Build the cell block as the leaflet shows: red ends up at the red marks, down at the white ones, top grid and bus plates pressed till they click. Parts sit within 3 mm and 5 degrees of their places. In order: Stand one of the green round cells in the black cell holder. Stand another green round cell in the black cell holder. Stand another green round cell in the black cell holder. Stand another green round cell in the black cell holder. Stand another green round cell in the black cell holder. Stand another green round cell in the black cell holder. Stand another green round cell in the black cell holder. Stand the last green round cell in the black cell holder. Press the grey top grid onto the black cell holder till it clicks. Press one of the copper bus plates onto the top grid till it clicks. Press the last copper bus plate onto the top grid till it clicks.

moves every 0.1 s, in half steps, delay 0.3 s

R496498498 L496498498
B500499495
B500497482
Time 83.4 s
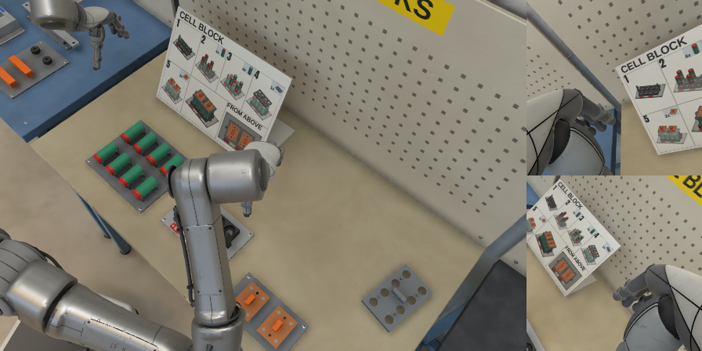C559 R498694365500600500532500595103t509490633i525612635m507613635r489613631e480706278 L405710470499600499466499406104t509510633i525388635m507387635r489387631e309664449

B499495464
B499493449
B498492439
B498491434
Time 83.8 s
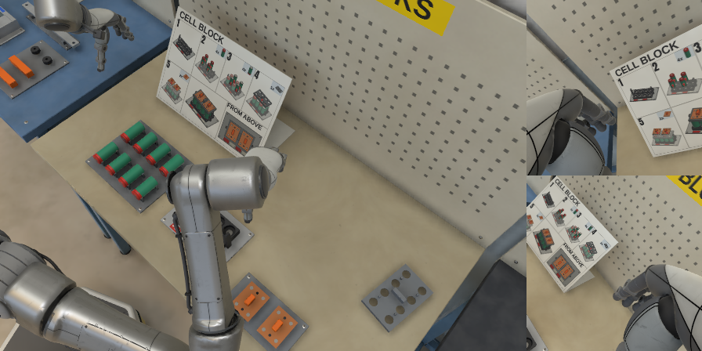C559 R500694359500600499535500594103t509490633i525612635m507613635r489613631e479706275 L410710468500600499463499407104t509510633i525388635m506387635r489387631e313664449

B498491434
B499492441
B499494453
B499496469
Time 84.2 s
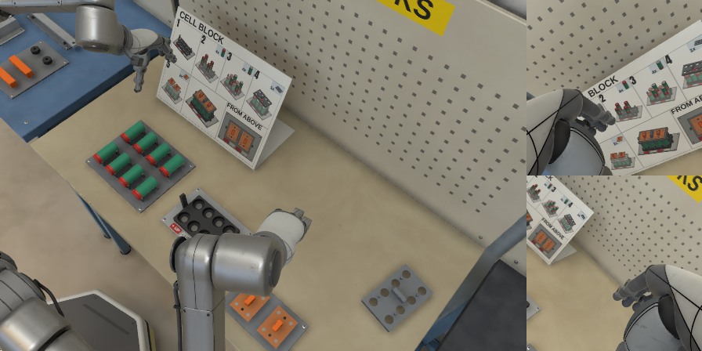C559 R508694325500600500551500586103t509490633i525612635m507613635r489613631e472706249 L439709448499600499447499415104t509510633i525388635m507387635r489387631e338664448

hold
hold
hold
hold
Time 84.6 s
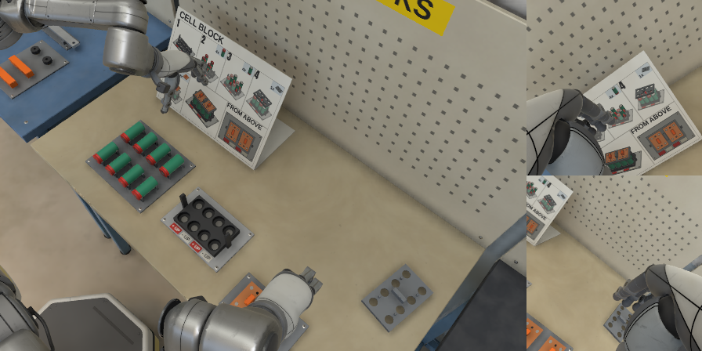C559 R509694304500600500561500580103t509490633i525612635m507613635r489613631e464706228 L455710434499600500437499422104t509510633i525388635m507387635r489387631e358664445

hold
hold
hold
hold
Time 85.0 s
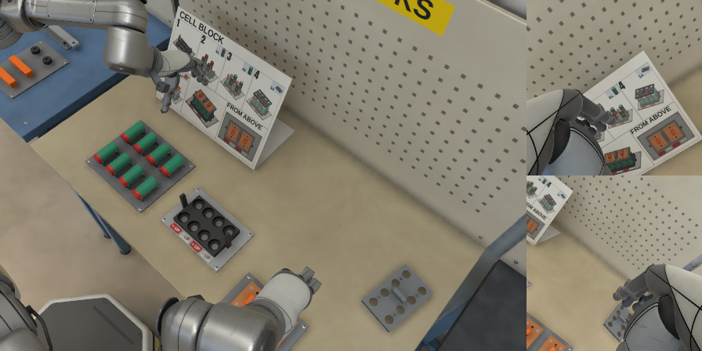C559 R509694303500600500561500579103t509490633i525612635m507613635r489613631e463706228 L455710434499600499437499422104t509510633i525388635m507387635r489387631e358664445

hold
L496500498498500500500
L499508488492500497500
L502522472483502490500e495516508
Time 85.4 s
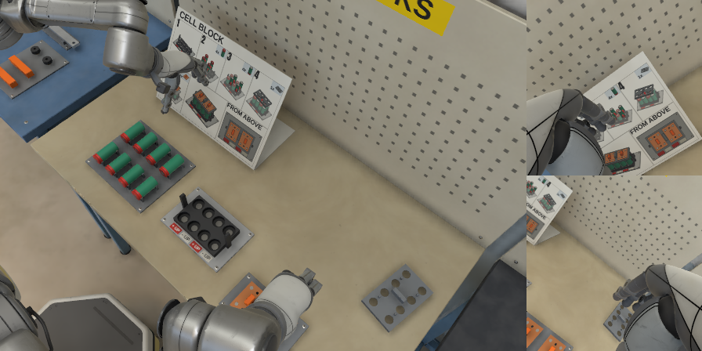C559 R509694303500600500561500579103t509490633i525612635m507613635r489613631e463706228 L455710434499600499437499422104t509510633i525388635m507387635r489387631e358664445

L504536454469502485500e491524513
L504544436453502482500e486536519
L501548418438498479500e480548524
L499544402422492475500e471560530
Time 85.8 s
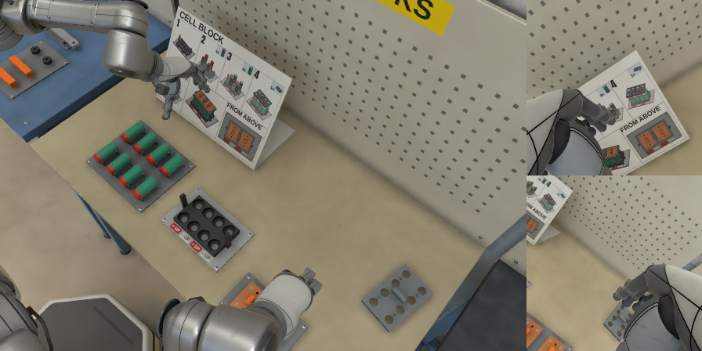C559 R509694303500600500561500579103t509490633i525612635m507613635r489613631e463706228 L456713429503600491436495423104t509510633i525388635m506387635r489387631e358666446

L493530393408484476500e465566531
L489512395393476479500e457576532
L486490408383466482500e449578532
L486470435374456489500e443584529
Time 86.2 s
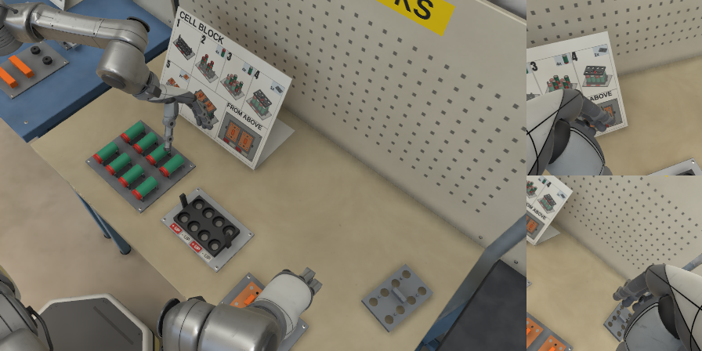C559 R509694303500600500561500579103t509490633i525612635m507613635r489613631e463706228 L458723409518583447436469429104t509510633i525388635m506387635r489387631e353674451

L486460471368446497500e442586525
L489462513365440504500e436590521
L489478553365434510500e432592516
L488502587370430517500e433588510
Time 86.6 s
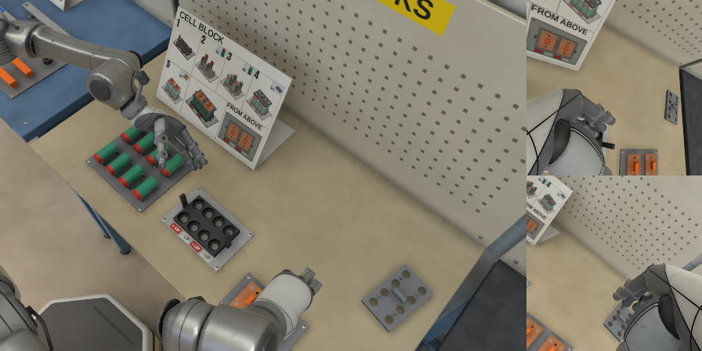C559 R509694303500600500561500579103t509490633i525612635m507613635r489613631e463706228 L457719390540527413445430453104t509510633i525388635m506387635r489387631e343689457

L483534609378430521500e435584504
L474560616388430522500e438572501
L462584613397432525500e440566497
L453600602413438527500e446556495
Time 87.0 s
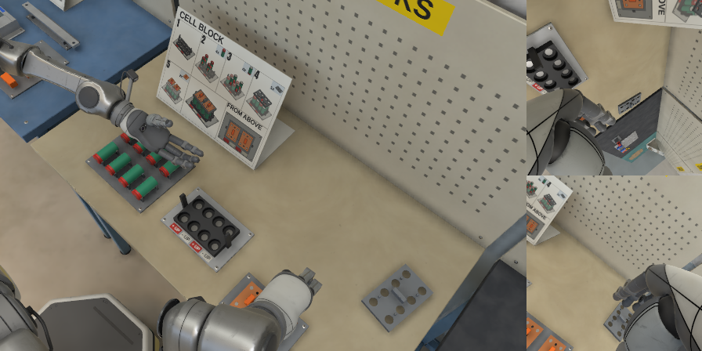C559 R509694303500600500561500579103t509490633i525612635m507613635r489613631e463706228 L457711403581458459462409520104t509510633i525388635m506387635r489387631e329704461

L449598584428444524500e454546494
L450590566444454521500
L458572545458464516500
L470548525475476512500
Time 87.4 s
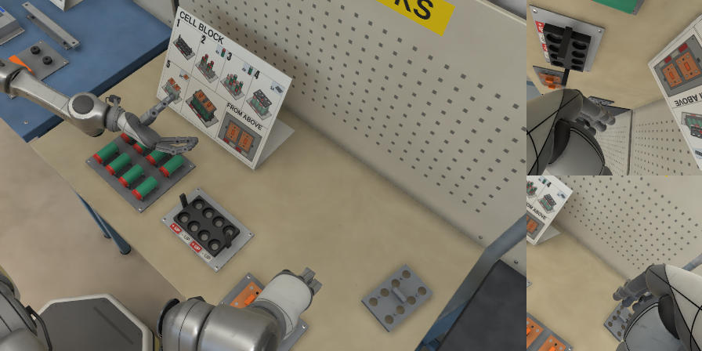C559 R509694303500600500561500579103t509490633i525612635m507613635r489613631e463706228 L453726426592466521460427556104t509510633i525388635m506387635r489387631e317716461

L483522513488488505500
L492504503496496502500
L496498500
hold
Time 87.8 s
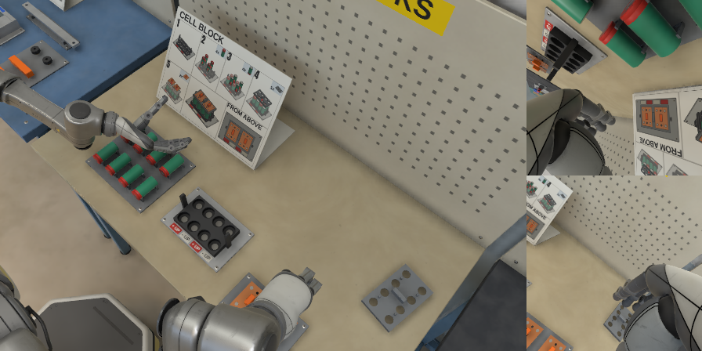C559 R509694303500600500561500579103t509490633i525612635m507613635r489613631e463706228 L444742439585490552452441565104t509510633i525388635m506387635r489387631e311722460

hold
L498498500
hold
L496496500
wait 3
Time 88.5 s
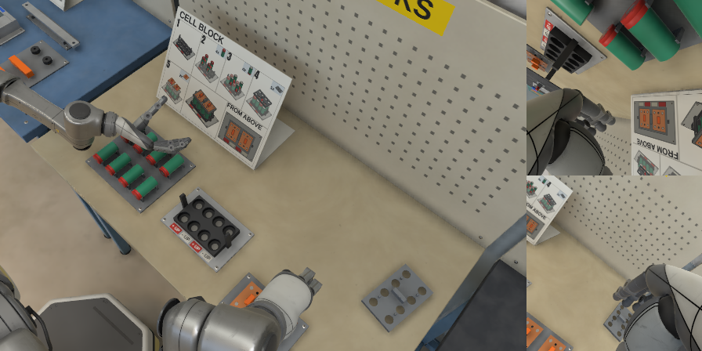C559 R509694303500600500561500579103t509490633i525612635m507613635r489613631e463706228 L444743439584491553452442566104t509510633i525388635m506387635r489387631e310722460

Li499500500m500502500
Li497500500m499521498r499511501
Li494500500m499547484r499545493
Li493500500m500558458r500563468
Lm501541454r501553444
Lm501517467r502524450
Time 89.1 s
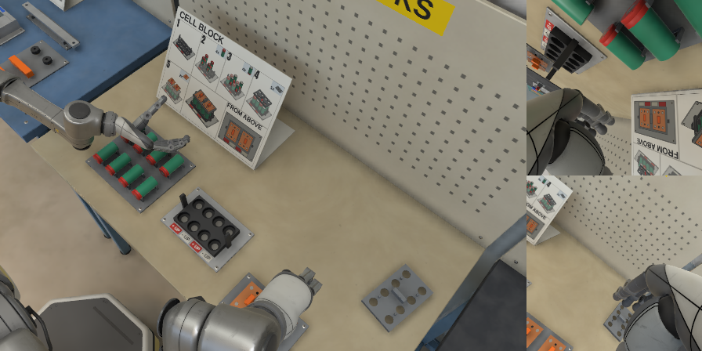C559 R509694303500600500561500579103t509490633i525612635m507613635r489613631e463706228 L444742439584491553452442566100t509510633i523388635m506401634r488394632e310722460

Lm501504487r501505473
Lm500501493r500500492
Lr500500497
Ri499500500m500498500 Lm500500497
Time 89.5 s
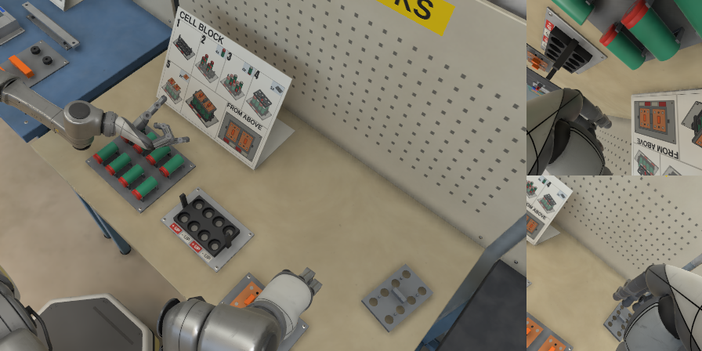C559 R509694303500600500561500579103t509490633i525612635m507613635r489613631e463706228 L444742439584491553452442566073t509510633i517389635m506452586r489457576e310722460

Ri497500500m499479498r499489501
Ri494500500m498453484r499455493
Ri493500500m500442458r500437468
Rm501459454r501447444
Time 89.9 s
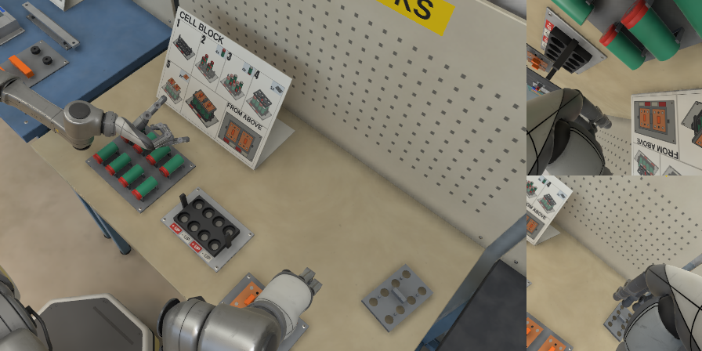C559 R509694303500600500561500579103t509490633i524612635m506611635r489613631e463706228 L444742439584491553452442566073t509510633i517389635m506453581r489456571e310722460

Rm502483467r502476450
Rm501496487r501495473
Rm500499493r500500492
Rt500502501i499500500r500500497 Lt500498501i499501500
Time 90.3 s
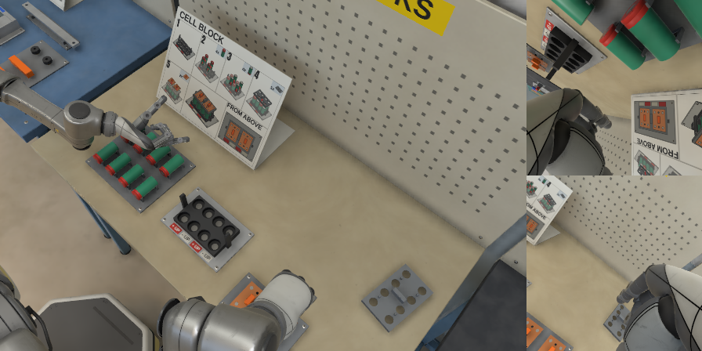C559 R509694303500600500561500579074t509490633i517611635m506549591r489544588e463706228 L444742439584491553452442566073t509510633i517389635m507453581r489457571e310722460

R493508513502498500500t501506501i499496501m500500497 L493502493494498501500t501494501i499504501
R487522535504496502500t501509501i499493501 L487510485486494503500t501491501i499507501
R479536554506490505500t502510500i500490500 L486516481479490506500t502490500i500507499
R472544568509486509500t501507500i500490499 L488516477473486508500t501493500i500505499
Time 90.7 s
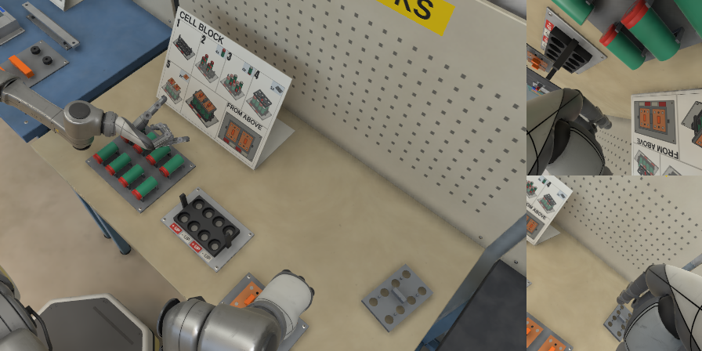C559 R509694303500600500561500579072t509491633i516610635m506547581r489543572e463706228 L444742439584491553452442566071t509509633i516392635m507453581r489457571e310722460

R470554574511484509500i500491499 L490516475469486507500i500503498
R471560578513482509500t500502499i500491500 L490518475467486507500t500498498i500504499
R471562578513482509500t501506499i500490500 L488518477467484507500t501494500i500508500
R471566578513482511500t501509500i500490500 L488520479467484507500t501491500i500510500
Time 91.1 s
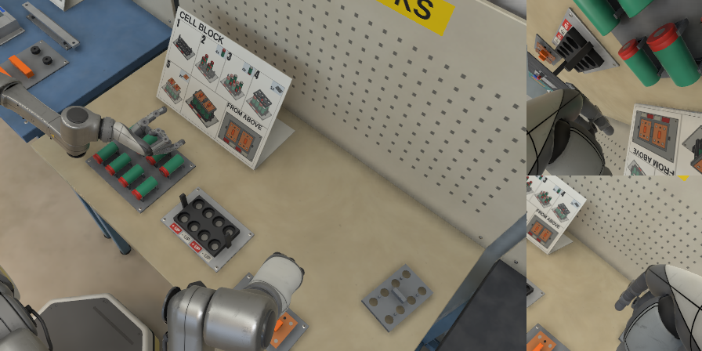C559 R505702316495600504555499584054t511502635i516597635m507547581r489543571e464708229 L442746435580504560449451571054t511498635i516401636m507453581r489457571e311723460

R472570574513482511500t502510500i500489500 L488522479467484509500t502490500i500511500
R474572570513482509500t502510500i500489500 L490522481467486509500t502489500i500511500
R478576566515482509500t501510500i500489500 L490522481467486507500t502490500i500511500
R481578563515484509500t501509500i500495500 L490522481467484507500t501491500i500505500
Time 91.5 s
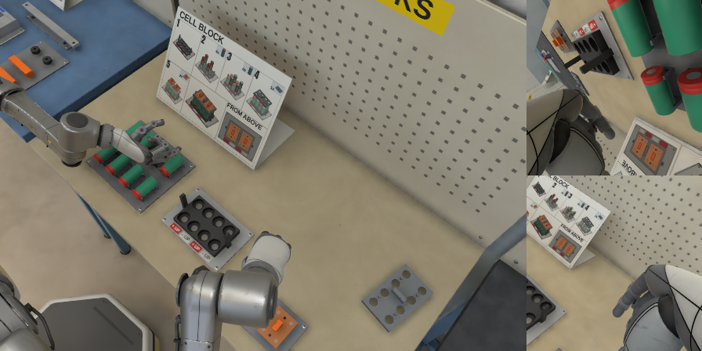C559 R499716332487599511543496590041t512509634i516585635m507547581r489543571e466713233 L439752431572524565443466575043t512491634i516411635m507453581r489457571e313726458

R479584556513484509500t501508500i500495500 L490524481467484509500t500497500i500501500
R480588548513484509500t501508500 L489524485467484509500t500496499i501509498m500500499r500500499
R485582533511486509500t500499500i500498500 L491526489467484507500t500502500i500502500r500500501
R490572517510490505500t500507499i501490498m500500498r500500499 L495528490467486507500t500499500r500500501
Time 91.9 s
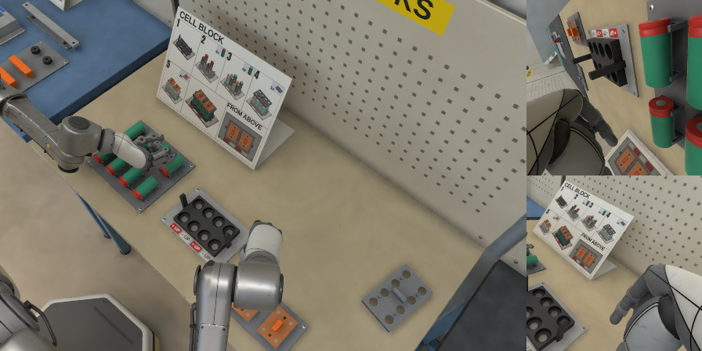C559 R495733346478596517532491594024t514521634i516575635m507547581r489543571e467722238 L437758428562544565437480575026t514479634i516421635m507453581r489457571e314730457

R494550505506494503500t500501500i500499500m500500499r501500500 L495528492469486507500i500499500m500500501
Rt501504500 L497530494473488506500t501488498i501512497m500500499r500500498
R496504500t500502500i499500500m500500501r500500501 L496524496484492505500t500499500i500499500m500500501r500500499
Rt501512498i502488497m500500498r499500498 Lt500498500i500500501
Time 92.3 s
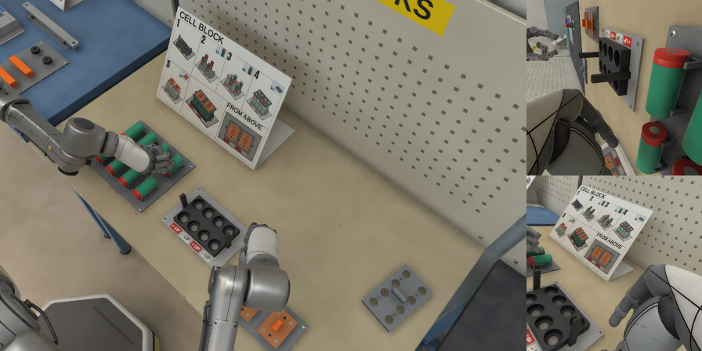C559 R493749353471593521524486596015t515526634i517568635m507547579r489543571e465734242 L436765426552562558429493571024t514479634i516423635m507453580r489457572e315735455

Rt500500501i500501500m500500501r499500500 L496500500498500500500t499503501i499493501m500500501r500500501
Rt500499501m500500501
Li499498500
hold
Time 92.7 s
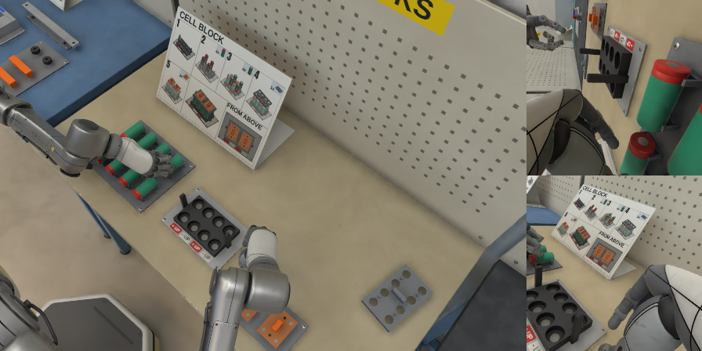C559 R493751353471593521523486596005t516533633i518563634m507547579r489543570e464736242 L436769425548570554426498567019t514475634i517426635m507453580r489457571e315738453

R496496498
R496494498
hold
R496496500
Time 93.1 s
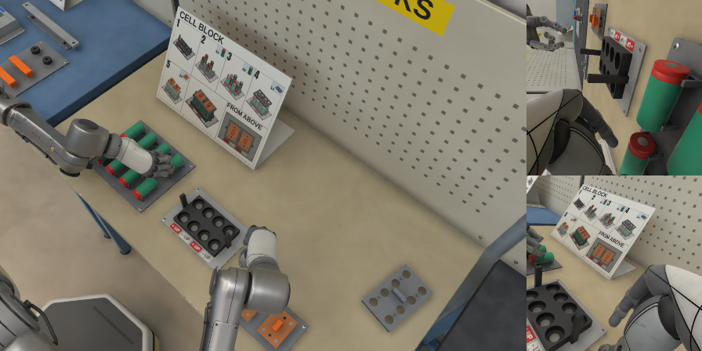C559 R493751353471593521523485596013t515530634i517571635m507547580r489543571e464736242 L436769425548570554426499568021t514476634i516423635m507453580r489457571e314738453

L498498500
hold
L498502500
L498516498
L498530496
L498530498
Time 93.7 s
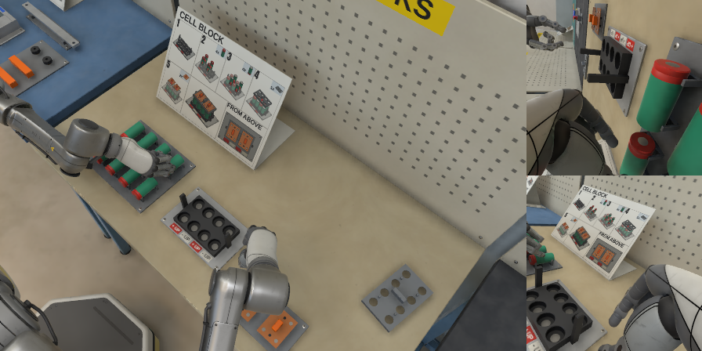C559 R492750352471593521523485596013t515530634i517571635m507547580r489543571e464735242 L436769425548570554426499568021t514476634i516423635m507453580r489457571e315738453

L498522500
L498514502
L500508500
hold
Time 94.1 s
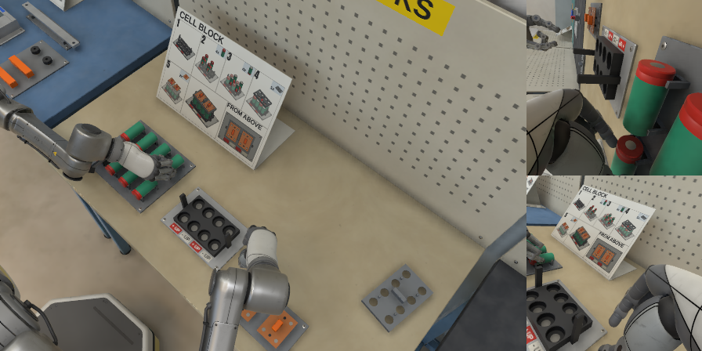C559 R492750352471593521523485596013t515530634i517571635m507547580r489543571e464735242 L436774425548570553426499568021t514476634i516423635m507453580r489457571e314741451

L498500500
hold
Lt501496500i500503500
Lt501493500i500507500
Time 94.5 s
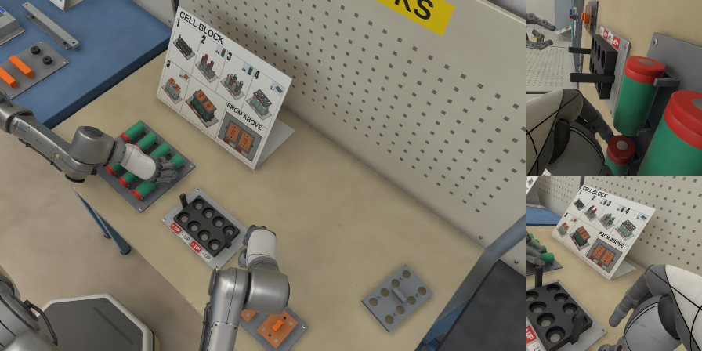C559 R492750352471593521523485596013t515530634i517571635m507547580r489543571e464735242 L436777425548570554426499568021t514476634i516423635m507453580r489457571e314742450

Lt501496500i501510500
Lt500499500i500502500
Lt500495499i501505499m500500499r500500499
Lt501487497i502511497m500500497r500500497
Lt501483495i502516495m500500496
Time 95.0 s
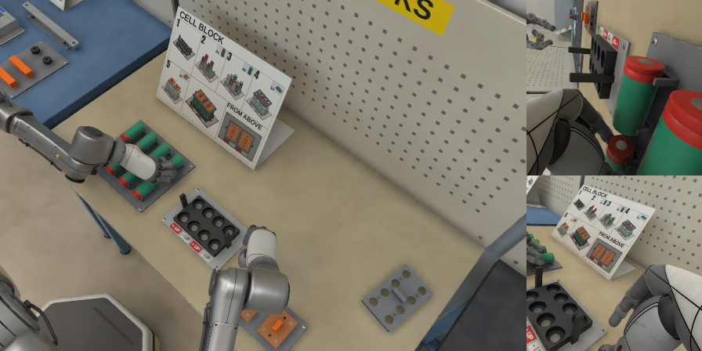C559 R492750352471593521523485596013t515530634i517571635m507547580r489543571e464735242 L436777425548570554426499568015t515472634i516427636m507453580r489457571e314742450

Lt501484496r500500497
Lt501483496i502517495m500500497r500500497
Lt501483496m500500497r500500497
Lt501483495m500500497r500499497
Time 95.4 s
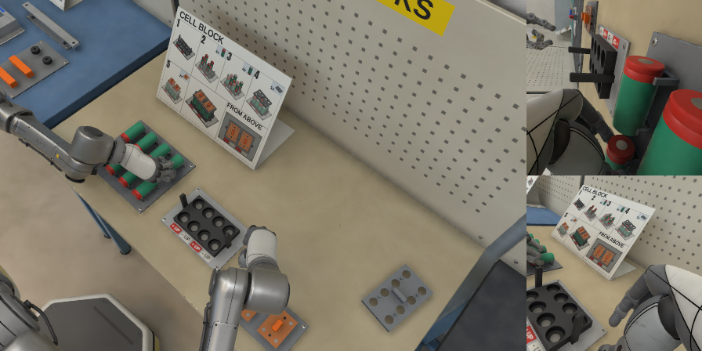C559 R492750352471593521523486596013t515530634i517571635m507547580r489543571e464735242 L436777425548570554426499568014t515470634i517428635m507453577r489456569e314742450

Lt501483495m500500497r500499497
Lt501483495m500500497r500499497
Lt501483495m500500497r500499497
Lt501483495m500500497
L496484498t501483495m500499497r500499498
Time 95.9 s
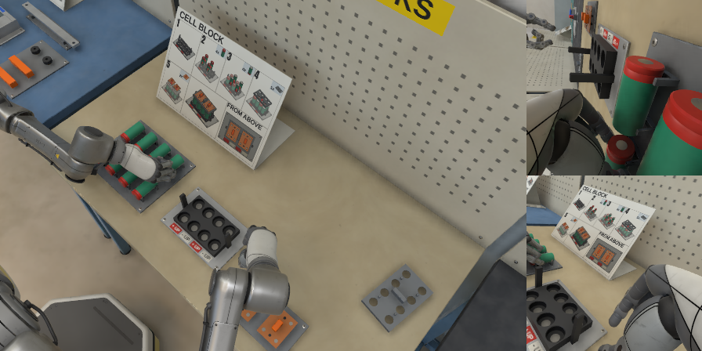C559 R492750352471593521523485596013t515530634i517571635m507547580r489543571e464735242 L436777425548570554426499568013t515470634i517428635m507453573r489456564e314742450

L498460496500498500500t501483495r500499499
L503438494492496503500t501483495m500499499r500499499
L507426493479494510500t501483495m500499499
L509428487471492516500t501483495e542422530
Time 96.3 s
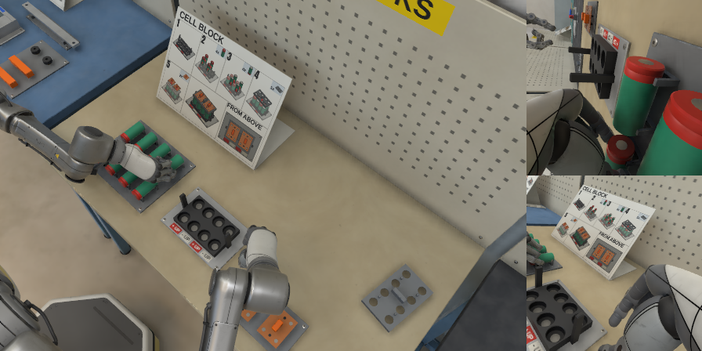C559 R492750352471593521523485596013t515530634i517571635m507547580r489543571e464736242 L436776425548570554426499568014t515470634i517428635m507453569r489454561e314742451

L512436479466490517500t501483495
L517442469464490517500t501483495
L519446464464490517500t501483495
L525450462466490517500t501483495
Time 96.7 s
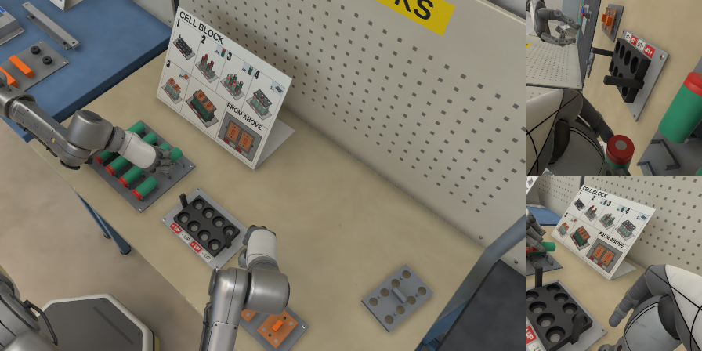C559 R492750352471593521523485596013t515530634i517571635m507547580r489543571e464735242 L438763423541579546424502564014t515470634i517428635m507451568r489454560e320731456

L528456460466490517500t501483495
L530460458464490517500t501483495
L532462457464490517500t501483495
L532468455466490517500t501483495
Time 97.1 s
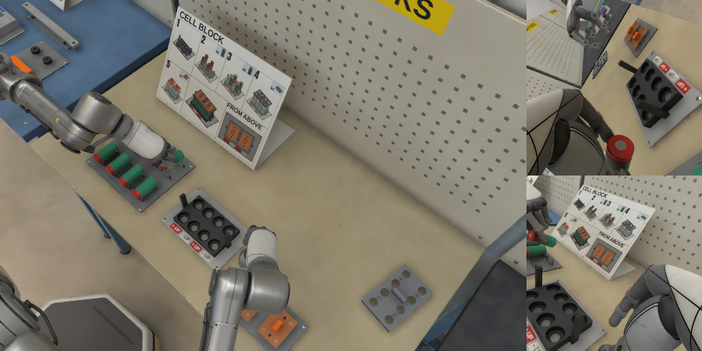C559 R492750352471593521523486596013t515530634i517571635m507547580r489543571e464735242 L442753415527592527418507557014t515470634i517428635m507451567r489454560e330720457

L532476453466490517500t501483495
L532484453467490515500t502483495
L532488453467490515500t502483495
L532494453467490515500t502483495
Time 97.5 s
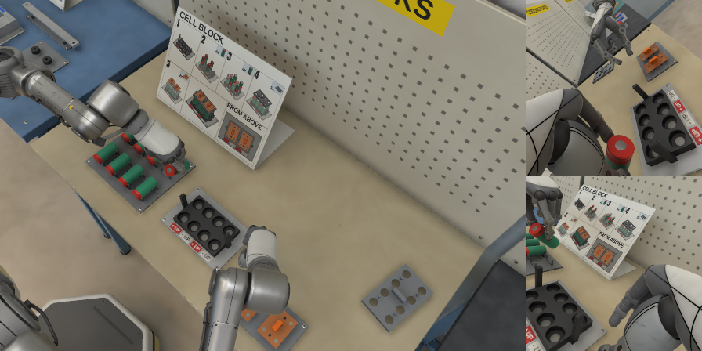C559 R492750352471593521523486596013t515530634i517571635m507547580r489543571e464735242 L448747405513599504413509549014t515470634i517428635m507451567r489454560e341715454

L530500452467490515500t502483495
L528508450465490515500t502483495
L531516448465490515500t502483495
L528526452466490517500t502483495
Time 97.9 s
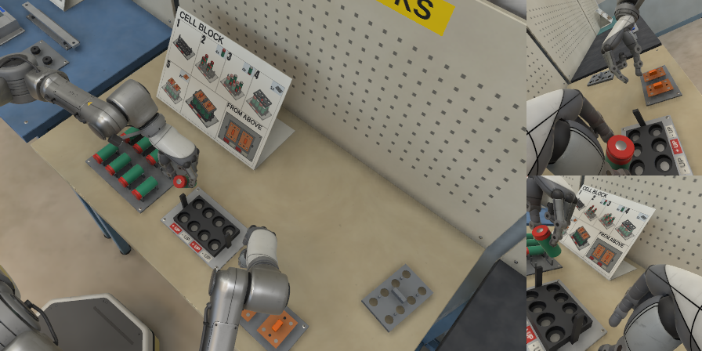C559 R492750352471593521523486596013t515530634i517571635m507547580r489543571e464735242 L455745394501598480409509540014t515470634i517428635m507451567r489454560e351715449

L526532458466490517500t502483495
L521540466467488515500t502483495
L518548473467488515500t502483495
L514554483473490512500t502483495
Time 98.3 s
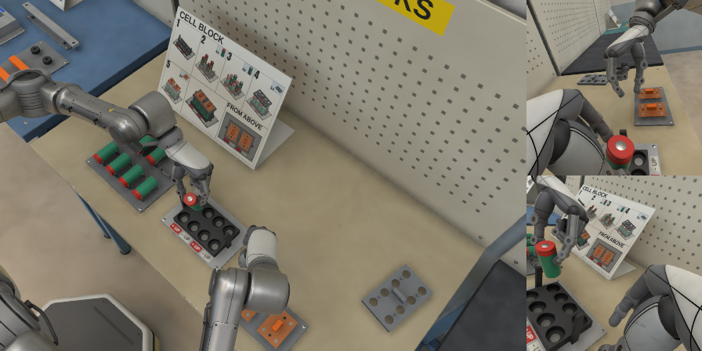C559 R492750352471593521523486596013t515530634i517571635m507547580r489543571e464735242 L460748384492591459406507533014t515470634i517428635m507451567r489454560e359721442

L509560491481494508500t502483495
L502546496t502483495
L498520498498498502500t502483495
Lt502483495
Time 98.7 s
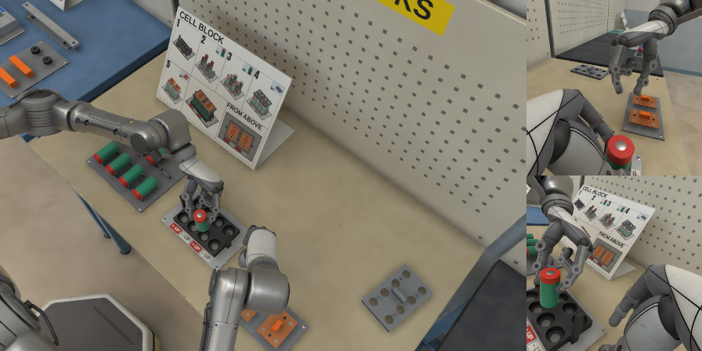C559 R492750352471593521523486596013t515530634i517571635m507547580r489543571e464735242 L465759376485575436403501524014t515470634i517428635m507451567r489454560e362731434

Lt502483495
Lt502483495
Lt502483495
L496500500t502483495
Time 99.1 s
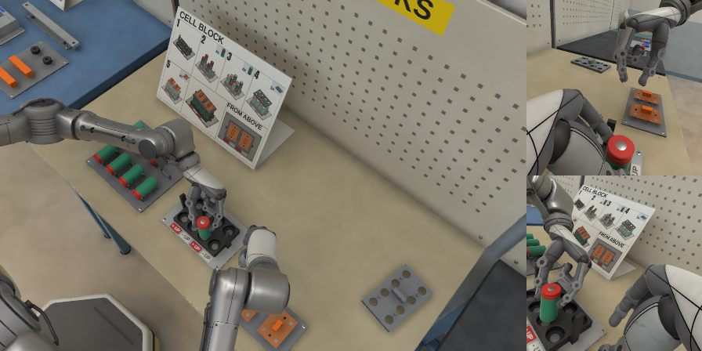C559 R492750352471593521523486596013t515530634i517571635m507547580r489543571e464735242 L466765375484572432403499523014t515470634i517428635m507451567r489454560e362735432

L490506499502500498500t502483495
L486512497504500498500t502483495
L490516497t502483495
L494516499t502483495
L496514502t502483495e502502498
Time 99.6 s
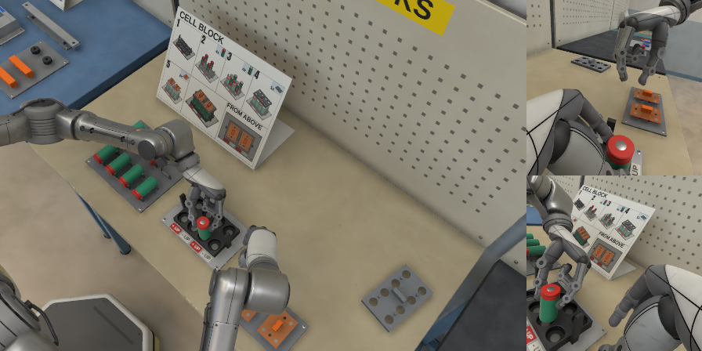C559 R492750352471593521523485596013t515530634i517571635m507547580r489543571e464735242 L466766375484572433403500523014t515470634i517428635m507451567r489454560e361735432

L496512502t502483495e502500498
L496510502t502483495
L494506499t502483495
L494502499t502483495
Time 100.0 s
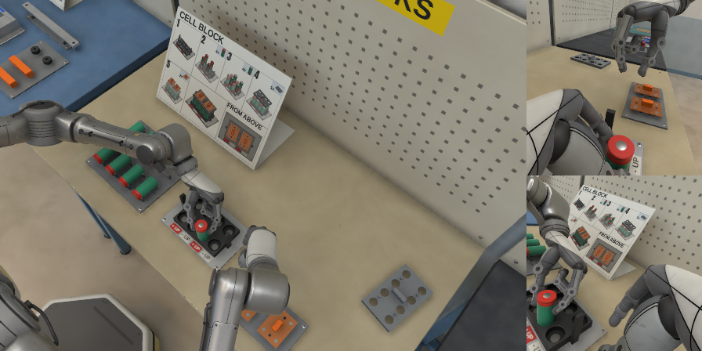C559 R492750352471593521523485596013t515530634i517571635m507547580r489543571e464735242 L464770375484573434403500523014t515470634i517428635m507451567r489454560e360736432

L496502502t502484496
Lt502484496
Lt502484496
Lt501489497i501512497
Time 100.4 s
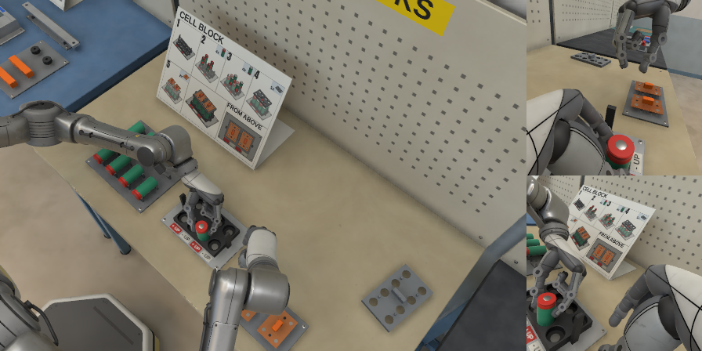C559 R492750352471593521523485596013t515530634i517571635m507547580r489543571e464735242 L464771375485573434403500522014t515469634i517428635m507451567r489454560e360737432

Lt500497499i500504499
Lt500501500i500499500
hold
Lt500501500
Lt500501500i500499500
L496492498t500502500
L496466500
L494440505502502498500
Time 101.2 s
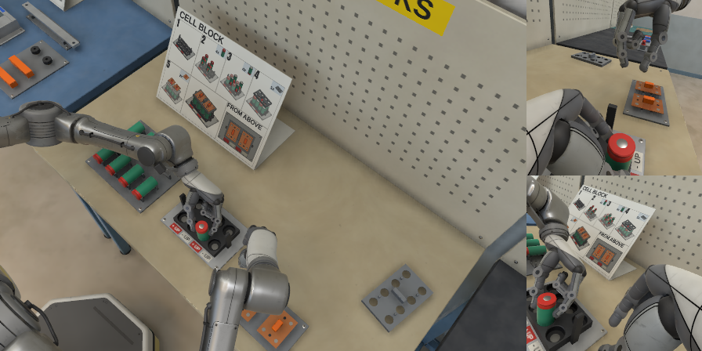C559 R492750352471593521523485596013t515530634i517571635m507547580r489543571e464735242 L464772375485573434403500522017t515471634i517425636m507451567r489454560e360737432

L480436520513504491500
L469446533525508486500t500502500i501499500
L462464543531510485500i500499500m500501502r500501502
L464476545531510485500t500502500m500501506r500502505
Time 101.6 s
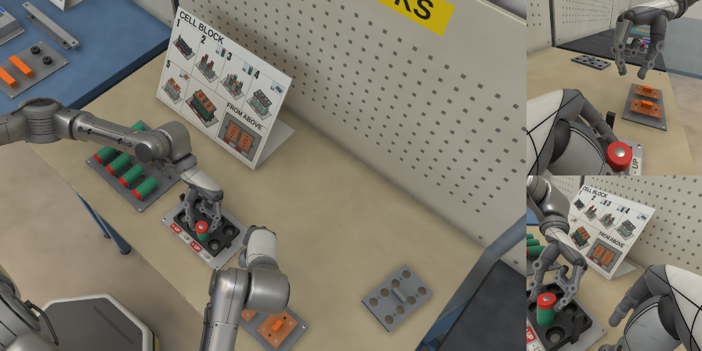C559 R492750352471593521523485596013t515530634i517571635m507547580r489543571e464735242 L464766375485574434403500523019t515473634i517424636m507451567r489454560e360734433

L464488545532510483500m500501506r500503507
L462492543534510483500t500501500m500500507r500502507
L460494543533510485500m500500506r500501506
L460496543533510485500m500500506
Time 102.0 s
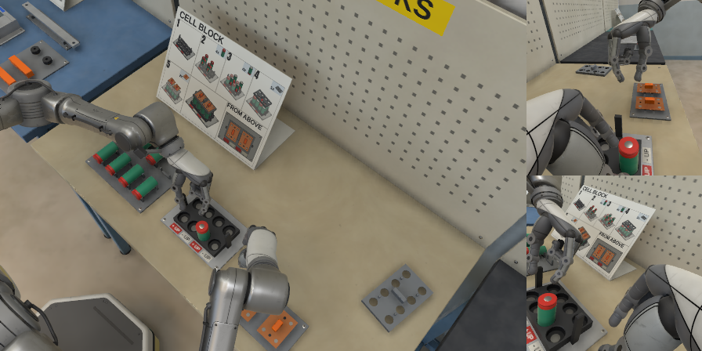C559 R492750352471593521523485596013t515530634i517571635m507547580r489543571e464735242 L459759383489585449404505528020t515474634i517423636m507452569r489454561e354728442

L460498543533510485500
L462498543534512483500
L462498543532512483500
L462500541531510485500e460486523
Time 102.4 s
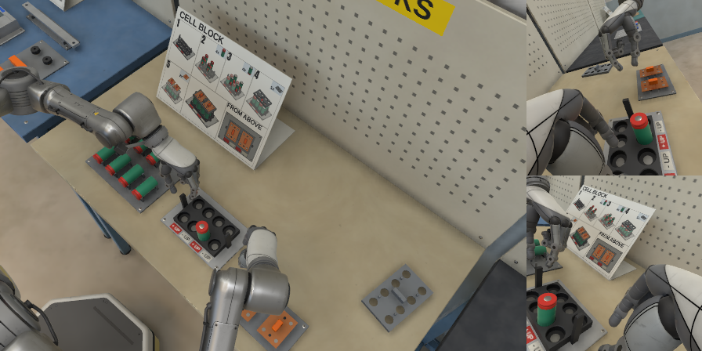C559 R492750352471593521523485596013t515530634i517571635m507547580r489543571e464735242 L451757395499597475408509537021t514475634i517423636m507453578r489457570e346724449

L460502541533510485500
L460504543533510485500
L460510543534510483500
L462514545534510483500
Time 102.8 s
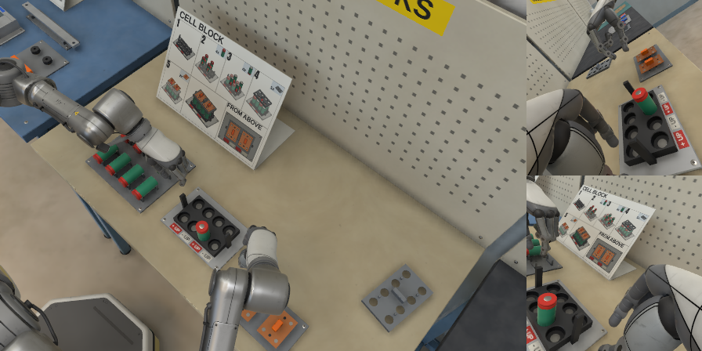C559 R492750352471593521523485596013t515530634i517571635m507547580r489543571e464736242 L444757405511599498412510547021t514475634i517423636m507453580r489457571e337722454

L462516543533510485500
L462516543531510485500
L464518543532510483500
L464520545534508483500
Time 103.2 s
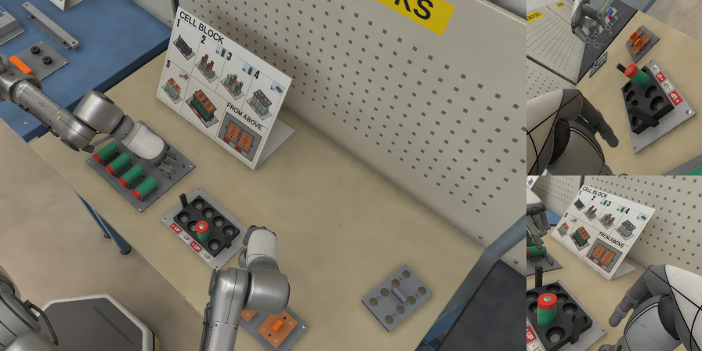C559 R492750352471593521523485596013t515530634i517571635m507547580r489543571e464736242 L437759416524595521417509555021t514475634i517423636m507453580r489457571e326723457

L462522541534508483500
L463528537531510485500
L467538533527508486500
L473542528521506490500
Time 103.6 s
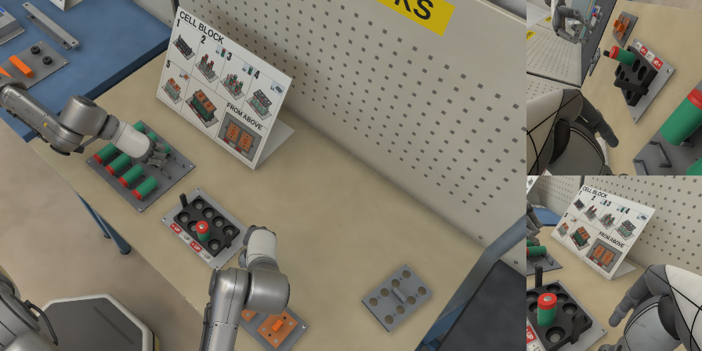C559 R492750352471593521523485596013t515530634i517571635m507547580r489543571e464736242 L431762426537584540422505562021t514475634i517423636m507453580r489457571e313727458

L485528515
L494510505504500498500
hold
hold
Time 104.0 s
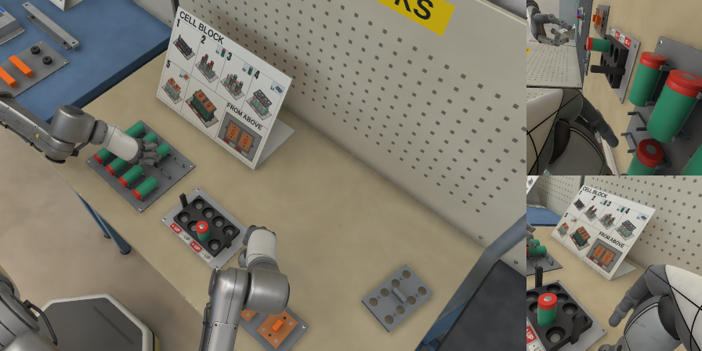C559 R492750352471593521523485596013t515530634i517571635m507547580r489543571e464736242 L425768433547571552426500567021t514475634i517423636m507453580r489457571e301734456

L500512500
L504526502
L502530502
L500522500
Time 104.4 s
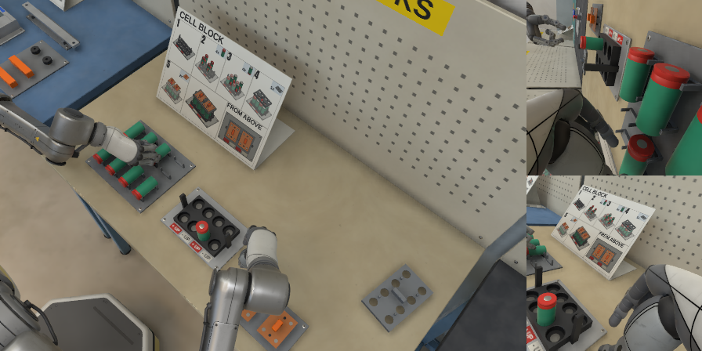C559 R493750352471593521523485596013t515530634i517571635m507547580r489543571e464736242 L425770434548569554426499567021t514475634i517423636m507453580r489457571e300735455

L498514498
L498508498
L496504500
hold
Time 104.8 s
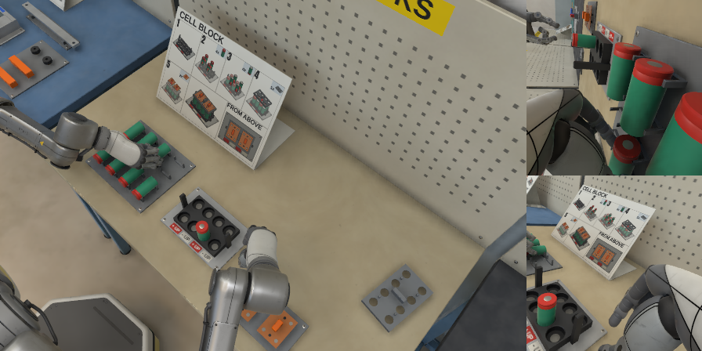C559 R492750353471593521523486596013t515530634i517571635m507547580r489543571e464736242 L425775434548570554426499567021t514475634i517423636m507453580r489457571e301739453

hold
Lt500499501i499502500
Lt501496501i500505500
L498498500t501492500i499506500
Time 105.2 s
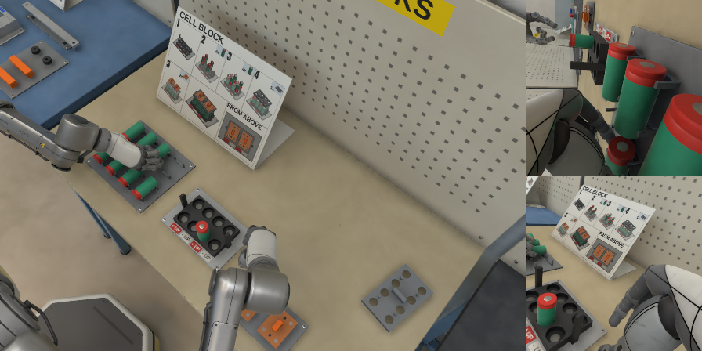C559 R492750352471593521523485596013t515530634i517571635m507547580r489543571e464736242 L425776434548570554426499567021t514475634i517423636m507453580r489457571e300740453

Lt501494500i500506500
Lt500498499i500503499
Lt500493498i501509498m500500499r500500499
Lt501486496i502515496m500500496r500500497
Lt502481495i503518495
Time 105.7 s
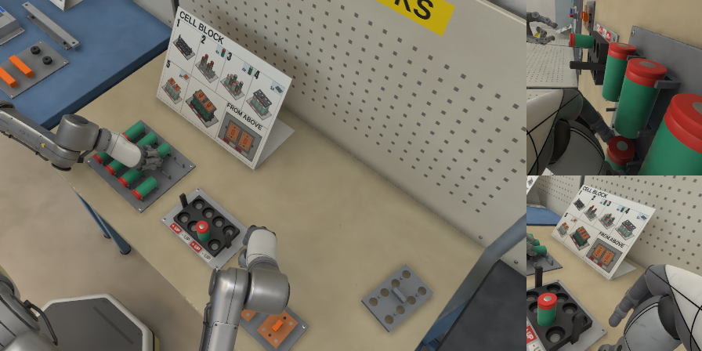C559 R492750352471593521523485596013t515530634i517571635m507547580r489543571e464736242 L425776434548570554426499567016t515471635i516426636m507453580r489457571e300740453

Lt501482495m500500497r500500497
Lt501482495m500500497r500500497
Lt501482495m500500497r500500497
Lt501482495m500500497r500499497
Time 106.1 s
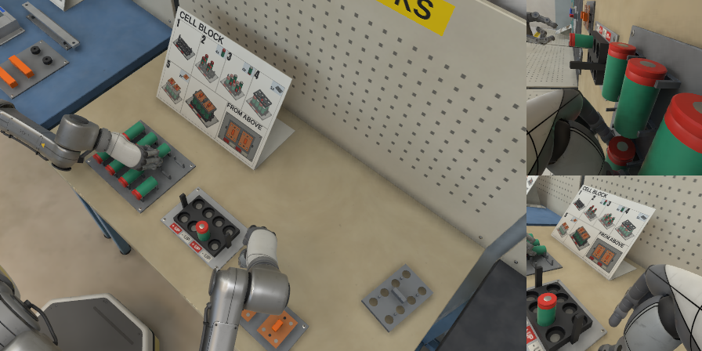C559 R492750352471593521523485596013t515530634i517571635m507547580r489543571e464736242 L425776434548570554426499567014t515471634i516428635m507452577r489457568e300740453

Lt501482495m500500497r500499497
Lt501482495m500500497r500499497
Lt501482495m500500497r500499497
L498494500t501482495m500500497
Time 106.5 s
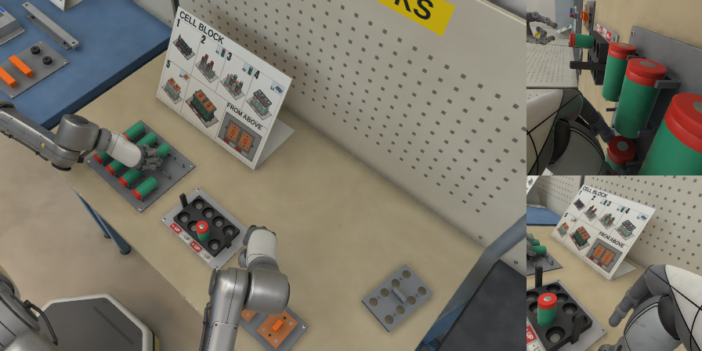C559 R492750352471593521523485596013t515530634i517571635m507547580r489543571e464736242 L425776434548570554426499567014t515470634i517428636m507452573r489456564e300740453

L500476498t501482495m500499497r500499499
L505458494498500502500t501482495r500498499
L517454483485496507500t501482495
L530460473475492512500t501482495
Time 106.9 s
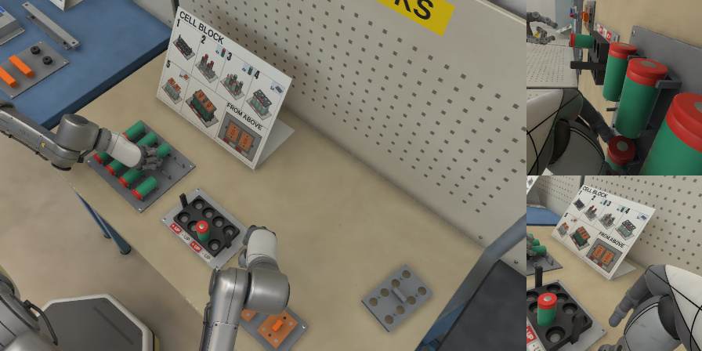C559 R492750352471593521523486596013t515530634i517571635m507547580r489543571e464736242 L425776434548570554426499567014t515470634i517428636m507452569r489455561e301739453

L539468463469490515500t501482495
L540474461466490517500t501482495
L538478461464490517500t501482495
L537478463466492517500t501482495
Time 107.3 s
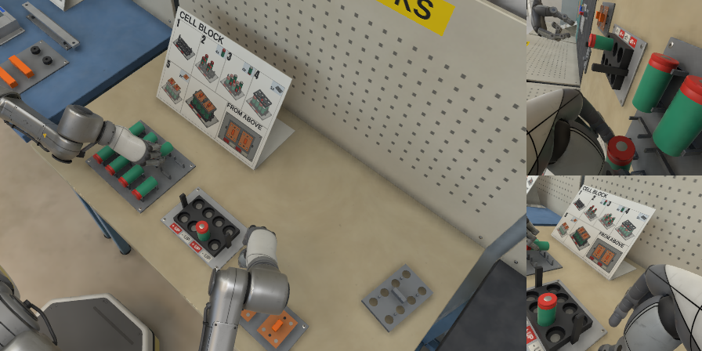C559 R492750352471593521523486596013t515530634i517571635m507547580r489543571e464736242 L430768430541578546424502564014t515470634i517428636m507451567r489453560e307733456

L539482463466492517500t501482495
L539484463466490517500t501482495
L541484463465490515500t501482495
L543484466467490515500t501482495
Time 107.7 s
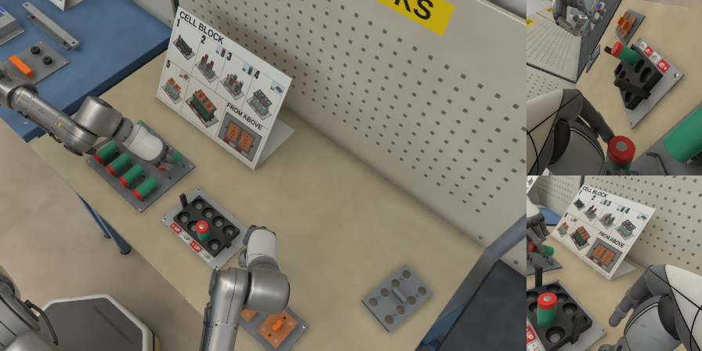C559 R492750352471593521523486596013t515530634i517571635m507547580r489543571e464736242 L437766423529591530419506559014t515470634i517428636m507451567r489453560e322727457

L541486467467490515500t501482495
L539488469466490517500t501482495
L537490469466490517500t501482495
L537490467467490515500t501482495
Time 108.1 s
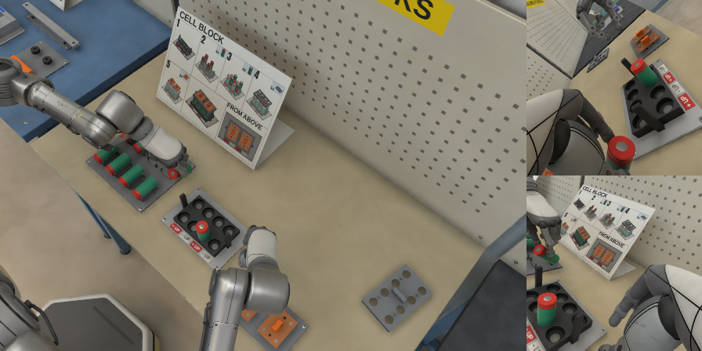C559 R492750352471593521523486596013t515530634i517571635m507547580r489543571e464736242 L447764413514599505414509550014t515470634i517428636m507451567r489453560e334723455

L539492465467490515500t501482495
L539494465467490515500t501482495
L539494467467490515500t501482495
L537492469467488515500t501482495
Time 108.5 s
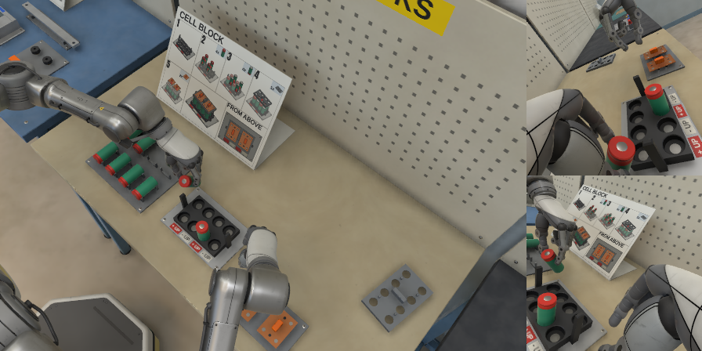C559 R492750352471593521523486596013t515530634i517571635m507547580r489543571e464735242 L455763405501598481409509541014t515470634i517428636m507451567r489453560e345722450

L535494467466488517500t501482495
L537498465466490517500t501482495
L539500463467490515500t501482495e550506456
L539504465469490513500t501482495e550506454
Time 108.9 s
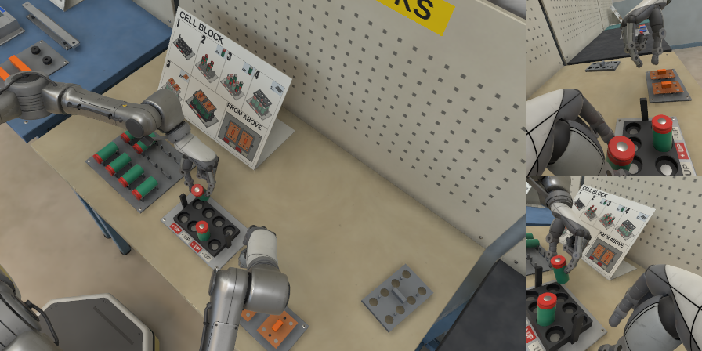C559 R492750352471593521523486596013t515530634i517571635m507547580r489543571e464735242 L463762397492590457405506532014t515470634i517428636m507451567r489453560e355723444

L535512467477492512500t501482495
L528518472485494507500t502482495
L516512483492496503500t502482495
Lt502482495
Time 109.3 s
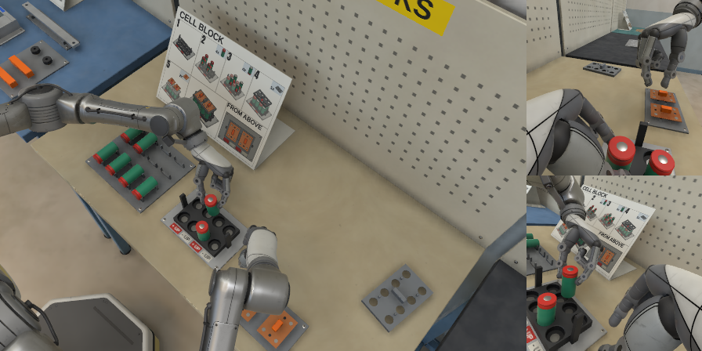C559 R492750352471593521523486596013t515530634i517571635m507547580r489543571e464735242 L471763389485576436403501525014t515470634i517428636m507451567r489453560e365725435

Lt502482495
L496496500502500498500t502482495
L496498498t502482495
L494506495504500498500t502482495
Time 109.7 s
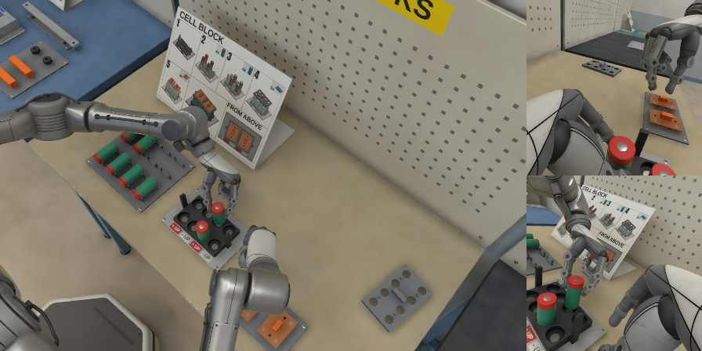C559 R492750352471593521523486596013t515530634i517571635m507547580r489543571e464735242 L475765385484571432403500523014t515470634i517428636m507451567r489453560e369727429

L488514495504500498500t502482495
L488516497504500498500t502482495i502518494
L492514499t502483495
L496512500t501482495
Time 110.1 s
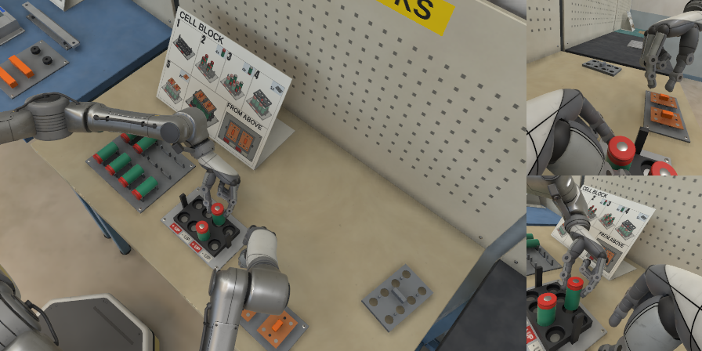C559 R492750352471593521523485596013t515530634i517571635m507547580r489543571e464735242 L475766385484573433403500523014t515470634i517428636m507451567r489453560e369727429

L496514498t502482495
L496510498t502482495i503517495
L496508498t502482495
Lt501482495
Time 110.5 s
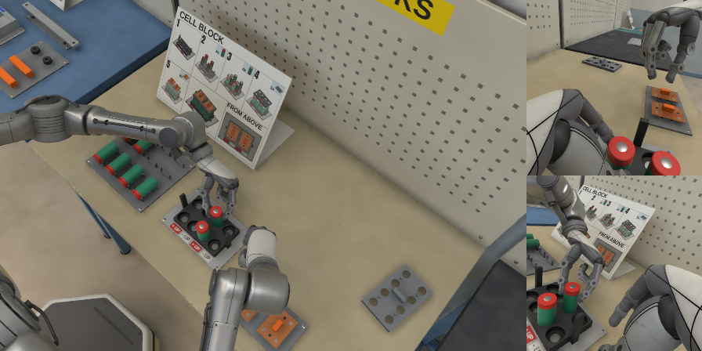C559 R492750352471593521523485596013t515530634i517571635m507547580r489543571e464735242 L474770385485574434403500523014t515471634i516429635m507451567r489453560e368729429

Lt501483495
Lt502483496
Lt502483496
L496502498t501487497i501513497
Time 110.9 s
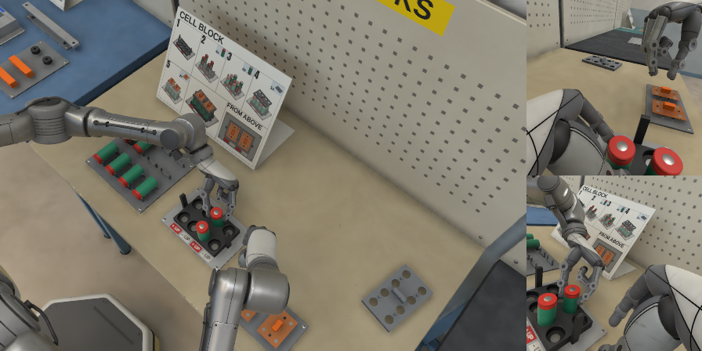C559 R492750352471593521523485596013t515530634i517571635m507547580r489543571e464735242 L474771385485574434403500523014t515470634i517428635m507451567r489453560e368730429

Lt500495499i500505499
Lt500501500i500499500
hold
Lt500501500
Lt500501500i501500500
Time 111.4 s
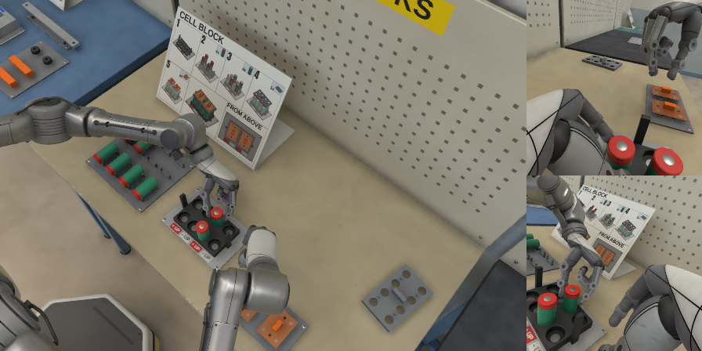C559 R492750352471593521523485596013t515530634i517571635m507547580r489543571e464735242 L474771385485574434403500523015t515470634i517428636m507451567r489453560e368730429

L496498500t500502500i501498500
Li500498500
L496494500
L494468497i499500500m500501505r500502504
L490442501502500498500m500501506r500503507
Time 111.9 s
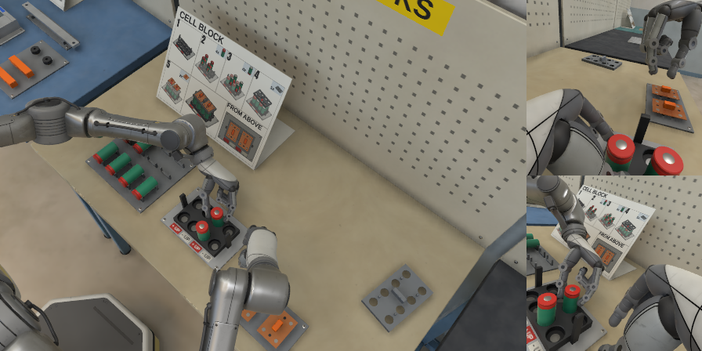C559 R492750352471593521523485596013t515530634i517571635m507547580r489543571e464735242 L474772384485574434403500523018t515473634i517426636m507451567r489453560e368730429

L473436516513504493500m500500506r500503507
L457444530523508488500t500502500i500499500m499500506r500501506e467464551
L450458540529510484500m499501505e459466553
L448474542531510485500m500500502e458472547
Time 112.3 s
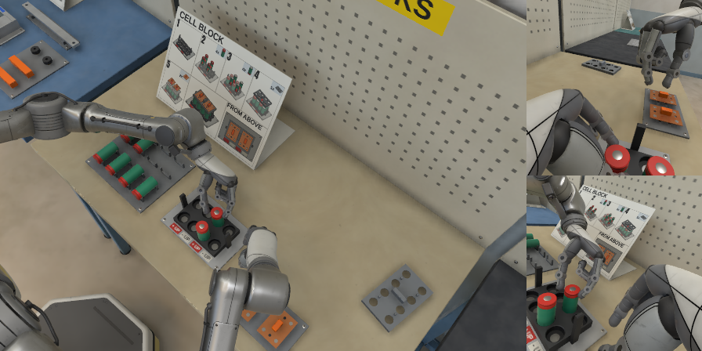C559 R493750352471593521523485596013t515530634i517571635m507547580r489543571e464735242 L473765385485575436403501523019t515474634i517424636m507452572r489456565e367728431

L450486542531510485500m500500502r500500502e456478540
L450492542531510485500i499500500m500500502
L448496542534510483500m500500502
L446496543534512483500m500500502
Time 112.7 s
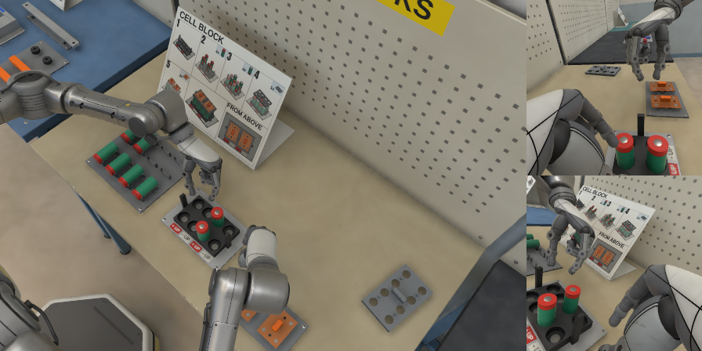C559 R492750353471593521523485596013t515530634i517571635m507547580r489543571e464735242 L463758394491589455405506530021t514476634i517423636m507453577r489456570e358721442

L446498545533512485500
L444502545531510485500
L444504543531510485500
L446504543533510485500
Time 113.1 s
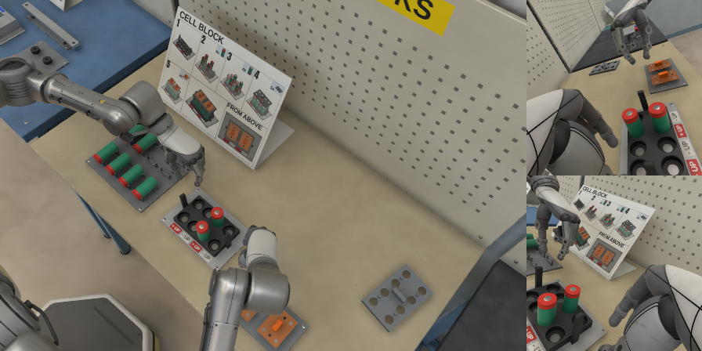C559 R492750352471593521523485596013t515530634i517571635m507547580r489543571e464735242 L454757405501597478408510539021t514476634i516423636m507453580r489456571e347719451

L446504541533510485500
L446506541534510483500
L446508541534510483500
L446512540533510485500
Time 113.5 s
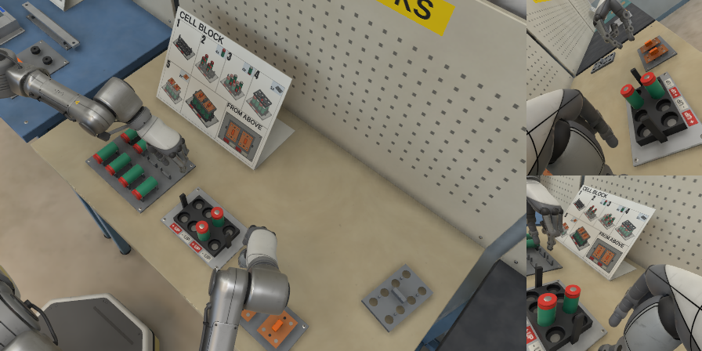C559 R492750352471593521523485596013t515530634i517571635m507547580r489543571e464735242 L443758415512599501413510547021t514476634i516423636m507453580r489456571e334718456

L446514540533510485500
L444514543533510485500
L442518545533510485500
L442520543534510483500
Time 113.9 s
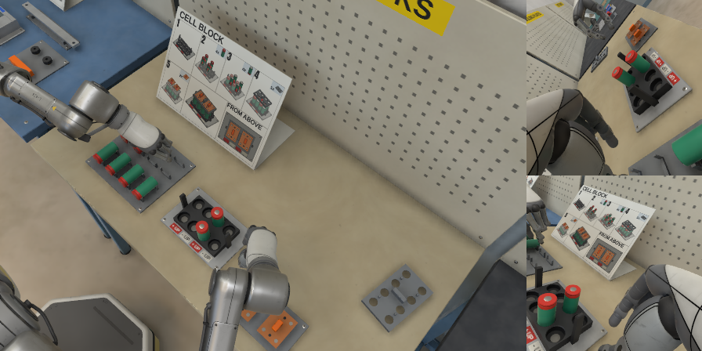C559 R492750352471593521523485596013t515530634i517571635m507547580r489543571e464736242 L433759425525594524418508556021t514476634i516423636m507453580r489456571e320720460

L444526545534510483500
L446530545531510485500
L452540542527508486500
L459544535521504490500
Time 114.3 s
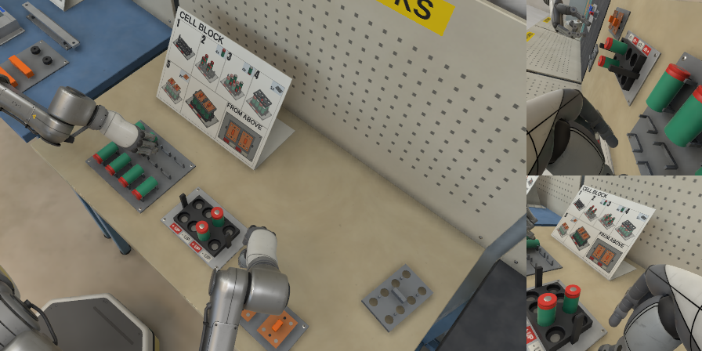C559 R492750352471593521523485596013t515530634i517571635m507547580r489543571e464736242 L424761434537584540422504563021t514476634i516423636m507453580r489456571e303724460

L474530522510502495500
L489510507
hold
hold
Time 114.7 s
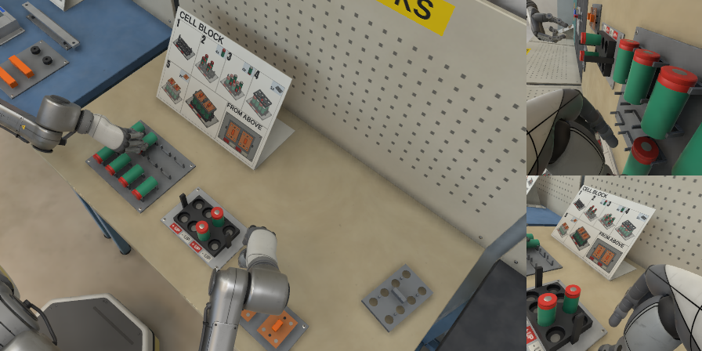C559 R492750352471593521523485596013t515530634i517571635m507547580r489543571e464736242 L414769444548569554426499567021t514476634i516423636m507453580r489456571e288730456

L504512498
L508526497
L504528496
L500520498
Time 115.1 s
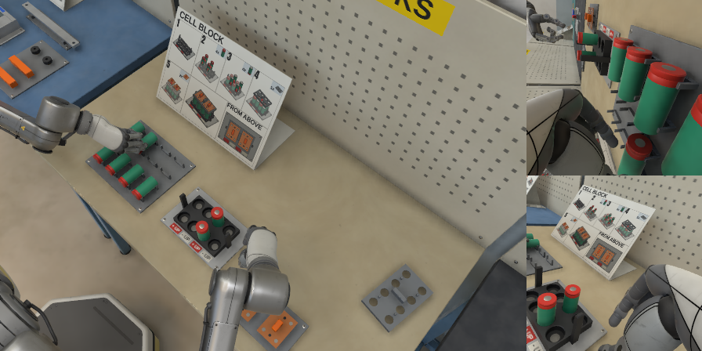C559 R492750352471593521523485596013t515530634i517571635m507547580r489543571e464736242 L413770444548569554426499568021t514476634i516423636m507453580r489456571e286731456

L498512498
L498508498
hold
hold
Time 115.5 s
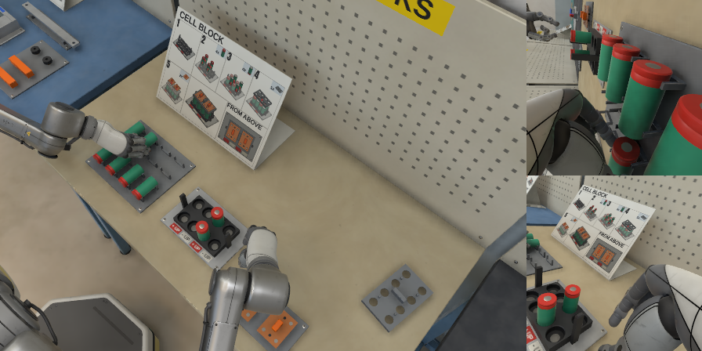C559 R492750352471593521523486596013t515530634i517571635m507547580r489543571e464735242 L415776444548569554426499567021t514476634i516423636m507453580r489456571e288735454

Lt500498500i500503500
Lt501495500i500506500
Li500506500
Lt500501500i500506500
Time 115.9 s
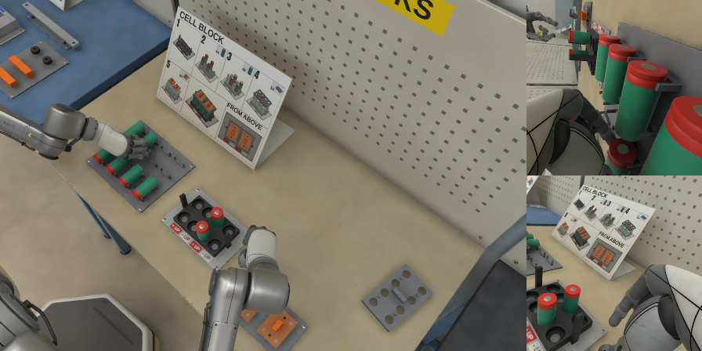C559 R492750352471593521523485596013t515530634i517571635m507547580r489543571e464735242 L415776443548569554426499567021t514476634i516423636m507453580r489456571e288736454

Lt500498499i500503499
Lt501492498i501508498m500500499r500500499
Lt502484496i502513496m500500496r500500497
Lt502481495i503516495
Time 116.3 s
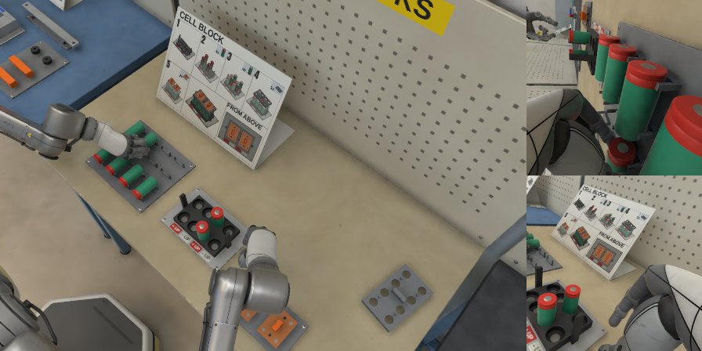C559 R492750352471593521523485596013t515530634i517571635m507547580r489543571e464735242 L415776443548569554426499567017t514474634i516428636m507453580r489456571e288736454

Lt501482496m500500496r500500497
Lt501483496i502516495m500500497r500500497
Lt501483496m500500497r500500497
Lt502483496m500500497r500499497
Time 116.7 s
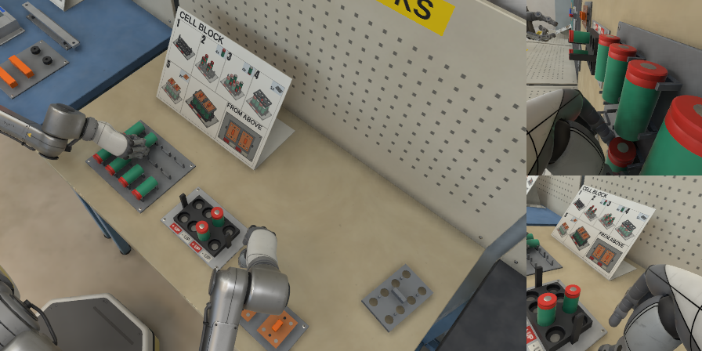C559 R492750352471593521523485596013t515530634i517571635m507547580r489543571e464735242 L415776443548569554426499567015t515472634i517430635m507453577r489456568e288736454

Lt501483496m500500497r500499497
Lt501482495m500500497r500499497
Lt501482495m500500497r500499497
L498496500t501482495m500500497
L500478500t501483495m500499498r500499498
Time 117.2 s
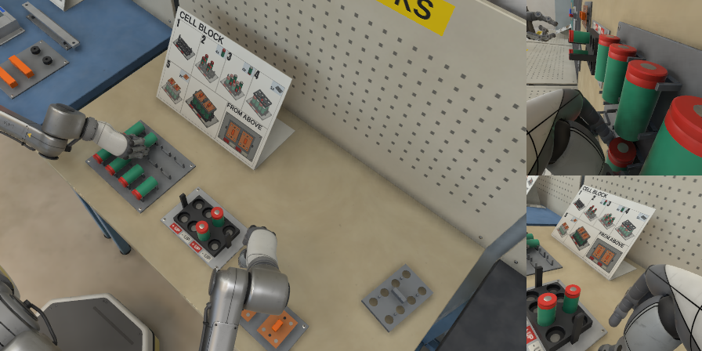C559 R492750352471593521523485596013t515530634i517571635m507547580r489543571e464735242 L415776443548569554426499567015t515472634i516430635m507453572r489455564e288736454

L502456500498498502500t501483496r500499499
L506432495489498507500t501483496m500499499
L509416491481498512500t501483496
L513412485474496518500t501483495
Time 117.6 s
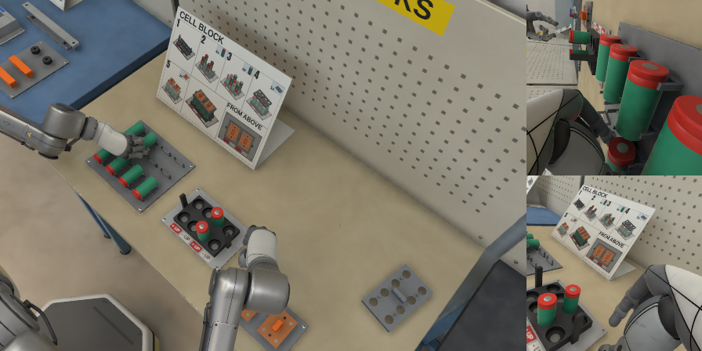C559 R492750352471593521523486596013t515530634i517571635m507547580r489543571e464736242 L415775444548569554426499567015t515472634i516430635m507453569r489454561e288735454

L518418481470496521500t501483495
L520424476470496521500t501483495
L521430470470496521500t501483496
L523434462470496521500t501483496
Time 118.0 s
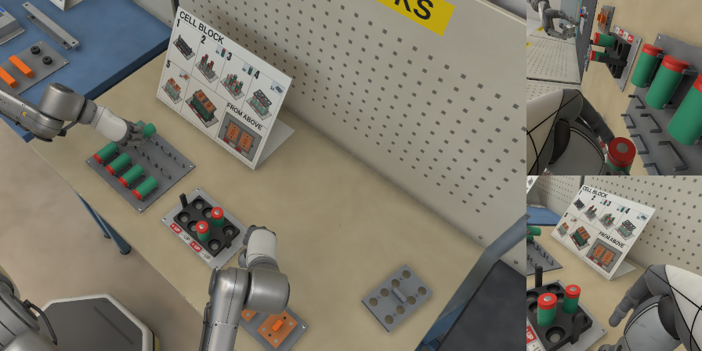C559 R492750353471593521523486596013t515530634i517571635m507547580r489543571e464735242 L417760442541579546425500566015t515472634i516430635m507452568r489454560e294719461

L526436456468496521500t501483496
L532440451468496521500t501483495e570438500
L539448449470496521500t501483495
L541456445470496521500t501483495
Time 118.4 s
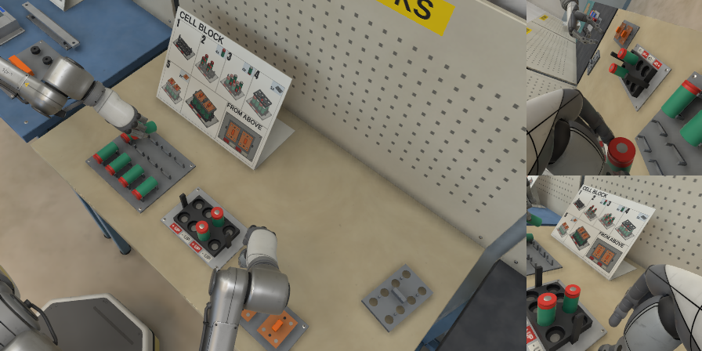C559 R492750352471593521523486596013t515530634i517571635m507547580r489543571e464735242 L422747435526592529423502563015t515472634i516430635m507452568r489454560e306701465

L541466441468496521500t501483496
L543474440470496521500t501483496
L543480440470496521500t501483496
L545488442470496519500t501483495
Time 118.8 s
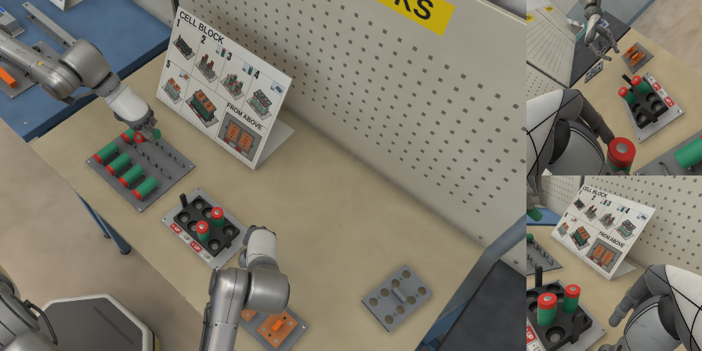C559 R492750352471593521523486596013t515530634i517571635m507547580r489543571e464735242 L429737424510599508420503560015t515472634i516430635m507452568r489454560e321691464

L545496444470496519500t501483495
L541508443470496519500t501483495
L539516443470496519500t501483495e567528468
L537532447470496519500t501483496e559536467
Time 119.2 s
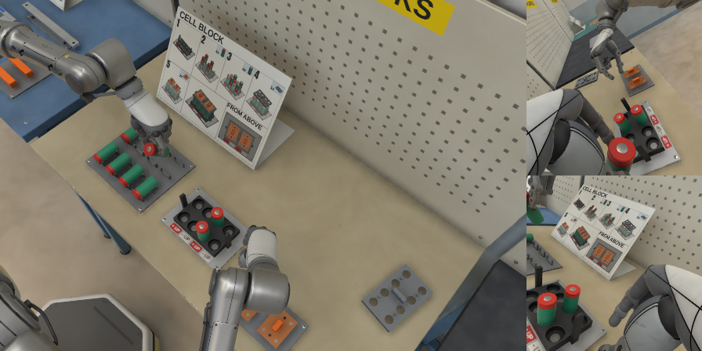C559 R492750352471593521523486596013t515530634i517571635m507547580r489543571e464735242 L438734410494599486418503557015t515472634i516430635m507452568r489454560e337691460

L534546453470496519500t501483496
L528558460470494519500t501483496
L523566466470494519500t501483495
L514574475472496518500t501483495
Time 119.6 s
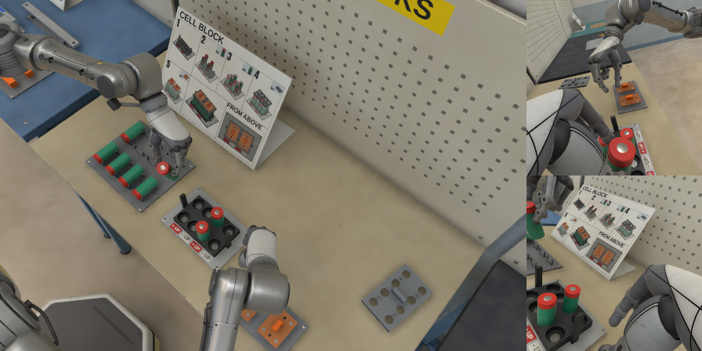C559 R492750352471593521523486596013t515530634i517571635m507547580r489543571e464736242 L446738397479591464416502555015t515472634i516430635m507452568r489454560e351696453

L507582485477496516500t501483495
L503578492487498511500t501483496
L500564496t501483496e510536477
L498536498t501483496e509516487
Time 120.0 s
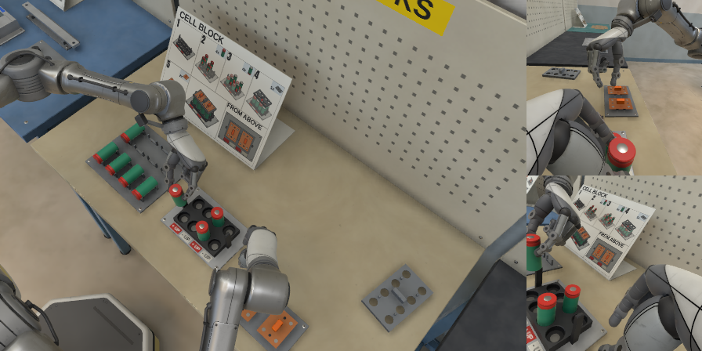C559 R492750352471593521523486596013t515530634i517571635m507547580r489543571e464736242 L451752389468577445414501552015t515472634i516430635m507452568r489454560e359710445

L496512500t501483495e505504494
Lt501483495e502498498
Lt501483495
Lt501483495
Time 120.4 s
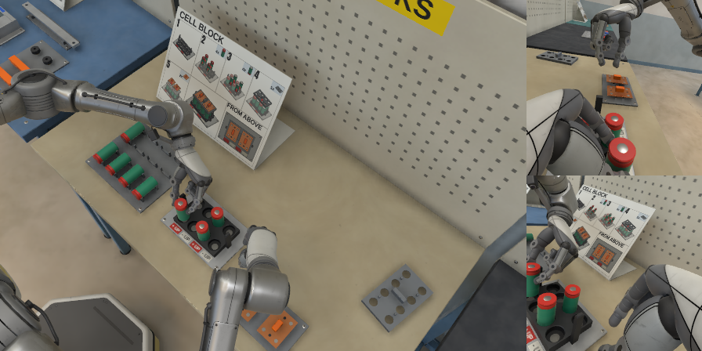C559 R492750352471593521523486596013t515530634i517571635m507547580r489543571e464736242 L452765387464572440414500551015t515472634i516430635m507452568r489454560e361719441

Lt501483496
L496500500t501483496
L494506499500500498500t501483496
L494510499t501483495
L494514499502500498500t501483495
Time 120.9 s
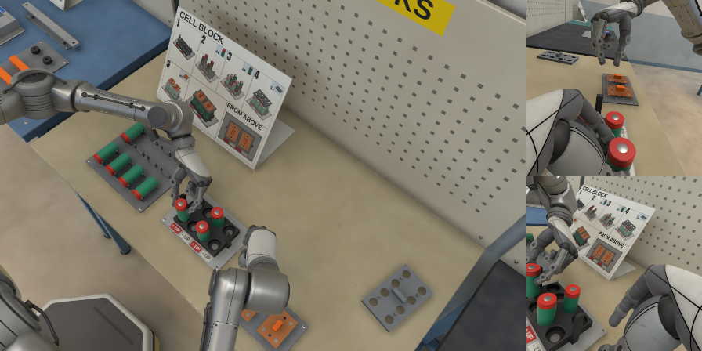C559 R492750352471593521523485596013t515530634i517571635m507547580r489543571e464736242 L452765387465572441414500551015t515472634i516430635m507452568r489454560e361719441

L496514500t501483495
L498514498t501483496
L498512498t501483496
L496510500t501483496
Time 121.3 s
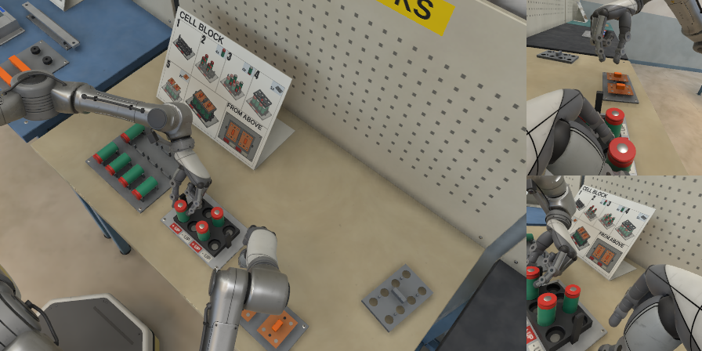C559 R492750352471593521523485596013t515530634i517571635m507547580r489543571e464736242 L452768388465573441414500551015t515472634i516430635m507452568r489454560e361720441

L496504500t501482495
Lt501483495
Lt501483495
Lt501483496
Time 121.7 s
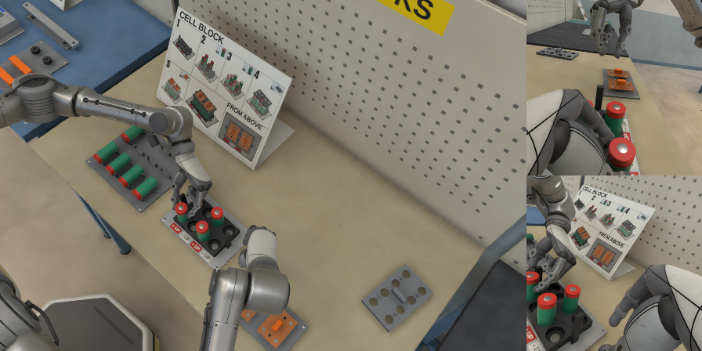C559 R492750352471593521523485596013t515530634i517571635m507547580r489543571e464736242 L452771387465573441414500551015t515472634i516430635m507452568r489454560e361722440

Lt501483496
Lt500491498i501508498
Lt500500499i500500501
Lt500501500i500499500
hold
L496500498t500501500i500500499
Li500499500
L496484500t500501500
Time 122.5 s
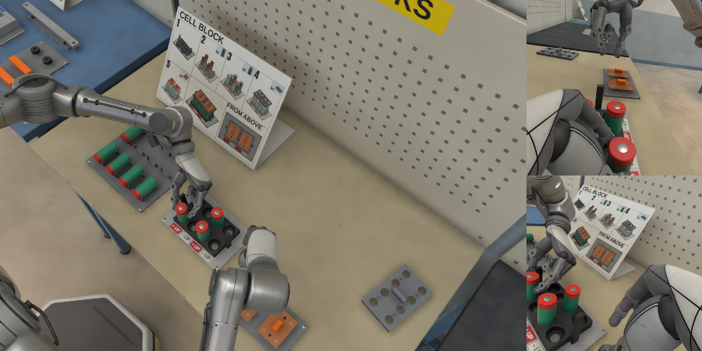C559 R492750352471593521523485596013t515530634i517571635m507547580r489543571e464736242 L452771387465573441414500551018t515474634i516428636m507452568r489454560e361722440

L498454500i500499500
L489436509504500496500e492460521
L474438526515502489500i500498500m500501503r500501503
L460452543524504482500i500497500m500501504
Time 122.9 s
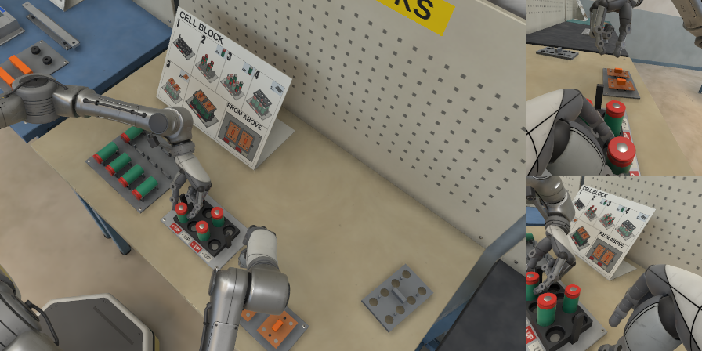C559 R492750352471593521523485596013t515530634i517571635m507547580r489543571e464736242 L451770387465573441414500551019t514475634i516427635m507452568r489454560e361722440

L456470548528504478500m500501507r500501505
L454484548530504479500i500498500m500500507r500501506
L456492548530504479500m500500507r500501506
L456496548530504479500m500500502r500501505e443470533
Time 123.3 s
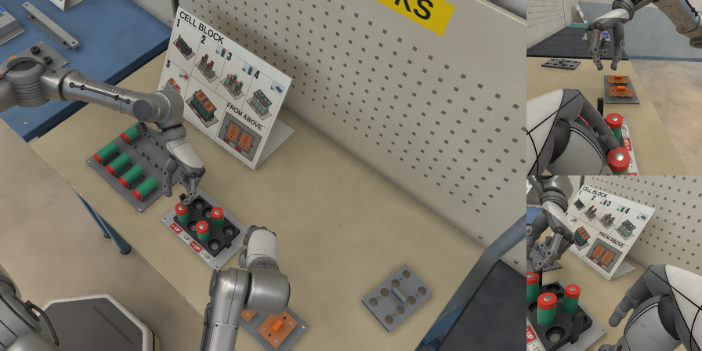C559 R492750352471593521523485596013t515530634i517571635m507547580r489543571e464736242 L448759393470581449415501552020t514475634i516425635m507453570r489454563e355713448

L455498550530504479500m500500502r500501503
L455496550530504479500m500500502
L454498548530506479500
L454502546530506481500
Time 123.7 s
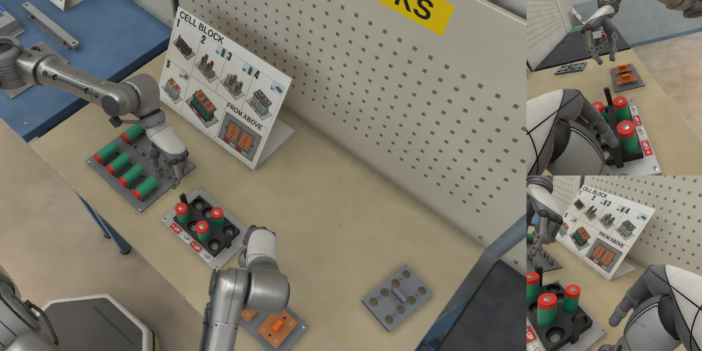C559 R492750352471593521523485596013t515530634i517571635m507547580r489543571e464736242 L440757404484594469416503555021t514475634i516423635m507453578r489456570e342706456

L454502548530504481500
L455502550530504479500
L455502550530504479500
L456506548530504479500
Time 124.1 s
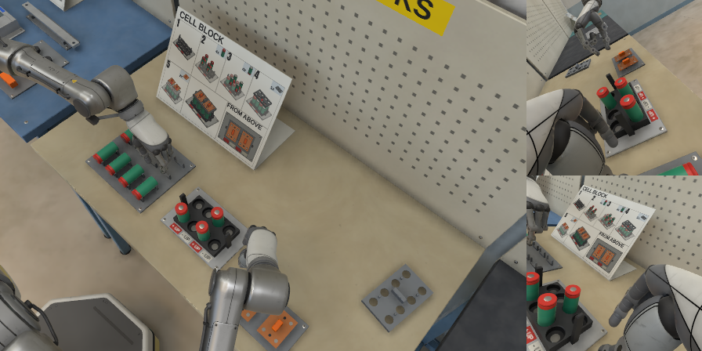C559 R492750352471593521523485596013t515530634i517571635m507547580r489543571e464736242 L432757416499600491419504558021t514475634i516423635m507453580r489457571e328703462

L453510550530504479500
L451512550530504479500
L452512546530504479500
L452516544530504479500
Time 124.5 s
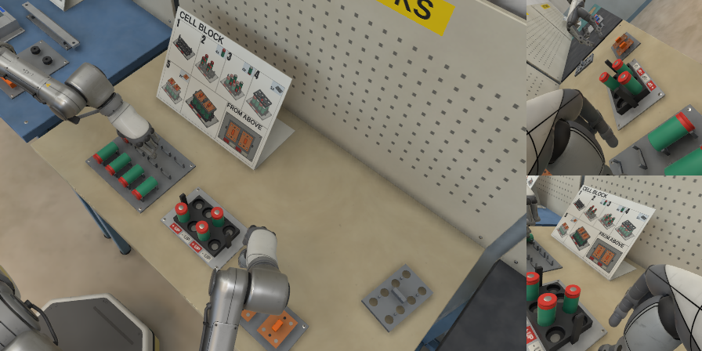C559 R492750352471593521523485596013t515530634i517571635m507547580r489543571e464736242 L424757428515598513421504561021t514475634i516423635m507453580r489457571e313703464

L454520546532504479500
L456526548532504479500
L458528547530504479500
L462534543528504480500
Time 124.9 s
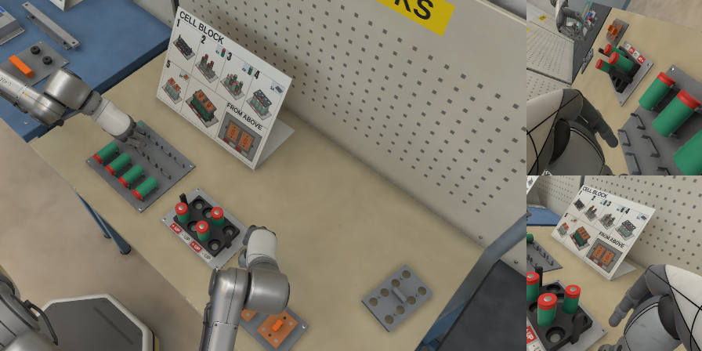C559 R492750352471593521523485596013t515530634i517571635m507547580r489543571e464736242 L415760438530590532424503564021t514475634i516423635m507453580r489457571e296709464

L464542539521502484500
L473538528515502489500
L485522515
hold
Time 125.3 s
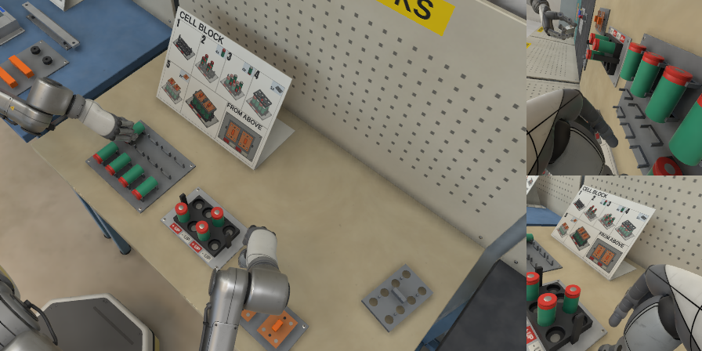C559 R492750352471593521523485596013t515530634i517571635m507547580r489543571e464736242 L407764449544575549426500567021t514475634i516423635m507453580r489457571e281718460

hold
hold
L500514502500498498500
L500530504
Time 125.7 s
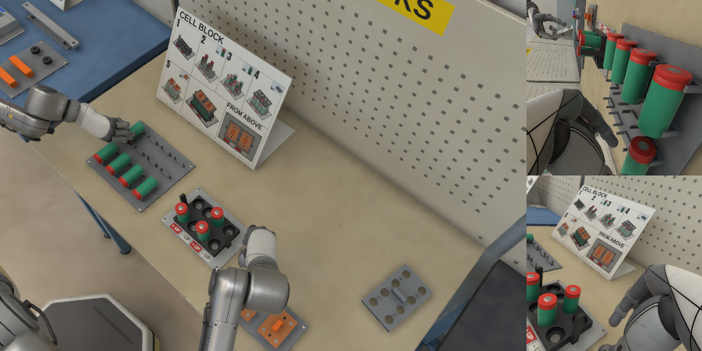C559 R492750353471593521523485596013t515530634i517571635m507547580r489543571e464736242 L404769453548570553426499568021t514475634i516423635m507453580r489457571e276723457

L500532504
L500520500
L498514500
L498508500
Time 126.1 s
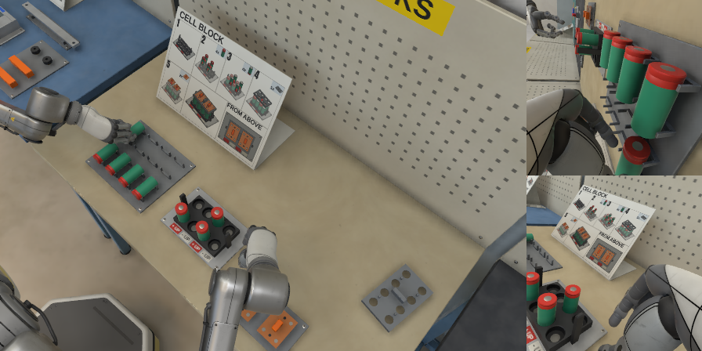C559 R492750352471593521523485596013t515530634i517571635m507547580r489543571e464736242 L404773453548569554426499567021t514475634i516423635m507453580r489457571e276726455

L498504500
hold
hold
Li500502500
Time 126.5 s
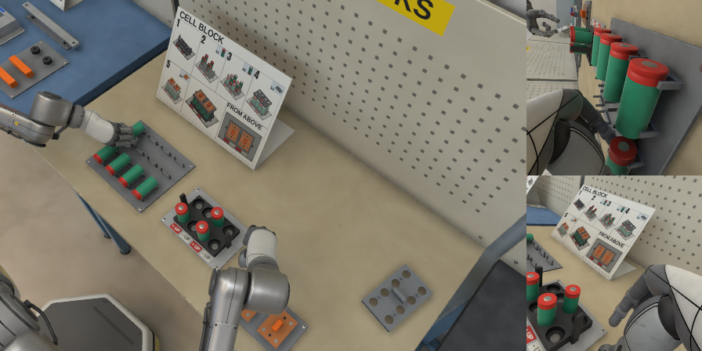C559 R492750352471593521523485596013t515530634i517571635m507547580r489543571e464736242 L404776454548569554426499567021t514475634i516423635m507453580r489457571e276728455

Lt501496500i500505500
Lt501493500i500508500
Lt501491501i500505500
Lt500501500i500501500
Lt500495498i501507498r500500499
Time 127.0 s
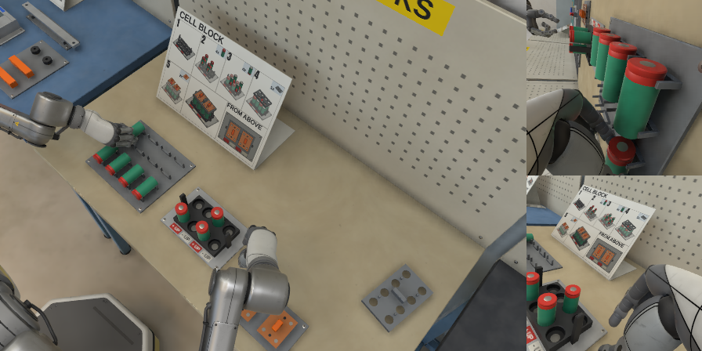C559 R492750352471593521523486596013t515530634i517571635m507547580r489543571e464736242 L404777454548569554426499567019t514475634i516425635m507453580r489457571e276729454

Lt501488496i502514496m500500497r500500497
Lt501483496i502517495
Lt501483496m500500496r500500497
Lt501483495i502516495m500500497r500500497
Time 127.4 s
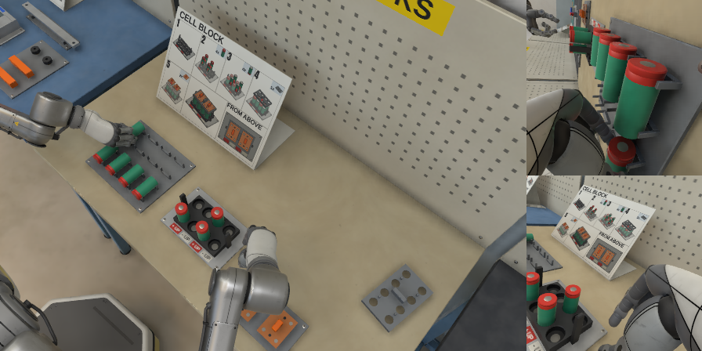C559 R492750352471593521523486596013t515530634i517571635m507547580r489543571e464736242 L404777454548569554426499567016t515473634i516428635m507453580r489457571e276729454

Lt501483495m500500497r500500497
Lt501483495m500500497r500499497
Lt501483496m500500497r500499497
Lt501483496m500500497r500499497
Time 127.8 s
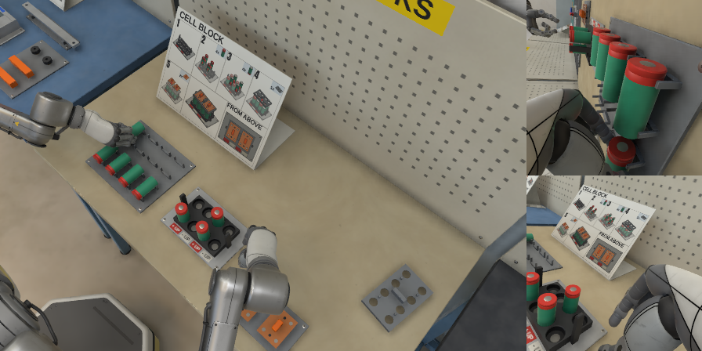C559 R492750353471593521523485596013t515530634i517571635m507547580r489543571e464736242 L404777454548569554426499567015t515472634i516429635m507453575r489456567e276729454

Lt501483496m500500497r500499497
L498494500t501483496m500500497
L498476498t501483495m500499497r500499498
L502454496498500502500t501483495r500499499
L515444485489498509500t501483495r500499499
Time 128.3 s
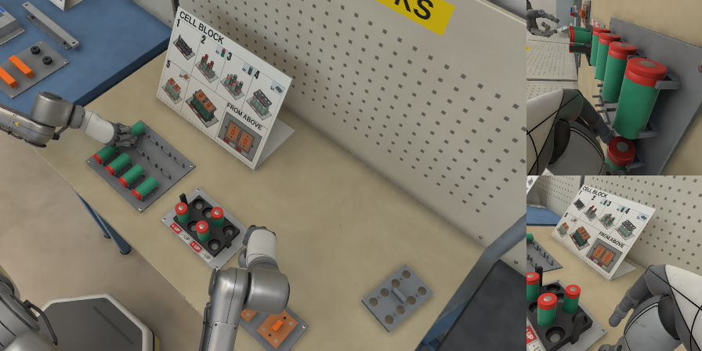C559 R492750352471593521523486596013t515530634i517571635m507547580r489543571e464736242 L404777454548569554426499567015t515472634i516429635m507453570r489455562e276729454

L530444473479496516500t501483495
L543452464470496519500t501483496
L549462462468496521500t501483496
L550470460468496523500t501483496
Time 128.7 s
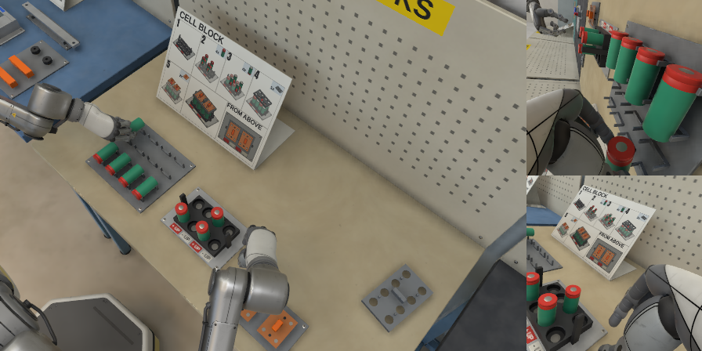C559 R492750352471593521523486596013t515530634i517571635m507547580r489543571e464736242 L407768452545574551425500566015t515472634i516429635m507452568r489454560e279722458

L548472456468496523500t501483495e591438518
L546474456468496521500t501483495e585444511
L548476458468496521500t501483495e586460503
L548482460468496521500t501483495e582468499
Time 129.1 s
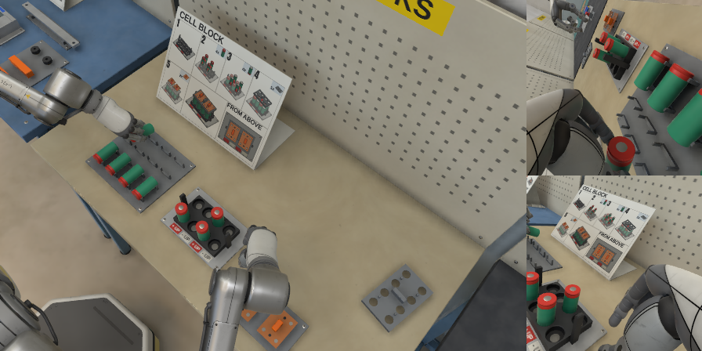C559 R492750353471593521523486596013t515530634i517571635m507547580r489543571e464736242 L417762443530590533423502564015t515472634i516429635m507452568r489454560e295710464

L548484460470496521500t501483495e587476493
L548486460470496521500t501483495
L550484458468496521500t501483496
L550488456468496521500t500483496
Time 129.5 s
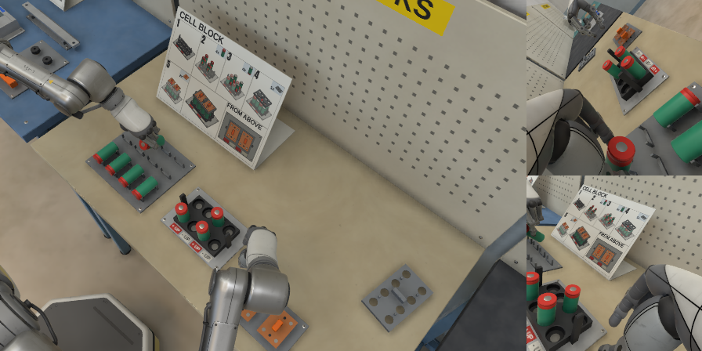C559 R492751352471593521523486596013t515530634i517571635m507547580r489543571e464735242 L426759433514598512421503561015t515472634i516429635m507452568r489454560e313700465

L550490456468496521500t500483496
L548494458470496521500t500483495
L548494458470496521500t500483495
L548496456470496521500t500483495
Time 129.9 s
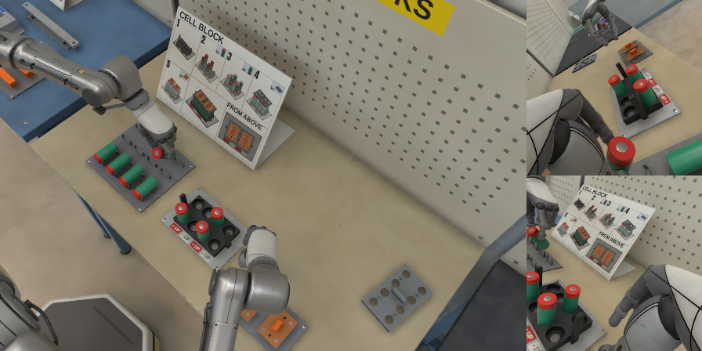C559 R492750352471593521523486596013t515530634i517571635m507547580r489543571e464736242 L436758425499600492419504558015t515472634i516429635m507452568r489454560e330699462

L548500456470496519500t500483495
L546502456470494519500t500483495
L544506456468494521500t500483495e579526447
L544510456470496521500t500483495e580524439
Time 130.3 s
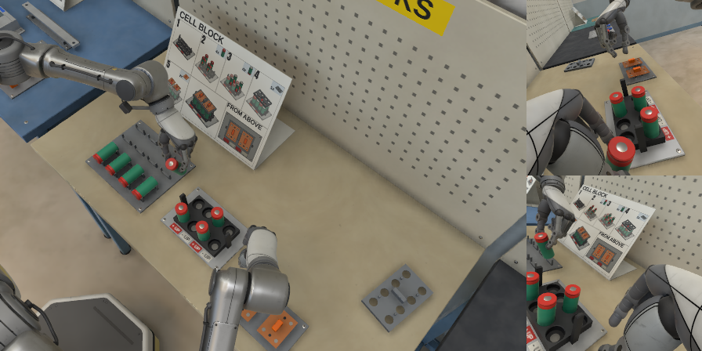C559 R492750352471593521523486596013t515530634i517571635m507547580r489543571e464735242 L447757413482593468417503555015t515472634i516429635m507452568r489454560e346703455

L544516458472496520500t500483495e578526433
L535528463479496514500t500483495
L523536472487498509500t500483495
L507524485t500483496
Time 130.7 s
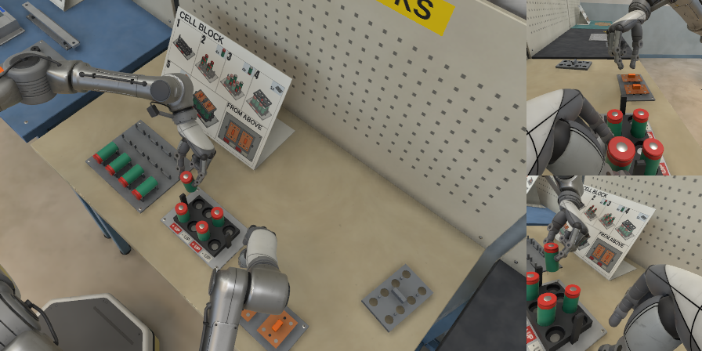C559 R492750352471593521523486596013t515530634i517571635m507547580r489543571e464735242 L455759404470581449415501552015t515472634i516429635m507452568r489454560e361708444

L501508494t500483496
L496498500500498498500t500483495
Lt500483495
Lt500483495
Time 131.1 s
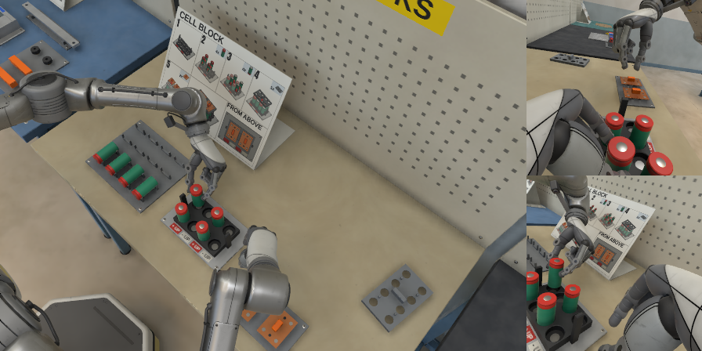C559 R493750352471593521523486596013t515530634i517571635m507547580r489543571e464735242 L461765398465572440414500551015t515472634i516429635m507452568r489454560e371714434

L496498500t500483495
L494504497502500502500t500483495
L494512497504500502500t500483495
L494516497t500483495
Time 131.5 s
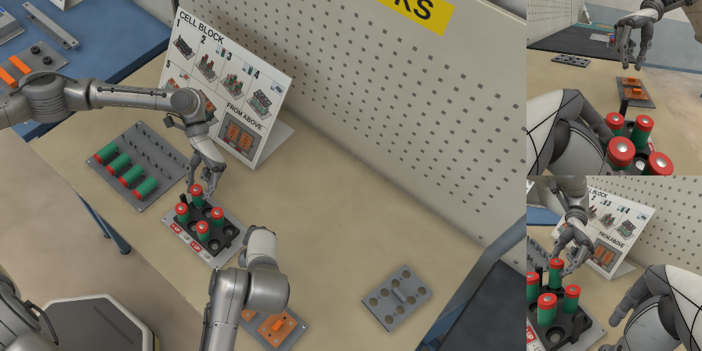C559 R492750352471593521523486596013t515530634i517571635m507547580r489543571e464735242 L461765398466572440414501550015t515472634i516429635m507452568r489454560e370714434

L494518499t500483495
L494514501t500483496
L496510502t500483496
L498508500t500483495
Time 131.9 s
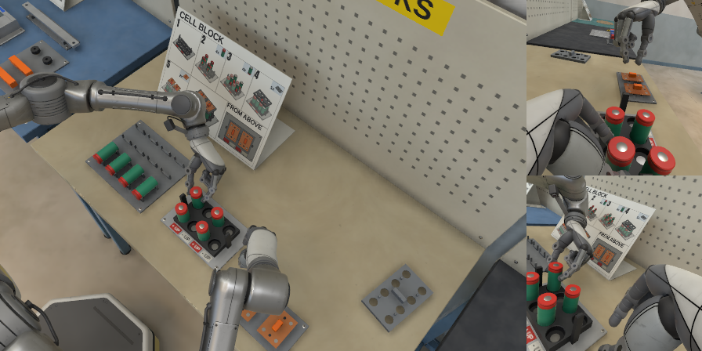C559 R492750352471593521523485596013t515530634i517571635m507547580r489543571e464735242 L460768397465573441414499550015t515472634i516429635m507452568r489454560e370715434

L496508500t499483495
Lt499483495
Lt499483495
Lt499483495
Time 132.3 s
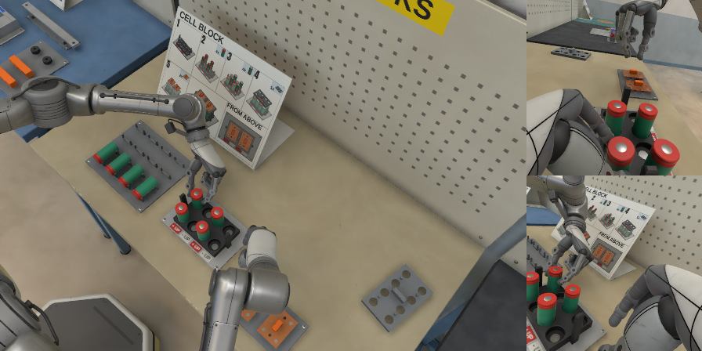C559 R492750352471593521523485596013t515530634i517571635m507547580r489543571e464735242 L460771398465573441414499550015t515472634i516429635m507452568r489454560e371717433

Lt499483495
Lt499487497i502512497
Lt500496499i501504499
Lt500501500i500499500
hold
Lt500501500
L496500500t500501500i500499500
L496496500t500501500
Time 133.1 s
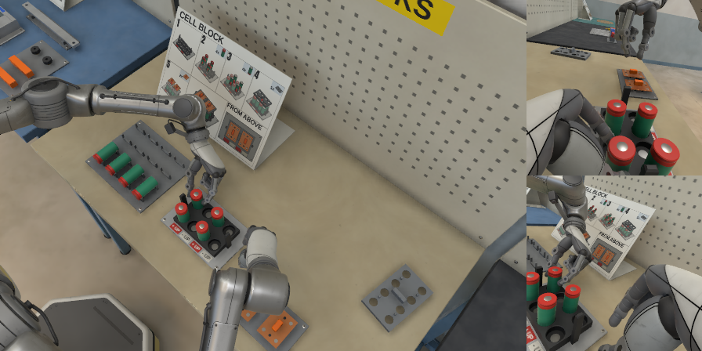C559 R492750352471593521523485596013t515530634i517571635m507547580r489543571e464736242 L460771398465573441414499550016t515472634i516428635m507452568r489454560e371717432

L496474500t500501500
L494450501e503472510
L480438504498504500500e492466521
L461440511496506502500t500501500i500499500
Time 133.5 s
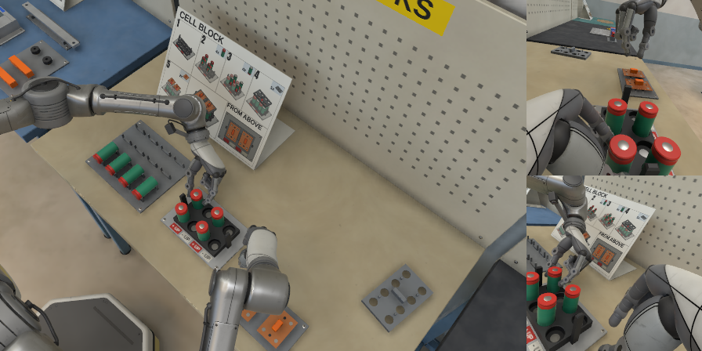C559 R492750352471593521523485596013t515530634i517571635m507547580r489543571e464736242 L460772398465573441414499550018t515473634i516426635m507452568r489454560e371717432

L436464521496510504500
L417490529494514503500i500498500m500501504r500501504
L411510532492516503500t500501500m499501506r500503507
L413520535492516505500m499500508r500503507e458520524
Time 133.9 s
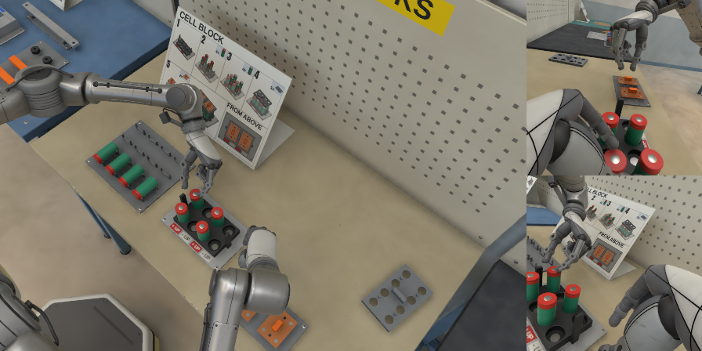C559 R492751352471593521523485596013t515530634i517571635m507547580r489543571e464736242 L457761399463572441415499552019t515474634i516426635m507452568r489454560e367711438

L415528533491516507500i500499500m499500507r500501506e464520519
L419536531492516505500m500500502r500500504e469524513
L433544526494514505500m500500502r500500503
L450546520496512504500m500500502
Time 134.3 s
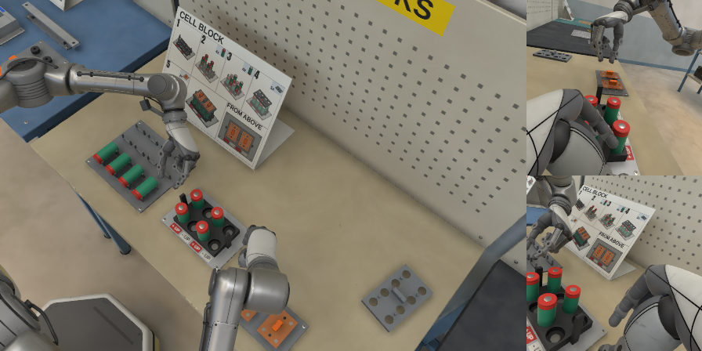C559 R492750353471593521523485596013t515530634i517571635m507547580r489543571e464736242 L440762406456569442420500560021t514475634i516424635m507453574r489456566e356714447

L471532510r500500501
Lm500500502
Lm500500502
hold
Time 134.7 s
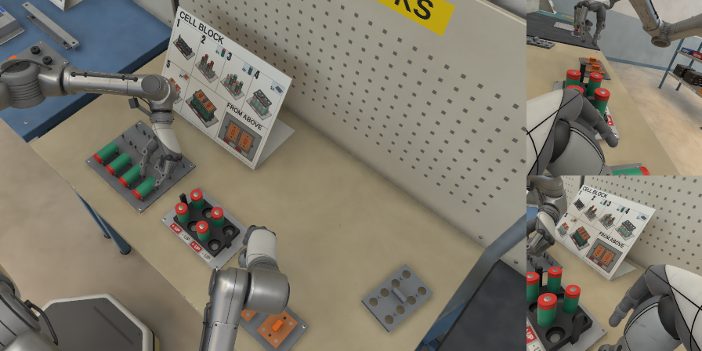C559 R492750352471593521523485596013t515530634i517571635m507547580r489543571e464736242 L426770411449565444426500567021t514475634i516423635m507453578r489457571e349720449

hold
hold
L494514497498500500500
L493528493
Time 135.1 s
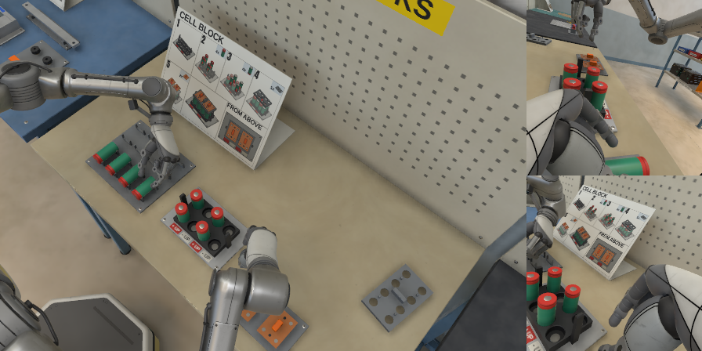C559 R492750352471593521523485596013t515530634i517571635m507547580r489543571e464736242 L425772412448564444427500568021t514475634i516423635m507453580r489456571e349720449

L495530494
L496520496
L496514498
L496508500
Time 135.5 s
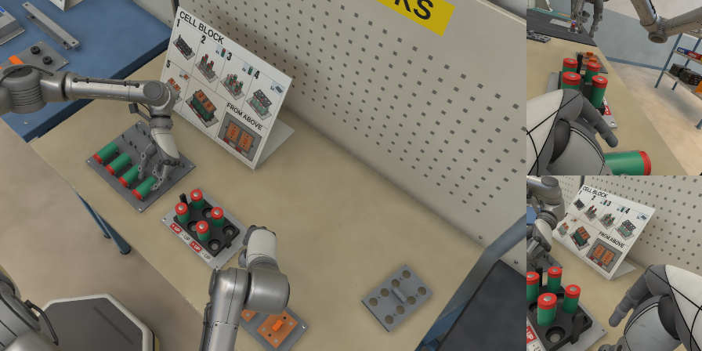C559 R492750352471593521523486596013t515530634i517571635m507547580r489543571e464736242 L424775411448564444427500568021t514475634i516423635m507453580r489456571e349723448

hold
L496500500
Li500502500
Lt501496500i500505500
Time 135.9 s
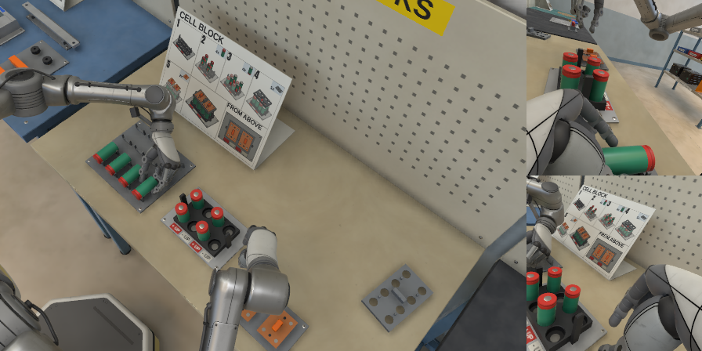C559 R492750352471593521523485596013t515530634i517571635m507547580r489543571e464736242 L424778411448564444427500568021t514475634i516423635m507453580r489456571e349725447

Lt501493501i500508500
Lt502491501i500505500
Lt500502500
Lt500495498i501507498m500500499
Lt501488496i502513496m500500497r500500497
Lt501482495i502517495m500500496
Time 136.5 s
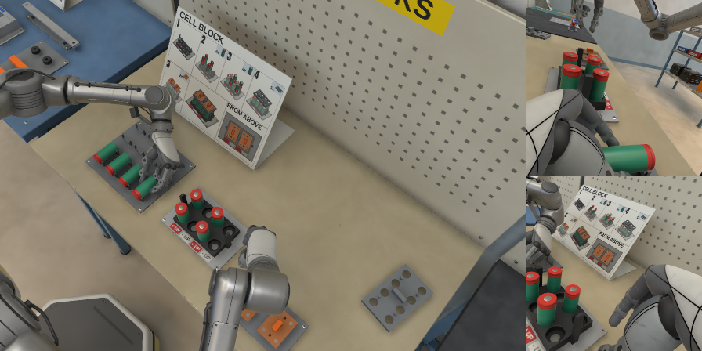C559 R492750352471593521523485596013t515530634i517571635m507547580r489543571e464736242 L424778411448564444427500568016t515472635i516427636m507453580r489456571e349725447

Lt501483495r500500497
Lt501483495m500500497r500500497
Lt501483496m500500497r500500497
Lt501484496m500500497r500500497
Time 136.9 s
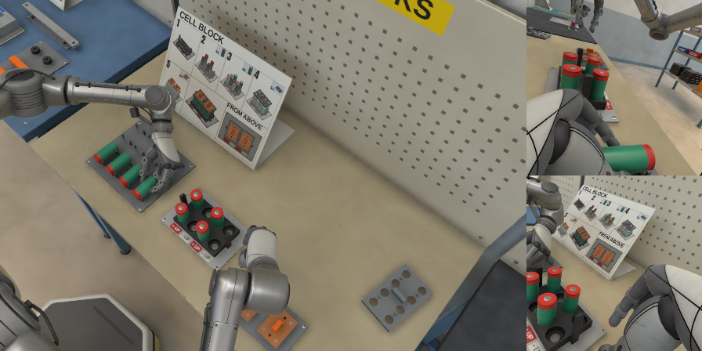C559 R492750352471593521523485596013t515530634i517571635m507547580r489543571e464736242 L424779411448564444427500568015t515472634i517429635m507453578r489456570e349725447

Lt501484496m500500497r500499497
Lt501484496m500500497r500499497
Lt501483496m500500497r500499497
L498494500t501483496m500500497
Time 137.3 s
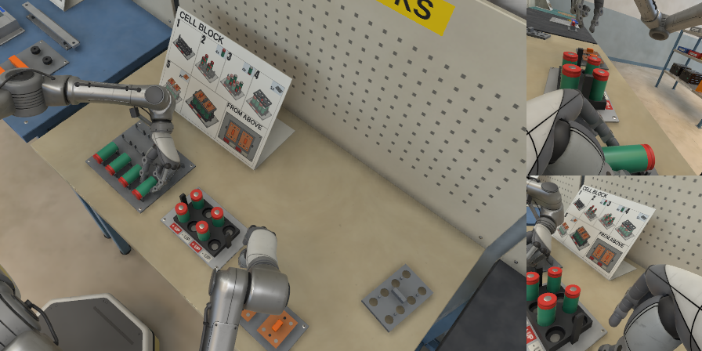C559 R492750352471593521523485596013t515530634i517571635m507547580r489543571e464736242 L424779411448564444427500568014t515471634i516429635m507453573r489456565e349725447

L498476500t501483495m500499498r500499498
L500456498500502496500t501483495m500499498
L505442494503506486500t501484495i503517495m500499499r500498499e501468512
L511440489506512476500t501484496m500499499
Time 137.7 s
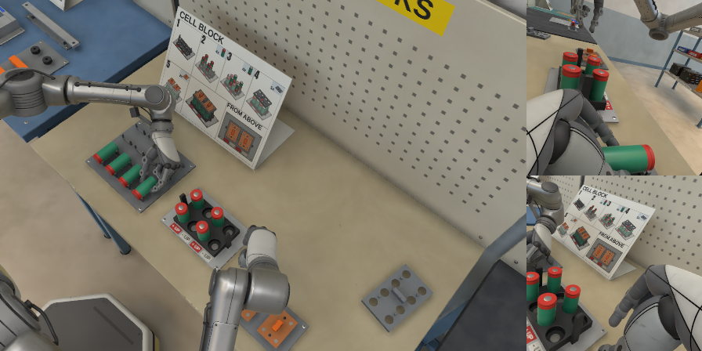C559 R492750352471593521523486596013t515530634i517571635m507547580r489543571e464736242 L424778411448564444427500568014t515471634i516429635m507453569r489455562e349725447

L517444483508518473500t501484496
L522452480509520471500t501484496
L526456476507520468500t500484496
L528460474507518468500t500484496
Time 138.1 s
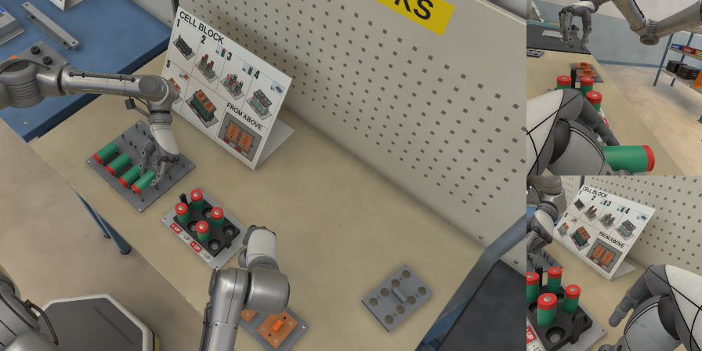C559 R492750352471593521523485596013t515530634i517571635m507547580r489543571e464735242 L427767410452572449432506573015t515471634i516429635m507452568r489453560e348719449

L530464475507518468500t500484496
L530466477507518466500t500483496
L532470475509518467500t500483495e529484486
L534472473509518469500t500483495e529482484
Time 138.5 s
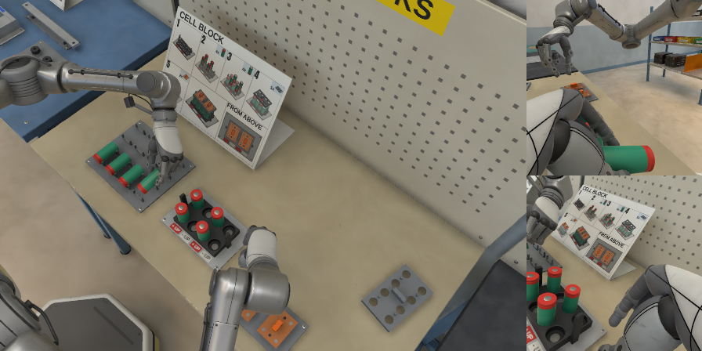C559 R492750352471593521523486596013t515530634i517571635m507547580r489543571e464736242 L434759405463584460445516582015t515471634i517429635m507451568r489453560e352715449

L534474473509520469500t500483495
L532478475507520468500t500484496
L534476475507518466500t500484496
L534476475509518467500t500484496
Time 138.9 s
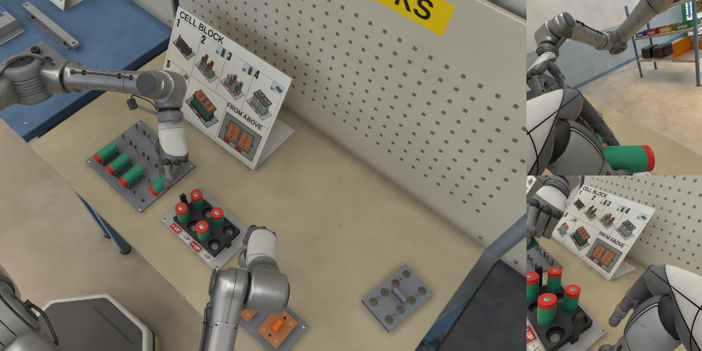C559 R492750352471593521523486596013t515530634i517571635m507547580r489543571e464735242 L442753400479593469462522590015t515471634i517429635m507451568r489453560e357712446

L534478473509518469500t500483495
L535484471509518469500t500483495
L534484473509518467500t500483495
L534482475509520467500t500484496e524492480
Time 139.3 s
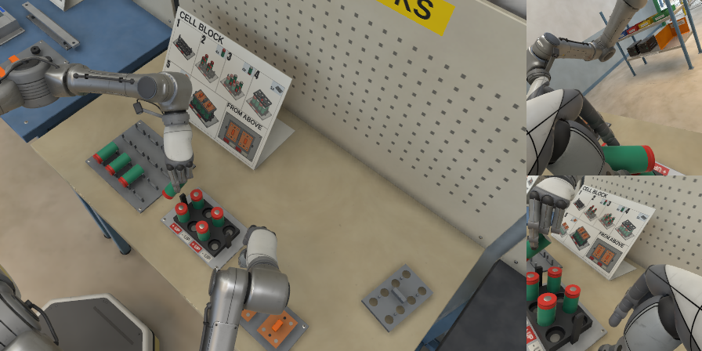C559 R492750353471593521523486596013t515530634i517571635m507547580r489543571e464735242 L450749396495597475478523595015t515471634i517429635m507451568r489453560e362711443

L534484475507520468500t500484496e526490478
L534488475507518468500t500484496
L534490473509518469500t500484495
L534490475509518467500t500483495
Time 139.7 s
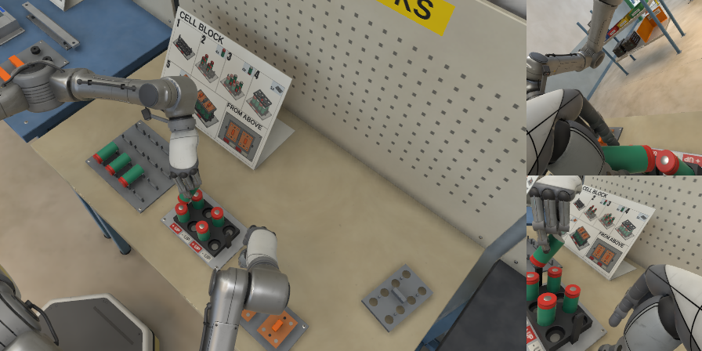C559 R492750352471593521523486596013t515530634i517571635m507547580r489543571e464735242 L459746390515597480497520598015t515471634i517429635m507451568r489453560e367710439

L534492473509518467500t500483495
L537496471509518467500t500484496
L537500471509518469500t500484496
L532508473507518470500t500484496
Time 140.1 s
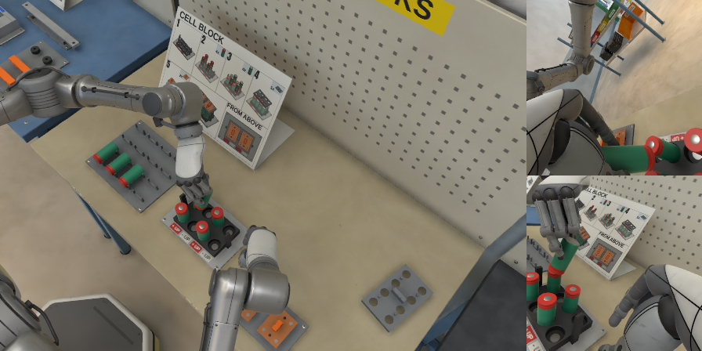C559 R492750352471593521523486596013t515530634i517571635m507547580r489543571e464735242 L469743384537591482517512598015t515471634i517429635m507451568r489453560e372710434

L526524476506514476500t500484496
L520536482504508482500t500484496
L509526489t500484496
Lt500484496
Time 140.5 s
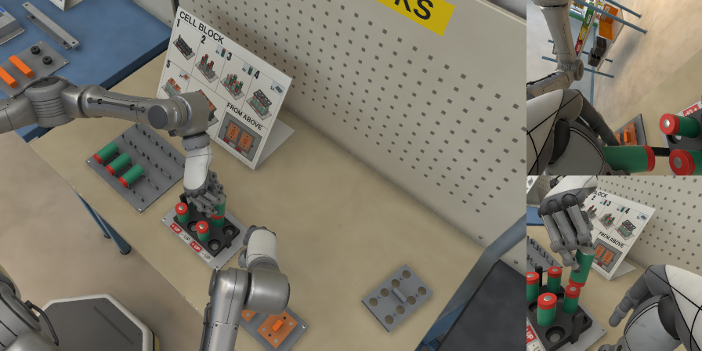C559 R492750352471593521523486596013t515530634i517571635m507547580r489543571e464735242 L478744378553583481531502595015t515471634i517429635m507451568r489453560e376712429

L496496500t500484496
Lt500484496
Lt500483496
Lt500483496
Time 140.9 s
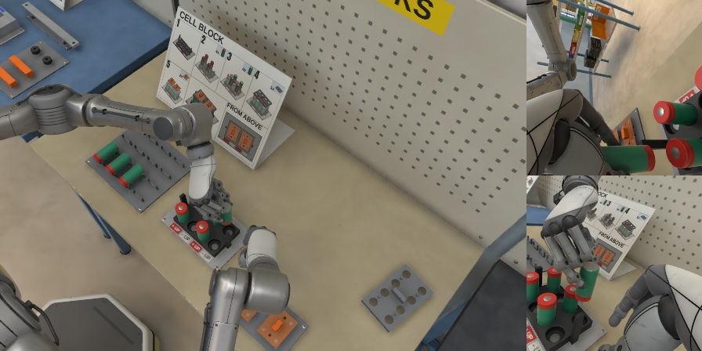C559 R492750353471593521523486596013t515530634i517571635m507547580r489543571e464735242 L480749376557580480533500594015t515471634i517429635m507451568r489453560e377716426

L498508500500500498500t500484495
L500530502498500496500t500484495e505512492
L502550502496500498500t500484495
L502560500t500484496
L500558498t500484496
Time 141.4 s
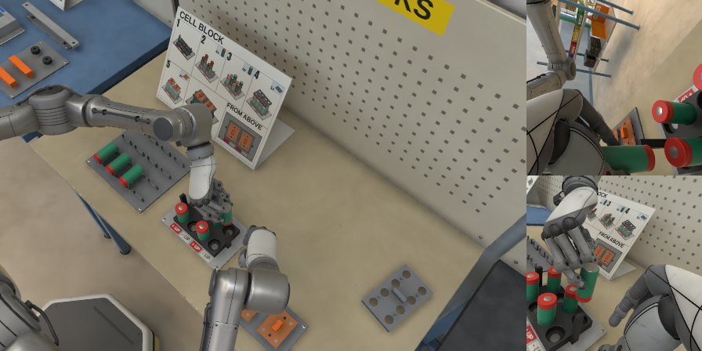C559 R492750352471593521523485596013t515530634i517571635m507547580r489543571e464735242 L480750376558579480533499594015t515471634i517429635m507451568r489453560e377716426

L498546498t500484496
L496532498t500484496
L494524499t500484496
L494516499t500484496
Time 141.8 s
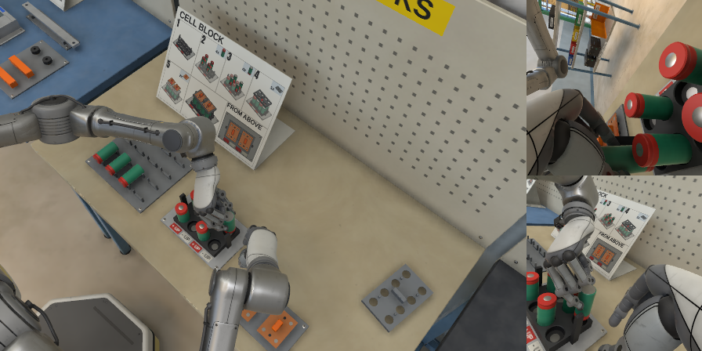C559 R493750352471593521523486596013t515530634i517571635m507547580r489543571e464735242 L482763376558579479533501594015t515471634i517429635m507451568r489453560e376722423

L496518502t500483496
L498520500t500483496
L500520500t500483496
Lt500483496i502515496
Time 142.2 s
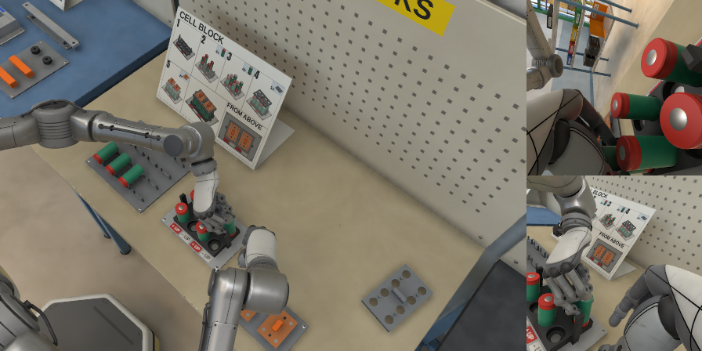C559 R492750352471593521523485596013t515530634i517571635m507547580r489543571e464735242 L481767376558578479533501594015t515471634i516429635m507451568r489453560e376725422

Lt500482495
Lt500483495
Lt500483495
L500508498t500483496
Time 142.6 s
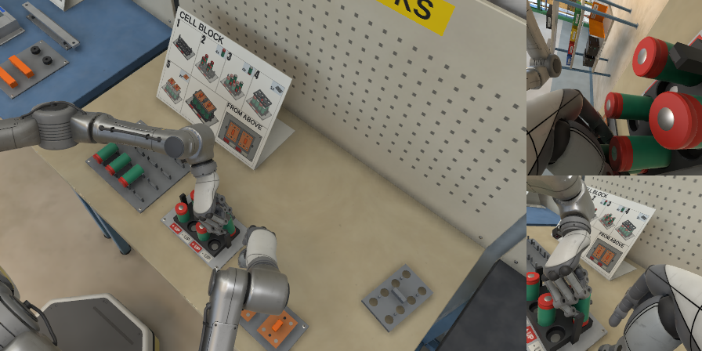C559 R492750352471593521523485596013t515530634i517571635m507547580r489543571e464735242 L481768376558578479533501594015t515472634i516430635m507451568r489453560e376726422

Lt500491498i501508498
L500508498t500500501i500500501
Lt500501500i500499500
hold
Lt500500499i500499499
L500502498i500499500
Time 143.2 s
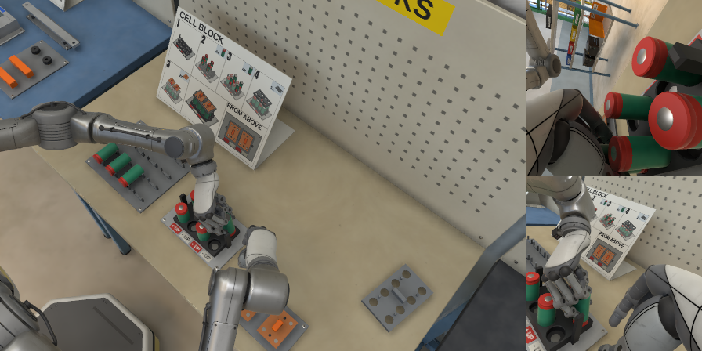C559 R492750352471593521523485596013t515530634i517571635m507547580r489543571e464735242 L481769376558578479533501594016t515472634i516429635m507451567r489453560e376726422

L496482500
L496452502
L485436509500498504500e502464520
L470438518497492516500
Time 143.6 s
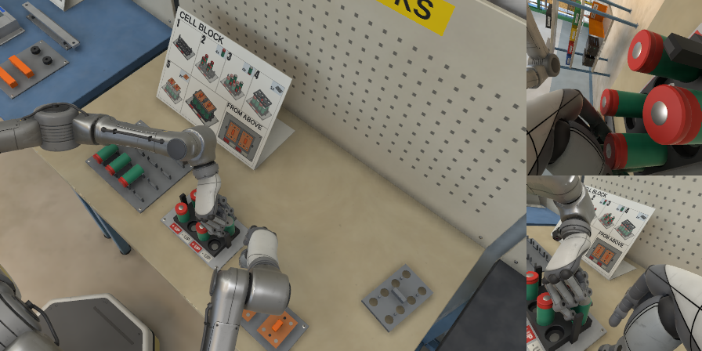C559 R493751352471593521523486596013t515530634i517571635m507547580r489543571e464735242 L482770376558579479533501594018t515473633i516427635m507451568r489453560e376726421

L458452526494484526500t500501501i500499500
L453468530491482531500i500497500m500501505r500502504
L453482530491482531500t500502500m500502508r500501505
L453488530491482531500t500501500i500498500m500501509r500501506
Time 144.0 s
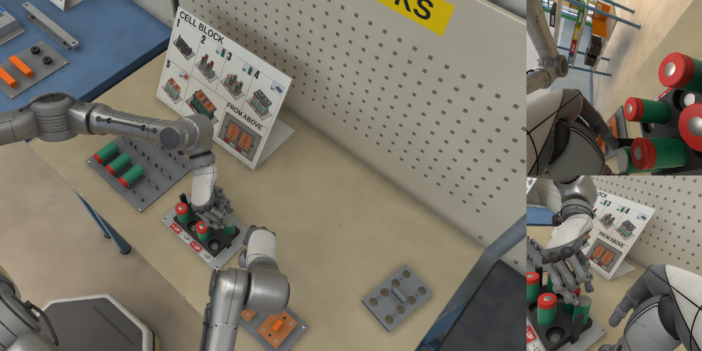C559 R492750352471593521523485596013t515530634i517571635m507547580r489543571e464735242 L479760378555581480531503595018t515474633i516427635m507451568r489453560e375721426

L453492528491482533500i500499500m500500503r500501506
L455494528491482533500m500500502
L455496528491482531500m500500502r500502504e484488521
L455498530491482531500e484488521
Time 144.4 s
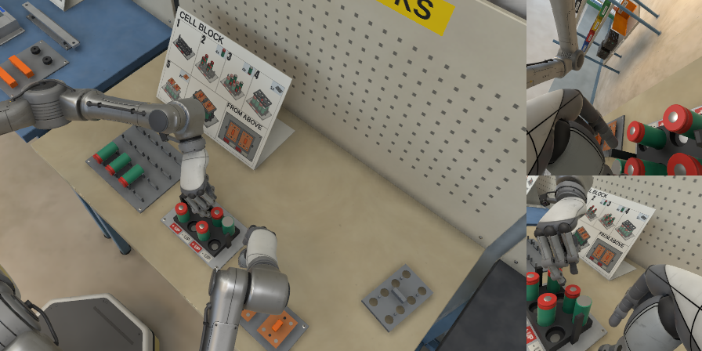C559 R492750352471593521523485596013t515530634i517571635m507547580r489543571e464735242 L469756384538591482515513598020t514475634i516424635m507453575r489454565e370718433

L455498530491482531500m500500502
L453502530491482533500m500500502
L453504530491482533500
L455502528491482531500
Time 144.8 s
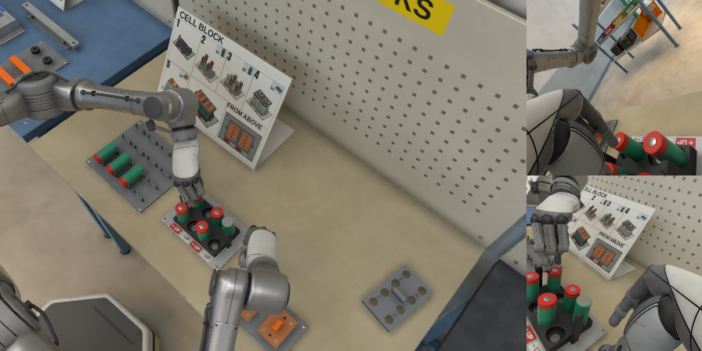C559 R492750352471593521523485596013t515530634i517571635m507547580r489543571e464736242 L460756391519596480498521598021t514476634i516423635m507453578r489457571e365716438

L455502530493482532500
L455504532493484532500
L455508534491484531500e483494515
L453510534491482531500
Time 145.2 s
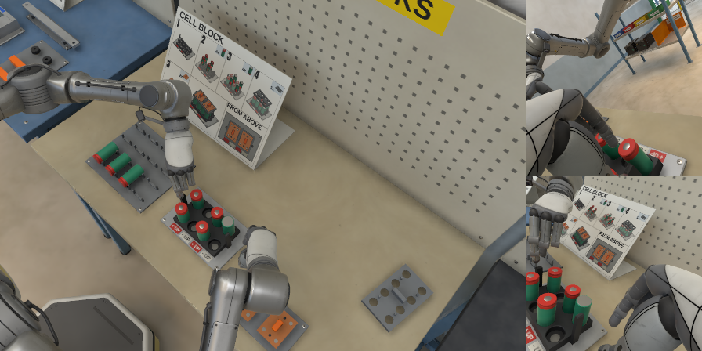C559 R492750352471593521523485596013t515530634i517571635m507547580r489543571e464736242 L451757397501597476482524595021t514476634i516423635m507453579r489457571e360716443

L451510532491482533500
L451512530493482534500
L455512530493482532500
L455514532493482532500
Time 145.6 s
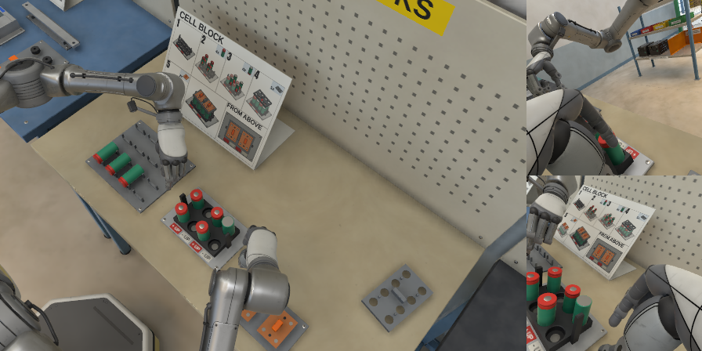C559 R492750352471593521523485596013t515530634i517571635m507547580r489543571e464736242 L440759404481593469462523590021t514476634i516423635m507453579r489457571e355715447

L455514530491482531500
L457514530491482531500
L457514528491482531500e481500510
L455518530493482532500
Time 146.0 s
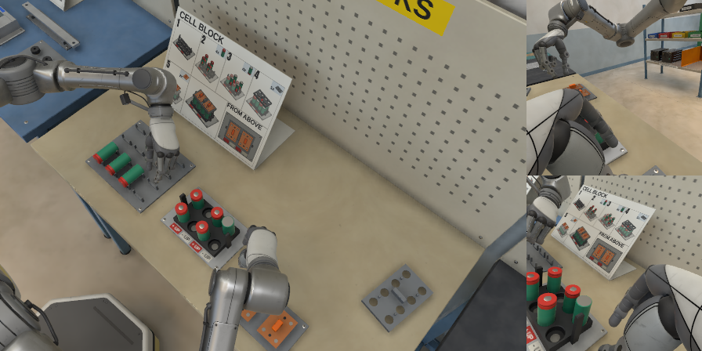C559 R492750352471593521523485596013t515530634i517571635m507547580r489543571e464736242 L431761410466586461448517584021t514476634i516423635m507453579r489457571e348717450

L455524530493484530500
L459536529494486524500
L470534521497492516500
L485518511
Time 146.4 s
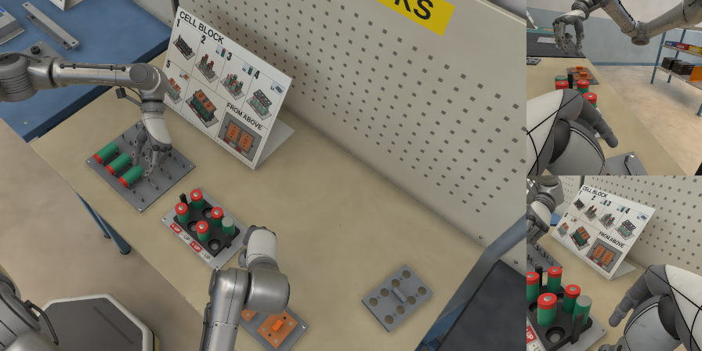C559 R492750352471593521523485596013t515530634i517571635m507547580r489543571e464736242 L420765417452572450433506574021t514476634i516423635m507453579r489457571e342717453

hold
L496498498
hold
L496498500
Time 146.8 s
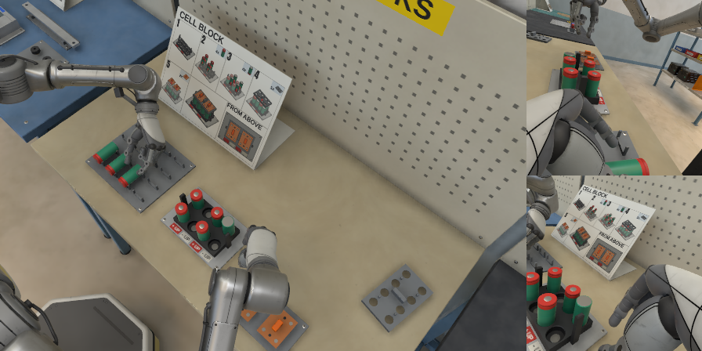C559 R492750353471593521523486596013t515530634i517571635m507547580r489543571e464736242 L414771422447564444427500569021t514476634i516423635m507453579r489457571e339720454

hold
L498500500
L494516497498498500500
L490532497
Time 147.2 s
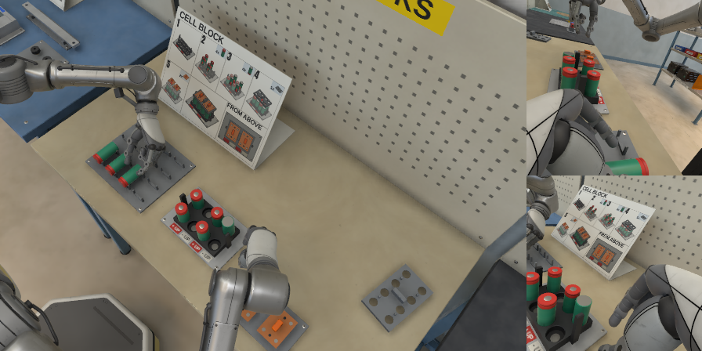C559 R492750352471593521523485596013t515530634i517571635m507547580r489543571e464736242 L414771421447565445427500569021t514476634i516423635m507453579r489457571e339720454

L490532497
L492524497
L496516498
L498510498
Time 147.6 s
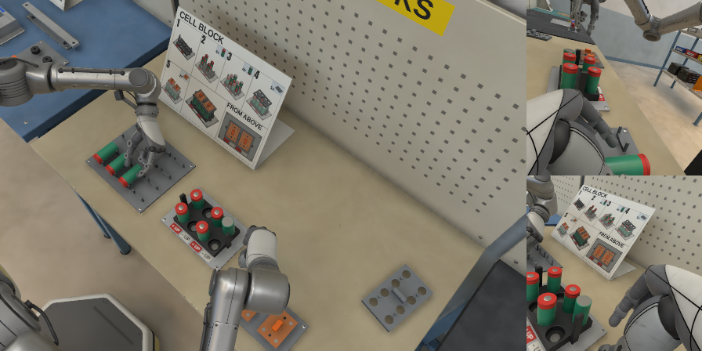C559 R492750352471593521523485596013t515530634i517571635m507547580r489543571e464736242 L414774421448564444427500568021t514476634i516423635m507453579r489457571e339723453

Le506496497
L496500500
hold
Lt500499500i500501500
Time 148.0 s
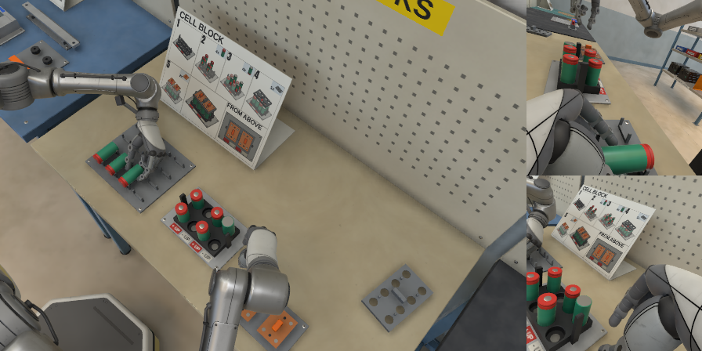C559 R492750352471593521523485596013t515530634i517571635m507547580r489543571e464736242 L413779421448564444427500568021t514475634i516423635m507453579r489457571e339725452

Lt501496500i500505500
Li500508500
Lt501496500i500504500
Lt500501500i500501500
Lt500494498i501507498r500500499
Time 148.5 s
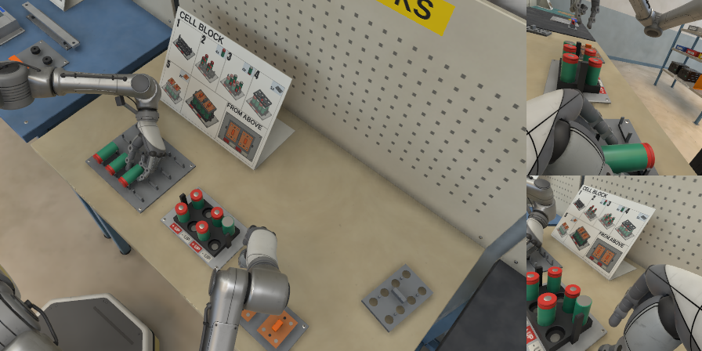C559 R492750352471593521523486596013t515530634i517571635m507547580r489543571e464736242 L413779421448564444427500568018t515473634i516424635m507453579r489457571e339724452

Lt501487497i502513497m500500497r500500497
Lt501483496i502517495
Lt501484496m500500496r500500497
Lt501484496i502517495m500500497r500500497
Lt501484496m500500497r500500497
Lt501484496m500500497r500499497
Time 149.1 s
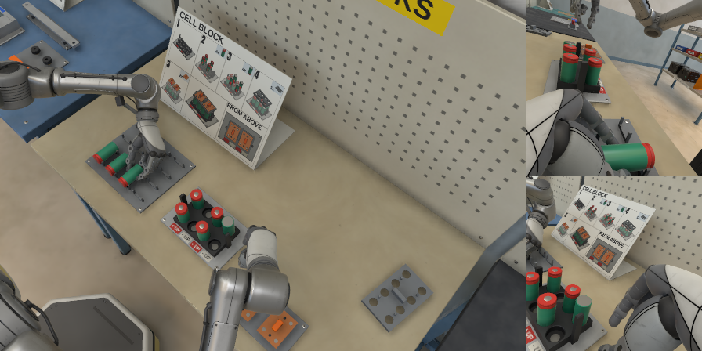C559 R492750352471593521523485596013t515530634i517571635m507547580r489543571e464736242 L413779421448564444427500568014t515470634i516428635m507453577r489457568e339724452

Lt501484495i503517495m500500497r500499497
Lt501484495m500500497r500499497
Lt501484495m500500497r500499497
L498494500t501484496m500499497r500499497
L496476500t501484496r500499498
L496456496500500496500t501484496r500499498
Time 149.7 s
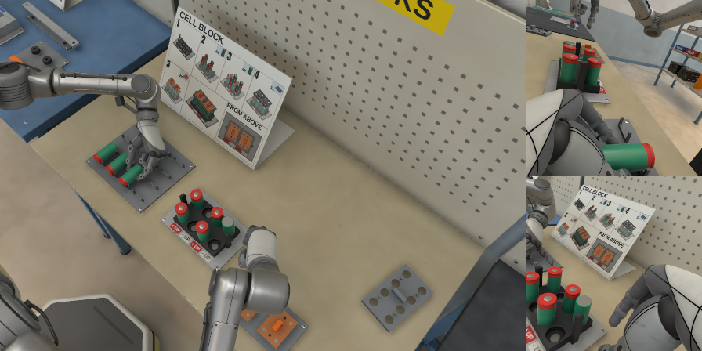C559 R492750352471593521523485596013t515530634i517571635m507547580r489543571e464736242 L413779421448564444427500568013t515470634i516428635m507453571r489455563e339724452

L505440486503506486500t501484496m500499499r500499499
L516436477506514476500t501484496
L525442472507518470500t501484496e520472502
L529450470507520468500t501484496
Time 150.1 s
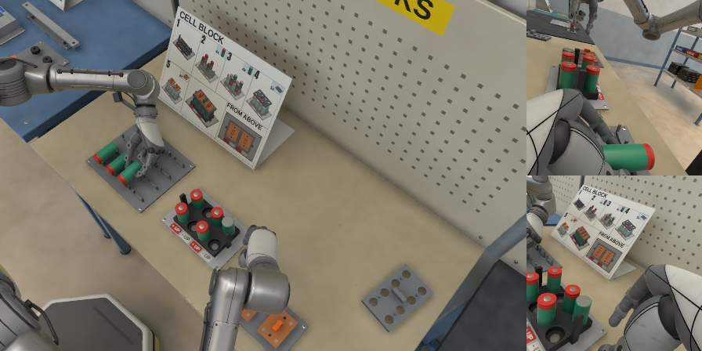C559 R492750353471593521523486596013t515530634i517571635m507547580r489543571e464736242 L413773420449566444427502569014t515470634i516428635m507452569r489454560e338722454

L531460469507520468500t501484496
L531464465507518468500t501483495
L531468465507518468500t501483495
L531470463509520467500t501483495
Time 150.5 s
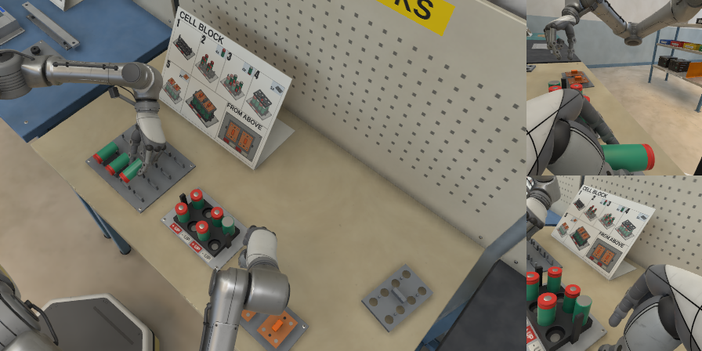C559 R492750352471593521523485596013t515530634i517571635m507547580r489543571e464736242 L419763416456577453437511577015t515470634i516428635m507451568r489453560e340717455

L533472463509520467500t501484496
L536472461507518468500t501484496
L536474459507518468500t501484496e533490485
L536476459509520467500t501483495
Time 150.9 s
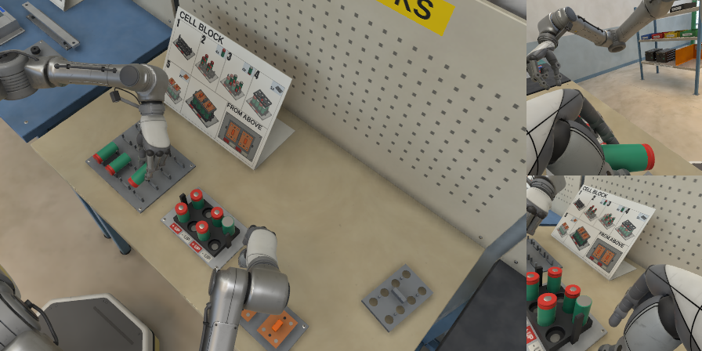C559 R492750353471593521523486596013t515530634i517571635m507547580r489543571e464736242 L428756408472589465455520587014t515470634i516428635m507451568r489453560e344715453

L536476457509520467500t501483495
L536478457507518466500t501483495
L534480457507520466500t501484496
L532482459507520466500t501484496
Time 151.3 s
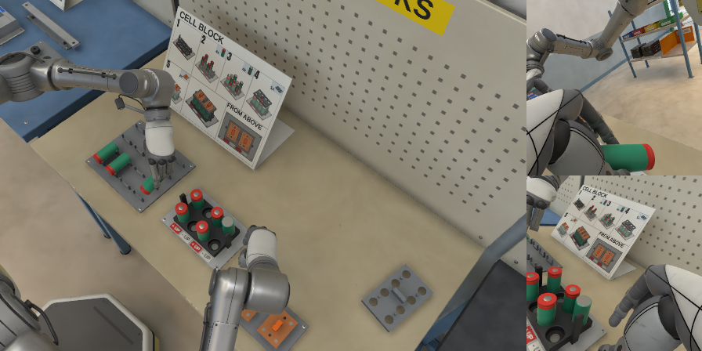C559 R492750352471593521523486596013t515530634i517571635m507547580r489543571e464735242 L437752399489596473473523593014t515470634i516428635m507451568r489453560e351713450

L534482457507520468500t501484496
L538484457509518469500t501483495e532494479
L538484457509518467500t501483495e534496477
L536486455507520466500t501483495e530498477
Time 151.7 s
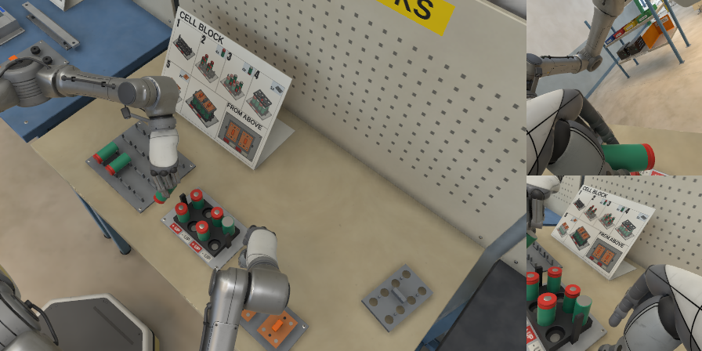C559 R492750352471593521523486596013t515530634i517571635m507547580r489543571e464735242 L445748391506597477490523597014t515470634i516428635m507451568r489453560e356714446

L536488457507520466500t501484496e530502475
L536490459509518467500t501484496
L536492461509518467500t501484496
L536496461507520466500t501483495
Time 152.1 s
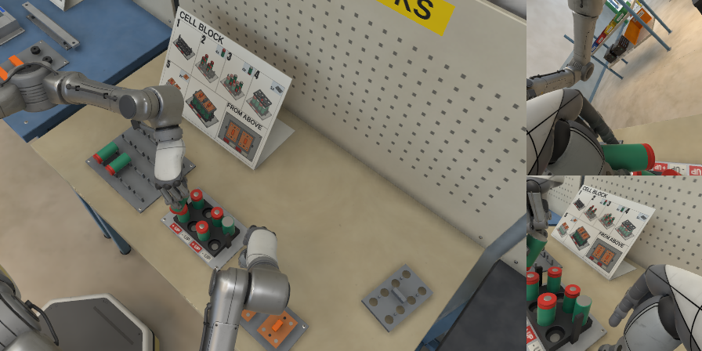C559 R492750352471593521523486596013t515530634i517571635m507547580r489543571e464735242 L455745381528594480511517598014t515470634i516428635m507451568r489453560e363713442

L536502461507520466500t501483495
L535508463507518468500t501483496
L531524469506512476500t501484496
L522534476503508486500t501484496
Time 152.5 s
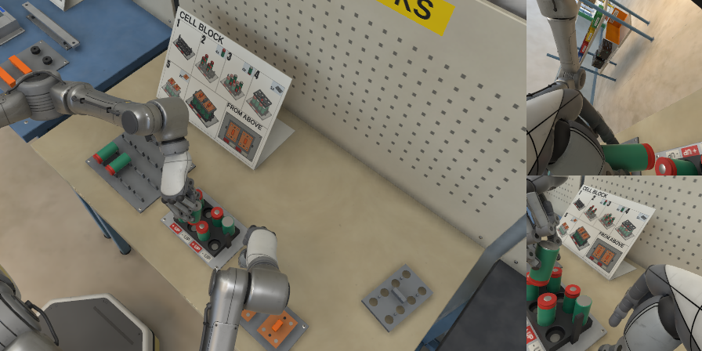C559 R492750352471593521523485596013t515530634i517571635m507547580r489543571e464736242 L464743372547586480528507596014t515470634i517428635m507451568r489453560e368715436

L509526489503504492500t501484495
L500508496t501483495
Lt501483495
Lt501484496
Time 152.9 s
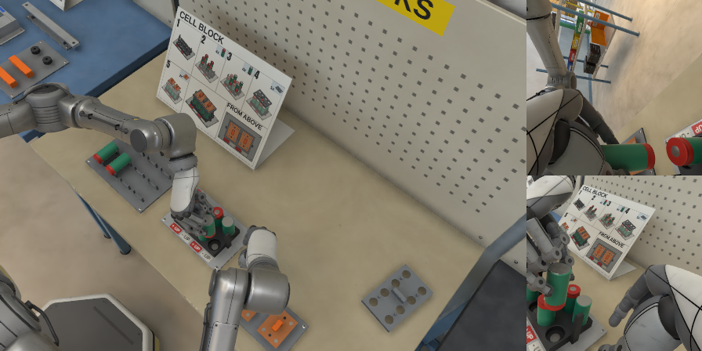C559 R492750352471593521523486596013t515530634i517571635m507547580r489543571e464736242 L471749366557579478537499593014t515470634i517428635m507451568r489453560e372719430

Lt501484496
Lt501484496
L500508500t501483495
L504528500498500500500t501483495
L504548500t501483495
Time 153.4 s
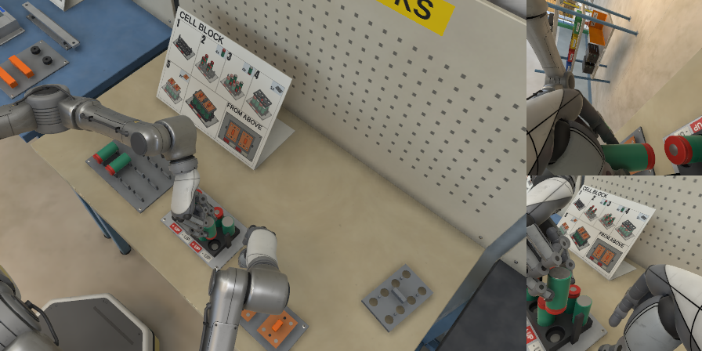C559 R492750352471593521523485596013t515530634i517571635m507547580r489543571e464736242 L471749366558579479537498593014t515470634i517428635m507451568r489453560e372720430

L502558498t501484496e499526484
L500556500t501484496e499524486
L498544502t501484496e499520488
L496532502t501483495e499516492
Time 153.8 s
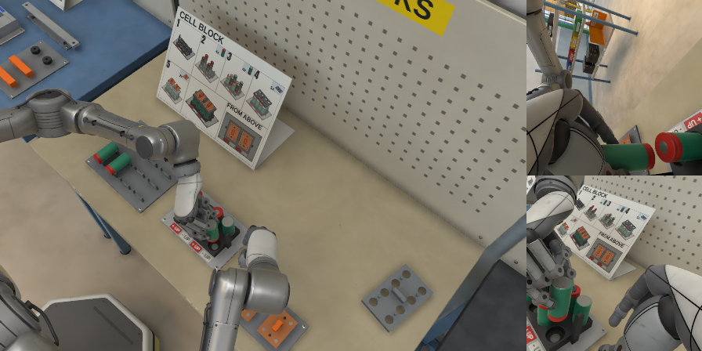C559 R492750352471593521523485596013t515530634i517571635m507547580r489543571e464736242 L472755366557579478537499593014t515470634i517428635m507451568r489453560e373723428

L496520500t501483495e501510492
L494516497t501483495e501510492
L494514497t501484496e501506494
L496518498t501484496
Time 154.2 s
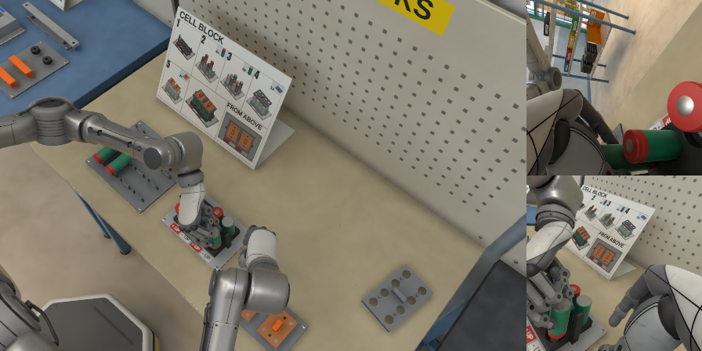C559 R492750352471593521523486596013t515530634i517571635m507547580r489543571e464736242 L473765366558579478537499593014t515470634i517428635m507451568r489453560e372727426

L500512500t501484496
L498504500t501484496
L496500500t501484496
Lt501484496
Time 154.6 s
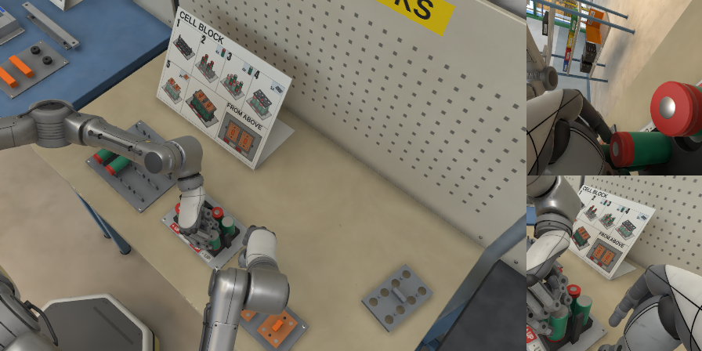C559 R492750352471593521523485596013t515530634i517571635m507547580r489543571e464736242 L473769366557579478537499593014t515470634i517428635m507451568r489453560e371729425

Lt501484496
Lt501483496i502516496
Lt500492498i501508498
Lt500501500i501500500
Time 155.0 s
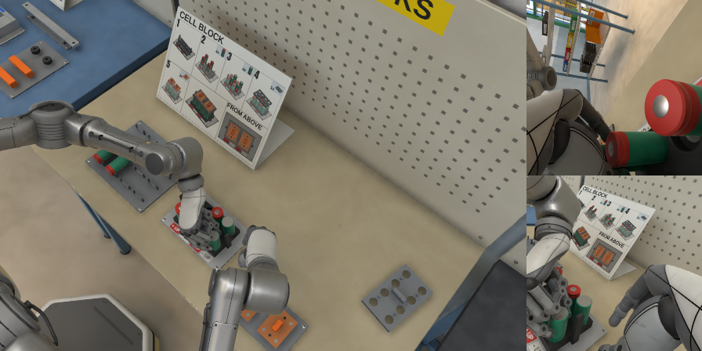C559 R492750352471593521523485596013t515530634i517571635m507547580r489543571e464735242 L473770366558579478537499593014t515470634i516428635m507451568r489453560e371729425

Li501500500
Li500499500
Lt500501500
Li500499500
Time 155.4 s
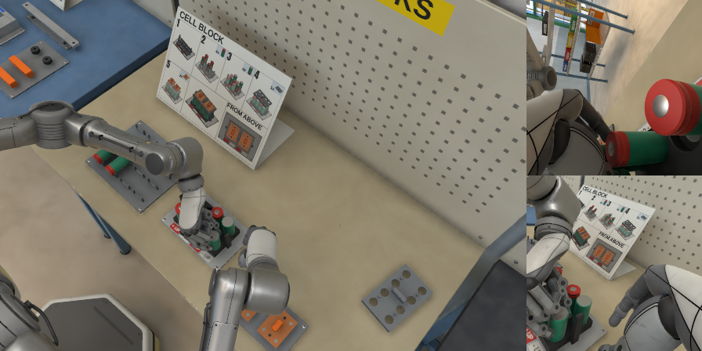C559 R492750352471593521523485596013t515530634i517571635m507547580r489543571e464736242 L473770366558579478537499593015t515471634i516427635m507451568r489453560e371729425

L496482500t500501500i500499500
L494454501
L483438511497496506500t500501500m500500501r500501501
L466442525494490518500m500501505r500502504
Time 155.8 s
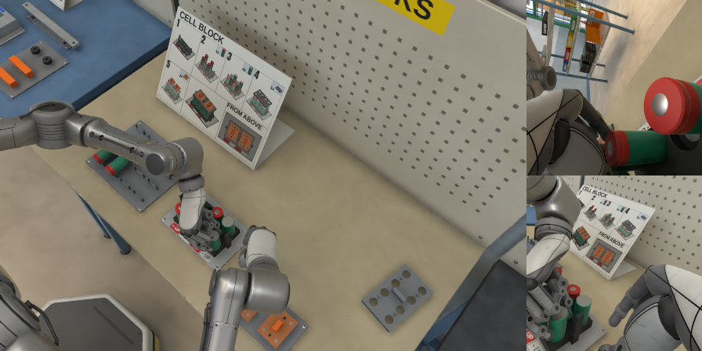C559 R492750352471593521523485596013t515530634i517571635m507547580r489543571e464736242 L473770366557579478537499593018t515472634i516426635m507451568r489453560e371729425

L457456538494484526500t500503500i500499500
L454474544493482530500m500501506r500501506
L454486544491482531500m499501506r500501506e479482530
L452490542491482533500i500499500m499500506r500501506
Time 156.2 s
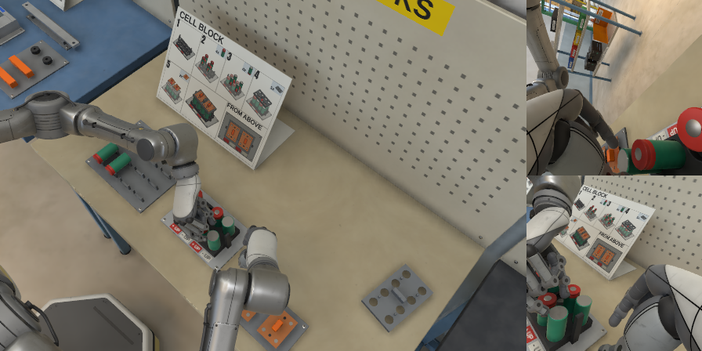C559 R492750352471593521523485596013t515530634i517571635m507547580r489543571e464736242 L468759370552583479532504595019t515473634i516425635m507452571r489455562e370725430

L452490540491480533500m500501503
L452490540491480533500m500500502r500500502
L452494542491482533500m500500502
L454496542491482533500
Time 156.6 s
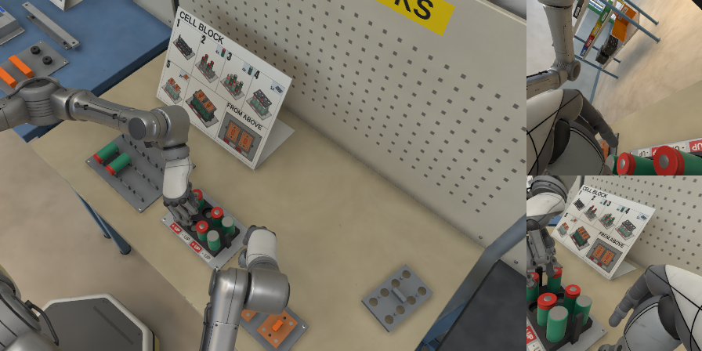C559 R492750352471593521523485596013t515530634i517571635m507547580r489543571e464736242 L459757379535592481516515598021t514475634i517423635m507453578r489457570e364721437

L456498544493482532500r500500501
L454502546493482532500e476486522
L452502544491482533500
L452502544491480533500
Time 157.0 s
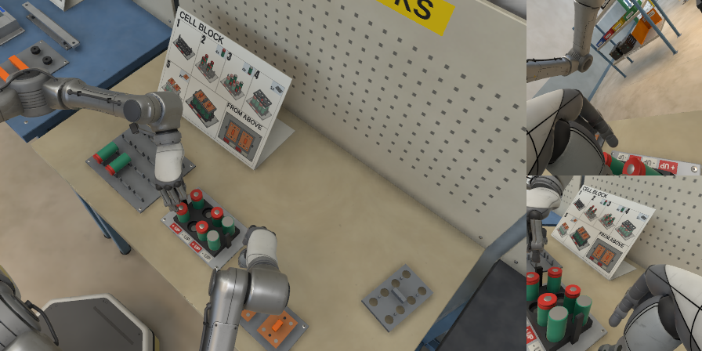C559 R492750352471593521523485596013t515530634i517571635m507547580r489543571e464736242 L449756388516596478498522597021t514476634i517423635m507453580r489456571e358720443

L454504544493480534500
L456508544493482532500
L456508544491482531500
L454506546491482533500
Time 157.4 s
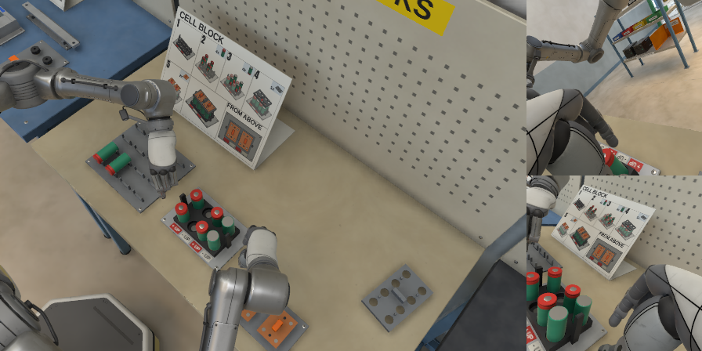C559 R492750352471593521523485596013t515530634i517571635m507547580r489543571e464736242 L438757398496596474478525594021t514476634i517423635m507453580r489456571e352718448

L452506546493482534500e475490516
L450506546493482532500e472486518
L452506546493482532500e473494514
L454510548491480533500e475500510
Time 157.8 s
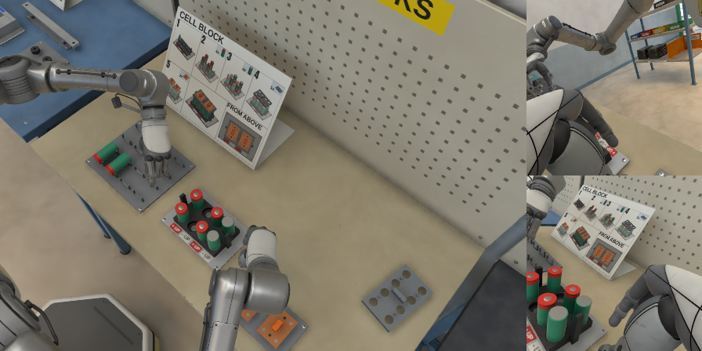C559 R492750352471593521523485596013t515530634i517571635m507547580r489543571e464736242 L429759408478592467460523589021t514476634i517423635m507453580r489456571e345718452

L454514546491480533500
L454518544493482532500
L452522542493482532500
L450522540493482532500
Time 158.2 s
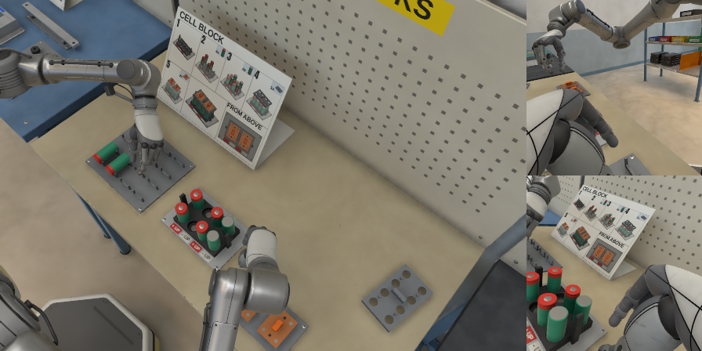C559 R492750352471593521523485596013t515530634i517571635m507547580r489543571e464736242 L418761417462582457443516581021t514476634i517423635m507453580r489456571e338716455

L453528538493484530500
L459540535494488524500
L472538526497492514500e496510498
L485520513
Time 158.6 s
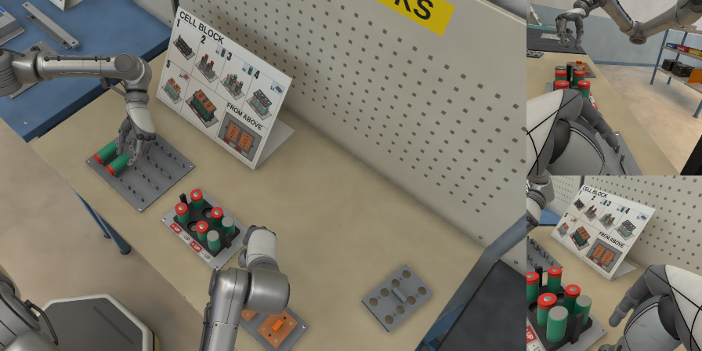C559 R492750352471593521523485596013t515530634i517571635m507547580r489543571e464736242 L408766426451570448431505572021t514476634i517423635m507453580r489456571e332718457

hold
hold
L498498498500500500500
L496506498
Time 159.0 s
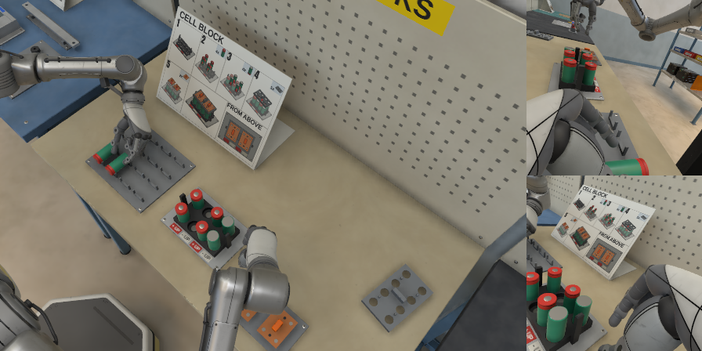C559 R492750353471593521523486596013t515530634i517571635m507547580r489543571e464736242 L403772431448564443427501568021t514476634i517423635m507453580r489456571e329719457

L492522497
L492532499502500500500
L494528499
L496518500
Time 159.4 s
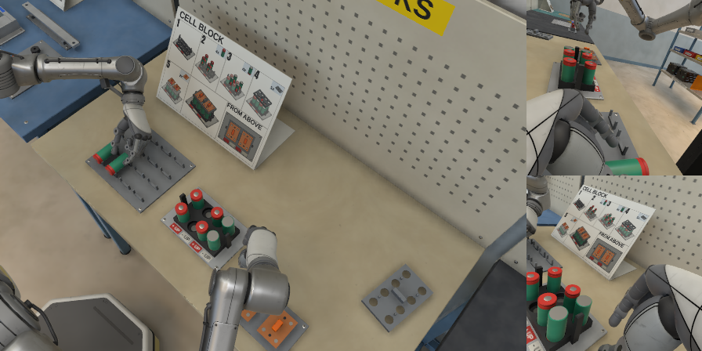C559 R492750352471593521523485596013t515530634i517571635m507547580r489543571e464736242 L403773430448564443427501568021t514476634i517423635m507453580r489456571e330720457

L496510500
L496506498
hold
hold
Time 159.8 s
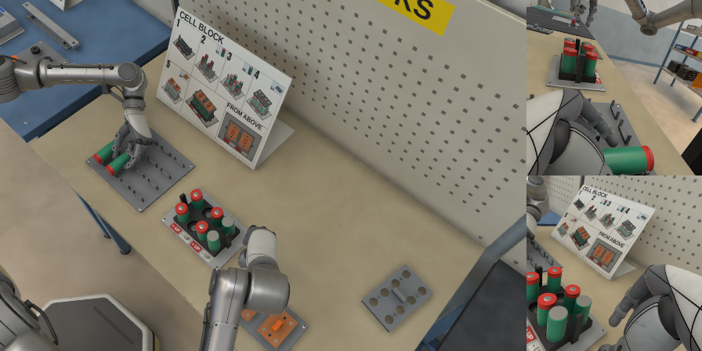C559 R492750352471593521523485596013t515530634i517571635m507547580r489543571e464736242 L403778430448564444427500568021t514476634i517423635m507453580r489456571e330723456

L498498500t500499500i500501500
Lt501495500i500505500
Lt501492500i500508500
Lt500499500i500502500
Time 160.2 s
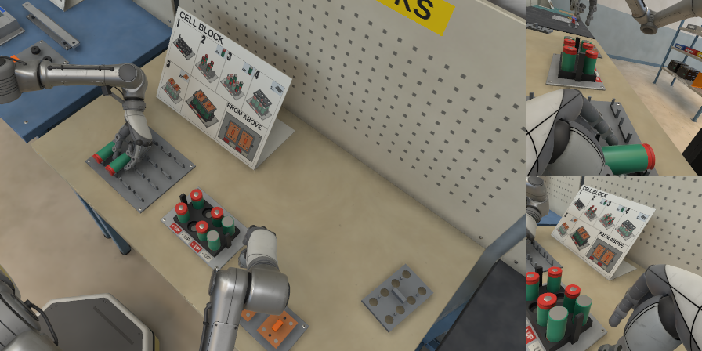C559 R492750352471593521523485596013t515530634i517571635m507547580r489543571e464736242 L402779430448564444427500568021t514475634i517423635m507453580r489456571e330723456

Lt500495499i500505499m500500499r500500499
Lt501489497i502511497m500500497r500500497
Lt501483495i502516495m500500496
Lt501484496r500500497
Lt501483496i501516496m500500497r500500497
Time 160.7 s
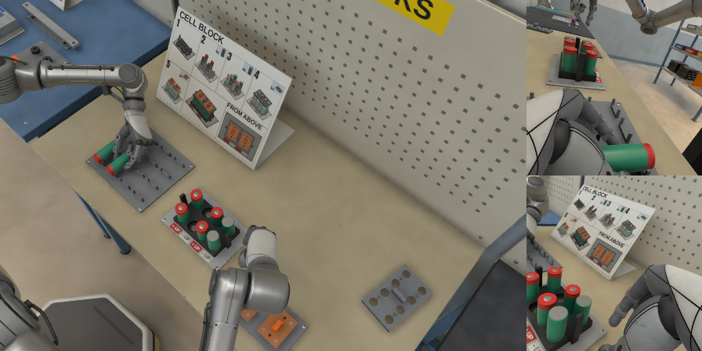C559 R492750352471593521523485596013t515530634i517571635m507547580r489543571e464736242 L403779430448564444427500568016t515472634i517426636m507453580r489456571e330723456

Lt501484496m500500497r500500497
Lt501483496i502515496m500500497r500500497
Lt501484495i503516495m500500497r500499497
Lt501484495m500500497r500499497
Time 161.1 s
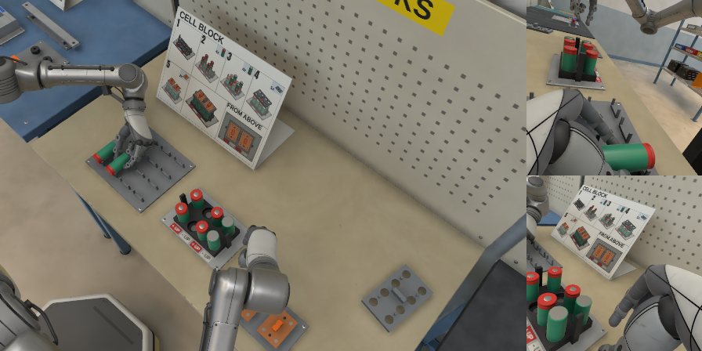C559 R492750352471593521523485596013t515530634i517571635m507547580r489543571e464736242 L403779430448564444427500568014t515471634i516428635m507453576r489456567e330723456

L498494500t501484495m500500497r500499497
L498474500t501483496m500500497r500499497
L500454498500502496500t501483496i502515496m500499498
L511444491503508486500t501483496m500499498r500499499
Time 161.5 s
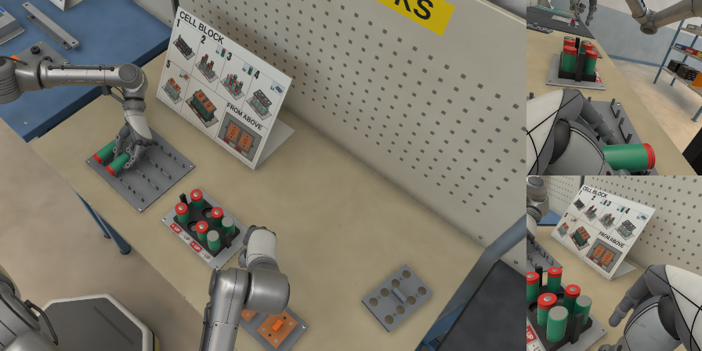C559 R492750352471593521523485596013t515530634i517571635m507547580r489543571e464736242 L403779430448564444427500568014t515471634i517428635m507453572r489456564e330723456

L522444482506514478500t501483496m500499499r500499499e514474503
L530452475506518472500t501484495m500499499e522476500
L534462473507518468500t501484495i502516495
L536468473507518466500t501484495
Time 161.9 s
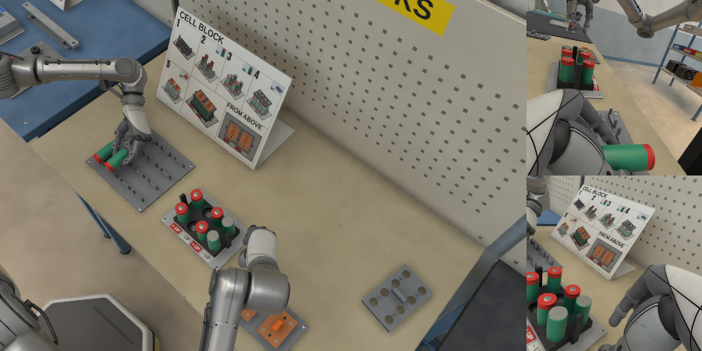C559 R492750353471593521523486596013t515530634i517571635m507547580r489543571e464736242 L404772430449567446428502570014t515471634i517428635m507452569r489454561e329720457

L537468471509518467500t501484496
L535470471509520469500t501483496
L533472471509520469500t501483496
L532476473507518468500t501483496
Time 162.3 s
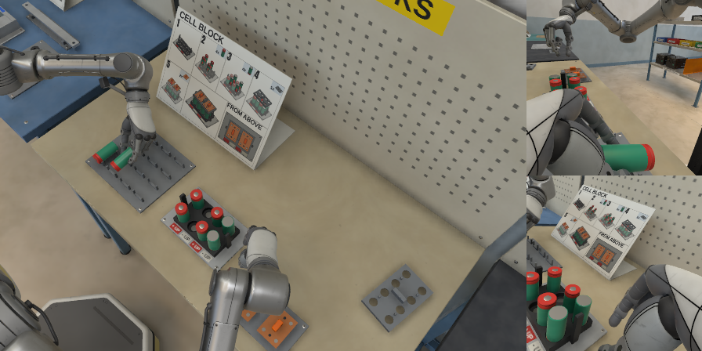C559 R493750352471593521523485596013t515530634i517571635m507547580r489543571e464736242 L411764425457578455438511578014t515470634i516428635m507451568r489454560e333716457

L533478469507518466500t501483495
L535478471507518466500t501483495e523492492
L535478471509518469500t500483495
L537480469509518469500t500483496
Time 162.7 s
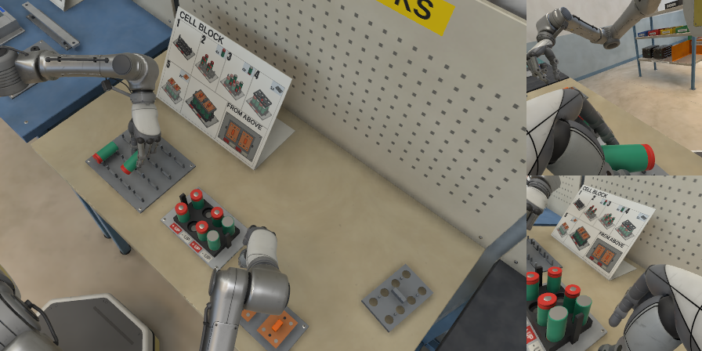C559 R492750352471593521523485596013t515530634i517571635m507547580r489543571e464736242 L420759420471589465454519587015t515471634i516429635m507451568r489454560e338716456

L539482467509520467500t500483496
L539482469509520467500t500483495
L539482471507518466500t500483495
L538484473507518468500t500483495
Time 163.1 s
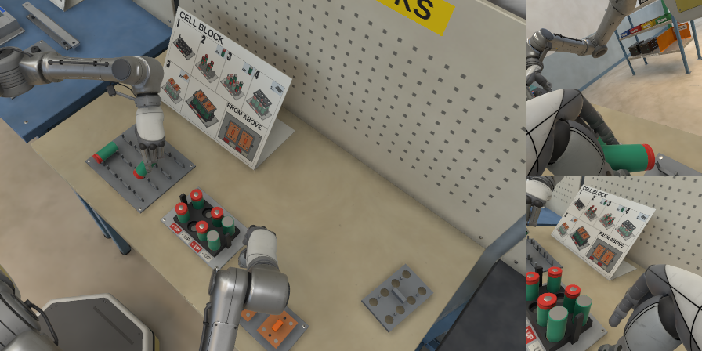C559 R492750352471593521523486596013t515530634i517571635m507547580r489543571e464736242 L430755413491596474473523594015t515471634i516429635m507451568r489454560e343714454

L538488473509518469500t500483495
L539488471509518467500t500483495
L537490469509518467500t500483495
L537490469509520467500t500483495e528502482
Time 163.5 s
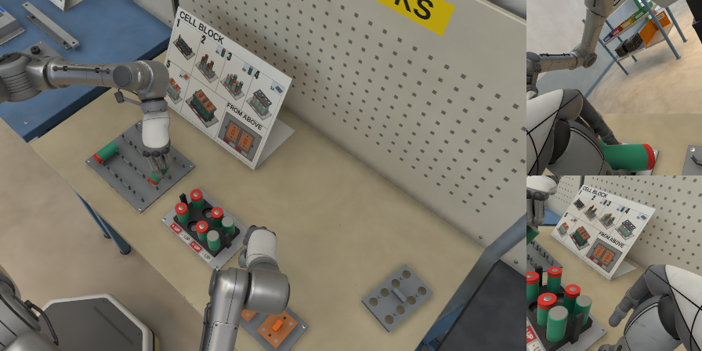C559 R492750352471593521523486596013t515530634i517571635m507547580r489543571e464736242 L440751407511597479492522597015t515471634i516429635m507451568r489454560e348715451

L539488471509518467500t500483495e528502482
L539488469507518468500t500483495e528504480
L537490467507518468500t500483495e528504480
L537492467509520467500t500483495e526508478
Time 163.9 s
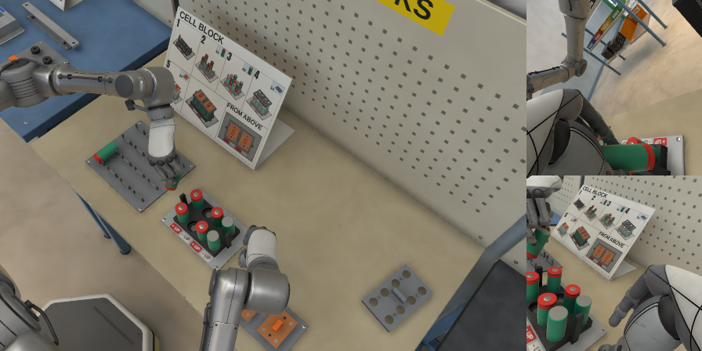C559 R492750352471593521523486596013t515530634i517571635m507547580r489543571e464735242 L449749400531594482510515598014t515471634i516429635m507451568r489454560e353716447

L537496471509518469500t500483495
L536506475506512476500t500483495
L532512479503508484500t500484495
L517510485t500484495
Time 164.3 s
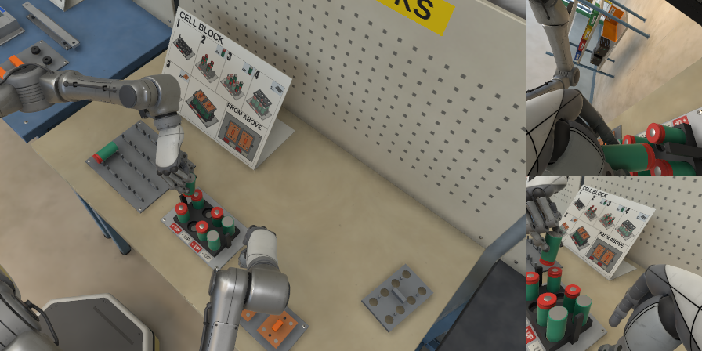C559 R492750352471593521523486596013t515530634i517571635m507547580r489543571e464735242 L459747394549585482526505596014t515471634i516429635m507451568r489454560e358717443

Lt500484496
L496496500t500483496
Lt500483496
Lt499483496
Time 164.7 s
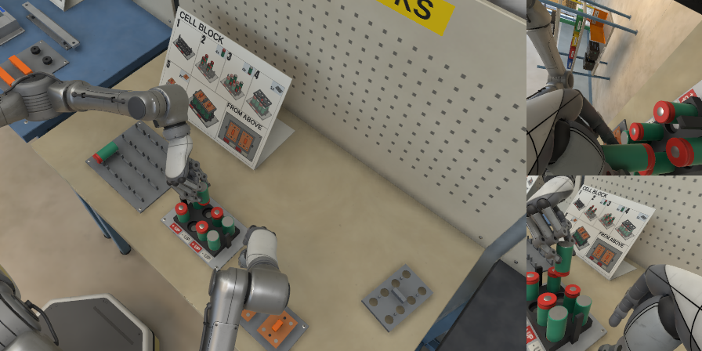C559 R493750352471593521523486596013t515530634i517571635m507547580r489543571e464735242 L466749389558579480534499594014t515471634i516429635m507451568r489454560e363720439

Lt499483495
L500510500500500498500t499483495
L504532500t499483495
L504552500500500498500t499483495
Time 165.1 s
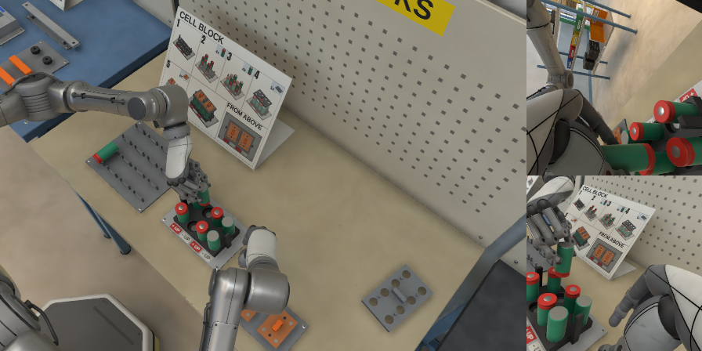C559 R492750352471593521523485596013t515530634i517571635m507547580r489543571e464735242 L466749389558579480533499594015t515471634i516429635m507451568r489454560e363720439

L500562500t499483495
L496558500t499483495
L494544499t499483495
L494530499t499483495e501510494
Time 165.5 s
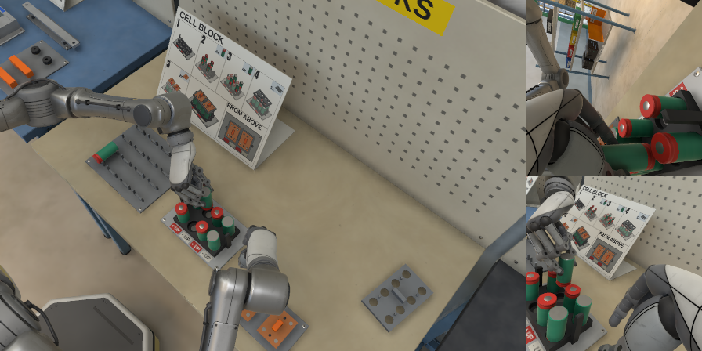C559 R492750352471593521523485596013t515530634i517571635m507547580r489543571e464735242 L467755389559579480533499594014t515471634i516429635m507451568r489454560e363723437

L494522499t499483495
L496518500t499483495
L498514500t499483495
L500512500t499483495
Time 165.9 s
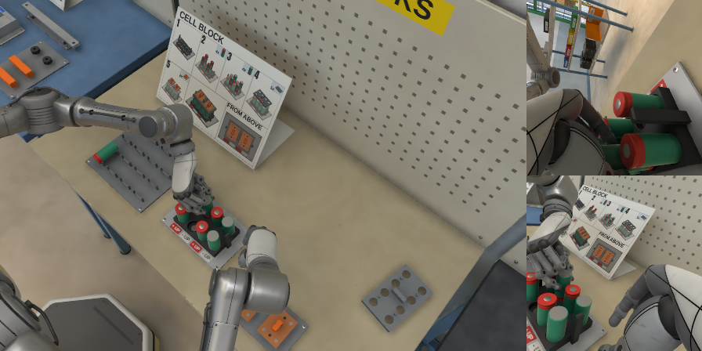C559 R492750352471593521523486596013t515530634i517571635m507547580r489543571e464735242 L467765389559578480533499594014t515471634i516429635m507451568r489454560e362729436

L498508500t499483495
L496504500t499484495
L496502500t499484495
L498502500t499484495
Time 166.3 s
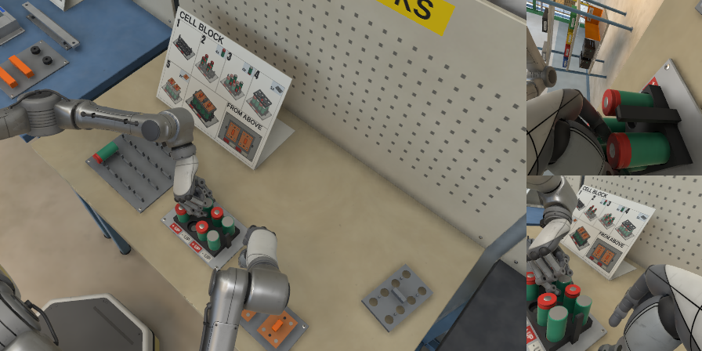C559 R492750352471593521523486596013t515530634i517571635m507547580r489543571e464735242 L467770389559578480533499594014t515470634i516428635m507451568r489454560e362730435

Lt499483496
Lt499483496
Lt499492498i501508498
Lt500500499i500501500
Lt500501500i500499500
hold
L498484500t500501500
L500454498i500499500
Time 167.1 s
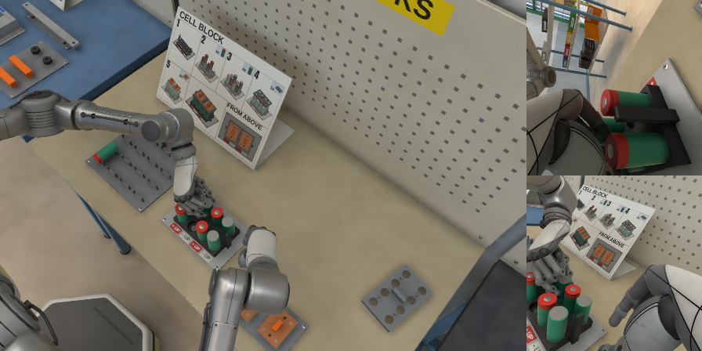C559 R492750352471593521523485596013t515530634i517571635m507547580r489543571e464735242 L467770389559578480533499594015t515471634i516428635m507451568r489454560e362730434

L488438505499496506500
L466442517497490516500
L449458528492486525500t500502500i500499500
L445474533491484529500m500501505r500502504e477476530
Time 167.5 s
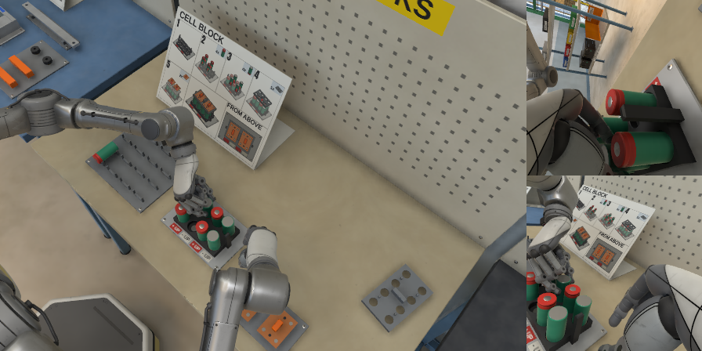C559 R493750353471593521523486596013t515530634i517571635m507547580r489543571e464735242 L468766389559578480533499594018t515473634i516426635m507451568r489454560e362729435

L447486536491482531500i500498500m500502508r500503507e475478528
L449492536491480533500t500501500m500502508r500502508e476484524
L449496536491482533500m500500506r500501506e476488520
L447496534491482531500t500501501m500499505r500500504e476488520
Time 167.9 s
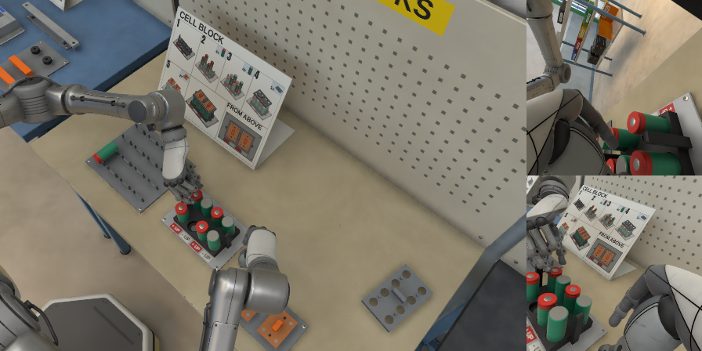C559 R492750353471593521523485596013t515530634i517571635m507547580r489543571e464736242 L459758394548586482524507597020t515474634i516425635m507452569r489454561e358724442

L449496534491482531500m500500502
L451496536491482533500m500500502r500500502
L453496536491482533500
L453496536491482533500
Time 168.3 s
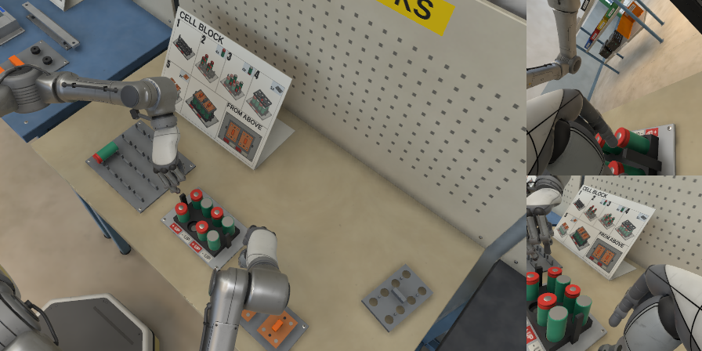C559 R492750352471593521523485596013t515530634i517571635m507547580r489543571e464735242 L448757402529594482507516598021t514475634i516423635m507453578r489457570e351721447

L451498536491482531500
L451500536491482531500
L453502536491482531500e479488514
L453504536491482533500
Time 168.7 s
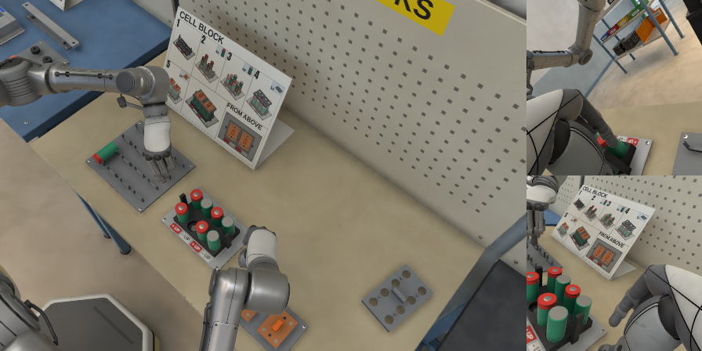C559 R492750352471593521523485596013t515530634i517571635m507547580r489543571e464735242 L437757410509597479489522597021t514475634i516423635m507453580r489457571e346719451

L451504536491482533500
L451504534491482531500
L451506534493482532500
L451510536493482532500
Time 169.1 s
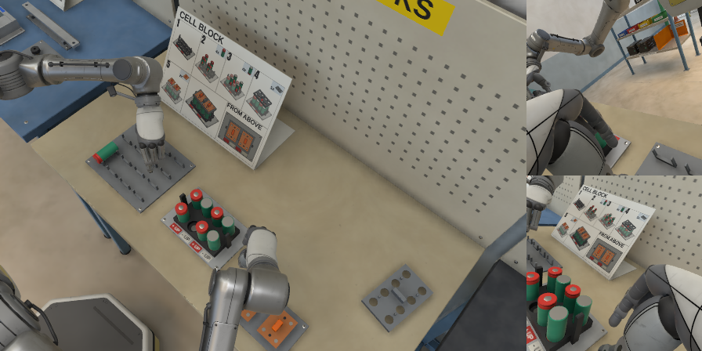C559 R492750352471593521523485596013t515530634i517571635m507547580r489543571e464736242 L428758417492596474473523594021t514475634i516423635m507453580r489457571e340717454

L449512536491482533500e477494508
L447512536491482533500
L445512533491482531500
L445516533491482531500
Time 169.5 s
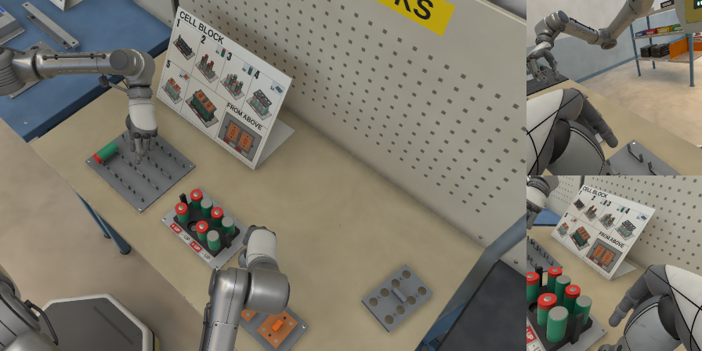C559 R492750352471593521523485596013t515530634i517571635m507547580r489543571e464736242 L416760425472589465454519587021t514475634i516423635m507453580r489457571e334716457

L447520536493482532500
L451522534493482532500
L455528532493484530500
L457538528494486524500e488512499
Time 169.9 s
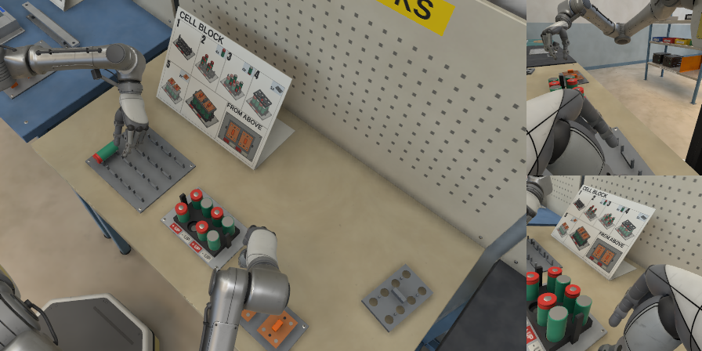C559 R492750352471593521523485596013t515530634i517571635m507547580r489543571e464735242 L406763431459580456441513579021t514475634i516423635m507453580r489457571e327716459

L466536519497492514500e494510499
L481520508499496506500
L494504501
hold
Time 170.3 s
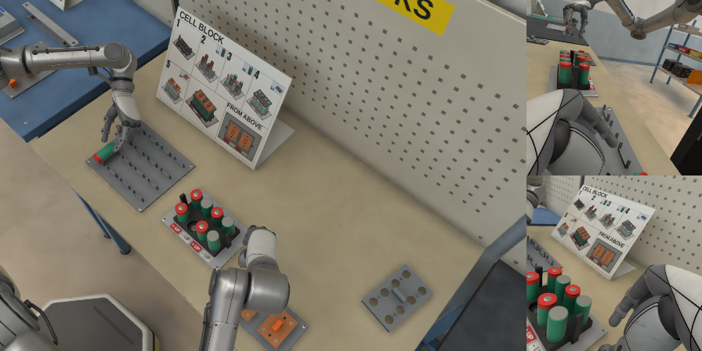C559 R492750352471593521523485596013t515530634i517571635m507547580r489543571e464736242 L395769439449566446428502570021t514475634i516423635m507453580r489457571e322718460

hold
L496512502
L496526504
L494528503498502500500
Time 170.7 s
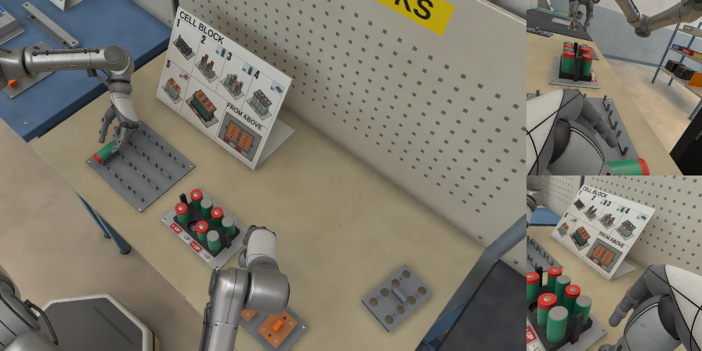C559 R492750352471593521523485596013t515530634i517571635m507547580r489543571e464736242 L393772440448564444427500568021t514475634i516423635m507453580r489457571e322718460

L494520499
L496514498
L496508500
L496504500
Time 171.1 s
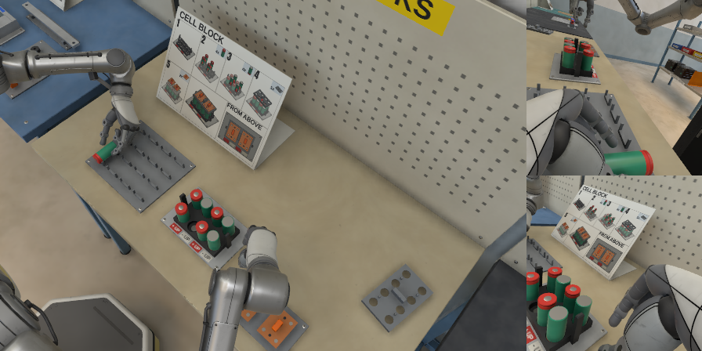C559 R492750353471593521523486596013t515530634i517571635m507547580r489543571e464736242 L392776441447564444427500569021t514475634i516423635m507453580r489457571e323721459

hold
Lt500497500i500501500
Lt501494500i500505500
Li500508500
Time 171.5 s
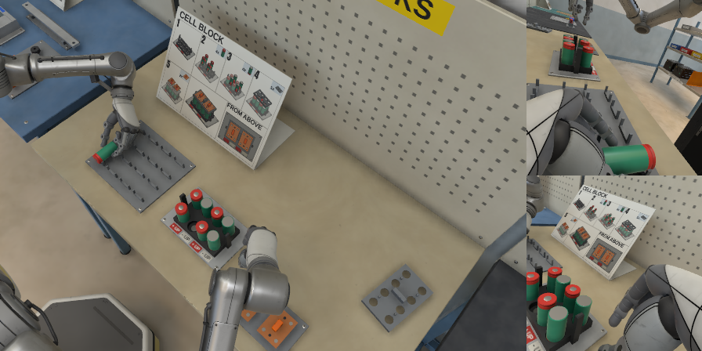C559 R492750352471593521523485596013t515530634i517571635m507547580r489543571e464736242 L392778441447564444428500569021t514475634i516423635m507453580r489457571e323722458

Lt501495500i500505500
Lt500497499
Lt501490497i502508497m500500498r500500498
Lt501484495i502515495m500500496r500500497
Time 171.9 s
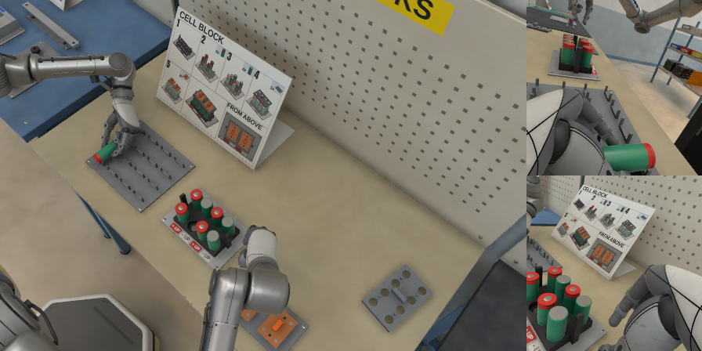C559 R492750352471593521523485596013t515530634i517571635m507547580r489543571e464736242 L392778441447564444428500569016t515472635i516426636m507453580r489457571e323722458

Lt501482495i502517495
Lt501483496i502516496m500500497r500500497
Lt501484496m500500497r500500497
Lt501484496m500500497r500500497
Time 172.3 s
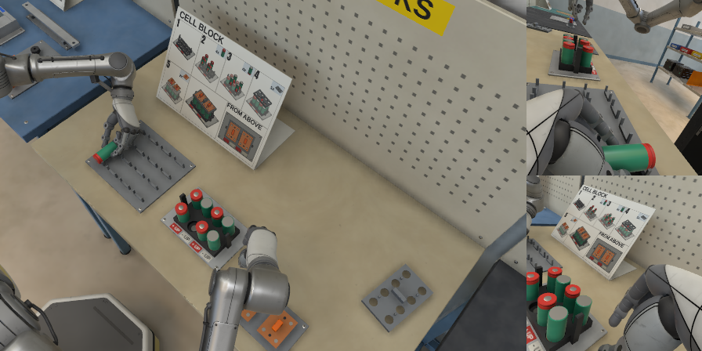C559 R492750352471593521523485596013t515530634i517571635m507547580r489543571e464736242 L392779441447564444428500569014t515470634i516427635m507453578r489457570e323722458

Lt501484495m500500497r500499497
Lt501484495m500500497r500499497
Lt501484495m500500497r500499497
Lt501484496m500500497r500499497
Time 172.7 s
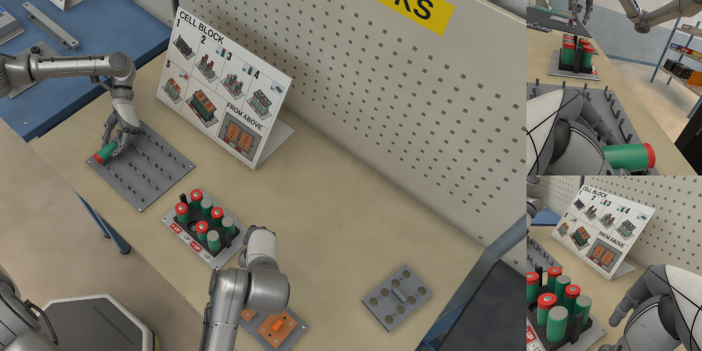C559 R492750352471593521523485596013t515530634i517571635m507547580r489543571e464736242 L392779441447564444428500569013t515470634i516427635m507453573r489456566e323722458

L498494500t501484496m500499498r500499497
L498476500t501484496m500499498
L500454500500500496500t501483496m500499499r500499499
L509444489503506486500t501484496
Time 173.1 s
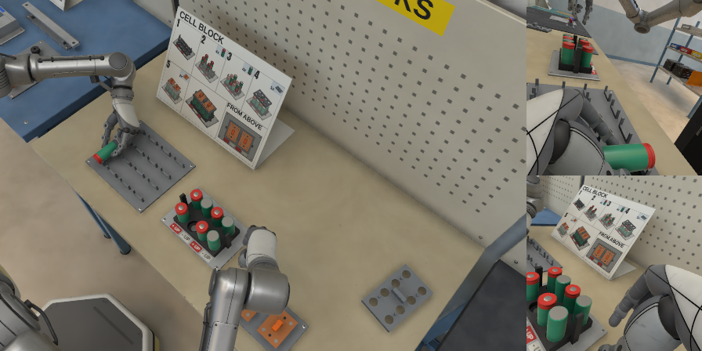C559 R492750352471593521523485596013t515530634i517571635m507547580r489543571e464736242 L392778441447564444428500569014t515470634i516427635m507453569r489455562e323722458

L522444474506514476500t501484495e509472507
L535450465507518470500t501484495
L540460461507518468500t501484495
L540468459507518468500t501484496
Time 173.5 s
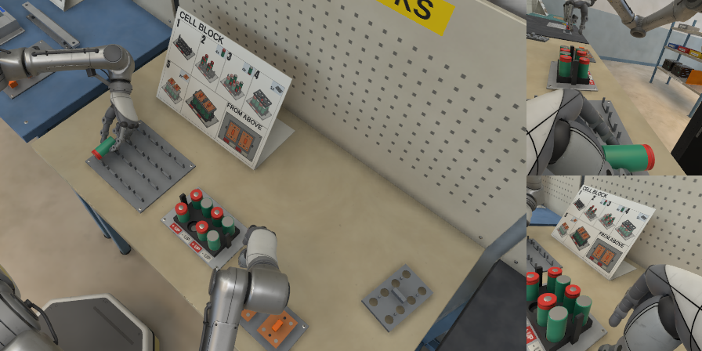C559 R492750353471593521523486596013t515530634i517571635m507547580r489543571e464736242 L394770439450568447430504571014t515470634i516427635m507452568r489454561e321719460

L536472459507520466500t501484496
L536472457507520466500t501484496
L538474455507520466500t501484495
L540476453507518466500t501484495e529500492
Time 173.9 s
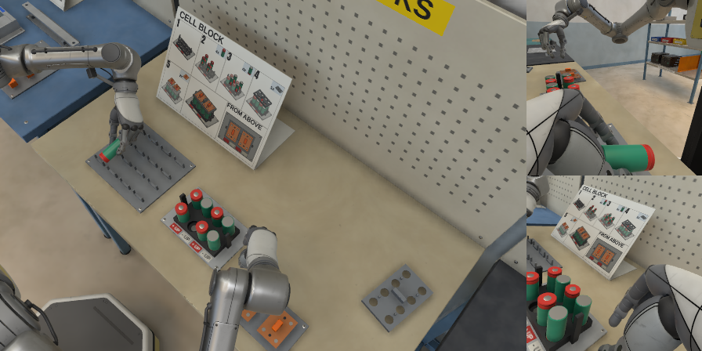C559 R493750352471593521523486596013t515530634i517571635m507547580r489543571e464736242 L403763432460581458443514581014t515470634i516427635m507452568r489454561e325716460

L538478451507518468500t501484495e527498492
L536478453507518466500t501484496e527500492
L536480455507520466500t500484496e529502490
L538478459507520466500t500484496
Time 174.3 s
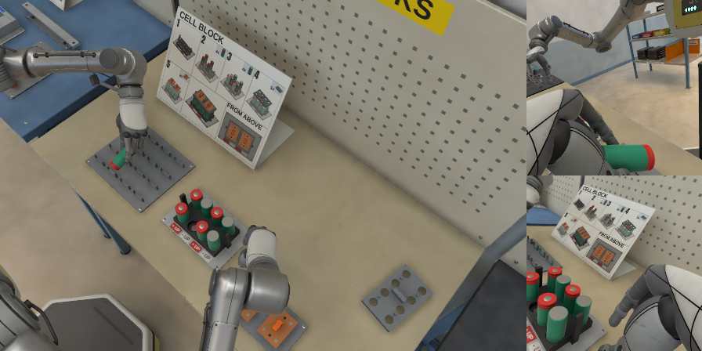C559 R492750352471593521523486596013t515530634i517571635m507547580r489543571e464735242 L413758422476591467459522589014t515470634i516427635m507452568r489454561e329716459

L540478459509518467500t500484495
L540480455509518467500t500484495
L540482453507520466500t500484495
L538484455507520468500t500484496
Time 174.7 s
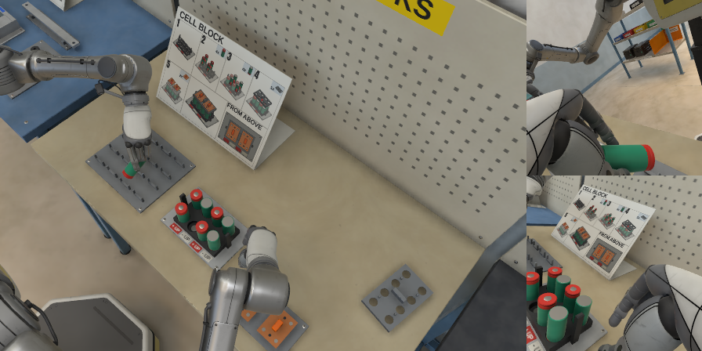C559 R492750352471593521523486596013t515530634i517571635m507547580r489543571e464736242 L422754413494596474478524595014t515470634i516427635m507452568r489454561e335716457

L536488455507518466500t500484496
L538488453507518466500t500484496
L538490453507520466500t500484495e534508481
L540490455507520466500t500484495e536502481
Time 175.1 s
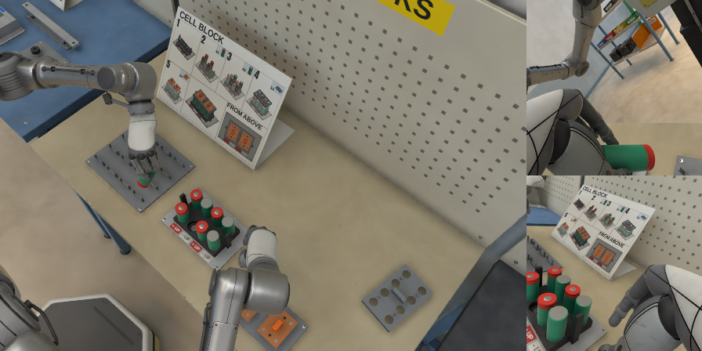C559 R492750352471593521523486596013t515530634i517571635m507547580r489543571e464736242 L432750404513597479498522598014t515470634i516427635m507452568r489454561e341717454

L540490457509518467500t500484495
L540490457509518467500t500484496i503517495
L538494457507520466500t500485496
L540496459507520466500t500485496
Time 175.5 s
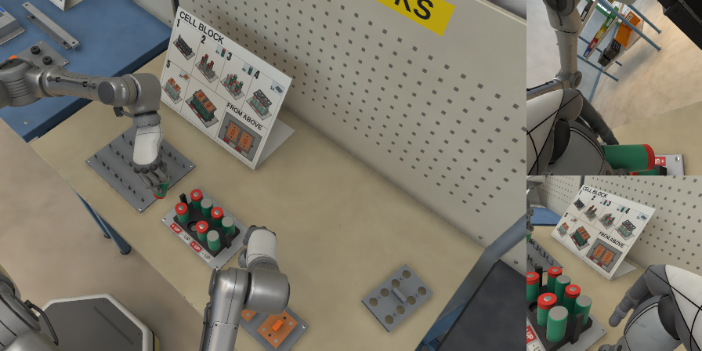C559 R492750352471593521523486596013t515530634i517571635m507547580r489543571e464735242 L442748394533592480516515598014t515470634i516427635m507452568r489454561e347719450

L540498461507518468500t500484496
L538504461506512476500t500484496
L529510464503508486500t500484496
L516508477t500484495i502516495
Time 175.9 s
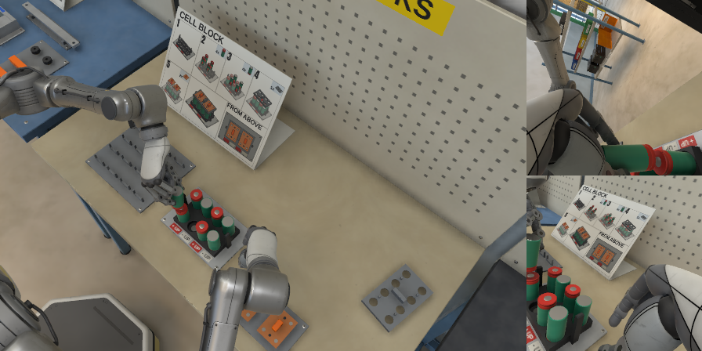C559 R492750352471593521523486596013t515530634i517571635m507547580r489543571e464735242 L452747385552583479532504595014t515470634i517428635m507452568r489454561e354721445

L503502492500500496500t500484495
Lt500484496
Lt500484496
Lt501484496
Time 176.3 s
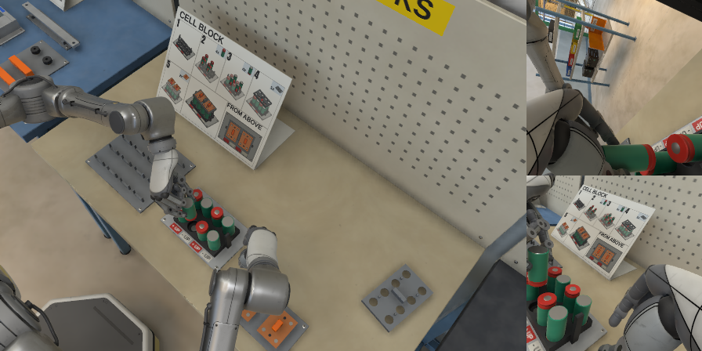C559 R493750352471593521523486596013t515530634i517571635m507547580r489543571e464735242 L458749379557579478537499593014t515470634i517428635m507452568r489454561e359724440

Lt501483496
L496508502t501483496
L496528504498500502500t501483496
L495548506t501484495
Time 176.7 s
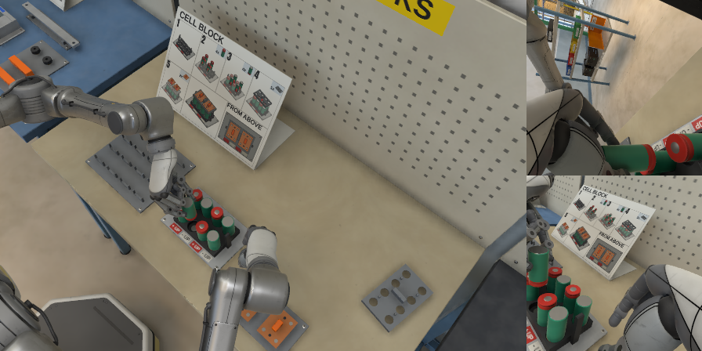C559 R492750353471593521523485596013t515530634i517571635m507547580r489543571e464735242 L457749379558578478537499593014t515470634i517428635m507452568r489454561e359724441

L496560504t501483495
L496560502t501483495e495524492
L494546499t501484496
L496530500t501484496i502516496
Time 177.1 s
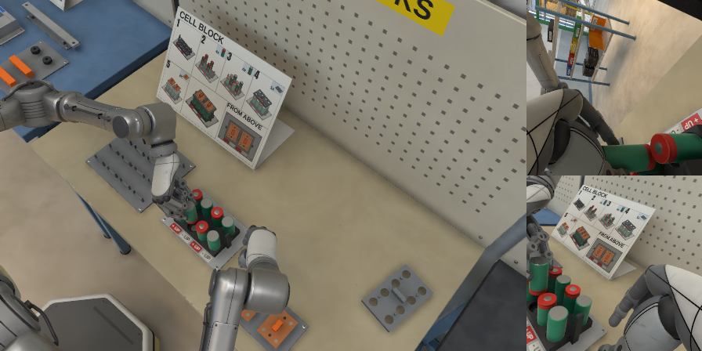C559 R492750352471593521523485596013t515530634i517571635m507547580r489543571e464735242 L457754380557579477537500593014t515470634i517428635m507452568r489454561e358727440

L496522500t501484496
L498518500t501484495
L498514500t501484495
L498508498t501484495
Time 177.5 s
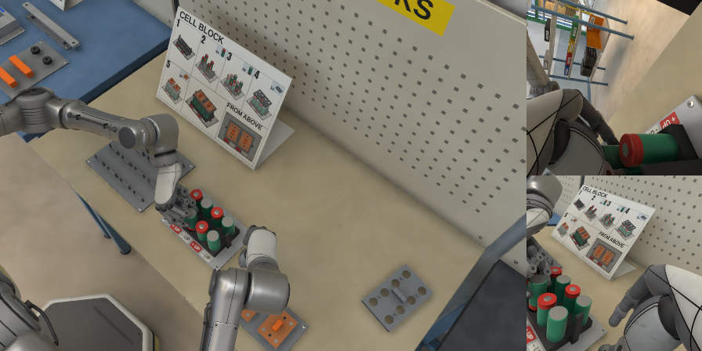C559 R492750352471593521523485596013t515530634i517571635m507547580r489543571e464736242 L457766380557579477537500593014t515470634i517428635m507452568r489454561e356732438

L498506498t501485496i502517495
L498504500t501485496
L496502500t501485496
Lt501485496
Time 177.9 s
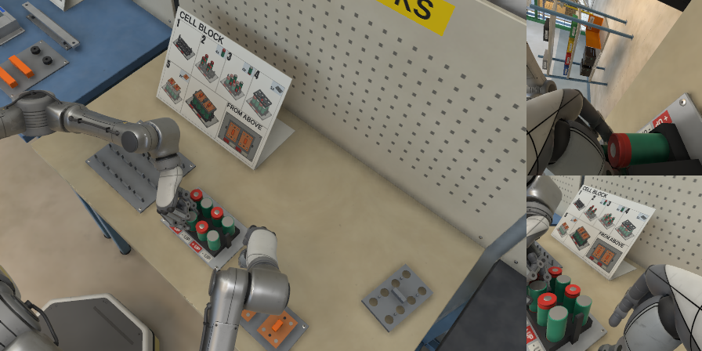C559 R492750352471593521523486596013t515530634i517571635m507547580r489543571e464736242 L457769380557579477537500593014t515469634i517427635m507452568r489454561e356734437

Lt501485496
Lt501484495
Lt500492498i501508498
Lt500500501i500501500
Lt500501500i500499500
hold
L498500500t500500499i500499500
Lt500501500i500499500
L496482500t500501500
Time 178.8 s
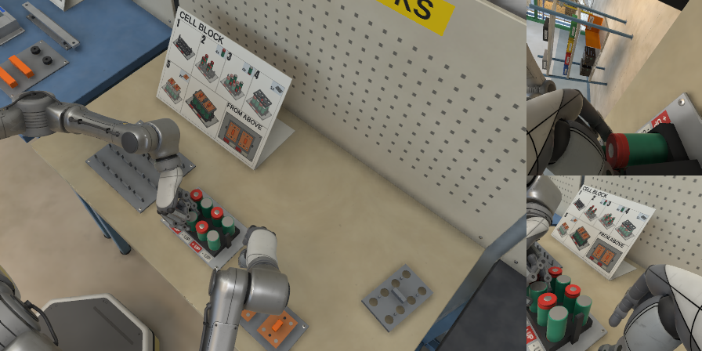C559 R492750352471593521523485596013t515530634i517571635m507547580r489543571e464736242 L457769380557579477537500593016t515471635i516426635m507452568r489454561e356734437

L496454500
L485440513496494502500m500500501
L469448537488482505500
L457466554481472506500i500501500
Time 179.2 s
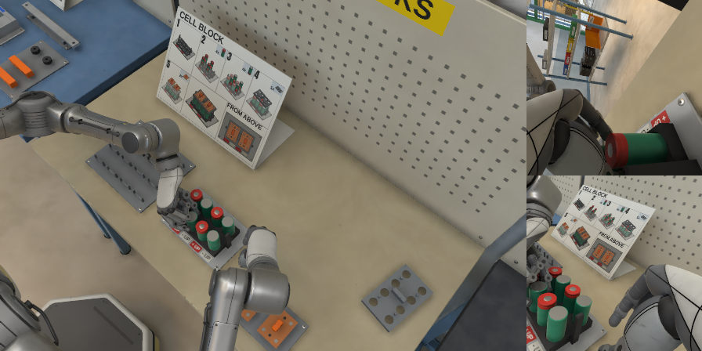C559 R492750352471593521523485596013t515530634i517571635m507547580r489543571e464736242 L457769380557579477537500593018t515472634i516425635m507452568r489454561e356734437

L455478556479468508500t500501500m500501505r500502505
L457484551479468508500m500501508r500501506
L462486545479468508500m499501508r500501506
L464488545479468508500m499500502r500501506e436514521
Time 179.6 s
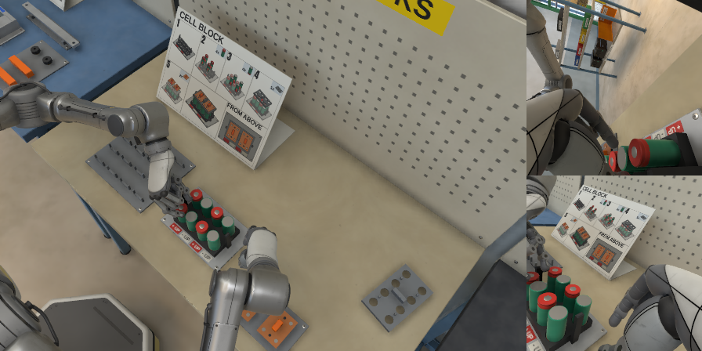C559 R493750352471593521523485596013t515530634i517571635m507547580r489543571e464736242 L454759385557579478529505596018t515472634i516424635m507452569r489454561e349732443

L464492547479468508500m500500502e434512518
L462492549477468508500m500500502
L460490549477468508500r501500501
L460490549479468508500m500500502
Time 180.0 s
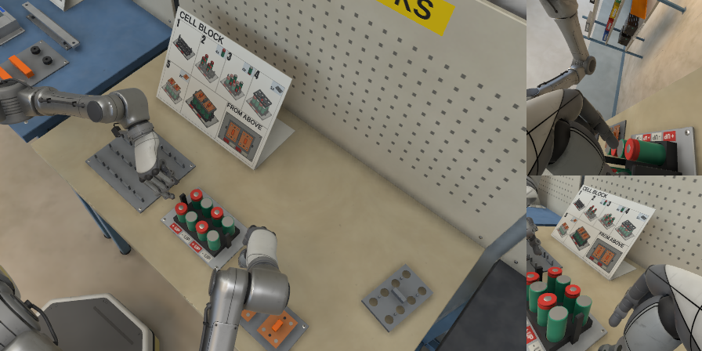C559 R492750352471593521523485596013t515530634i517571635m507547580r489543571e464736242 L445756397557580480502523597018t515473634i516425635m507453577r489456568e334736449

L460490547479468508500
L458492547479468508500
L458492549479466506500m500499501
L460494549479466506500
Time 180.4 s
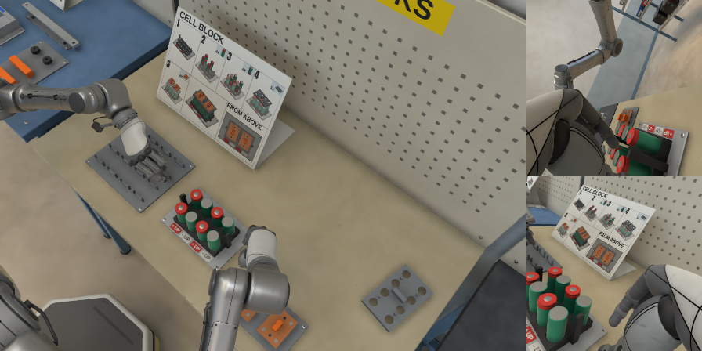C559 R492750353471593521523485596013t515530634i517571635m507547580r489543571e464736242 L437754408557580481477537590018t515473634i516425635m507454579r490456571e319738452

L462494549479468508500
L462494549479468508500
L462494549479468508500
L460496547479468508500
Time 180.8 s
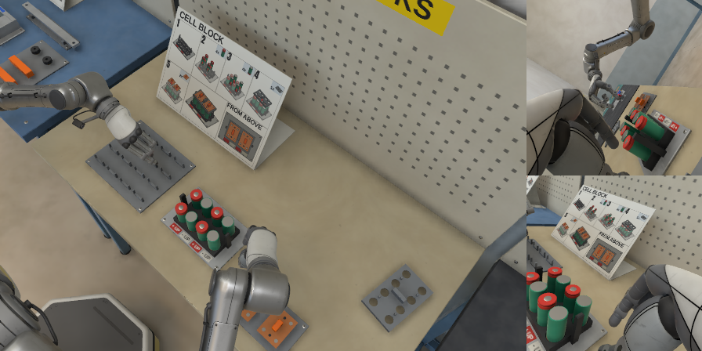C559 R492750352471593521523485596013t515530634i517571635m507547580r489543571e464736242 L429753419556581483454548575018t515473634i516425635m507453580r490456571e304740452

L462496545479468508500
L462496545481466508500
L462494545481466508500
L462494545479466506500
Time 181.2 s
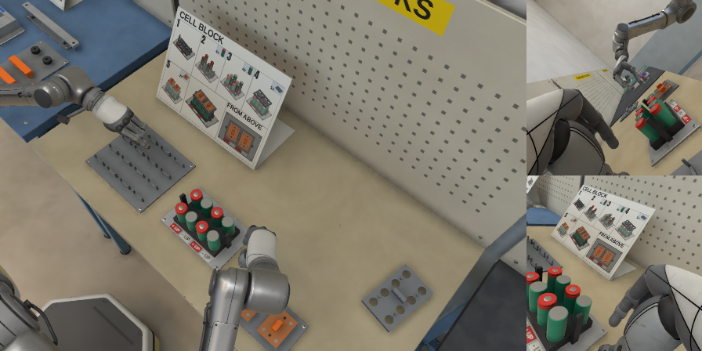C559 R492750352471593521523485596013t515530634i517571635m507547580r489543571e464736242 L422752428555582483438553557018t515473634i516425635m507453580r490456571e292740452

L462496543479468506500
L462496545479468508500
L462496549481468508500
L461496551481468508500
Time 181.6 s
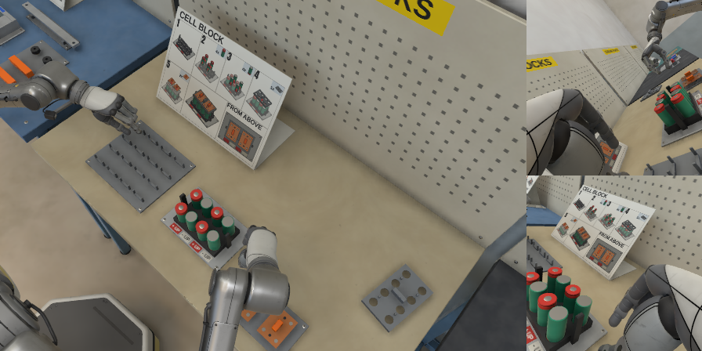C559 R492750352471593521523485596013t515530634i517571635m507547580r489543571e464736242 L413751440553583484422556528018t515473634i516425635m507453580r490456571e281741449

L459496551479466508500
L462496549479466508500
L462496549479466508500
L464496549481468508500
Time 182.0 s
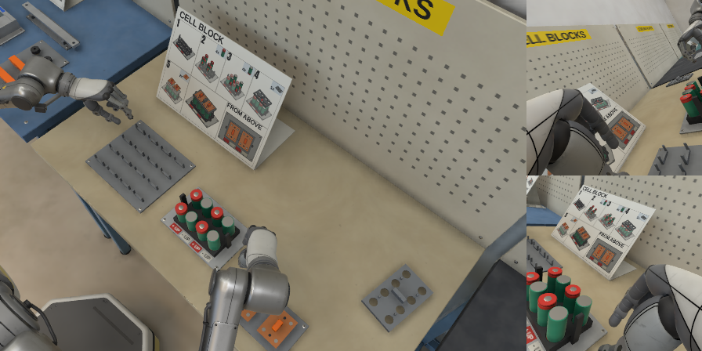C559 R492750352471593521523485596013t515530634i517571635m507547580r489543571e464736242 L406751450552584484415553501018t515473634i516425635m507453580r490456571e273743446

L464498549481468510500
L461504551481470508500
L459508555485476507500
L464510543492484505500
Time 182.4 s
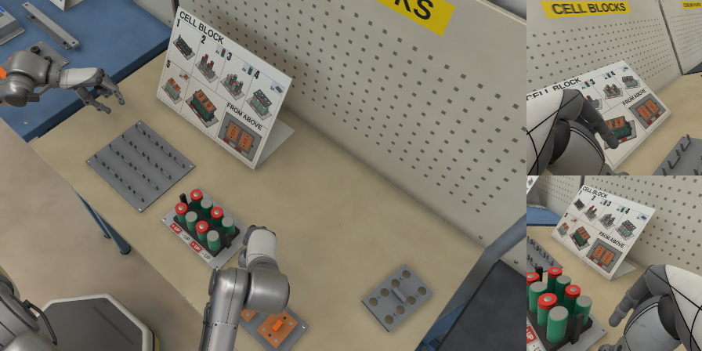C559 R492750352471593521523485596013t515530634i517571635m507547580r489543571e464736242 L397750461551584483415545472018t515473634i516425635m507453580r490456571e268746442

L480504520
hold
hold
hold
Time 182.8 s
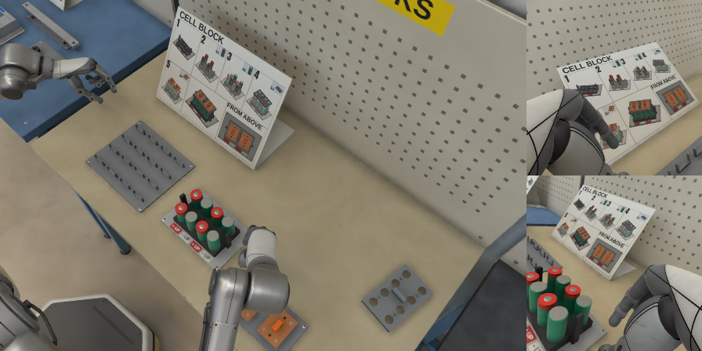C559 R492750353471593521523485596013t515530634i517571635m507547580r489543571e464736242 L390752471549585482420537453018t515473634i516425635m507453580r490456571e264745441

L498498500
B498497498
B493488493
B485476486
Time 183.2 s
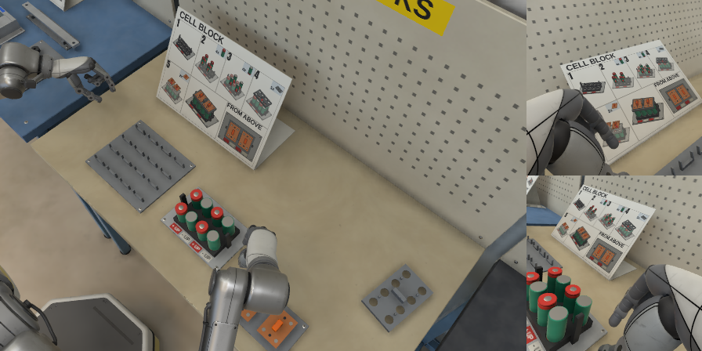C559 R492750352471593521523486596013t515530634i517571635m507547580r489543571e464736242 L389752472549585483420537453018t515473634i516425635m507453580r490456571e264745441

B478464480
B472455474
B469449471
B468448470
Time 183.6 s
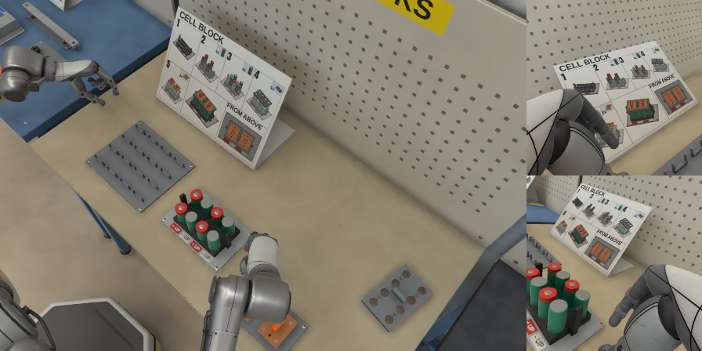C559 R494750346472594521525486596013t515530634i517571635m507547580r489543571e464735234 L393753467549585481419537454018t515473634i516425635m507453580r490456571e268745437

B469450472
B473456475
B479465480
B486477486
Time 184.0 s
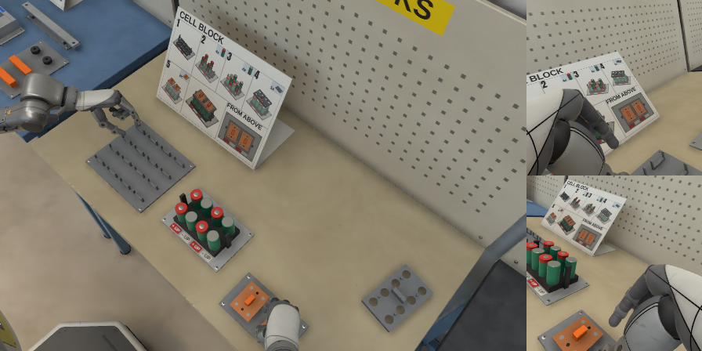C559 R505750308473593524533485593013t515530634i517571635m507547580r489543571e465736202 L414752437547586478415537461018t515473634i516425635m507453580r490456571e286745419

hold
hold
hold
hold
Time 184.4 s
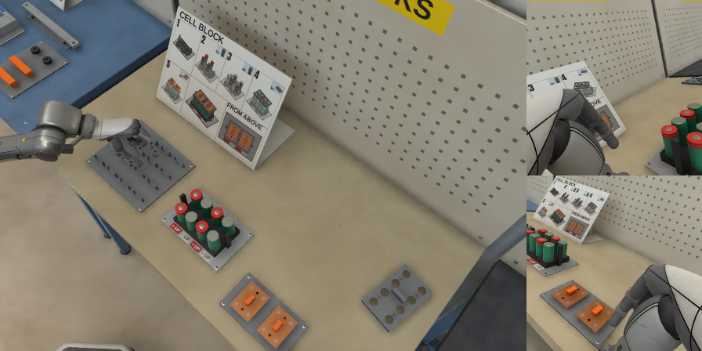C559 R510750281474593526538485591013t515530634i517571635m507547580r489543571e464736178 L427752415545586476413537466018t515473634i516425635m507453580r490456571e298745405

hold
hold
hold
hold
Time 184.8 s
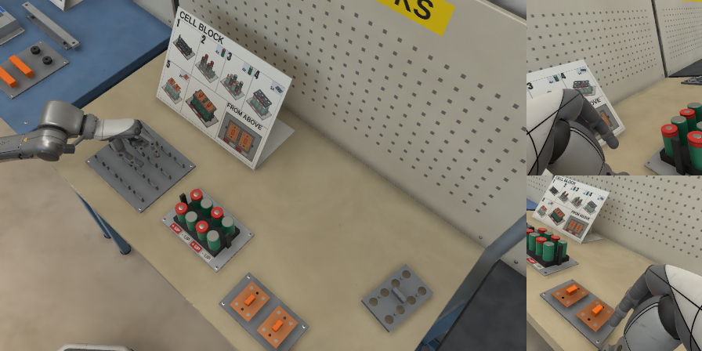C559 R510750282475593525538486591013t515530634i517571635m507547580r489543571e464736177 L427753417546585475413536466018t515473634i516425635m507453580r490456571e299745405

hold
hold
hold
R521500516498504498500
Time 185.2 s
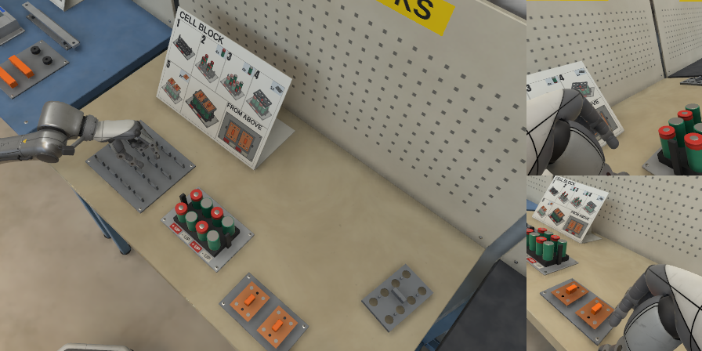C559 R510750281475593526539485591013t515530634i517571635m507547580r489543571e464736177 L427752416546586475413537467018t515473634i516425635m507453580r490456571e299745405

R545504536496506498500
R568510554492512495500
R579512563491516493500
R585510566489518491500
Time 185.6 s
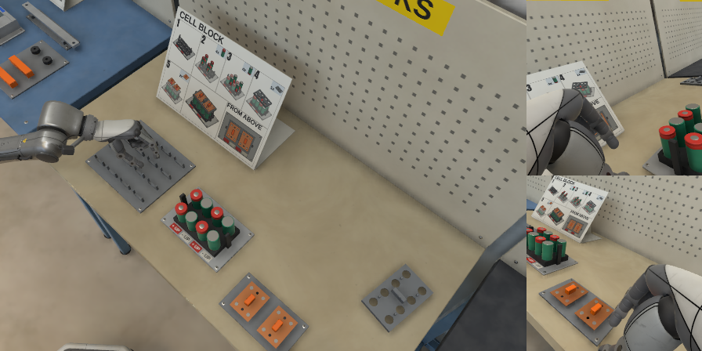C559 R511751282475593525539486591013t515530634i517571635m507547580r489543571e465735178 L427752416546585475413537467018t515473634i516425635m507453580r490456571e299745405

R585508566489520491500
R585510564489520491500
R583512561489520491500
R583512561489520489500
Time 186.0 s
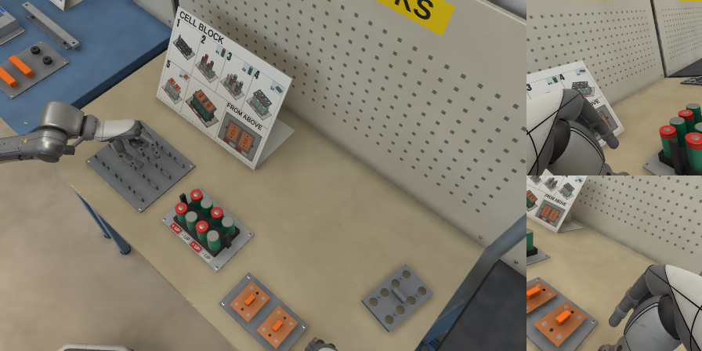C559 R528753294480596521547491588013t515530634i517571635m507547580r489543571e477734192 L427752416545586475413536466018t515473634i516425635m507453580r490456571e299745405

R585514566489520489500
R588516568489520489500
R590518568489520489500
R591518562489520489500
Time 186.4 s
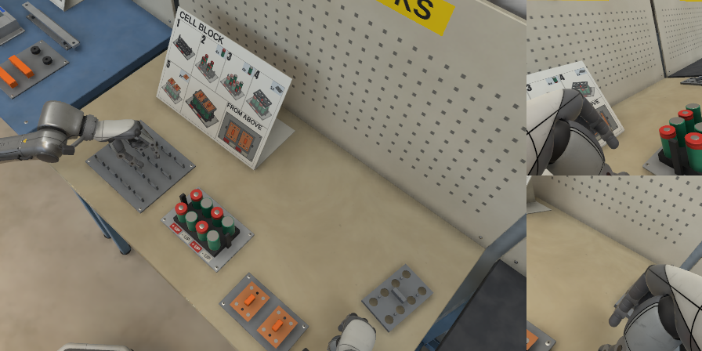C559 R546757307487598515558496581013t515530634i517571635m507547580r489543571e486733211 L427752416546586475413537466018t515473634i516425635m507453580r490456571e299745405

R589520560489520489500
R587522562489520489500
R583524563489518489500
R566526552493514491500
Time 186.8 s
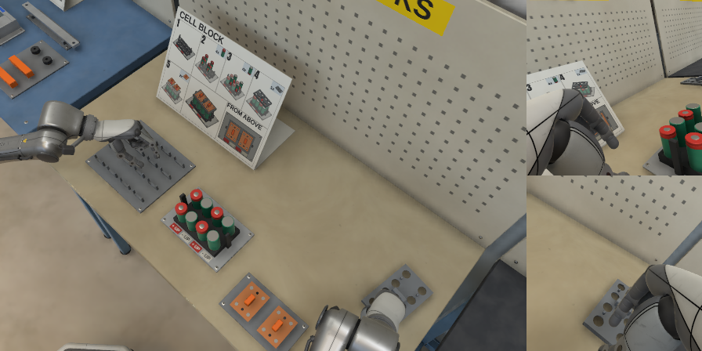C559 R566761320493599508569499573013t515530634i517571635m507547580r489543571e493730234 L427752416546586475413537466018t515473634i516425635m507453580r490456571e298745405

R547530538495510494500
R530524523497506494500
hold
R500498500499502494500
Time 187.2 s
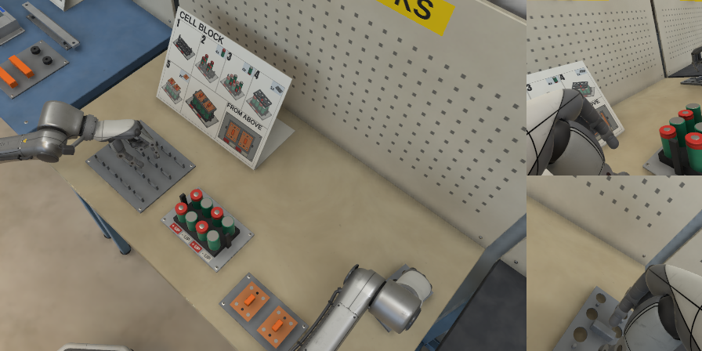C559 R584767332497600502577501564013t515530634i517571635m507547580r489543571e494721263 L427752416546586475413537466018t515473634i516425635m507453580r490456571e298745405

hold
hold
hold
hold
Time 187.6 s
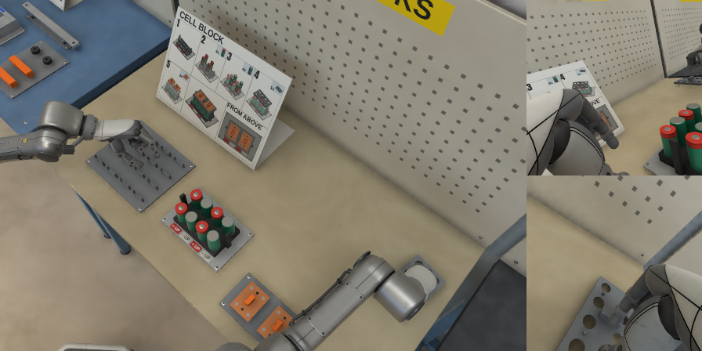C559 R588770336499600500578501562013t515530634i517571635m507547580r489543571e491714276 L427752416546585475413537466018t515473634i516425635m507453580r490456571e298745405

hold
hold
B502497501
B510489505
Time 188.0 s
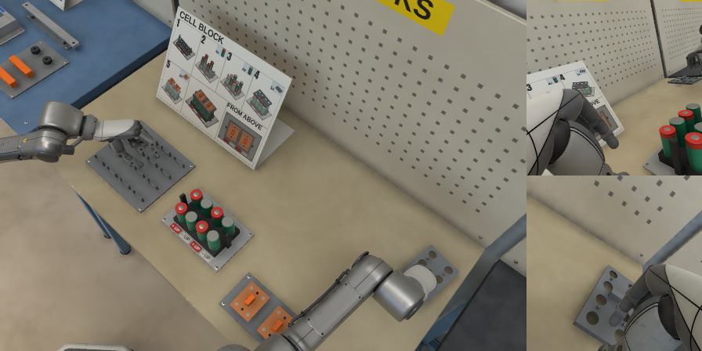C559 R589770336500600500579500562013t515530634i517571635m507547580r489543571e491715276 L427752416546585475413537466018t515473634i516425635m507453580r490456571e298745405

B521478511
B531468516
B535464518
B533465517
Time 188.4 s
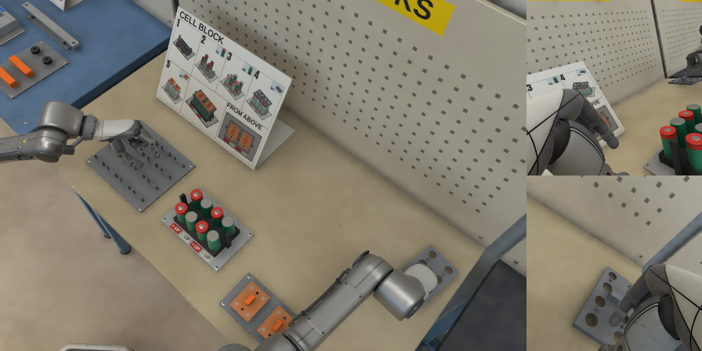C559 R589770336501600500578500562013t515530634i517571635m507547580r489543571e494715277 L427752416546585475413537466018t515473634i516425635m507453580r490456571e300745404

B526472513
B516483508
hold
hold
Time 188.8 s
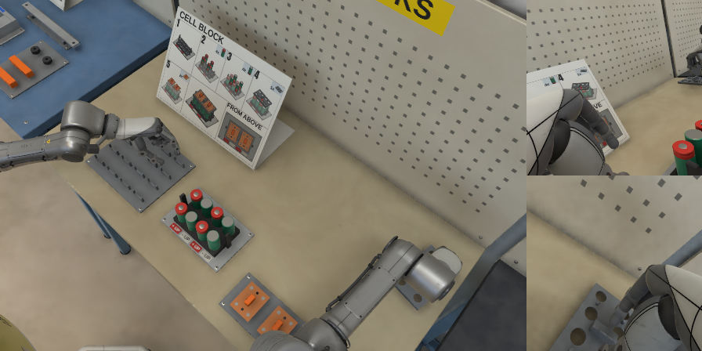C559 R605771346500600500576500565013t515530634i517571635m507547580r489543571e512715283 L440753419546586477415536462018t515473634i516425635m507453580r490456571e313745401

hold
hold
hold
hold
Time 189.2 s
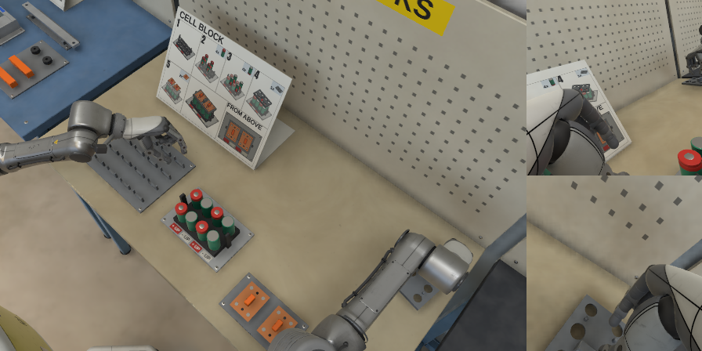C559 R611770350500600500574500567013t515530634i517571635m507547580r489543571e518715284 L444752419547585478416537461018t515473634i516425635m507453580r490456571e316745400

hold
hold
hold
hold
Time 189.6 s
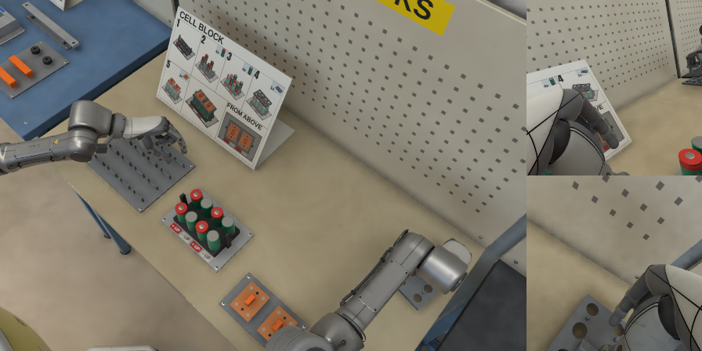C559 R611771350500600500574500567013t515530634i517571635m507547580r489543571e518715285 L445752420547585478416536461018t515473634i516425635m507453580r490456571e317745400

R483498486500506500500 L485502491502508502500
R472498477500512500500 L468504479501516506500
R476498476 L452508472503522508500
L448510469505526510500
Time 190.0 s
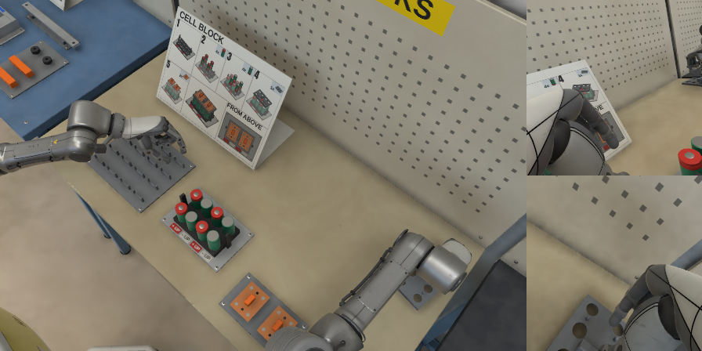C559 R611770350500600500574500567013t515530634i517571635m507547580r489543571e518715285 L444752419547585478416537461018t515473634i516425635m507453580r490456571e317745400

L452518476503526510500
L463520483501522508500
L479514490502514504500
hold
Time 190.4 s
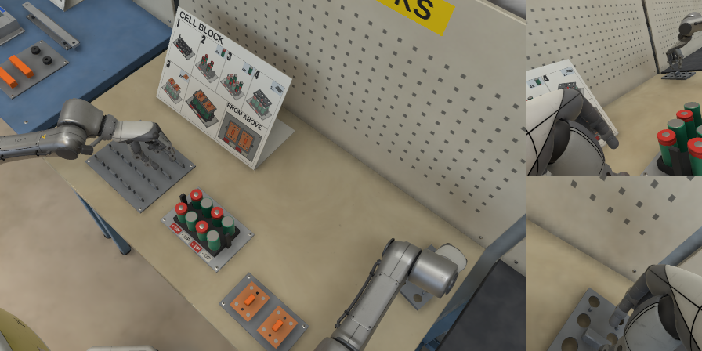C559 R607770347501600500578500563013t515530634i517571635m507547580r489543571e520723274 L436754414539588475409533474018t515473634i516425635m507453580r490456571e308736401

hold
hold
R496516500
R496532502502502500500
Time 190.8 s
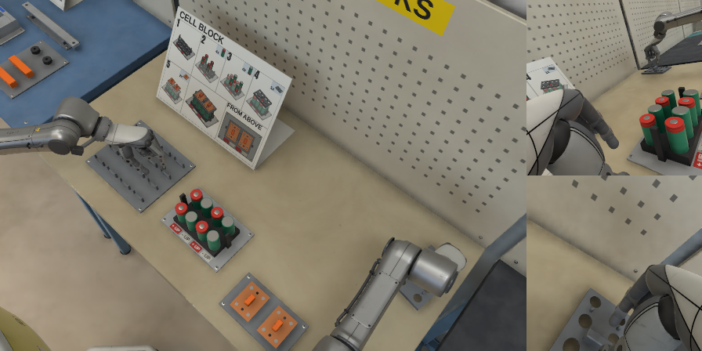C559 R607770348500600500578500563013t515530634i517571635m507547580r489543571e520723274 L431758412533590472406530485018t515473634i516425635m507453580r490456571e304731402

R496534500
R496522496
R494514495
R494510497
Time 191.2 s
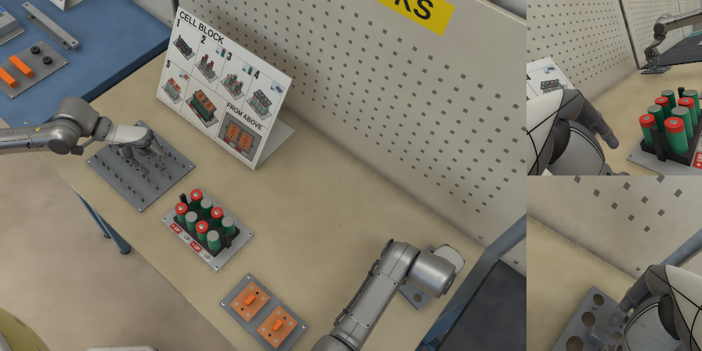C559 R607773348500600500578500563013t515530634i517571635m507547580r489543571e519724275 L431757412533590472406530485018t515473634i516425635m507453580r490456571e305731402

R496504498
hold
Rt500501500
Rt501503500
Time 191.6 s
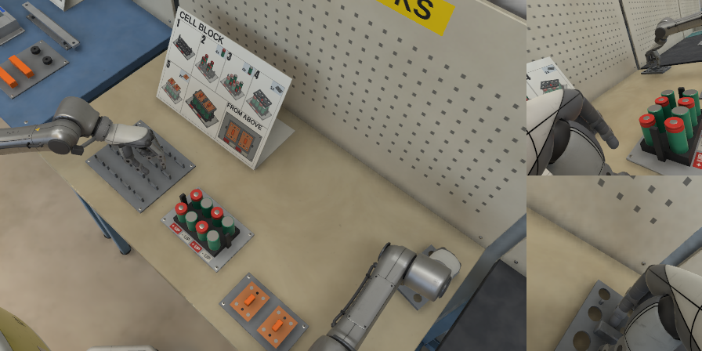C559 R607778348500600500578500562013t515530634i517571635m507547580r489543571e518726275 L431757412533590472406530485018t515473634i516425635m507453580r490456571e305731402

Rt501506500i500497500
Rt501506500
Rt501506500i500496500
Rt501505500i500496500
Rt501506499i500496500
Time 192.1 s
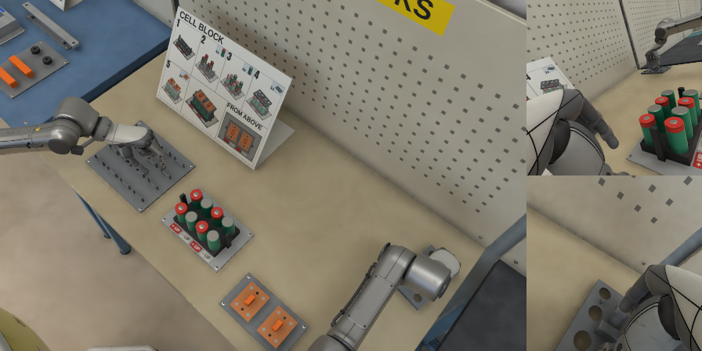C559 R607778348500600500578500562009t516533635i517570635m507547580r489543571e518726276 L431757412533590472406530485018t515473634i516425635m507453580r490456571e305731402

Rt501506499i500496500
Rt501506500i500501500
Rt500500499i500499500
Rt500506498i501493498m500500499r500500499
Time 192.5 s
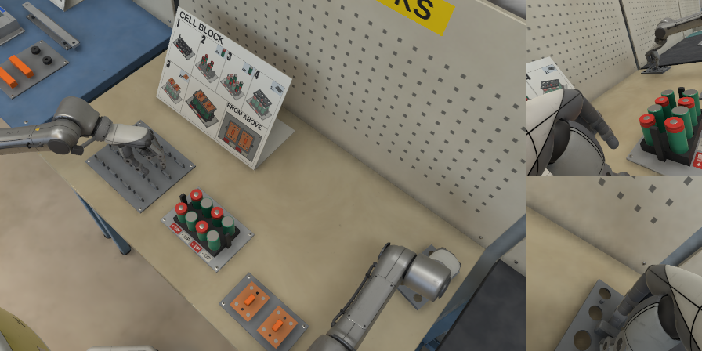C559 R607778348500600500578500562003t516537635i517566635m507547580r489543571e518726276 L431757412533590472406530485018t515473634i516425635m507453580r490456571e305731402

Rt500510496i502486496m500500496r501500497
Rt501515495i502484495
Rt501513495i502488495m500500496r500500497
Rt501513496i502489496m500500497r500500497
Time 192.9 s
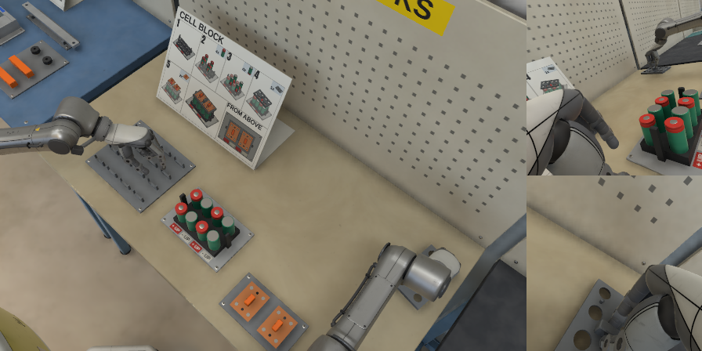C559 R607778348500600500578500562000t517541634i517562635m507547580r489543570e518726275 L431757412533590472406530485018t515473634i516425635m507453580r490456571e305731402

Rt501513496m500500497r500500497
Rt501513496m500500497r500500497
Rt501513495m500500497r500501497
Rt501514495i502487495m500500497r500501497
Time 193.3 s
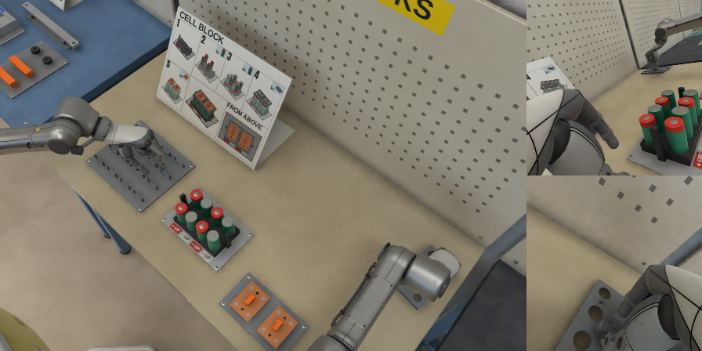C559 R607778348500600500578500562000t517542634i517561635m507547575r489543566e518726275 L431757412533590472406530485018t515473634i516425635m507453580r490456571e305731402

R496500496t501514495m500500497r500501497
Rt501514495m500500497r500501498
Rt501514495i502487495m500501497
R498500496t501514495r500502499
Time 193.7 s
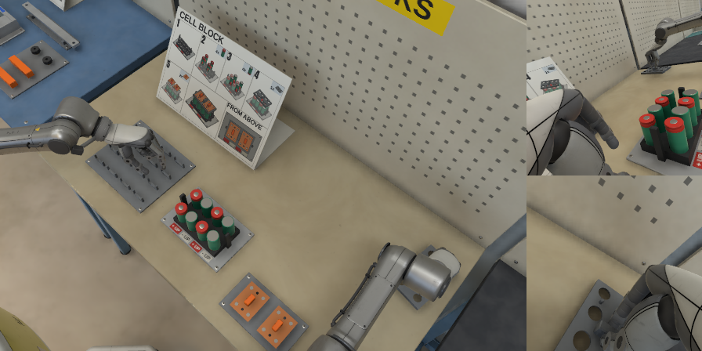C559 R607778348500600500578500562000t517543634i517561635m507547571r489544563e518726275 L431757412533590472406530485018t515473634i516425635m507453580r490456571e305731402

Rt501514495
R496490496t501513495
R494470495500498500500t501513495
R478456500500494500500t501513495
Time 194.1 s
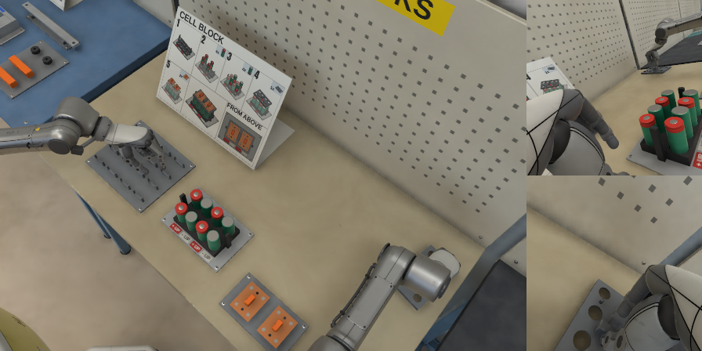C559 R607778348500600500578500562000t517543633i517560634m507548568r489546561e518726275 L431757412533590472406530485018t515473634i516425635m507453580r490456571e305731402

R449448510500486500500t501513495
R420454515500476500500t501513495
R408460518500468500500t501514495
R402470518500462502500t501514495
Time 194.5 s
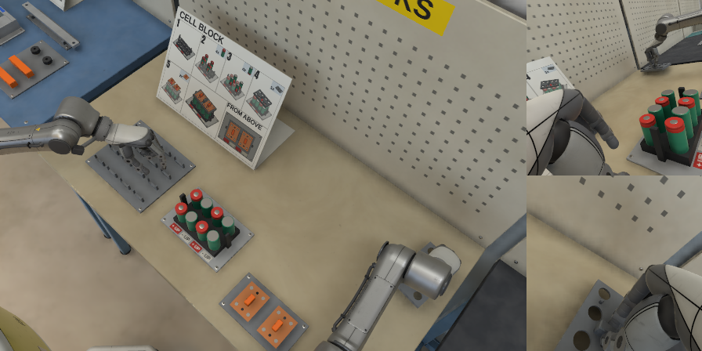C559 R605773348500600500577499564000t517543634i517561635m507548568r489547560e519727272 L431758412533590472406530485018t515473634i516425635m507453580r490456571e305731402

R402474520500460502500t501514495
R400478519500462502500t501515495
R400480521500462504500t502515495i503485495
R400480523500462504500t502515495e501500492
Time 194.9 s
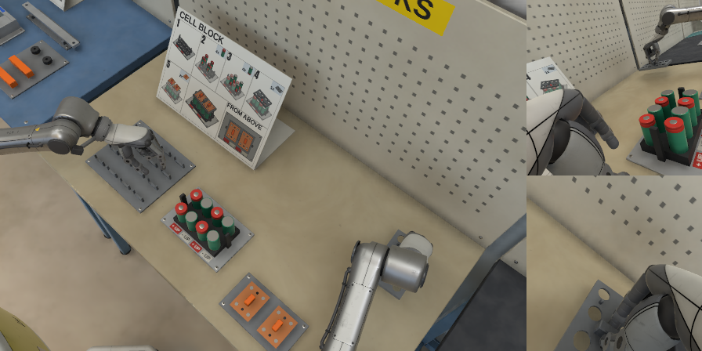C559 R585765353502600500559499580000t517541634i517562635m507548568r489547560e519732261 L431757412533590472406530485018t515473634i516425635m507453580r490456571e305731402

R399480525500462502500t502516494
R397480525500462502500t502516494
R397478525500460502500t502516495
R395476525500460502500t502515495i502483494
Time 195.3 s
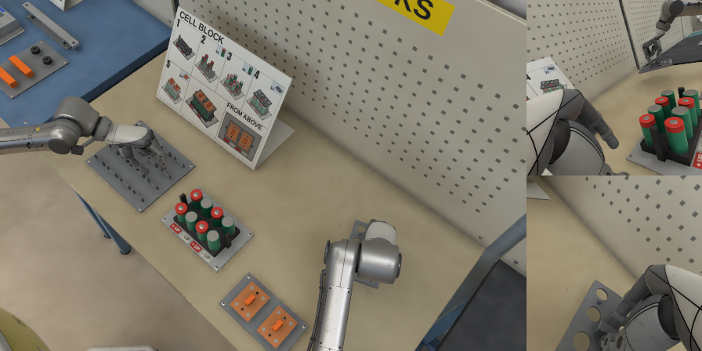C559 R564761358501600500536499593000t517541634i518563636m507548568r489547560e519735256 L431757412533590472406530485018t515473634i516425635m507453580r490456571e305731402

R391478527500460502500
R391484525500462502500
R394488523500462502500
R394490521500462502500
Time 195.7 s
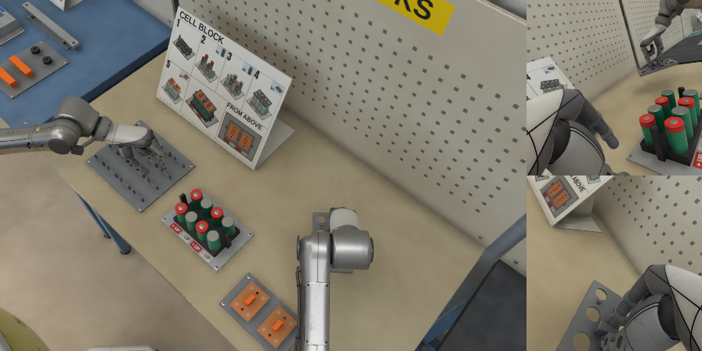C559 R545757363502600501512499599000t517541634i518563636m507548568r489547560e519735257 L431757412533590472406530485018t515473634i516425635m507453580r490456571e305731402

R398488519500462502500
R402486518500462502500
R400484515500462502500
R398484515500462502500
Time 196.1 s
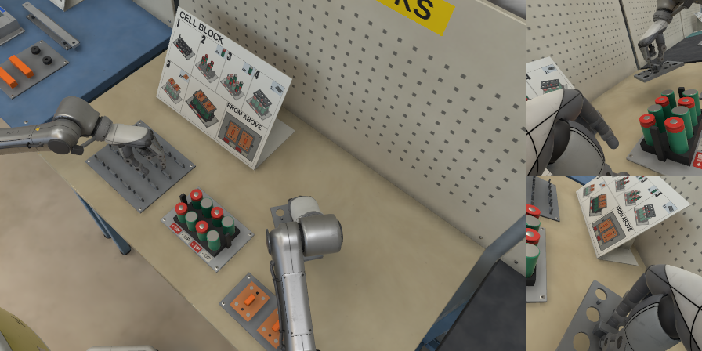C559 R520755369502600501482500598000t517541634i518563636m507548568r489547560e518736261 L431758412533590472406530485018t515473634i516425635m507453580r490456571e305731402

R400486517500462502500
R398492519500460502500
R396494523500460502500
R396496523500464502500
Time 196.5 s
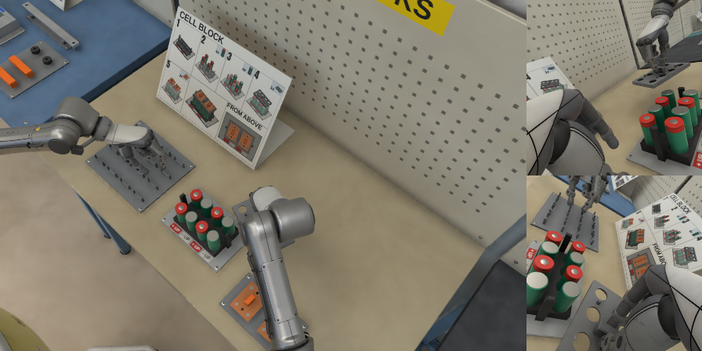C559 R499752373501600501456500590000t517541634i518563636m507548568r489547560e516735268 L431757412533590472406530485018t515473634i516425635m507453580r490456571e305731402

R398498523500466500500
R406502520500472500500
R422502517500482502500
R447506509
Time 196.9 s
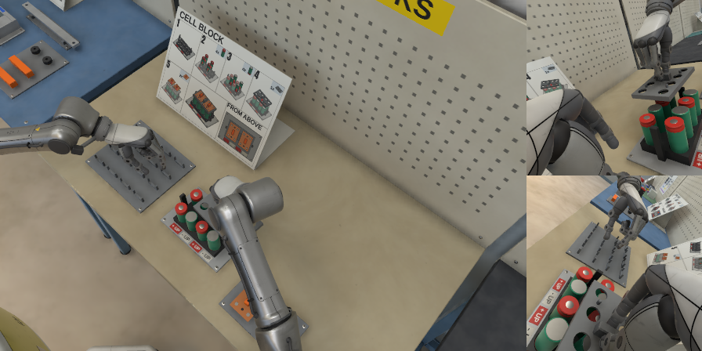C559 R478751378501600500433500574000t517541634i518563636m507548568r489547560e512735279 L431758412533590472406530485018t515473634i516425635m507453580r490456571e305731402

R476512502
R496514496502500500500
R502512496
R500508498t504516494
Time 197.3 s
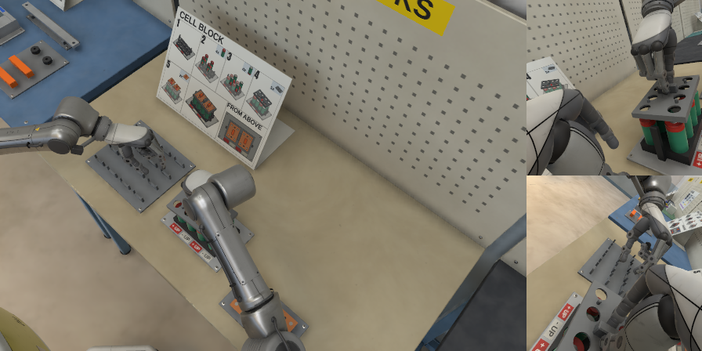C559 R463753382500600500425500566000t517541634i518563636m507548568r489547560e507735288 L431758413533590472406530485018t515473634i516425635m507453580r490456571e305731402

hold
hold
R500498496
hold
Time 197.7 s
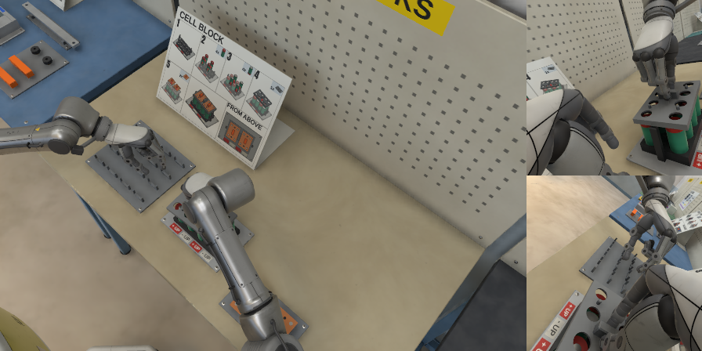C559 R463755382500600501425500566000t517541634i518563636m507548568r489547560e507737287 L431757412533590472406530485018t515473634i516425635m507453580r490456571e305731402

Rt504515495
Rt504515495
R502498496t505515495
Rt505516495
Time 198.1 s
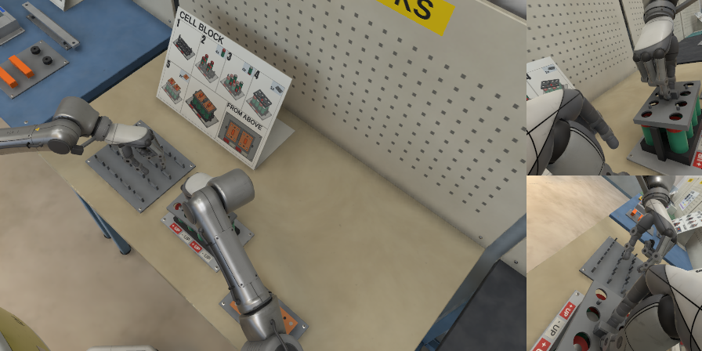C559 R463755382500600501425500566000t517541634i518563636m507548568r489547560e507737287 L431758412533590472406530485018t515473634i516425635m507453580r490456571e305731402

Rt505516495
R500496498t505516494
Rt505516494
Rt505516494
R506498497504506504500t505515495
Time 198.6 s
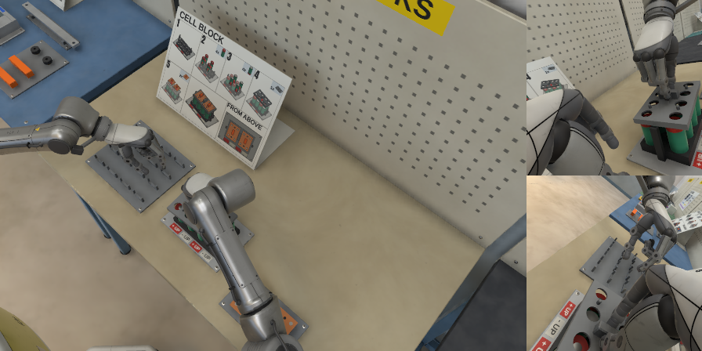C559 R464756381500600501425500566000t517541635i518563636m507548568r489547560e507737287 L431758412533590472406530485018t515473634i516425635m507453580r490456571e305731402

R510498495505512506500t505515495
R509498493504510504500t505515495
Rt505516494
Rt506516494
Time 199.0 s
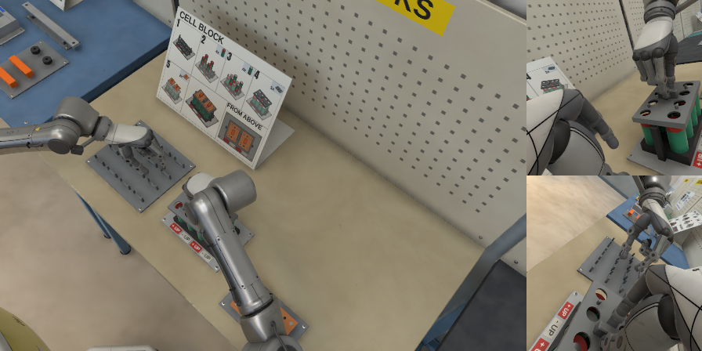C559 R464755382499600502427498569000t517541634i518563636m507548568r489547560e507738287 L431758413533590472406530485018t515473634i516425635m507453580r490456571e305731402

Rt506516494
Rt506515495
Rt506515495
R500498496502500502500t506515495
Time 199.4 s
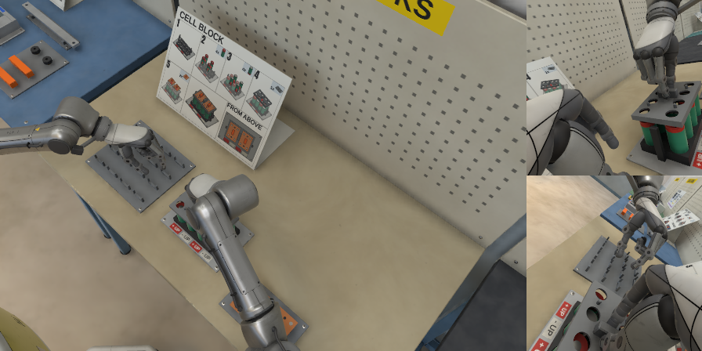C559 R465755381498600503429496571000t517541634i518563636m507548568r489547560e507739285 L431758412533590472406530485018t515473634i516425635m507453580r490456571e305731402

R500502496t506515495
R500506496504500502500t506516495
R498512496t506516495
R498514496t506516494
R498514498t506516494
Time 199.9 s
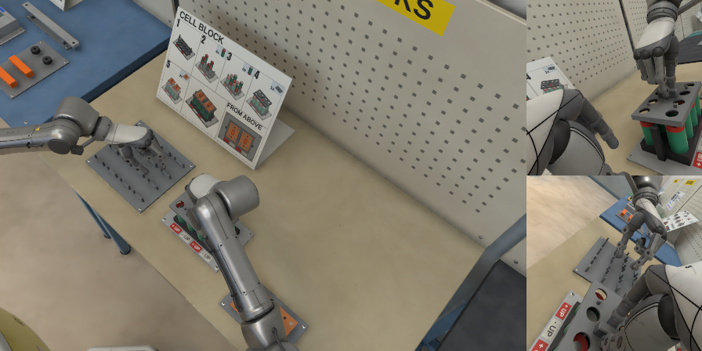C559 R465755381497600504429495571000t517541634i518563636m507548568r489547560e507740284 L431758412533590472406530485018t515473634i516425635m507453580r490456571e305731402

R500510498t507516494
R500508496t507515495
R500510496t507515495
Rt507515495
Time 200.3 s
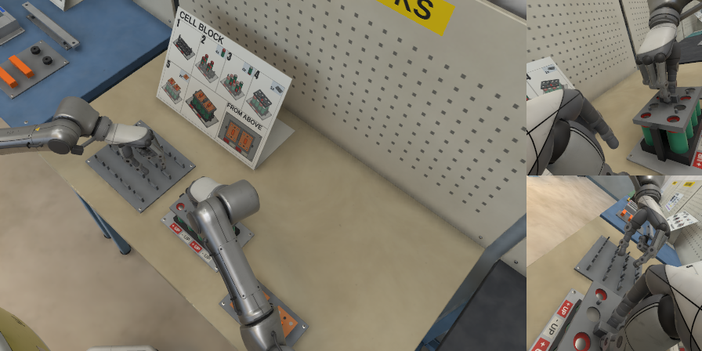C559 R465759381496600505429494571000t517541634i518563636m507548568r489547560e506742283 L431757412533590472406530485018t515473634i516425635m507453580r490456571e305731402

R500506498t507515495
R500500498t507515495
R500496498t507515495
R502492498t507515495
R502490498t507515495
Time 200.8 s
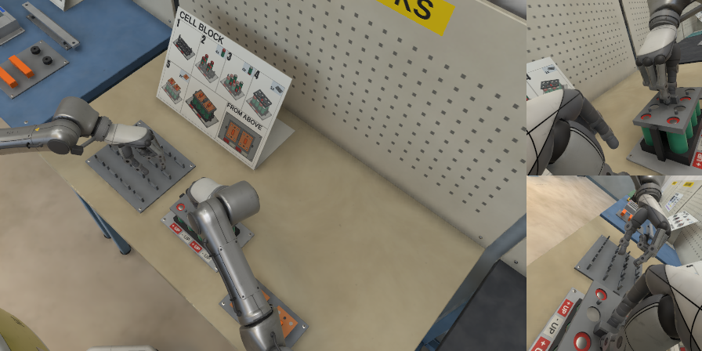C559 R465759381496600505430494571000t517541634i518563636m507548568r489547560e506742283 L431757412533590472406530485018t515473634i516425635m507453580r490456571e305731402

Rt507515494
Rt507515494
Rt508516494
Rt508515495
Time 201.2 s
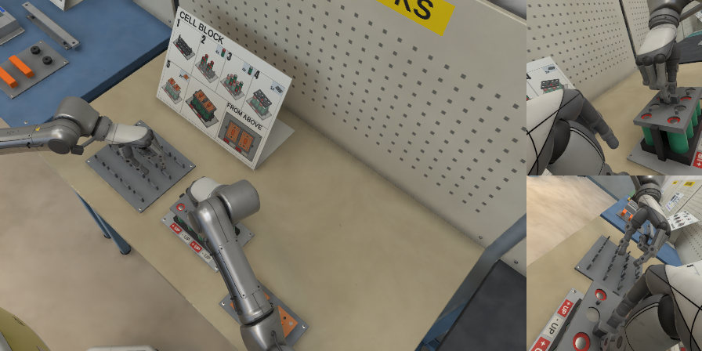C559 R465759381496600505429494571000t517541634i518563636m507548568r489547560e506742283 L431757412533590472406530484018t515473634i516425635m507453580r490456571e305731402

Rt504508498i500491497
Rt500499500i500499500
Ri500501500
hold
Rt500500499i500501500
Rt500499500
Rt499495500i500504500m500500501
Rt499493500i499507499m500500502r500498505
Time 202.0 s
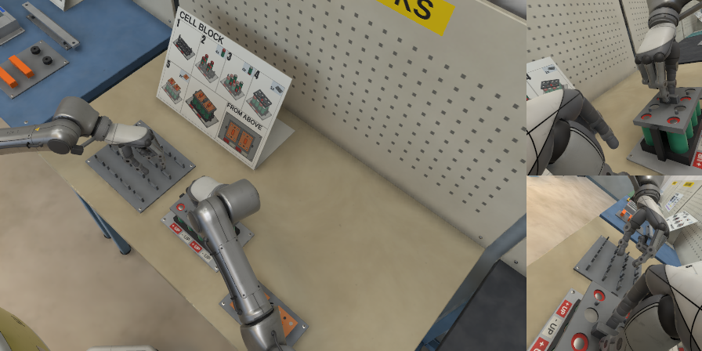C559 R465758381496600505429494571002t517539634i518565636m507548568r489547560e506741283 L431757412533590472406530485018t515473634i516425635m507453580r490456571e305731402

Ri499504499m500499508r500497507
Rm500499505r500497507
Ri499499500m500500505r500499506
Rm500501504
R500484498r500500503
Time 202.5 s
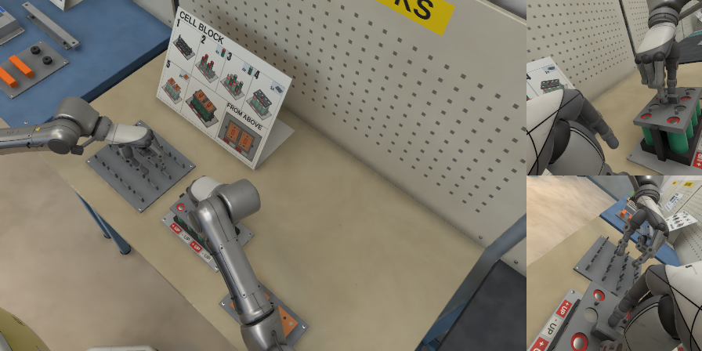C559 R465758381496600505429494571009t516534634i517570636m507548569r489545563e506741283 L431758412533590472406530485018t515473634i516425635m507453580r490456571e305731402

R500458498
R512456479m499500502
R529480444498500498500e521500462
R543504415498498498500t500498501i500501500
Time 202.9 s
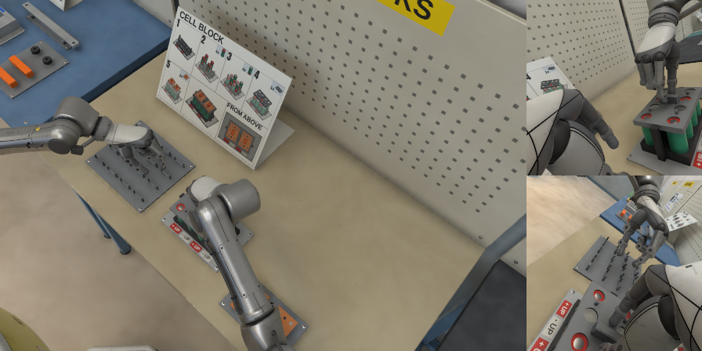C559 R465757381496600505429494571011t516532634i516571636m507548577r489543571e507741283 L431758412533590472406530485018t515473634i516425635m507453580r490456571e305731402

R550514408498496498500m500499501
R554520408496496500500t500499500m500499501
R556524411496496500500
R558526411496496498500
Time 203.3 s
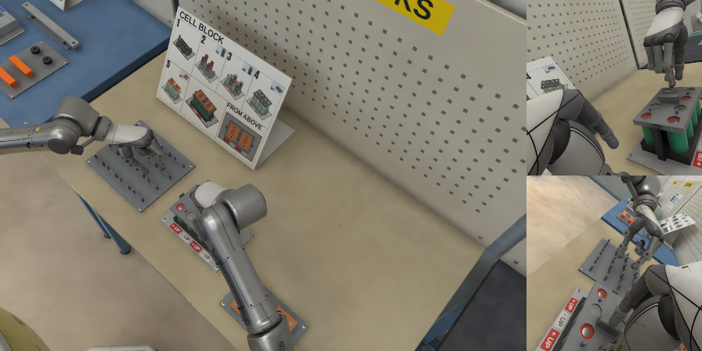C559 R470752372497600505429495570012t515531634i516571636m506548579r489543571e511740276 L431758412533590472406530484018t515473634i516425635m507453580r490456571e305731402

R558524411496496498500
R556526411
R554530410496496500500
R547538420e497504421
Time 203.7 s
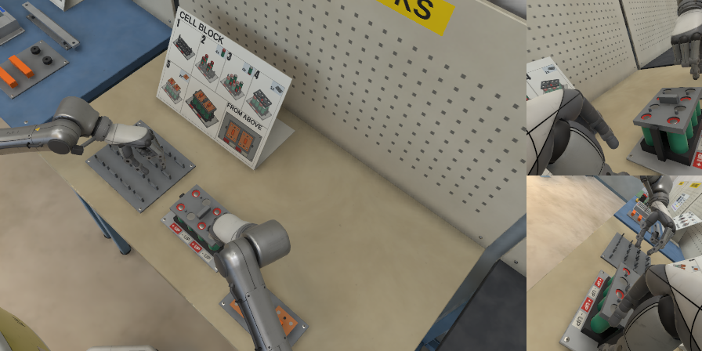C559 R482757353498600503427497569012t515530634i517571636m507547580r489543571e516741256 L431758412533590472406530484018t515473634i516425635m507453580r490456571e305731402

R538546435496498498500e489510439
R524540458
R510518481
hold
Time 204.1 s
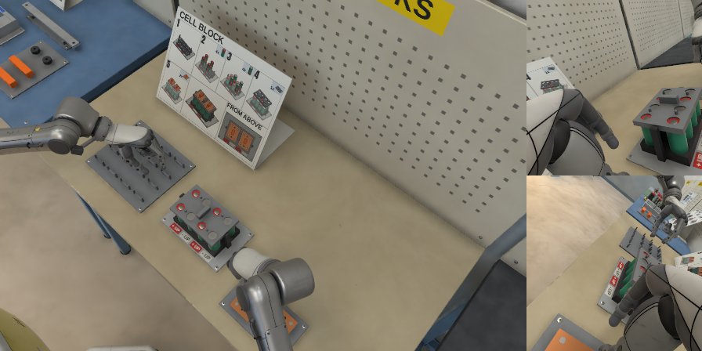C559 R493763336499600502426498567012t515530634i517571636m507547580r489543571e517741237 L431757412533590472406530485018t515473634i516425635m507453580r490456571e305731402

hold
hold
hold
hold
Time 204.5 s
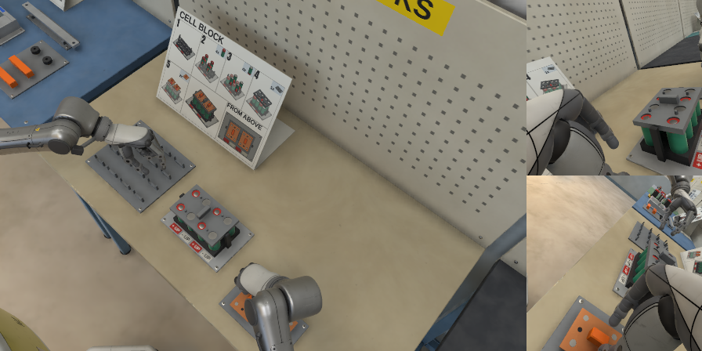C559 R496769330500600501425499567012t515530634i517571636m507547580r489543571e515742231 L431757412533590472406530485018t515473634i516425635m507453580r490456571e305731402

R498500500
hold
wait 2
R492514499500498500500
R488530503
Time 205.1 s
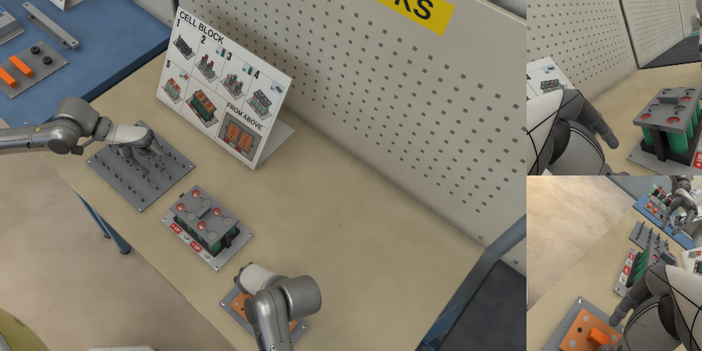C559 R496769330500600500425500567012t515530634i517571636m507547580r489543571e515742231 L431757412533590472406530485018t515473634i516425635m507453580r490456571e305731402

R488532503
R494524501
R498514498
R500508498
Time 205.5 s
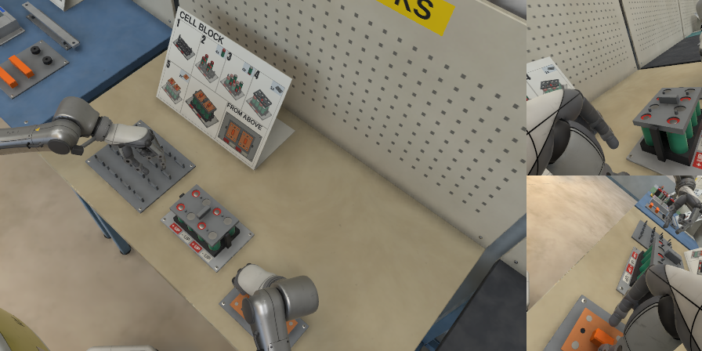C559 R494773331500600500425500566012t515530634i517571636m507547580r489543571e514744231 L431757412533590472406530485018t515473634i516425635m507453580r490456571e305731402

hold
hold
Rt500501500i500498500
Rt501505500i500494500
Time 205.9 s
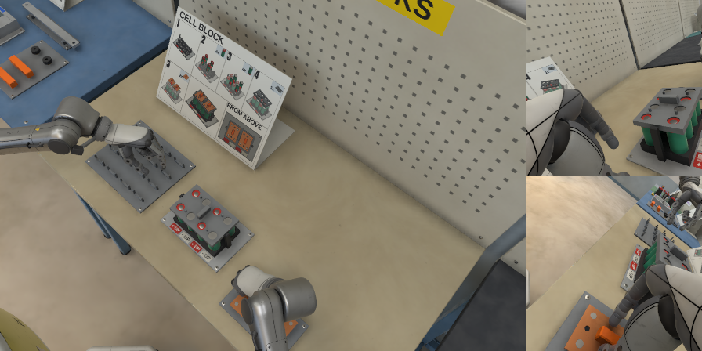C559 R494776331500600500425500566012t515530634i517571636m507547580r489543571e513746231 L431757412533590472406530485018t515473634i516425635m507453580r490456571e305731402

hold
Ri500494500
Rt500499500i501494500
Ri501494500
Ri501494500
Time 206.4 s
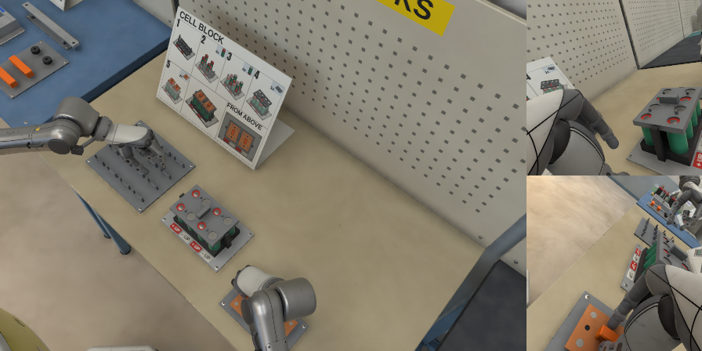C559 R494776331500600500425500566006t516534634i517566636m507547580r489543571e513746231 L431757412533590472406530485018t515473634i516425635m507453580r490456571e305731402

Rt500504499i500495498
Rt501511497i501491496m500500498r500500497
Rt502517495i503486494m500500496
Rt501516495r500500497
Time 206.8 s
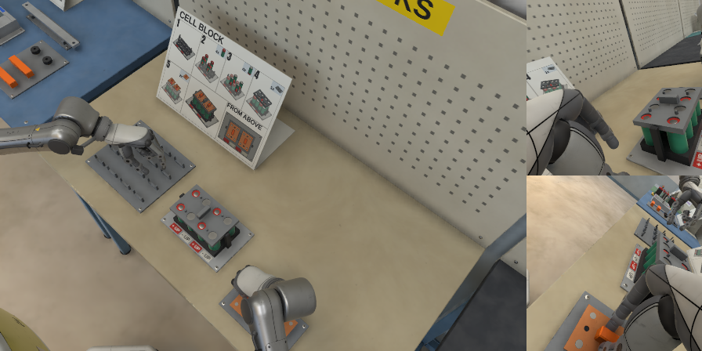C559 R494776331500600500425500566005t516533634i517561636m506547580r489543571e513746231 L431757412533590472406530485018t515473634i516425635m507453580r490456571e305731402

R498498498t501515496m500500497r500500497
Rt501515496i501486494m500500497r500500497
Rt501515496m500500497r500500497
Rt501515496m500500497r500501497
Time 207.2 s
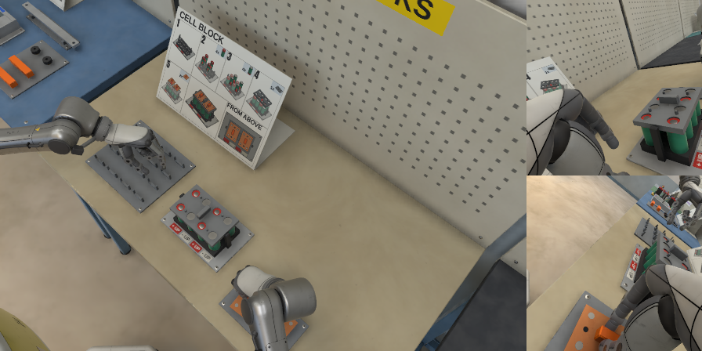C559 R494776331500600500425500566002t516535634i519560635m506547576r489543568e513746231 L431757412533590472406530485018t515473634i516425635m507453580r490456571e305731402

Rt501515495m500500497r500501497
Rt501515495m500500497r500501497
R498494498t501515495m500500497
R498478498t501514495m500500497r500501498
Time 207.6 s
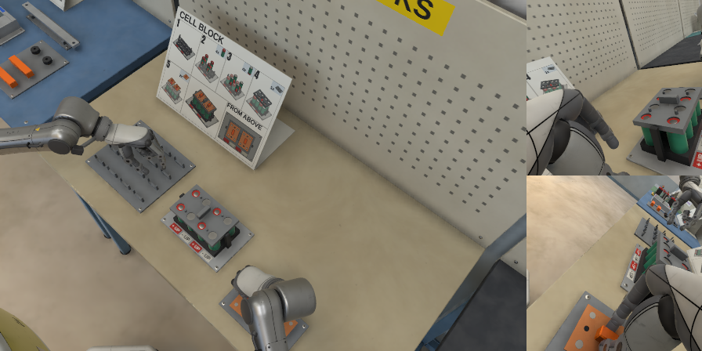C559 R494776331500600500425500566002t516535634i517560635m507547573r489544564e513746231 L431757412533590472406530485018t515473634i516425635m507453580r490456571e305731402

R496458500t501514495m500501498
R489438515t501515496m500501498r500501499
R477426532t501515496r499501499
R461430555t501515496
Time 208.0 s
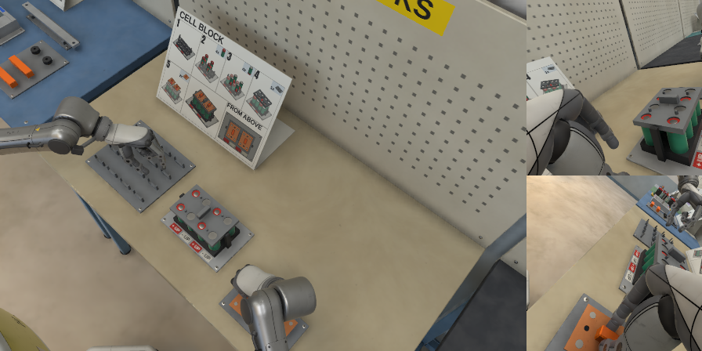C559 R494773331500600500425500566002t516535634i517560635m507548569r489545561e514745231 L431757412533590472406530485018t515473634i516425635m507453580r490456571e305731402

R448444572t501515495
R441458583t501515495
R438466587t501515495
R440468589t501515496
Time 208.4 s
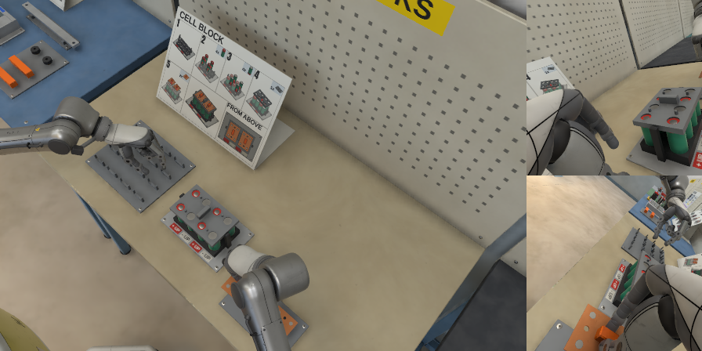C559 R489761338500600500425500566003t516535634i517560635m507549568r489546560e517740241 L431757412533590472406530485018t515473634i516425635m507453580r490456571e305731402

R444470589t501515496e475492608
R442472589t501515496
R438476587t501515495
R438484587t501515495
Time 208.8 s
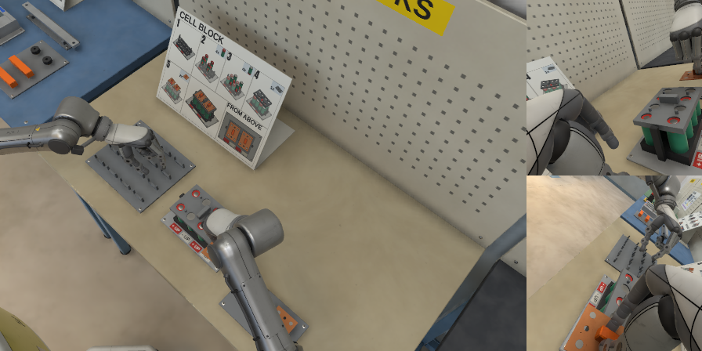C559 R476753359500600499425500566003t516535634i517560635m507549568r488546560e516738263 L431758412533590472406530485018t515473634i516425635m507453580r490456571e305731402

R442492585t501515495
R454502572t500515495
R463508555t500515495
R479514530t500515495
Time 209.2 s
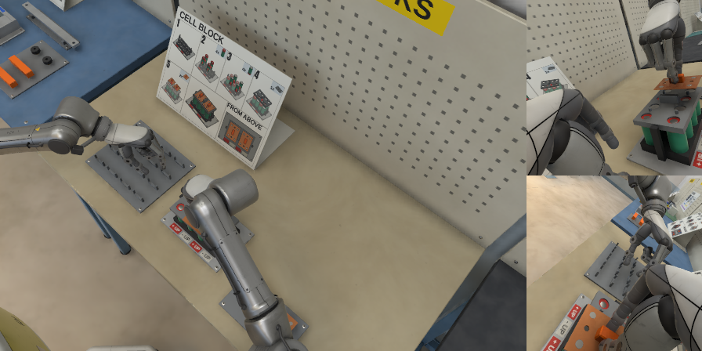C559 R463749378500600499425501566003t516535634i517560635m507549568r488546560e510734285 L431758412533590472406530485018t515473634i516425635m507453580r490456571e305731402

R493518507t500515495
R500514496t500515495
R501508494t500515495
R498504496t500515495
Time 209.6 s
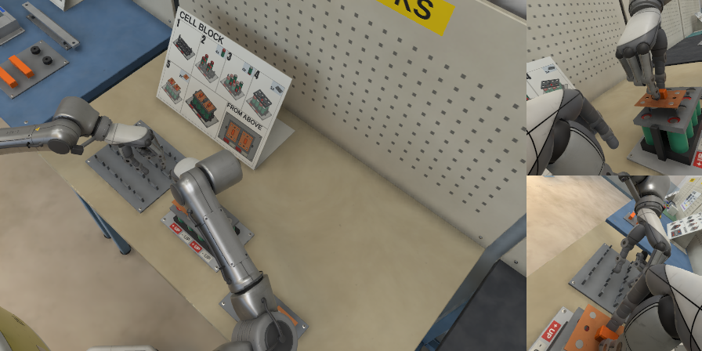C559 R457751389500600499425501566003t516535634i517560635m507549568r488546560e503733296 L431758413533590472406530485018t515473634i516425635m507453580r490456571e305731402

Rt500515495
Rt500515495
Rt500515495
Rt500515495
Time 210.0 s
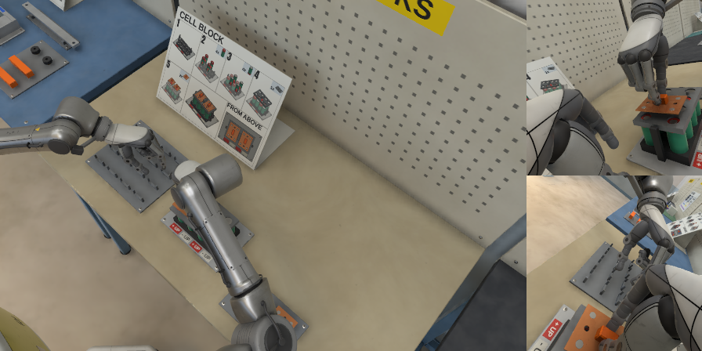C559 R456753389500600500425500566003t516535634i517560635m507549568r488546560e503735295 L431757412533590472406530485018t515473634i516425635m507453580r490456571e305731402

Rt500515495
R502496496t500515495
Rt500515495
Rt500515495
Rt500515495
Rt500515495
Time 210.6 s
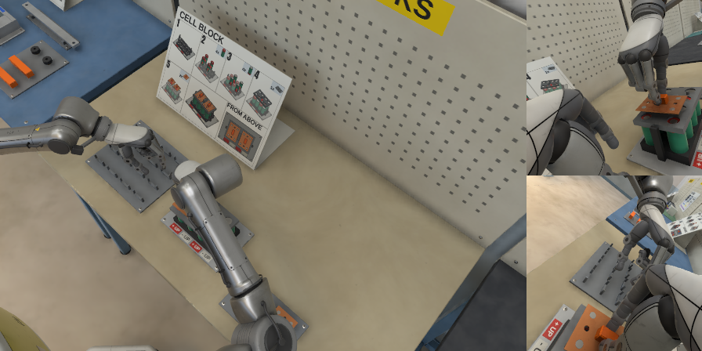C559 R457753389500600500425500566003t516535634i517560635m507549568r488546560e503735295 L431758412533590472406530485018t515473634i516425635m507453580r490456571e305731402

Rt500515495
R500500496500502500500t500515495
R500500498500506500500t500515495
R500504498500506500500t499515495
R498510496t499515495
R499510494t499515495i502487495
Rt499515495
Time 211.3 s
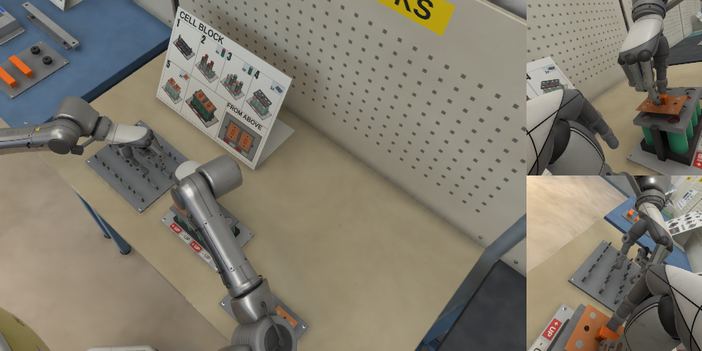C559 R457754389500600500427500568003t516535634i517560635m507549568r488546560e503735295 L431758412533590472406530485018t515473634i516425635m507453580r490456571e305731402

R500500496t499515495
Rt499515495
Rt499515495
R500498498t499515495
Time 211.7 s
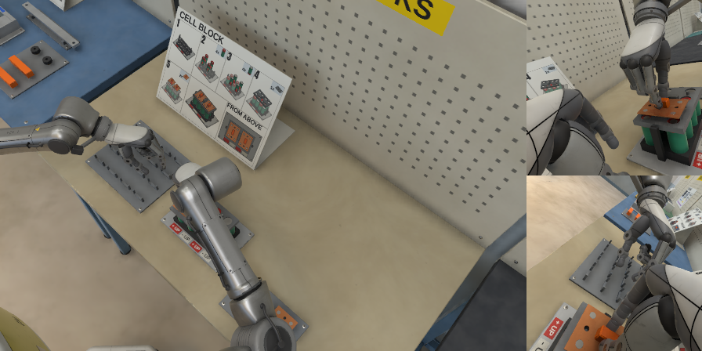C559 R457755388500600500427500568003t516535634i517560635m507549568r488546560e502736294 L431758412533590472406530485018t515473634i516425635m507453580r490456571e305731402

R500500500t499515495
R502502500t499515495
R502506500t499515495
R500508498t499516495
R500510498t499516495
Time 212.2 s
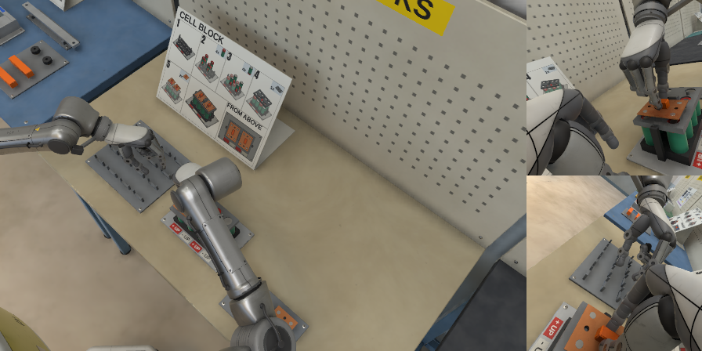C559 R457756389500600500427500568003t516535634i517560635m507549568r488546560e502736294 L431758412533590472406530485018t515473634i516425635m507453580r490456571e305731402

R500510498t499515495
R500508498t499515495
R500508498t499516495
Rt499516495
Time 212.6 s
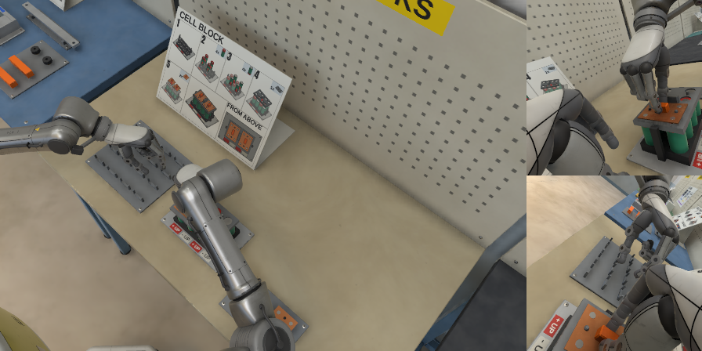C559 R457758389500600500427500568003t516535634i517560635m507549568r488546560e502737294 L431757412533590472406530485018t515473634i516425635m507453580r490456571e305731402

R502502498t499516495
R502496498t499516495
R502494498t499516495
R502492498t499516495
R502490498t498516495
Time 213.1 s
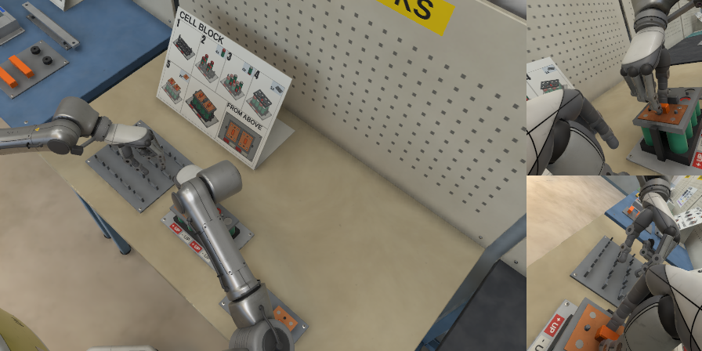C559 R457758389500600500427500568003t516535634i517560635m507549568r488546560e502737294 L431757412533590472406530485018t515473634i516425635m507453580r490456571e305731402

Rt498516495
Rt498516495
Rt498516495
Rt498516495
Rt499508498i501493498
Rt500499500i500499500
Ri500501500
hold
Rt500500499i500501500
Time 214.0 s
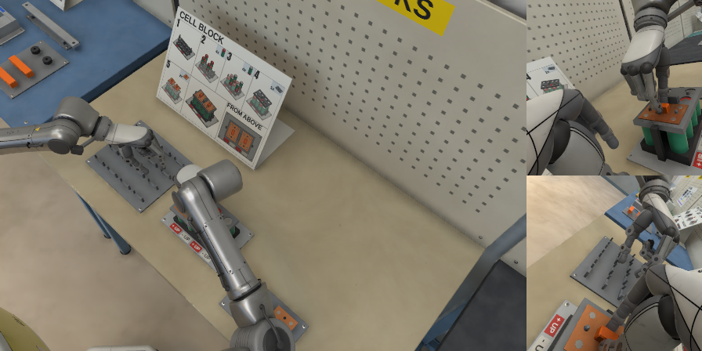C559 R457758389500600500427500568003t516535634i517560635m507549568r488546560e502737294 L431757412533590472406530485018t515473634i516425635m507453580r490456571e305731402

Rt500499500
Rt499496500i499505500m500500501r500500501
Rt499496500i499509499m500500502r500498505
Ri499507499m500499508r501497507
Rt500500501i499504500m500499505r501497507
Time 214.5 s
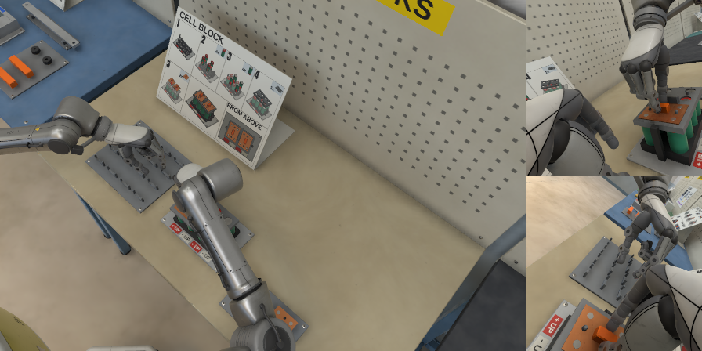C559 R457757389500600500427500568006t516533634i517562636m507549568r488546560e502737294 L431758412533590472406530485018t515473634i516425635m507453580r490456571e305731402

R500484496t500502501m500499507r501499506
R498456496t500502500m500500506r500500504
R510452479i500499500
R533474449
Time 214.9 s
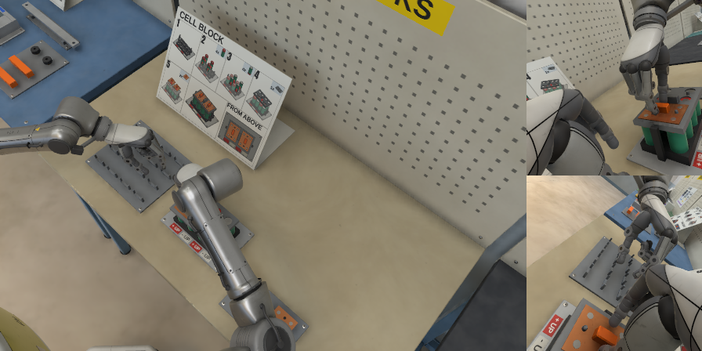C559 R457757389500600500427500568013t515529634i516570635m507547574r489543567e502737294 L431758412533590472406530485018t515473634i516425635m507453580r490456571e305731402

R553496424t500499500i500501500r500500501
R562508413m500500501
R564514413e531520416
R562516413498498500500e527518416
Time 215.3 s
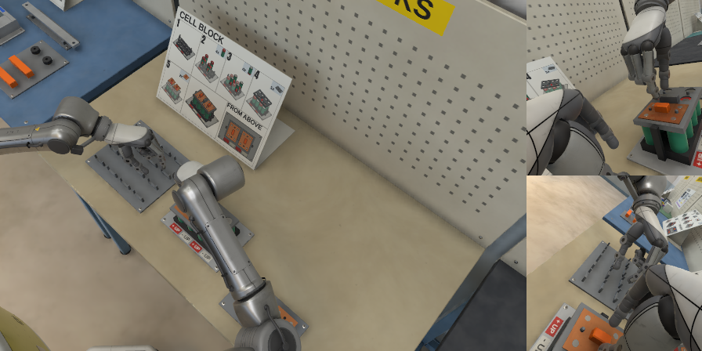C559 R460750385500600500427500568011t515531634i516571635m507547579r489543571e506734291 L430758413533590472406530485018t515473634i516425635m507453580r490456571e305731402

R562516415i500499500
R563514417
R565514417
R565516417498498502500
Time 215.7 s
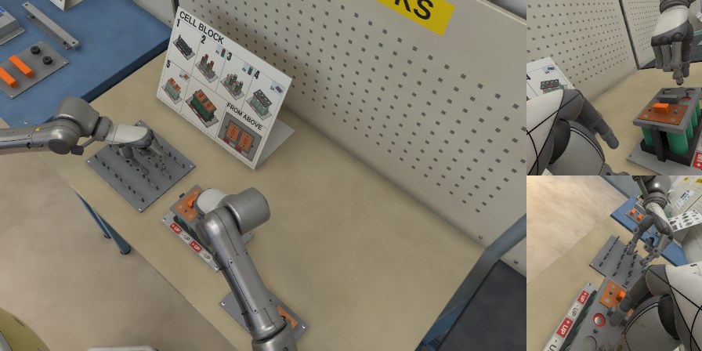C559 R473753367500600501427500568012t515531634i516572635m507547580r489543571e513738273 L431757412533590472406530485018t515473634i516425635m507453580r490456571e305731402

R566518415
R564518411498498500500
R562518411
R560520415
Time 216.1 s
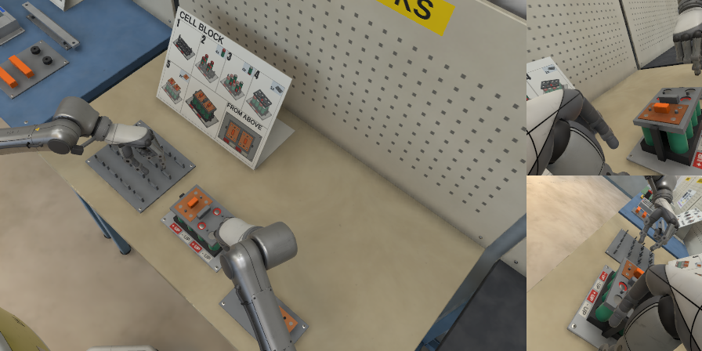C559 R486756350500600501426500568012t515530634i516571635m507547580r489543571e517738254 L431757412533590472406530484018t515473634i516425635m507453580r490456571e305731402

R557524417
R559528419e491496423
R555534426498498500500
R543540440
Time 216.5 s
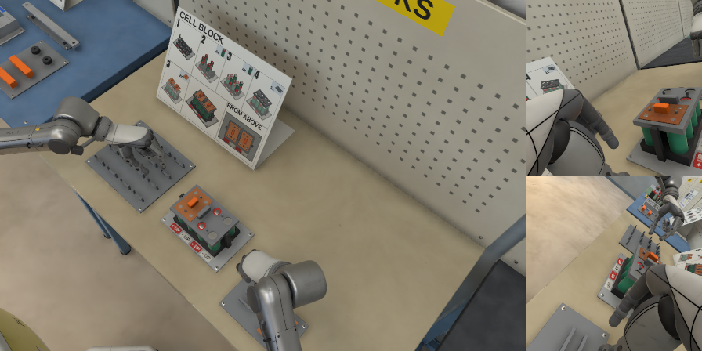C559 R499760332500600501426500567012t515530634i516571635m507547580r489543571e519737234 L431757412533590472406530485018t515473634i516425635m507453580r490456571e305731402

R526534460
R510516483
R502502496
hold
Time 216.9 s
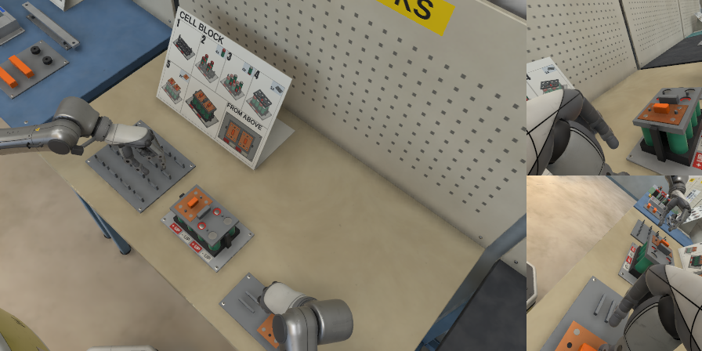C559 R510767317500600500425500566012t515530634i516571635m507547580r489543571e516736219 L431757412533590472406530485018t515473634i516425635m507453580r490456571e305731402

hold
R498498498
hold
R496498500
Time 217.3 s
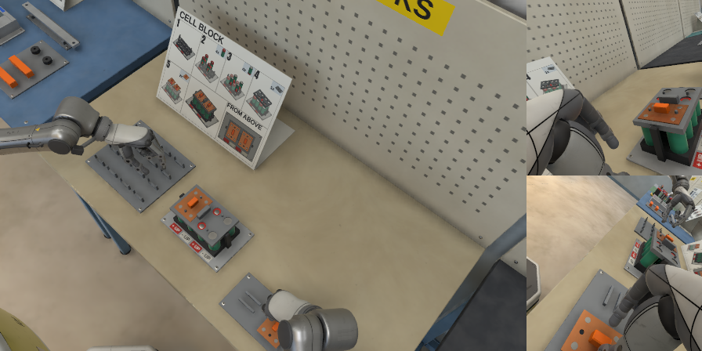C559 R511769315500600500425500566012t515530634i516571635m507547580r489543571e515736217 L431757412533590472406530485018t515473634i516425635m507453580r490456571e305731402

hold
hold
L498498498
hold
R498502498
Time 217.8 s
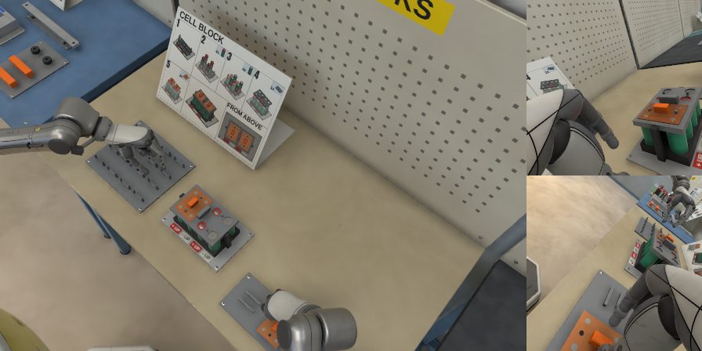C559 R511769315500600500425500566012t515530634i516571635m507547580r489543571e515736217 L431757412533590472406530485018t515473634i516425635m507453580r490456571e305731402

R500514500502500500500
R502526502
R500526500
R498522498
R496516498
R498510500
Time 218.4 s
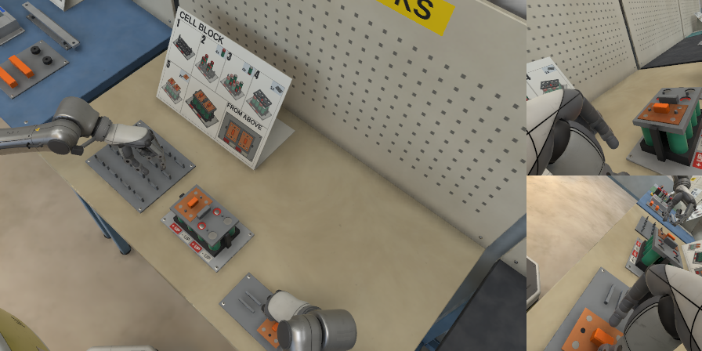C559 R511772316500600500425500566012t515530634i516571635m507547580r489543571e515738217 L431757412533590472406530485018t515473634i516425635m507453580r490456571e305731402

R498504500
hold
hold
Rt500502500i500498500
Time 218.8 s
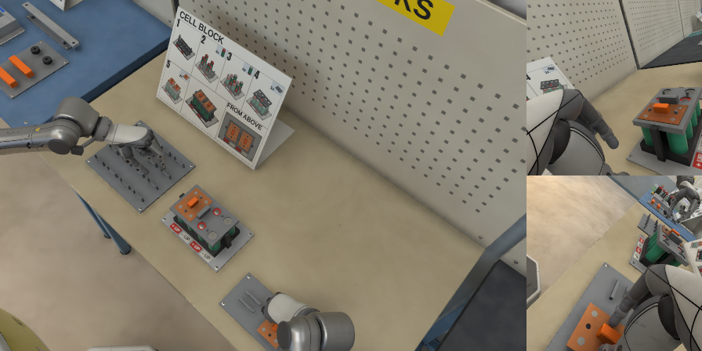C559 R511776316500600500425500566012t515530634i516571635m507547580r489543571e514739217 L431757412533590472406530485018t515473634i516425635m507453580r490456571e305731402

Rt501505500i500495500
hold
Rt501504500i501494500
Rt501504500i501495500
Rt501504500i501494500
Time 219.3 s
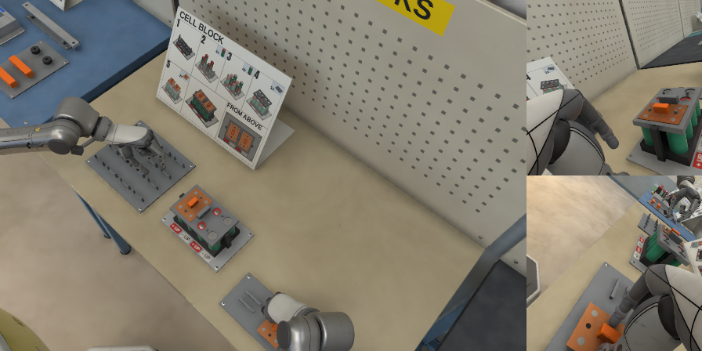C559 R511776316500600500425500566010t516532634i516569636m507547580r489543571e514739217 L431757412533590472406530485018t515473634i516425635m507453580r490456571e305731402

Rt500499500i501494500
Rt500503499i500496498
Rt501509497i501490496m500500498r500501498
Rt502517495i502487495m500500496r500500497
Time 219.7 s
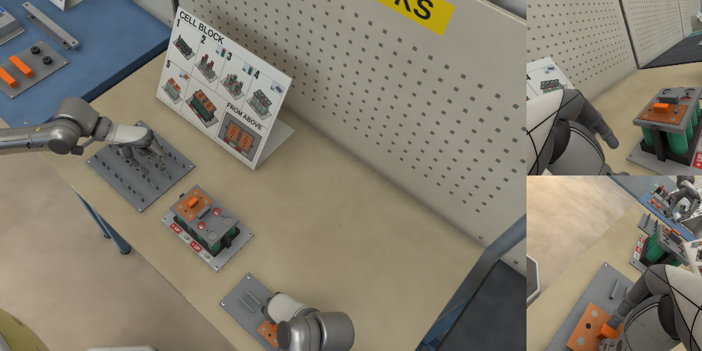C559 R511776316500600501425500566003t516536635i517564636m507547580r489543571e514739217 L431757412533590472406530485018t515473634i516425635m507453580r490456571e305731402

Rt502517495i503485495r500500497
Rt502516495m500500497r500500497
Rt501516495i502485494m500500497r500500497
R498496498t502516495m500500497r500500497
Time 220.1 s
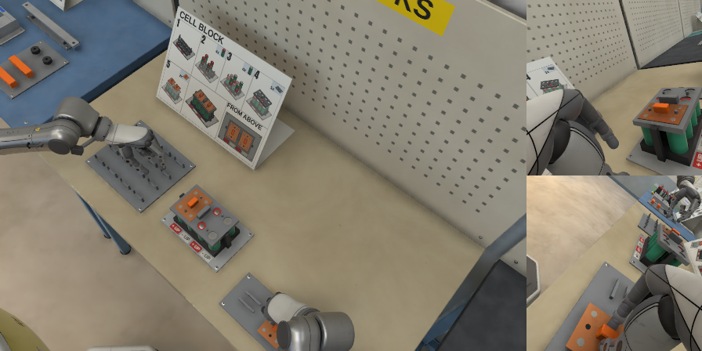C559 R511776316500600500425500566002t516537634i517562635m507547578r489544570e514739217 L431757412533590472406530485018t515473634i516425635m507453580r490456571e305731402

R500478500t502516495m500500497r500500497
R497458506t502516495m500500497r500501497
R482446527t502516495m500500497r500501497
R461446551t502516495m500500497r500501497
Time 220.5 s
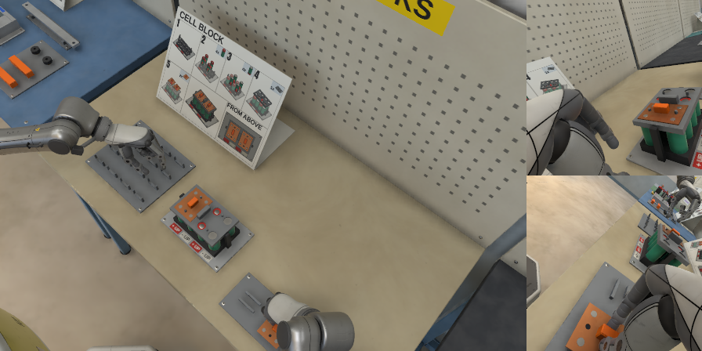C559 R511776316500600500425500566001t516537634i517562635m507547574r489544566e514739217 L431757412533590472406530485018t515473634i516425635m507453580r490456571e305731402

R448450568t501516495m500500497r500501498
R443456575t501516495m500501497
R439462581t501516495r500502499
R436464585t501516495
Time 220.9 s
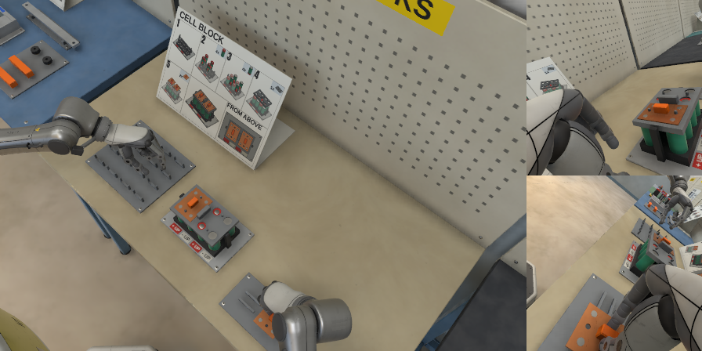C559 R508767321500600500425500566001t516537634i517562635m507548571r489545562e517737223 L431757412533590472406530485018t515473634i516425635m507453580r490456571e305731402

R436468589t501516495
R438472589t501516495
R438476591t501516495e485504607
R438478589t501516495e479502605
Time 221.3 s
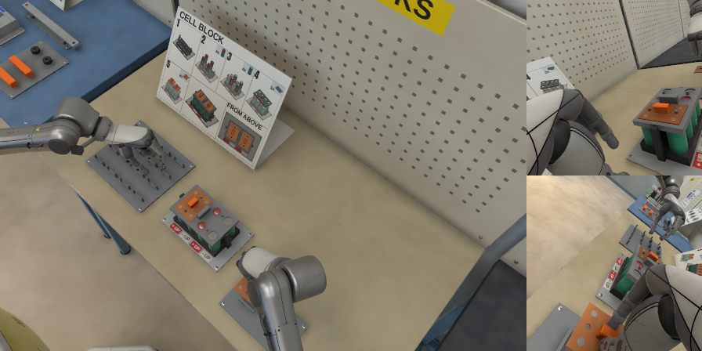C559 R495759339500600500425500566002t516537634i517562635m507549568r489547560e519737241 L431757412533590472406530485018t515473634i516425635m507453580r490456571e305731402

R440478589t501516495e475496602
R442478585t501516495
R448480572t501516495
R457484554t501516495
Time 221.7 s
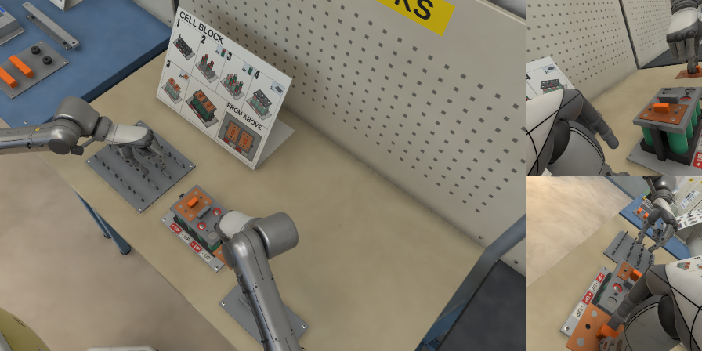C559 R484755356500600500425500566002t516537634i517562635m507549568r489547560e517737263 L431758412533590472406530485018t515473634i516425635m507453580r490456571e305731402

R475498530t501516495
R493510509t501516495
R502514498t501516495
R502508496t501516495
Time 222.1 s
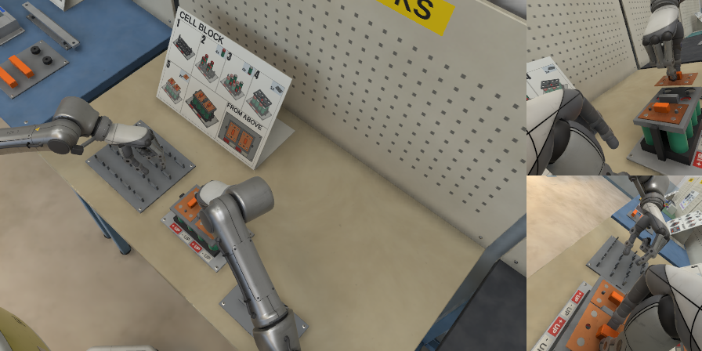C559 R472750374500600499425501566002t516537634i517562635m507549568r489547560e512734281 L431758412533590472406530485018t515473634i516425635m507453580r490456571e305731402

R502504498t501516495
R500500498t501516495
Rt501516495
Rt501516495
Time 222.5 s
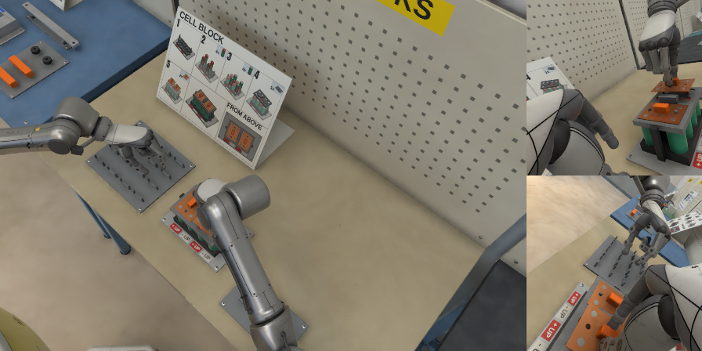C559 R471753376500600500425500566002t516537634i517562635m507549568r489547560e511735282 L431757412533590472406530485018t515473634i516425635m507453580r490456571e305731402

Rt501516495
Rt501516495
R502498496t501516495
Rt501516495
Rt501516495
R500498496t501516494
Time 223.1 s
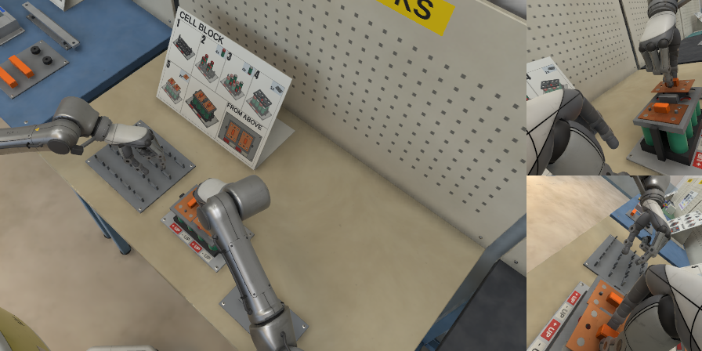C559 R471753376500600500425500566002t516537634i517562635m507549568r489547560e511736282 L431757412533590472406530484018t515473634i516425635m507453580r490456571e305731402

Rt501516494
Rt501516495
R501498494t501516495
R503502492500502500500t501516495
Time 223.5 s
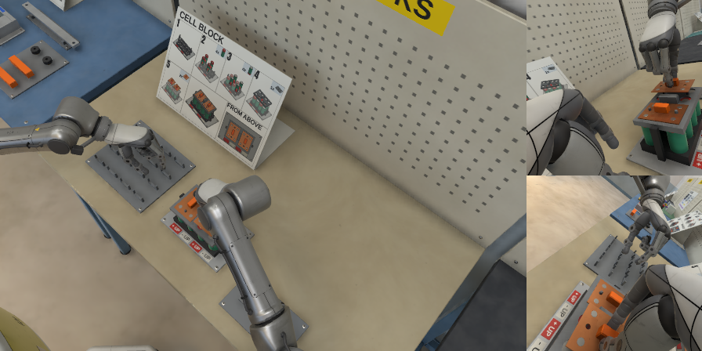C559 R471753376500600500425500566001t516537634i517562635m507549568r489547560e511736281 L431757412533590472406530485018t515473634i516425635m507453580r490456571e305731402

R503508492t501516495
R503512494t501516495
R500508496t501516495
Rt501516495
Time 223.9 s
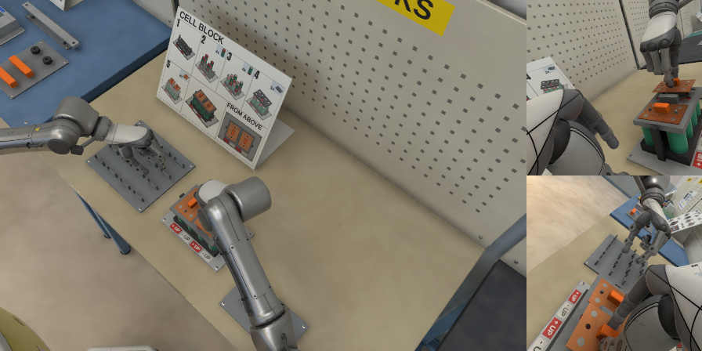C559 R472754375500600500426500567002t516537634i517562635m507549568r489547560e511736281 L431757412533590472406530485018t515473634i516425635m507453580r490456571e305731402

Rt501516494
Rt501516494
Rt501516494
R500500498t501516495
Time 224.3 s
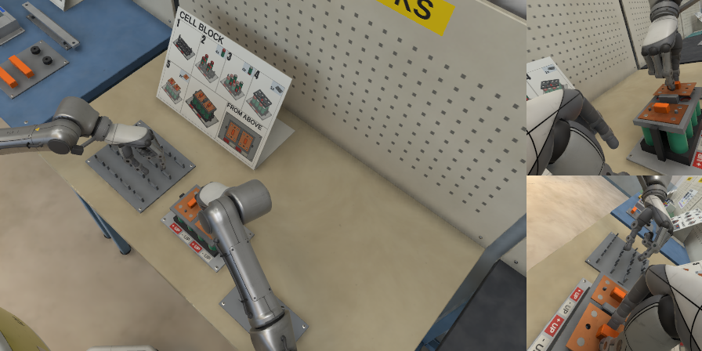C559 R472755375500600500426500567002t516537634i517562635m507549568r489547560e511737280 L431757412533590472406530485018t515473634i516425635m507453580r490456571e305731402

R498502498t501516495
R498504498502500500500t501516495
R498506496t501516495
R500508496t501516495
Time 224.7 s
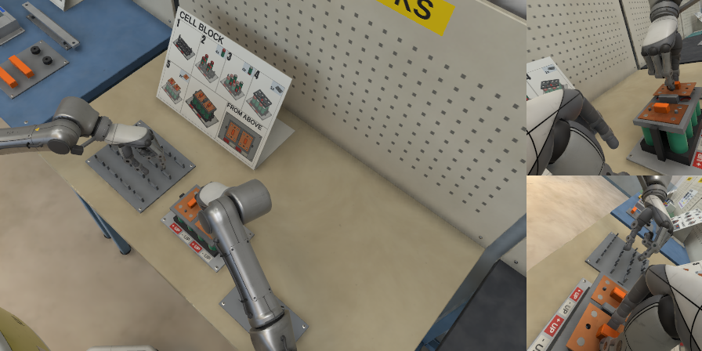C559 R472756375500600500426500567002t516537634i517562635m507549568r489547560e511737280 L431757412533590472406530485018t515473634i516425635m507453580r490456571e305731402

R500512496t501516495
R500512498t501516495i503486495
R500512496t501516494
R500510496t500516495
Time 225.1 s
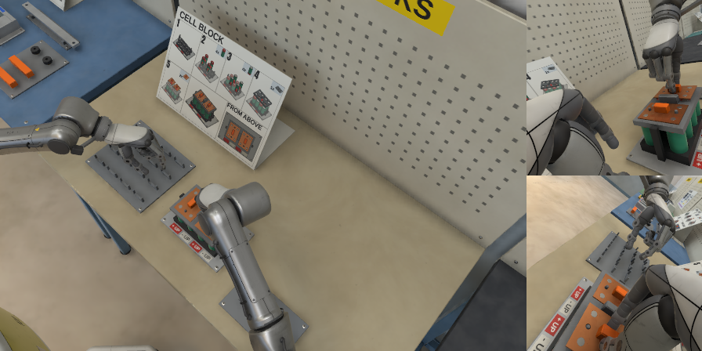C559 R472757375500600501426499567002t516537634i517562635m507549568r489547560e510738279 L431757412533590472406530485018t515473634i516425635m507453580r490456571e305731402

Rt501516495
R500506496t501516495
R500502496t501516495
R500498496t501516495
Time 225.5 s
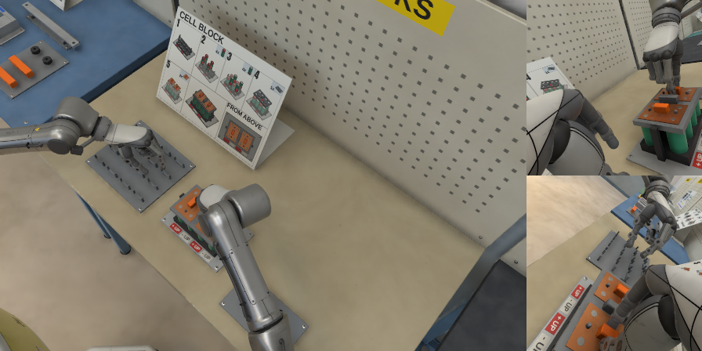C559 R472759375500600502426499567001t516537634i518562635m507549568r489547560e510739279 L431757412533590472406530485018t515473634i516425635m507453580r490456571e305731402

R501494494t501516495
R501492494t501516495
Rt501515495
Rt501515495
Rt501515495i501484494
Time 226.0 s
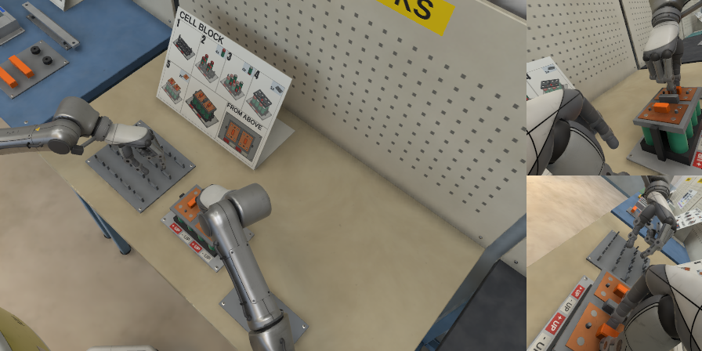C559 R472758375500600501426499567001t516538634i518563636m507549568r489547560e510739279 L431758412533590472406530484018t515473634i516425635m507453580r490456571e305731402

Rt501515495
Rt500508498i501492498
Rt500501500i501500500
Rt500499500i501501500
hold
Rt500499500i501500500
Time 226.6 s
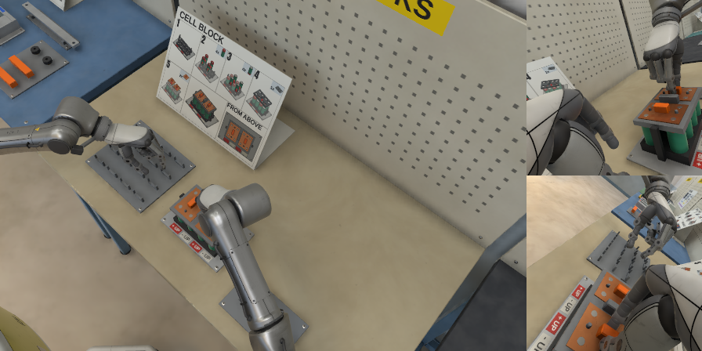C559 R472758375500600501426499567001t516538634i517563636m507549568r489547560e510739279 L431757412533590472406530484018t515473634i516425635m507453580r490456571e305731402

Rt500499500i500501500
Rt499496500i500505500m500500501
Rt499495500i499505499m500500502r500498505
Rm500499507
Ri499501500r500499506
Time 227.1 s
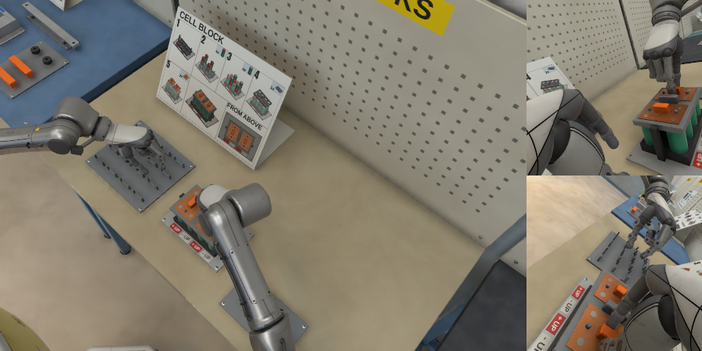C559 R472758375500600501426499567004t516536634i518566636m507549568r489547560e510738279 L431757412533590472406530485018t515473634i516425635m507453580r490456571e305731402

Ri499500500m500500505r500499506
Rm499501504r500499505
R500484498m500500502r500499504 L496486498
R500456500m500500502 L488468499
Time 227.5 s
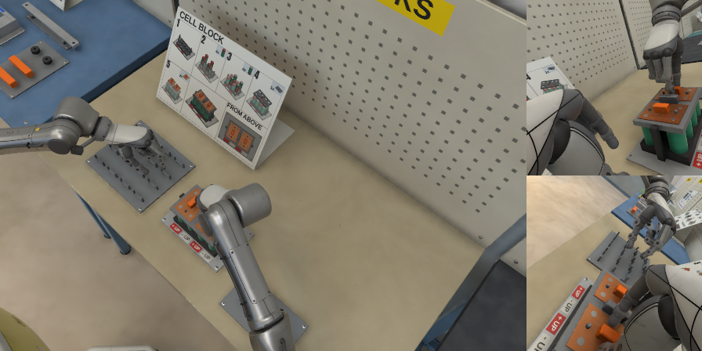C559 R472758375500600501426499567011t515532634i517571636m507547574r489545565e510738279 L431757412533590472406530485018t515473634i516425635m507453580r490456571e305731402

R497434488m500500502 L472450502
R493424461 L453444506
R492428435t500497500i500503500m500500502 L443446509
R493438417t499493500i500506500 L443454507
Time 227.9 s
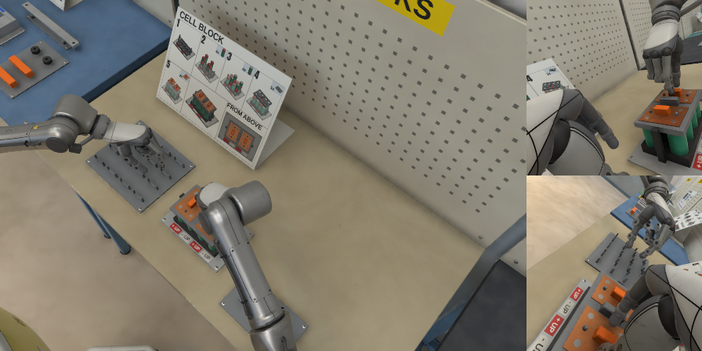C559 R472756375500600501426499567011t515531634i517570636m507548577r489544571e511736280 L430756413533590472406530484018t515473634i516425635m507453580r490456571e304729402

R492452407t498490500i499509500m500499501 L457468504
R491462399t498490500i499510500m500499501e521498442 L480484502
R490472403
R491478415
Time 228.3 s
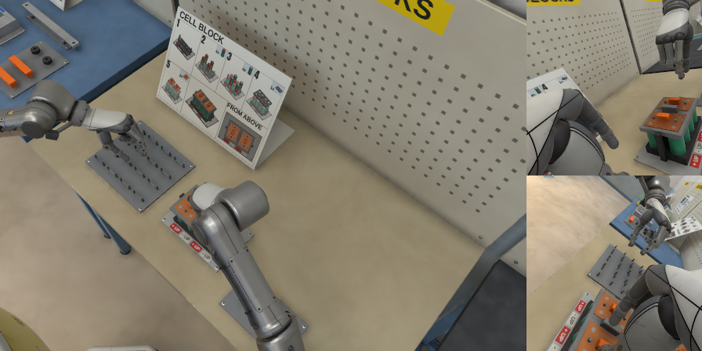C559 R470741366501600502426499567013t515530634i517572635m507548579r489544571e516731275 L420745415533590472406530484018t515473634i516425635m507453580r490456571e294718401

R493486439
R495494469
hold
R498500498498500500500
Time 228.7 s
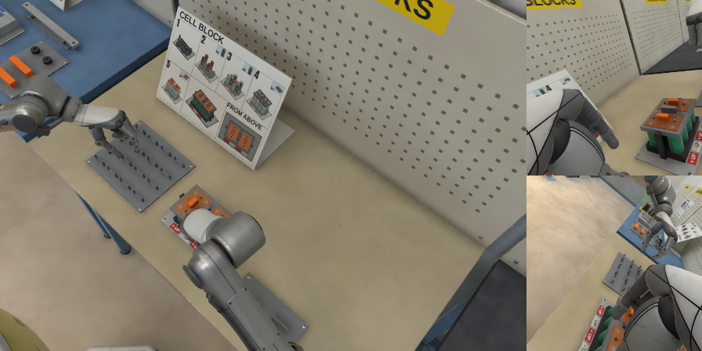C559 R468733345501600502426499567029t513519634i516583636m507547580r489544571e520730262 L416743415533590472406530484018t515473634i516425635m507453580r490456571e292716400

hold
R500498496
hold
hold
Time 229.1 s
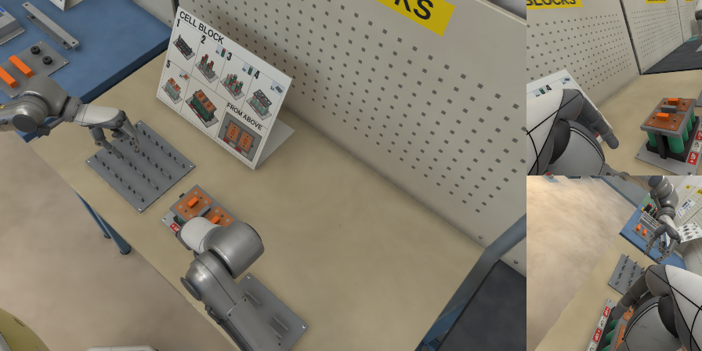C559 R468733342501600501426500567030t513519634i516583636m507547580r489544571e521730259 L416743416533590472406530484018t515473634i516425635m507453580r490456571e292716400

L501498494
hold
hold
hold
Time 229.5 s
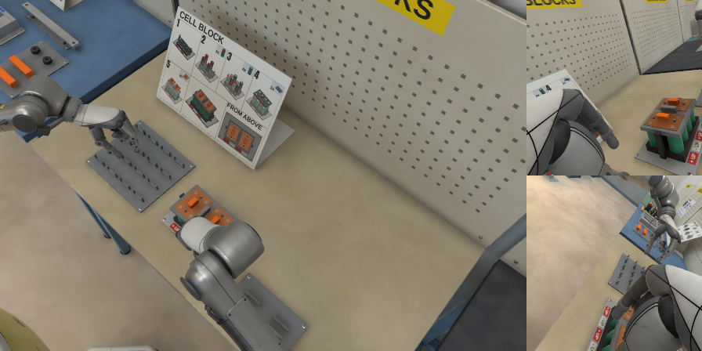C559 R468732341501600501426500567030t513519634i516583636m507547580r489544571e521730259 L416743415533590472406530485018t515473634i516425635m507453580r490456571e292716400

hold
hold
hold
hold
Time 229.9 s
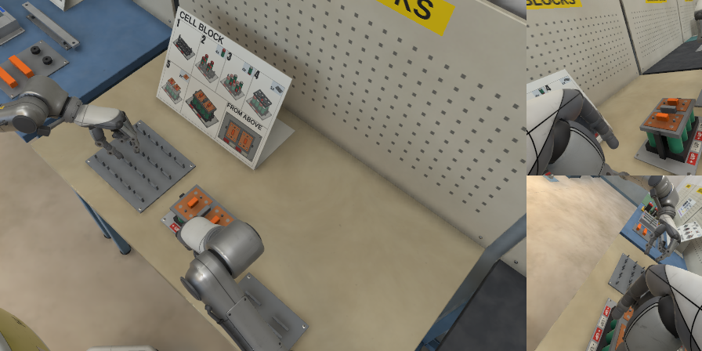C559 R468732342501600501426500567030t513519634i516583636m507547580r489544571e521730259 L416743415533590472406530485018t515473634i516425635m507453580r490456571e292716400

hold
hold
hold
hold
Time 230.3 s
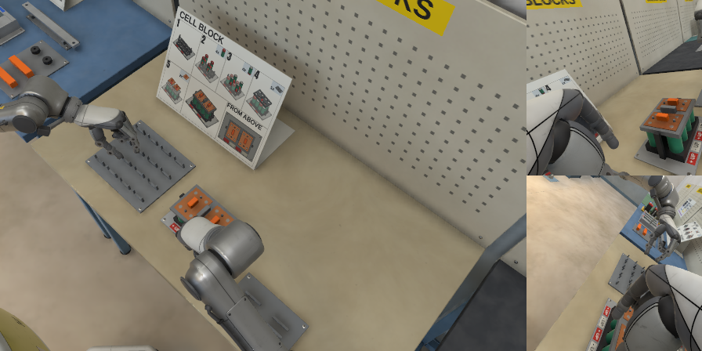C559 R468732342501600501426500567030t513519634i516583636m507547580r489544571e521730259 L416743415533590472406530485018t515473634i516425635m507453580r490456571e292716400

done
